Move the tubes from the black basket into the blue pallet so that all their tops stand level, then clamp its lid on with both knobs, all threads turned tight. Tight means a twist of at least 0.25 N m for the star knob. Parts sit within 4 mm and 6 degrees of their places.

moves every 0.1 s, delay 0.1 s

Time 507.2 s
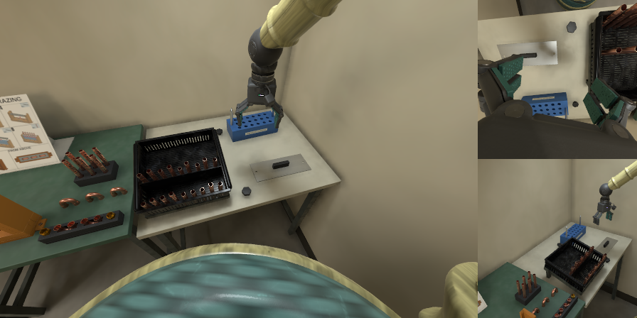C547 R517589378500600500400500508112e564459294

hold
B499500504
B496500514
B492500528
R498499499 B488500542
B485499553
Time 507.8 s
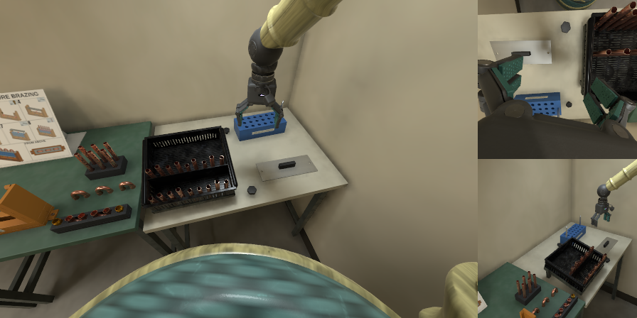C547 R517589377499600500400499508112e565459293

R498500500 B483499563
B481499569
R499500500 B479499572
B479499572
B480499570
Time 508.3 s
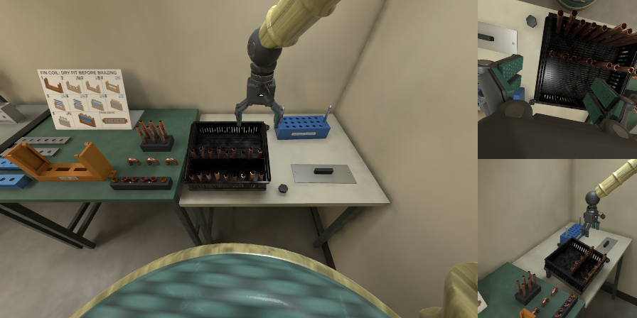C547 R517589378500600500400500508112e566459293

B481499565
B484499558
B487499547
R501500500 B490499533
B494500519
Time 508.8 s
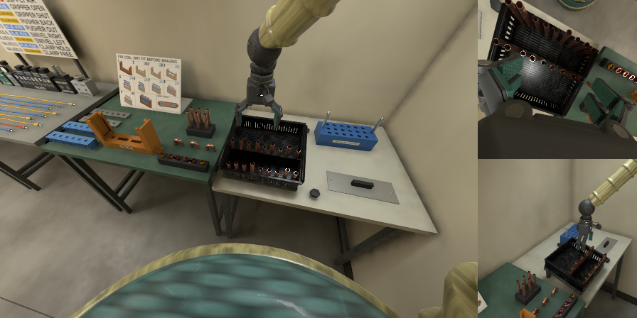C547 R517589378500600500400500508112e565459294

R502500500
R502500500
hold
hold
hold
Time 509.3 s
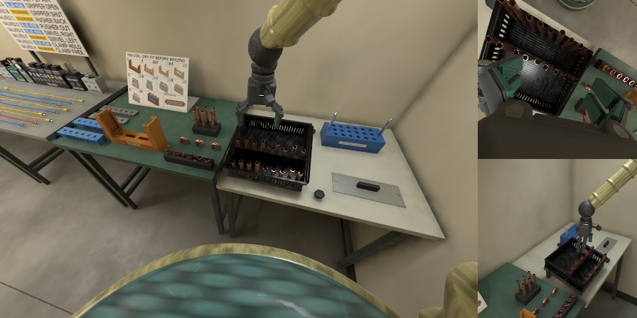C547 R517589377500600500400500508112e564459294

hold
hold
R501500500500499500500
R505500499500497499500
R511501498501493499500
R518501498502488499500
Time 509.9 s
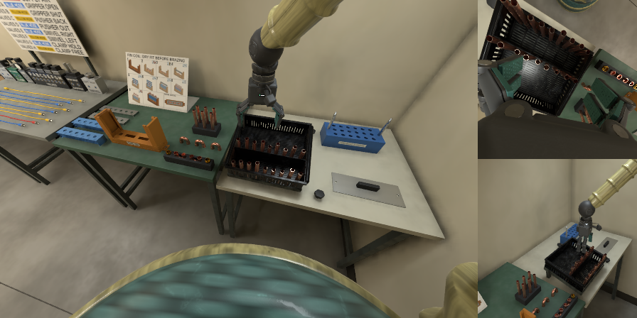C547 R518589377500600500400500506112e565459294

R525502497502483498500e525501497
R529503496502479497500e530502496
R532504495503476496500e533503494
R534504495503473496500e536504492
R535505493503471495500e539505492
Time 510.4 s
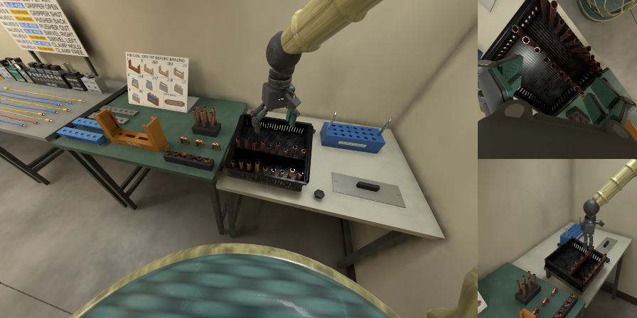C547 R532591376504600505404505472112e580459291

R534506493503470495500e539506491
R531507493503469495500e538507490
R528508492503470495500e537509490
R525507492504472495500e536509490
R521506493504474495500e532509491
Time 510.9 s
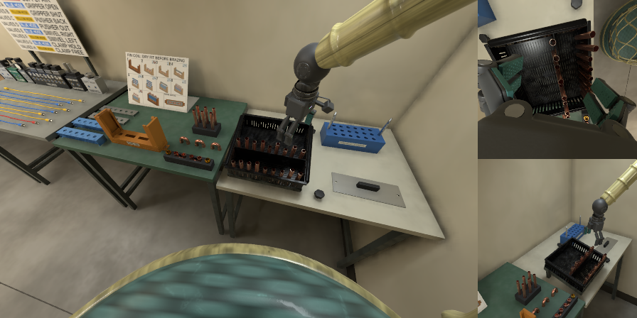C547 R550595372507599514436515425112e602464287

R517506494503477496500e527509492
R512506495502481497500e522509493
R508504496502486497500e516507494
R505502497501491498500
R502501499501496499500
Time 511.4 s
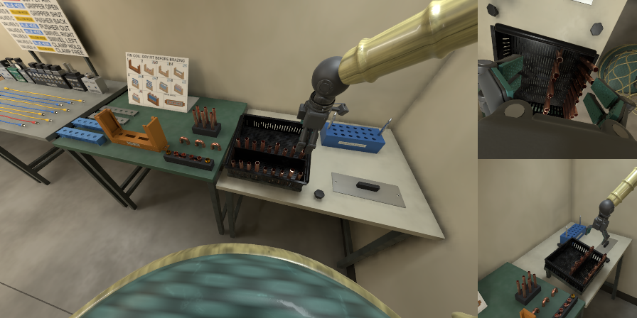C547 R559598369506597523472523407112e616468282

hold
hold
hold
hold
R505512501500500500460
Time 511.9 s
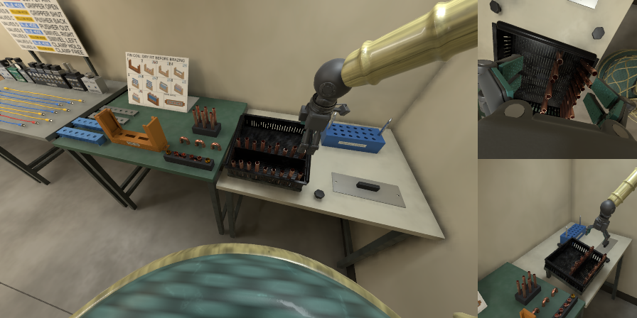C547 R560598369506597524476524406112e617469282

R509525502500500500460
R508534505500501500460e494508523
R505537507500501500460e491510528
R503532507500501500460
R502524505
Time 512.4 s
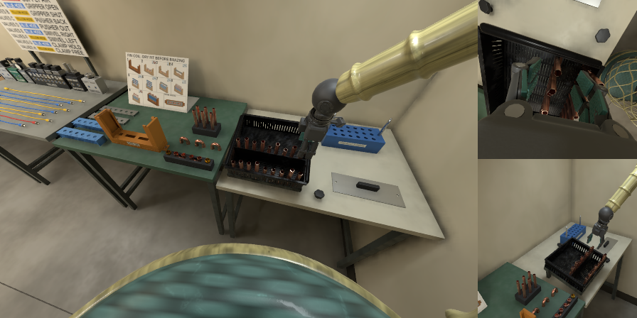C547 R563612371506597523475524406058e615472291

R501513502
R500505501
hold
hold
R500500500500500500464
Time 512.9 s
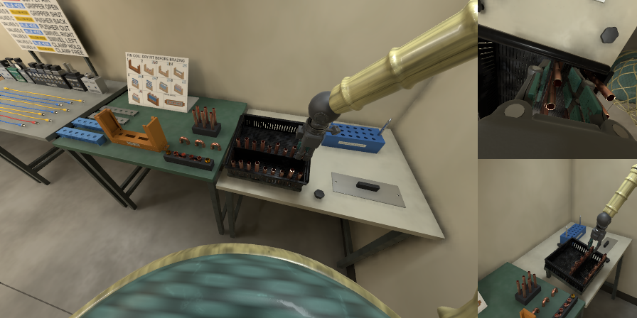C547 R564620373506597523474524406036e611474297

hold
hold
hold
hold
hold
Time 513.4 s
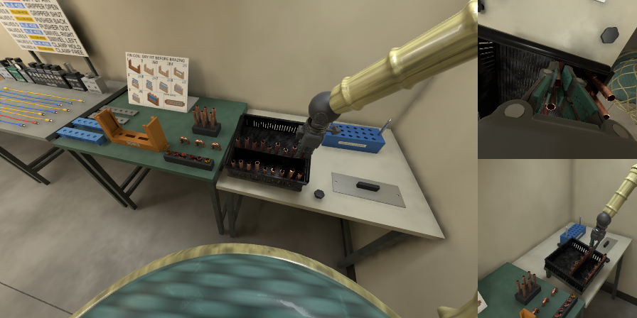C547 R564620373506597524474524406011e611474297

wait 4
R499499499
hold
hold
hold
R499488498
R498475497e512496482
R498461497e516493473
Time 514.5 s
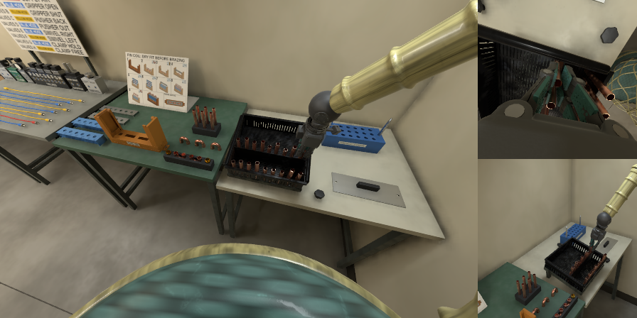C547 R564618372506597524475524406011e612473295

R499454497e517492469
R499449498499500500500e518494467
R502448501498499500500e518497470
R511454510497499500500e520504480
R521464521496500501500
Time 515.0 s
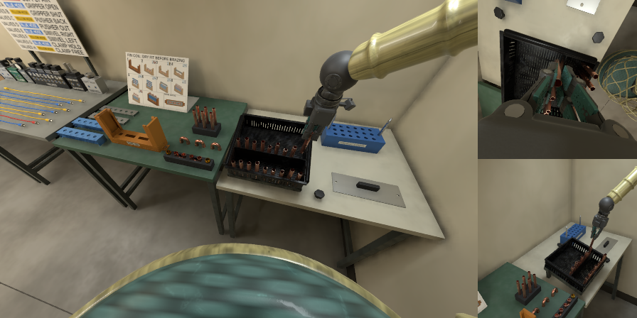C547 R564593372506597522475523406011e622470279

R532477533495500501500
R539486542495499501500
R542493546495499501500
R543497546495499501500e513524526
R544498547496500501500e511525528
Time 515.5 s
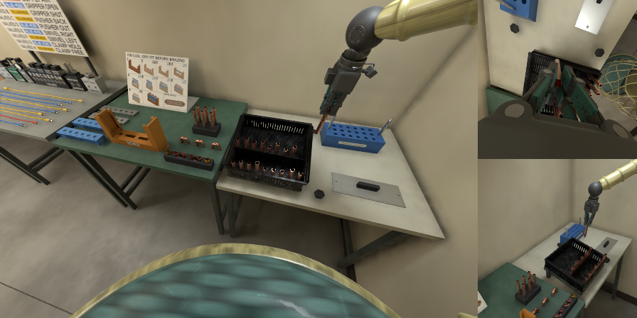C547 R581580389503599513476513404011e632479283

R545499547496500501500
R543499546495499501500
R542499546496499500500
R543499547497499500500
R543499545498500500500e495527535
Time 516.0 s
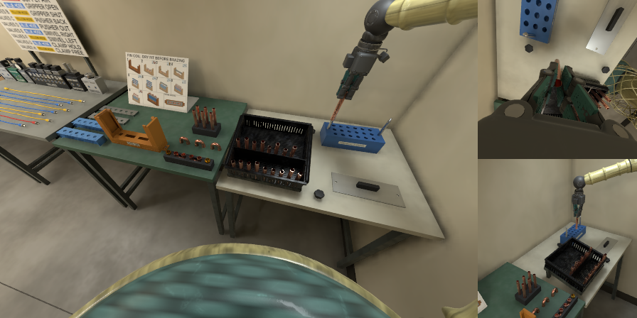C547 R606580415500600502477502403011e634492300

R539500541
R532501536
R524501527
R516501519
R509501510
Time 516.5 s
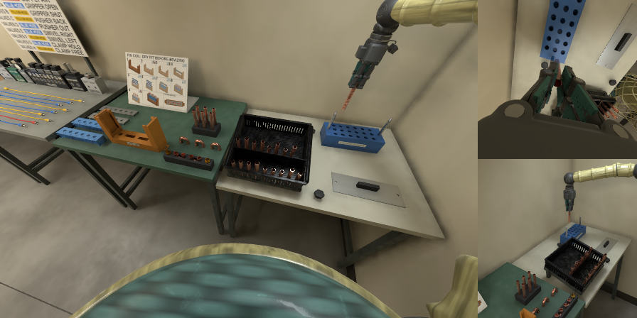C547 R625580435499600499477499403011e630505316

R503500504
hold
hold
hold
hold
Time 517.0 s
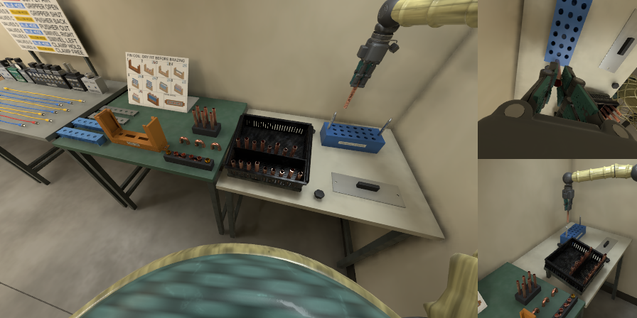C547 R628581438500600500477500403011e629507318

R497507491
R494516481
R493526477
R493535478e516504488
R496542486e513510496
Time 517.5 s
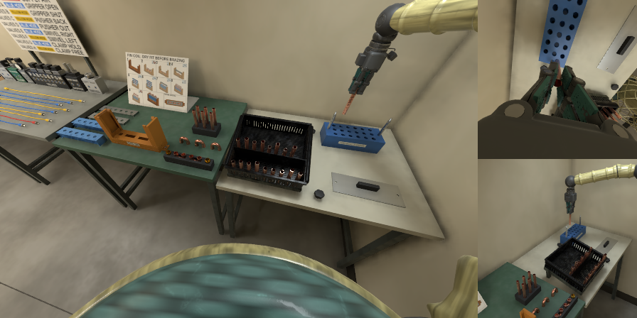C547 R626588432500600501477501403011e633505314

R499542495499499501500e508514504
R499534499e504513507
R499525499500500500500e502509505
R499511499e501504502
R499503499
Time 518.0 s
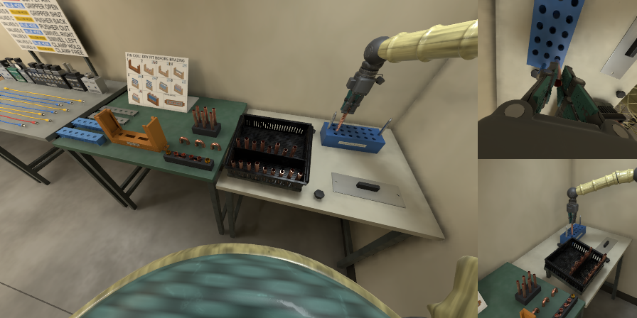C547 R625608428500600500477500403011e637511314

hold
hold
hold
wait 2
R498498500
hold
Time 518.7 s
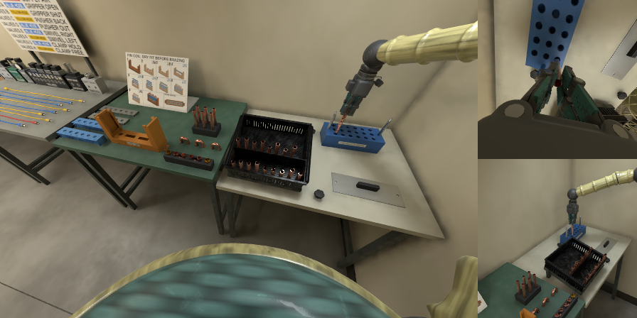C547 R625609428500600500477500403011e637511315

R499499500
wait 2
R501502500
R502505499
R501510499
R500515500
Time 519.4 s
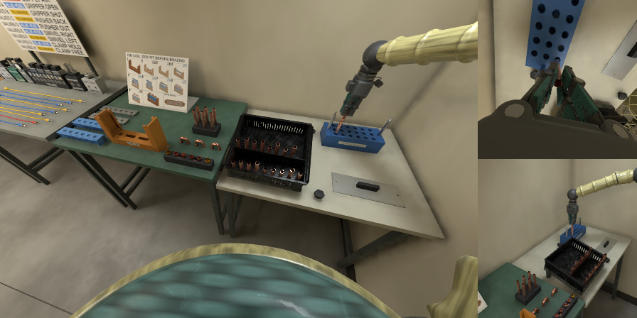C547 R626610428500600500477500403011e637512315

R500519500
R499521500
R499520500
R499516500
R499509499
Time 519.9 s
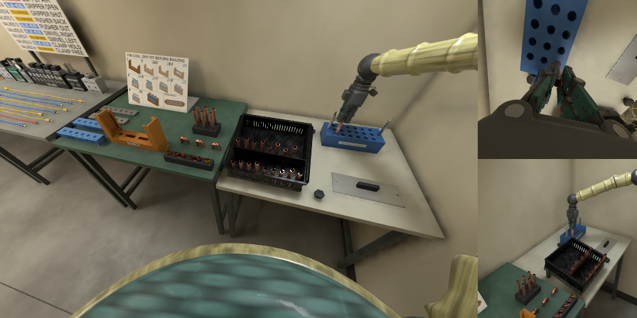C547 R626620428500600500477500403011e637516318

hold
hold
R500499500500500500510
R500499500500500500509
hold
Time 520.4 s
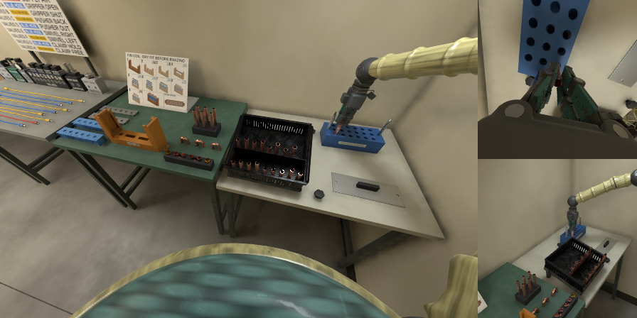C547 R626623428500600500477500403013e637517318

hold
R499497500
R499487500e502497496
R498475499e501492493
R495466496e500485488
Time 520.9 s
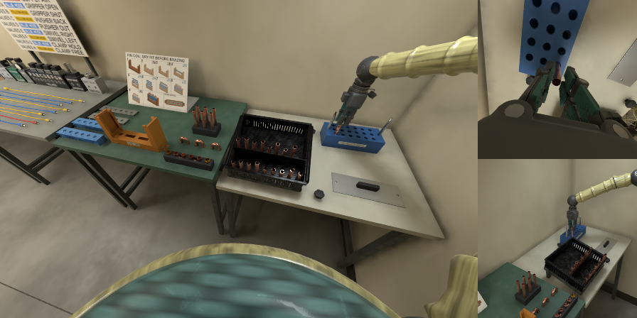C547 R626621428500600500477500403020e638516317

R489462492501500499516
R477467482502500499500
R466475473503501499500
R459484467504501499500
R456492465504500499500e498474476
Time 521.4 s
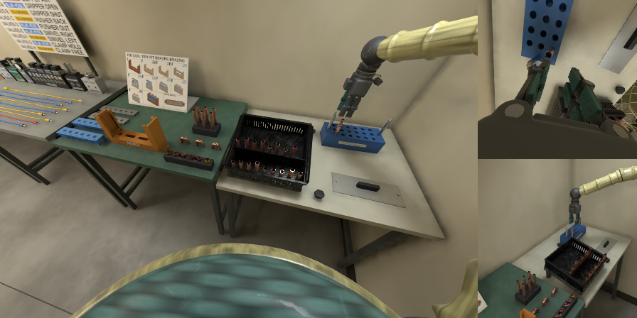C547 R616604420501600504477504403036e637503308

R453498464504500499500e496477479
R453500463504501499500e492477482
R453500463503501499500
R453499463503501499500
R453500464504501499500
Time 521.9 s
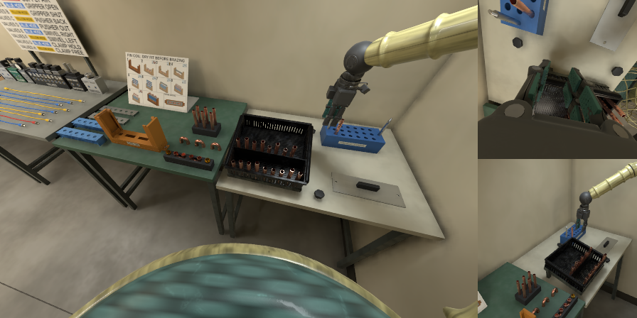C547 R591602401504599513476513404036e633489296

R453501463504500500500e479476489
R454501464503500500500e478478490
R456502466503501499500e472477493
R460505469503501499500
R465507474503500500500
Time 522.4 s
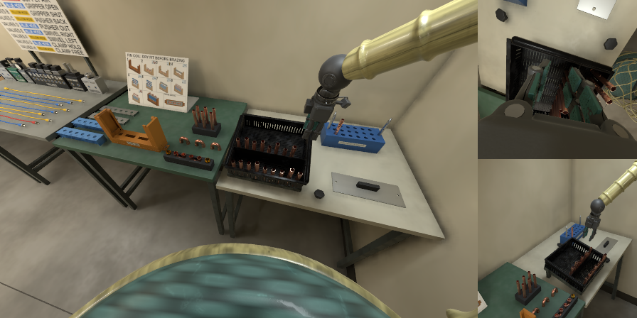C547 R566602381506598521475521406036e619474290

R476510483
R486513491
R493510497
R497504499
R499500500500500500500
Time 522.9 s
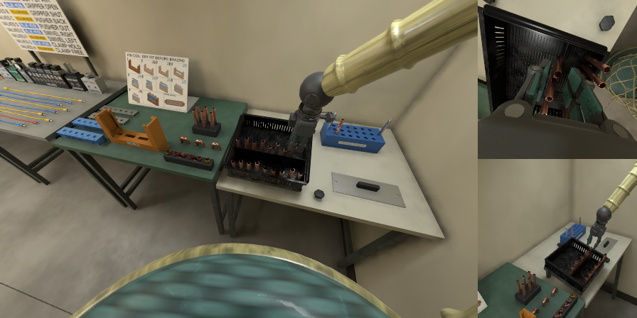C547 R554607373506597523475524406036e607468291

R499500500
hold
hold
hold
hold
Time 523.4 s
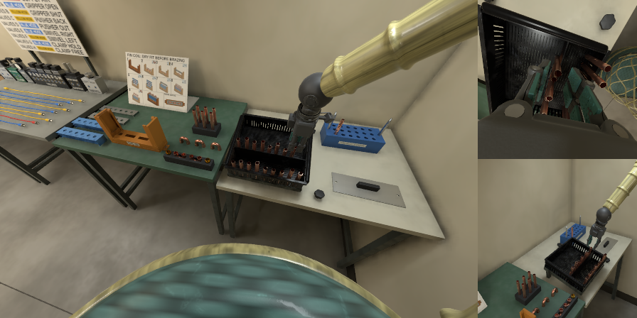C547 R554607373506597523475524406036e606469292

R501500500
hold
hold
hold
R501508502e499503507
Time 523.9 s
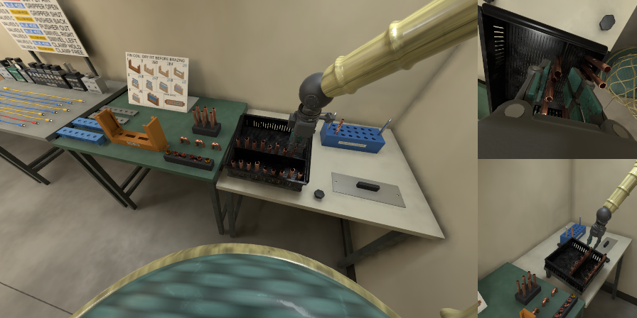C547 R554607373506597523475524406036e607469292

R502516504e497506513
R502519504e494506514
R501516503e494505512
R500509502
hold
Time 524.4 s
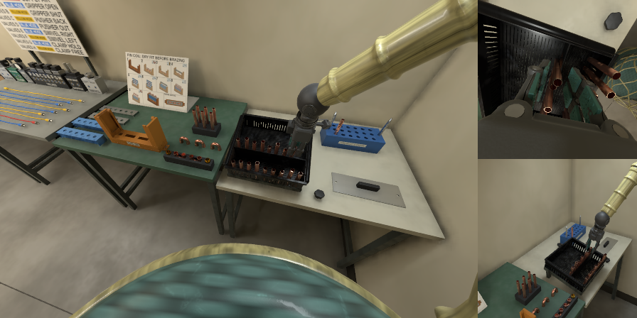C547 R555615374506597523475524406036e605471298

R500501500
R500500499500500500464
hold
R499500500
hold
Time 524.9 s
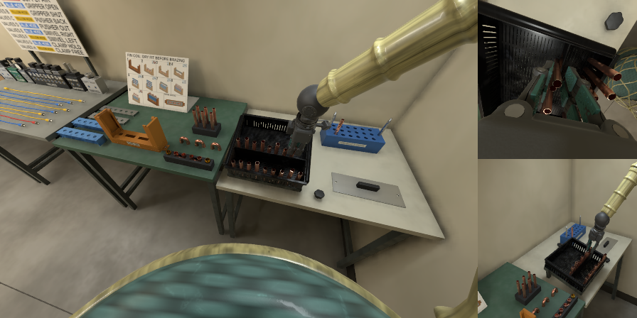C547 R555616374506597523475524406015e604471298

hold
hold
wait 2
R500489499
R499477498
R499465498
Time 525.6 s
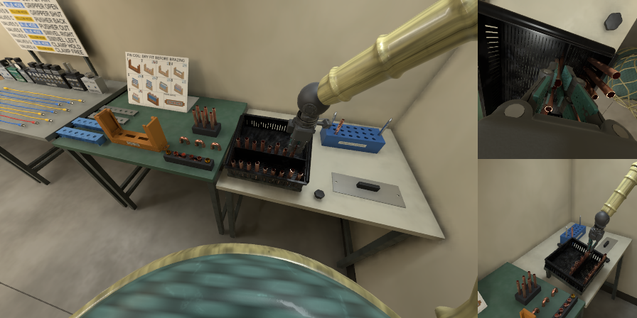C547 R555613374506597523475524406011e605471297

R501457499e519494472
R506450504e525497470
R513447510499500500500e526500473
R521450519497500501500e527507482
R529458528497500501500e526512492
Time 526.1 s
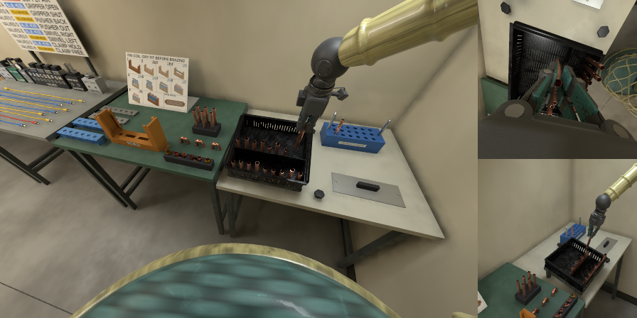C547 R559587377506597522475523406011e616468283

R537471536496499501500e523516504
R541481541496499500500e519518512
R542490542497500500500e515520518
R543495542497500500500
R543498543497499500500
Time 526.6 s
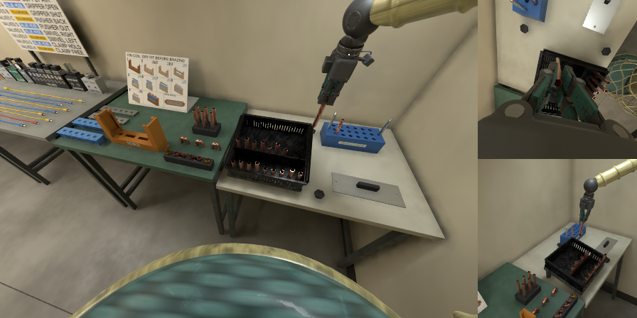C547 R580575397504599515475515404011e628478285

R543501543497499500500
R543502543497500500500
R543501543497500501500e503525529
R543500543498499501500e501526531
R543501543498499500500e497527533
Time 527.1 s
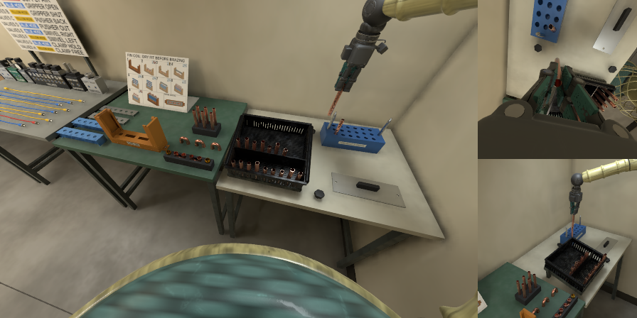C547 R604575420501600507476507403011e631490300

R542502543497500500500e493528536
R542505542497500500500e490531539
R536512537498499500500e489531536
R529520530498499499500e490532531
R518530519
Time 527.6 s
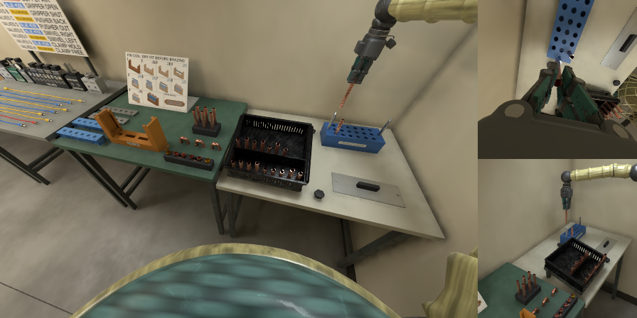C547 R626579442499600500477500403011e627506320

R507538509
R502542503
R500541500
R499534500
R499524500
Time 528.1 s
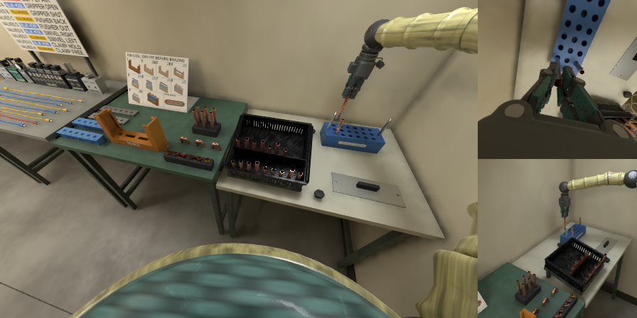C547 R630600445500600500478500403011e626517327

R499512499
R499504499
hold
R499499500
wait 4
R499501499
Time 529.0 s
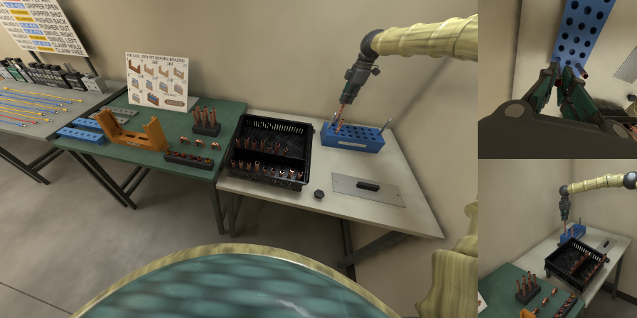C547 R630605446500600500478500403011e627520328

R499505498
R499513498
R499520499e505510502
R500526500
R500528500500501501500
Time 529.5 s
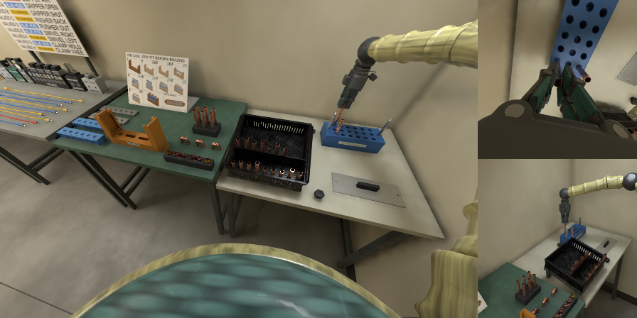C547 R629612445501600500478500403011e628522329

R499525499
R499520499
R499511499
hold
hold
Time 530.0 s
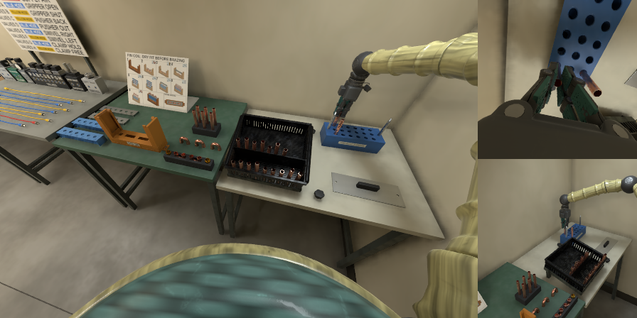C547 R629623445500600500477500403011e629527330

hold
hold
R498499500
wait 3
R499499499500500500510
R499499499500500500509
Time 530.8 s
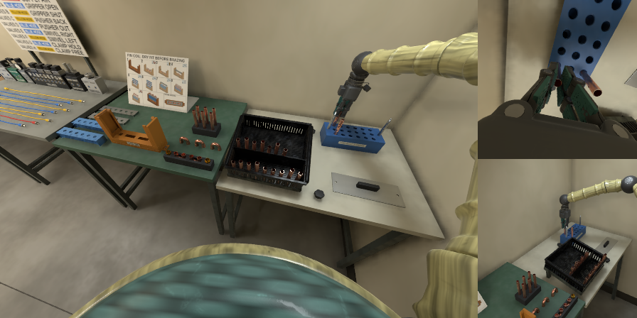C547 R629623445500600500477500403012e629527331

hold
hold
R500493500
R500480500
R496467497
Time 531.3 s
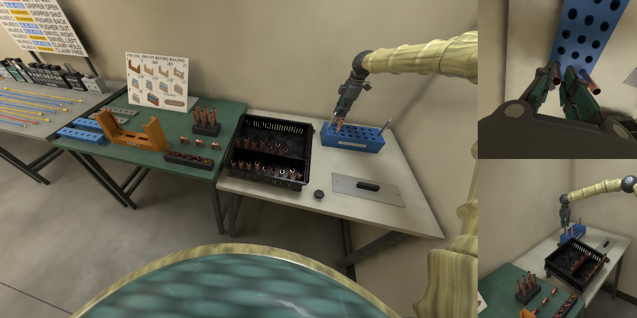C547 R629621445500600500477500403020e629526330

R491461493501500500500
R482464485502500500516e505473481
R472472474502500499500e508469474
R462481466503500499500
R456489462503501499500
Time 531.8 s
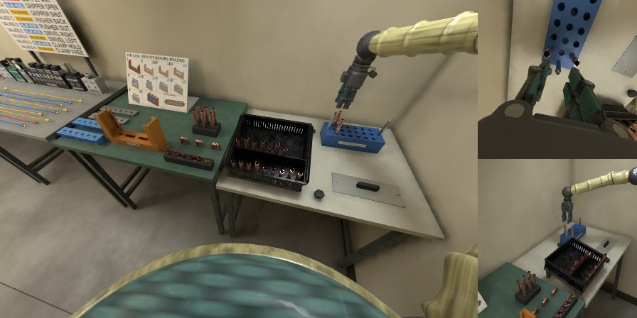C547 R620604437501600504477504403036e630513321

R453495460503501499500
R452499459503501500500
R454500459503500500500e497475478
R454500459503500499500e494476480
R453500460503501499500
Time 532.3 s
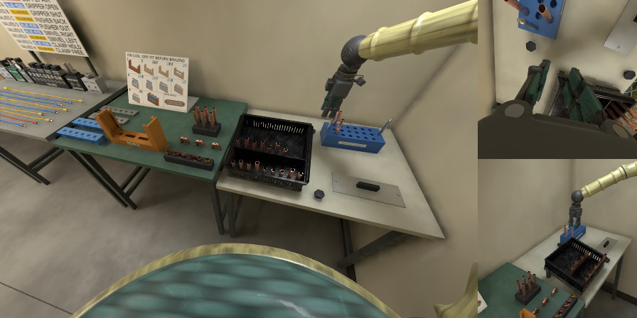C547 R595601415503599511476512404036e630495307

R452500460503501500500
R453500460503501500500
R454500460503500499500e479475487
R454501460502500499500
R454501461503501500500
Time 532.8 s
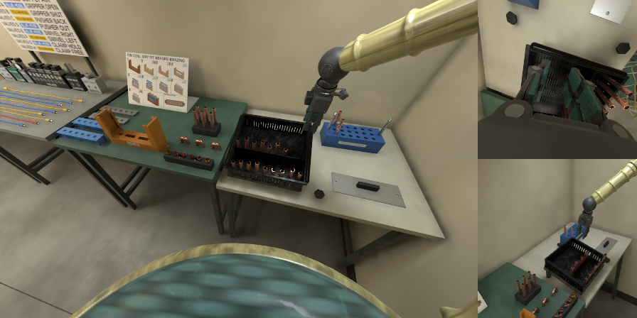C547 R569601393505598519476519405036e620480297

R457503464503501500500
R462505468502500499500e468480495
R470509476501500500500e473487500
R480513485e480494506
R489512493500500500500e488499507
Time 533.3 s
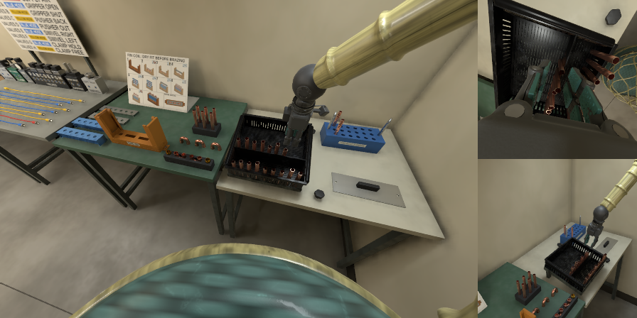C547 R549605376506597524475524406036e603468293

R495507497
hold
hold
hold
hold
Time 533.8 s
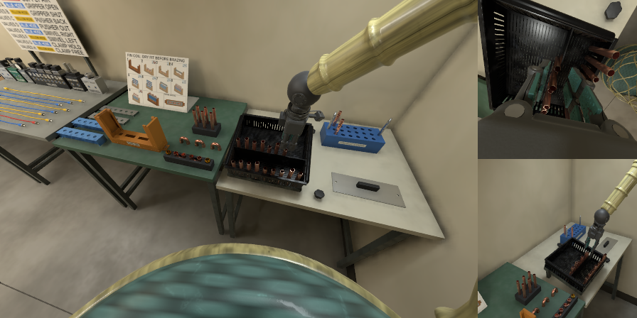C547 R547607375506597524475524406036e599467295

R499500500
hold
R500501500
hold
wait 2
R500509502
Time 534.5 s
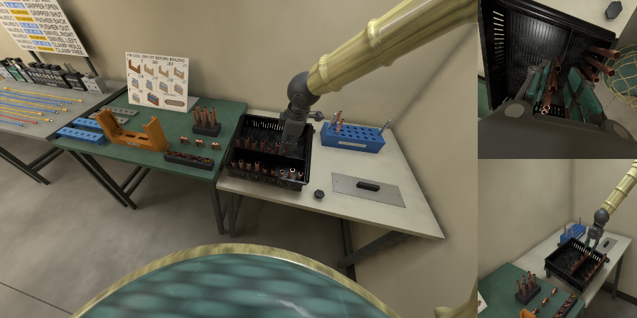C547 R547608375506597523475524406036e599467295

R501519504
R501526507
R502526507
R502523505
R501517503e494507513
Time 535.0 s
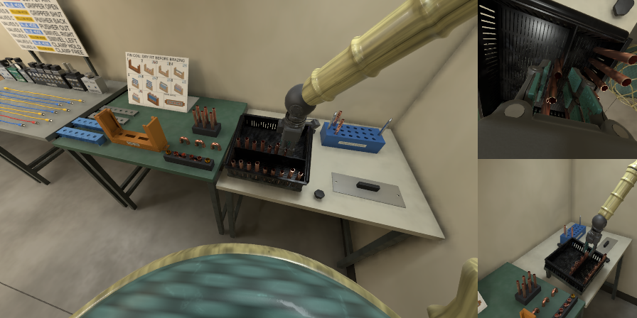C547 R547618377506597523475524406036e594470303

R500510502e498505508
R500504501e498502503
Re499500501
hold
hold
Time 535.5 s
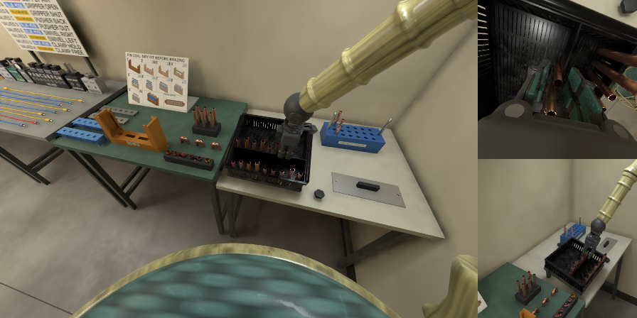C547 R548623378506597523475524406036e592473307

R500500500500500500464
hold
hold
hold
hold
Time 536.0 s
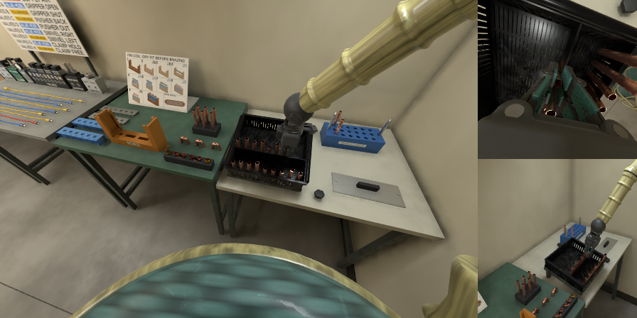C547 R548623378506597524475524406011e592473307

hold
R499489499
R499475498
R500462497
R502454498
R509447504499500500500e535496468
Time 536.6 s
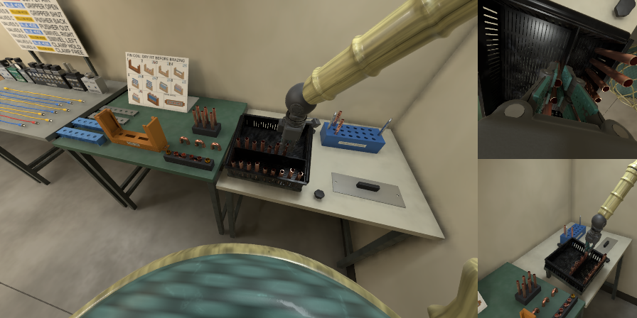C547 R548613378506597524475525406011e597469300

R517445511498500501500
R529452520497500501500
R538461528496500501500
R544474534496499501500
R548484537496499501500e529523508
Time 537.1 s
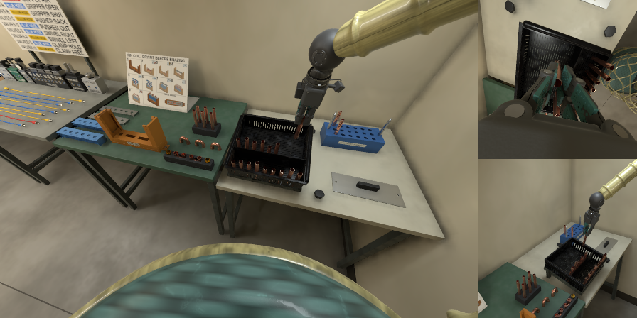C547 R560587385505598520475520405011e616471288

R550492539496500501500e525525514
R551497540496500500500e519524517
R550500540497499500500e515524519
R549501539497499500500e512524520
R550501539497499500500e509524523
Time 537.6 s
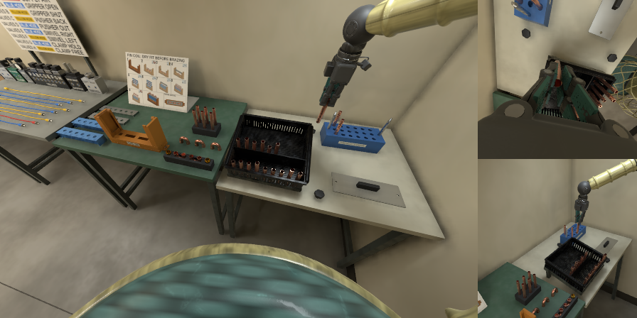C547 R587582406502599511476511404011e629485295

R551502539497500500500e506525525
R550502539497500500500
R549504539497499500500
R545510536497499500500
R538518530497500500500
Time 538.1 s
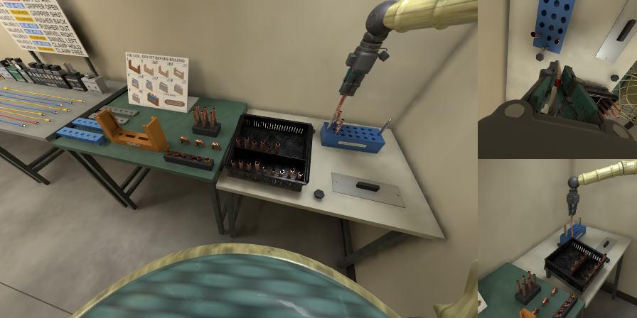C547 R615584427500600503477503403011e632499309

R525528520
R512537510500500499500
R504542504e505520510
R500544501
R499538500
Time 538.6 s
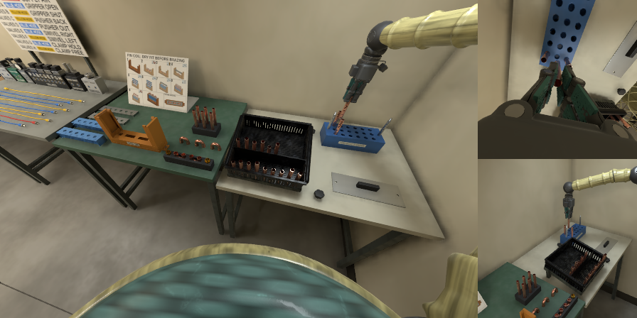C547 R627600437500600500477500403011e632512320

R499526500
R499513499
R499504499
hold
hold
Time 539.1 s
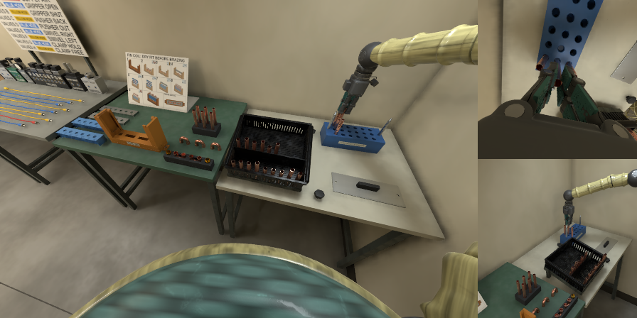C547 R627613437500600500477500403011e633517322

R500502500
R501505499
R501512499
R500518500
R500520500
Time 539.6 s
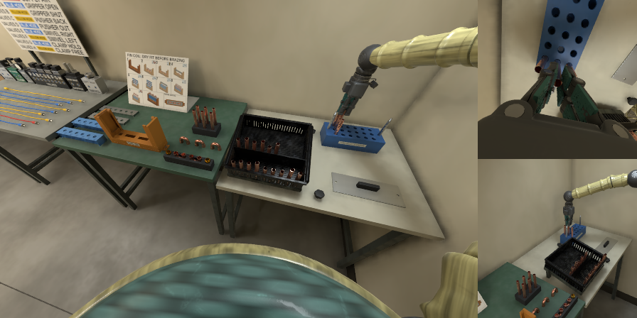C547 R628616436500600500477500403011e633518323

R499517500
R499510499
hold
hold
R500500500500500500510
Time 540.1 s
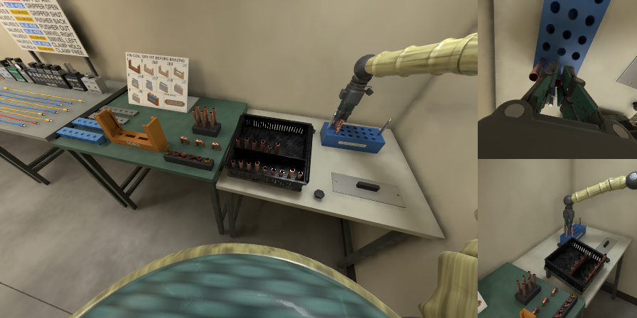C547 R628623436500600500477500403011e633521324

R500500500500500500509
hold
hold
hold
hold
R499492500
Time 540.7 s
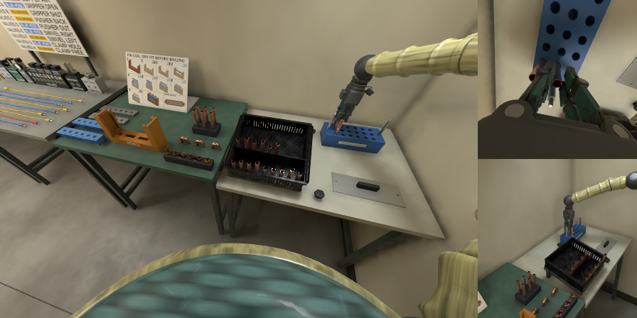C547 R628623436500600500477500403020e633521324

R499480500e501494496
R496468498e501488492
R492462494
R481464487501500500516
R468471478502500499500
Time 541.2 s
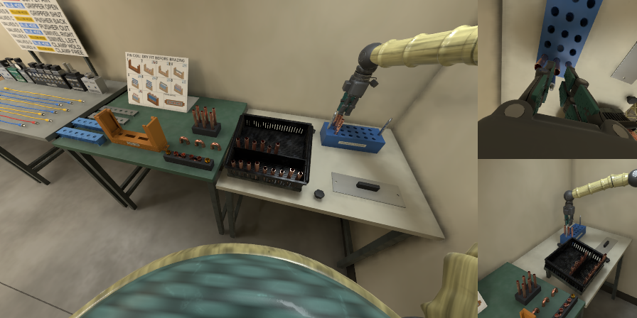C547 R626611435500600501477501403020e633515321

R458480471503501499500
R452489468504501499500e499471477
R450496466503500499500
R450499466503500500500
R450500466503501500500
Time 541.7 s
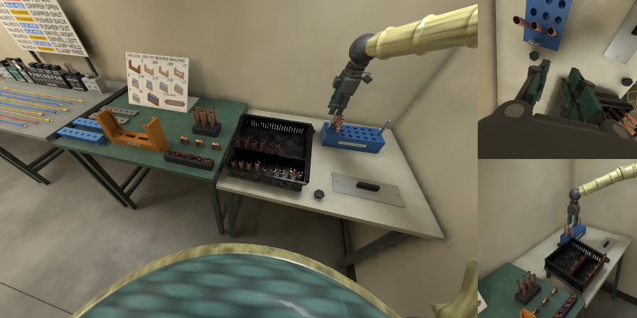C547 R604602420502600507476508403036e632499309

R449500465503501499500e486476487
R449499465503500499500
R450500466503500500500
R449500466503501500500
R450500466503501499500e471475493
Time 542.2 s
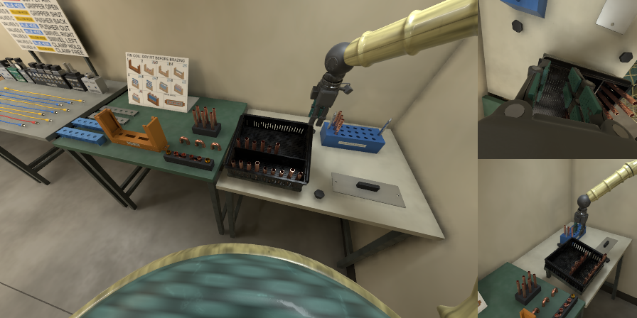C547 R576602402504599515476515404036e623484301

R450500467503500499500e469477493
R451501467503500500500e465477494
R454503470503501500500e463479496
R459505474503501500500e463482498
R467509480e468489502
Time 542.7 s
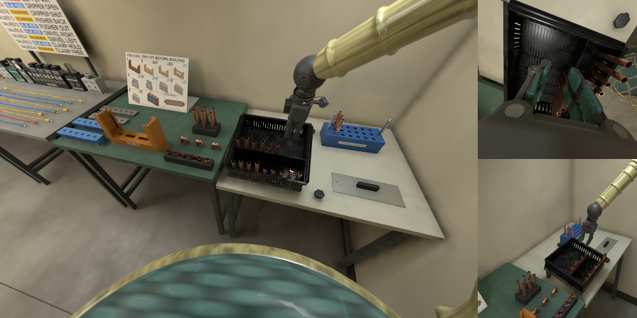C547 R549602383506597522475523406036e603470297

R478513488500500500500e477496507
R489512494
R495507498
hold
hold
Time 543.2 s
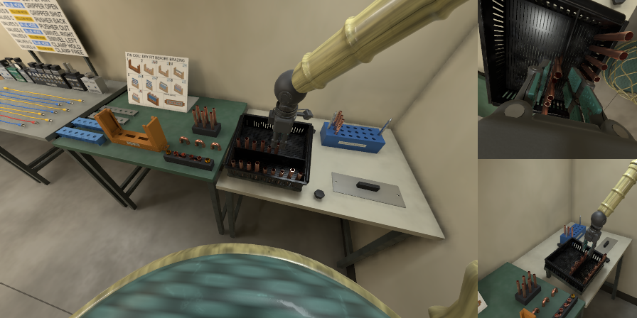C547 R538608377506597523475524406036e591467299

hold
hold
hold
R500508501
R500516503
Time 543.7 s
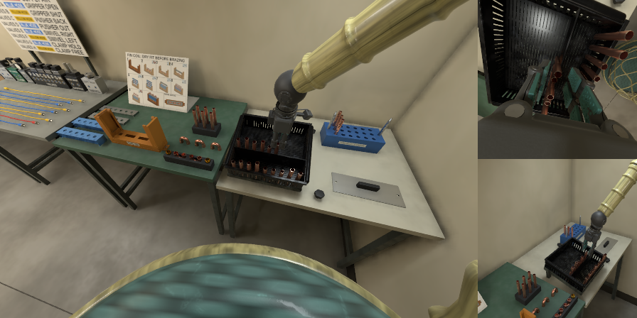C547 R538608377506597523475524406036e591467299

R500519505
R501515504
R501509502
hold
R500501500
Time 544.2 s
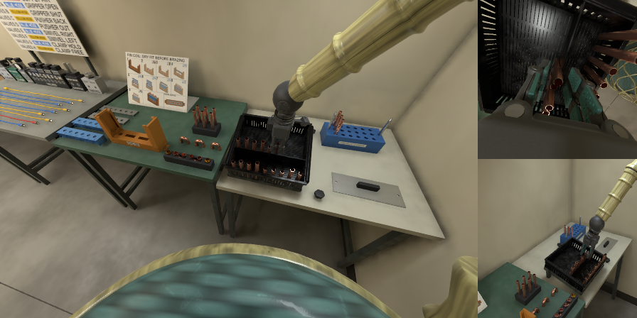C547 R539615379506597523475524406036e587469305

R500501500501500500464
hold
hold
hold
R500499500
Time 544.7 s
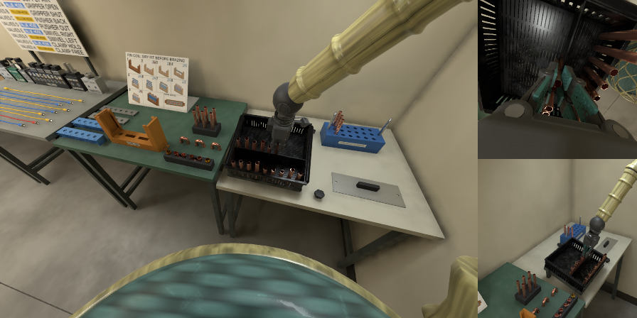C547 R539616379506597524475524406011e586469305

hold
hold
hold
R499489499
R499476498e517495486
R501463498
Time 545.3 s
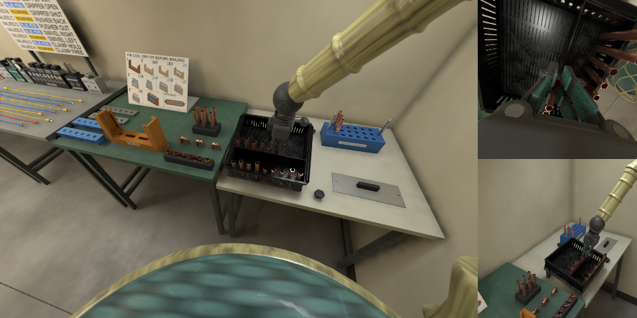C547 R539614379506597524475524406011e587468303

R505455501
R513449506499499500500
R522449512498499500500
R534456521497500501500e541510484
R543467528496500501500e540516494
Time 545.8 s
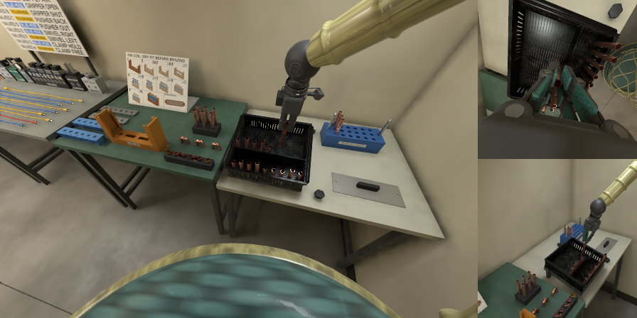C547 R545589381506597523475524406011e604466290

R548479532496499500500e535519501
R550488534497499500500e529521506
R551495535497500500500e525522510
R552498535497500500500
R552501536497500501500
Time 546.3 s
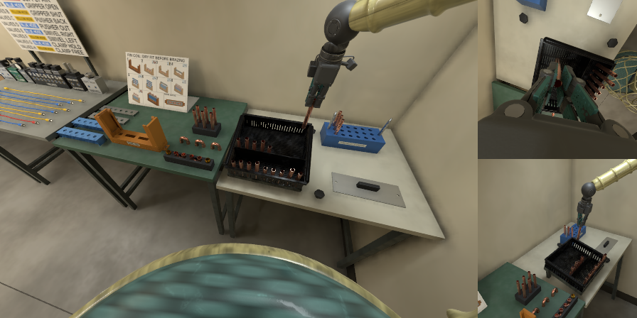C547 R571578398504599515476516404011e622477291

R552501536497499501500
R552501535497499500500
R552501535497500500500e511524520
R551501536497500500500e509526522
R552501536497499500500
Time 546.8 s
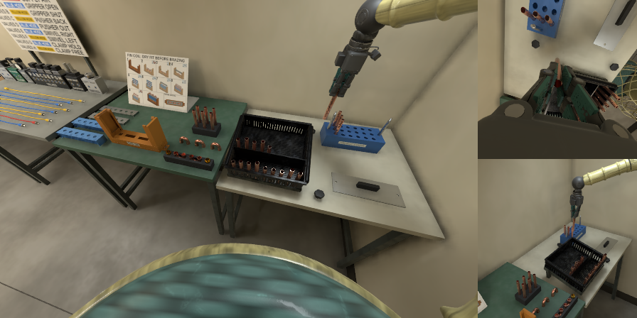C547 R599579417501600508476508403011e630490301

R551501535498499500500
R550501535498500500500
R548505533497500500500
R543512531
R532523524499499499500
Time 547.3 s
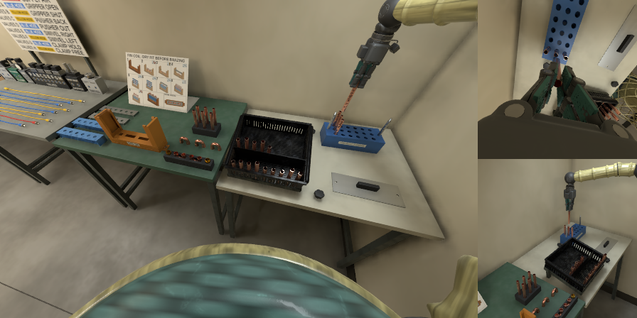C547 R628580436499600501477501403011e630505316

R520531515e500527518
R509538507e505521510
R501541502e506516505
R498535499
R498524499
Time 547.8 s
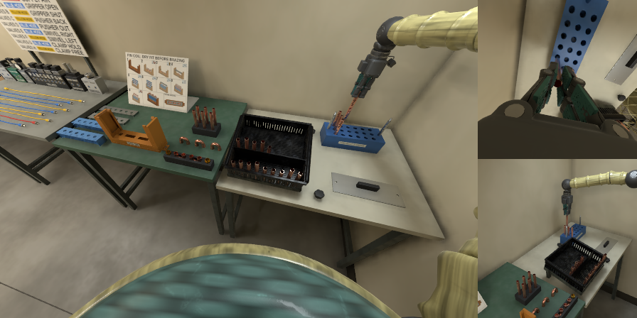C547 R638598443500600500478500403011e630519325

R498512500
R499504500
hold
hold
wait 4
R500501499
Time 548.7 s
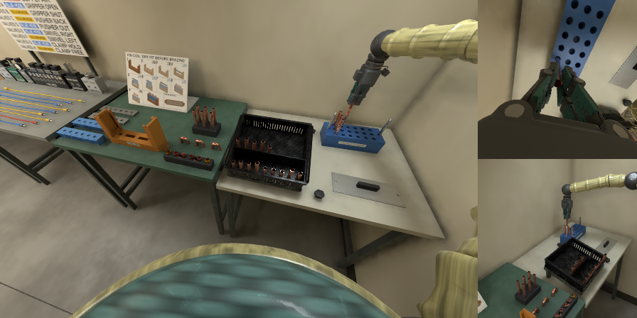C547 R638605443500600500478500403011e631521326

R500505499
R500513499
R499520499
R499526499
R500528500
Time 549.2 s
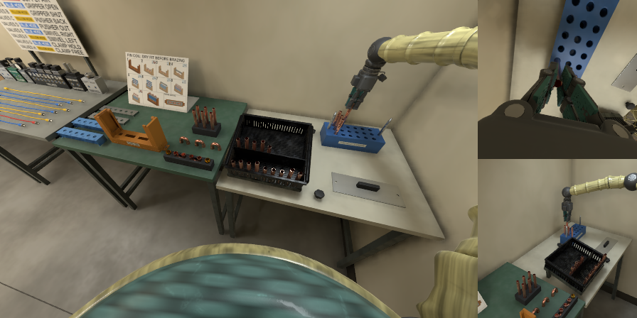C547 R638612443500600500478500403011e632523326

R500526500
R499521500
R499512499
hold
hold
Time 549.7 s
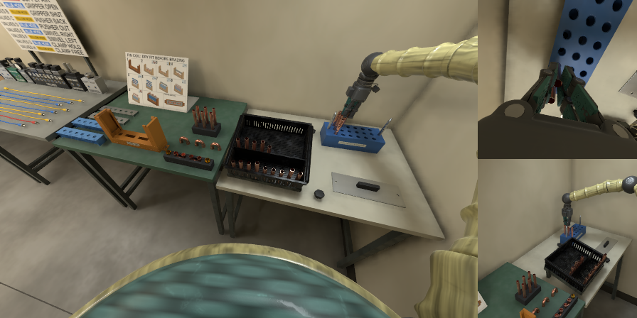C547 R638623443500600500478500403011e632528329

R499499500500500500510
R499499500500500500509
hold
hold
R499497500
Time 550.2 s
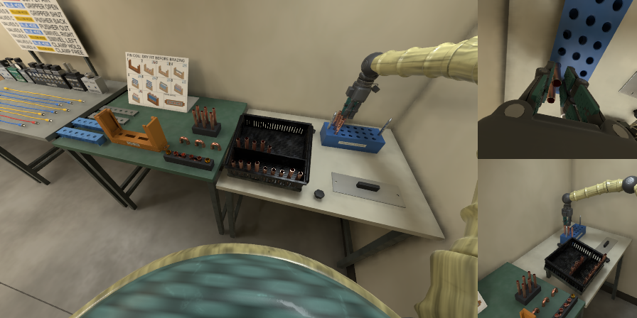C547 R638623443500600500478500403020e632528329

R499486500
R498473499e501490494
R493463495e502483490
R486462490501501500516
R473467483502501499500
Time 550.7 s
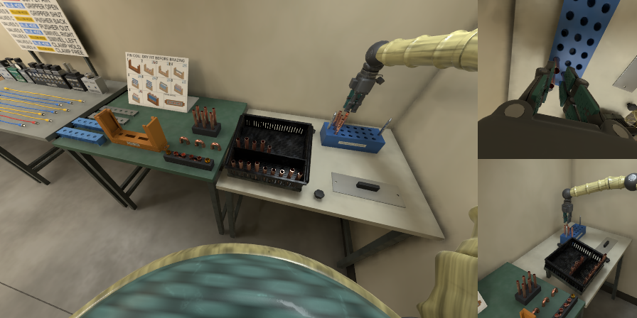C547 R636611442500600501478501403020e632523326

R460476475502500499500
R451485470503500499500
R447493468503501500500e500470477
R446498467502501500500e497474480
R447500468502501500500e493475483
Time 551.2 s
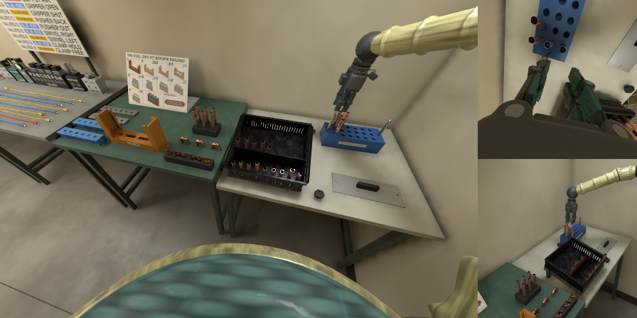C547 R613602428502600507476507403036e633505313

R446500468503500499500e490475485
R446499467503500499500
R447500467502501500500
R447500468502501500500
R447500468503500500500e477476493
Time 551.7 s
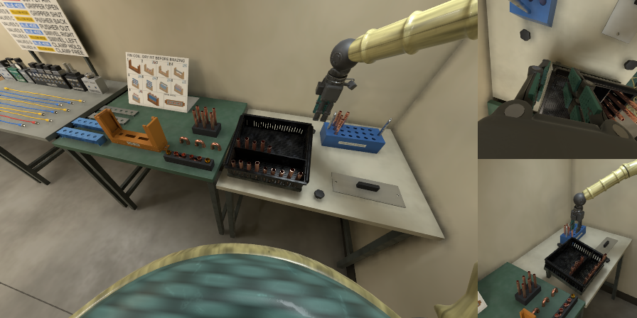C547 R584602410504599513475514404036e626490305

R446500468503500500500e475477493
R446500468502501500500e470477495
R446501468502501499500e466477496
R447501468503500499500
R449501469503500499500
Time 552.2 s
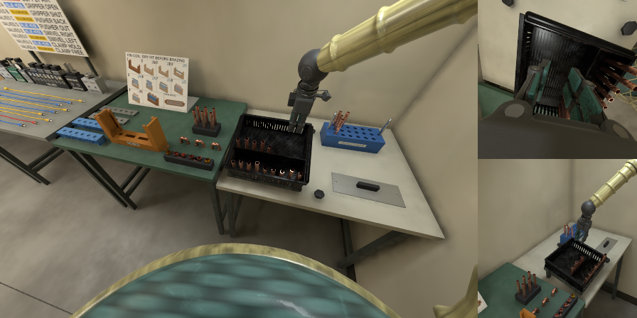C547 R554602392506598519475520405036e609476301

R453503472502500500500
R460506477502500500500e465487500
R471511485e473494504
R482513492e481499507
R491509496e491501506
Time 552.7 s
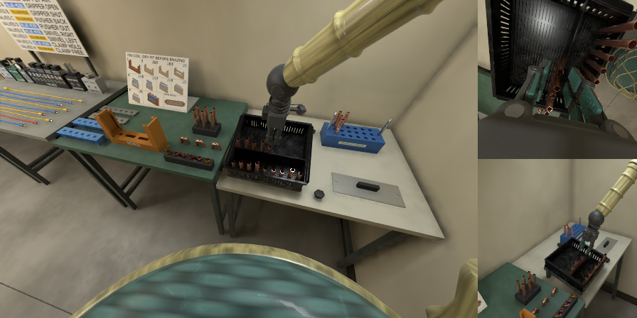C547 R533606380507597524475525406036e588466300

R496503499e498501503
Re501501501
R500500500
hold
hold
hold
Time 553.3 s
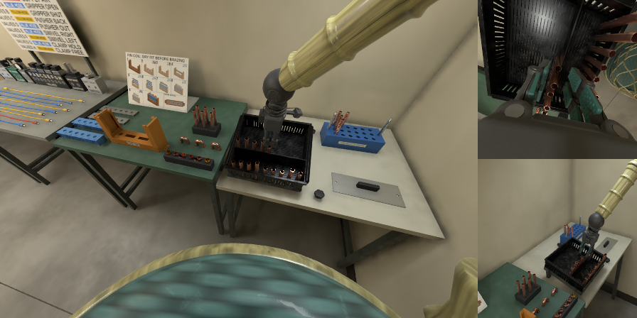C547 R531607379506597523475524406036e585467302

hold
R500500500
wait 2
R504508500
R508516501
R507524503
R504527506e489510518
R501525506e488510518
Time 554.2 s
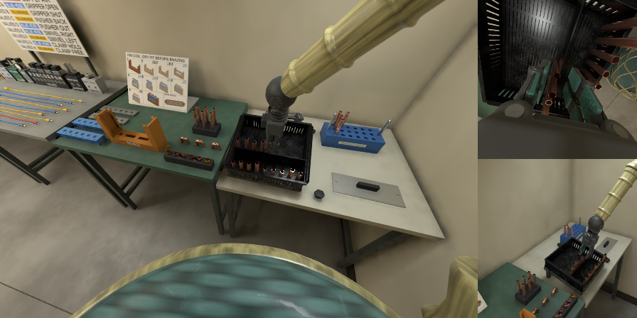C547 R533614380506597523475524406036e583469305

R501520505e489508513
R501512502e493504508
Re497501503
R500500500
hold
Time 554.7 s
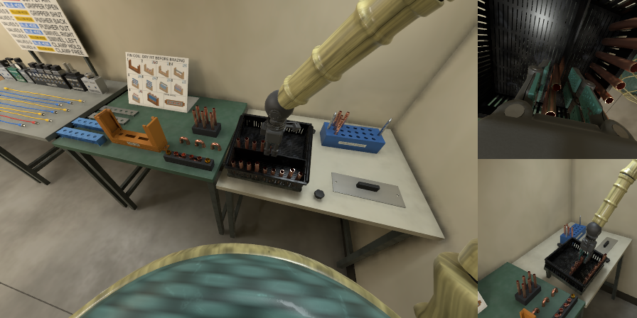C547 R534623382506597523475524406036e579472311

R500500500500501500464
hold
hold
hold
hold
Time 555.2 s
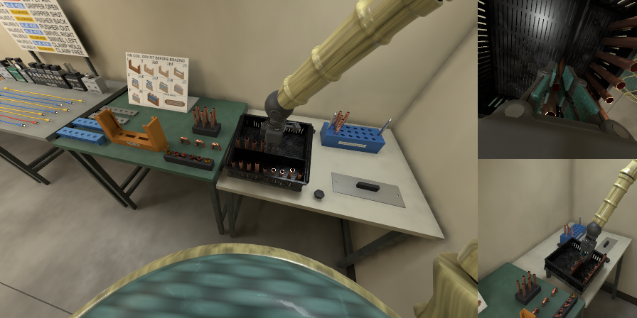C547 R534623382506597523474524406015e579472312

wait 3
R500488499
R500476498
R501464498
R504457500e529491475
R514450505e540494472
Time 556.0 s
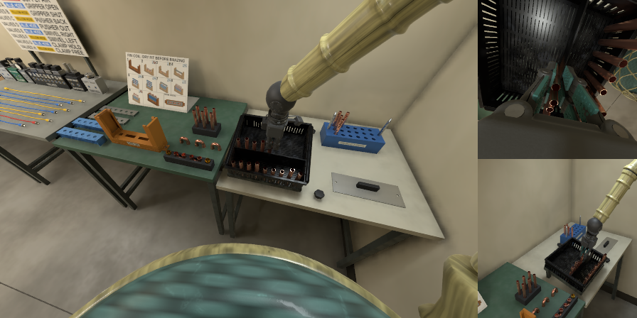C547 R534614381506597523474524406015e584469306

R524450510499499500500
R536457516497499501500
R544467522496500501500
R550479526496500501500
R553488528497499500500e538521500
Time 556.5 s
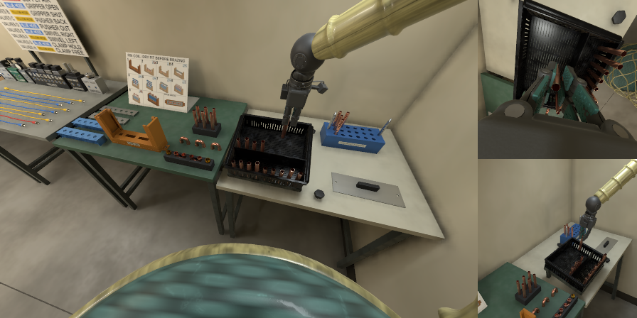C547 R550589388505598520475521405015e607470294

R554495528497499500500
R555498529497500501500
R554500529497500501500
R553500529497499500500
R554501529497499500500e520524511
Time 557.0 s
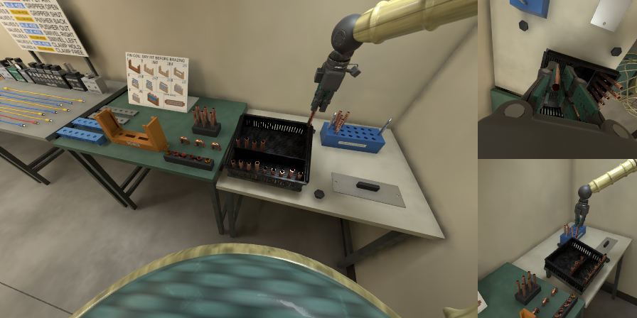C547 R580586403502599513475513404015e625482295

R554501529497500500500e518525512
R555501529497500500500e514524514
R554500529497499500500
R553500529497499500500
R552501529497500500500
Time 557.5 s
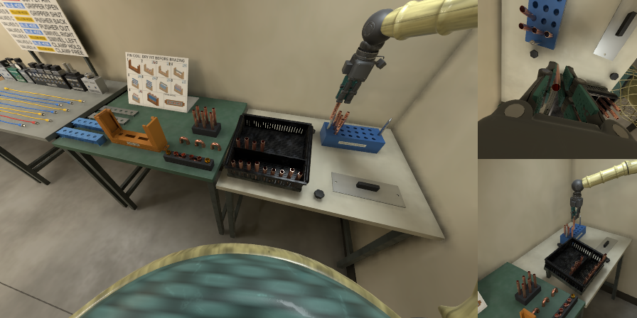C547 R610587419501600506477506403015e634496303

R550506527497500500500
R545513525498500500500
R533522519e503526519
R519530511500500499500e505523513
R508537505
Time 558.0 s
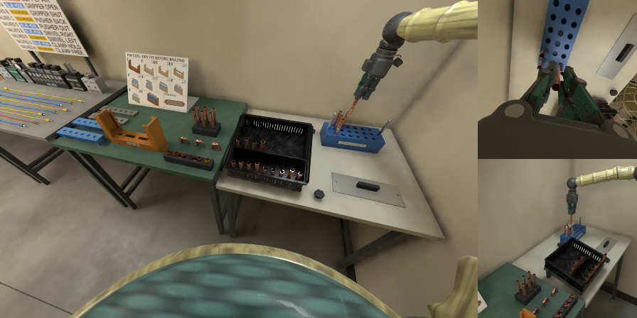C547 R636593433499600500477500403015e635510315

R501540502
R499534500
R499524499
R498512499
R498503500
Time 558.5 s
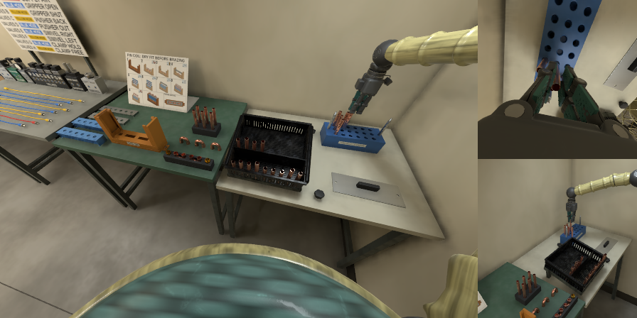C547 R639612434500600500477500403015e637518319

hold
R499499500
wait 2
R499502500
R499505500
R500512500
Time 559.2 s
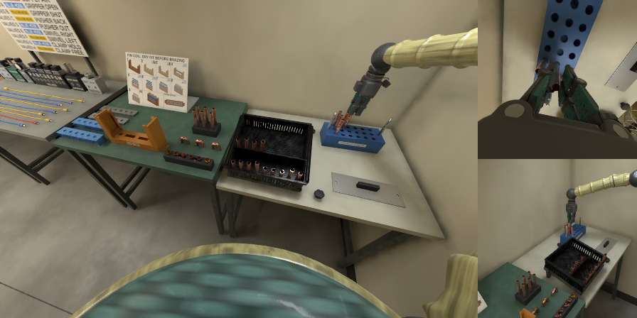C547 R638613434500600500477500403015e637518319

R500518500
R499521500
R499518500
R499510500
R499503499
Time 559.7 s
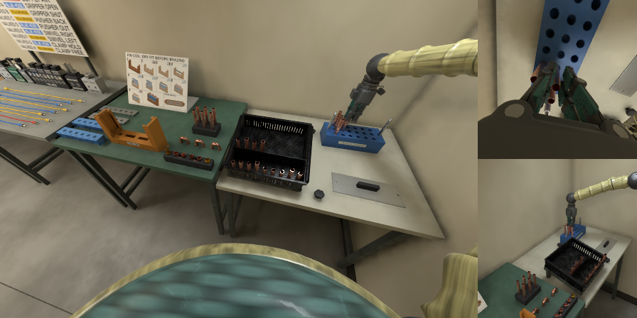C547 R638622434500600500477500403015e637522321

hold
hold
R500500500499500500510
R500500500499500500506
hold
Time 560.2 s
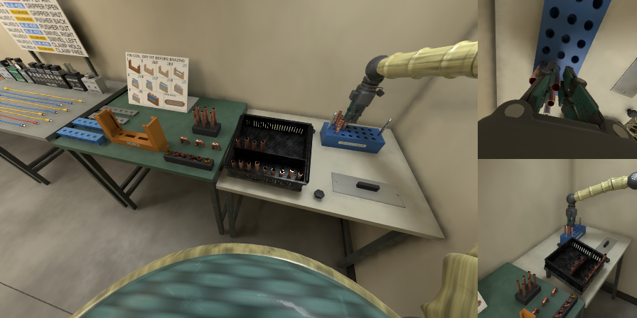C547 R638623434500600500477500403016e637522322

hold
R499497499
R499486499e503496495
R498473499
R493463497501500500500
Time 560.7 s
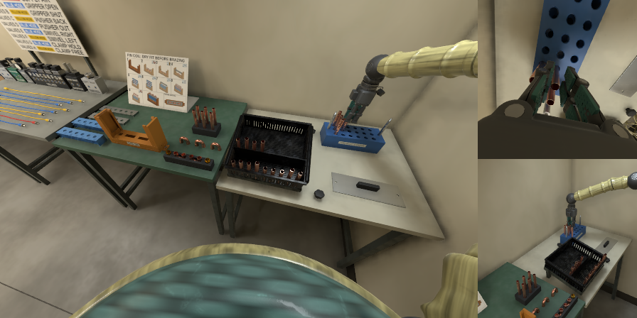C547 R638621434500600500477500403021e637522321

R484461493501500500515
R469466486502500499500
R457476479503500499500
R449486475503500499500e497472480
R445494473503501499500e495476483
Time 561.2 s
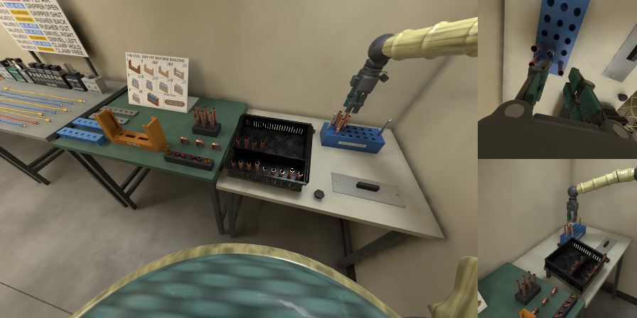C547 R626604428501600504477504403036e636508313

R443499473502501500500
R443500473502500500500
R443499473503500500500
R443500472503501500500e482477493
R444500472503501500500e479478495
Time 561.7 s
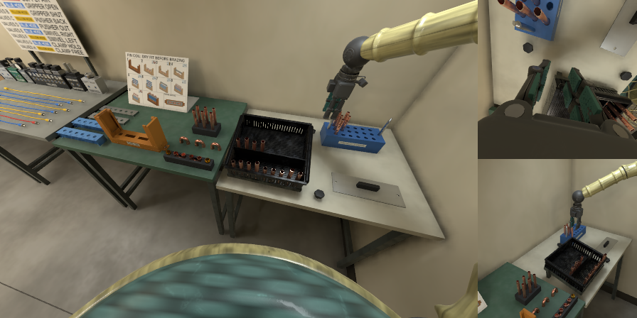C547 R595602414503599510476510403036e630493305

R444501473503500500500e475477497
R443500474503500499500e471477498
R443500473502501499500
R443500473502501500500
R443500474503500500500
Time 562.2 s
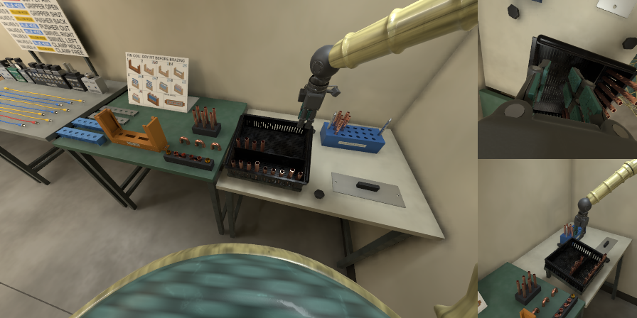C547 R564602399505599516475517405036e614480303

R444501474503500500500e459480499
R445501474503500500500e459482499
R450503477503500500500e458484500
R458506481502500499500e460488502
R469511488
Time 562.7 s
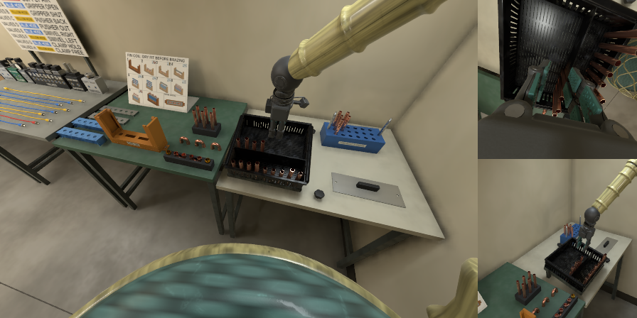C547 R534603384506597523475523406036e590468302

R480514494
R491509498500500501500
R497503499
hold
hold
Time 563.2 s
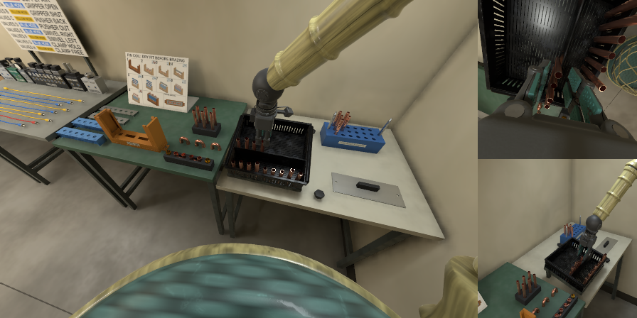C547 R524608381506597523475524406036e579467304

hold
R500508501
R500516502
R500518503
R501515503
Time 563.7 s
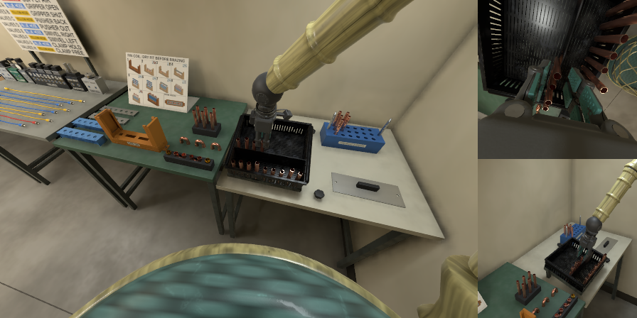C547 R524611381506597523475524406036e577468307

R500509502
R500503501
R500501500
R500500500500500500464
hold
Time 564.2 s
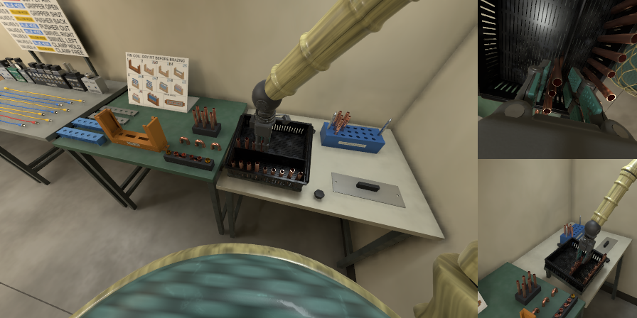C547 R524616382506597523475524406036e574470309

hold
hold
hold
hold
R499490498
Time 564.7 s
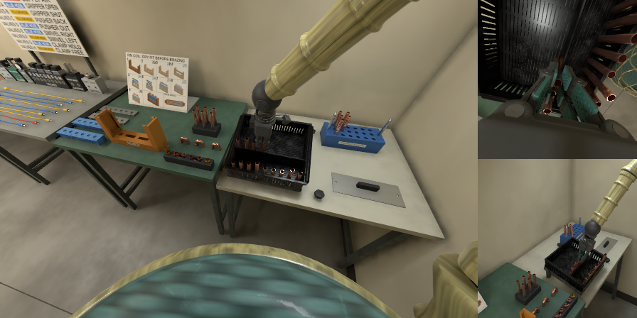C547 R524616382506597523475524406011e574470309

R499477498e514494487
R500465497e521492481
R502457498e524490478
R507451501e529491475
R515448505499500500500e534494475
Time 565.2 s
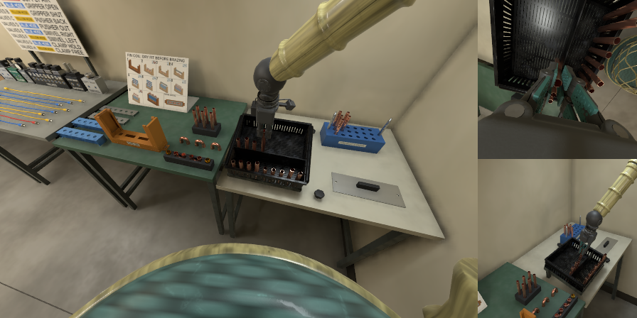C547 R525599381506597524475524406011e582466301

R527451511498500501500e540500479
R537458516497500501500e542506485
R545471521497500501500e541512492
R550481525497500500500e537515497
R552489526497499500500e533518501
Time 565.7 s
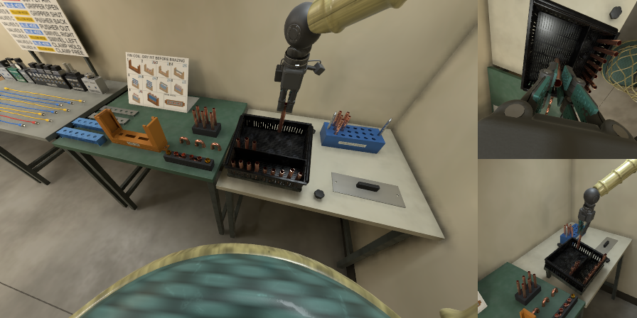C547 R544577389504598519475520405011e604467291

R554495527497499500500e531519504
R554499527498500500500e528519506
R554501528498500500500e525520507
R553500528498500500500
R552500527497500500500
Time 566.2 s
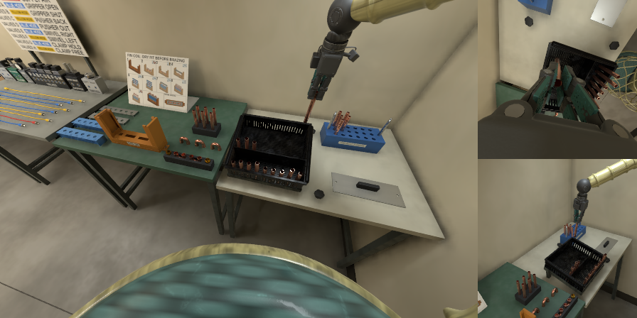C547 R574575404503599513476514404011e621478294

R553500527497499500500
R553501527498499500500e517522512
R554501527498500500500e515523513
R553501527498500500500e511522515
R552500528498500500500
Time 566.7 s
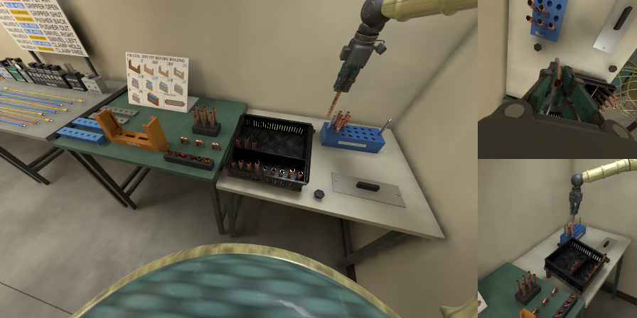C547 R603575419501600507476508403011e631490300

R553500528498499500500
R553502528498499500500
R552504528498500500500
R549511527498500500500
R545519525498499499500
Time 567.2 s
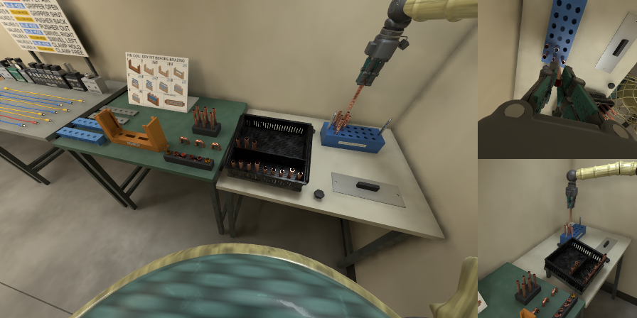C547 R633577434499600502477502403011e633503312

R535531519e501533524
R523539513500500499500
R512543506
R502540502
R497533500
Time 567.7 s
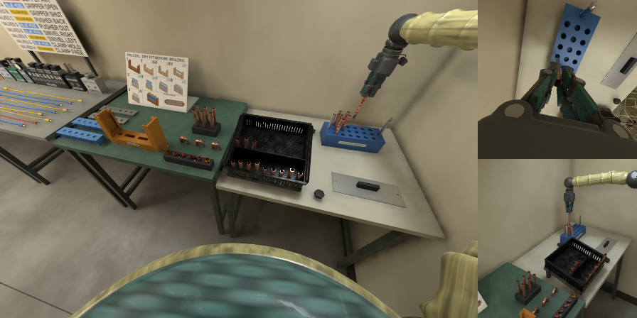C547 R647596441500600500477500403011e633519323

R498522500
R499512499
R499504499
hold
hold
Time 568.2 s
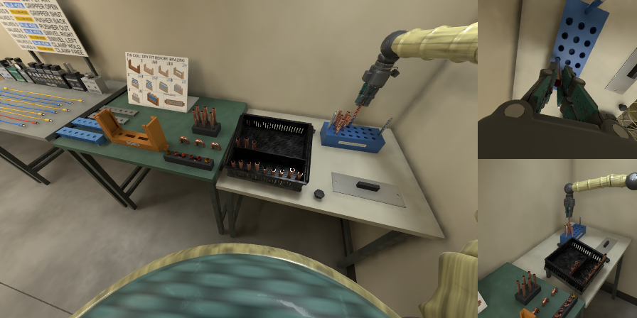C547 R647605441500600500477500403011e634522324

R499499500
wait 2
R499501499
R498505499
R499512499
R499520499
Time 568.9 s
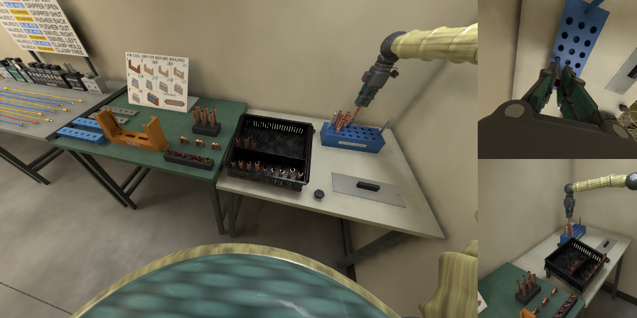C547 R647606441500600500477500403011e634522324

R499526500
R499528500e504513504
R499525500e505513503
R499521499
R499512499
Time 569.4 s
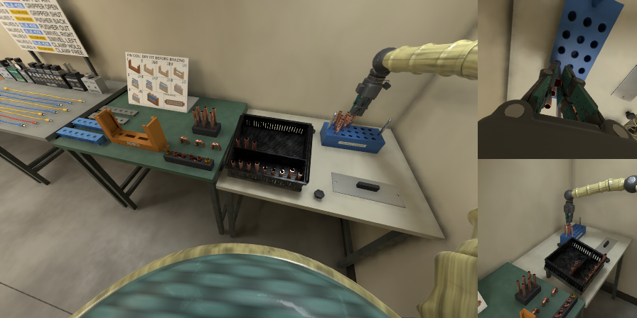C547 R647620441501600500477500403011e635528326

hold
hold
R500500500500500501510
R500500500500500501509
hold
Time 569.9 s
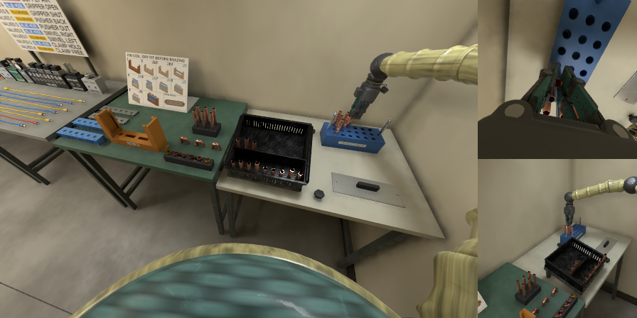C547 R647623441500600500477500403015e636530326

hold
R499491499
R499478499
R495467498
R488460495
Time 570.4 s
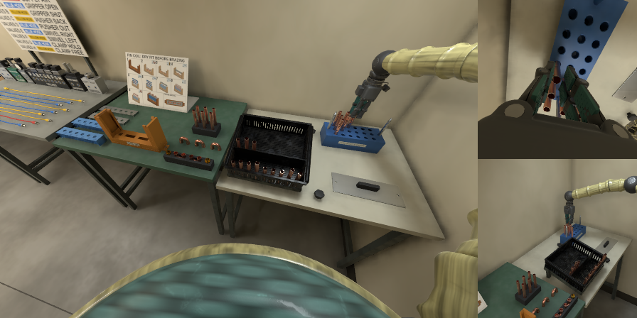C547 R647619441500600500477500403020e636528325

R476463489501500499516
R461471482502501499500e501467478
R449481476502501499500e501468477
R443491474503500499500
R442497474503500500500
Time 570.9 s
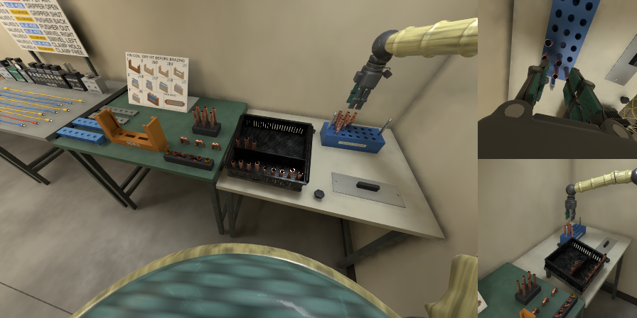C547 R631603434501600503476504403036e636512316

R441499473502501500500
R441500473502501500500e489476489
R441500473502500500500e488478491
R442500474502500500500e484478493
R442501474502500500500e479477495
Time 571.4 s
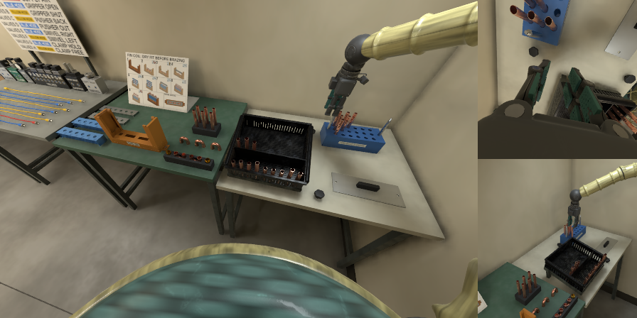C547 R599602419503600510476510403036e630497308

R441501474502501500500e476477497
R441500474503501499500e474478498
R441500473e470478499
R442500473502500500500e467478499
R442500474503500500500e464478500
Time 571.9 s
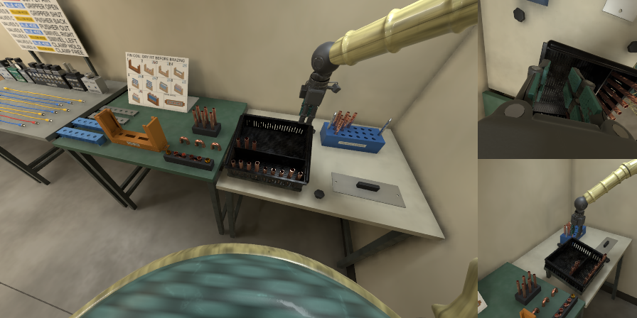C547 R567602405505599515475516404036e616483306

R441500474503500500500e460479500
R442500474502501500500e458481500
R442501475502501500500e455482499
R446502477503500500500e455484500
R452505479502500499500e457488501
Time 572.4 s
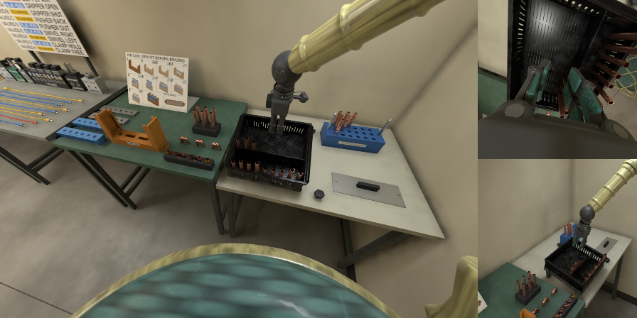C547 R534602390506598521475521406036e592471305

R462509484501500500500
R474513491
R485512496
R494506499500500500500
R498501500
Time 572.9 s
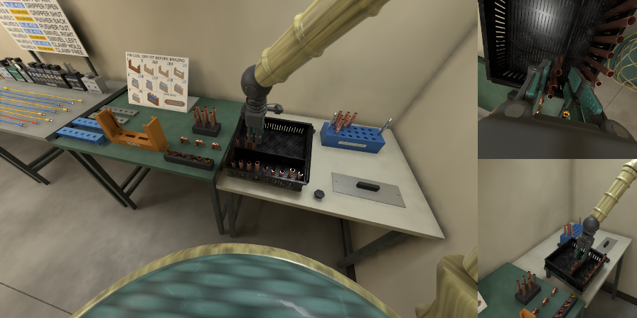C547 R516607383506597523475524406036e574468307

hold
R500500500
hold
hold
R501512502
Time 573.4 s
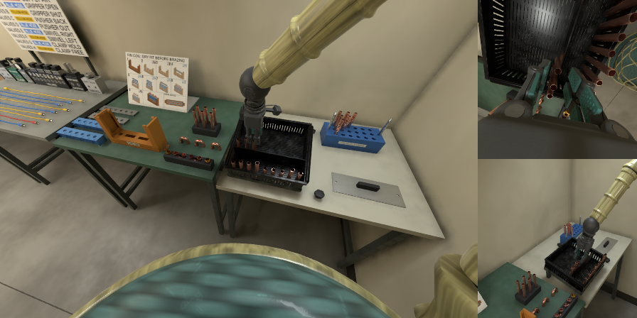C547 R515607383507597523475524406036e573468307

R502524504
R502527506
R502522506e493510514
R501513503
hold
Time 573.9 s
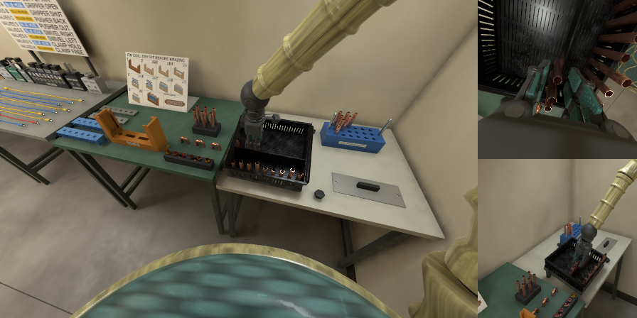C547 R517618385507597523475524406036e569472313

R500501500
hold
R500500500500500500464
hold
hold
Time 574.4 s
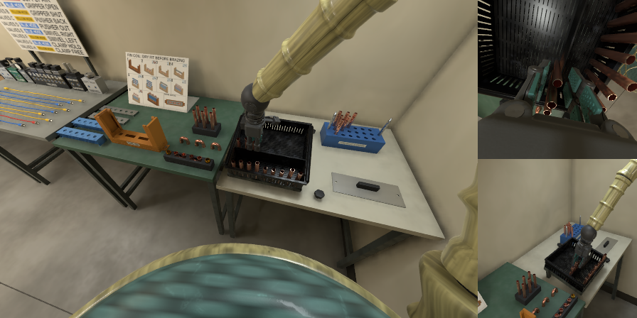C547 R516619385506597523475524406034e568473314

hold
hold
hold
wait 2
R499489499
R500477498
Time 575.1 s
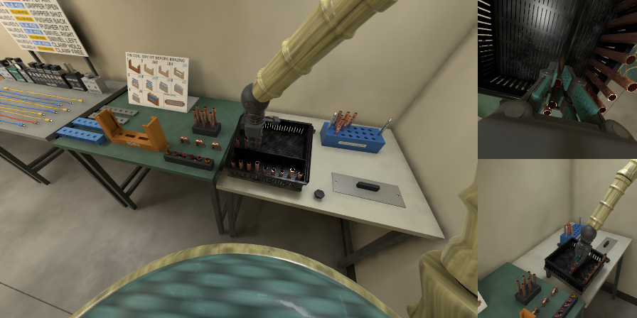C547 R516619385506597523475524406011e568473314

R501465497
R504458498
R513452502e536490477
R523450506499500501500e544494477
R536456510498500501500e548500480
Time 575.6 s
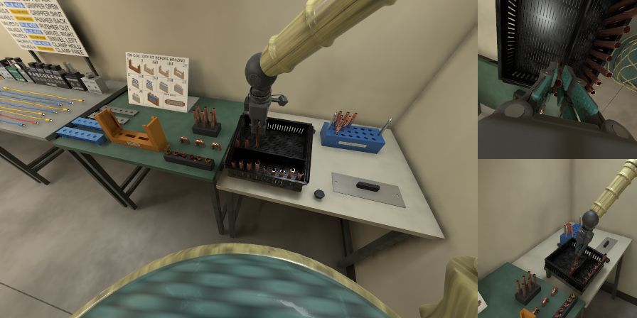C547 R521597385506597523475524406011e580467304

R544466513497499501500
R550477518496499500500
R554486520496500500500
R555493520497500501500e539517497
R556497520497500501500e538520499
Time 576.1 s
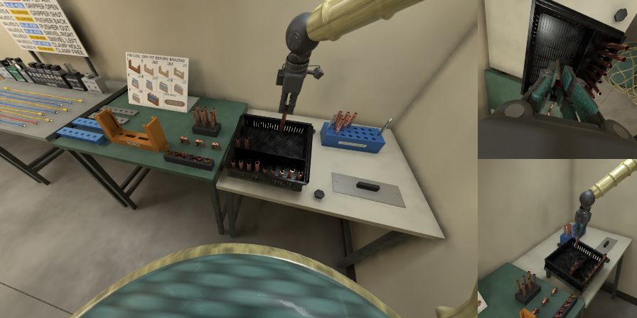C547 R547583394504598517475518405011e605471297

R557500521497499500500e534520500
R556500521497499500500e530519501
R555500521497500500500e527519501
R555501520497500500500e524520502
R556501521497500500500e522520503
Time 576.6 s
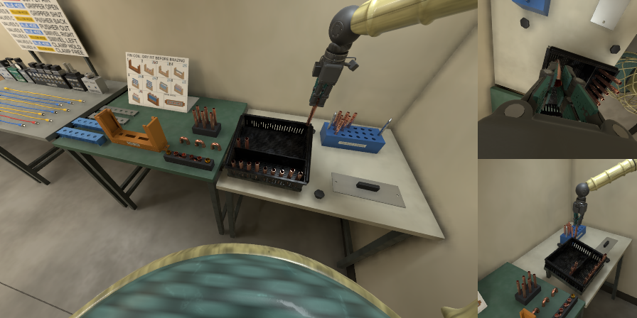C547 R578583405502599510476511404011e624482297

R556500521497499500500e520520505
R555500521498499500500e517519506
R555500521498500500500e514519508
R555500521497500500500e512520510
R555503520497500500500e510521512
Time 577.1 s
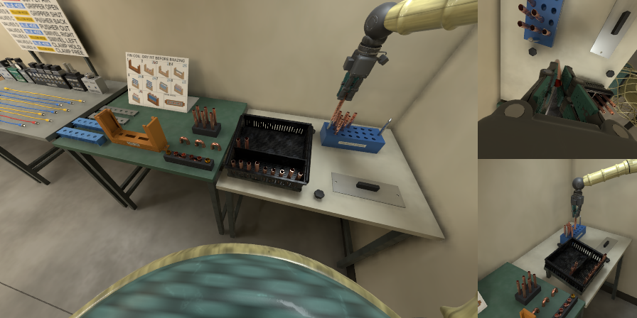C547 R609583417500600504477504403011e635494300

R551508519498499500500e507521514
R545513517498499500500e505521515
R531522512e505520514
R517531508e505517511
R507538503e504515509
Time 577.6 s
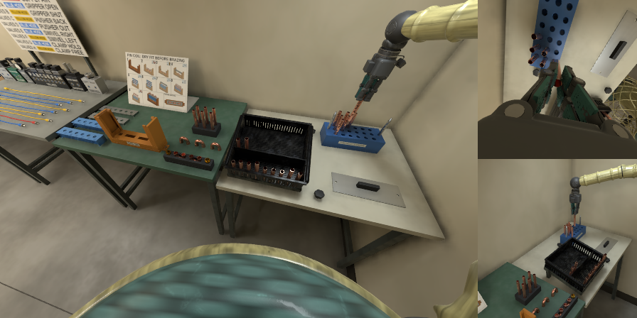C547 R633591425499600500477499403011e639505307

R501539501e504514508
R498532500e503511506
R498522500e502508505
R499511499
R499504499
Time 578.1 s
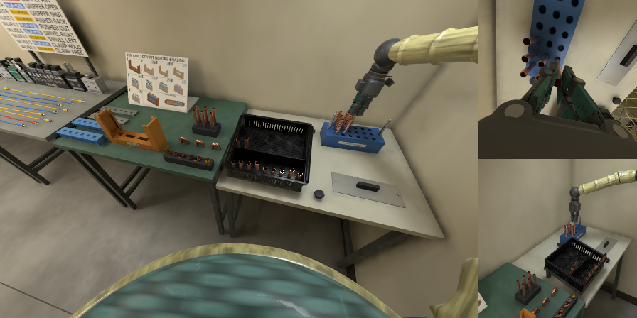C547 R634609426500600500477500403011e641512311

hold
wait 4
R498499500
hold
hold
hold
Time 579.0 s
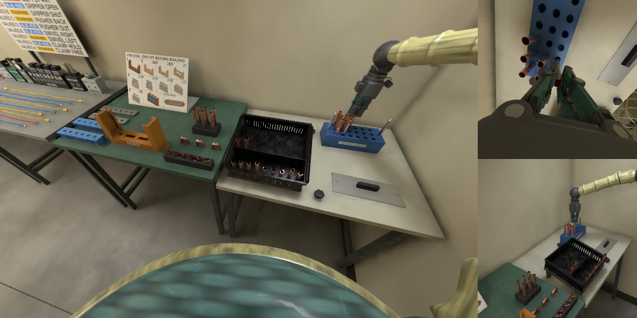C547 R634609426500600500478500403011e641513312

R501501500
R502505500
R501510499
R500515499
R500520500
R499523500
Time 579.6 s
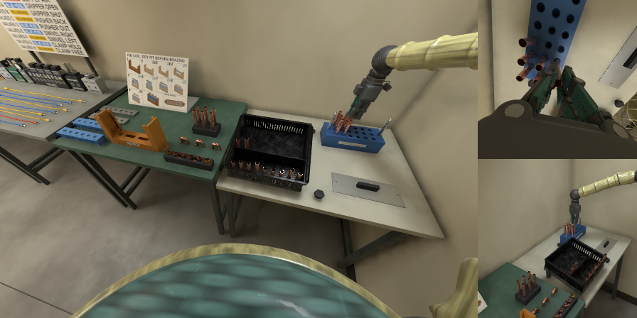C547 R634614426500600500477500403011e641514313

R499521500
R499515500
R499507499
R499502499
hold
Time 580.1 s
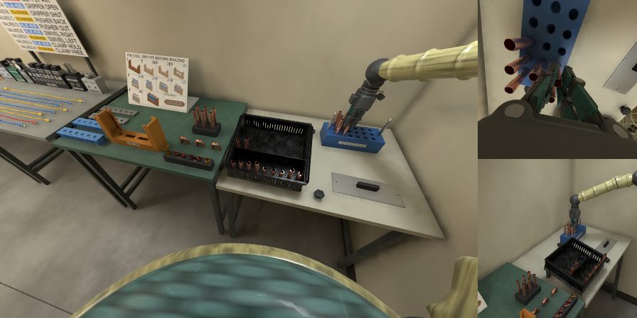C547 R634623426500600500478500403011e641518315

hold
R500499500500500500510
R500499500500500500509
hold
R499500500
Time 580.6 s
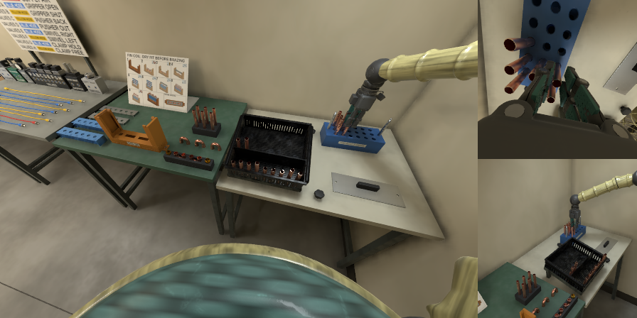C547 R635623426500600500478500403021e641518315

R499493500
R499480500e501495495
R496469498e500489492
R491462496e498483490
R479464493501501500516e496478488
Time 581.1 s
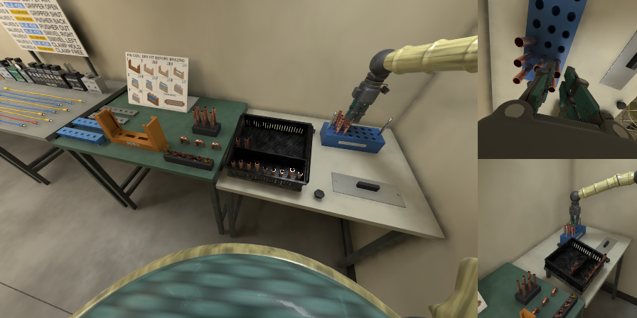C547 R633614425500600500478500403020e641515313

R464471489502501499500e493475487
R453480484502500499500e491475488
R446489482502500499500e488476490
R444496481502501499500e486477493
R443499481503501500500e484479496
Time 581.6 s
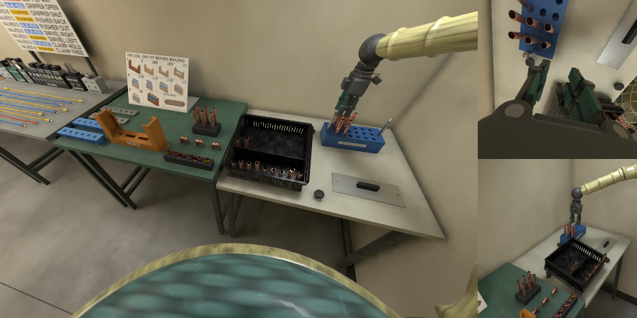C547 R611602418502600505477505403036e637502306

R442499481503500500500e482479497
R442500480502500500500e479480499
R442500480502501500500e476480501
R443500481503501500500e474480502
R443500481503500500500e471480503
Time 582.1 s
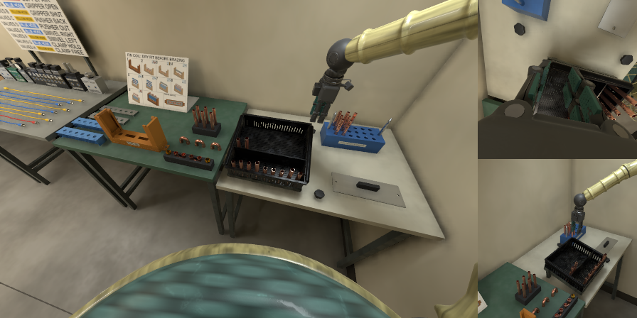C547 R579602407503599511475511404036e626490305

R443500482503500499500e468481504
R443500482503500499500
R443500481502500500500
R443500481502501500500
R443500481503501500500e459484504
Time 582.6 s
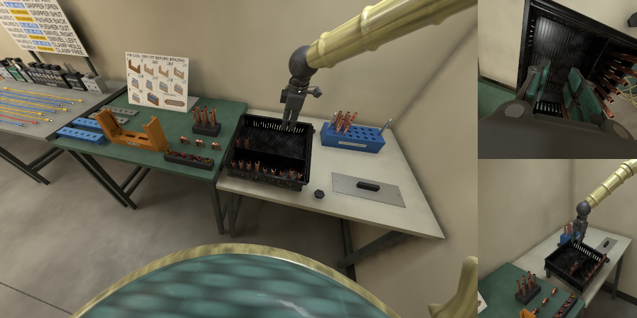C547 R548602397505598517475517405036e606478307

R443501482503500500500e458485503
R444501482503500500500e455486502
R448502483502500499500e455489502
R453505485502500500500e458492503
R464509490502500500500e465496504
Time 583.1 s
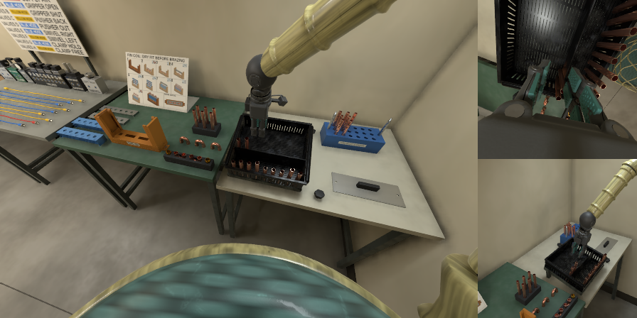C547 R517603387507597522475523406036e581470308

R476512495
R487511498
R494506500
R498502500
hold
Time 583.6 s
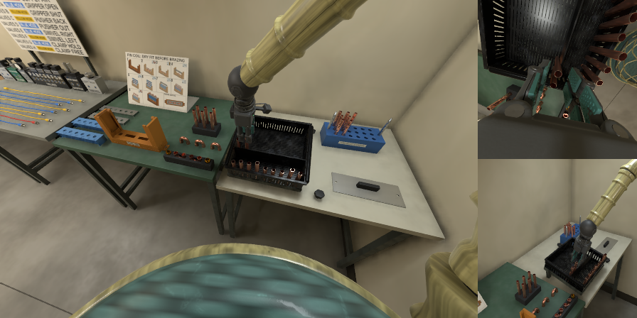C547 R508607385507597523475524406036e568470310

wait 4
R501500500
hold
hold
hold
R501508501
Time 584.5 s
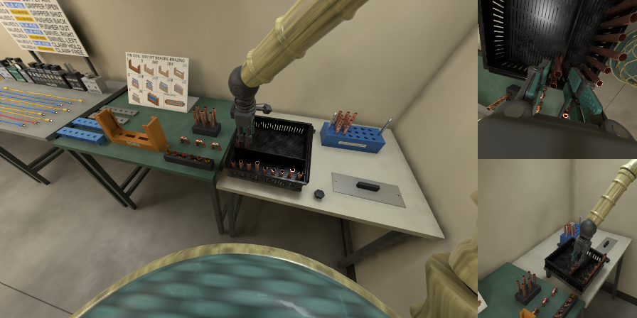C547 R508607385506597523475524406036e568470310

R502516503
R502518504
R501515504
R501509502
R500504501
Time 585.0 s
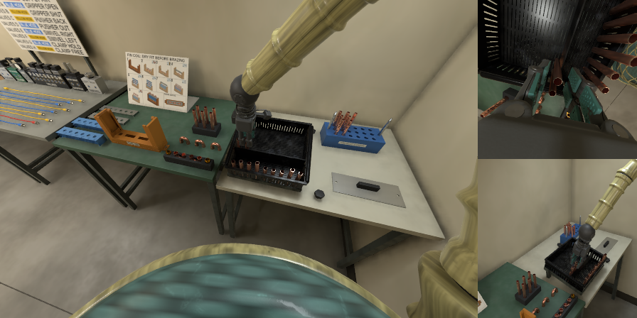C547 R509615386506597523475524406036e565473314

hold
hold
R500499499500500500464
hold
R500500500
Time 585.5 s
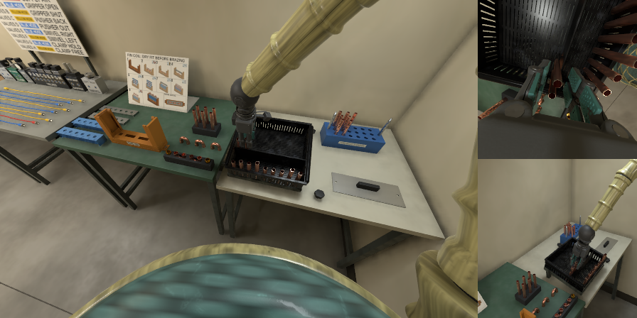C547 R509616386506597523475524406033e565473315

hold
hold
hold
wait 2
R499489499
R499477498e513493490
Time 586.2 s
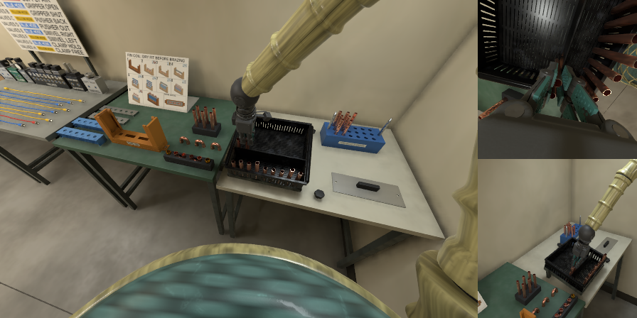C547 R509615386506597523475524406011e565473315

R500464497e520490484
R502456498e522488480
R509448501e529488477
R518446504499500500500
R531451508498500501500
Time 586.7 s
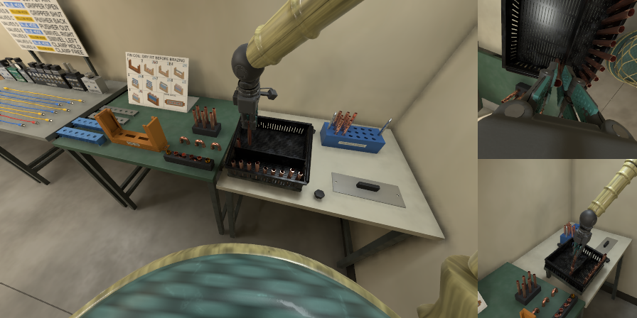C547 R512592386506597523475524406011e576467305

R541459513497500501500
R550472517497500501500
R554481520497500500500e544512494
R556490521497499500500e541516498
R558496521498499500500e537517499
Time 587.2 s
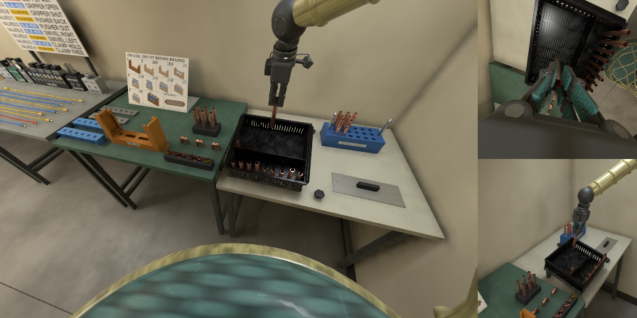C547 R537575395504598518475519405011e600469298

R558499522498500500500e535518499
R558500522498500500500e531518501
R557500522498500500500e529518501
R557501521498500500500e526519502
R557501521498500500500e524519503
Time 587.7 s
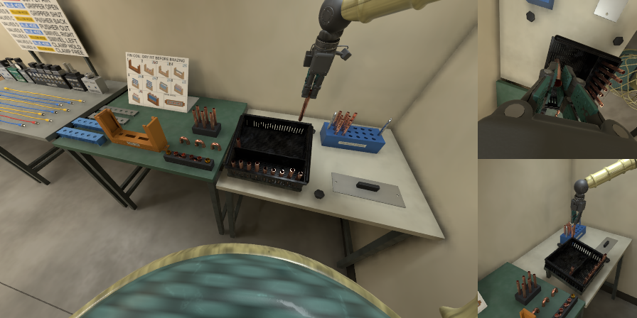C547 R569575407503599513475514404011e619479298

R557500522498499500500e521519504
R557500522498499500500e519519506
R557500522498500500500e517520507
R557500522498500500500e513520509
R557500522498500500500e511520511
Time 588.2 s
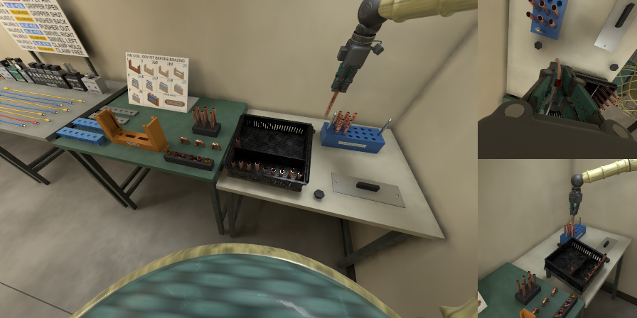C547 R601575419501600508476508403011e631491300

R557499522498500500500e509520513
R556500522498500500500e506521515
R557501522498499500500e504523519
R557503523498499499500e501525522
R554510522498500499500
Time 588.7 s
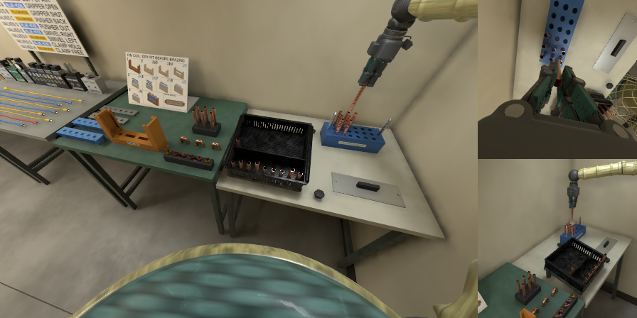C547 R634576431500600503477503403011e636503308

R549518521498500500500
R539529517
R526538511
R512542505
R502541502
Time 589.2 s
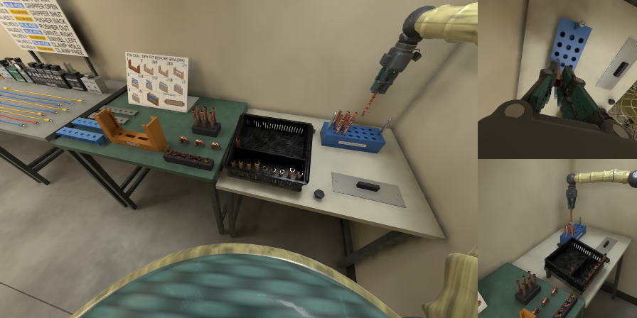C547 R656591439499600500477500403011e636519320

R498534501e506514503
R498524500
R499513500
R498504499
hold
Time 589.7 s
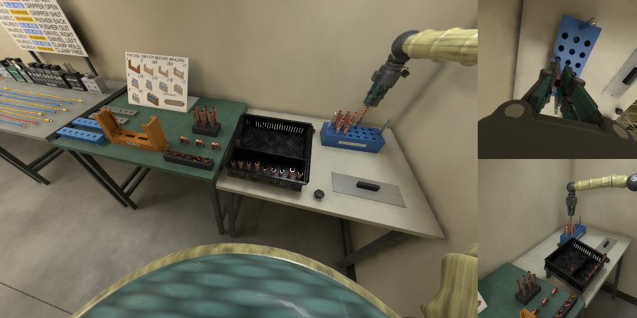C547 R656605439500600500477500403011e638525322

hold
hold
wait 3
R498498500
hold
hold
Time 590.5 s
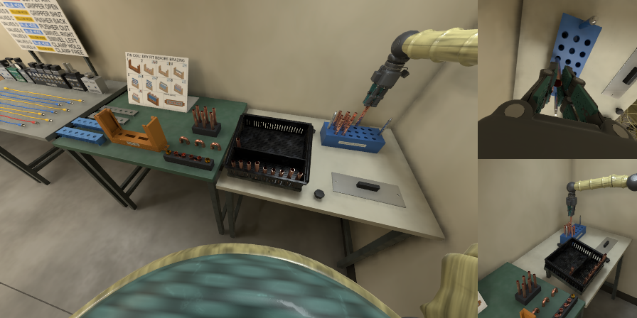C547 R655605439500600500477500403011e638525322

hold
R500502499
R501505498
R501513498
R500520499
R499526500
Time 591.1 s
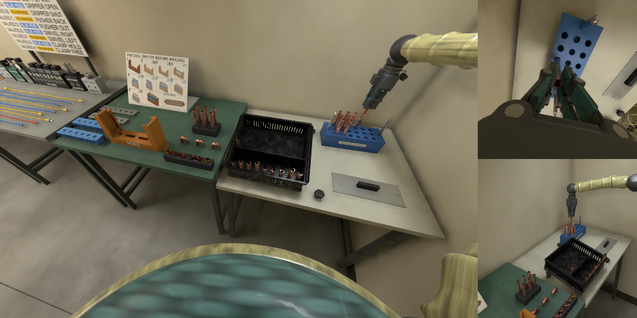C547 R656609439500600500477500403011e639526322

R499528500
R499526500
R499521499
R499511499
hold
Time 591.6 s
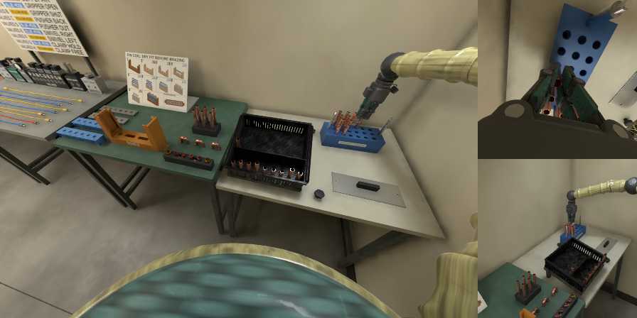C547 R656623439500600500477500403011e639531324

hold
R499500500499500500510
R499500500499500500509
hold
hold
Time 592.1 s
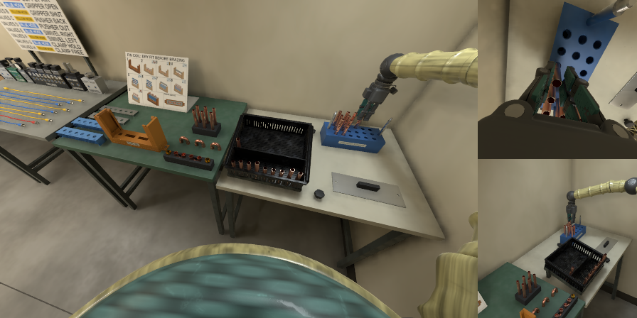C547 R656623439500600500477500403020e639532324

R500491500
R500479500e502494496
R496468498
R489461496501500500500
R476463492501500500516
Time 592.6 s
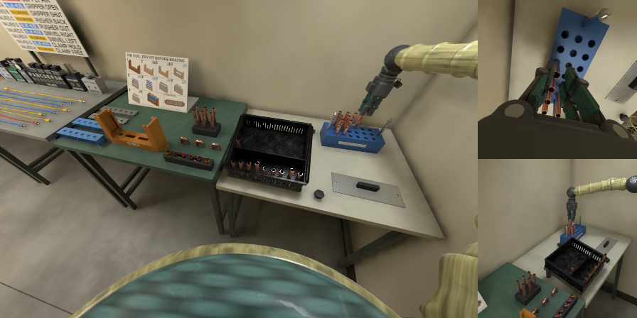C547 R655614439500600500477500403020e639529323

R461470487502500499500
R451480483502500499500
R445489481502500500500e499474482
R441496480502501500500e497477485
R441500480502501500500e493478489
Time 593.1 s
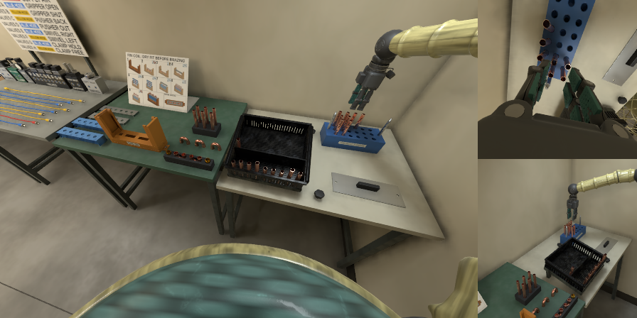C547 R631602431501600505477505403036e639512313

R440500480502500500500e490478492
R441500479501500500500e488479494
R441500479501500500500e485479496
R441500480502500500500e482480498
R441500481502501500500e480480500
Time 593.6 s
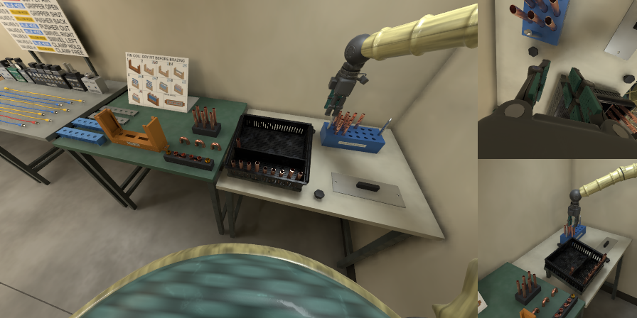C547 R599602419503600509476510403036e633500309

R441500480502501500500e477480501
R441500480502500500500e474480502
R441501480502500500500e472481503
R441500481502500500500e469482504
R441500481502500500500e467482504
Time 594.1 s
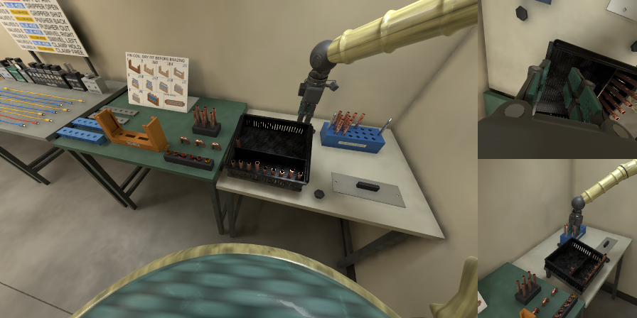C547 R566602409504599514476515404036e619488309

R441500480502500500500e464482505
R442500480502501499500e461482505
R442500480502501499500e459484504
R442501481502500500500
R442501481502500500500
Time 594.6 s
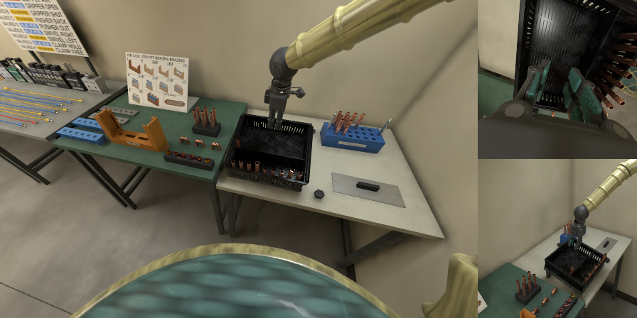C547 R534602398506598519475519405036e597478311

R442500481503500500500e454487501
R446502482
R452505485502500500500
R462509490
R474512494
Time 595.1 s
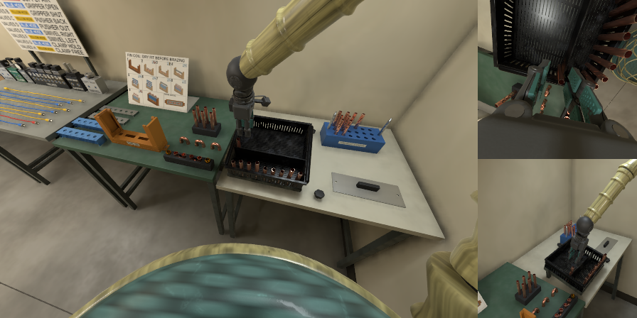C547 R505604388507597523475524406036e571471312

R486511497
R494506499
hold
hold
hold
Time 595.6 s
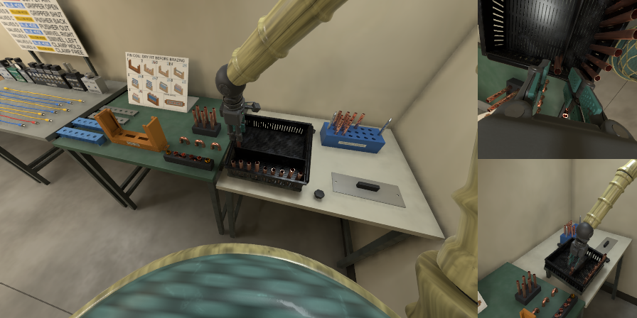C547 R499607387506597523475524406036e563472314

hold
hold
hold
R501500500
R501501500
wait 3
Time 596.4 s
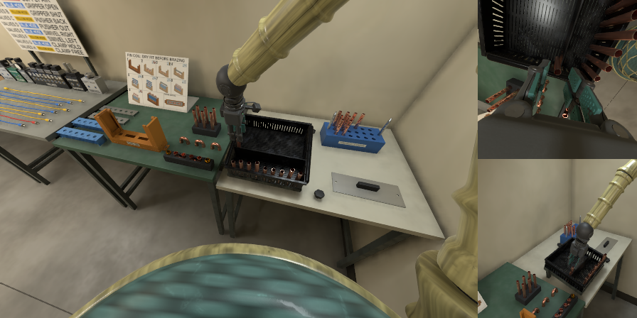C547 R499608387506597523475524406036e563472314

R501512502e497505507
R502523505e492510513
R502527507e490511514
R501522505e491510511
R501513502e494506506
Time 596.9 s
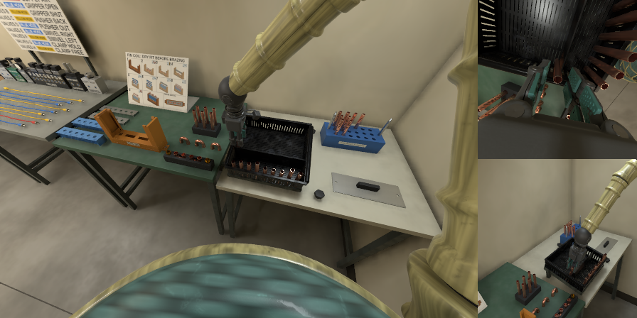C547 R500617389506597523475523406036e561476318

R500505501e497502502
Re499500501
R500500500
hold
R500500500500500500464
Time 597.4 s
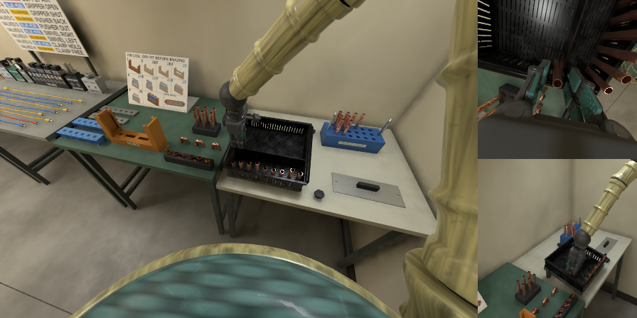C547 R500620390506597523475524406036e559477320

hold
hold
hold
hold
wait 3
R500488499
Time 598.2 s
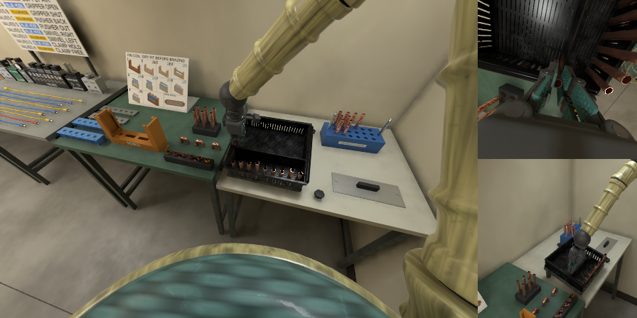C547 R500620390506597523475524406011e559477320

R499475498
R500462497e517487483
R503454497e523486480
R511448499e531485478
R520445502499500500500e539487477
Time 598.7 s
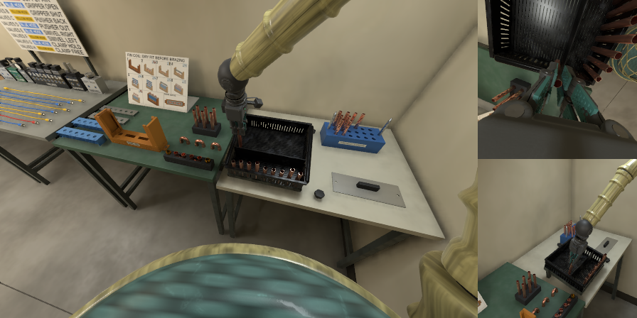C547 R501601389506597523475524406011e566472313

R534451506498500500500e546493480
R545461509497500501500e550500483
R553473512497500501500e550505486
R558483513497500500500e548509490
R560491514497500500500
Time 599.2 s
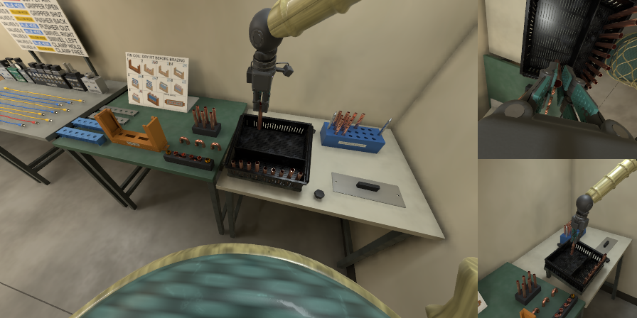C547 R524580393505598519475520405011e591469303

R561497516497499500500
R561500516497499500500
R561500516497500500500e539518495
R561500515497500500500e538520495
R561500515498500500500
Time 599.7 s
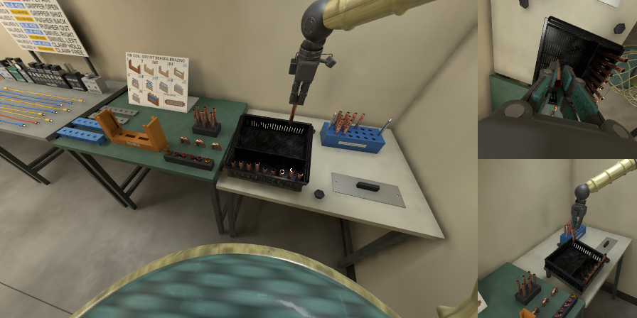C547 R558579402503599513476514404011e615478300

R561500516498500500500
R560500516497500500500e528519497
R560500516497499500500
R561501516498499500500
R560500516498500500500
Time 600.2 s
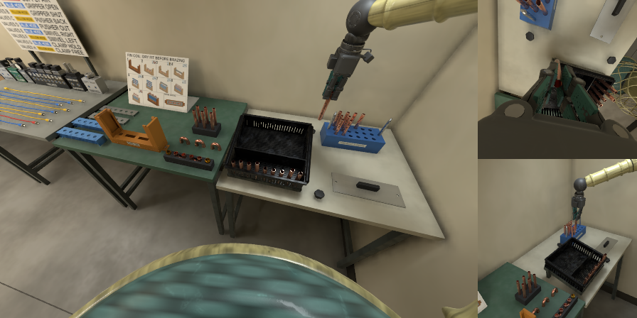C547 R592579410502600508476508403011e631488298

R559499516497500500500e518520503
R560500516497500500500e517522505
R561504516498500500500
R558509515498500500500
R554516514498499500500
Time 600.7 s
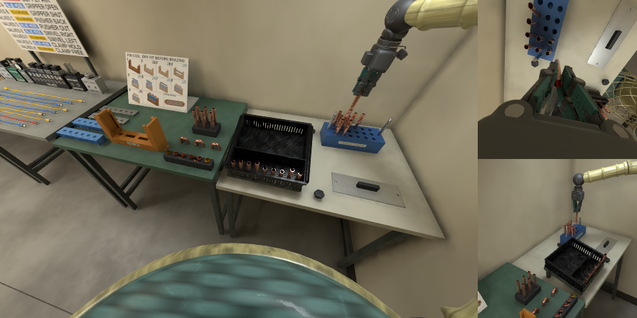C547 R625581419500600502476502403011e640499300

R542528512
R530538509499500499500e508524512
R515543505
R504543502
R498535500
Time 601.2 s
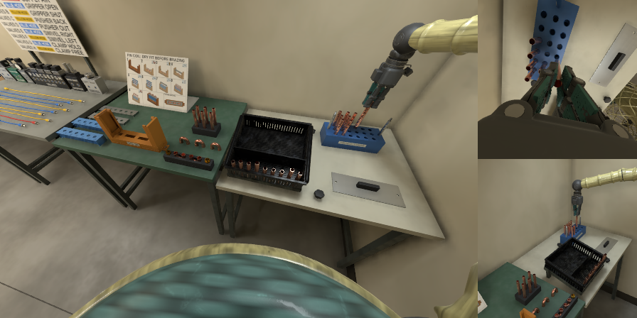C547 R643599424500600499477499403011e645512306

R498524499
R498513499
hold
R499500500
hold
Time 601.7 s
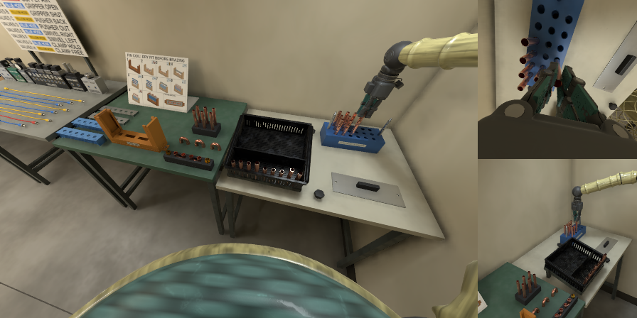C547 R643609424500600500477500403011e645515309

hold
hold
hold
R498498500
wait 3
R500502500
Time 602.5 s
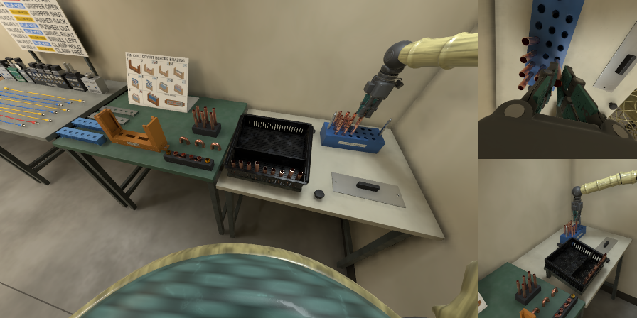C547 R643609424500600500477500403011e645515309

R500505500
R500510500
R500515500
R499520500e504511503
R499523500
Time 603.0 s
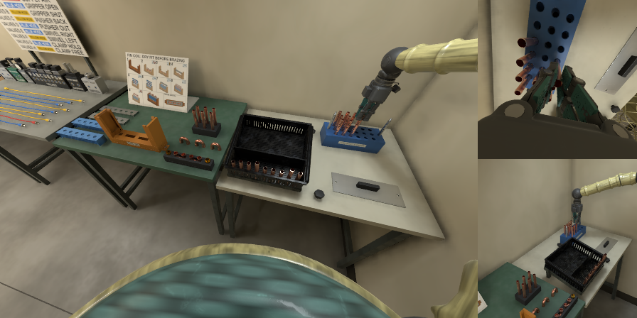C547 R643615424500600500477500403011e646517310

R499521500
R499516500
R499508500
R499502500
hold
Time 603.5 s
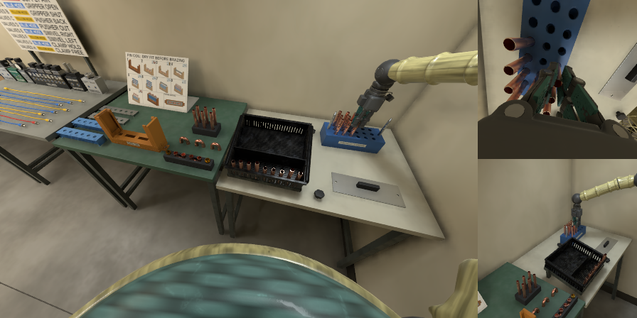C547 R643623424501600500477500403011e646522312

hold
R499499499500500501510
R499499499500500501509
hold
hold
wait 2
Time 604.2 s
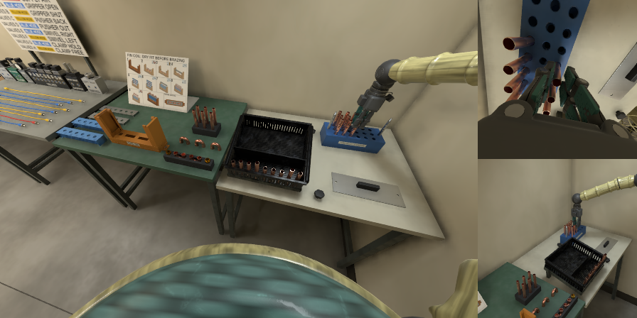C547 R643623424500600500477500403020e647522312

hold
Re496496502
Re491490504
R499499500e487486505
Re488489505
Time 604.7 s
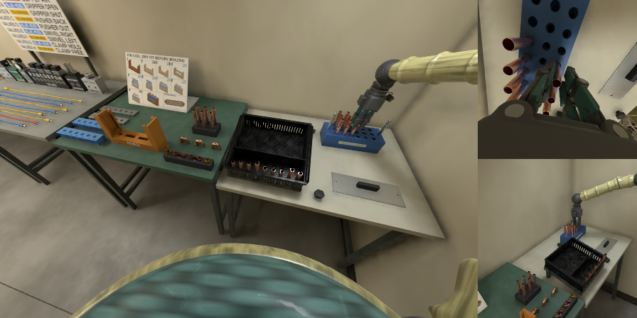C547 R643623424500600500477500403020e645520312

R500499500
hold
hold
hold
hold
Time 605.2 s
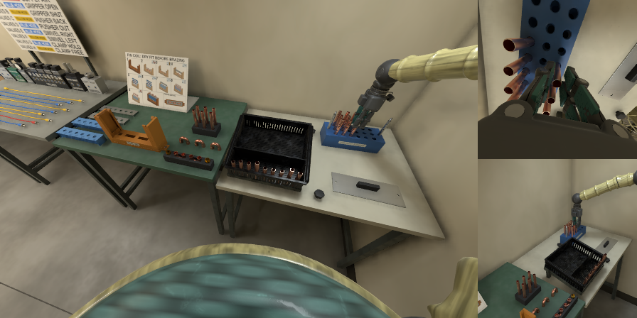C547 R643623424500600500477500403020e642517314

R499486500
R499472499
R494462494501500499500
R486461488501500499516
R475467478502501499500
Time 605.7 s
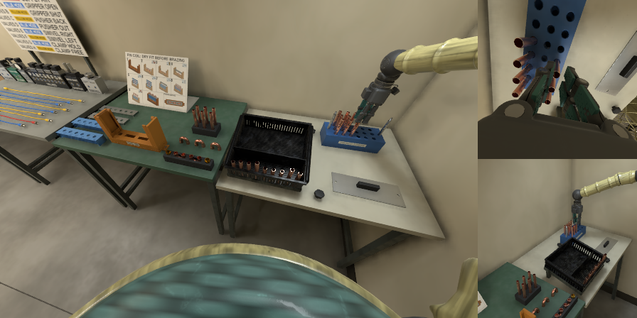C547 R642613423500600501477500403020e641511310

R465477468502501499500e503470468
R457486460503500499500
R454494457503500500500
R453499457502501500500
R452500458502501499500e494476475
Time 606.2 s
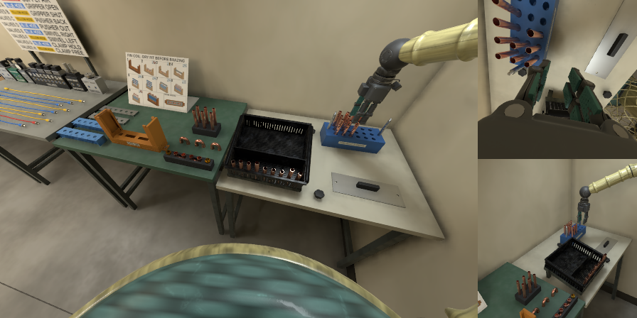C547 R623602406502600507477507403036e642495294

R452500457503500499500e492477476
R453500457503500500500
R453500457502501500500
R452501458502501500500
R453501458502500500500e478475485
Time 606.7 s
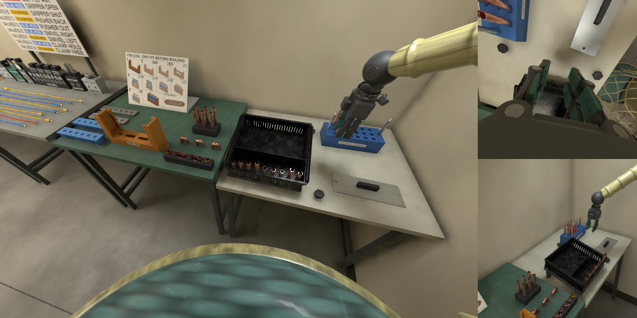C547 R597602382504599513476514404036e635480281

R453500457503500499500e475475485
R454500457503501499500
R453501458502501500500
R454503461502500500500
R459507464502500500500e459478495
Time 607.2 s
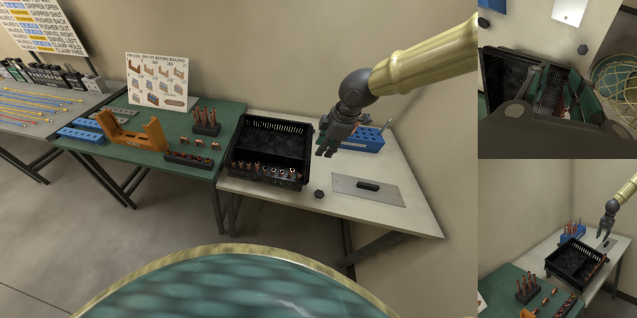C547 R572602359506598519475520405036e618465273

R467512471502500500500e461483502
R475516481502500500500e463488510
R485520492
R495521500
R500514503
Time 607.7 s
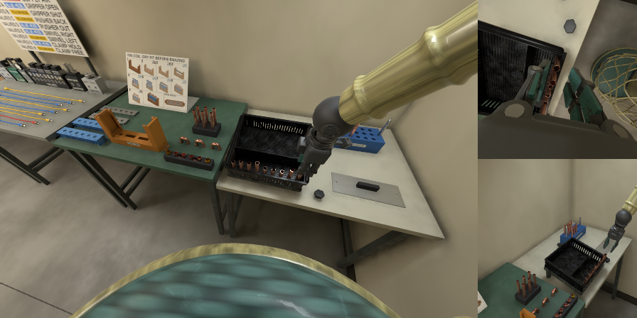C547 R556609346507597524475525406036e595456275

R501506501
R500501500
hold
hold
hold
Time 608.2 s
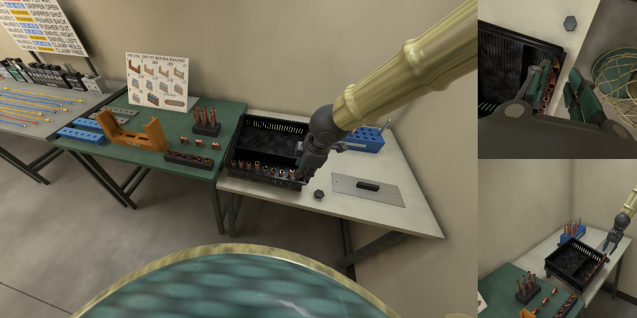C547 R556613346506597523475524406036e592457280

hold
hold
hold
hold
R500500499
hold
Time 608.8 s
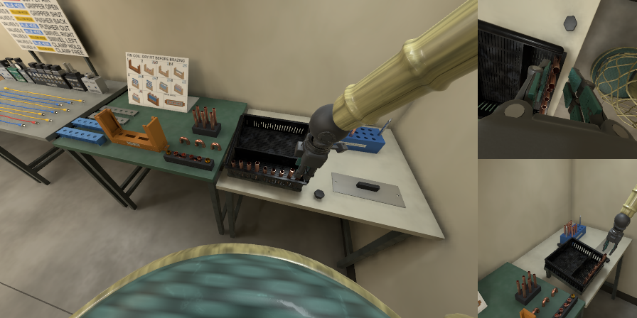C547 R556613346506597523475524406036e591457279

R500500500
hold
R501506502
R503517506500501500500
R503525508
R502525508e471506527
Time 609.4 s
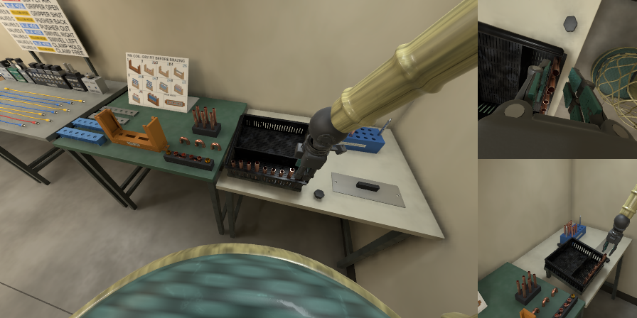C547 R556617348506597523475524406036e588457284

R501518505e478505520
R501509502e486502510
hold
hold
R500500500500500500464
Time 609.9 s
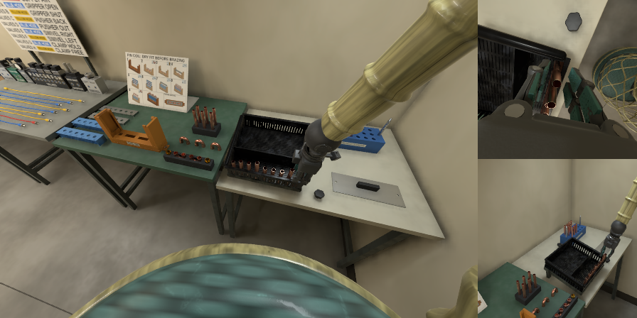C547 R557625350506597523474524406036e578460292

R500500500
hold
hold
hold
hold
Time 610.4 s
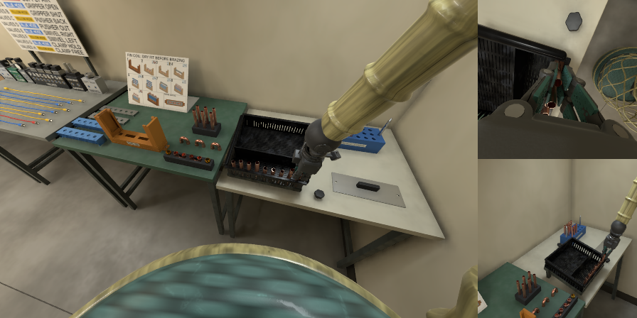C547 R557625350506597523474524406011e578460292

R500488499
R499475498
R499464496
R499456496
R500447499
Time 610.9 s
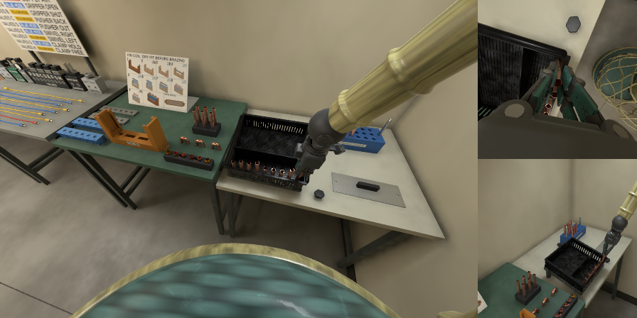C547 R557616349506597523474524406011e590458283

R504443501499499500500e553504453
R515448509497499501500e554512463
R527457519497500501500e547517476
R537469530496500501500
R544480536496499500500
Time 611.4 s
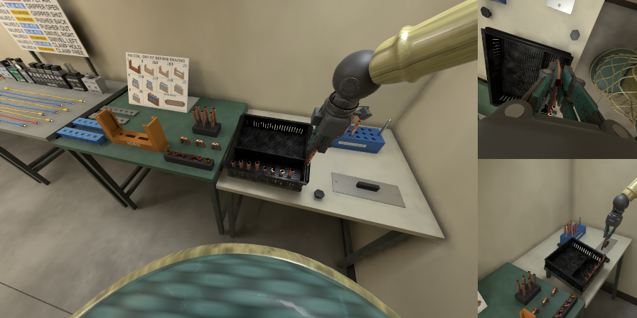C547 R563588353505598521475521406011e618462261

R548490538497499500500
R549496539497500500500
R550499540497500500500e523522518
R550501540497500500500e521523520
R550502540498500500500e517522521
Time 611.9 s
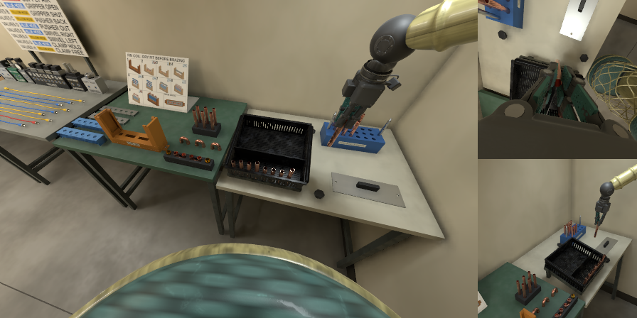C547 R589582373503599513476513404011e635474266

R549501540498499500500
R549501539497499500500
R549501539497500500500
R550502540498500500500
R549503540498500500500
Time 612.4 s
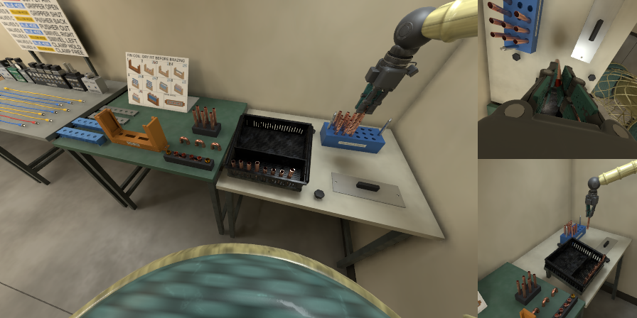C547 R617583394501600506476506403011e642486279

R549507539497500499500e503525534
R547513539497499499500
R544524536498499500500
R538533532
R527539523
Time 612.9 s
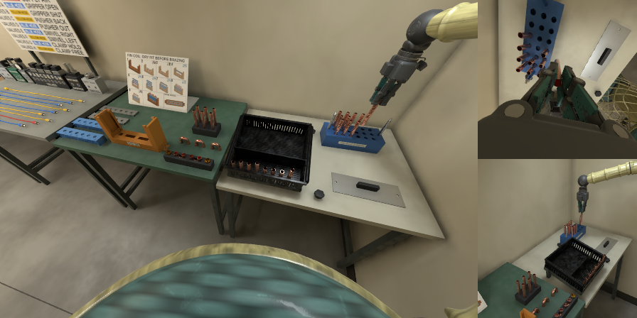C547 R643589414499600500477500403011e643501298

R516540514
R508533507
R503524503
R500514500
hold
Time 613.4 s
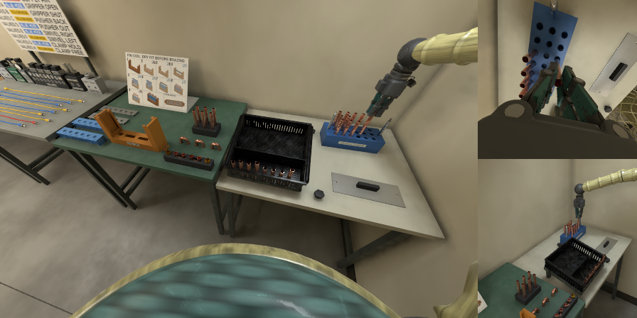C547 R652608422500600500477500403011e644511307

R498500500
hold
hold
hold
R500502499
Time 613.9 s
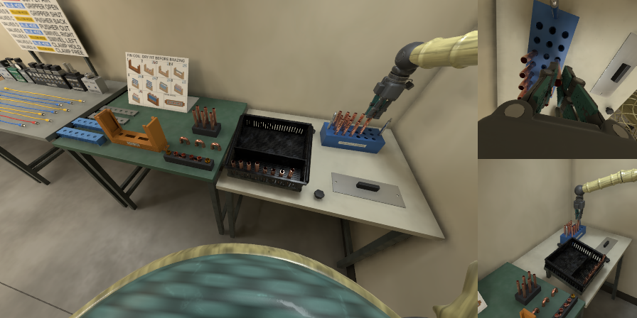C547 R652609422500600501477500403011e644512308

R500505499
R500510500e503507502
R500515500e503509503
R500520500e502509505
R500522500500500500500e502509505
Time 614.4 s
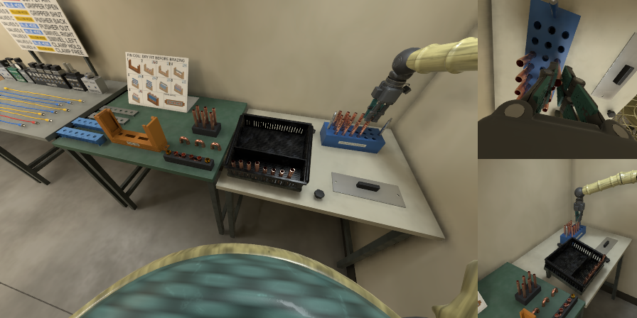C547 R652615422500600500477500403011e644514309

R499520499e502509505
R499515499
R500508499
hold
hold
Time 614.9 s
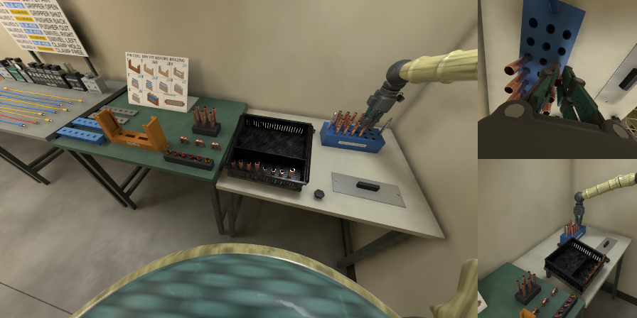C547 R652623422500600500477500403011e645518311

R499501500500500500510
R499501500500500500509
hold
hold
R499491500
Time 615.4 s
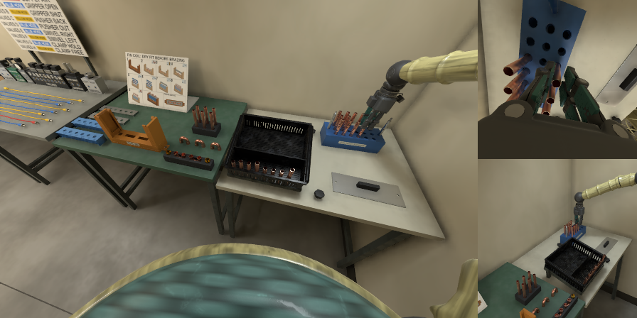C547 R652623422500600500477500403020e645518311

R499479500
R496468497
R491461493
R481463486501500499516
R468470477502501499500e501472474
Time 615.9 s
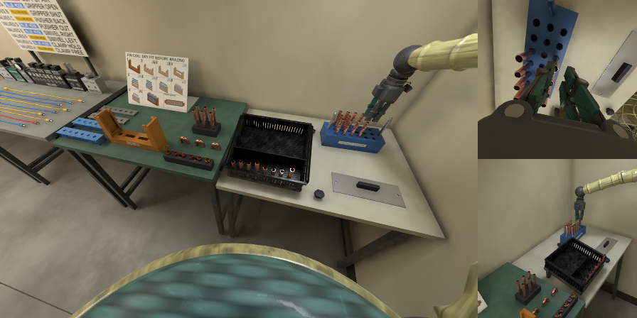C547 R649609420500600501477501403020e644512307

R458480469502501499500
R453490465502500499500
R450497465502500500500
R449499464502501500500e495477476
R449500463503501500500e493477478
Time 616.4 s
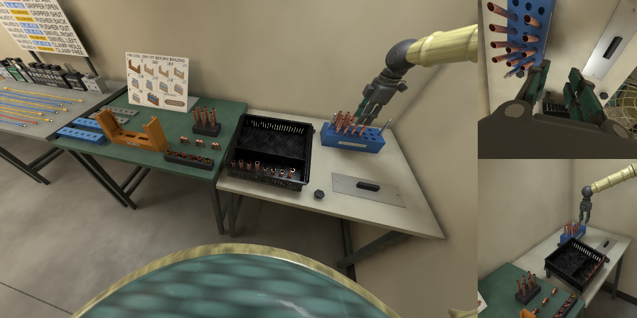C547 R626602403502600507476507403036e644496292

R449500463503500500500e489476481
R449500464502500500500e486477485
R449500464502501499500e483477487
R449501464502501500500e479476488
R450501464502500500500e476476490
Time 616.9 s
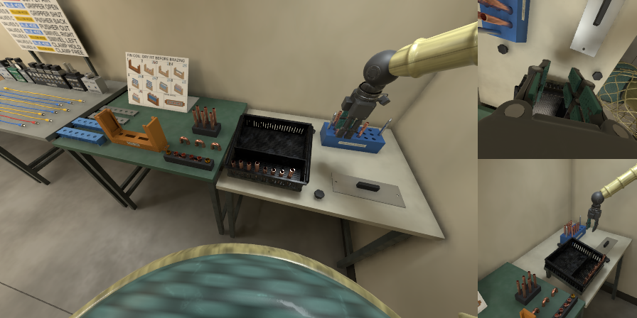C547 R598602383504599513475514404036e636482281

R450500464502500500500e473475491
R449500464502501500500e470475492
R449501464503501500500e466475494
R449501464503500499500e461475494
R451502466502500499500e458477496
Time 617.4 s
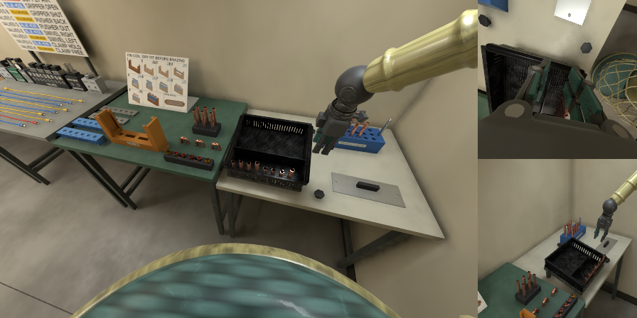C547 R570602363505598519475520405036e619467276

R454505468502501500500e455479498
R461509474
R469514481501500500500
R480520490
R491523499
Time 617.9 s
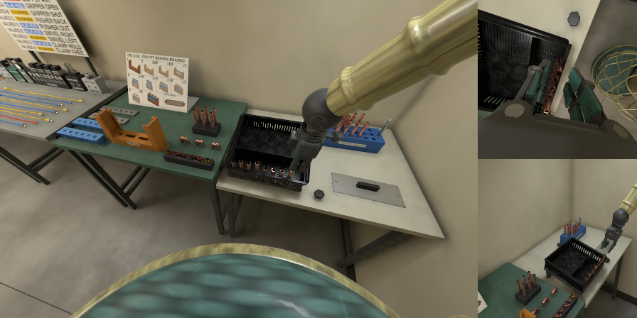C547 R549607348507597523475524406036e593456276

R498518503500500501500
R501509503
R500502501
R499500500
hold
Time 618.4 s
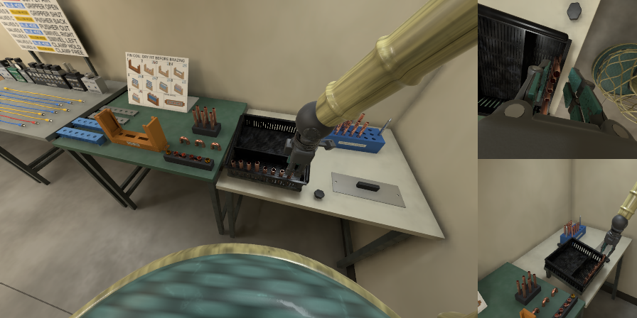C547 R548613349506597523474524406036e584456283

hold
hold
R500508502
R501516505e483504517
R500518506e480505518
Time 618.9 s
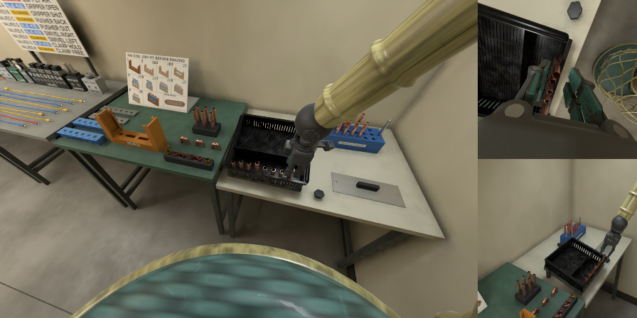C547 R548616350506597523474524406036e582457285

R501515504e481504515
R501509502e487502509
R500504501e493501504
Re497500501
hold
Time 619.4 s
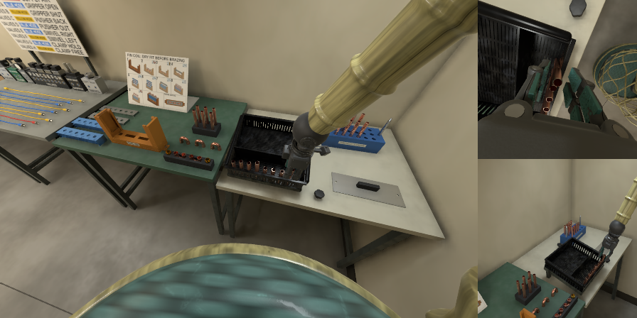C547 R549622351506597523474524406036e574458291

hold
R500500500501500500464
hold
hold
hold
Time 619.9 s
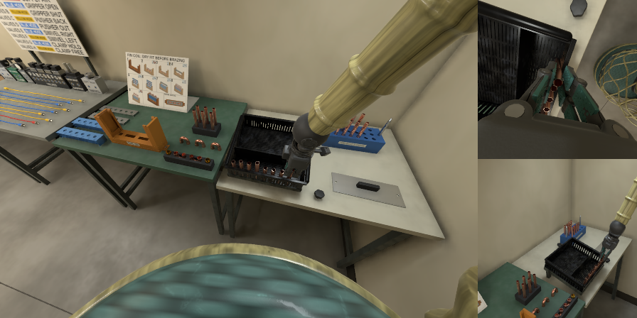C547 R549622351506597524474524406012e573458291

hold
hold
hold
R499488499
R499476498e539497480
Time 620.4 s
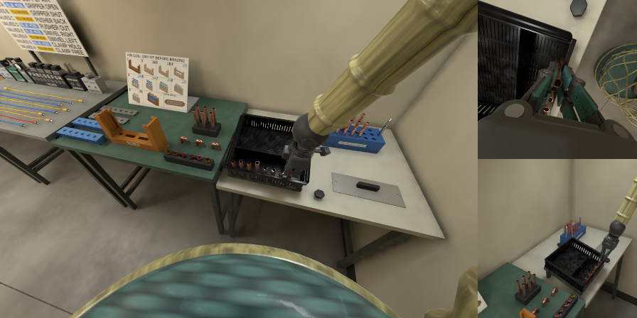C547 R549621351506597524475524406011e572458291

R500465496e550497470
R501456498e549497463
R504448502499499500500e553500459
R511444507e554505460
R523449515498500501500
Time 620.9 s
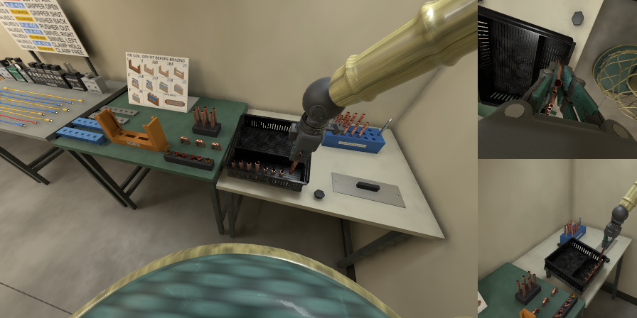C547 R550598351506597523475524406011e597456274

R533456523497500501500
R540468531497500501500
R545479535497499500500
R548488537497499500500
R549495538497500500500e526521514
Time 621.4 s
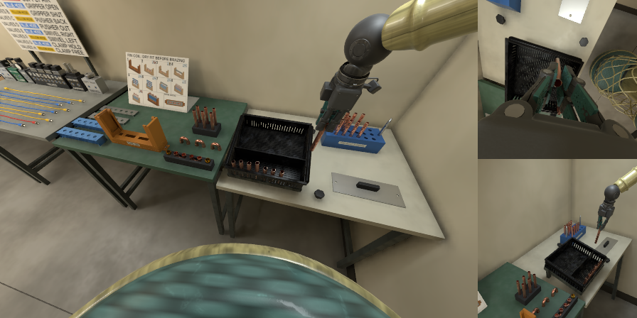C547 R571579366504598518476518405011e623465264

R550499539498500500500e523522517
R549500539498500500500e519521518
R549500539498500500500e516520519
R549501539498500500500e514520521
R550501539498500500500e512520522
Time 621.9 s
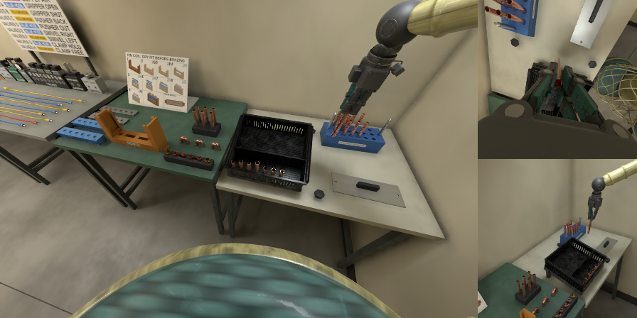C547 R598578387502599512475512404011e636477273

R551501539498499499500e510520524
R550501539498499499500e507520525
R549501539498500500500e504521527
R549501539498500500500e503522529
R550501539498500500500e501523532
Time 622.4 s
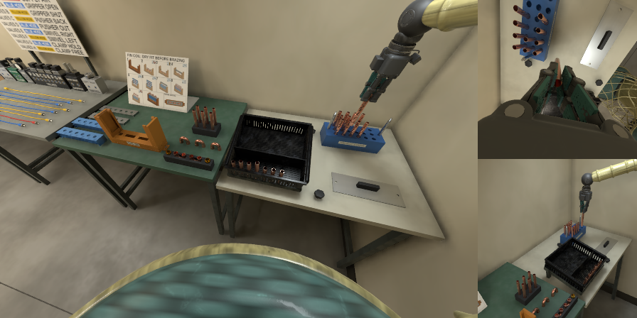C547 R625579407501600506476506403011e641489287

R550501539498500500500e498525534
R550502539498499499500
R548506539498499499500
R547512538
R540523533499500499500
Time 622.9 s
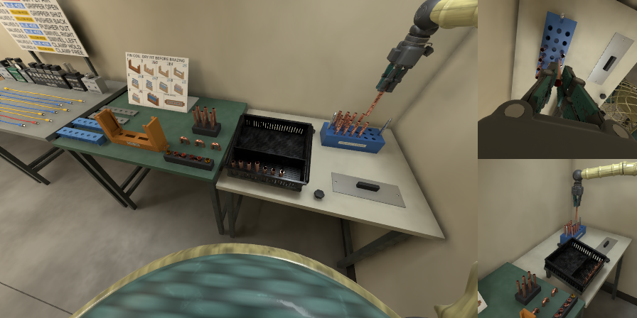C547 R652581428499600501477501403011e639504307

R532533526
R519540516
R508541507501500499500
R501534501
R499524500
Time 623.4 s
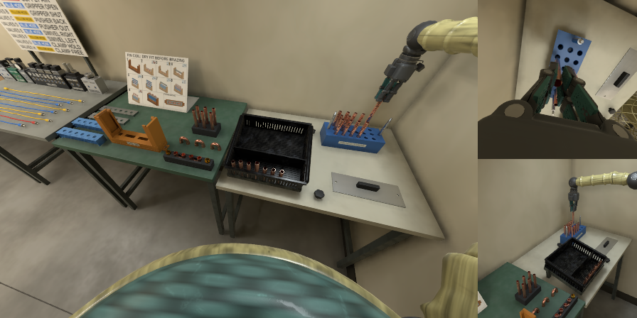C547 R664600437500600500477500403011e636521322

R499513500
R499504500
R499500500
hold
hold
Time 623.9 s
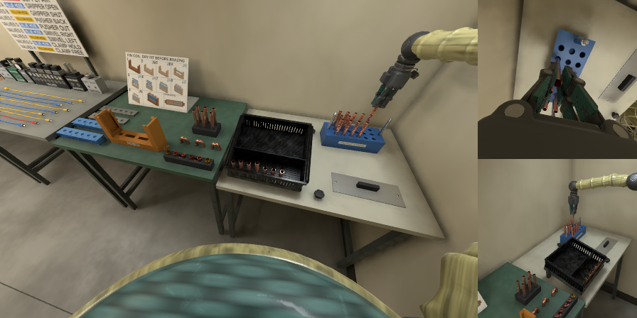C547 R665605438500600500477500403011e637524322

hold
R500501498e504503498
R500505498
R500513499
R499520500
R498526500
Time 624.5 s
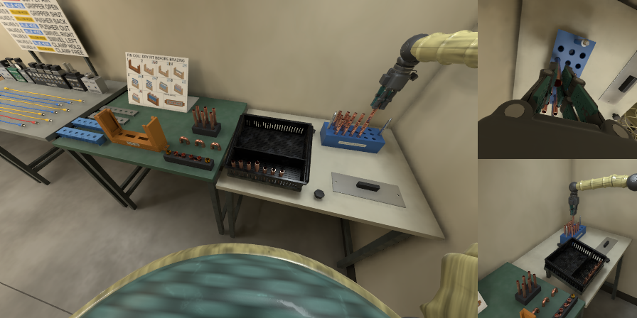C547 R665608437500600500477500403011e638525322

R499528499
R500525499
R500521500
R499511500
hold
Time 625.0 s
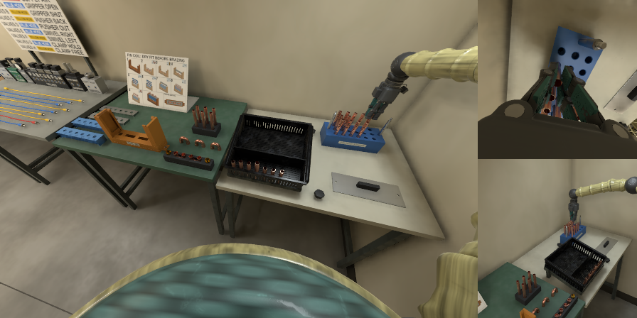C547 R665622437500600500477500403011e639531324

R499500499
hold
R499500500500500500510
R499500500500500500509
hold
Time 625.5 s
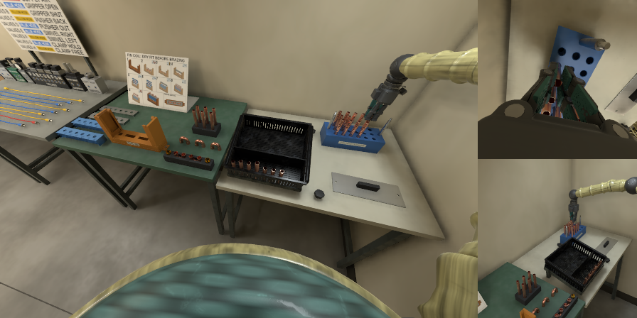C547 R665623437500600500477500403014e639531324

hold
R500497499
R500486499
R498474499
R493464496
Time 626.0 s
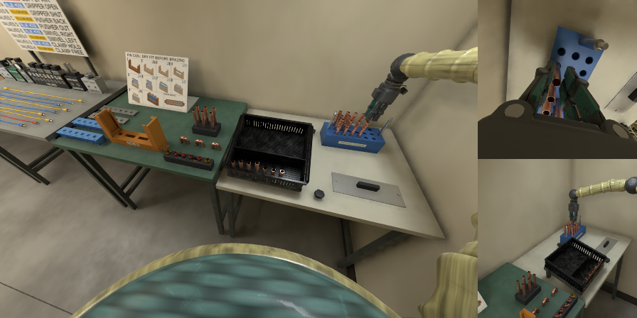C547 R665621437500600500477500403020e639530324

R487461491500500500515e502476485
R476466483501500500500e506469476
R464475474502500499500e507462468
R455485468502500499500e506463465
R451492466502501500500e505467467
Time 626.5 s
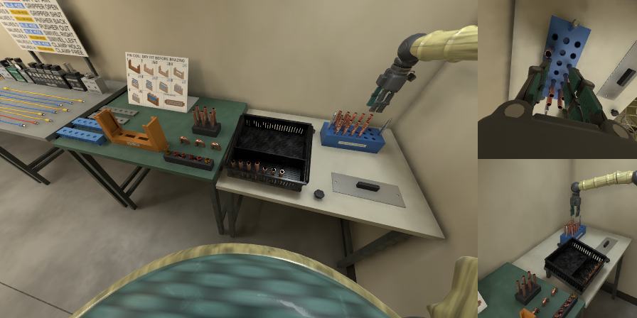C547 R655604430501600503477503403035e641514313

R450498465502501500500e503471470
R450500464502500500500
R450500464501500500500
R450499464501501500500
R449500465502501500500e492476480
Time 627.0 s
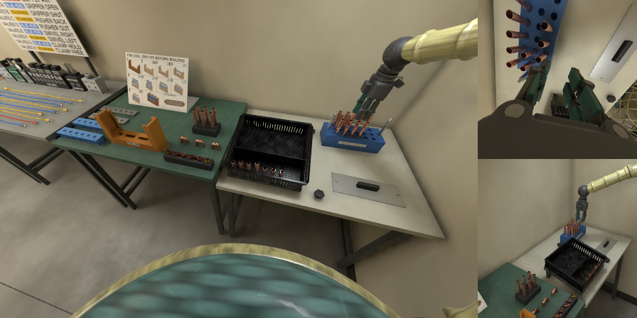C547 R628602411502600508476508403035e641497297

R450500465502500500500e491478482
R451500465502500500500e487477485
R450500465502500500500e484477487
R450500465502500500500e481477489
R450500465501501500500e477477491
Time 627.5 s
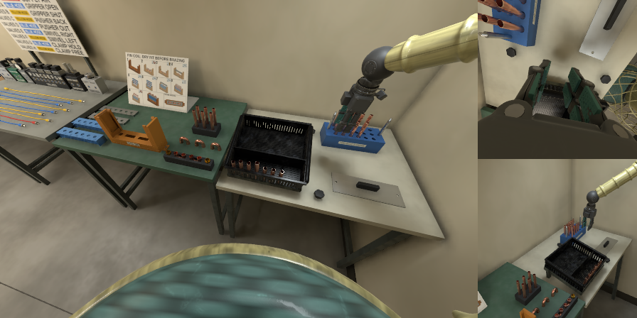C547 R601602392504599513476514404035e635484287

R450501465501501500500e474477492
R450501465502500500500e471476493
R451500466502500499500e468476494
R450500465502500499500e465477494
R450500466502500500500e462477494
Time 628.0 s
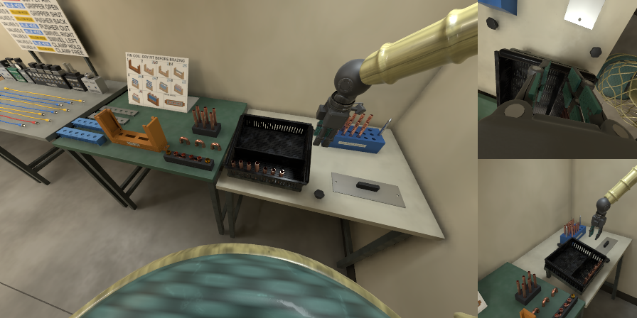C547 R573602372505598518475518405035e619469282

R451501466502501500500e458477495
R453504468502501500500e455480497
R457507471502500500500
R465511479
R474516486501500500500
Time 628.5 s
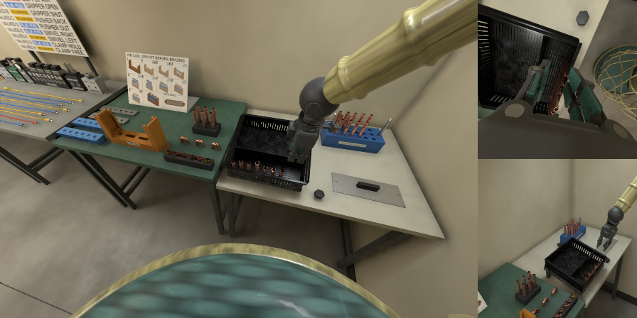C547 R548604354507597523475524406035e593457279

R486520496
R495521501
R500514503
R501506502
hold
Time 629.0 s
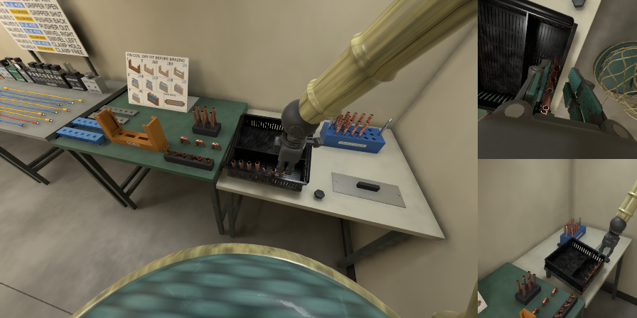C547 R540613351507597523475524406035e576456285

hold
hold
hold
R500509502
R501519505
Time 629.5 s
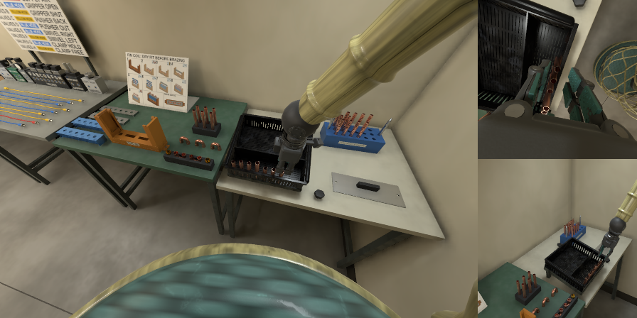C547 R540613351507597523475524406035e575456285

R501525507e476508523
R501526507e472510524
R502523505e469509520
R501517504e472507514
R500509502e481504507
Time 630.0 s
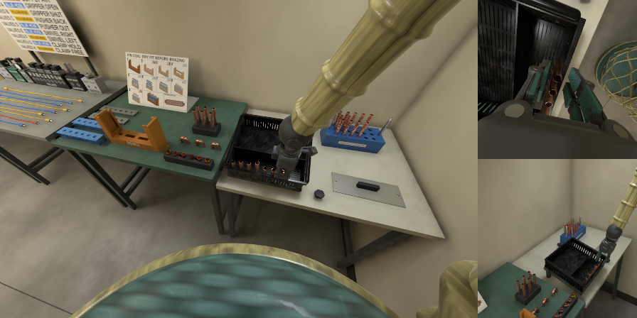C547 R541626354507597523475524406035e562460297

R500504501e490501503
Re496500501
hold
hold
R500500500500500500465
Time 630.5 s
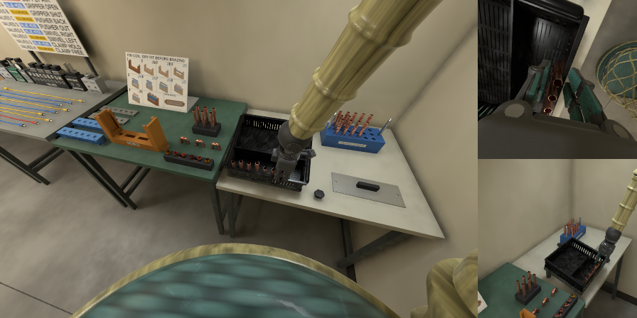C547 R541629355507597523475524406035e557462299

hold
hold
hold
hold
hold
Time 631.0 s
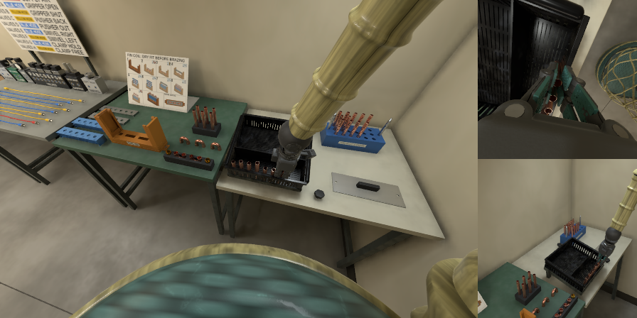C547 R541629355507597523475524406011e557462299

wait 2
R499488498
R499475498
R500462497
R501454498
R506448502499500501500
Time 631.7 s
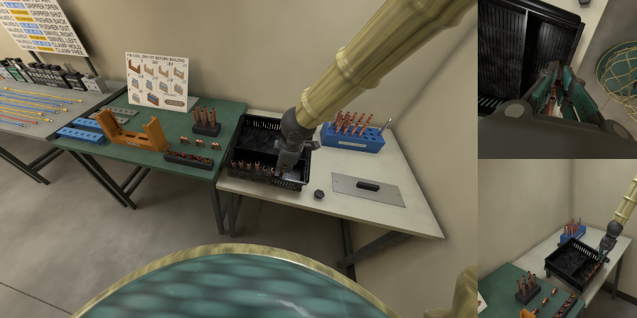C547 R541616354507597524475525406011e571458292

R512446507
R524450516498500501500
R534457525497499501500
R542469533496499501500e555521493
R547481536496500500500e544522503
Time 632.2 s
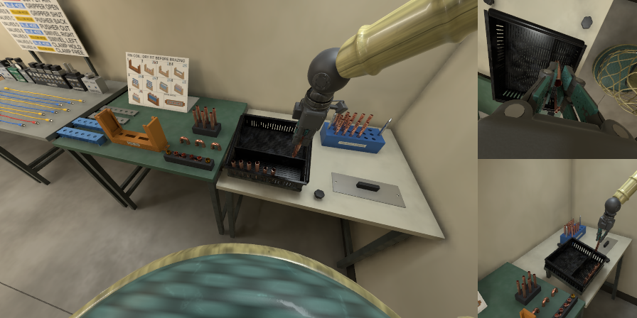C547 R554590362504598520475521405011e606460274

R549490539497500500500e536523509
R550496539497499500500e529523512
R550499539497499500500e525523514
R550501540498500500500e522523516
R551501540498500500500e519523518
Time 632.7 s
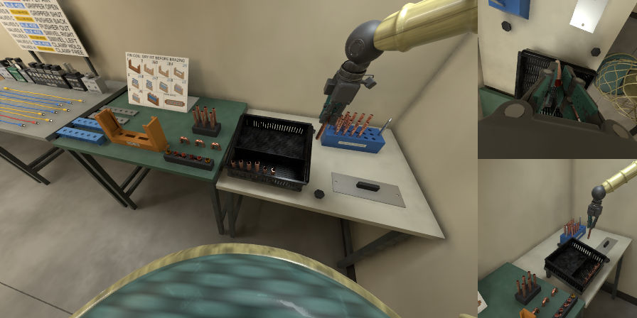C547 R581586383503599513476513404011e627473279

R551501540497500500500e517523519
R550501539497500500500e514523521
R551501540498500500500e511523522
R550501540498499500500e508523524
R551501540498499499500e505524527
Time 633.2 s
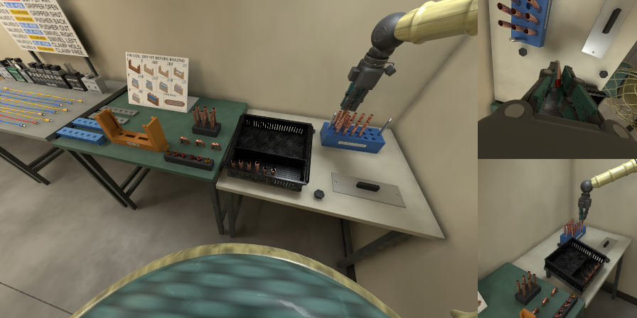C547 R609586405501600507476507403011e636487289

R551501540498500499500e503526529
R550502540498500500500
R548506538498500500500
R544511536498499500500
R533520528499499499500
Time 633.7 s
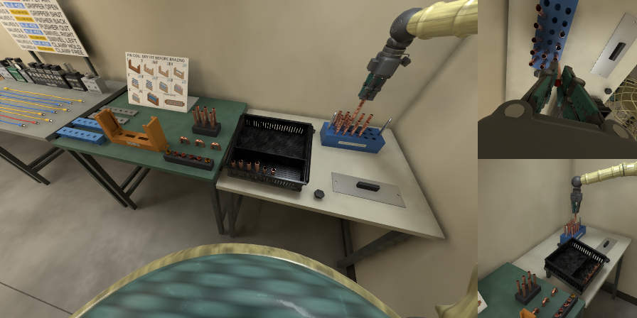C547 R636588426499600501477501403011e637501306

R522530518500500499500
R511538509
R503542503
R499537500500500499500
R498527500e504512505
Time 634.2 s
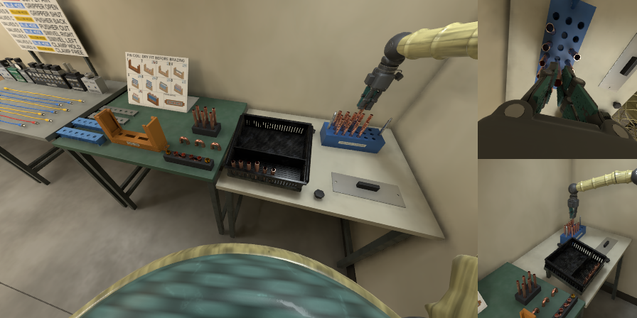C547 R645607432500600500477500403011e637514317

R498514500
R500506499
hold
R499499500
hold
hold
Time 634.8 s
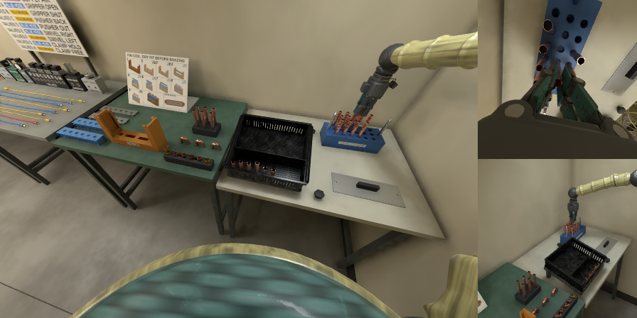C547 R645613433500600500477500403011e638518318

R499501500
R499505500
R500512500
R500518500
R499520500
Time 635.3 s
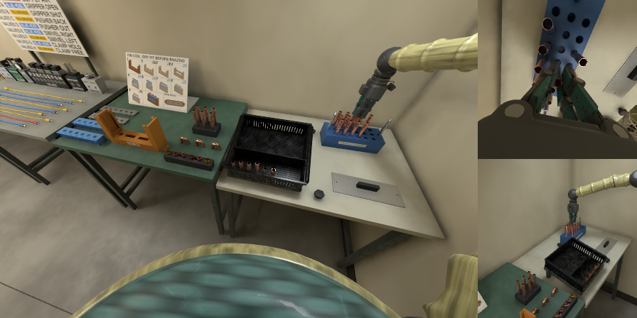C547 R645617433500600500477500403011e638519319

R499518500
R499510500
hold
hold
hold
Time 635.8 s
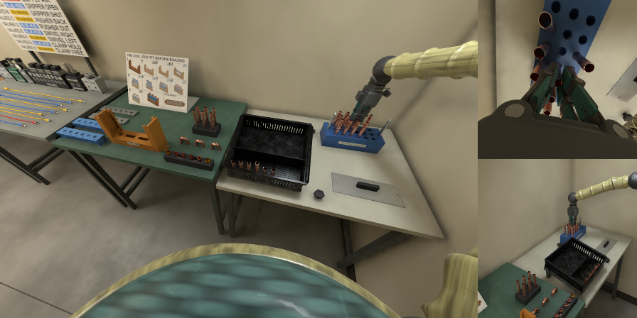C547 R645623433500600500477500403011e638522321

R500500500500500500510
R499500499500500500509
hold
hold
R500497500
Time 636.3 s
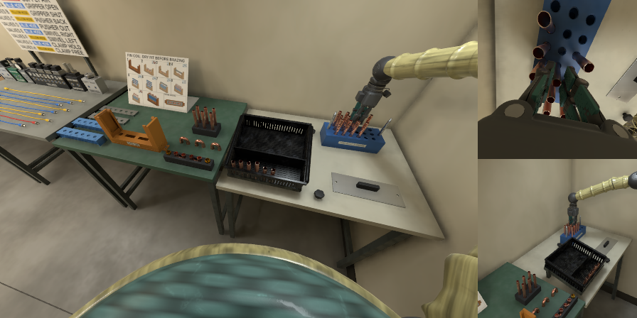C547 R645623433500600500477500403020e638522320

R500486500
R499474500
R494464496
R487462491501500500516
R475467482e502473477
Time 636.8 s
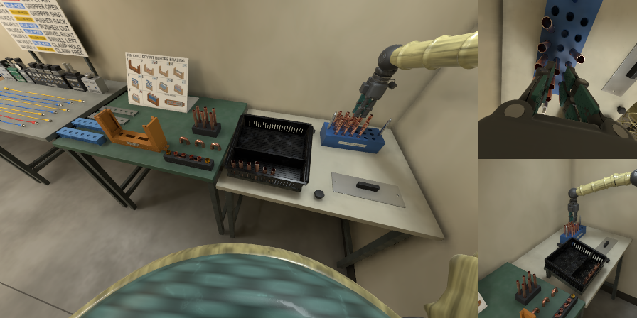C547 R643612432500600501477501403021e637517318

R464475473502501499500e503470473
R456485468502501499500
R451492465502500499500
R450498464502500500500
R450500464502501500500e496476478
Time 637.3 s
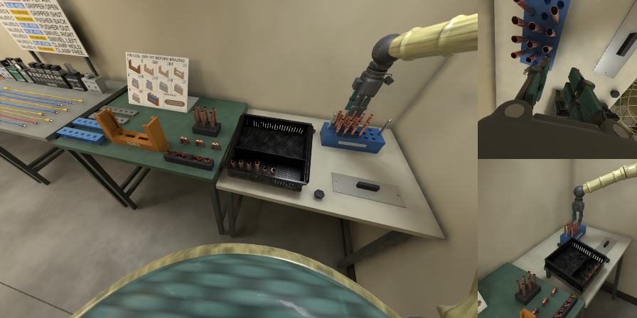C547 R622602416502600506477506403036e638500304

R451501464502501500500
R450500464502500500500
R450500464502500500500
R450500464502501500500e483476487
R450500464502501500500e480477489
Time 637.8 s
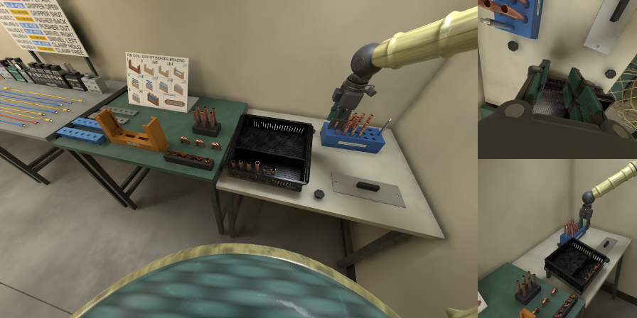C547 R595602396503599511476512404036e632486293

R451500465502500500500e477477490
R451501465502500499500e473476491
R450500464502500499500e470476492
R450500464502501500500e467476493
R451501465502501500500e463476493
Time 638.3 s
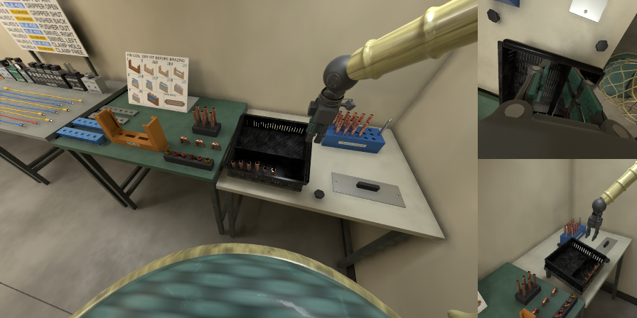C547 R568602377505599516476517405036e617472288

R451501465502500500500e459477493
R451501466502500500500e457479493
R453503468502500500500e455481494
R458507471502500500500e454484496
R466512478502500500500e456489501
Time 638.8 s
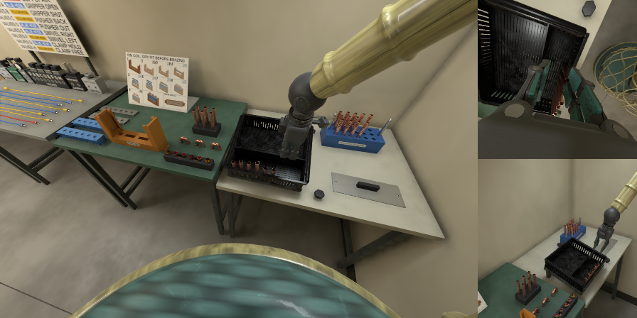C547 R542603358506597522475522406036e592459283

R474516486e460494507
R486520495e469500513
R496521501500500500500e478504516
R500514503
R500505502
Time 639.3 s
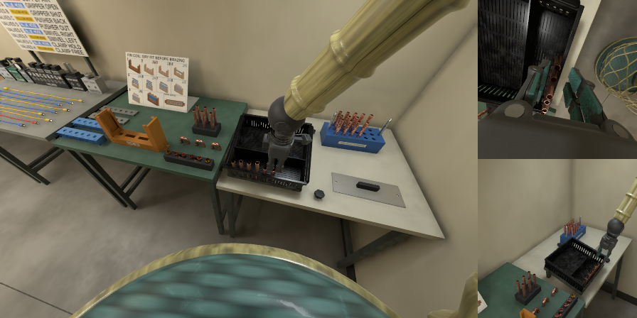C547 R532613353507597523475524406036e571456287

hold
R500500500
hold
hold
R501509501
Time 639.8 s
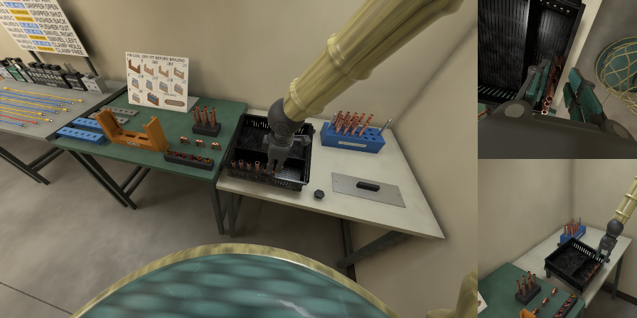C547 R532613353507597523475524406036e570457288

R502519503
R502525506
R502526507
R502523505
R501517504
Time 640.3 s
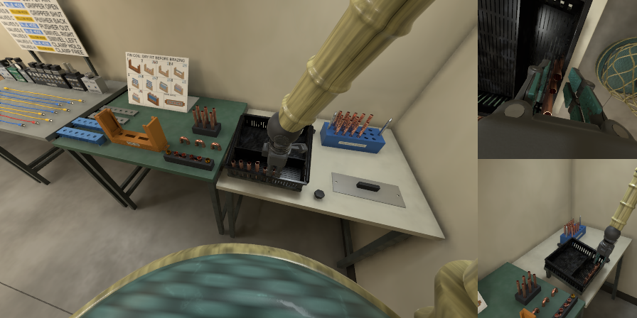C547 R533625356507597523475524406036e560460296

R500510503
R500504501
hold
hold
R500500500
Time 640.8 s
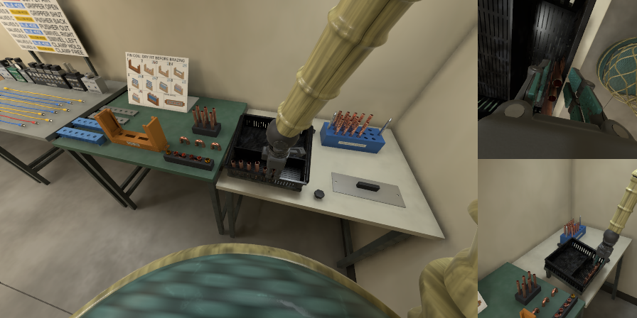C547 R534629357506597523475524406036e552462300

R500500500500501500464
hold
hold
hold
hold
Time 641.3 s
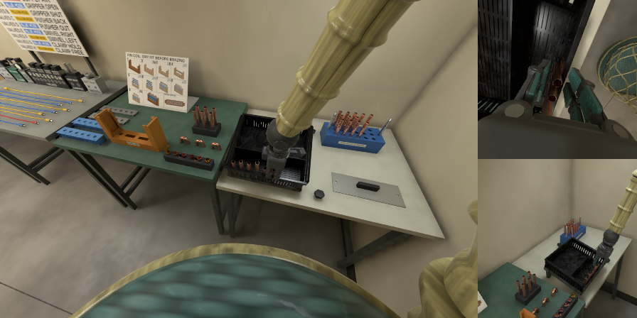C547 R534629357507597523474524406031e552462300

hold
R500500500
hold
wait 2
R500489499e520495493
R499476498e538490484
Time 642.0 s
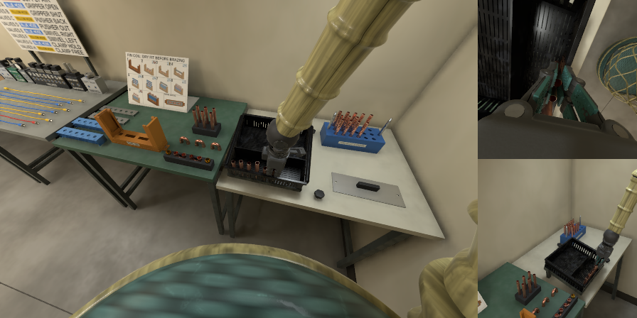C547 R534628357507597523474524406011e552462300

R500463497e551488476
R501455498e557488470
R506448502499499501500
R514445506
R526449513498500501500
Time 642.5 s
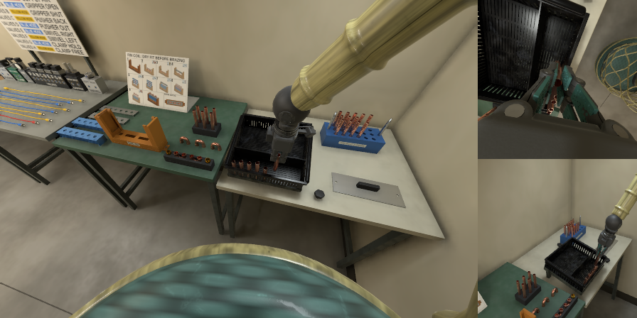C547 R536605357506597523475524406011e580457286

R536458520497500500500
R544470528497499500500
R549481531497499501500e549521497
R552489533497500501500e544523503
R553495533497500500500e535522507
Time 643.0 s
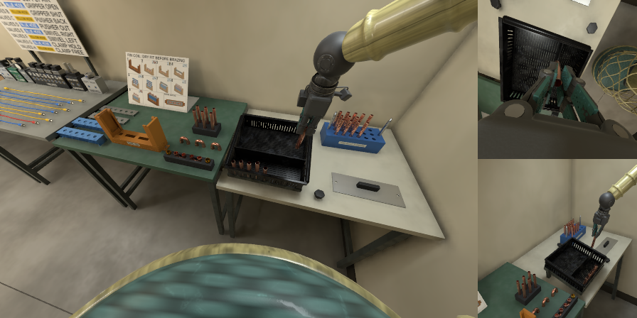C547 R558586370504598518475518405011e612463276

R553499535498500500500e531522509
R552501534498500500500e527523510
R553501534498500500500e524523511
R554501534497500500500e521523513
R554501535497499500500e519522515
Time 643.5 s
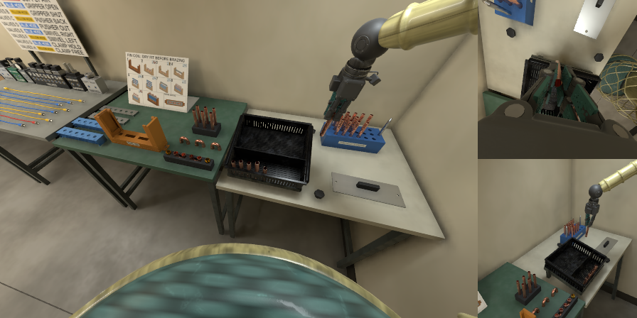C547 R587586388502599512475512404011e630477281

R553501535498499500500e516522516
R553501535498500499500e513522517
R554501534498500499500
R553501534498500500500
R553501535498500500500
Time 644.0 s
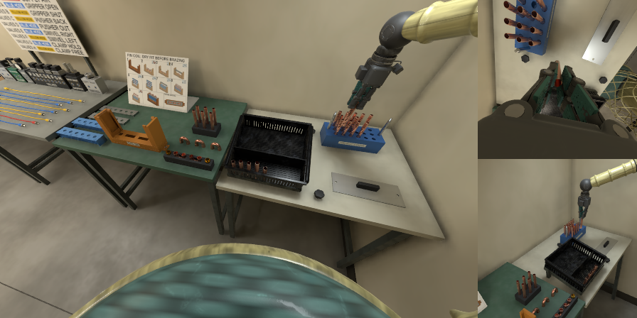C547 R617587407501600506476506403011e639489290

R554501535498499500500
R552503535498499500500
R550506533498500499500e500530532
R545512530498500499500
R534523523
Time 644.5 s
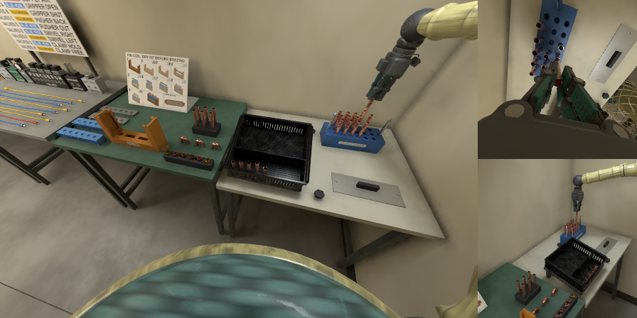C547 R645589425500600501477500403011e640504305

R521532515500500499500
R510538507
R502540502
R499535500
R499526500
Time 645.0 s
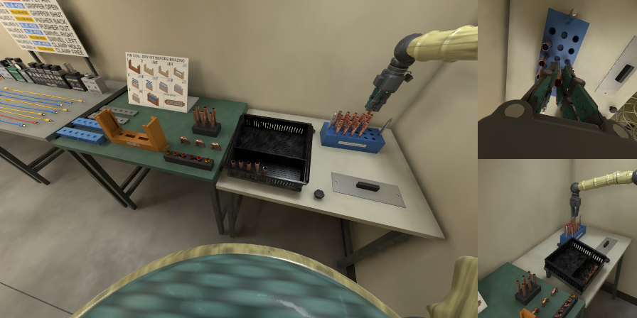C547 R654608431500600500477500403011e640516315

R499513500
hold
R499499500
hold
R499500500
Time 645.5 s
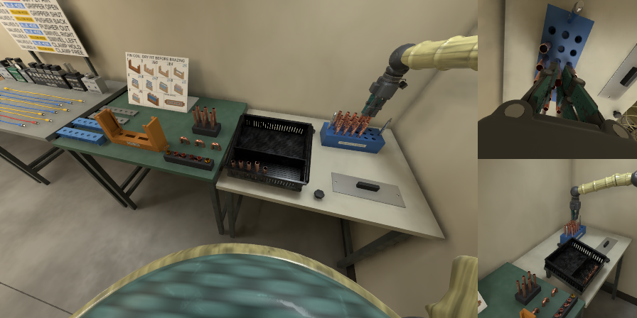C547 R654613431500600500477500403011e641519316

hold
hold
R499501499
R500505499
R501512499
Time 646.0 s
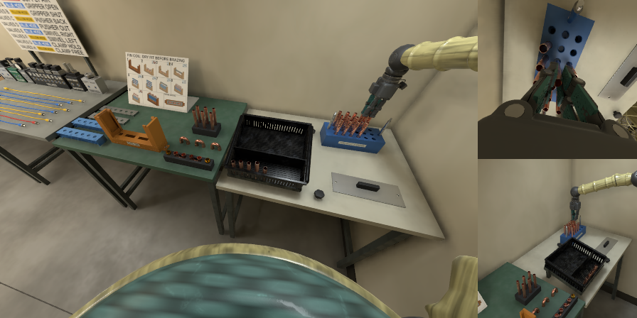C547 R654614431500600500477500403011e641519316

R500518500
R499520500e504511503
R499518500
R499510500
hold
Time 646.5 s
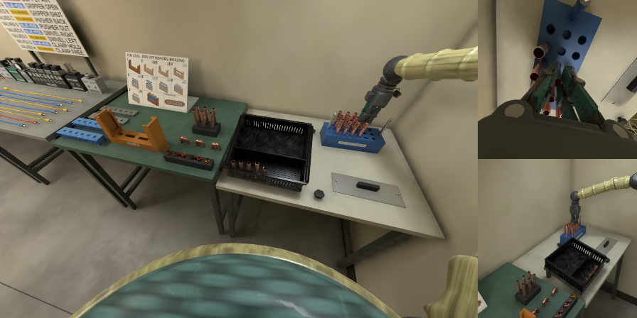C547 R654623431500600500477500403011e642523318

R499500499
hold
R500501499500500501510
R500501500500500501509
R499500500
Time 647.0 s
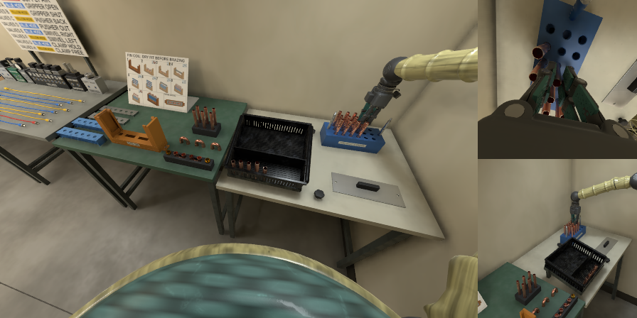C547 R654623430500600500477500403020e642523318

hold
R499496499
R500485500
R499472499
R492462496
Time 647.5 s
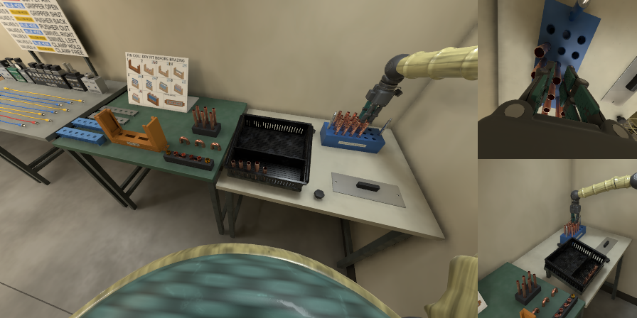C547 R654619430500600500477500403020e642523317

R483460490500500499516
R469466482501500499500
R456477474502500499500e502468472
R449487468503500499500
R445494466
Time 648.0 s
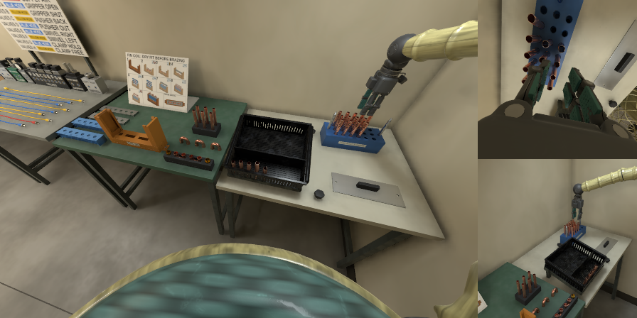C547 R639603421501600504477504403036e641508307

R444499466502501500500
R444500467502501500500e492475481
R444500467502500500500e490477484
R445501467502500500500e486477487
R444501467502501500500e482476489
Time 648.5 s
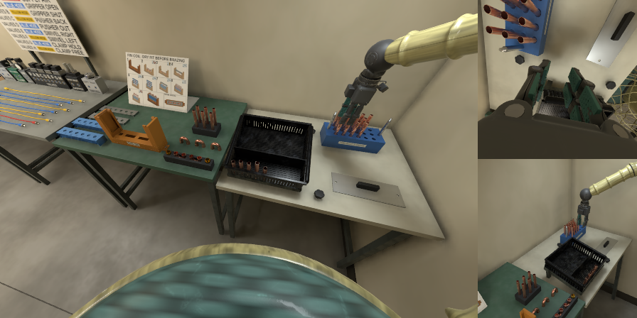C547 R608602403503600509476510403036e637492295

R443500466502501500500e479475491
R444500466502500500500e476475493
R445500467502500500500e473476495
R444501467502500500500e469477496
R444500467502500499500e465476496
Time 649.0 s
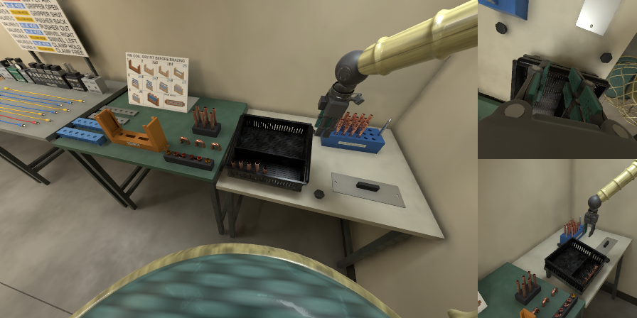C547 R578602385504599514476515404036e625478290

R445500467502501499500e462477497
R444500467502501500500
R445501468502500500500
R445501468502500500500
R446503469502500500500
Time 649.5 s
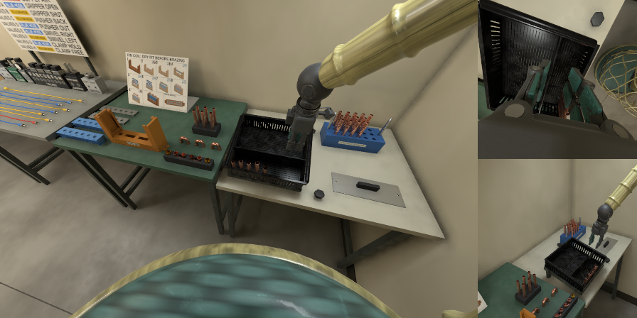C547 R548602367506598519475520405036e601464287

R449506472502500500500e450485499
R458512478502500500500e454491503
R469517485e457496507
R483521495e467501513
R494522502500500501500e477505516
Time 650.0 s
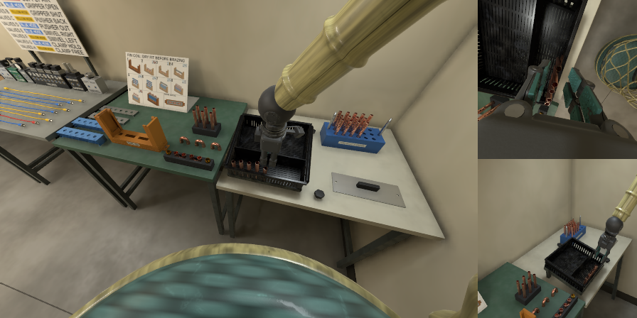C547 R525608354507597523475524406036e573456286

R499515504e488505512
R500506501e496502505
Re499500501
hold
hold
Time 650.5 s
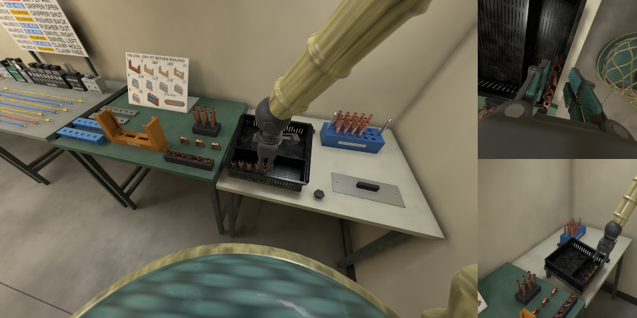C547 R525613355506597523475524406036e565457291

hold
R501509502
R502519504
R501525506e475510518
R501527507e472511519
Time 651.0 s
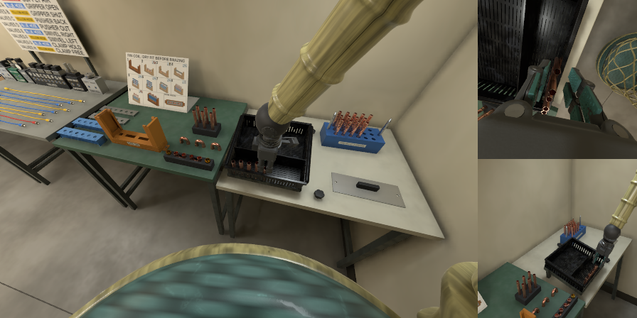C547 R525619356506597523475524406036e562459294

R502523506e474510516
R502517504e479508511
R501509502e486504506
R500504501e493502502
Re496501501
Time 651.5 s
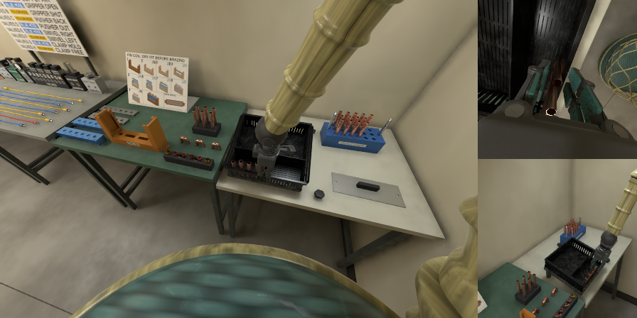C547 R526629359506597523475524406036e550464302

hold
hold
R500500500500500500464
hold
hold
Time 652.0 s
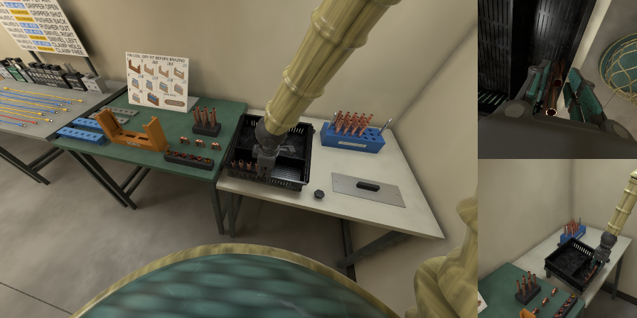C547 R526629359506597523475524406030e549464302

hold
hold
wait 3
R499488498
R499476498
R500464497
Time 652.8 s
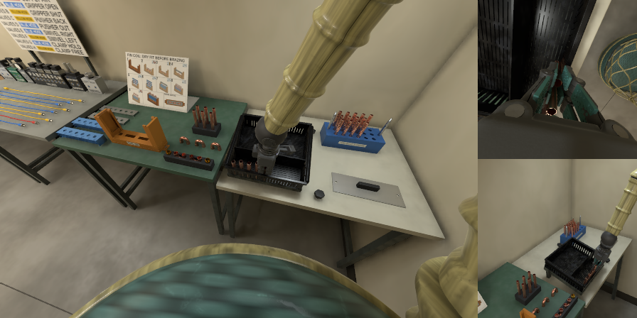C547 R526627358506597523475524406011e552463300

R501455498e552487473
R507448501e561490470
R515445505499500500500e566495469
R526449511498500500500e567502473
R537458517497500501500e564509479
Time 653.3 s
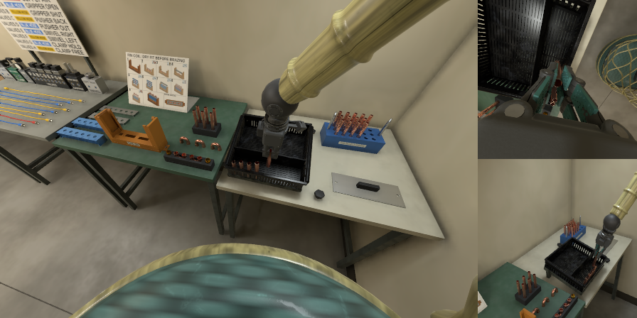C547 R529602359506597523475524406011e581457286

R545470523497500501500e558514487
R551479526497499500500
R554489528497499500500
R555495529498500500500
R556499530498500500500e535521504
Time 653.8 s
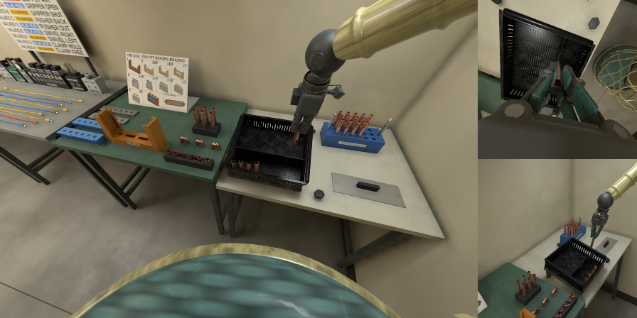C547 R554586371504598518476518405011e612465279

R556500530498500500500e534523505
R556501530498500500500e530523506
R556501529498500500500e526522507
R555500530498500500500e522522508
R555501530498500499500e520522510
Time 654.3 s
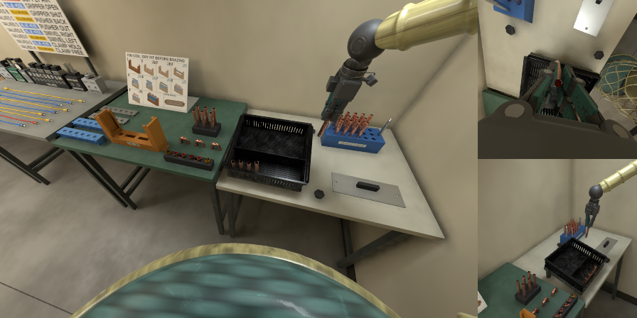C547 R585586387502599513476513404011e630477282

R556501530498499499500
R556501530497499500500
R555501529497500500500
R555501530498500500500
R555501530498500500500e510523518
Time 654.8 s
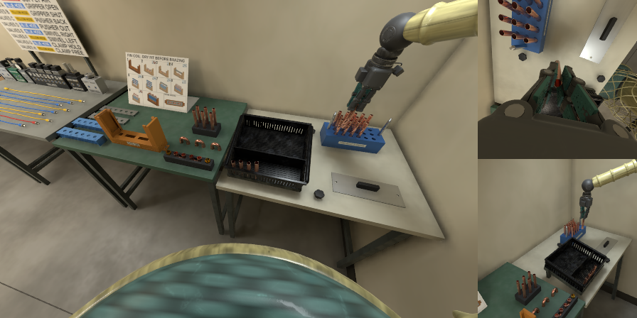C547 R615587403501600507476507403011e640490288

R556501530e508525521
R556501530498500499500e503524524
R555502530498499499500
R551506529498499500500
R547512526
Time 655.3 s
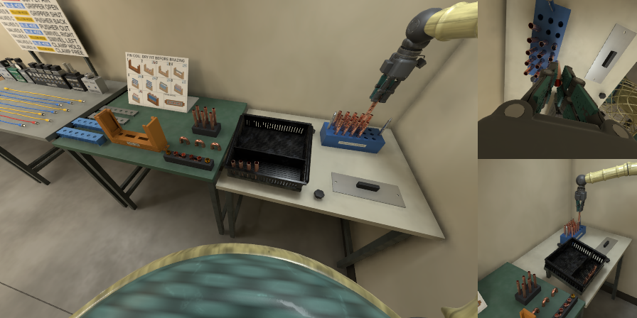C547 R646587420500600502477502403011e643503301

R535522519499500499500
R521532512
R509539506
R502540502e506517506
R500534500
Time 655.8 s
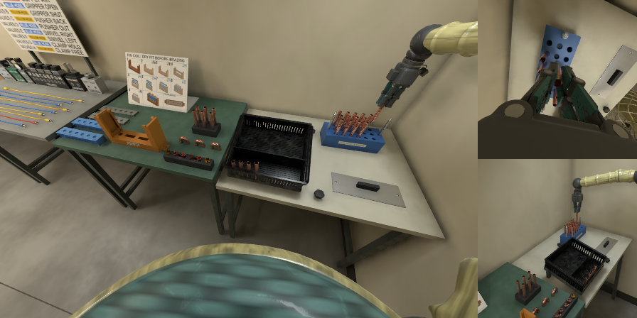C547 R662601428499600499477499403011e642517313

R499525500
R498514500
hold
R499499499
hold
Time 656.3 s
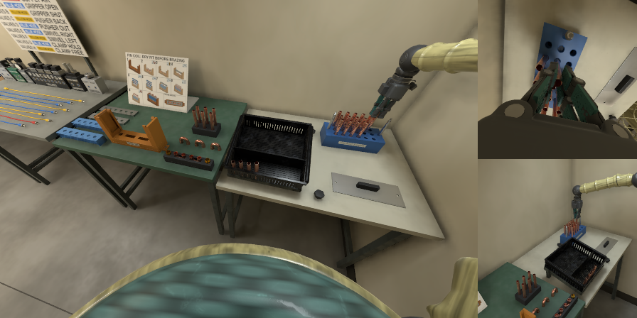C547 R662613429500600500477500403011e644521314

hold
hold
hold
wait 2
R498498500
hold
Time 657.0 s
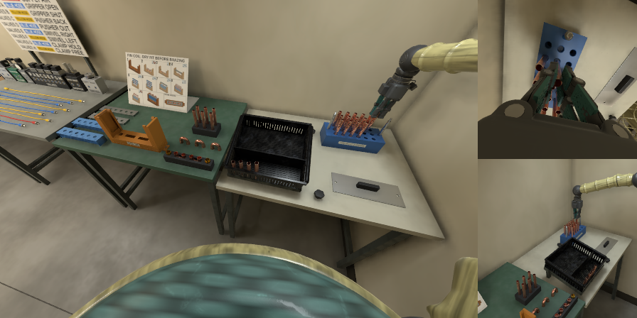C547 R662613428500600500477500403011e644521314

hold
hold
R500502500
R501505501
R500512501
R499518500
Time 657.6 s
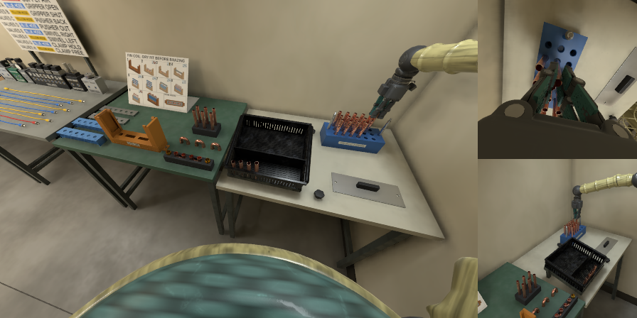C547 R663614429500600500477500403011e644522315

R499520499
R499518499
R499510500
R499503500
hold
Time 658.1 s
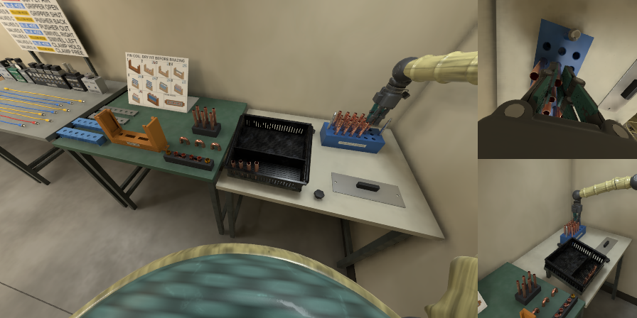C547 R662623429500600500477500403011e644525317

hold
hold
R499500499500500500510
R499500499500500500509
hold
hold
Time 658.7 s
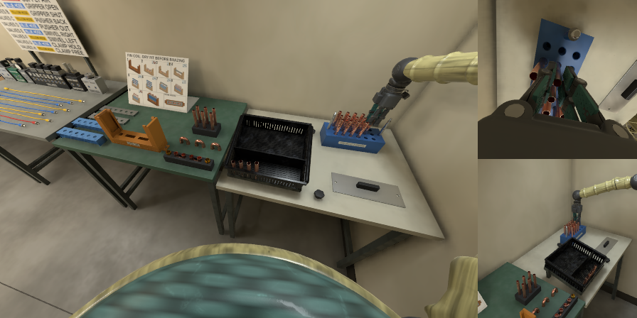C547 R662623429500600500477500403019e644525316

R500497500
R499485500
R498472499
R492462496e500483488
R483459492501500500516
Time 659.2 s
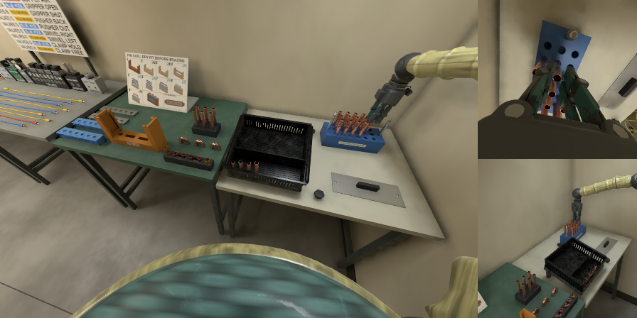C547 R662618428500600500477500403020e644523315

R469467484502500499500
R456477477502501499500
R447487473502501500500
R443494471502500500500e498473476
R443499471501500499500e496476480
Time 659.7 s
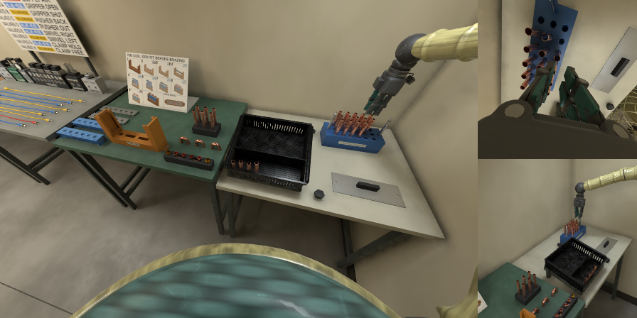C547 R644602419501600504476504403020e644506303

R442500471502501500500
R442500471502501500500
R442500470502500500500
R442500471502500500500e485478491
R442500471e483479493
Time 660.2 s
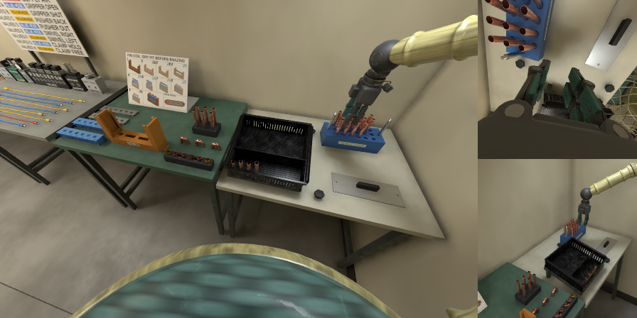C547 R612602403503600509476510403036e639492293

R443501471501501500500e478478495
R442501472502501500500e474477497
R442500472502500500500e472477498
R442500471502500500500e469477499
R443501471502500500500e465477500
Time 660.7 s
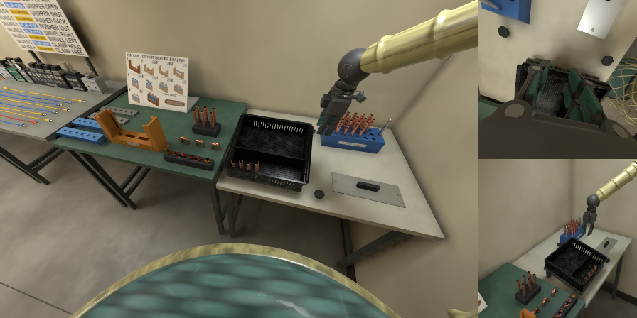C547 R581602388504599513476514404036e625478291

R443500472502500500500e461477501
R442500472502501500500e458478501
R442500472502501500500e456480500
R442501472502500500500e452481500
R443501473502500500500e450482499
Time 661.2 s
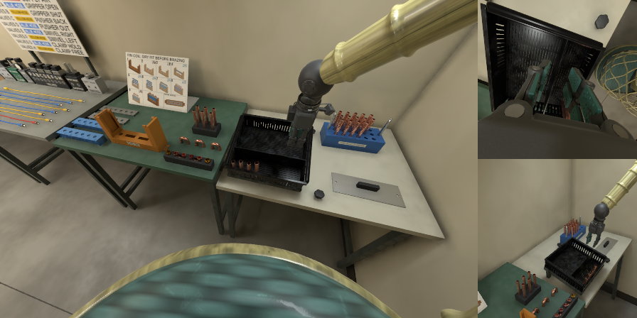C547 R549602372506598518475519405036e602465290

R445503474502500500500e448484499
R448506476502500500500e448488500
R457511482502500500500
R468517488
R482522497
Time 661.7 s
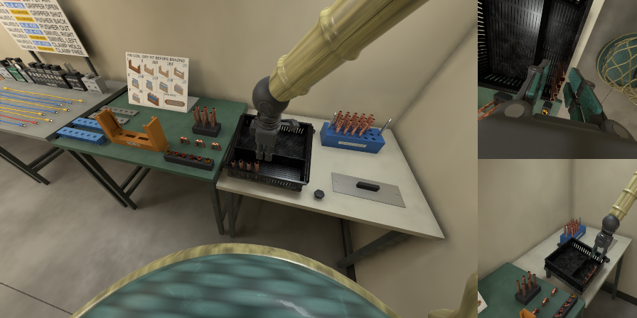C547 R521605358507597523475524406036e572457289

R494523503500500501500
R500515504
R500505501
hold
hold
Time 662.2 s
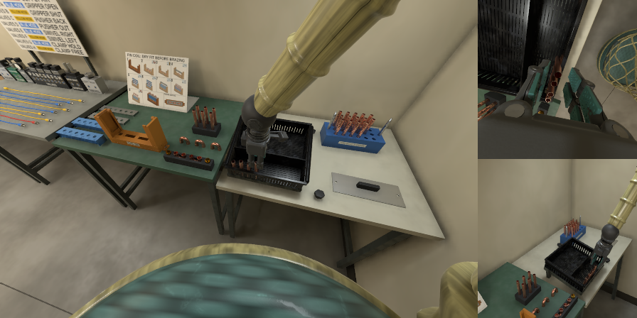C547 R517613357506597523475524406036e561459294

hold
hold
hold
R500501500
hold
hold
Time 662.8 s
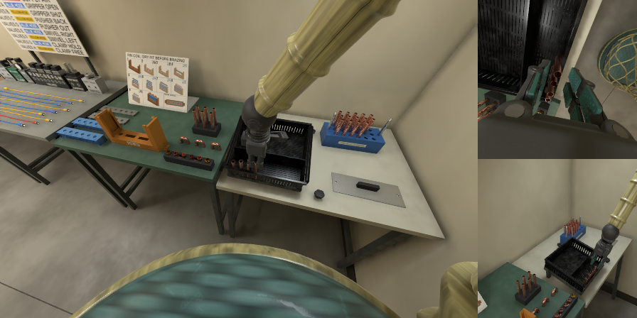C547 R517614358506597523475524406036e560459294

hold
R504507500
R508514501
R506518503
R502516503e486506511
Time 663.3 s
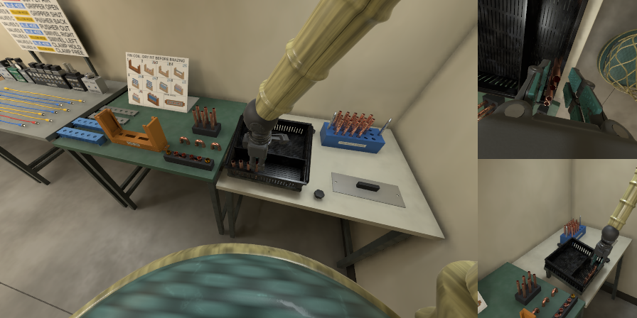C547 R518617358506597523475524406036e558460296

R501511502e490505507
Re495502503
R500501500
hold
hold
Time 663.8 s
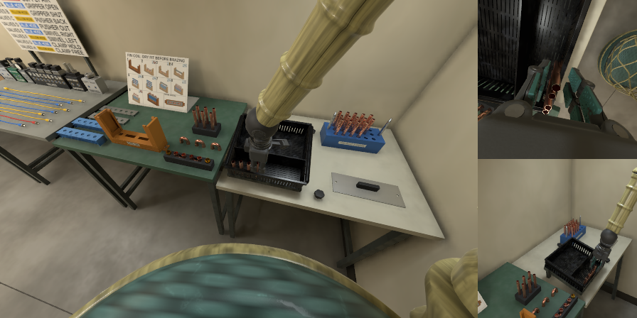C547 R519622359506597523475524406036e554462299

R500499500500500500464
R500499500
hold
hold
hold
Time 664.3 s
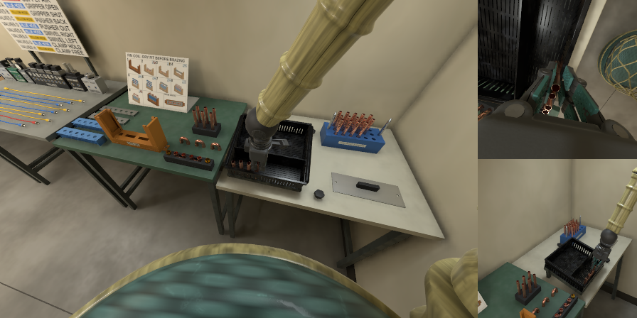C547 R519622359506597523475524406015e554462299

hold
R499489499
R499476498
R500463497
R502454497e545489473
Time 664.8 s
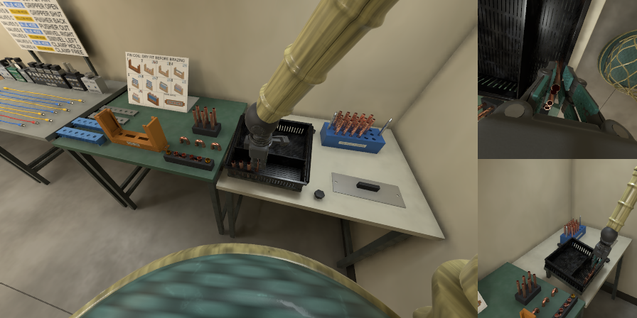C547 R519617358506597523475524406015e559460296

R507446500e554492470
R515442505499500500500e559496470
R528447511498500500500
R540457517497500501500
R549470523497500501500
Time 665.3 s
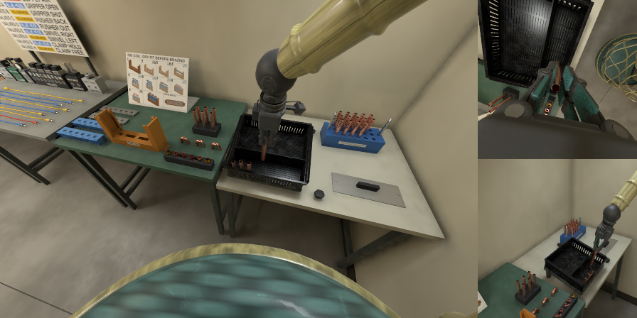C547 R526588360506597522475523406015e588456281

R554481527498500500500
R556490528498499500500e544519499
R556495528498499500500e542522502
R558499529498500500500e536521504
R558500529498500500500e532521505
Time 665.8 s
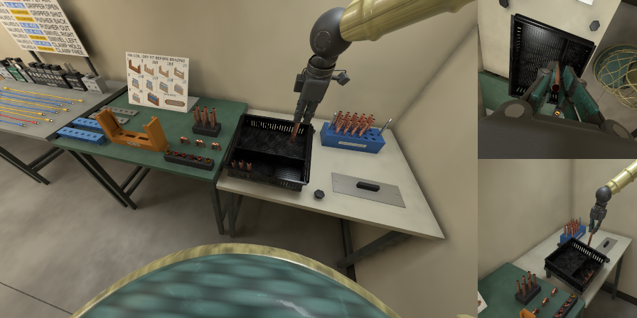C547 R555578374504598517475518405015e616466278

R557501530498500500500e530522505
R558501530498500500500e527522506
R558501529498500499500e524521507
R558501529498500499500
R558501529498499500500
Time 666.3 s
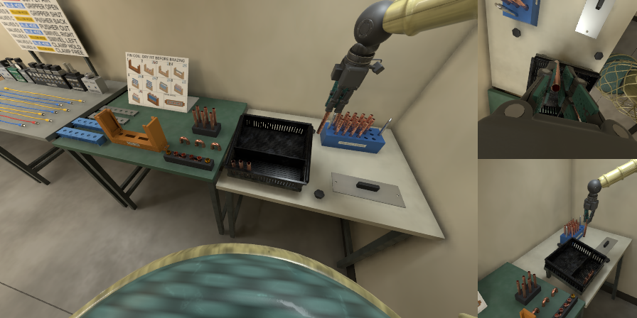C547 R587579390503599512475513404015e632478281

R558500529498499500500
R559501530498500500500
R558501530e513522516
R557500530499500499500e511523518
R558500529498500500500
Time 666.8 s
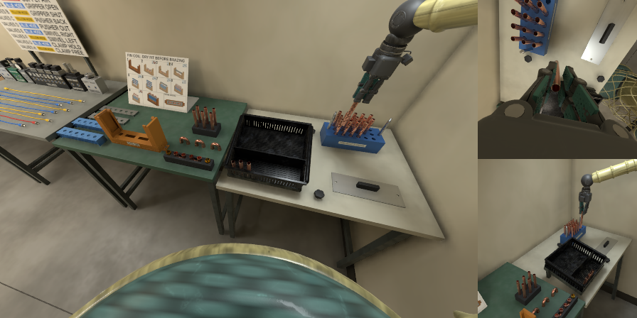C547 R619579406501600508476508403015e641490288

R558501530498499500500
R558501530498499499500
R558501530498500499500
R557501530
R554505529499500499500e495534536
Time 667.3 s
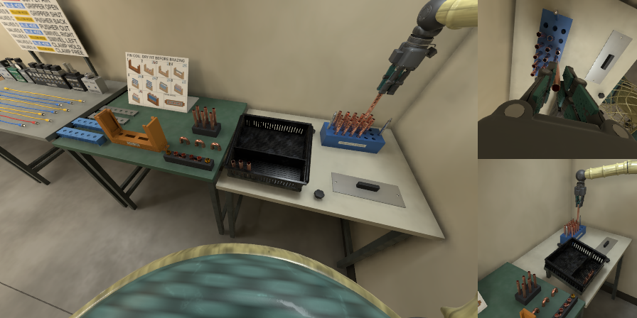C547 R651579422500600503477502403015e642503302

R550511526498499499500
R539523520
R525532514500500499500
R512538507
R503541502
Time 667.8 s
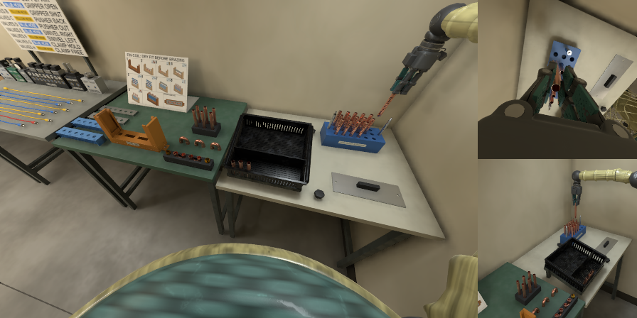C547 R674588434499600500477499403015e639522319

R500536500
R499526499
R499513499
R499504500
hold
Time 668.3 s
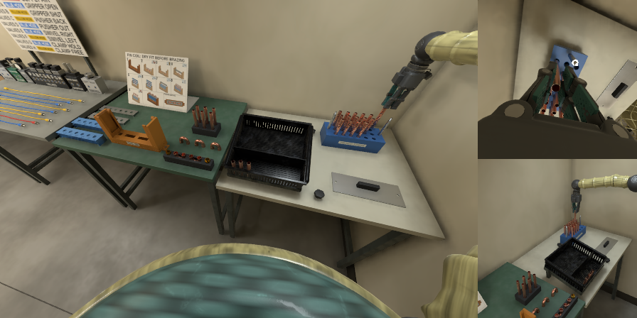C547 R675605435500600500477500403015e641527320

hold
hold
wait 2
R498498499
hold
hold
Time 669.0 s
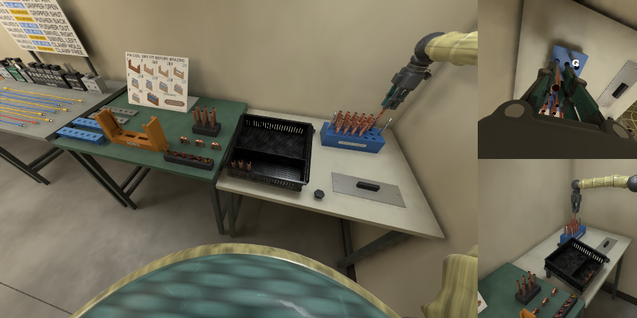C547 R675605435500600500477500403015e641527320

R499499500
hold
hold
R500501500
R500505499
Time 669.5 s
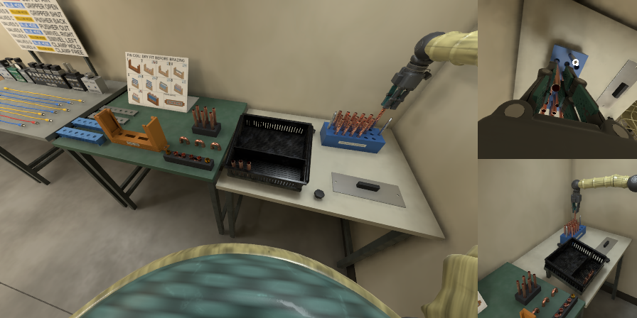C547 R675605435500600500477500403015e641527321

R500513499
R500520500
R499525500e505512502
R499527500
R500526499
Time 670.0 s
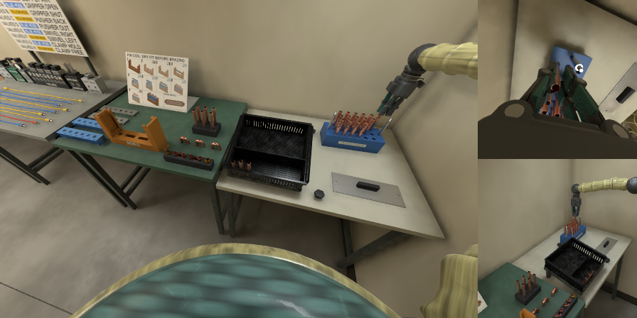C547 R675616435500600500477500403015e642531321

R499520500
R499511500
hold
R499498499
hold
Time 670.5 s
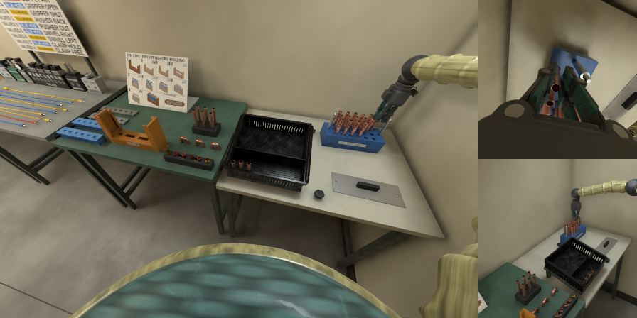C547 R675623435500600500477500403015e643535323

R499499500500500500510
R499499500500500500506
hold
hold
R499497499
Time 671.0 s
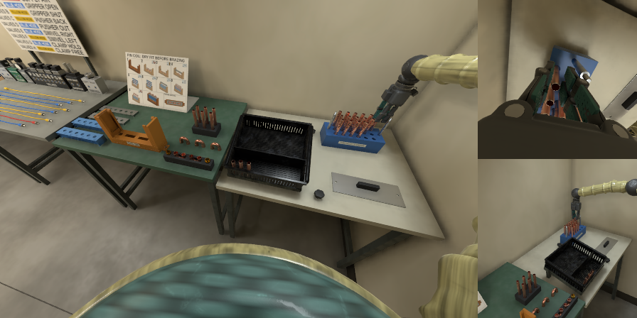C547 R675623435500600500477500403021e643535322

R499486500
R498474499
R493464497
R485461492500500500515
R471466486501500500500e505468477
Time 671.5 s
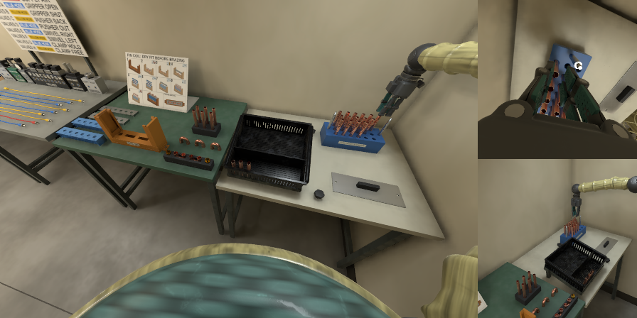C547 R673611434500600500477500403021e642530320

R458475480502501499500e507464470
R449485476e505465470
R444492474502500500500
R444498474502500500500
R444500473
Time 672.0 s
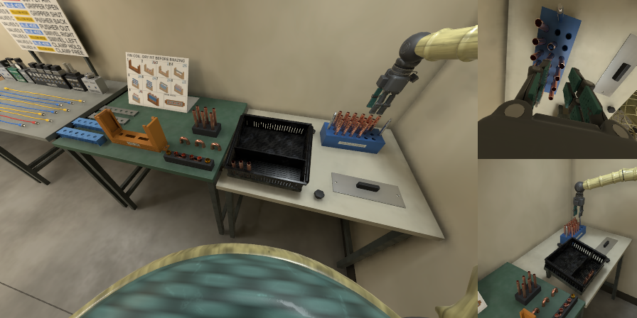C547 R649602422502600505477505403036e645511305

R443500473501500500500e495477482
R443500474502500500500e494479484
R443500474502501500500e490478488
R443500474e487478491
R443500474501500500500e485479493
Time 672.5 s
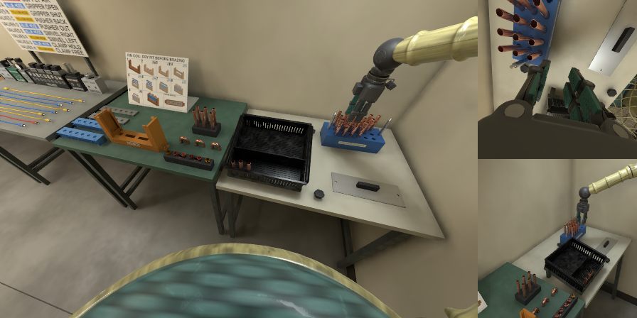C547 R618602408503600509476510403036e642497296

R444500474502500500500
R444500474
R443501474501501500500
R443501474502501500500e475479499
R443500474502500500500e475480500
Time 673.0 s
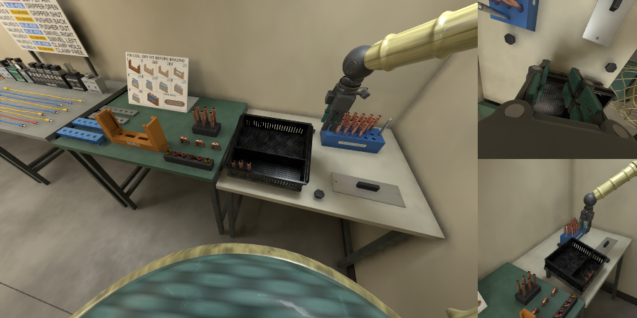C547 R587602393504599513475514404036e630484293

R444499474502500500500e470480501
R444501475
R443501475501500500500
R444500475502500500500
R445500474502500500500e459481502
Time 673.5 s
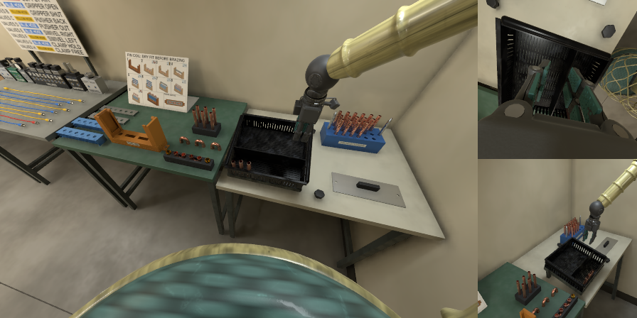C547 R556602379505598517475518405036e611471293

R445500474502500500500e458483502
R444500475502500500500e454484500
R444501476
R446503477501500500500
R450506479502501500500
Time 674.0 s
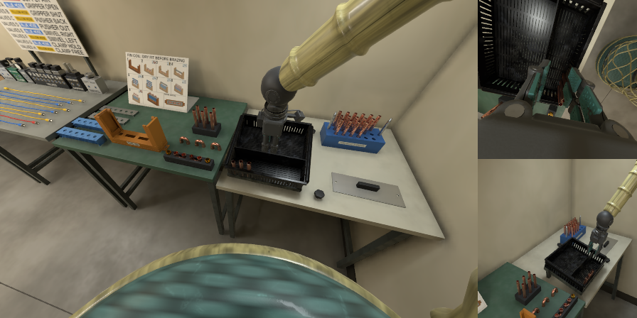C547 R526602365506598521475522406036e585461293

R459512485
R468517490501500500500e462501508
R483521498e473505512
R495521502
R500513503
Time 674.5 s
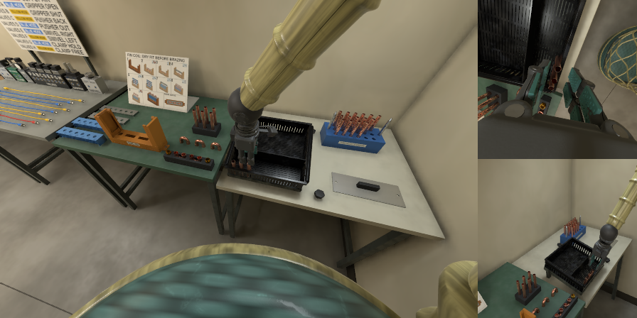C547 R509611359507597523475524406036e560459295

R500505501
R500501500
hold
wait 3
R501501500
hold
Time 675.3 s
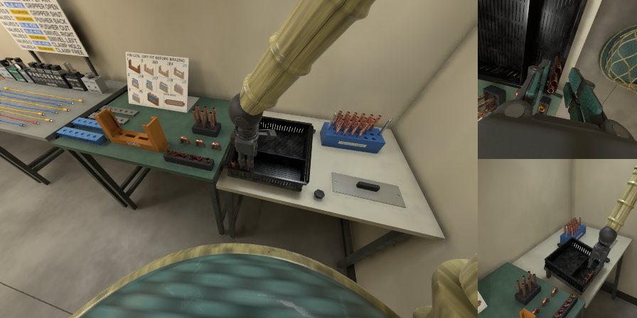C547 R509613359507597523475524406036e557461297

hold
hold
R502512502
R504523505
R503527506
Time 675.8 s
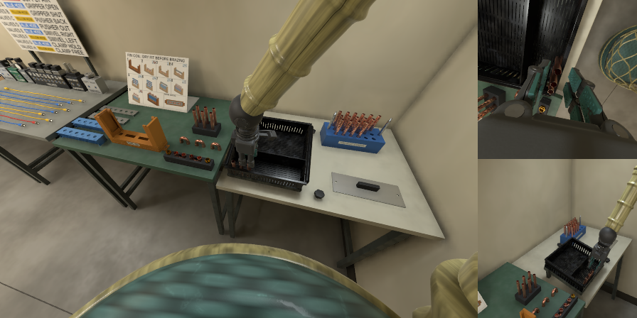C547 R509615360507597523475524406036e555461299

R502522505
R501513502
R501504501
R500501500
hold
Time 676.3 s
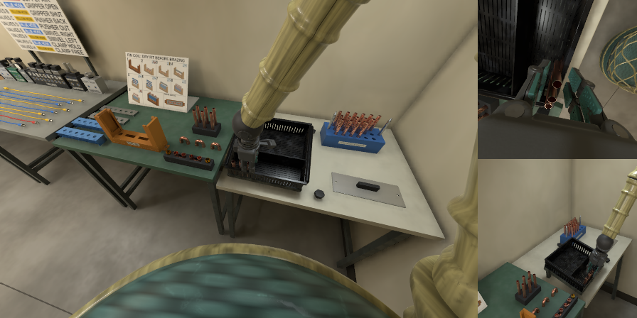C547 R511625362507597523475524406036e548465304

hold
R500499500500500500464
hold
hold
hold
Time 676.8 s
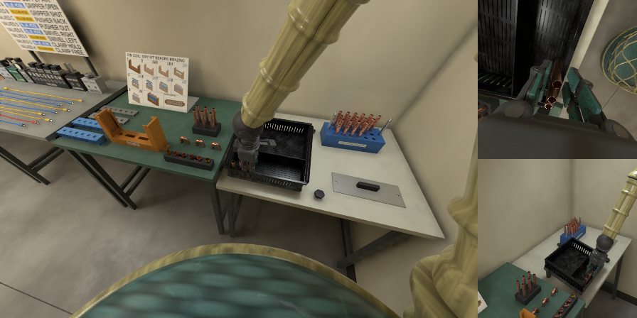C547 R510625362507597523475524406022e547465304

hold
hold
R500500500
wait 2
R499489499
R499477498
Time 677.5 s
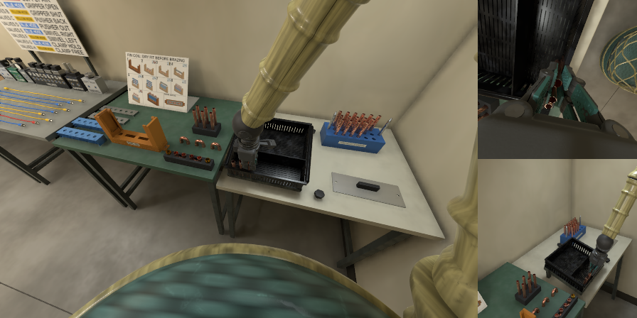C547 R510625362507597523475524406011e548465304

R500465497e534488483
R501458497e541487480
R506451500e549488476
R512446502
R524449507498499501500
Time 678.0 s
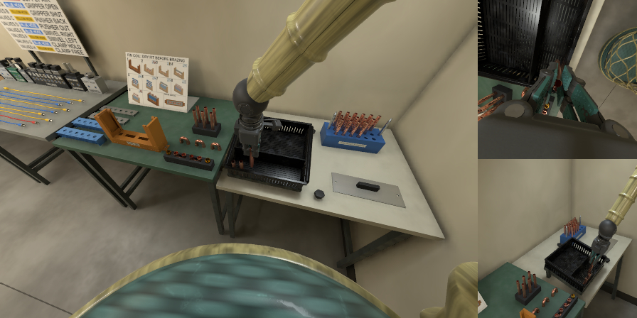C547 R512602361507597523475524406011e566459294

R536455512
R546467517497500501500
R551477520497500500500e555513491
R553487521497500500500
R556494522498500500500
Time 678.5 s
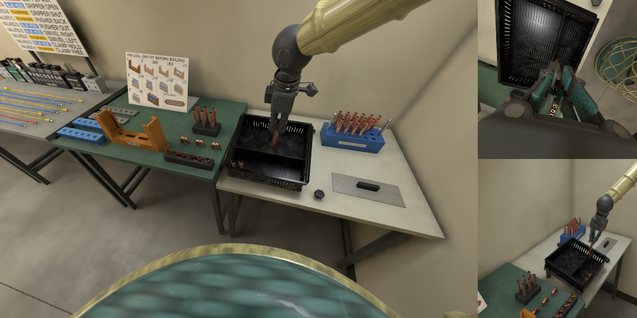C547 R535583369505598519475519405011e598461284

R556498522498500500500
R556500523498499500500e539520499
R557501524498499500500e537521500
R558501524498500500500e533521500
R557500523498500500500e530520500
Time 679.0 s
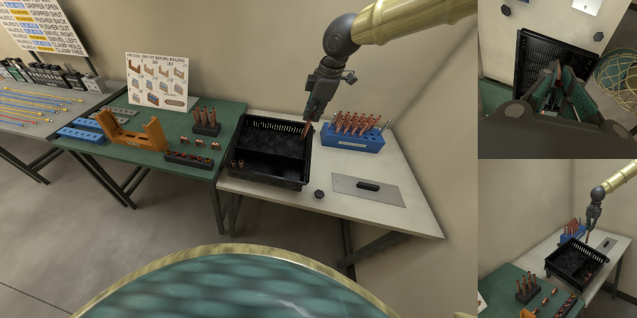C547 R566582382503599514476514404011e621472282

R556501522498500500500e526520501
R557501523498500499500e524520502
R558501524498500499500
R557501524498500500500
R556500523498499500500
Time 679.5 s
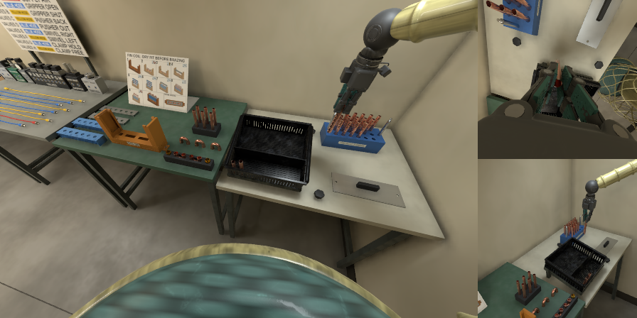C547 R597583394502600509476509403011e637483283

R556500523498499500500e515520508
R557501523498500500500e514521510
R557501524498500499500e511520513
R557501524498500499500
R556501523498500499500
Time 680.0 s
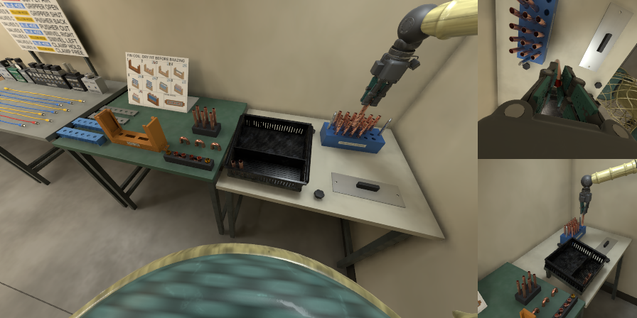C547 R629583407500600504477504403011e645495288

R556502523498500500500
R553506522498499500500
R547514520e503524522
R534524515e504523518
R521532509500500499500e504520513
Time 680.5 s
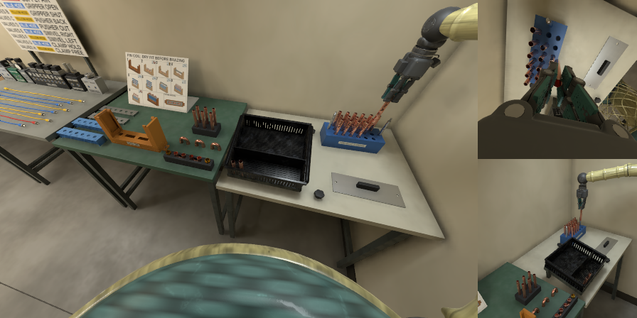C547 R657588418499600500477500403011e647506299

R509537504e504516510
R502539501e504514507
R499534500e504512505
R499524500
R499512500
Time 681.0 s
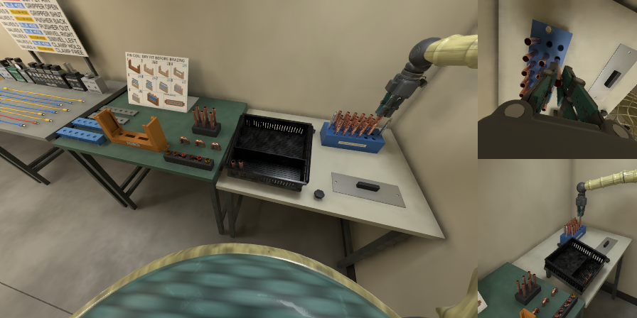C547 R661607420500600500477500403011e649515304

R498503499
R498499499
R499499500
hold
hold
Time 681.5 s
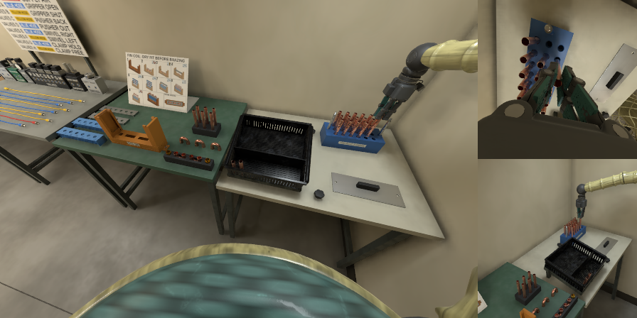C547 R661609420500600500477500403011e649517305

hold
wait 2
R498498500
hold
hold
R499499499
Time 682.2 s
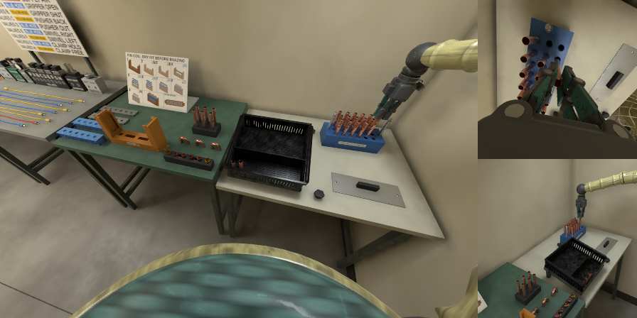C547 R660609420500600500477500403011e649516305

hold
R500501500
R501503500
R501507499
R500513499
R499518500
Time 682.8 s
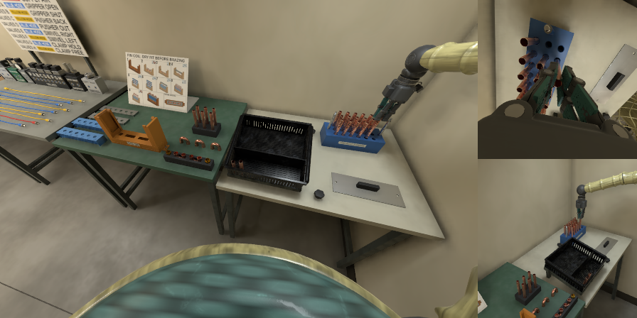C547 R661612420500600500477500403011e650517305

R499522500
R499521500
R500518499
R499512499
R499505500
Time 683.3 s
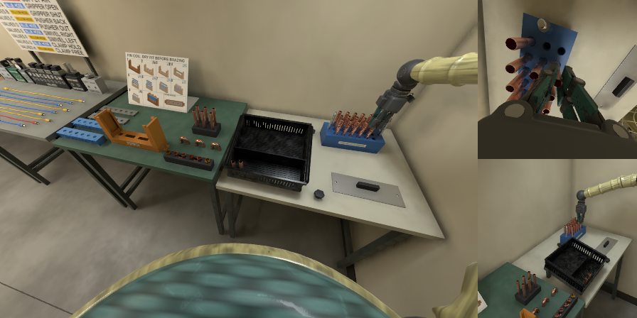C547 R661623420500600500477500403011e650521308

hold
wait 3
R500500500
hold
hold
R500500500500500500510
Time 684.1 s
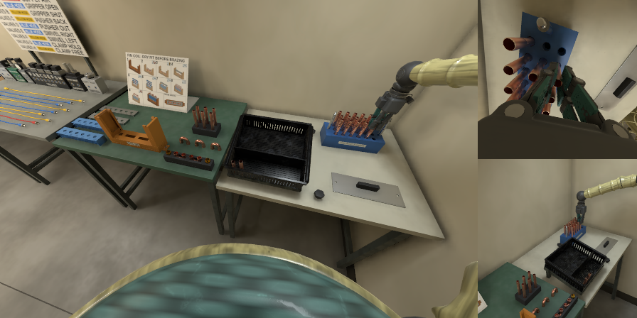C547 R661623420500600500478500403011e650522308

R499500500500500500509
hold
hold
R499492499
R500479499e501494494
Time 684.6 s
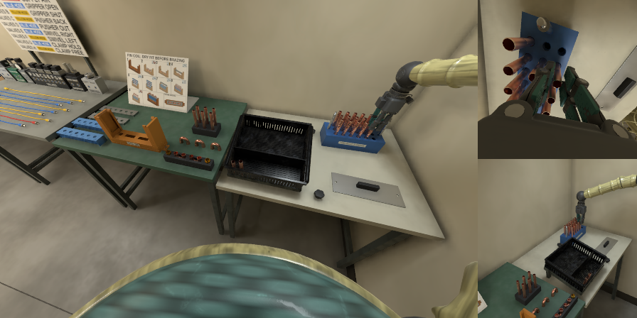C547 R661624420499600500477500403020e650522308

R496468498e500488491
R490461496501500499500e498481489
R477463492501500499516e497477485
R462471486501501499500
R451481481502501499500
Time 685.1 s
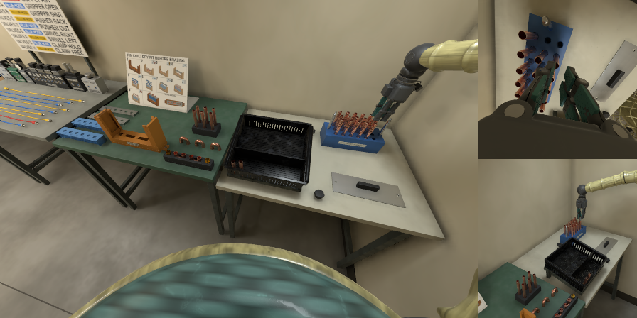C547 R656608418500600501477501403022e650514302

R445490479502500500500
R442496478502500500500e494479486
R442499478e493481489
R442500478501501500500e489480492
R441501478502501500500e486479494
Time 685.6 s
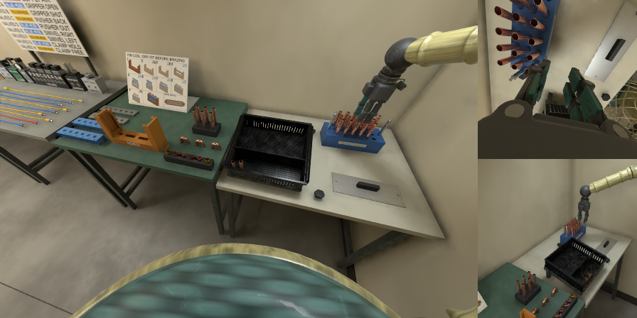C547 R627602407502600506477506403036e646500293

R441501478502500500500e484480496
R442500478502500500500e481480499
R442500478502500500500e479479500
R442500478502500500500e476479503
R442500479e473479504
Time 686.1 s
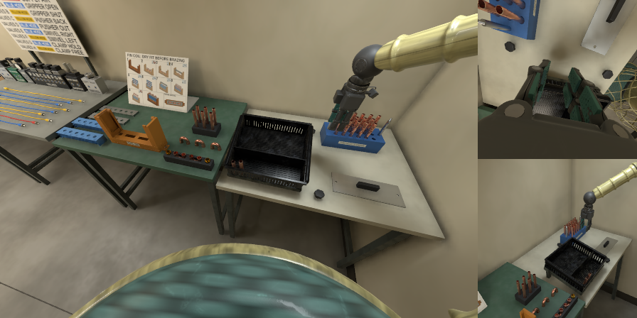C547 R595602395503599510476511404036e636488292

R442501479502500500500e469480505
R442501478502501500500e467480505
R442500478502501500500e464480506
R442499479502500500500
R442500479502500500500
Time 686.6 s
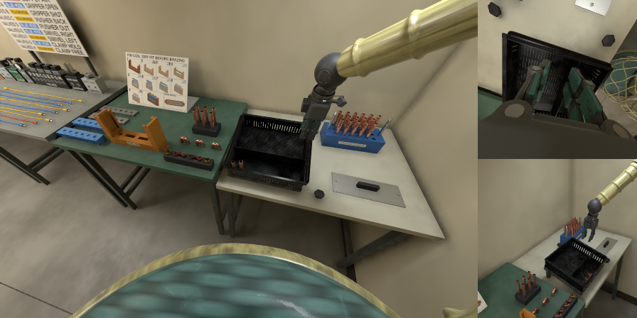C547 R563602383505599515475516404036e617475294

R442500479502500500500
R442500478502500500500e456484506
R442500479502500500500e456487505
R442501480
R444502480502500500500
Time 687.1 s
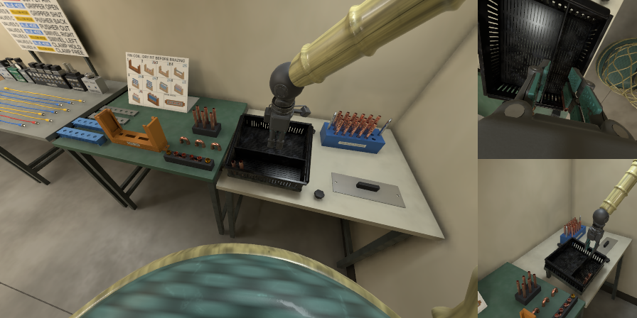C547 R531602371506598520475520405036e590465296

R445504481
R452508485502501500500
R463514490e458500506
R475519496501500501500e470504511
R490522502
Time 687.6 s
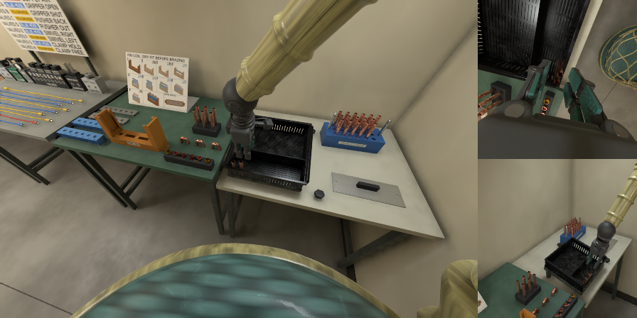C547 R504606361507597523475524406036e562460297

R498518504
R500509502
hold
hold
hold
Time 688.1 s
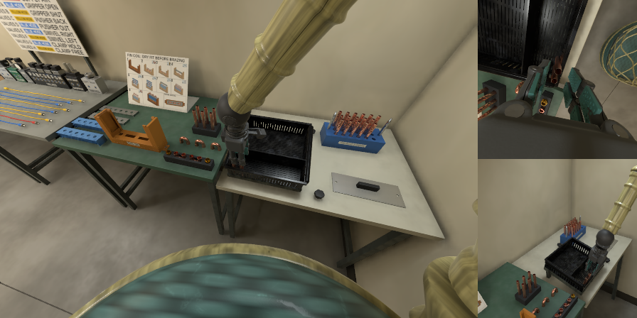C547 R501614362506597523475524406036e555463301

hold
R501512502
R502523504
R501527506
R501522506
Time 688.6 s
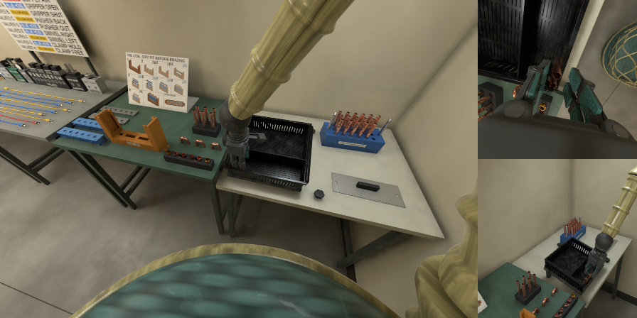C547 R502620363506597523475524406036e551465304

R501513502
R501504501
hold
R500500500
R500500499500500500464
hold
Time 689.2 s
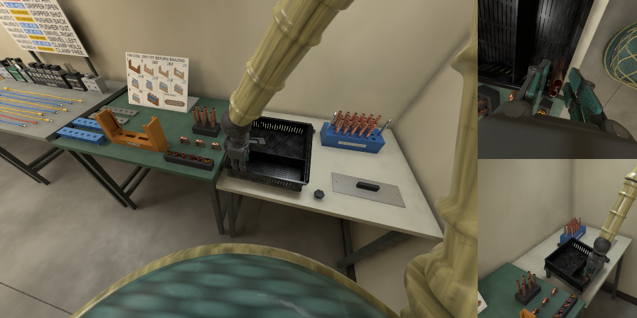C547 R502625364506597523475524406036e546468307

hold
hold
hold
hold
R499489499
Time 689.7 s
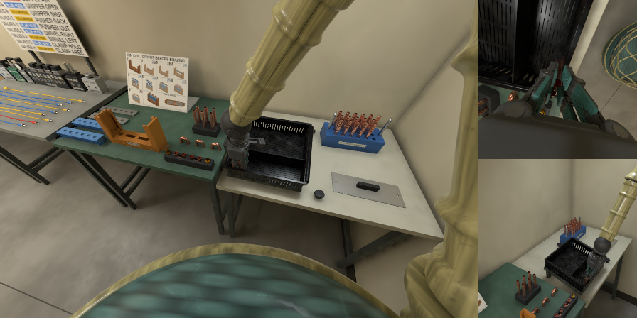C547 R502625364506597523475524406011e546467307

R499477499e522492491
R500465498e532489486
R502457497e537487481
R506450499e544487477
R513446501499500500500
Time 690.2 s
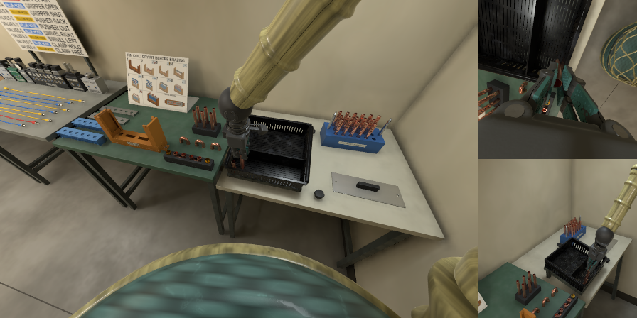C547 R503608363506597524475524406011e558462300

R526449505498500500500
R537456509497499500500
R547467514497499501500
R553478517e557510489
R556488518498500500500e552514492
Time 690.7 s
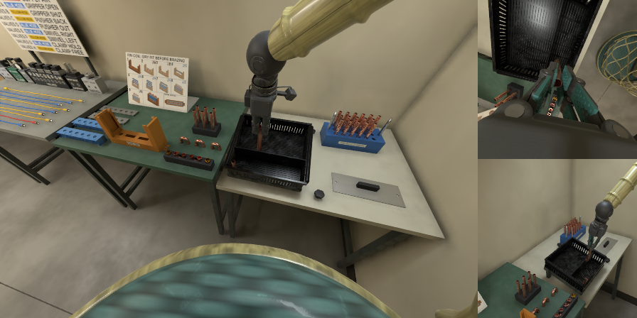C547 R522585368505598520475521405011e588460289

R557493519497500500500e546515493
R558497520e543517494
R558500519498500500500e540518495
R558501519498500500500e537519496
R558501520498500499500e535519496
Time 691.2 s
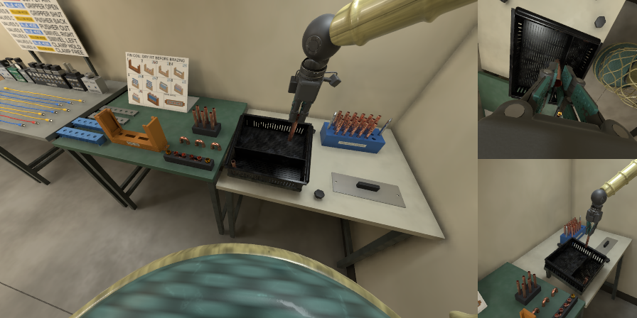C547 R553582378503599515475516404011e615469285

R558501520498500499500
R558501520498500500500
R558500520498499500500
R558500520498499500500e527521498
R558501520498500500500e525521499
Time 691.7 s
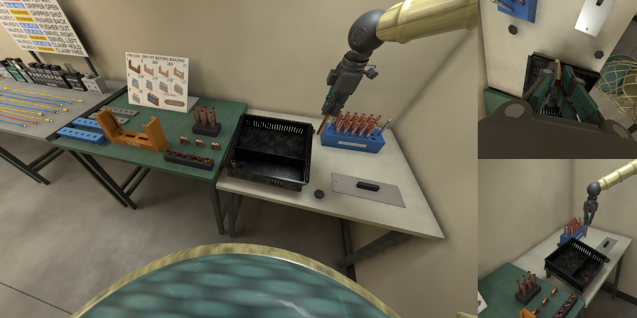C547 R585582390502599511476511404011e633480283

R558501520498500500500e521520500
R558501520498500499500e518519502
R558501520498500499500
R557500520498500500500
R557500520
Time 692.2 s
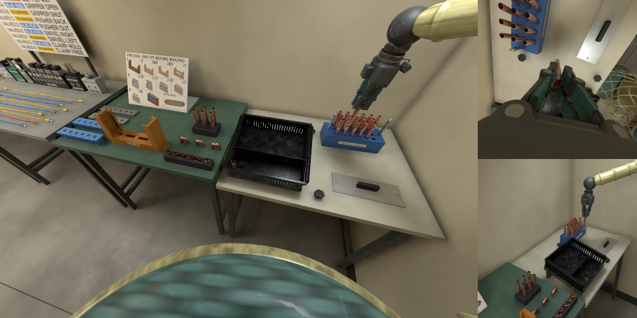C547 R617583400501600506476507403011e645492284

R558500520499500499500e510519510
R558501520498499499500e509521514
R558501520498499500500
R557502520498500500500
R554506519498500499500
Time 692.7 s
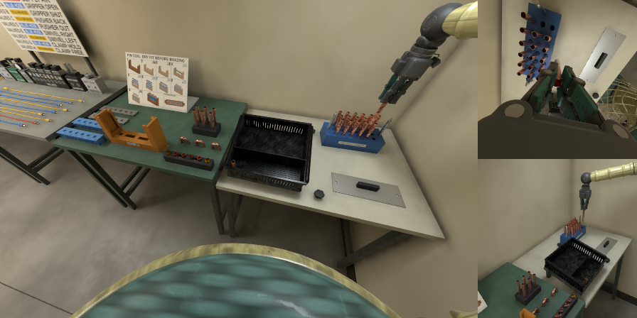C547 R649583411499600502477502403011e650502290

R547513517
R535523513500500499500
R522532508500500499500e505522513
R509538504
R502540501
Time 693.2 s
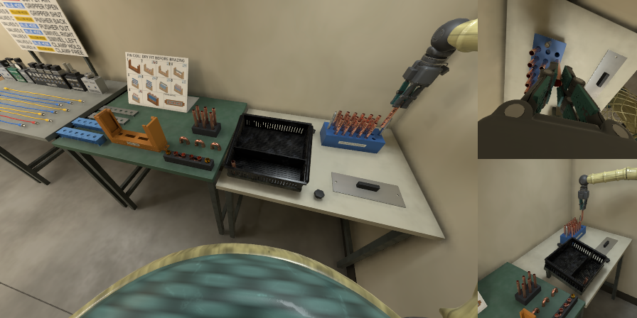C547 R669595418500600500477500403011e651513300

R499532500
R498523500
R499512500
R499504500
hold
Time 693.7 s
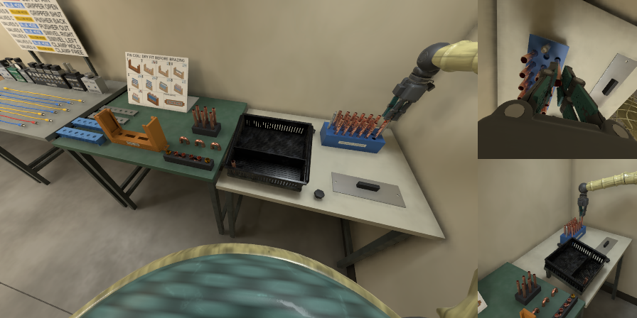C547 R669609418500600500477500403011e652519303

hold
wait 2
R500501499
R500505499
R500510499
R500515499
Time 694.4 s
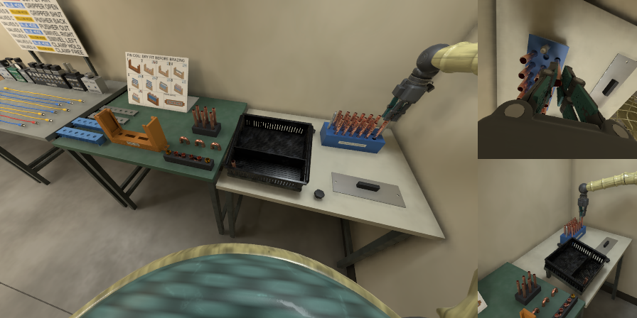C547 R669610418500600500477500403011e653519303

R499520500
R499522500e504511503
R499520500
R499515499
R499507499
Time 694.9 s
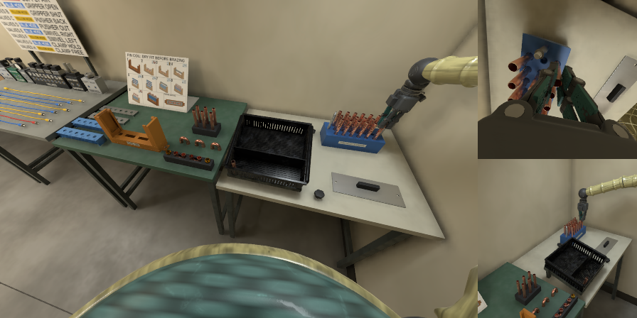C547 R669621418500600500477500403011e654524305

hold
hold
R500500500500500501510
R500500500500500501509
R499500500500500500500
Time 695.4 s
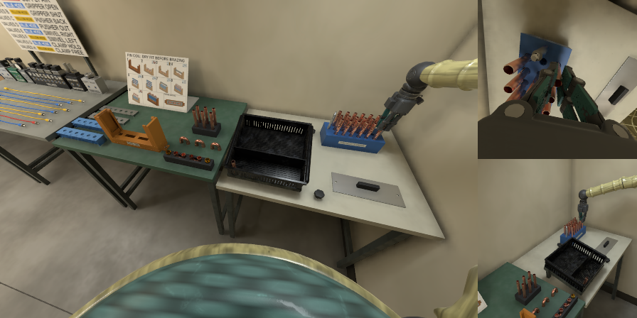C547 R669623418500600500477500403011e654525305

hold
hold
hold
hold
Re497496502
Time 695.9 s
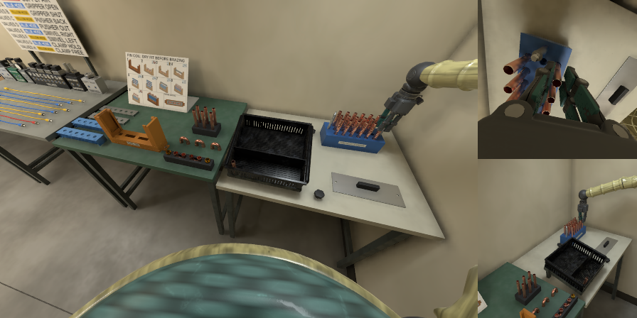C547 R669623418500600500477500403020e654525305

Re490489505
Re485484508
R499498500e484484509
R500498499e483484510
Re486488508
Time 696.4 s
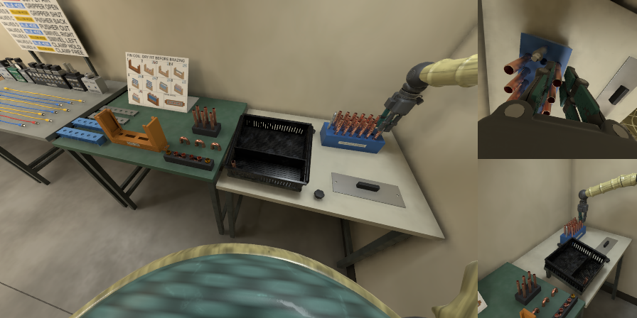C547 R669623418500600500477500403020e649519308

R500499500
hold
hold
hold
hold
R499486500
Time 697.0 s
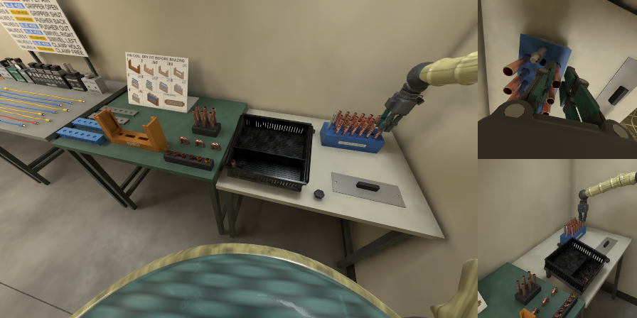C547 R670623418500600500477500403020e645516310

R498472499
R492462497
R484461495500500500516
R469467491501501499500
R455476485502501499500
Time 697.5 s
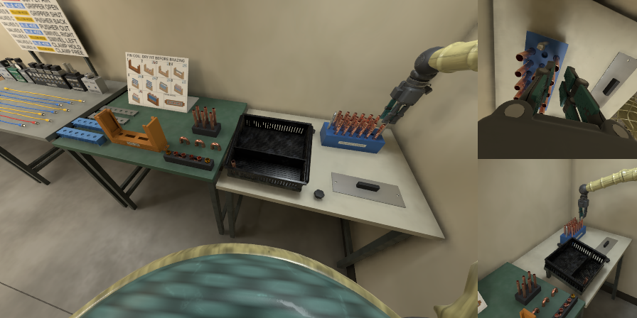C547 R666609417500600501477501403022e643509306

R446485482
R442492481501500500500e488473484
R441498481502500500500
R441500481502500500500
R441500481502500500500
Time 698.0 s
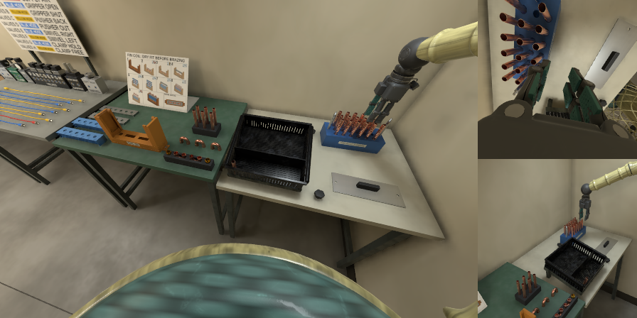C547 R638602407502600505477505403036e636491296

R440500481502501500500
R441500481e476479496
R441500481501500500500e475480497
R441500482502500500500e472480498
R440500482502500500500
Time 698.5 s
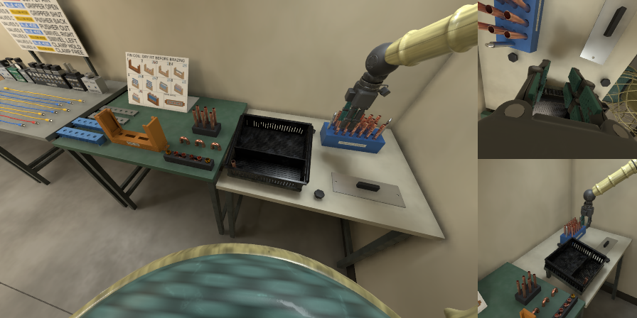C547 R605602397503600509476509403036e622478293

R440500481502500500500
R441500481502500500500
R441500482
R441500482502500500500
R441500482502501500500
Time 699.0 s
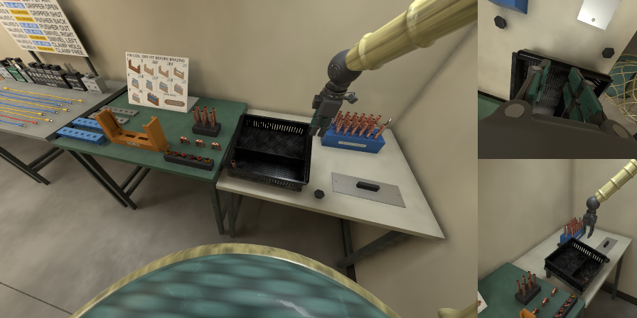C547 R573602387504599513476514404036e601466292

R441499482502501500500e459487499
R441500482502500500500e458489499
R442501482502500500500
R441500482
R440499482502500500500
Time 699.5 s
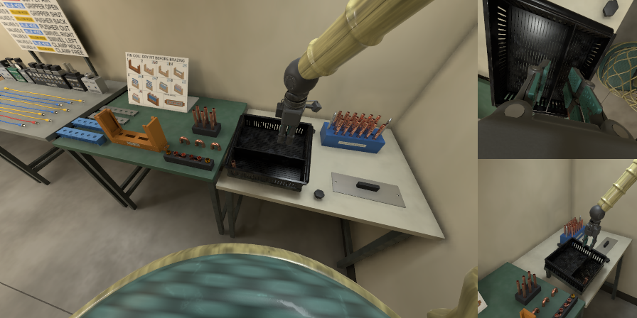C547 R540602376505598518475518405036e574458291

R441500482502500500500
R442501482502500500500
R444503485502500501500
R446506486502500501500
R456511490502500500500
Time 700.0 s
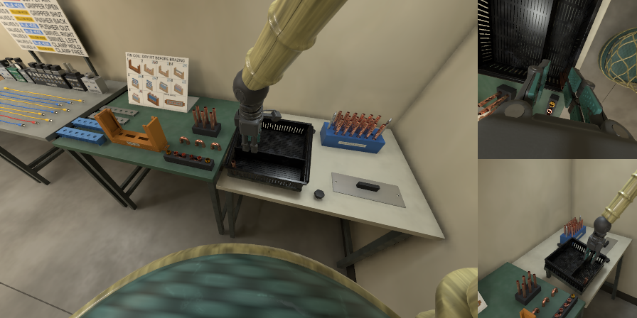C547 R508603366506597522475522406036e546455286

R467515494
R482519500
R494521504e491510517
R500515503e502507516
R500506501e506503509
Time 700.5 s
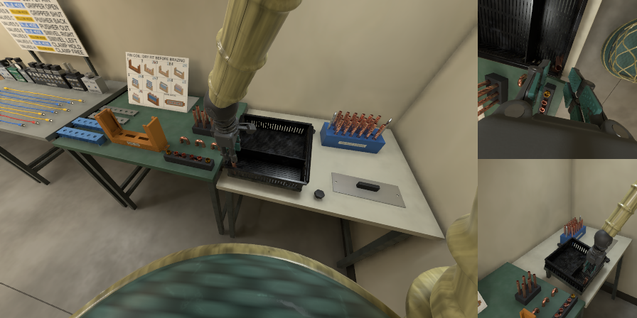C547 R493612363507597523475524406036e530460289

Re505501503
hold
hold
hold
hold
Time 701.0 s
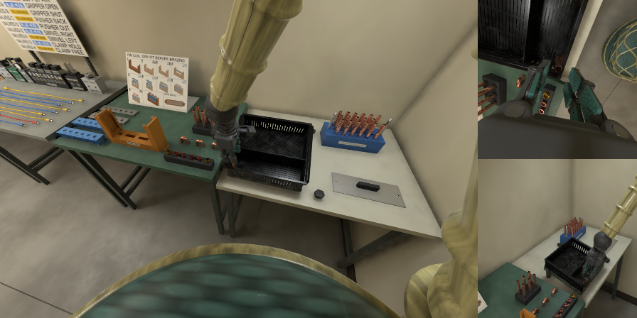C547 R493613363506597523475524406036e531460291

hold
R501500500
hold
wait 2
Re505500503
Re514501509
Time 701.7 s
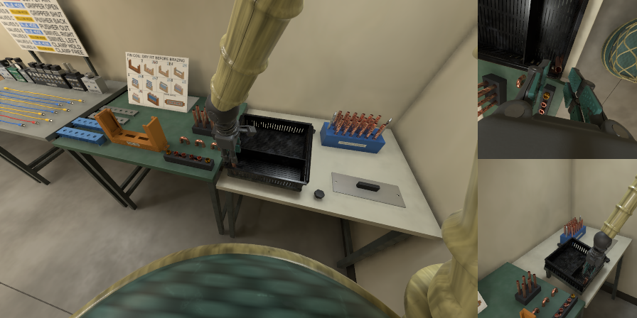C547 R494613363506597523475524406036e531460291

R500500499e522503513
Re526504515
Re527506516
R499500500e528507517
Re529509518
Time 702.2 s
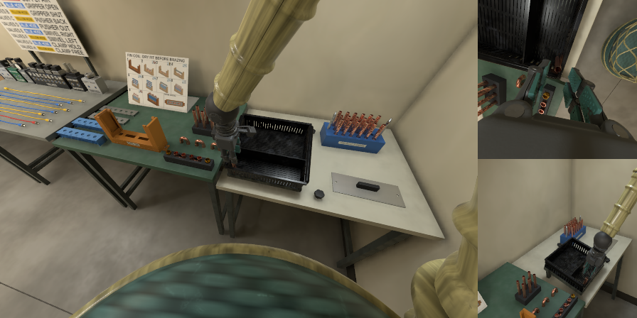C547 R494613363506597523475524406036e543462298

R500507501e516509516
R501516502
R501523504
R501527506
R502525506
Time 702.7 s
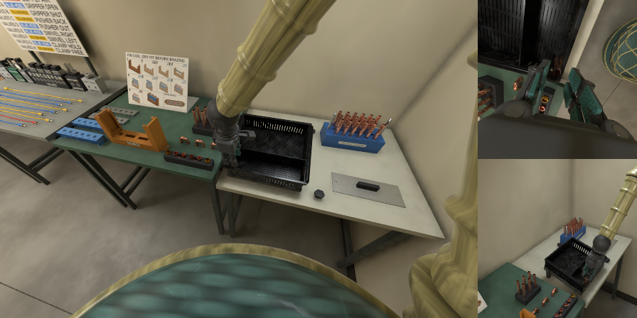C547 R494619365506597523475524406036e547467306

R502520504
R501511503
R499505501
hold
hold
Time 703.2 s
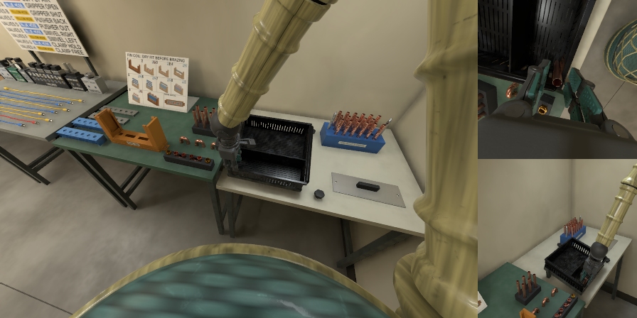C547 R494629367506597523475524406036e540471311

R501500500500500500464
hold
R500500500
hold
hold
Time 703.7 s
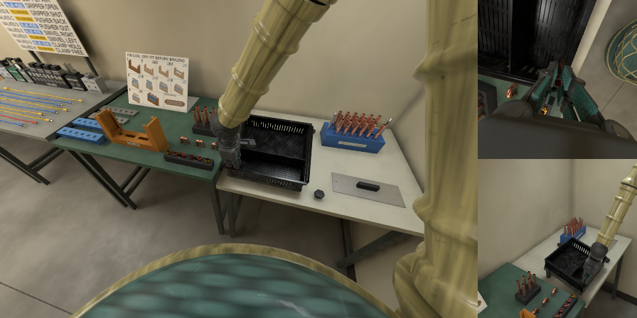C547 R495629367506597523475524406012e540471311

hold
R499488499e513496497
R499475498
R500463497
R502455497
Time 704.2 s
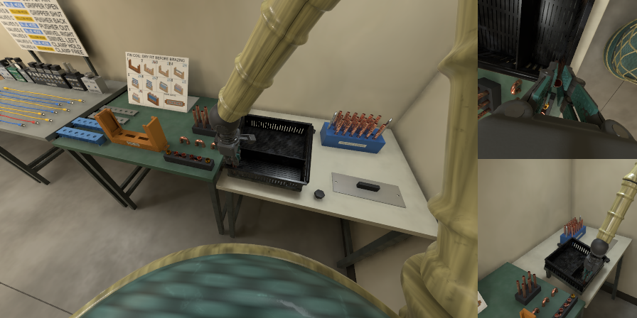C547 R494622366506597524475524406011e544469309

R507447499
R516443502499500500500e556487479
R530449507498500500500e564493482
R543458513497499501500e563499484
R551470517497499501500e561504487
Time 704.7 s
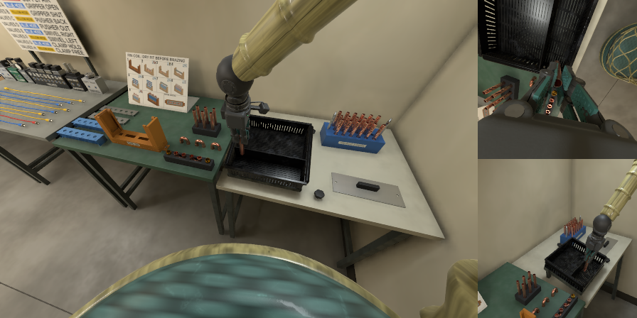C547 R504594368506597522475523406011e570461298

R556480518498500500500e557509491
R559490520498500500500
R560496521498500500500
R561499521498500500500
R560500521498500500500e543519496
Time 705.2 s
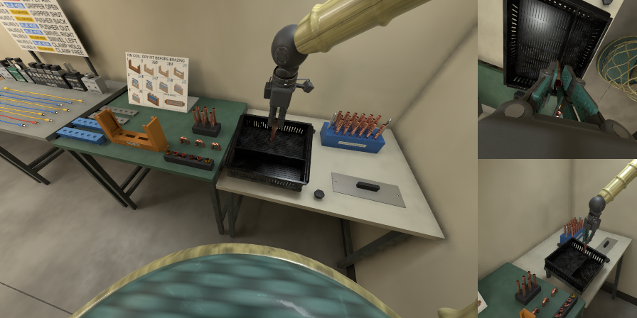C547 R536586378504598518475518405011e602467292

R560500522498500500500e542521497
R561501522498499499500e538520496
R561501521498500499500e534520496
R560501521498500500500
R560500522498500500500
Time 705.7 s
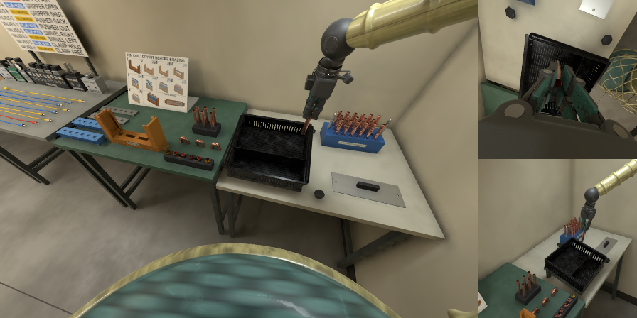C547 R569586390503599513475513404011e625478290

R560501522498500500500
R560501522498499500500e525522500
R559500521498499500500e523522501
R560500521498500499500e519520503
R560501522498500499500
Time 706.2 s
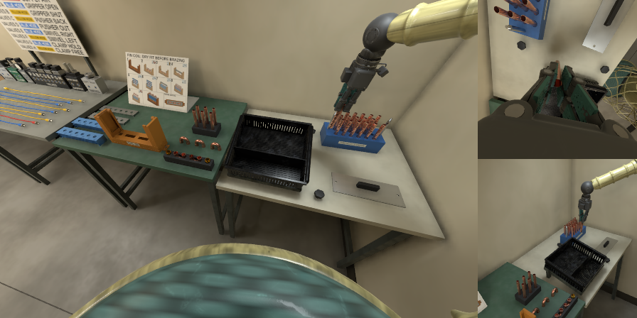C547 R603586402501600508476508403011e639490289

R559501522499500500500
R559500522499500500500
R561500522498500500500e509521512
R560500522498499499500e508523515
R559501522498499499500
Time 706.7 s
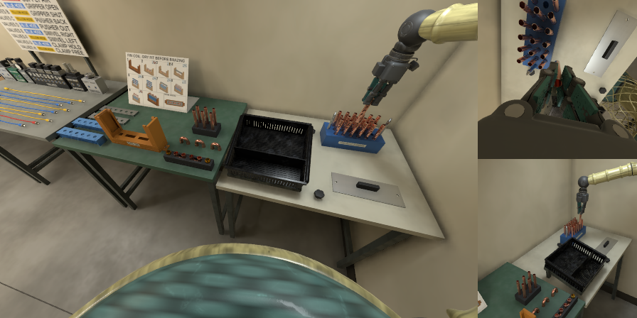C547 R636587414500600504476504403011e646501294

R559501522
R557505521499500500500
R553511520498500499500
R540522516499500499500
R525532510
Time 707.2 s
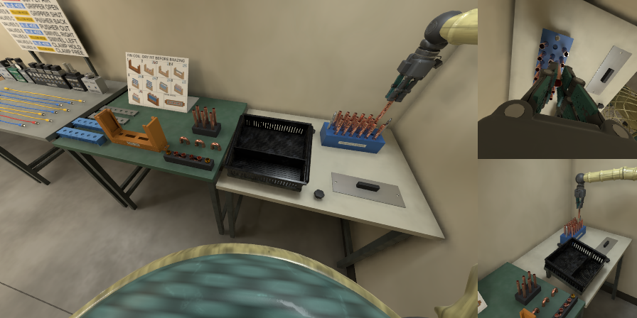C547 R667591425499600500477499403011e647514306

R511538504e506521509
R502541502e506519505
R499536501
R499525500
R498512499
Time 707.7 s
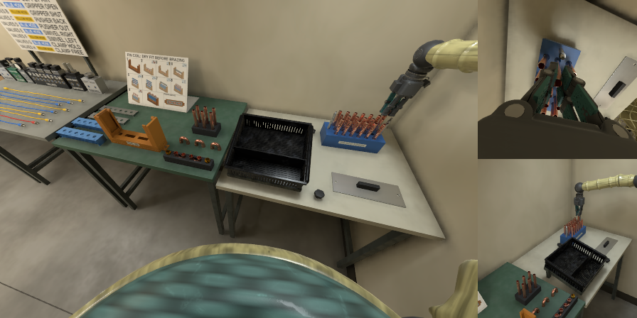C547 R671611426500600500477500403011e648524311

R498503499
hold
R499499500
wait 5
R498498500
hold
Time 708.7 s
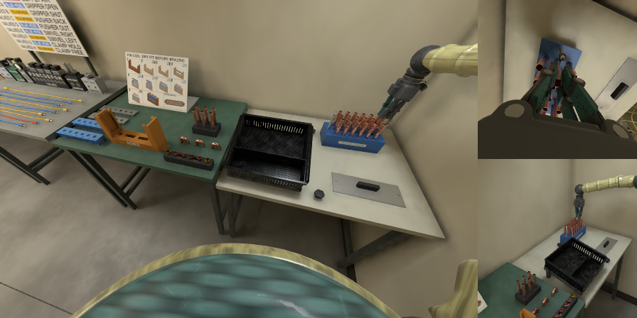C547 R671613427500600500477500403011e649526312

hold
hold
R500502500
R501505499
R501512499
R500518500
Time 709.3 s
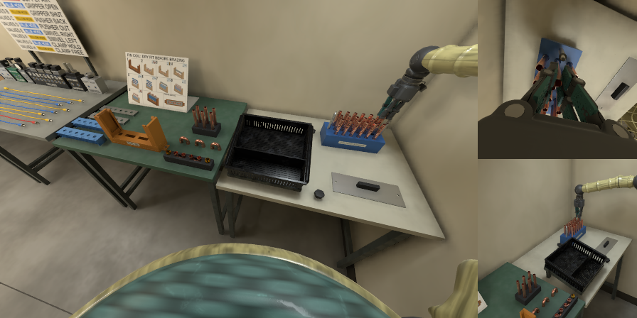C547 R671614427500600500477500403011e649526312

R499520500
R499518500
R499510500
hold
hold
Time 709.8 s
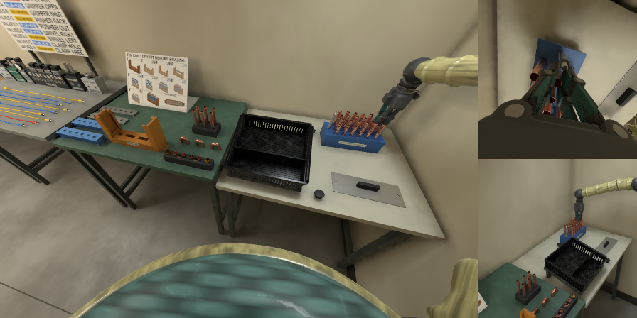C547 R671623427500600500477500403011e649530314

R499500499500500500510
R499500499500500500509
hold
hold
R499493500
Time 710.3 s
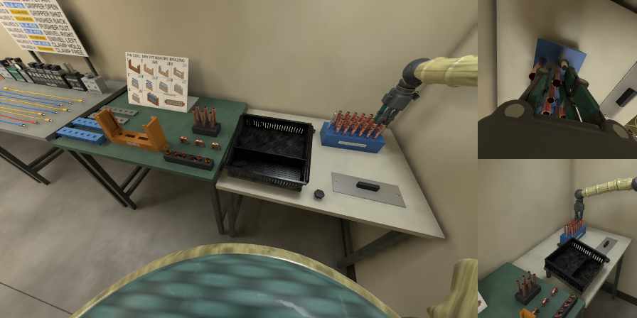C547 R671623426500600500477500403020e649529313

R499483500
R499475500
R499472500e501493496
R500479499e502496497
Re500497499
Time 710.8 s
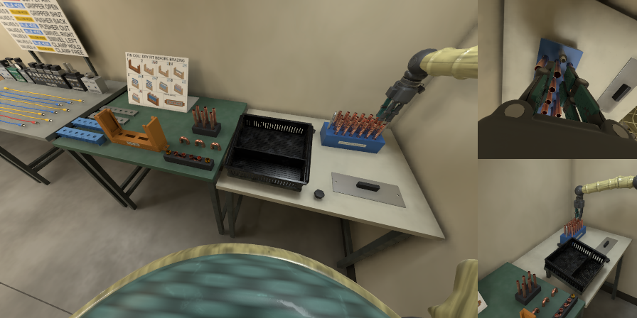C547 R671614427500600500477500403020e649526312

R499498500
hold
hold
Re497497502
R500500500e489489506
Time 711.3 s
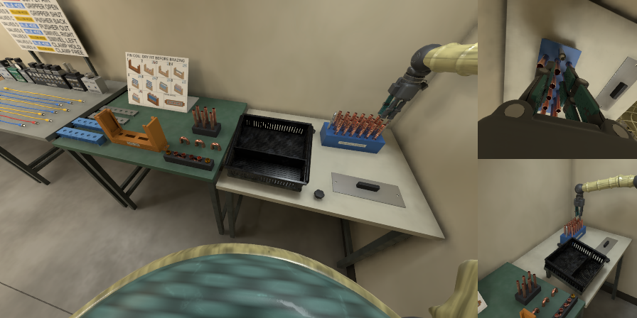C547 R671612426500600500477500403020e649525311

Re483484509
R499499499e481483510
Re480483511
R500499499e480485512
Re479487512
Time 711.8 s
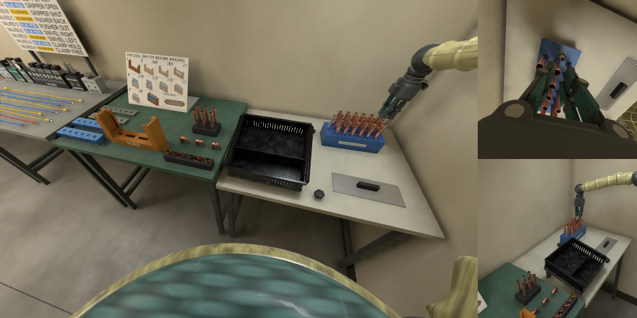C547 R671612426500600500477500403020e640518316

R500499500e478488512
Re477489513
R500498499e477490513
R500499499e481493511
Re490497506
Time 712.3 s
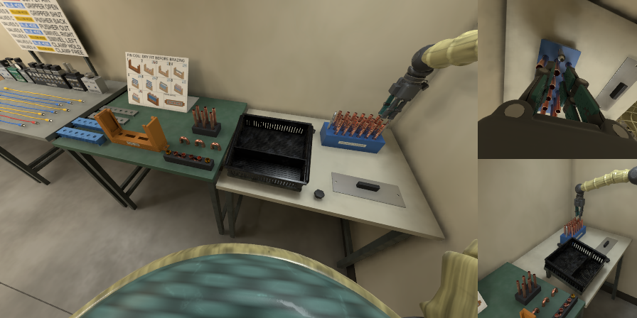C547 R671612427500600500478500403020e628511322

hold
hold
hold
hold
R495495491
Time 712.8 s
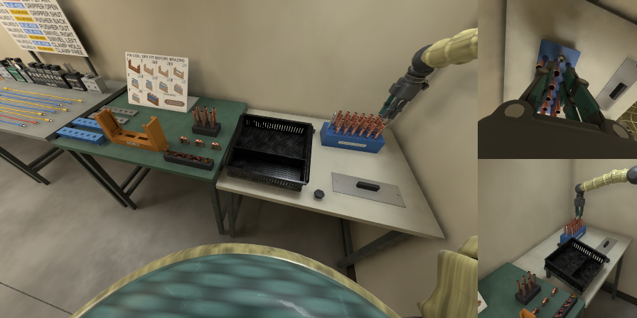C547 R671612427500600500478500403020e626510323

R491491481500501500530
R486489470
R481492462
R478495456500501500500
R477497453
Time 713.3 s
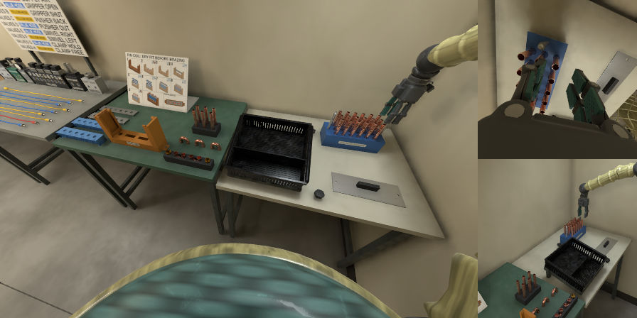C547 R666609415500600501477501403050e625498314

R476497451499501500500
R476498451
R476500452499501500500
R477503452499501501500
R477508453499501501500
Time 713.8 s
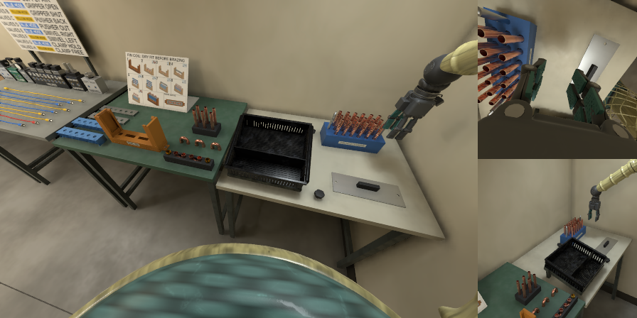C547 R653608389501600501475501403050e622479295

R477513454499501500500e489481482
R478521457499501500500e490487489
R480528462e495495496
R486534470499501500500
R490536479
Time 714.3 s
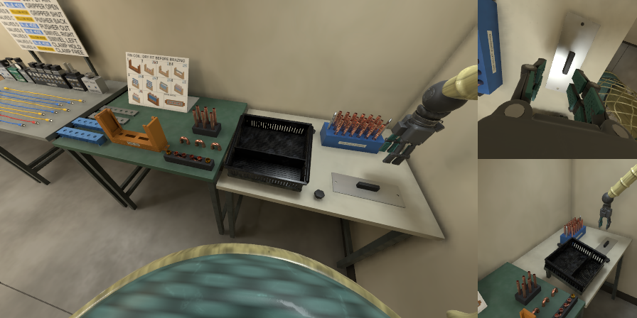C547 R642618365500600501474501404050e618471286

R493535486
R495533491
R497528495500501501500
R499522498
R500515499
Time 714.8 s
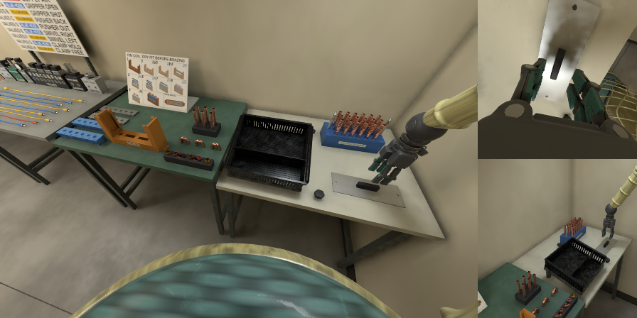C547 R638637357500600500472500404050e620477294

R499510500
R499505500
hold
hold
R499500500
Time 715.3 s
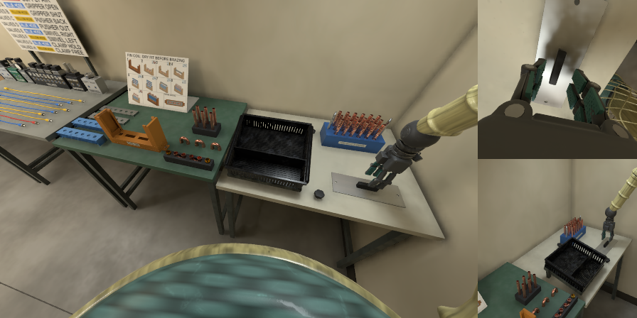C547 R638642357499600500472500404050e621480297

R499500500
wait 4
R500500500
hold
hold
hold
R500508500
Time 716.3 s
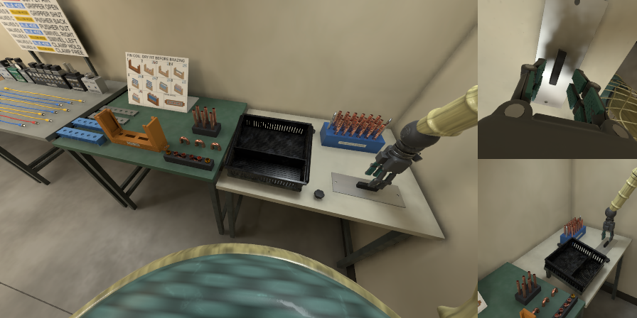C547 R638642357499600500472500404050e621480297

R500517501
R501524501
R500524501500500499500
R499520500
R499515500
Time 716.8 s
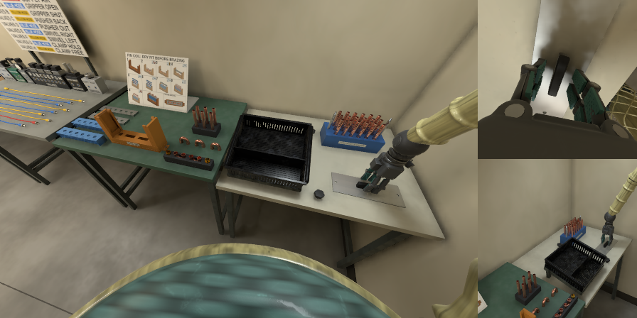C547 R638653357500600500472500404050e622486304

R500509500
R500504500
hold
hold
R500500500500500500460
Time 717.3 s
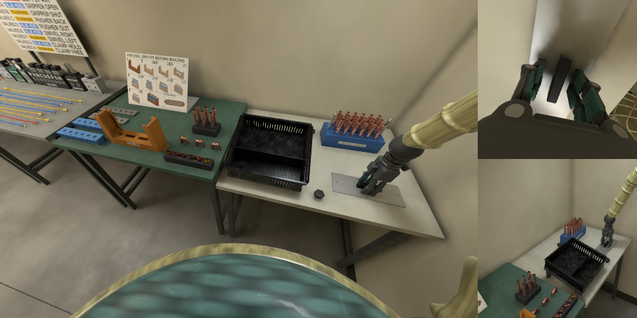C547 R639656357500600500472500404050e623489307

R500500500500500500460
R500500500500500500460
R499501500500500500471
hold
hold
hold
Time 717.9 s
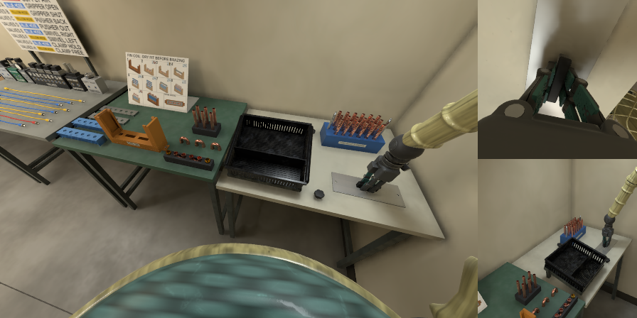C547 R639656358500600500472500404018e623489307

hold
R500488499
R500474499
R499460501500499500500
R498451502e489473474
R500447507
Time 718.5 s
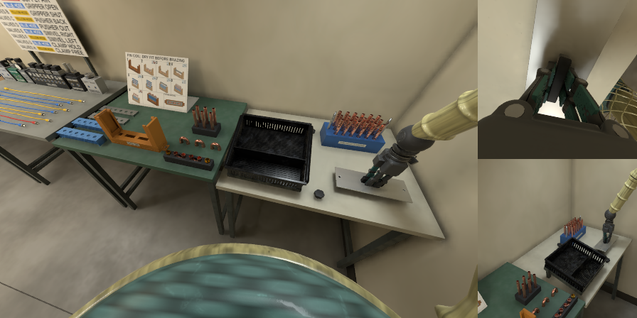C547 R639644358500600500473500404018e622483300

R501447511
R502450517500499500500
R503452523
R503458531500499500500
R504465539500499500500
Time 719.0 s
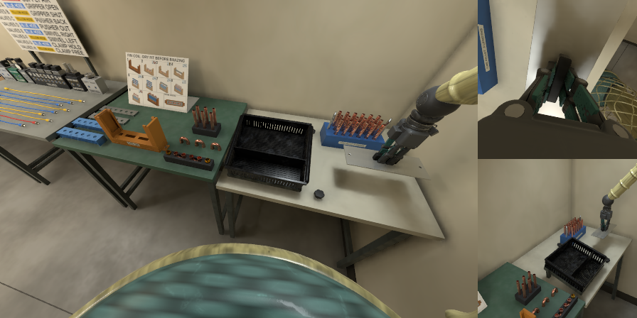C547 R640617367500600500474500403018e617472287

R506475545500499500500
R507483549500499500500
R506491551
R506496552501499499500e497522534
R506498549e497523533
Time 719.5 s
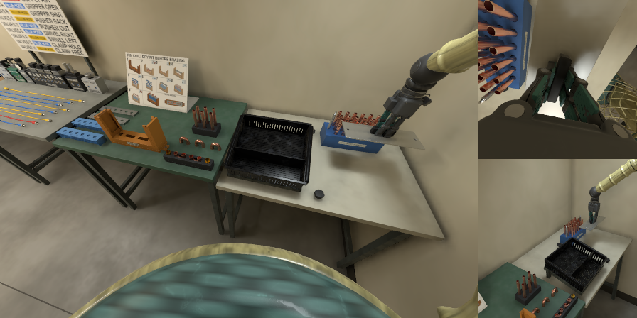C547 R643607393499600499475499403018e617477297

R505499545501499500500e499522530
R504499539
R504499533
R503498528501499499500
R502498523
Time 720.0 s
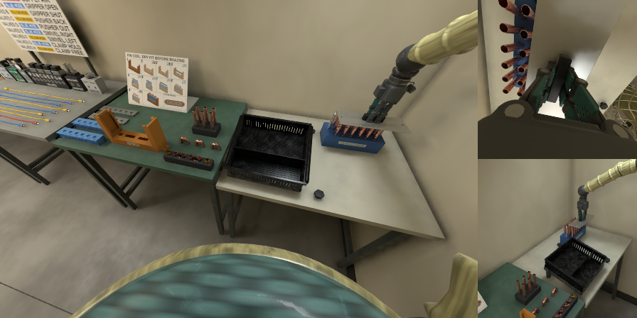C547 R646608415499600499477499403018e616490313

R501499516
R500499510
R500498504
R500498501
R500498500
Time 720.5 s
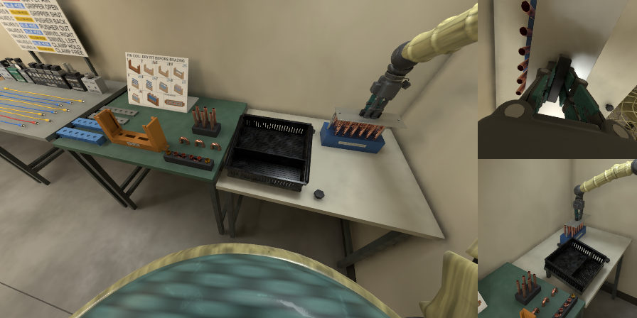C547 R647608421500600500477500403018e615495318

hold
R499498500
hold
hold
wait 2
R500498507
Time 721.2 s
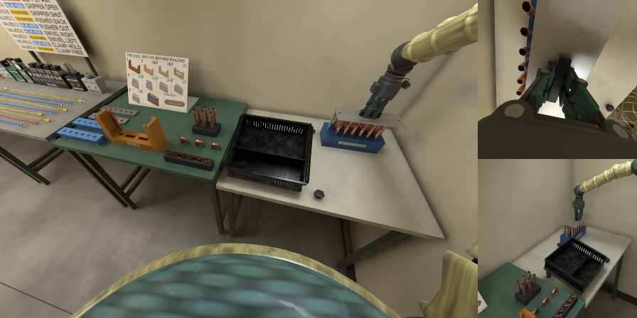C547 R647608422500600500477500403018e615495319

R501499514
R502500519
R502501520
R501502515
R501503510
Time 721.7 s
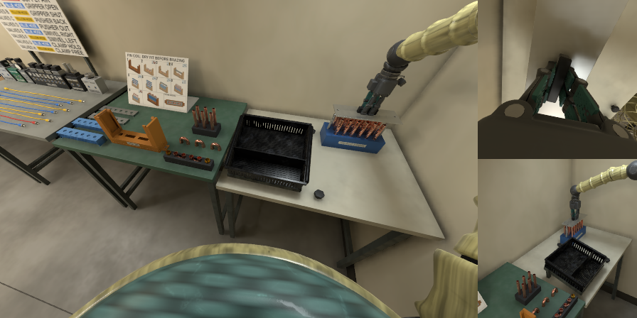C547 R648609430500600499477499403018e614501324

R500502504
R499503501
R499504499
R499506499
R499507500
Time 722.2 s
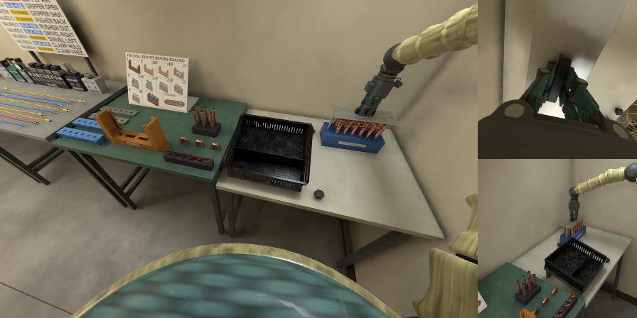C547 R648613432500600500477500403018e615505327

R499508500
R499504499
hold
hold
hold
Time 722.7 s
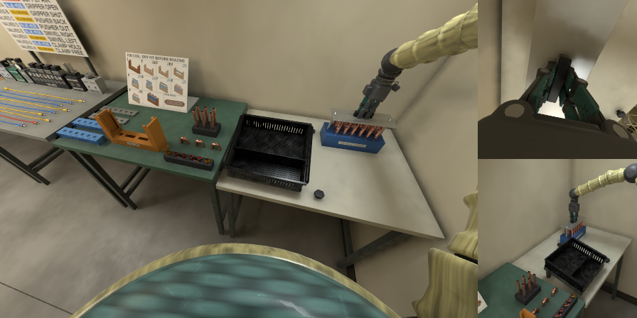C547 R648616432500600500478500403018e615506328

R499499500500500500516
hold
hold
hold
R500498500
R500488499
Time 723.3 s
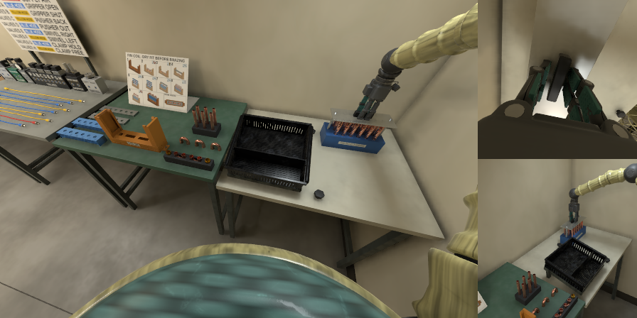C547 R648616432500600500478500403034e615506328

R498478500500500500520
R492474503
R485475507
R473482512
R462488517500498500500
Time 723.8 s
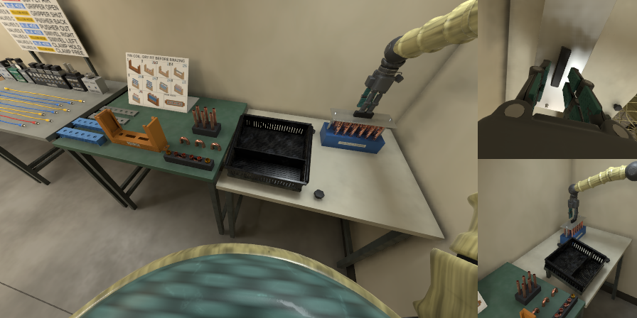C547 R645606433500600500477500403034e613502326

R456493520500493500500
R454496521500489500500
R454502521500487500500
R455509521500487500500
R459520519500487500500
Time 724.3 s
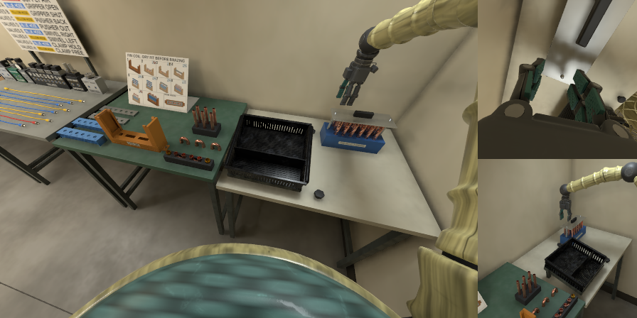C547 R622602444500600500492500400054e601503332

R465529516500487500500
R473538512500487500500
R479543509501487500500
R486543506501488501500
R491540504500490501500
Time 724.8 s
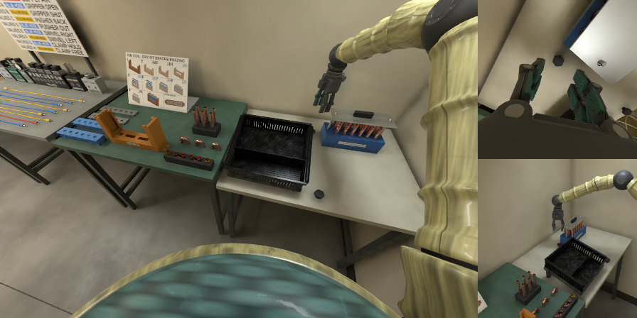C547 R604620452501600500517499401054e594514342

R495536502501491500500
R497532501501492500500
R498526500500493500500
R499521500500495500500
R499515500501497500500
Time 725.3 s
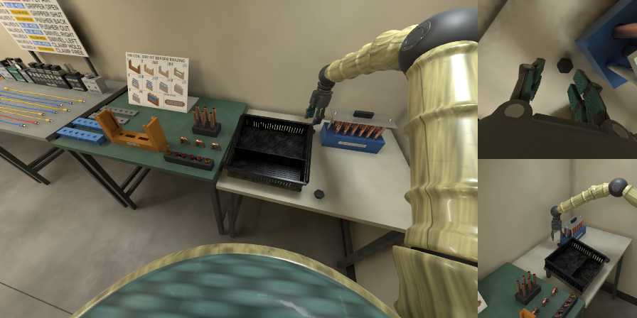C547 R601639453500600499534499406054e595525347

R500509500
R500504499
R499502500
R499501500
hold
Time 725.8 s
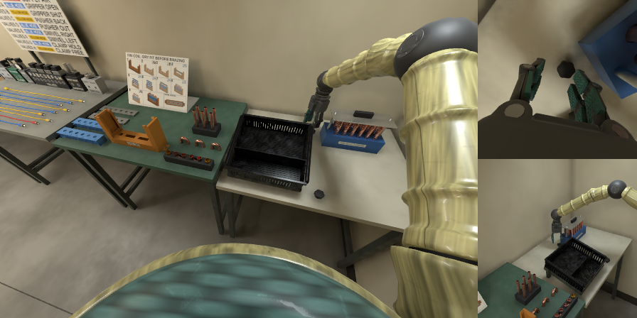C547 R601644453500600500536500407054e596527348

hold
hold
R500501499499492499494e498501500
R500503497498483499500
R500505496498477498500
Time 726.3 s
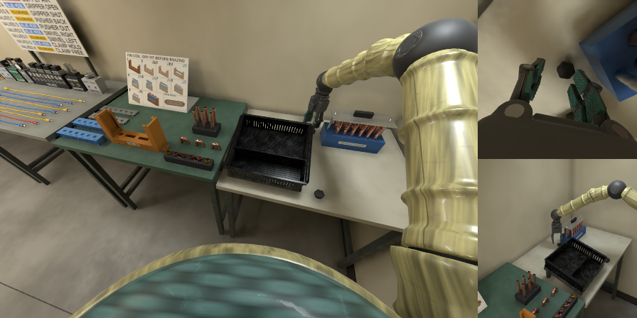C547 R601644453501600499544499410051e595527348

R502505496498474498500
R501506496498473498500
R501506496499472498500
R501506497498472497500
R501506497498473497500
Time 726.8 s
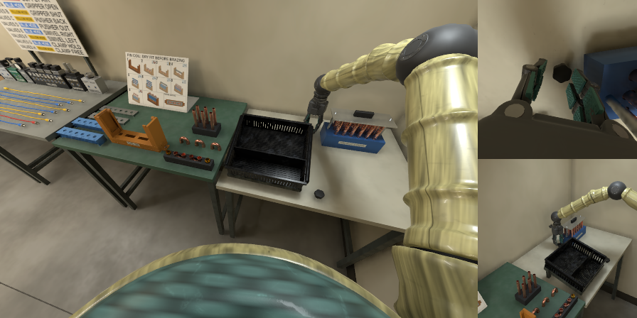C547 R602648451506600497582494443048e598530348

R501508497498474498500
R502509497498477498500
R502513498499487499500
R502516499500496500500
R502511500
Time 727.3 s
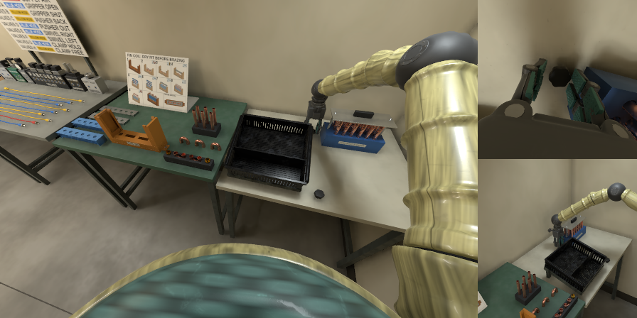C547 R604654450510599497597490477048e600533348

R501504500500500500460
R500501499500500500460
R499500499500500500460
R500500500500500500490
R500500500500500500490
R500500500500501500490
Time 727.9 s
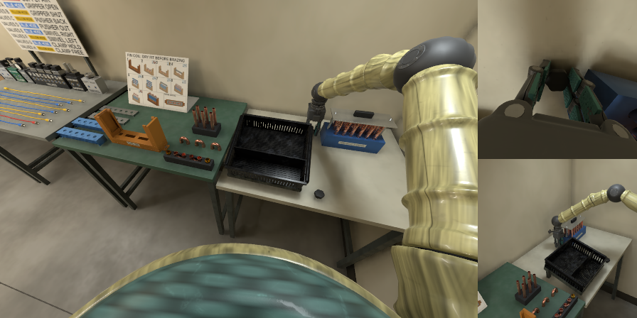C547 R604656450510599497597490478036e601535349

hold
hold
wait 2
R499488499
R499474499
R500460500
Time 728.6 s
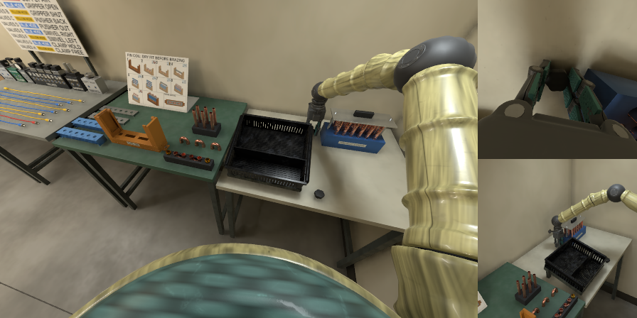C547 R604654449510599497597490477036e601533348

R500453500
R500449500500501500500
R500448499500503501500
R500448499501507502500
R501450497501510503500
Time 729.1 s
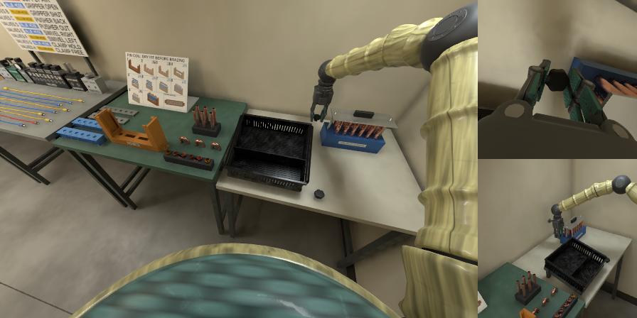C547 R604629449509600498596491475036e602519342

R506457491501510504500
R511466484501509503500
R516480479501509503500
R518491476500508503500
R516497477500506503500
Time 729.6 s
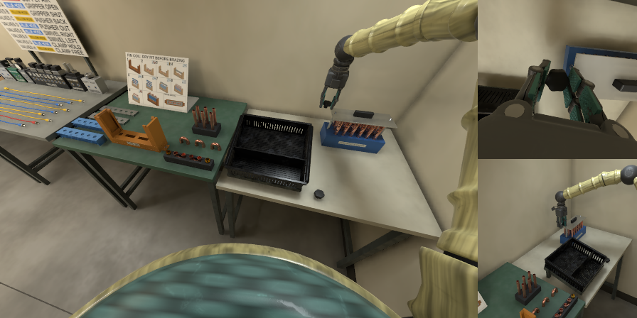C547 R609609443503600500591497458036e608506332

R513499481500505502500
R509500486500504501500
R505501491
R503500496
hold
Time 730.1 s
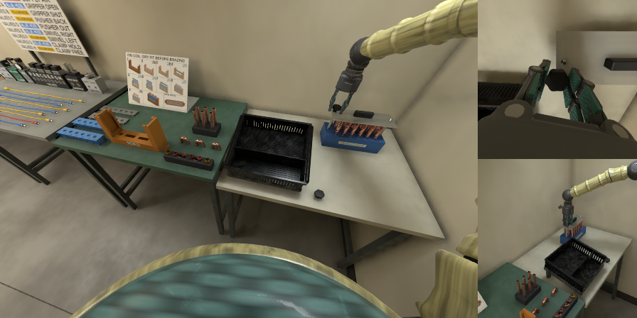C547 R615608434500600500587500450036e615501324

R500500499
hold
hold
hold
R504501506
R509502511
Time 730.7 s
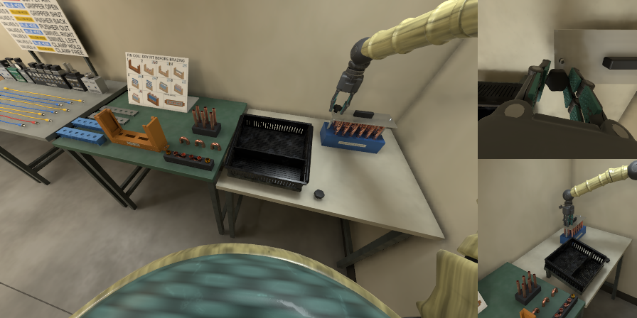C547 R616609434500600500587500451036e615501324

R509504512
R506506508
R502505504
R500504501
R499506500
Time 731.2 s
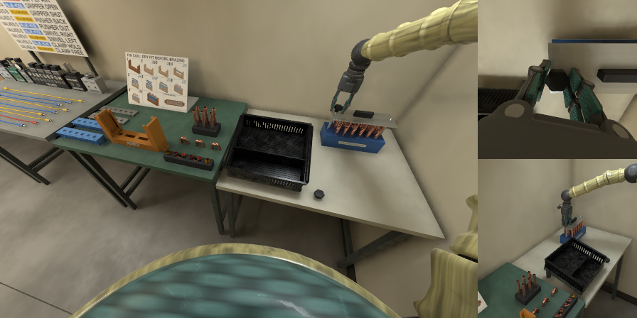C547 R619611438500600499587500450036e615506327

R499507500
R499505500
hold
hold
R500501500500523500500
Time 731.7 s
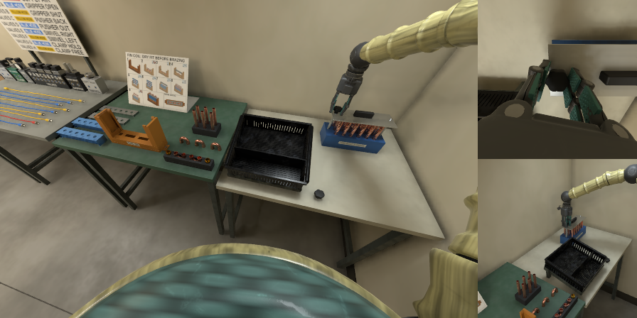C547 R620613439500600500587500451035e615507328

R500502499500545500500
R500502500500552500500
R501502499500553500500
R501502499500553500500e472491508
R501501499500552500500
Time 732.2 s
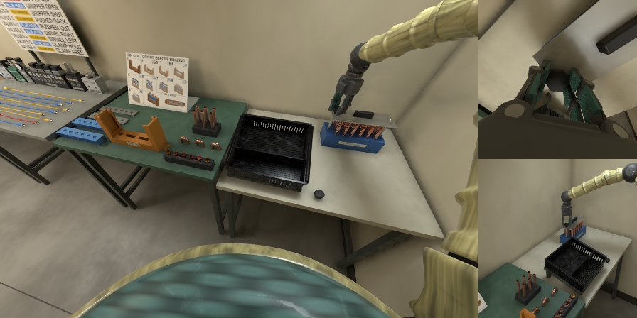C547 R619613439500600500531500405035e607503330

R501501499500553500500
R502501499500553500500
R502501499499553499500
R502501499499553499500
R502501499499553500500
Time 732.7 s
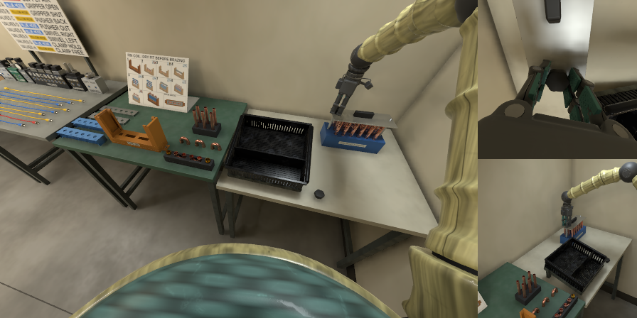C547 R619613439499600501437500422035e592500334

R502501499499553500500
R503501499499553500500
R503501499500553500500e470506511
R503501499500553500500
R503501499499553500500
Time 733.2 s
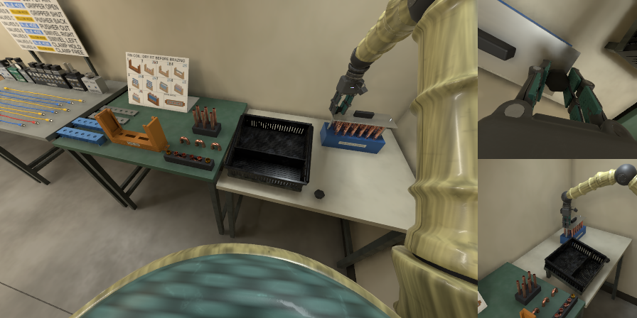C547 R619613439499600501401499510035e577501339

R503500499499553500500
R503500499500553500500
R503500499500553499500
R504500499500553500500
R504500499500553500500
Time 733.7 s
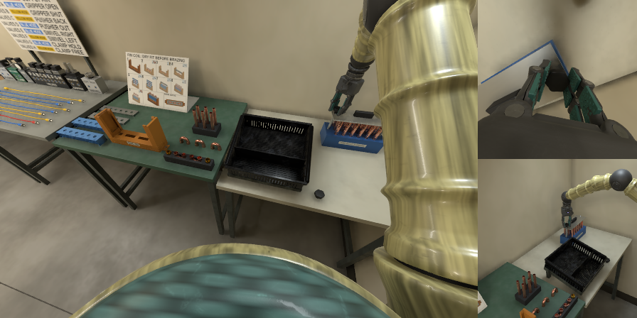C547 R619614439499600500455499589035e564505343

R504500499500554499500e477515510
R504500500500553500500e478516509
R504500500500553500500
R504499500500553499500
R504499500499553499500
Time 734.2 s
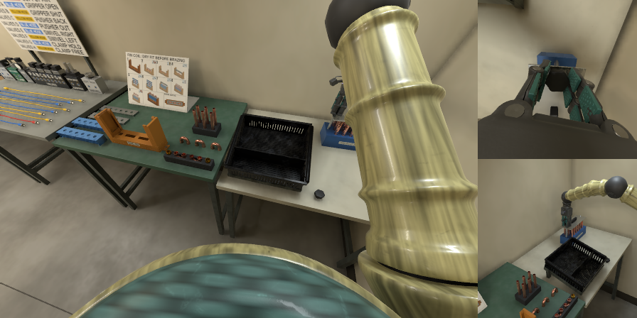C547 R619614439499600501551500586035e553512347

R504499500500553500500
R504499500500553500500e486516507
R504499500500553500500e486517507
R504499500500550500500e489515505
R504499500500530500500
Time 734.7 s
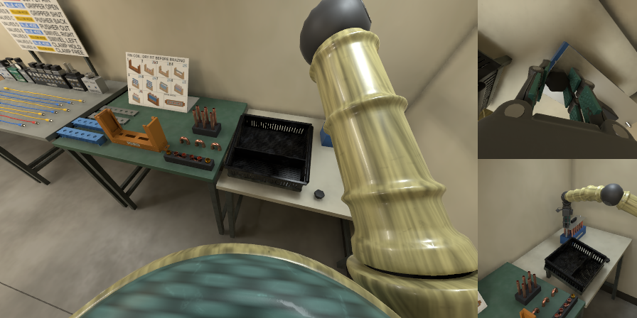C547 R619614438499600500600501503035e544520350

R504499500500511499500
hold
hold
R504499500500500499513
hold
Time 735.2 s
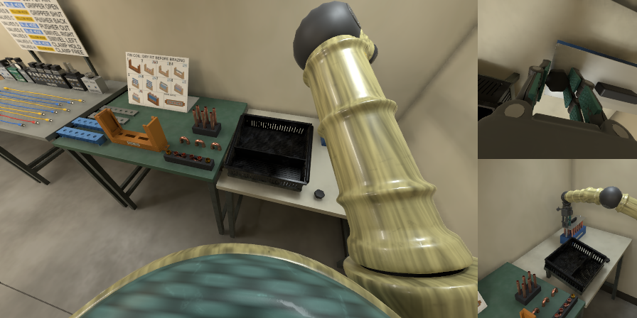C547 R619614438499600500597500476035e542523351

hold
hold
R498499500500496500500
R497499500500477500500
R497499500500458500500
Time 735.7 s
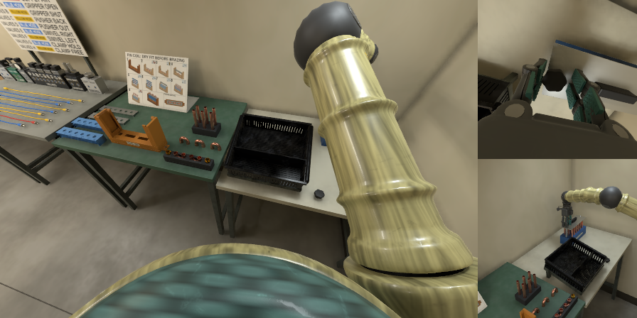C547 R619614438500600500598500479048e543522351

R498499500500449500500e510487495
R500500499500448499500
R500500499500447499500
R500499499500447500500
R500499500500448500500e517487494
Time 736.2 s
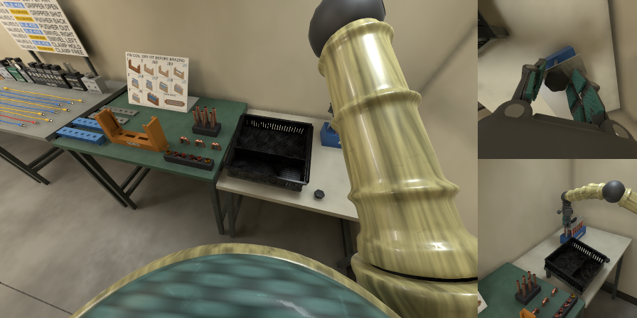C547 R619614438500600500576500564048e549515348

R501499500499448500500
R500500500499447499500
R500499500500447500500
R499499499500447500500e519488493
R500499499500448500500
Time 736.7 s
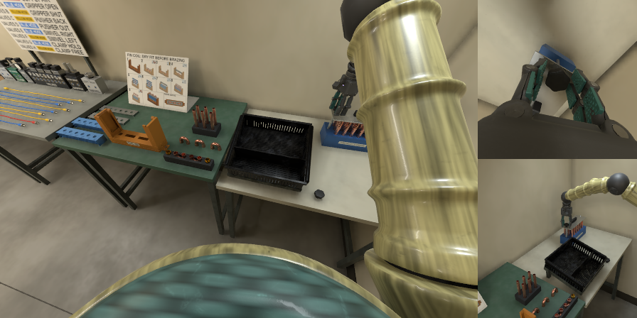C547 R619614438500600500486500599048e559508344

R499500500500448500500
R500500500500448500500
R500499499500448500500
R499500499500448500500e523493492
R499500500500448500500
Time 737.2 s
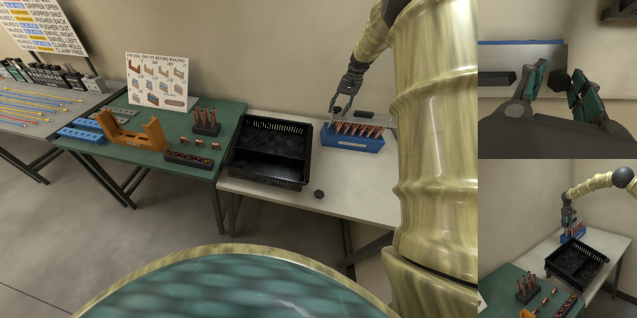C547 R619614438500600500409500541048e572502340

R499499500500447500500
R500499500500447500500
R500500499500448500500
R500500500500448500500
R499499500500448500500e524501492
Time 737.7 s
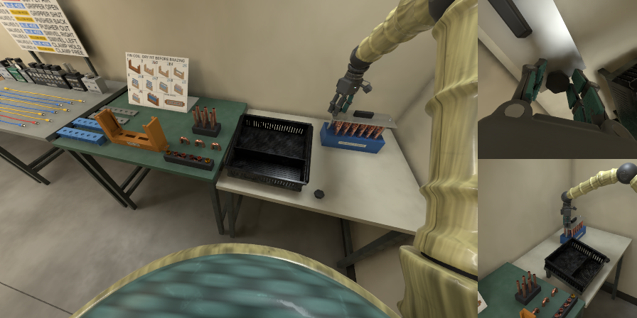C547 R619614438500600500417500445048e587500336

R499499500500448500500
R499500500500448500500
R500500500500448500500
R500500499500451500500
R499499500500470500500
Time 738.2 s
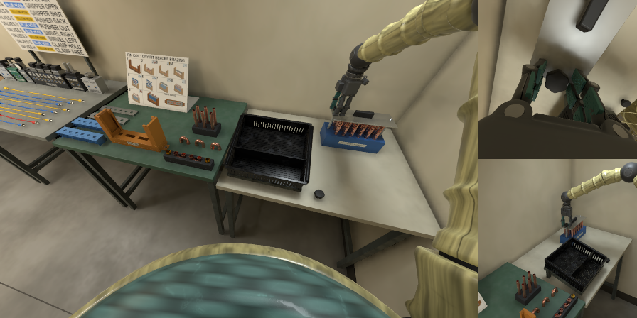C547 R619613438500600500501500400048e601502332

R499499500501490501500
hold
R500499499500500500500
R500500500500500500460
R499500500500501500460
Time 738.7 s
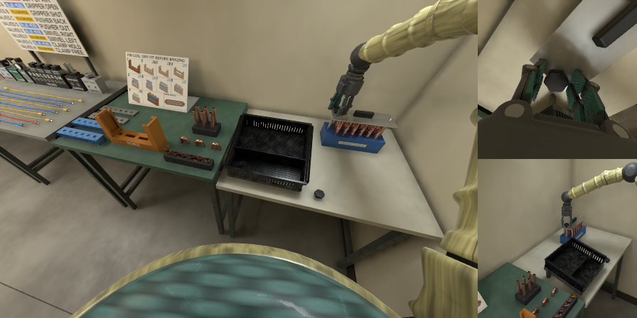C547 R619613438500600500529500404048e605503330

R499499500500501500460
R500499499500500500490
R500499499500504500490
R500499499499522500490
R500500499499542500500
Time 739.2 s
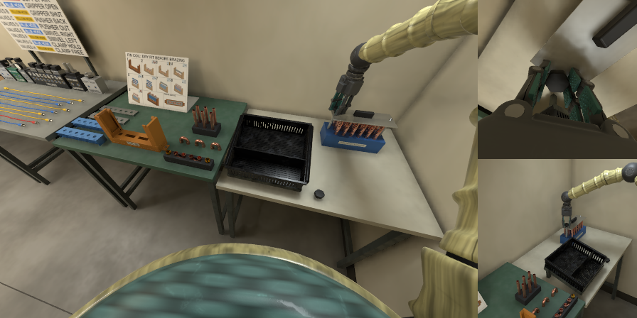C547 R619613438500600500526500403035e605503330

R500499499500551500500
R500499499499553499500e468494509
R500499499499553499500
R500499499499553500500
R501499499499553500500
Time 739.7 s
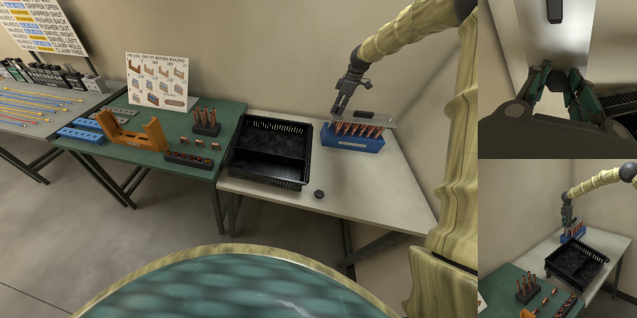C547 R619614438499600500439500420035e592500334

R501499499499553500500
R501499500499553500500
R501499500500553500500e470506510
R501499500500552500500
R501499500500552500500
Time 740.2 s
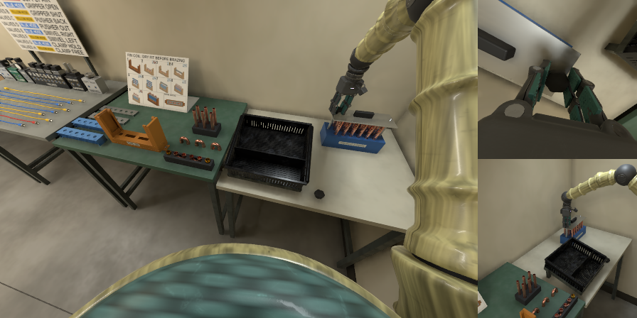C547 R619614438499600500400499509035e577501339

R502499500500553500500
R502499500500553500500
R502499500500553500500
R502498500500553500500e475512509
R502498499500553500500
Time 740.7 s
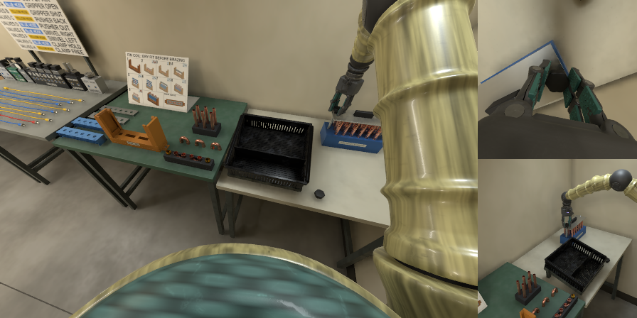C547 R619614438499600500454500589035e563506343

R502498499500553499500
R502498499500553499500
R502498499500552500500
R502498499500552500500e481515507
R502498499500553500500
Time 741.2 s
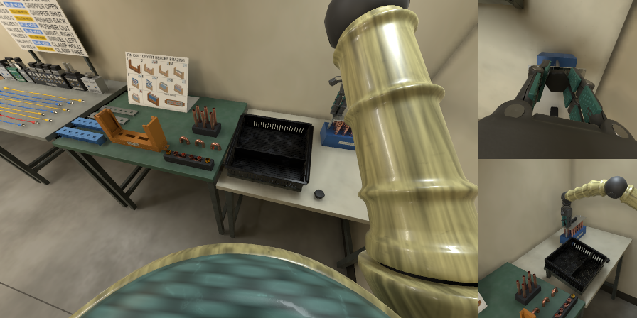C547 R618614438499600500551500586035e552512347

R502498499499553499500
R502498499499553500500
R502498499500553500500e486515506
R501497499500549500500
R501497499500530500500
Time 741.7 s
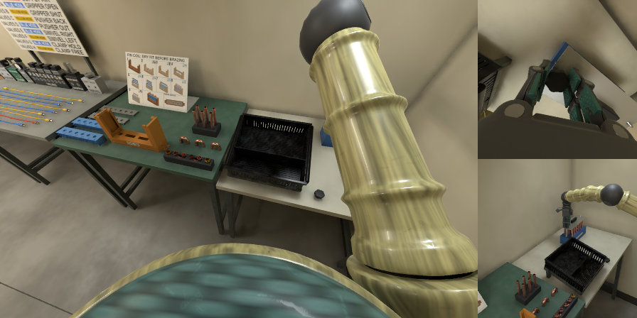C547 R618614438499600500600501502035e543521350

hold
hold
R501497499500500500500
hold
R501497499500500500513
hold
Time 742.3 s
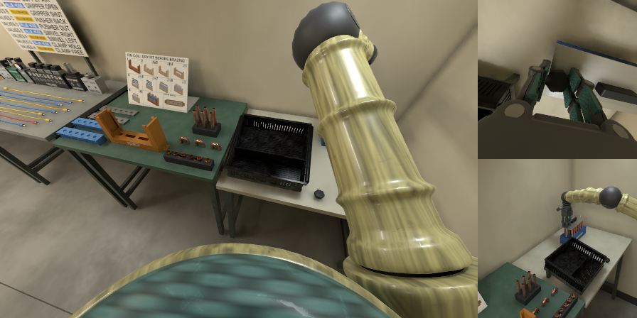C547 R618615438500600500597500475035e542523351

hold
hold
R499501500500496500500
R499500500500477500500
R500500500500457499500e509492498
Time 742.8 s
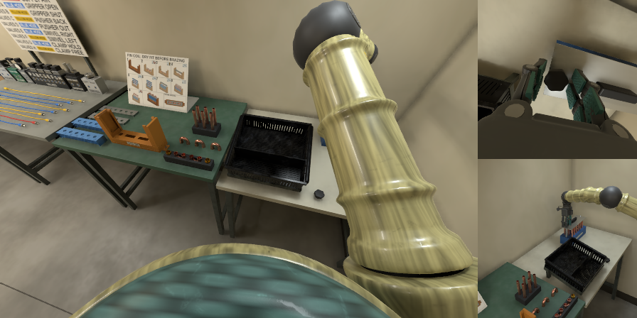C547 R619614438500600500597500478048e542522351

R500500500500449499500
R499500500499448499500
R500499500499447500500
R500499499500447500500e516487495
R500500500500448500500
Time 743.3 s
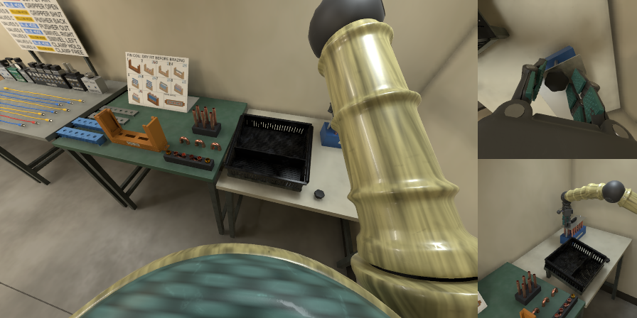C547 R619614439500600500577500564048e549515348

R499499500500448500500
R499499500500447500500
R501499499500447499500e518488494
R500500499500448499500
R499500500500448500500
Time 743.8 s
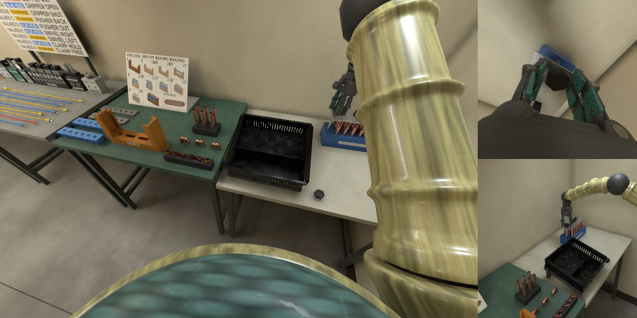C547 R619614439500600500487500599048e558508345

R500499500500447500500
R501500499500447500500
R500500499500447500500e522493493
R499500500500448500500
R499500500500448499500
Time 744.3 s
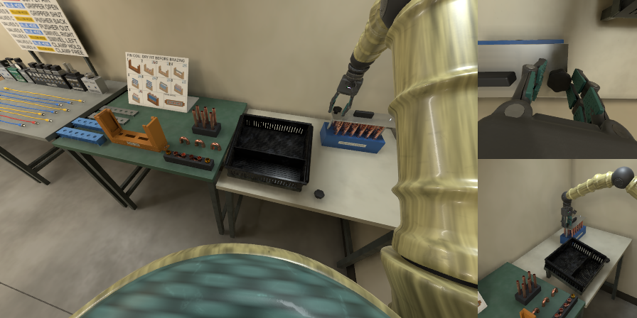C547 R619614438500600500409500541048e571503341

R500499500500447499500
R500499499500448500500
R500500500500448500500
R499500500500447500500
R499499500500448500500
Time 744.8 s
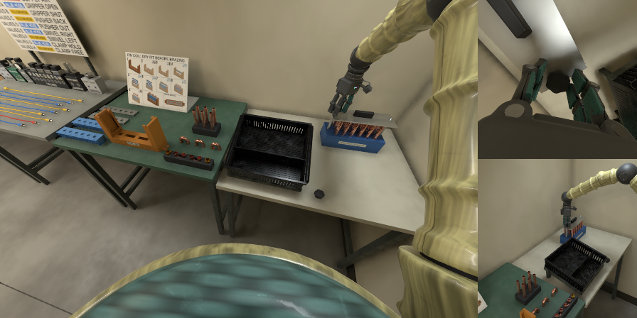C547 R619614438500600500416500445048e586500336

R500499499500448500500e524501493
R499499499500447500500
R499500500500448500500
R500500500500452500500
R500500500500470500500
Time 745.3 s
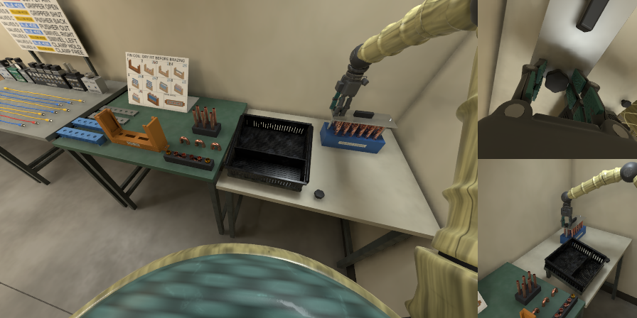C547 R619614438500600500502500400048e601502332

hold
hold
hold
R500499499500500500460
R500500500500500500460
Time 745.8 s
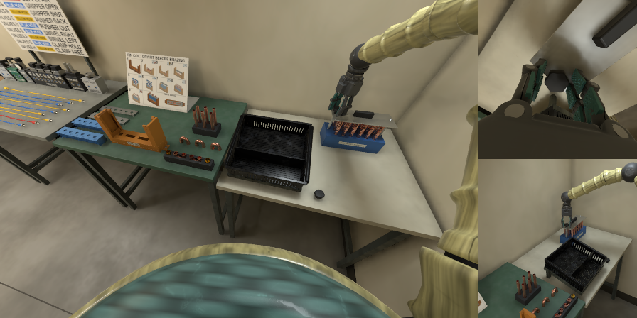C547 R620614438500600500528500404048e604503331

R499500500500500500460
R499500499500500500464
R499500499500504500500
R499500499500523500500
R499500499500543500500
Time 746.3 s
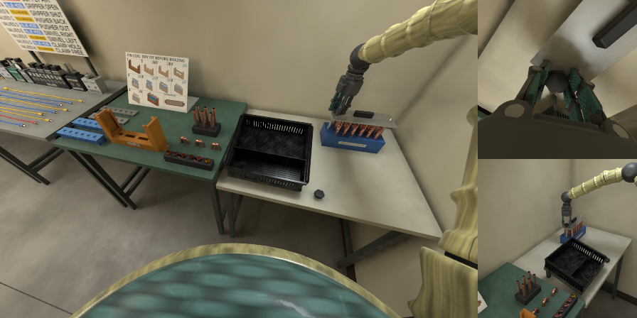C547 R619614439500600500526500403035e604503331

R499500499500552500500
R500500499500552500500
R500500500499553500500
R500500500499553500500
R500500500500552500500e469501510
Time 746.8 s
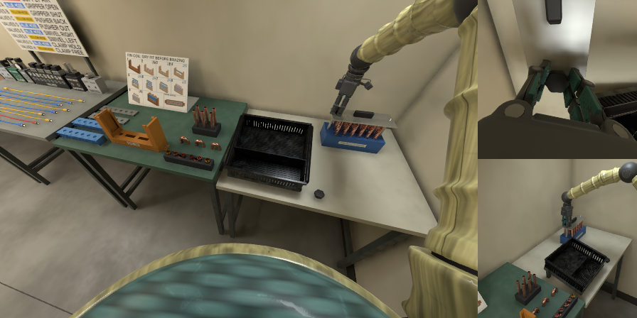C547 R619614438499600500439500421035e592500335

R500499500500552500500
R501499501499553500500
R501499501499553500500
R501499501500553500500
R501499501500553500500
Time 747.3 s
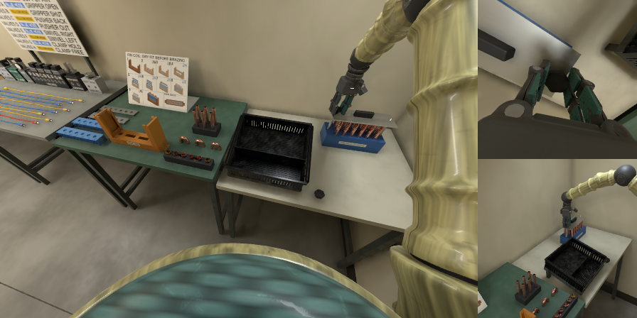C547 R619614438499600500400499509035e576501339

R502499501500552500500
R502499501500552499500
R502499501500553499500e473512510
R502499501500553499500
R502499501500553499500
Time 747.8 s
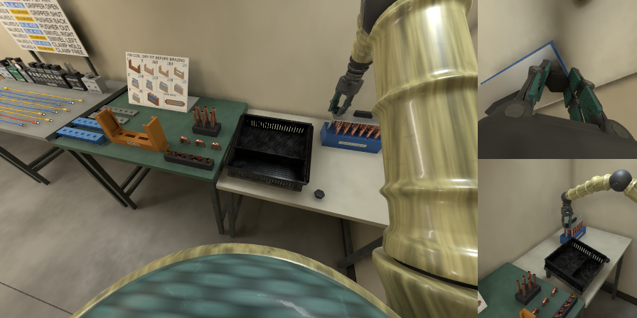C547 R618614438499600500455500589035e563506343

R502499500500553500500
R502498500500552500500e479514508
R502498500500553499500
R502498500500553499500
R502498500500552499500
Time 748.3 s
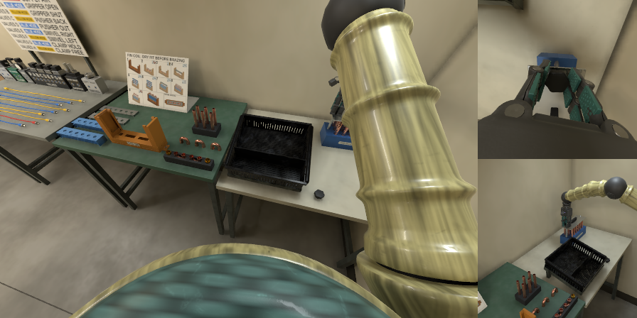C547 R618615438499600500552500585035e551513347

R502498500500553500500
R501498500500552500500e485516506
R501498500500552500500
R501498500500549500500
R501498500500531500500
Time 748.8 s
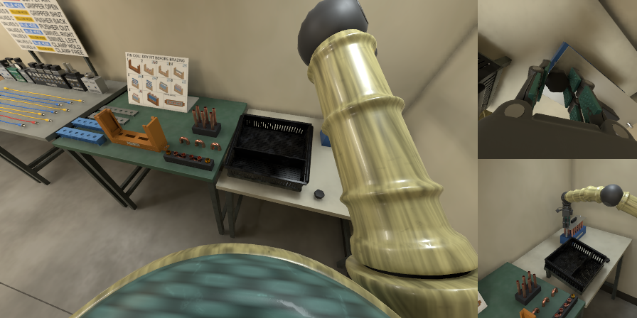C547 R618615438500600500600500503035e543521350

hold
hold
hold
R500498500500500500513
hold
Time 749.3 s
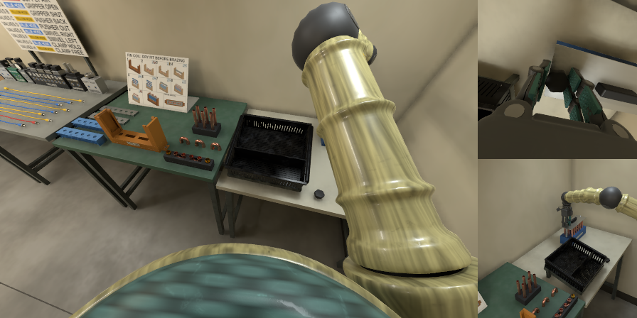C547 R618615439500600500597500475035e541523351

hold
hold
R500500500500487500500
R500500500499466500500e506494497
R500499499499452499500
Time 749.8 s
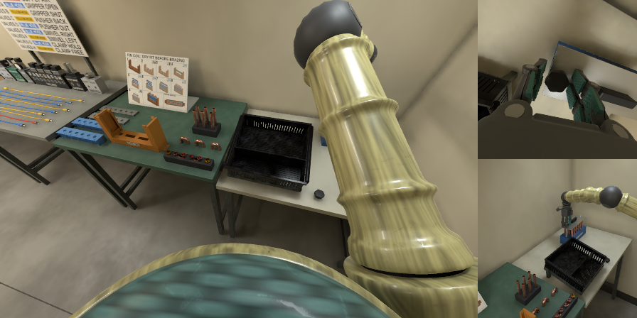C547 R618614439500600500599500490048e542522351

R500500500500448499500
R500500500500448500500e514487495
R500499499500448500500
R500500499500447500500
R500499500500447500500
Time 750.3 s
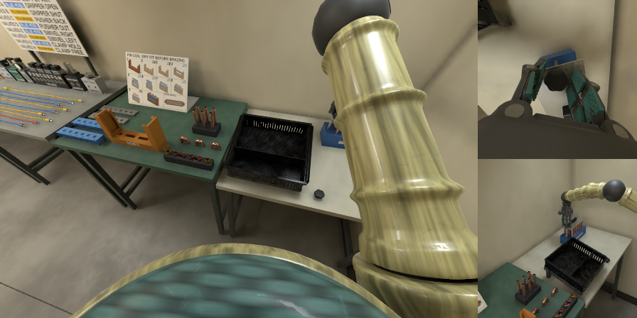C547 R619614439500600500563500578048e549515348

R500499499499447499500e516489495
R500500500500448499500
R499500500500448500500
R500499499500448500500
R500499499500447500500e520490494
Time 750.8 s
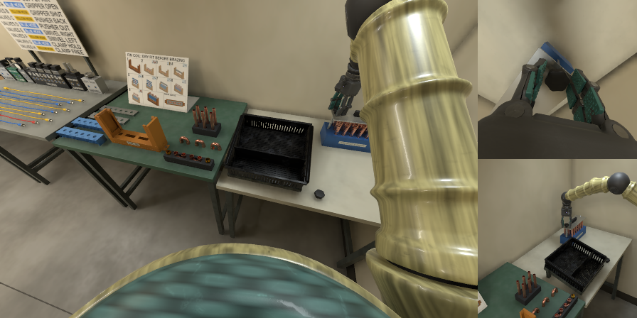C547 R619614439500600500467500595048e559508345

R500500500500448500500
R499500500500448499500
R500499499500447499500
R501499499499448500500
R500500500499448500500
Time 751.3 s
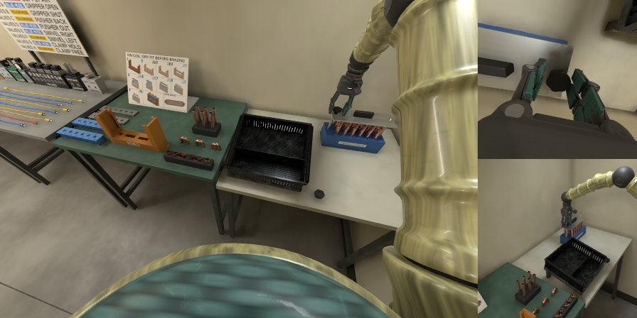C547 R619614439500600500403500523048e572503340

R499500500500447500500
R499499499500447500500e525496491
R500499499500448500500
R499500500500448500500
R500500500500448500500
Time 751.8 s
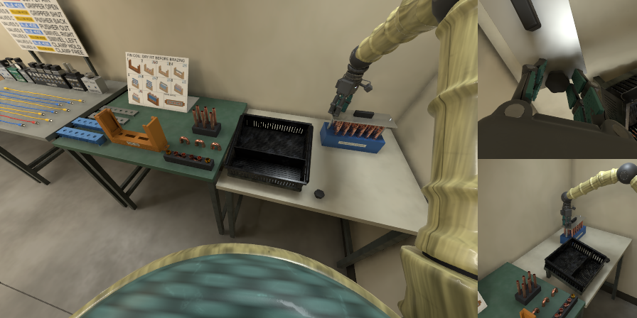C547 R619614438500600500428500430048e587500336

R500500500500448500500
R499499500500447501500e526504493
R499499500500447501500
R499500499500460500500
R500500499500481500500
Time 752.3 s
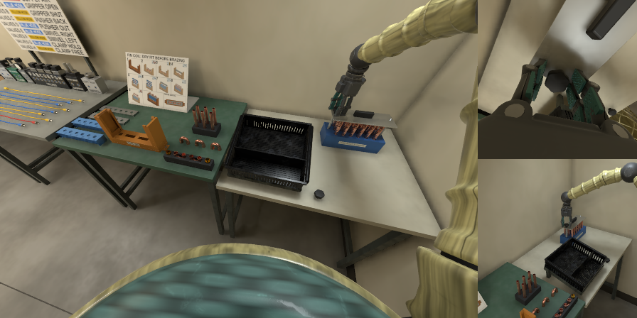C547 R619614438500600500519500402048e601502332

hold
hold
hold
R500500500501500500460
R500500500500500500460
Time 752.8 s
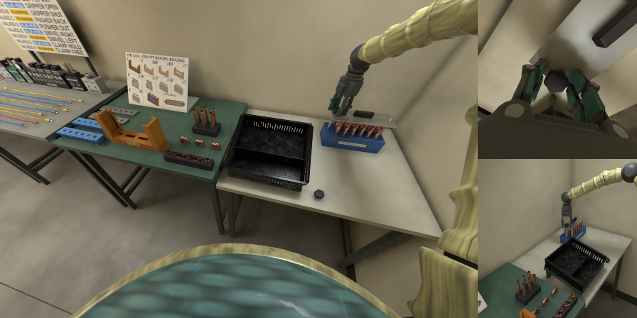C547 R619614438500600500527500404048e604503331

R500499500500500500460
R499499499500500500464
hold
hold
R500499499500512500500
R500499499500534500500
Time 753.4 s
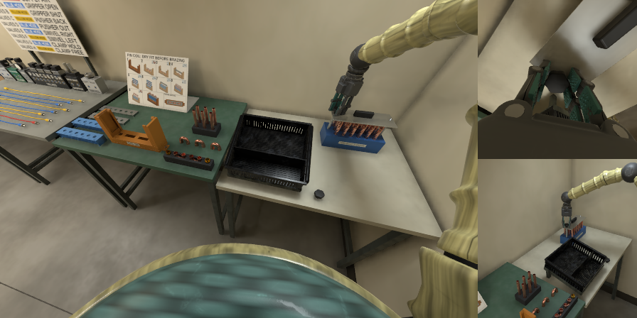C547 R619614438499600500526500403036e604503331

R499499499500549500500
R499499500500553500500
R500499500500553499500
R500499500499553499500
R500499500499553500500
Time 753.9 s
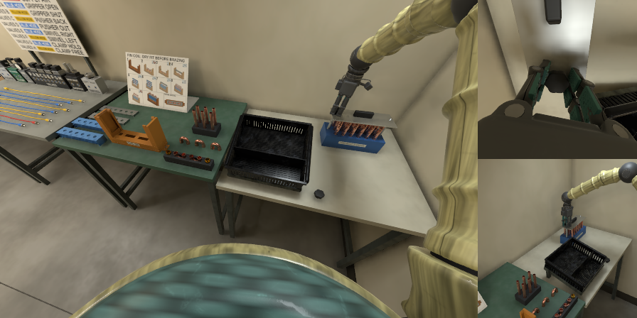C547 R619614438499600500439500421035e593500334

R500499501500553500500e469502510
R501499501500552500500
R501499501500553500500
R501499501500553500500
R502499502500553500500
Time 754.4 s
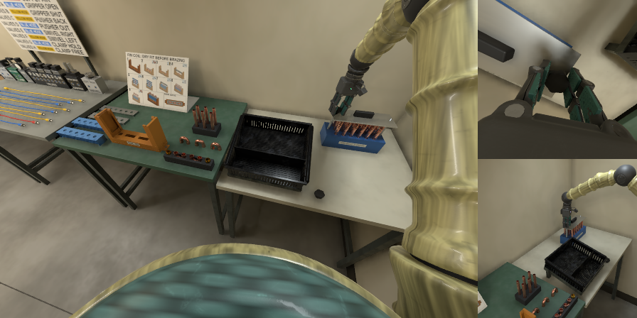C547 R619614438499600500401499510035e577501339

R502499502500553500500
R502499502500552499500e472511510
R502499501500552499500
R502499501500553499500
R502498501500553500500
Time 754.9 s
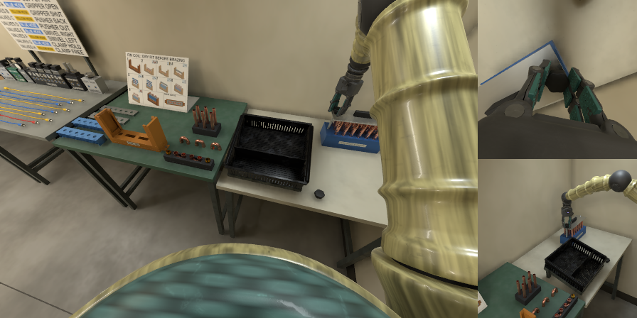C547 R618614438499600500455500589035e563506343

R502498501500552500500
R502498501500552499500e477515509
R502498501500553499500
R502498501500553499500
R502498501500552500500
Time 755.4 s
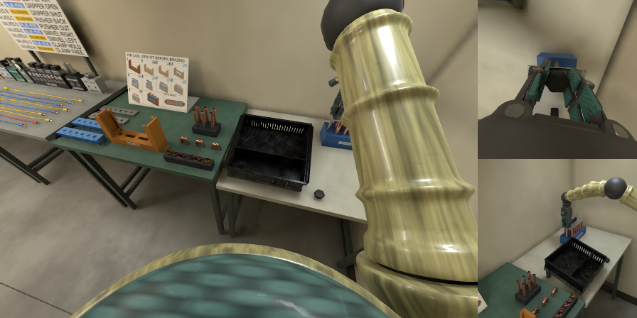C547 R618615438499600500552500585035e552513347

R502498501500552500500e484517507
R501498501500553500500
R501498501500553500500
R501498501500552500500
R501498501500541500500e491512504
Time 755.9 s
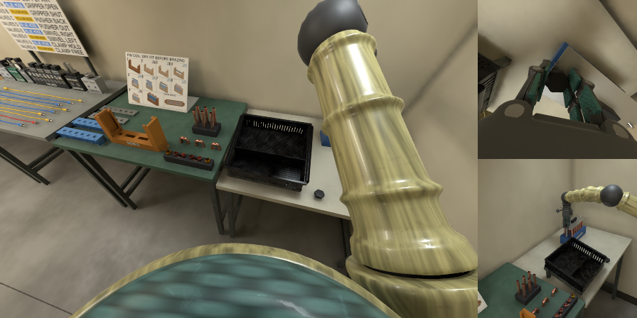C547 R618615439500600500600500502035e544520350

R500498501500519500500
hold
hold
R500497501500500500513
hold
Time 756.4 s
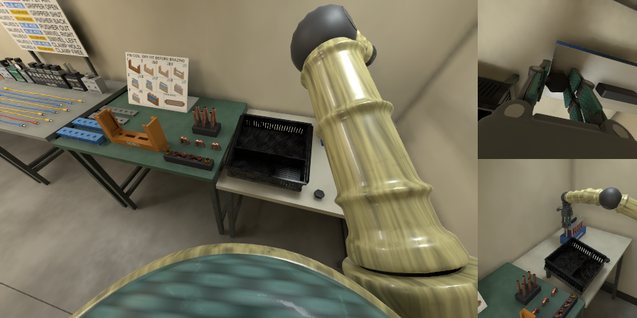C547 R618615439500600500597500475035e541524351

R500499500
hold
R500501500500496500500
R500500499500478500500
R500499499500459500500e508490497
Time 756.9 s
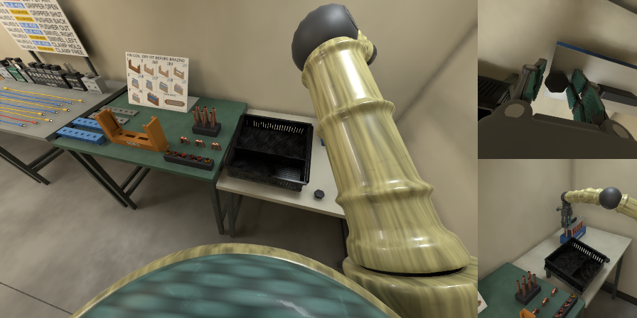C547 R618615439500600500598500482048e542523351

R500499499500450499500
R500500500500449499500
R500500500499449500500
R500499499499449500500e514488495
R500499499500449499500
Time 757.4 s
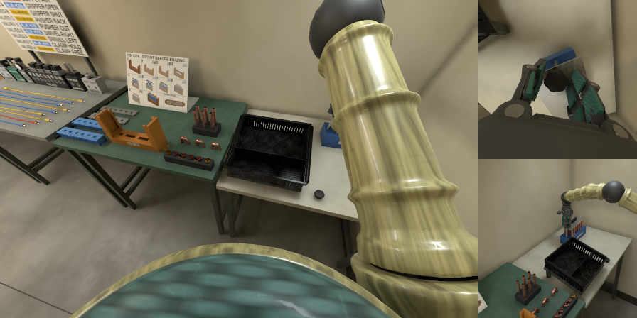C547 R619615439500600500572500569048e548517349

R499500500500449499500
R500499499500448500500
R501500499500448500500e519488493
R501499500500449500500
R499500500499449500500
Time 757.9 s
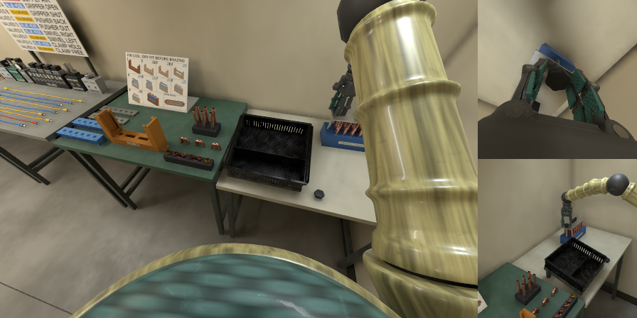C547 R619614439500600500482500598048e557509345

R499499500500449500500
R500500499500449500500
R500500499500449500500e520491493
R499499500500449500500
R499499500500449500500
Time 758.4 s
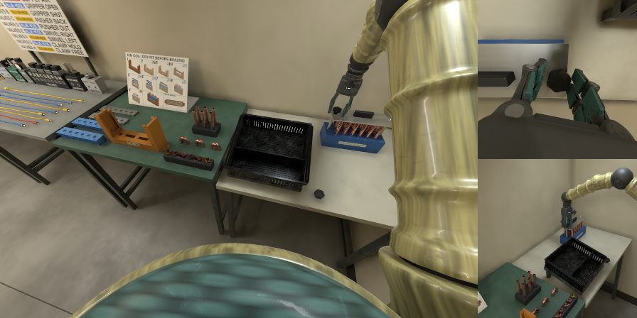C547 R619615438500600500408500540048e569504341

R500500499500449500500
R500500500500449500500
R500499500500449500500
R499499500500449500500
R499500499500448500500e524499492
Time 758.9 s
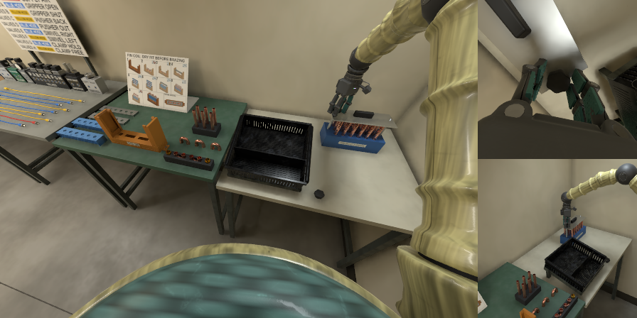C547 R619615438500600500416500446048e584501337

R500500499500449500500
R500500500500453500500
R500499500501470500500
hold
R499499500500499500500
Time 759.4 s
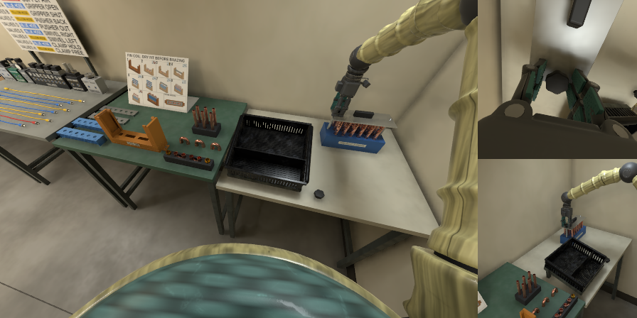C547 R619615438500600500476500403048e595501333

hold
R499500500500501500460
R500500500500501500460
R500499500500500500460
R500499500500500500490
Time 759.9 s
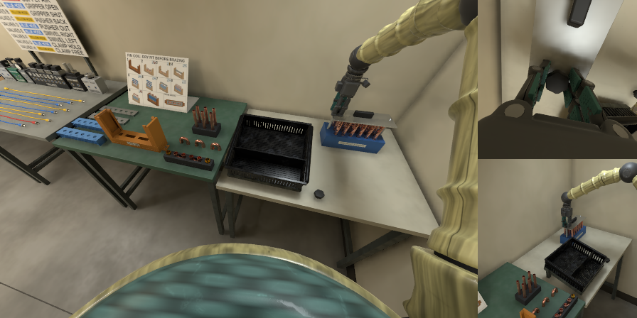C547 R619615438500600500475500403036e596501334

R500499500500500500490
R500499500500500500490
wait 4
R500499500500521500500
R500499500500543500500
R499499500500550500500
R500499501500551500500
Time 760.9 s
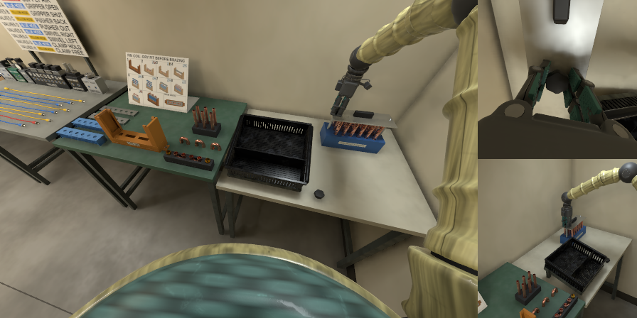C547 R619615438500600500447500415035e592501335

R500499501500550500500e469502510
R500499501500550500500
R501499501499551500500
R501499501499551500500
R501499501500551499500
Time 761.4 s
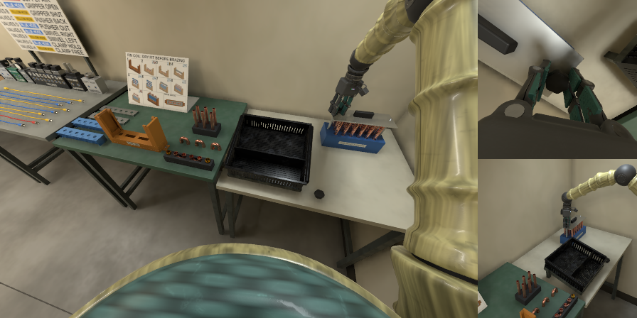C547 R619615438499600500400499495035e577502339

R501499501500551499500
R502499501500551499500
R502499501500551499500
R502498501500551499500e475512509
R502498501500551499500
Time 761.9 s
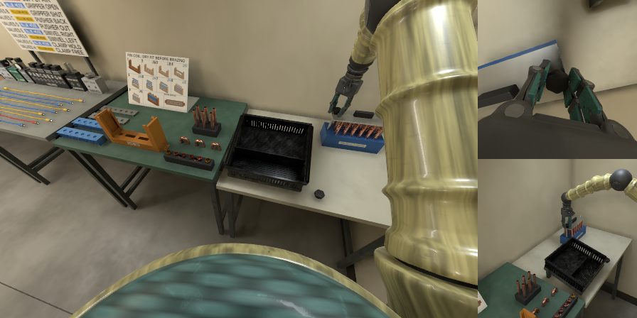C547 R619615438499600500438500579035e565506343

R502498501500550499500
R502498501500550499500
R502498501500551499500e479514507
R502498501501551500500
R502498501501551500500
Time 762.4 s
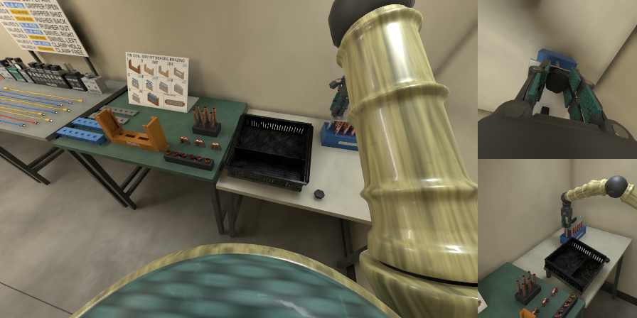C547 R618615438499600500528501596035e553512347

R502498500500551499500e482516507
R501498501500552499500
R501498501500548500500
R501498501500530500500
R501498501
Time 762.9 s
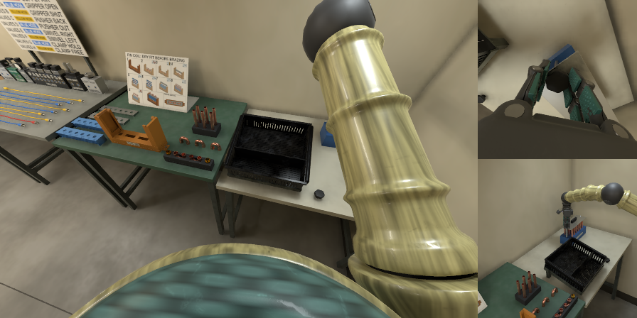C547 R618615438499600500594501535036e545519350

R501498501501504499500
hold
hold
R500498501500502500512
hold
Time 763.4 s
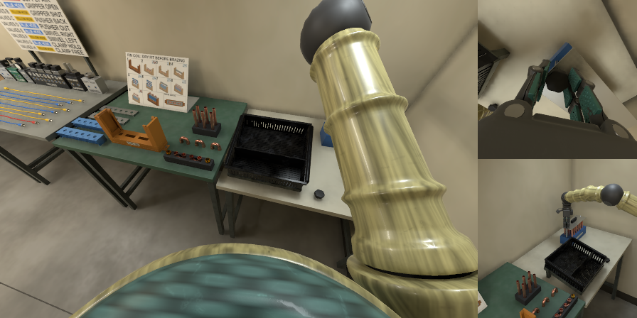C547 R618615438499600500597501526036e545520350

hold
hold
R500499500
R500490500
R499481498
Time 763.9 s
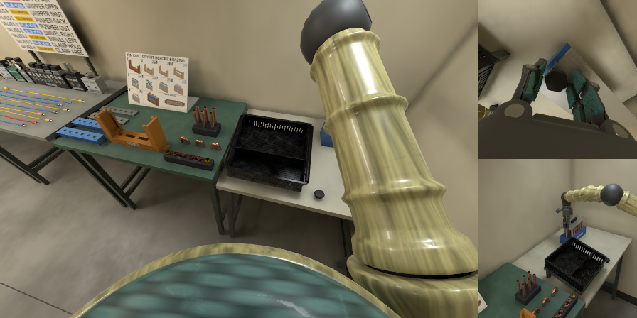C547 R619614439499600500597501525048e545520350

R496482492500498499500e490489494
R493489484500494499506e485487492
R489496473500485500500e488473484
R487498463500476500500e500454474
R483498455500470500500e504447467
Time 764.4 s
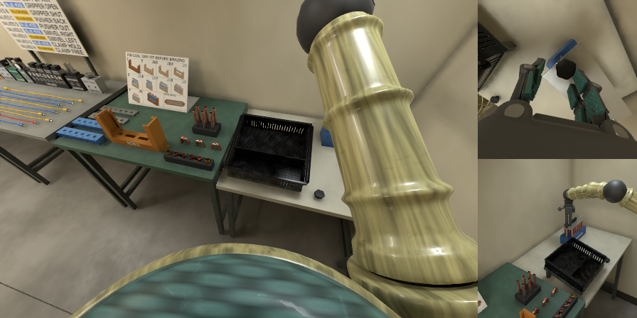C547 R616608432500600500593500536054e541511345

R481498451499466500500e507447463
R479500451499465499500e510451462
R479500451499465500500e508456463
R480499449498465500500e506462464
R480499450499466500500e507465464
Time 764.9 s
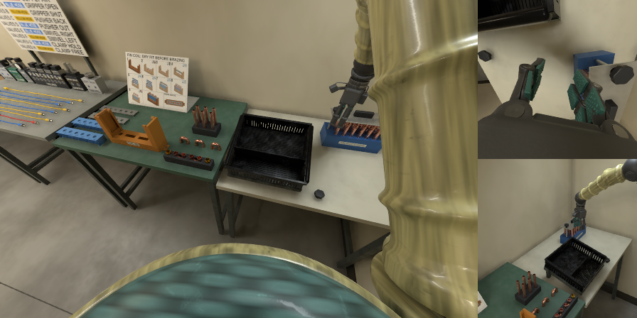C547 R606608406500600501554499584054e544483325

R480500451499466500500e510467464
R481500450498465500500e513470463
R481502450498465500500e515472463
R481505451499465500500e512477467
R481510452499466500500e513481472
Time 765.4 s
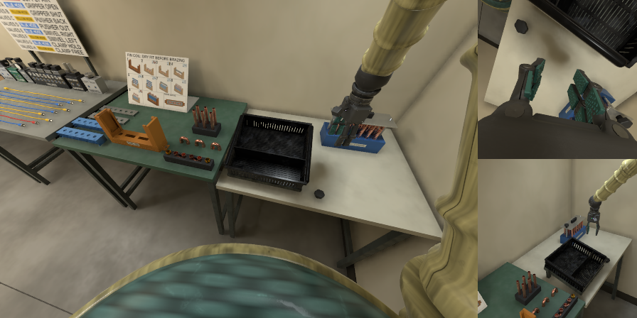C547 R595608379500600501491499600054e550465304

R481517454499466500500e521486477
R484526459499466500500e528493487
R486533464499466500500e531500499
R489537473498468500500e531507510
R492538481499471500500e529513519
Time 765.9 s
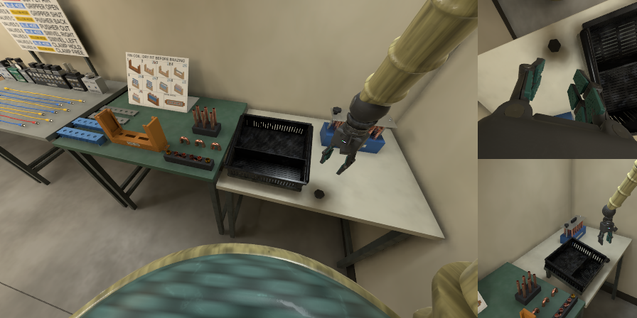C547 R586620355500600501431500573054e562459295

R495536488499474501500e524516522
R496532492500478500500e520517523
R498528495500482500500e516516521
R499522498500486500500e511514517
R499515500500492500500
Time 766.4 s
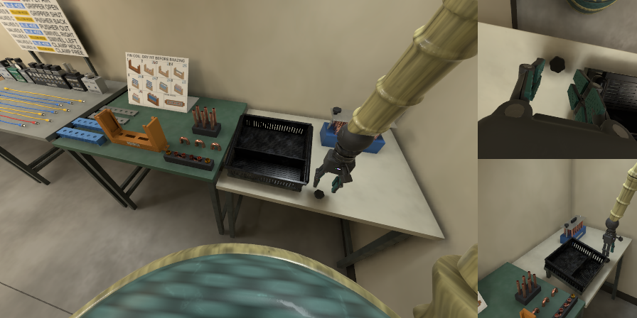C547 R583639348500600500406500533054e574468307

R499510500
R500505500
hold
R500500500
hold
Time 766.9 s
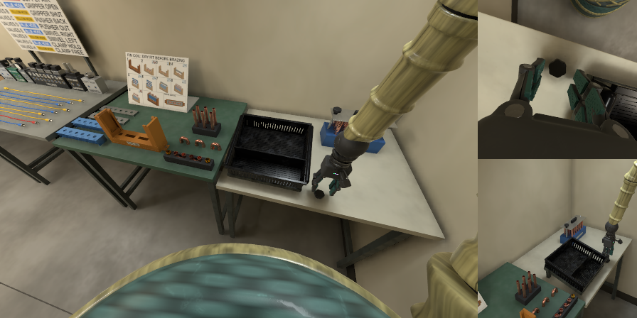C547 R583644348500600500404500527054e576471311

hold
R499506499500505500494
R499512498500510500500
R500515499500514500500
R500516499500514500500
R500518499500509500500
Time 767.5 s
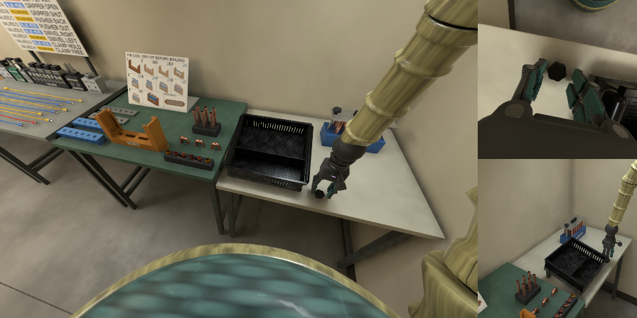C547 R583648348500600500408500539048e575474315

R500518499
R500513500
hold
R499500500
R499499500500500500460
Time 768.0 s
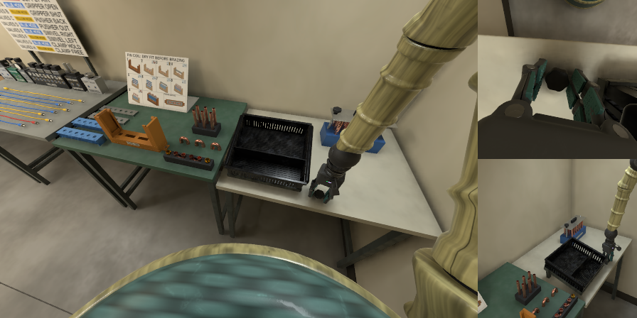C547 R583656348500600500412500547048e576480321

R500500500500500500460
R500500500500500500460
R500500500500500500490
R500500500500500500490
R500500500500500500490
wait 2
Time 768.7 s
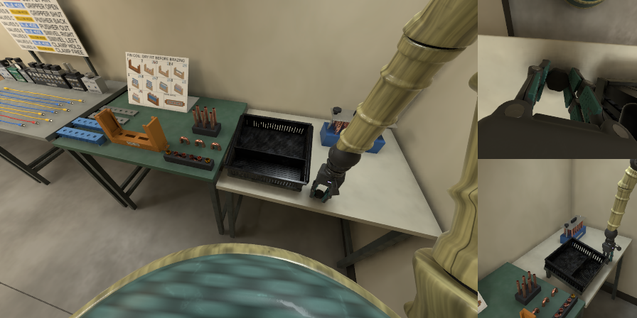C547 R583656348500600500412500547036e576480321

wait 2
R500487500
R500473500500497500500
R500460500500487500500
R502454501500477500500
R506450505500472500500
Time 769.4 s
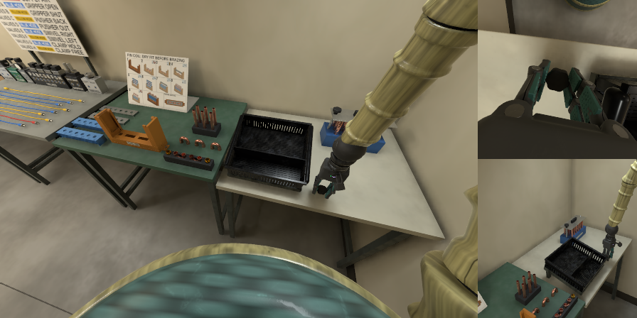C547 R584645348500600500408500539036e575472312

R510448508499470500500
R515450512499469500500
R520453516500469500500
R526459522500469500500
R532466527500469500500
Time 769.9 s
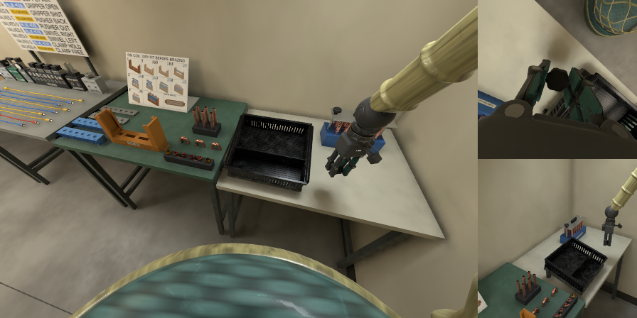C547 R591618353500600500401500483036e587459287

R536475531499470499500
R540484533500470499500
R541491534500469500500
R542497534500469500500
R543500535501470500500
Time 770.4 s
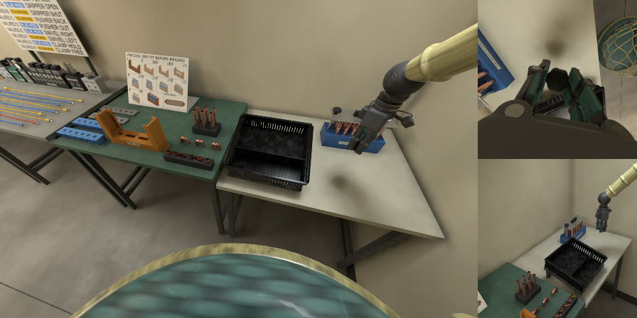C547 R611605370499600499427499431036e614466280

R542500535501470499500
R542500535501469499500
R541500535501469500500
R542501535501469500500
R542501535501470499500
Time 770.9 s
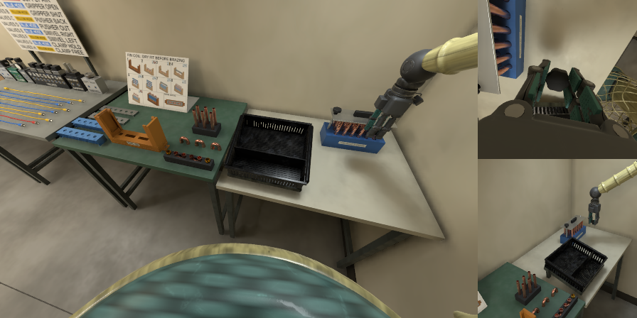C547 R634605389499600499477499403036e637485286

R541500535501470499500
R540500535501470499500
R539501533501471499500
R536503530501473500500
R532503527501476500500
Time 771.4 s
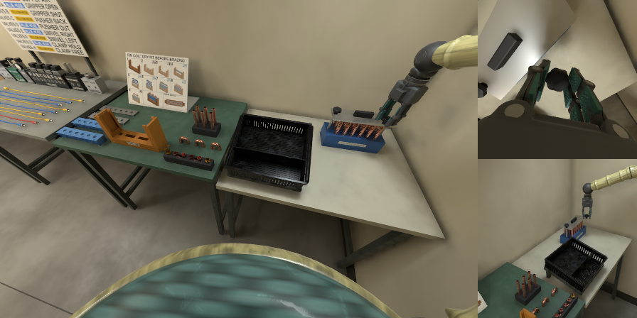C547 R657605407500600499533499406036e647504296

R527503524501480499500
R521503519501484499500
R516504515501487499500
R510505510501491499500
R505505506501495500500
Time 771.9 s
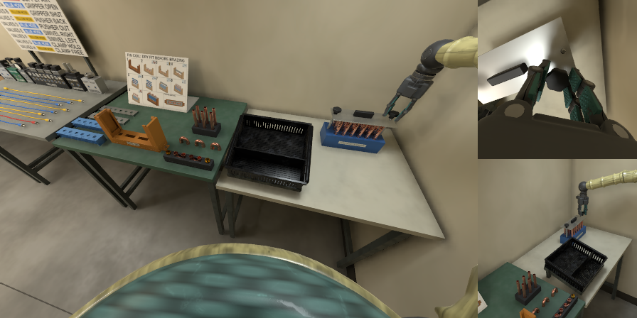C547 R672607419500600499565500424036e649517306

R501502503
R500500501
hold
hold
R499499500
hold
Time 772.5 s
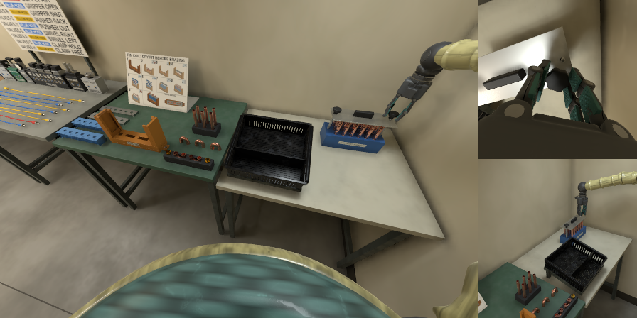C547 R674609421500600500568500427036e649519307

R499499500
hold
R500500501
R506500505
R512501509
R512504509
R509505507
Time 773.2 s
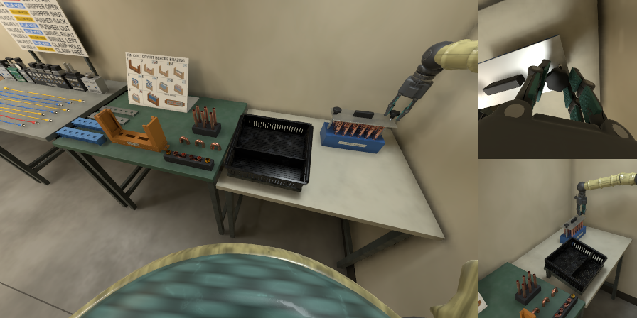C547 R677609424499600500568500427036e648521310

R504504503
R500504501
R499505500
R499506500
R499504500
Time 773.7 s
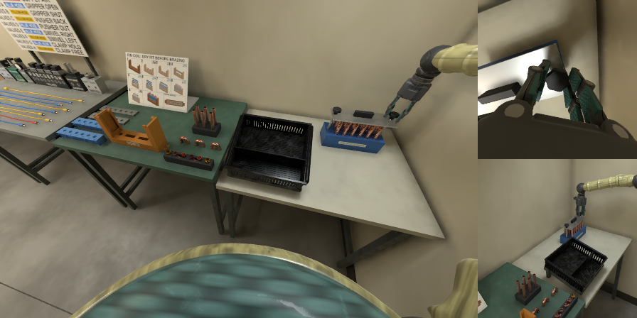C547 R679613425499600500568500427036e648525313

hold
hold
R499501500500523500500
R500501500500545500500
R500502500500553500500e491492506
R500502500500553500500
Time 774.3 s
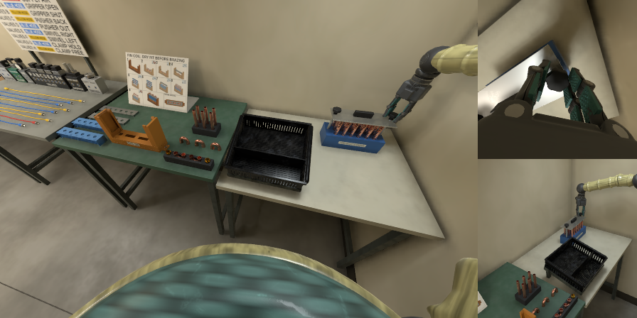C547 R679613425499600500540500408036e646523314

R500502500500554500500
R500502500499554500500e489493506
R500502499499553500500
R500502499500553500500
R501502499499554500500
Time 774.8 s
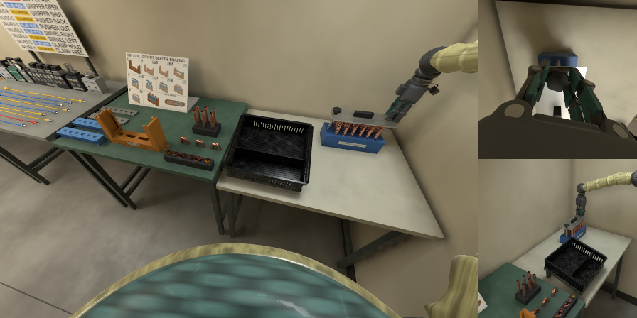C547 R679613425500600501443500418036e640519317

R501502499499554500500
R500502499500554500500
R501502498500553501500
R501502498499553501500
R501502498499554500500
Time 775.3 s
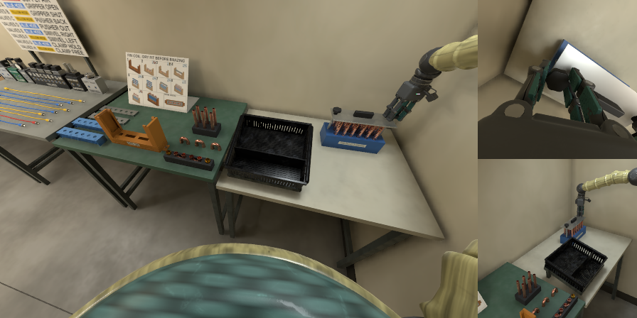C547 R679613425500600501400500506036e631514322

R500502498499554500500e485498510
R501501498500553500500
R501501498500554501500
R501501498500554501500
R501501498500554500500
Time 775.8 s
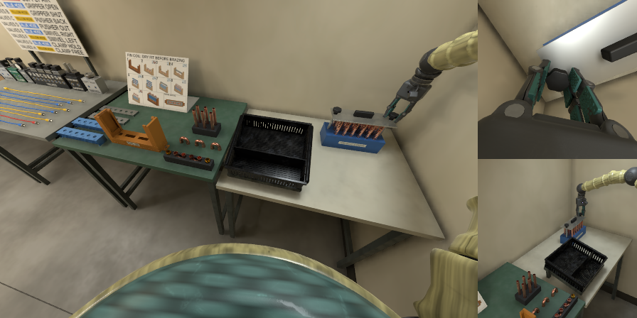C547 R679613425500600500452500588036e622512327

R501501498500554500500
R501501498500554500500
R502501498500554500500
R502501499500553500500
R502501499499553500500
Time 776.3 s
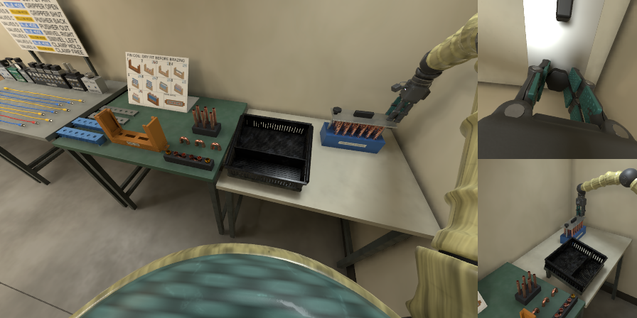C547 R679613425500600500550500587036e612513334

R502501499499554500500
R502501499499554500500
R503501499500554500500
R503500499500550500500
R503500499499531500500
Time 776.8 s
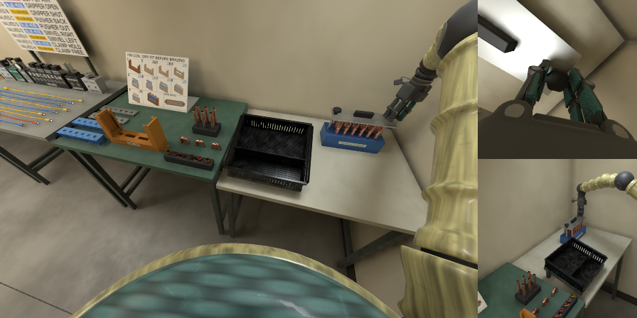C547 R679614425499600500600501503036e603516340

hold
R503500499500502499500
hold
hold
R503500499500500499512
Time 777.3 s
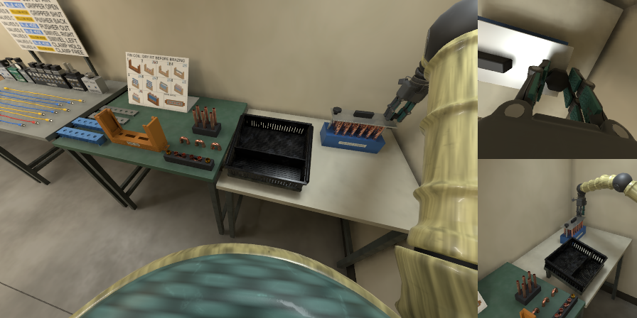C547 R678614425499600500597500475036e600517342

hold
hold
hold
R498499501500496500500
R497499501500477500500
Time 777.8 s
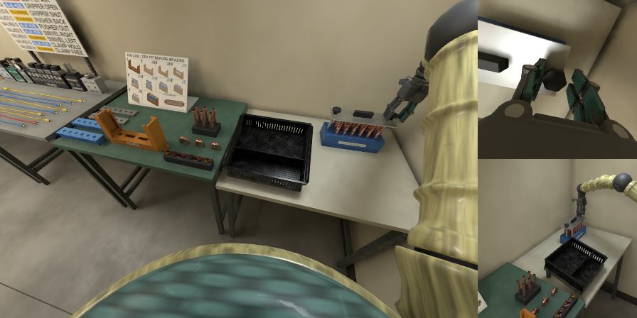C547 R679614425500600500597500475048e600517342

R497500501500457500500
R498499500500449500500
R500499498500448500500
R500499499500448500500
R499499500500447500500
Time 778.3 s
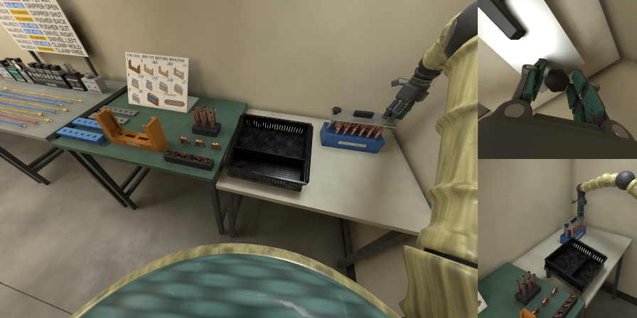C547 R679614425500600500589500546048e606514338

R499500500500447499500
R499499500500447499500
R499499499500448500500
R499499499500448500500
R500500499500447500500
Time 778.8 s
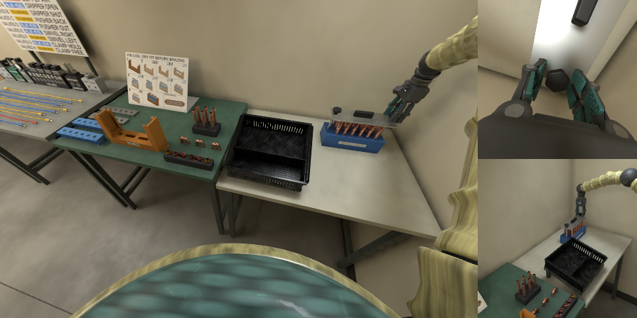C547 R679614425500600500508500600048e615512331

R499499500500447500500e522502487
R499499500500448500500
R499499500500448500500
R499499500500448500500
R499499500500448500500
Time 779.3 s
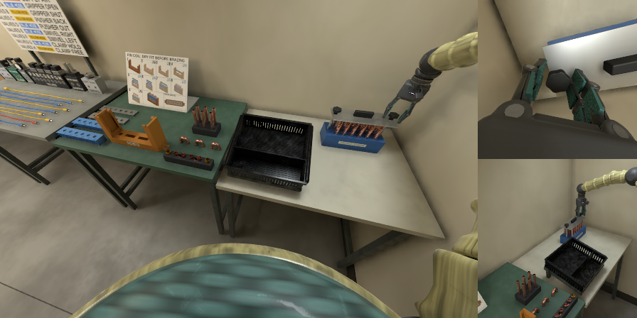C547 R679614425500600500420500559048e626513325

R500500499500447500500
R500500499500448500500
R499499500500448500500
R499499500500447500500
R498499500501447500500
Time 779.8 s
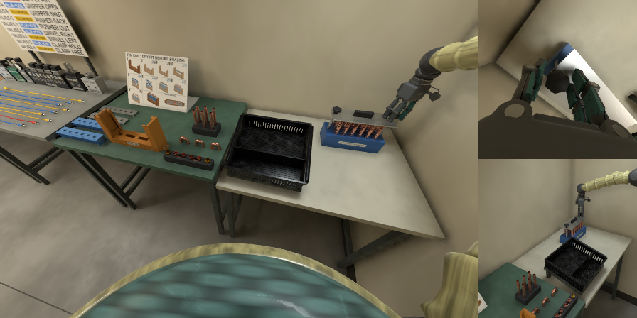C547 R679614425500600500407500464048e635516320

R499499500501447500500
R499499500500448499500
R499500500500448499500
R499499500500448500500
R500499499500451500500e514510492
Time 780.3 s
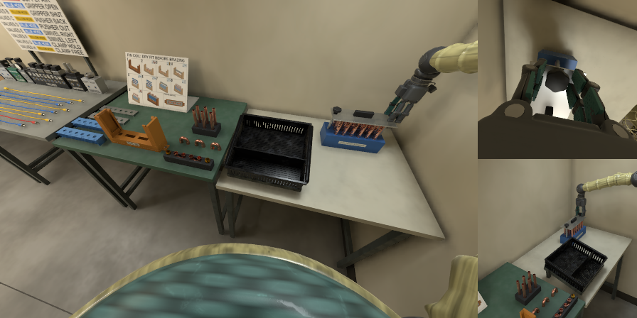C547 R679614425500600500480500402048e642520316

R500499499500470500500
R499499500500490500500
hold
hold
R500500499500500500460
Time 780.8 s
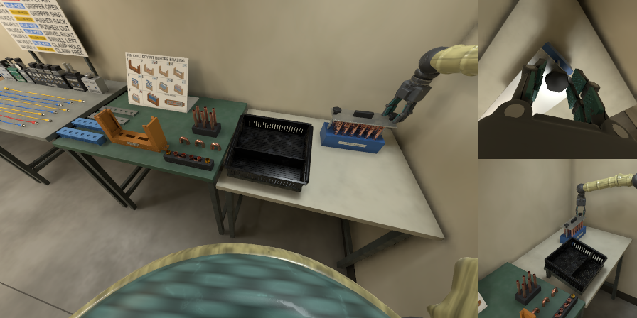C547 R679614425500600500527499404048e645523314

R500500499500500500460
R499499500500500500460
hold
hold
hold
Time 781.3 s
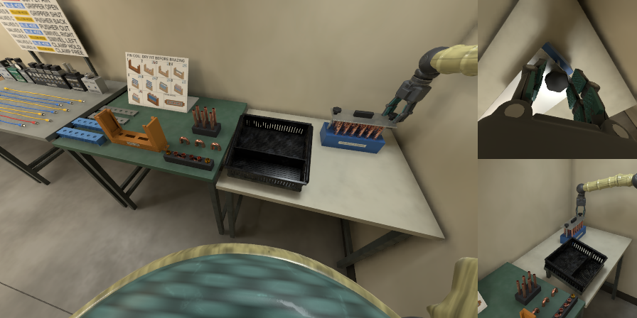C547 R679614425500600500527500404048e645523314

R499500500500500500460
hold
R499500499500504500500
R499500499500523500500
R499500499500542500500
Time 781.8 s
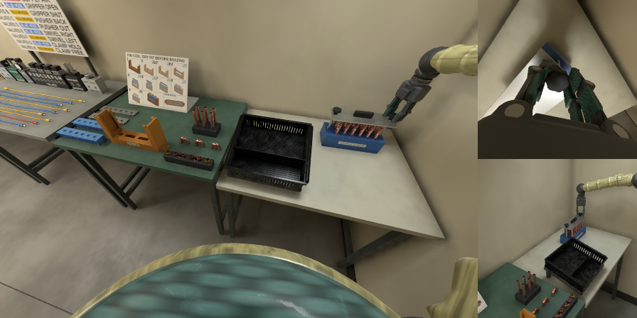C547 R679614425500600500525500403036e645523314

R499500499500551500500
R500500499500553500500
R500500499500553500500
R500500499500554500500e489493506
R500500499500553500500
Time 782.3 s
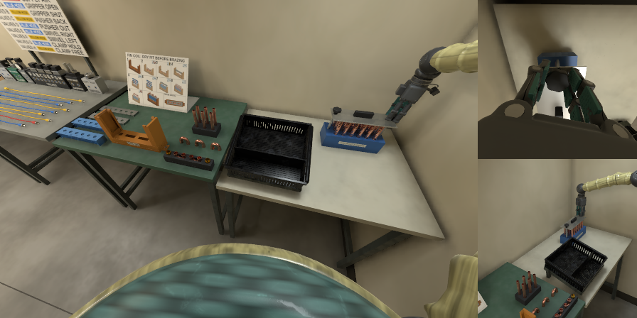C547 R679614425500600500439500421036e639518317

R500500499500553500500
R500500499500553500500
R500500499499553500500
R500500498499553500500
R500500498500553500500
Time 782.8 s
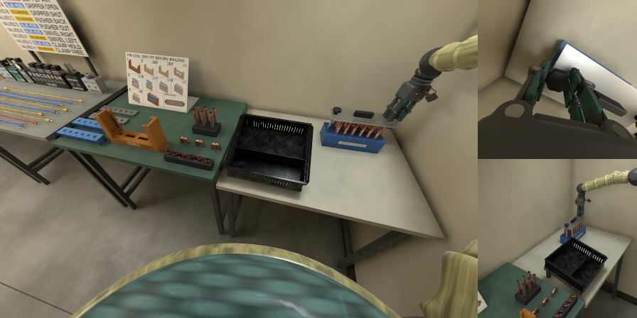C547 R679614425500600500400500510036e631514322

R500500498500553500500
R500500498500552501500
R500500498500553501500
R500500498500553500500e486499510
R500500498500553500500
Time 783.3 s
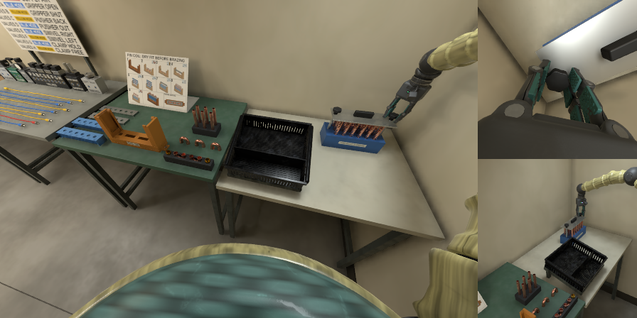C547 R679614425500600500454500589036e621512328

R500500498500553500500
R500500498500552500500
R500500498500553500500
R500500498500553500500
R500500499500553500500
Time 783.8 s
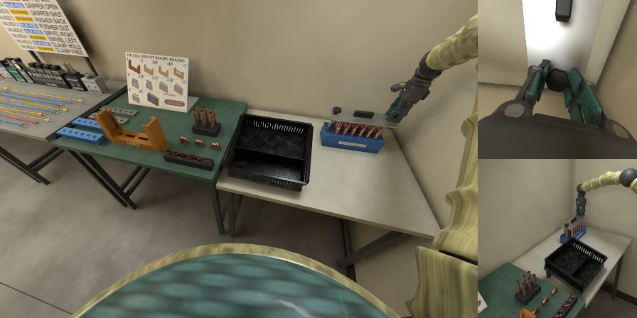C547 R679614425500600500551500586036e612513333

R501500499499553500500
R501500499499552500500
R501499499500552500500
R501499499500549500500
R501499499500531500500
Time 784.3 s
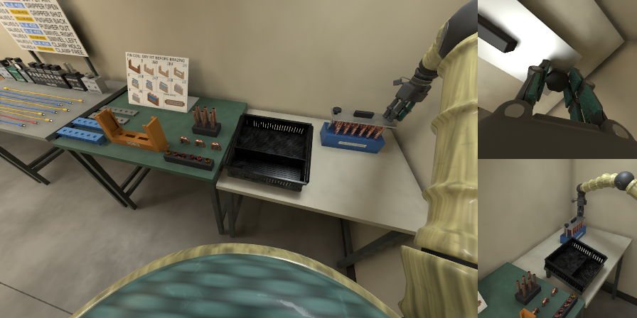C547 R678614425500600500600500504036e603516340

R501499499500511500500
hold
hold
R501499499500499500512
hold
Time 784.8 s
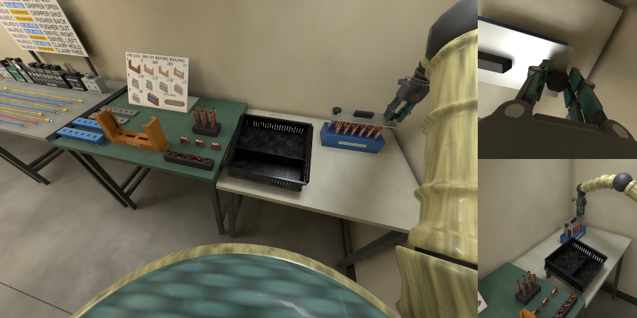C547 R678614425500600500597500476036e600517341

hold
hold
R498499500500496500500
R498499500500478500500
R499500500500458500500
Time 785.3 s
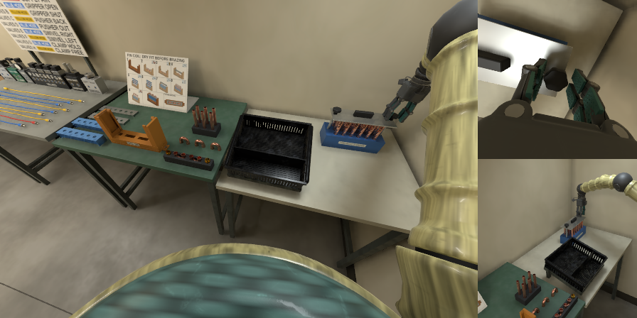C547 R679614425500600500598500478048e600517341

R500500500500449499500
R499500500500447499500
R499498500499448500500
R499498500499448500500
R500500499500447500500
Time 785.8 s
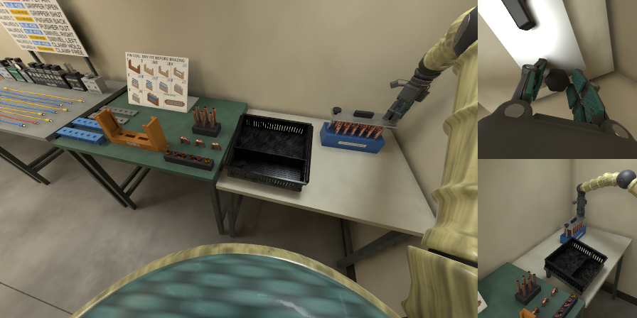C547 R678614425500600500577500564048e608514336

R499500500500447500500
R499499500500447500500
R499499500500447500500
R499499499500448500500
R500499499500448500500
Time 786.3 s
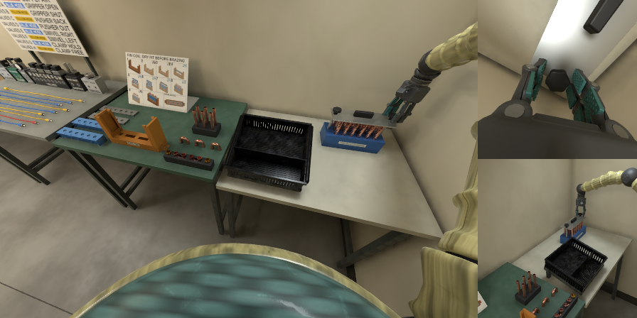C547 R679614425500600500486500599048e618512330

R499499500500448500500
R499499500500448500500
R499500500500447500500
R499500499500447500500
R499500499500448500500e520506487
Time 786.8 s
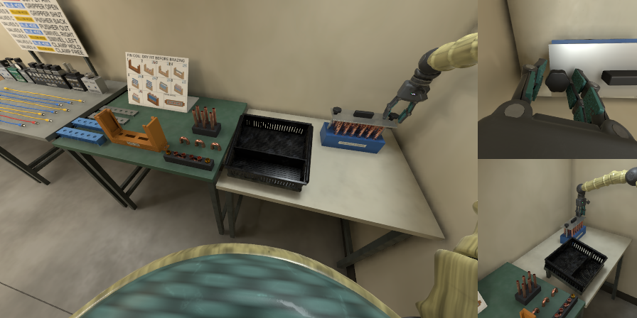C547 R679614425500600500409500541048e627513324

R499499500500448500500
R500499500500448500500
R499499500500447500500
R499499500500447500500
R499499500500448500500
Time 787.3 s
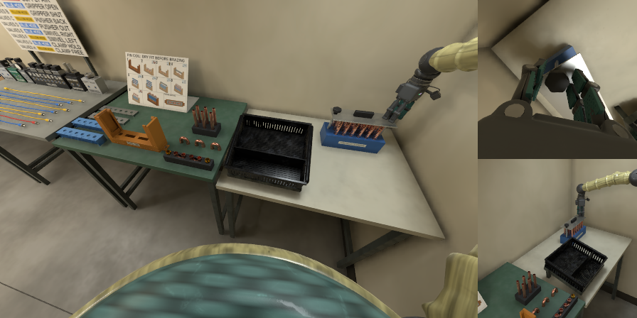C547 R679614425500600500416500445048e637517319

R499500499500447500500
R499500500501448500500
R499499500501448500500
R499499500500451500500
R499499499500470500500
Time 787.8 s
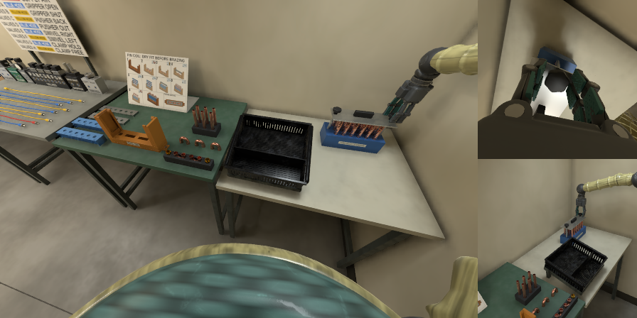C547 R679614425500600500501500400048e644521315

R499499500500490500500
hold
R499499500500500500500
hold
R500500500500500500460
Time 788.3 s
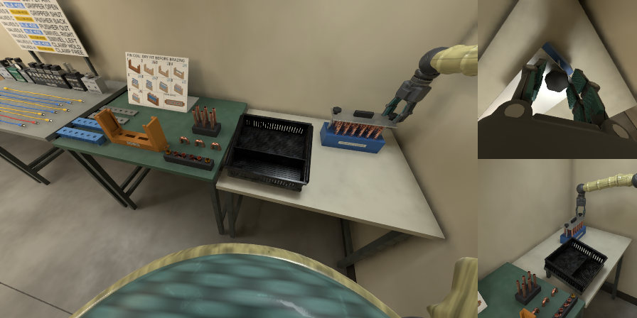C547 R679614425500600500528500404048e645523314

R499499500500500500460
R499499500500500500460
R499499499500500500490
R499499499500504500490
R499499499500523500490
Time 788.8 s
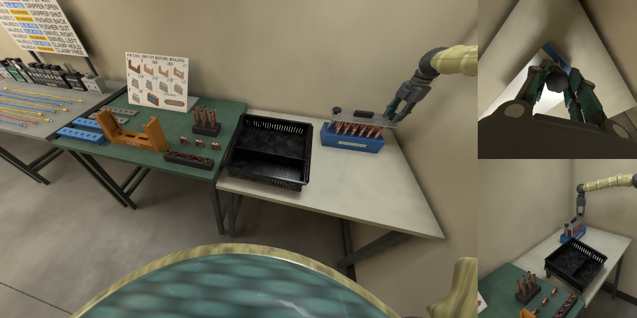C547 R679614425500600500528500404036e645523314

R499499499500543500500e494494503
R499499499500552500500
R499499499500553500500
R499499499500553500500
R499499499500553500500
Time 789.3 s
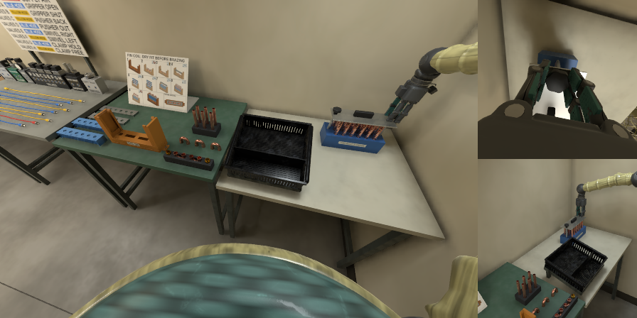C547 R679614425500600500456500410036e641520316

R499499499499552500500
R499499499499553500500
R499499499500553500500
R499499499500552500500e487495508
R500499499499553501500
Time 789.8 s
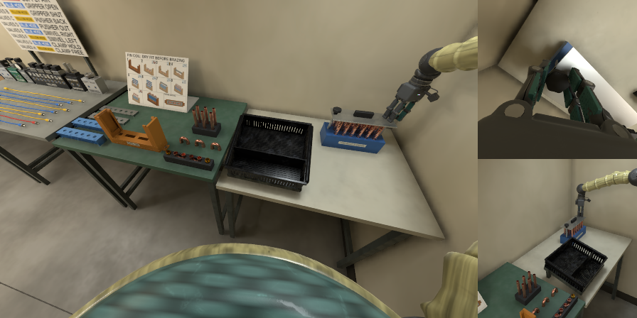C547 R679614425500600501401500489036e633515321

R500499499500553501500
R500499499500552500500
R500499499500553500500
R500499499500553500500
R500499499500553500500
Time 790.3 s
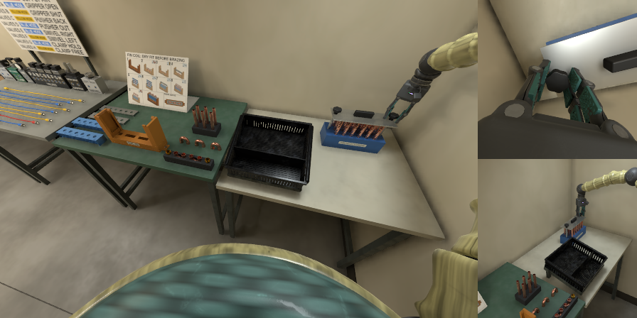C547 R679614425500600500438500578036e624512326

R500499499500553500500
R500499499500553500500
R500499499500552500500
R500499499500552500500
R500499499500553500500e485503511
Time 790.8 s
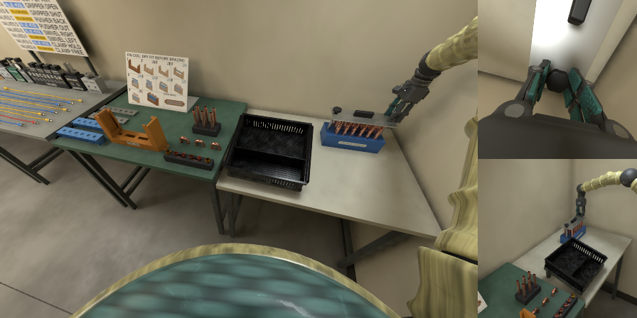C547 R678614425500600500533500594036e613512333

R500499499499553500500
R500499499499553500500
R500499499500552500500
R500499499500552500500
R500499499500549500500
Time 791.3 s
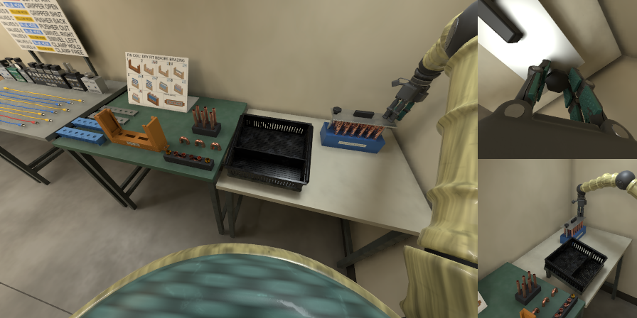C547 R678614425500600500597500523036e604515338

R500499499499530500500
R500499499499511500500
hold
hold
R500498499500499500512
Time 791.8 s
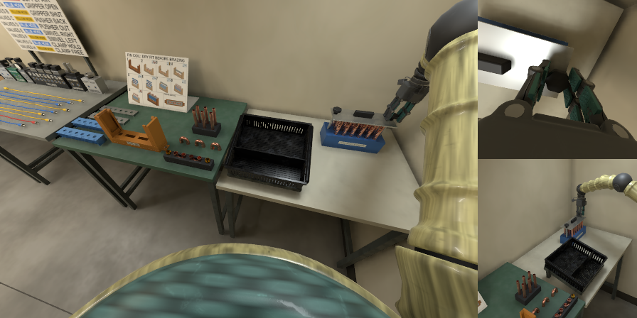C547 R678614425500600500597500475036e600517341

hold
hold
hold
R499500500500496500500
R499500500500478500500
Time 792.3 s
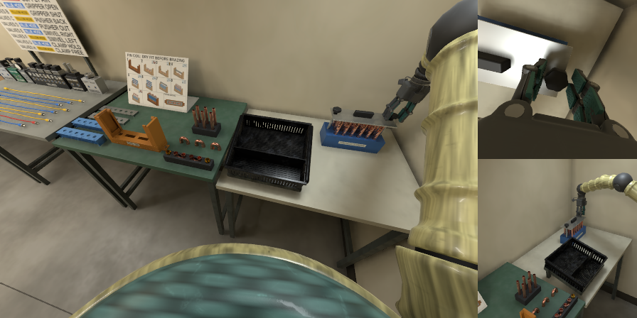C547 R678614425500600500597500476048e600517341

R499500500500458499500
R500499500500449499500
R499499500500447500500
R499499500500448500500
R499499499500448500500
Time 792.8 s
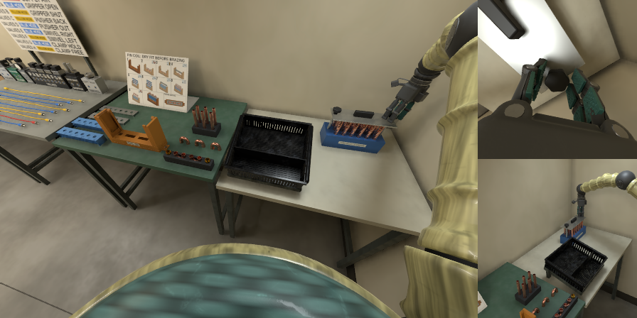C547 R678614425500600500588500547048e606514337

R499500499500447500500
R499499500500447500500
R500499500500448500500
R500499500500448500500
R499500499500448500500
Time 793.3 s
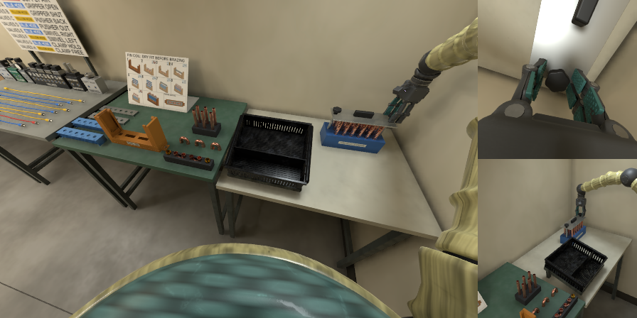C547 R679614425500600500507500600048e616512331

R499499499500448499500
R499499500500447499500
R499499500500447500500
R499500500500448500500
R499500500500448500500
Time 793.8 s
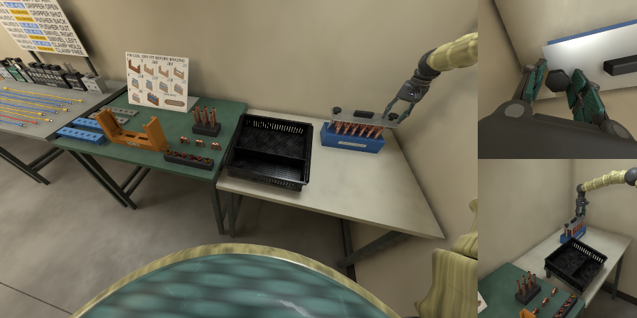C547 R679614425500600500420500559048e626513325

R499499499500447500500
R499499499500447500500
R499499500500448500500e519508489
R499500500500447500500
R500500500500447500500
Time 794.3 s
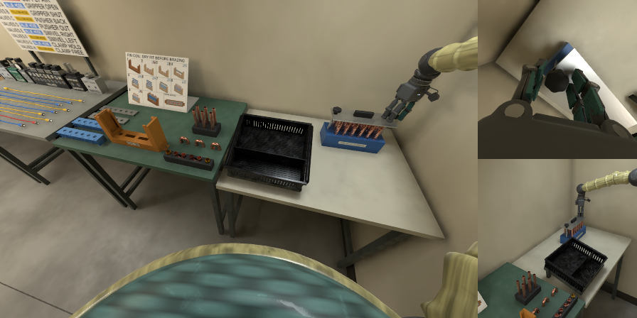C547 R679614425500600500407500464048e635516320

R499499500500448500500
R499499500500448500500
R499499500501448500500
R500499500501448500500
R499499500500451500500
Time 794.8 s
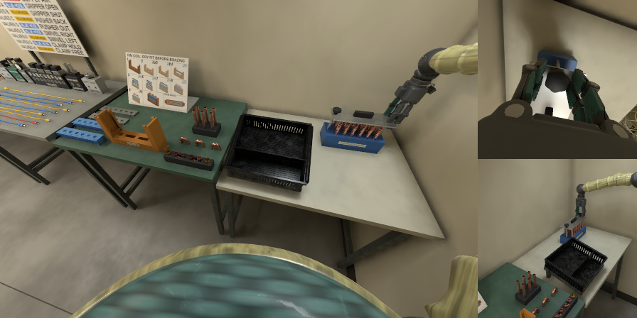C547 R679615425500600500480500402048e643521315

R499499499500469500500
hold
hold
hold
R499500500500500500460
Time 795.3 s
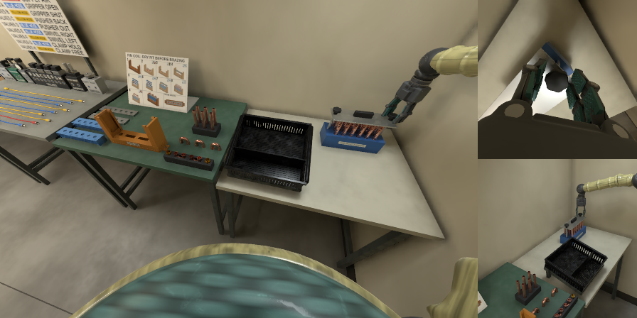C547 R679614425500600500527500404048e646523314

R499500500500500500460
R499499500500500500460
R499499500500500500490
R499499500500504500490
R499499500500523500490
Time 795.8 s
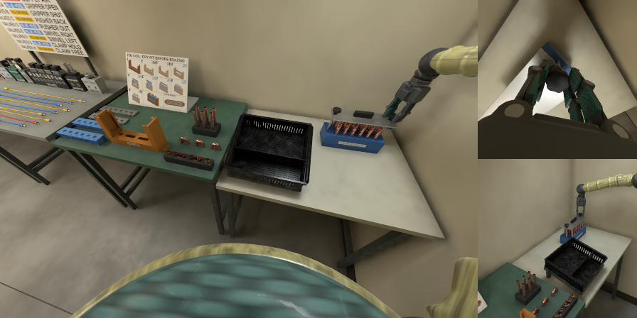C547 R679615425500600500527500404036e646523314

R499499499500542500500e493494504
R499499499500551500500
R499499499500553500500
R499499499499552500500
R499499500499552500500
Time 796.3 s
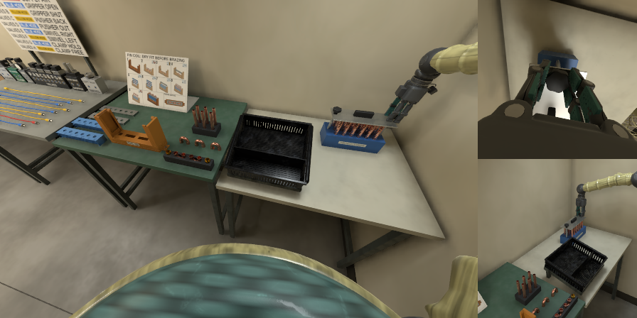C547 R679614425500600501455500411036e641519316

R499499499499553500500
R499499499499552500500e487494508
R499499499499553500500
R499499499500553500500
R499499499500552501500
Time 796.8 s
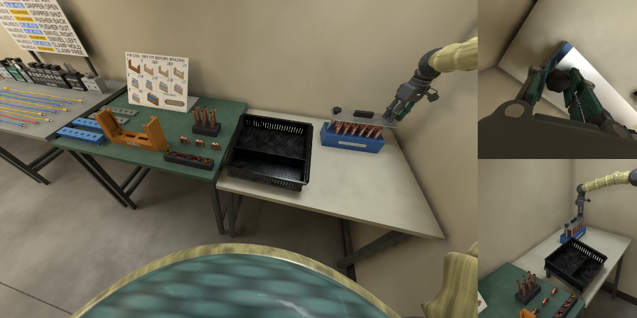C547 R679614425500600500401500490036e633515321

R499499499500552501500
R499499499499553501500
R499499499499553500500
R499499499500552500500
R500499499500552500500
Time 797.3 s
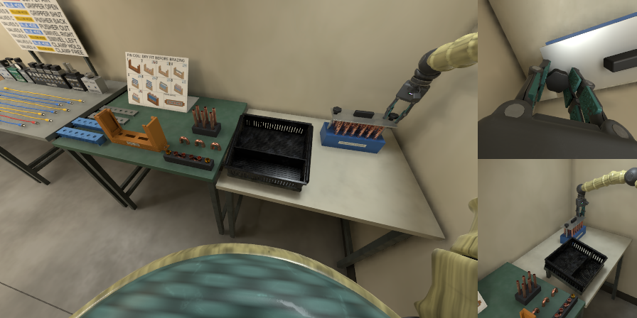C547 R679614425500600500438500579036e623513327

R500499499500553500500e485500510
R500499499500553500500
R499499499500552500500
R499499500500553500500
R499499500500552500500
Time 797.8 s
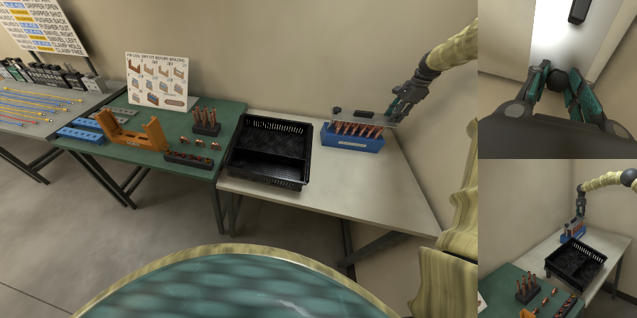C547 R678614425500600500533500594036e614512332

R500499500499552500500
R500499499499552500500
R500499500500553500500
R500499500500553500500
R500499500500549500500
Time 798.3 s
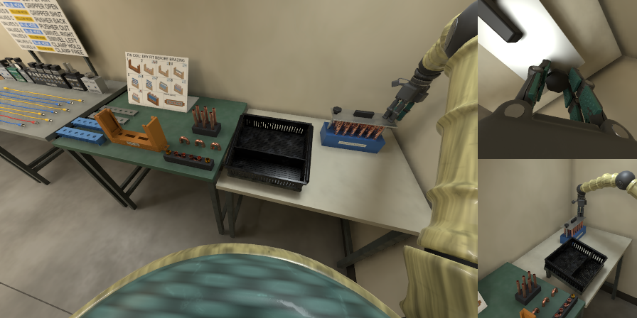C547 R678615425500600500597500523036e604515339

R500499500500530500500
hold
hold
hold
R500499500500500500512
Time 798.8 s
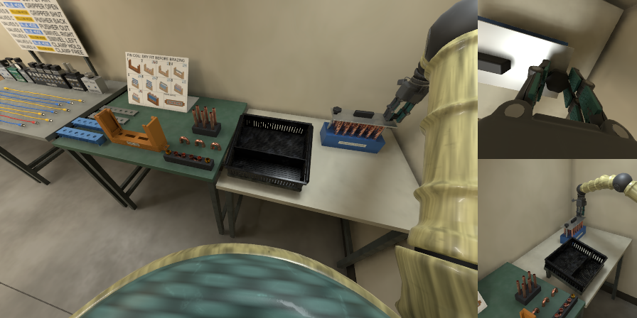C547 R678615425500600500597500476036e600517342

hold
hold
R499499500
R499499500500488500500
R499499500500467500500
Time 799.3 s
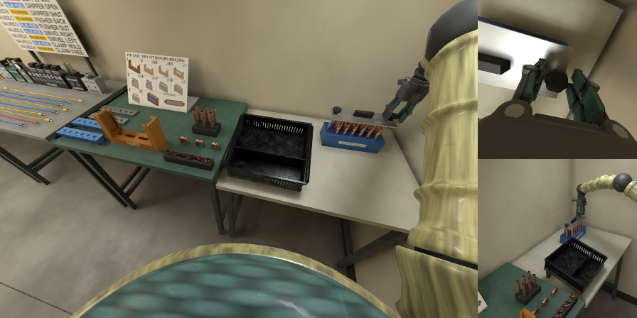C547 R678615425500600500597500475048e600517342

R500499499500453500500
R500500499500449500500
R499500499500449499500
R499499500500448499500
R499498500499449500500
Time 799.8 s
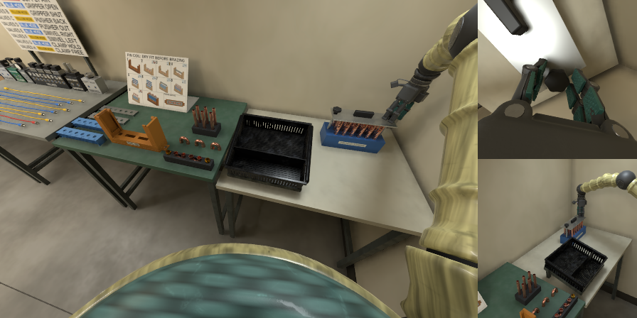C547 R678615425500600500584500554048e607514337

R499500499499449500500
R499500500500449500500
R499499500500449500500
R499498499500449500500
R499499499500448500500
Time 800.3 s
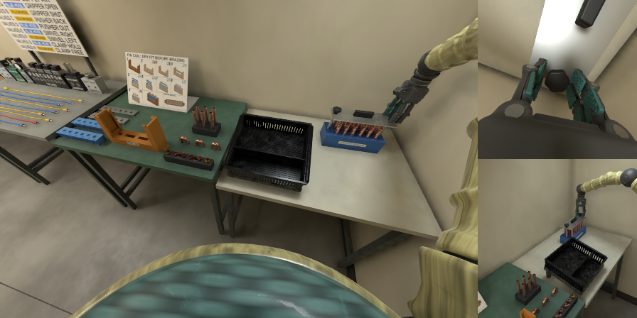C547 R679614425500600500502500600048e616513331

R500500500500449500500
R500500500500449500500e521503487
R499499500500449500500
R499499499500449500500
R499499500500449500500
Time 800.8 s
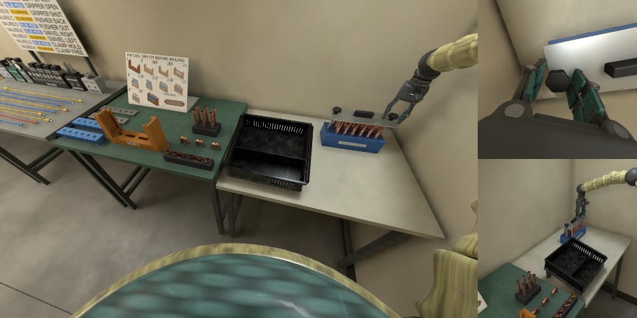C547 R679615425500600500418500557048e627513325

R499499500500449500500
R500500500500449500500
R499500500500449500500
R499500499500449500500
R499499499500449500500
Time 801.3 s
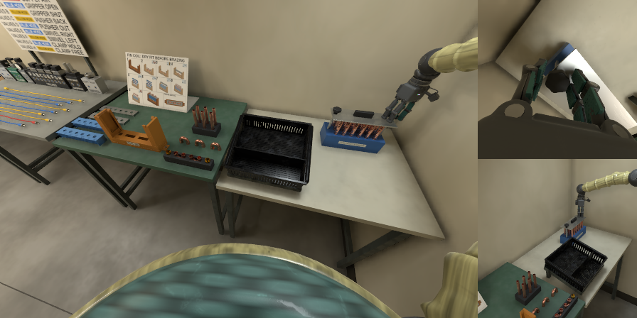C547 R679615425500600500407500463048e635517320

R499499500500449500500
R499499500500449500500
R499499500501461500500
R499499500501482500500
R499499500500495500500
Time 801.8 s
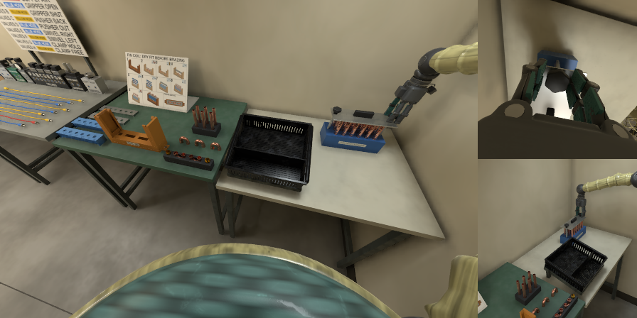C547 R679615425500600500472500404048e642520316

hold
R499499500
R499499499500501500460
R499499499500501500460
R499499500500500500460
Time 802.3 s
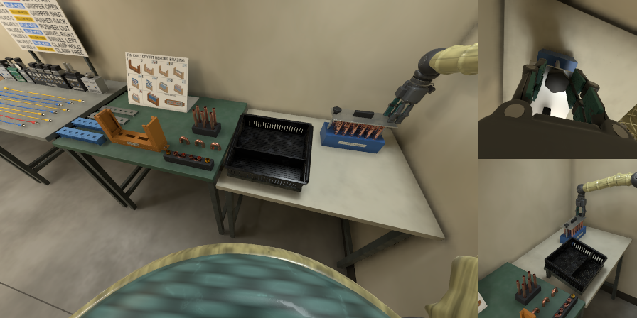C547 R679615425500600500476500403042e642521316

R499499500500500500490
R499499500500500500490
R499499500500500500490
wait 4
R499499500500523500500
R499499500500546500500e492494505
R499499500500553500500
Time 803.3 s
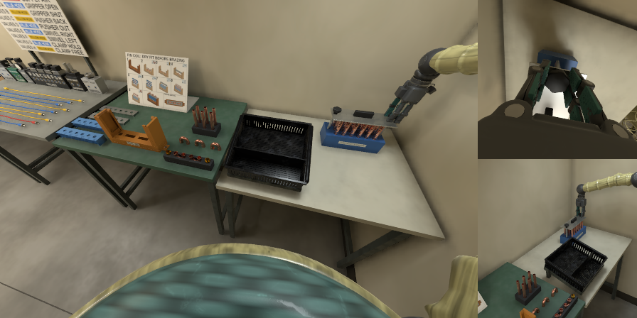C547 R679615425500600500462500407036e641520316

R499499500500553500500
R499499500500553500500
R499499500500554500500
R499499500500554500500
R499499500500554500500
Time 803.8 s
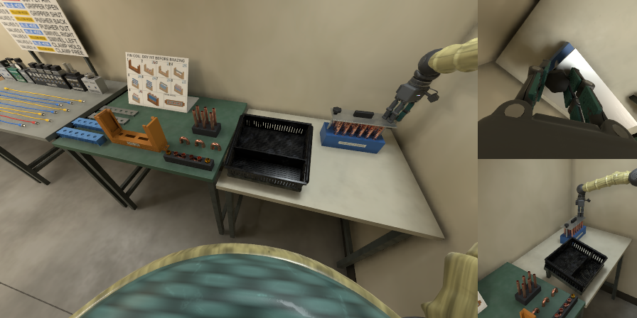C547 R679615425500600501401500484036e634516320

R499499500500554501500
R500499500500553501500e485498510
R500499500500553500500
R500499500500554500500
R499499500500554500500
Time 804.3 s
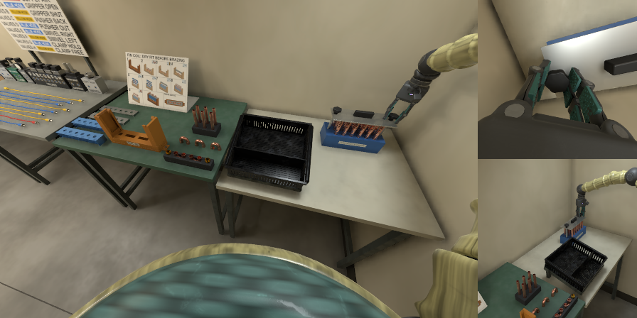C547 R679615425500600500435500576036e624513326

R500499500500554500500
R500499500500554500500
R500499500500553500500e484501510
R500499500500553500500
R500499500500553500500
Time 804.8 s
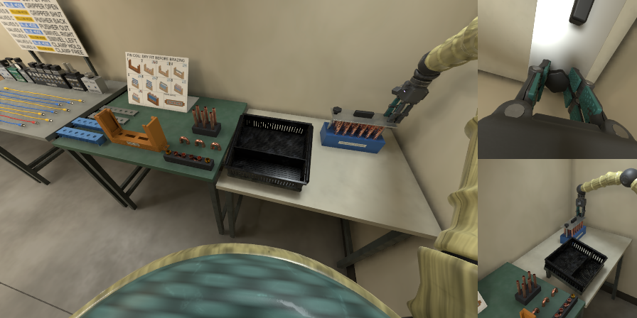C547 R678615425500600500532500595036e614513332

R500499500500554500500
R500499500500554500500
R500499500500554500500
R500498500500551500500
R500498500500532500500
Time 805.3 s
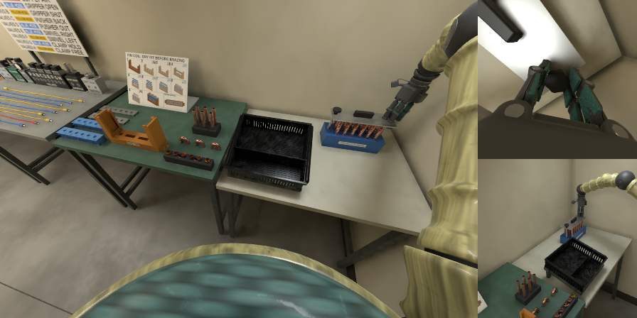C547 R678615425500600500597500523036e604515339

R500499500500513500490
R500499500500503500490
R500499500500501500490
hold
hold
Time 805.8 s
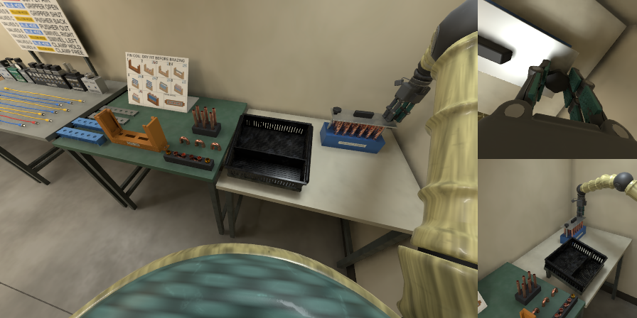C547 R678615425500600500600500495035e602517340

R500499500500511500500
R500499500500520500500
R500499500500515500500
hold
hold
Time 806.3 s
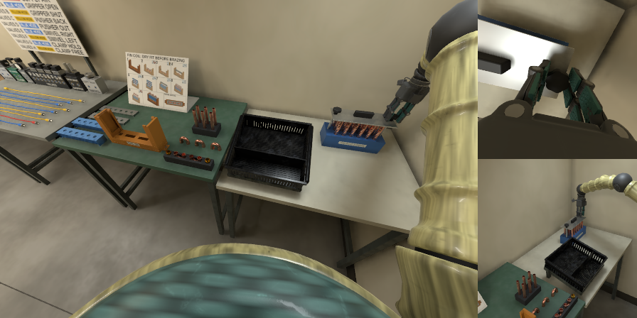C547 R678615425500600500597500476035e601517341

R500499500500520500500
R500499500500535500500
R500499501500526499490
R500499500500510499490
R500499500500502500490
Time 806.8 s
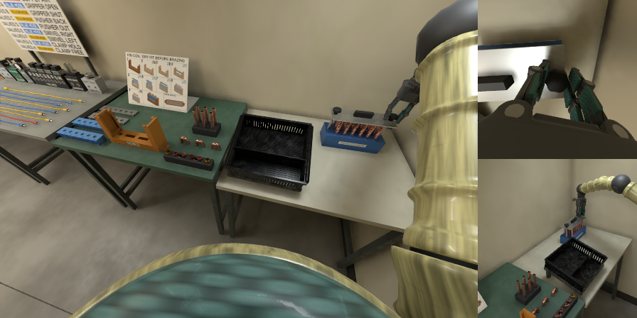C547 R678615425500600500583500445036e598519343

hold
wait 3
R500499500500500500512
hold
hold
hold
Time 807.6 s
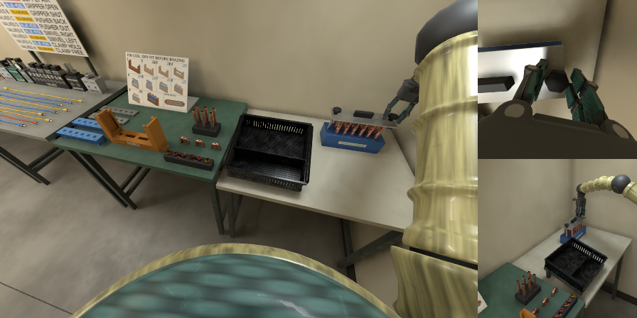C547 R678615425500600500583500444047e597519343

R499493499
R499480500
R496469497
R491464493
R481465486500500500532
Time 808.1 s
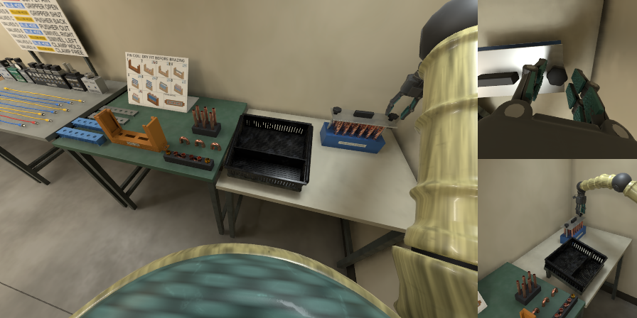C547 R678608425500600500583500444048e596515342

R470472476
R464480471
R464487471
R469493475
R477497481
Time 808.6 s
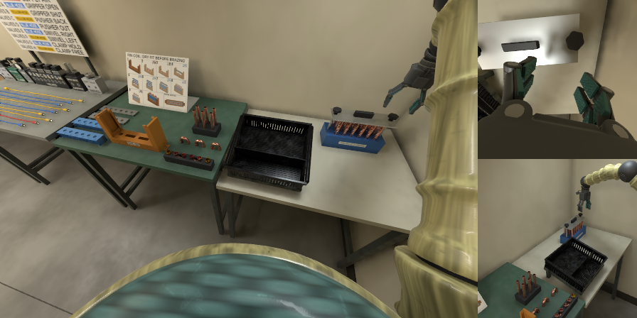C547 R663594413500600501583500444080e581495334

R486499489
R494500495
hold
hold
hold
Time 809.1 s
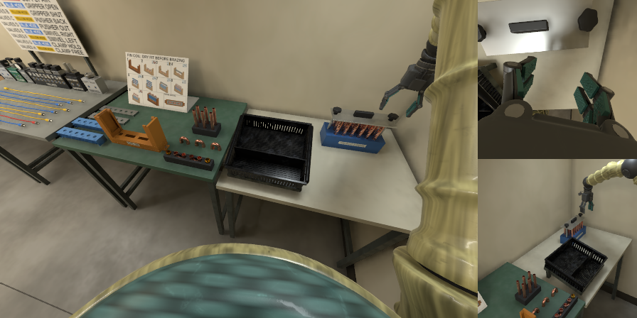C547 R656593407500600500583500444080e574490331

hold
hold
R499500500
hold
hold
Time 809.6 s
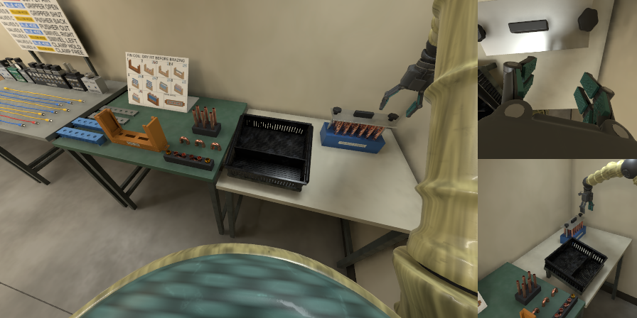C547 R656594407500600500583500444080e574490331

hold
hold
hold
hold
hold
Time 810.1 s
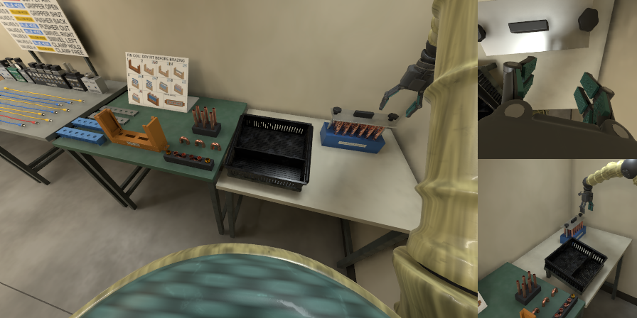C547 R656594407500600500583500444080e574490331

done
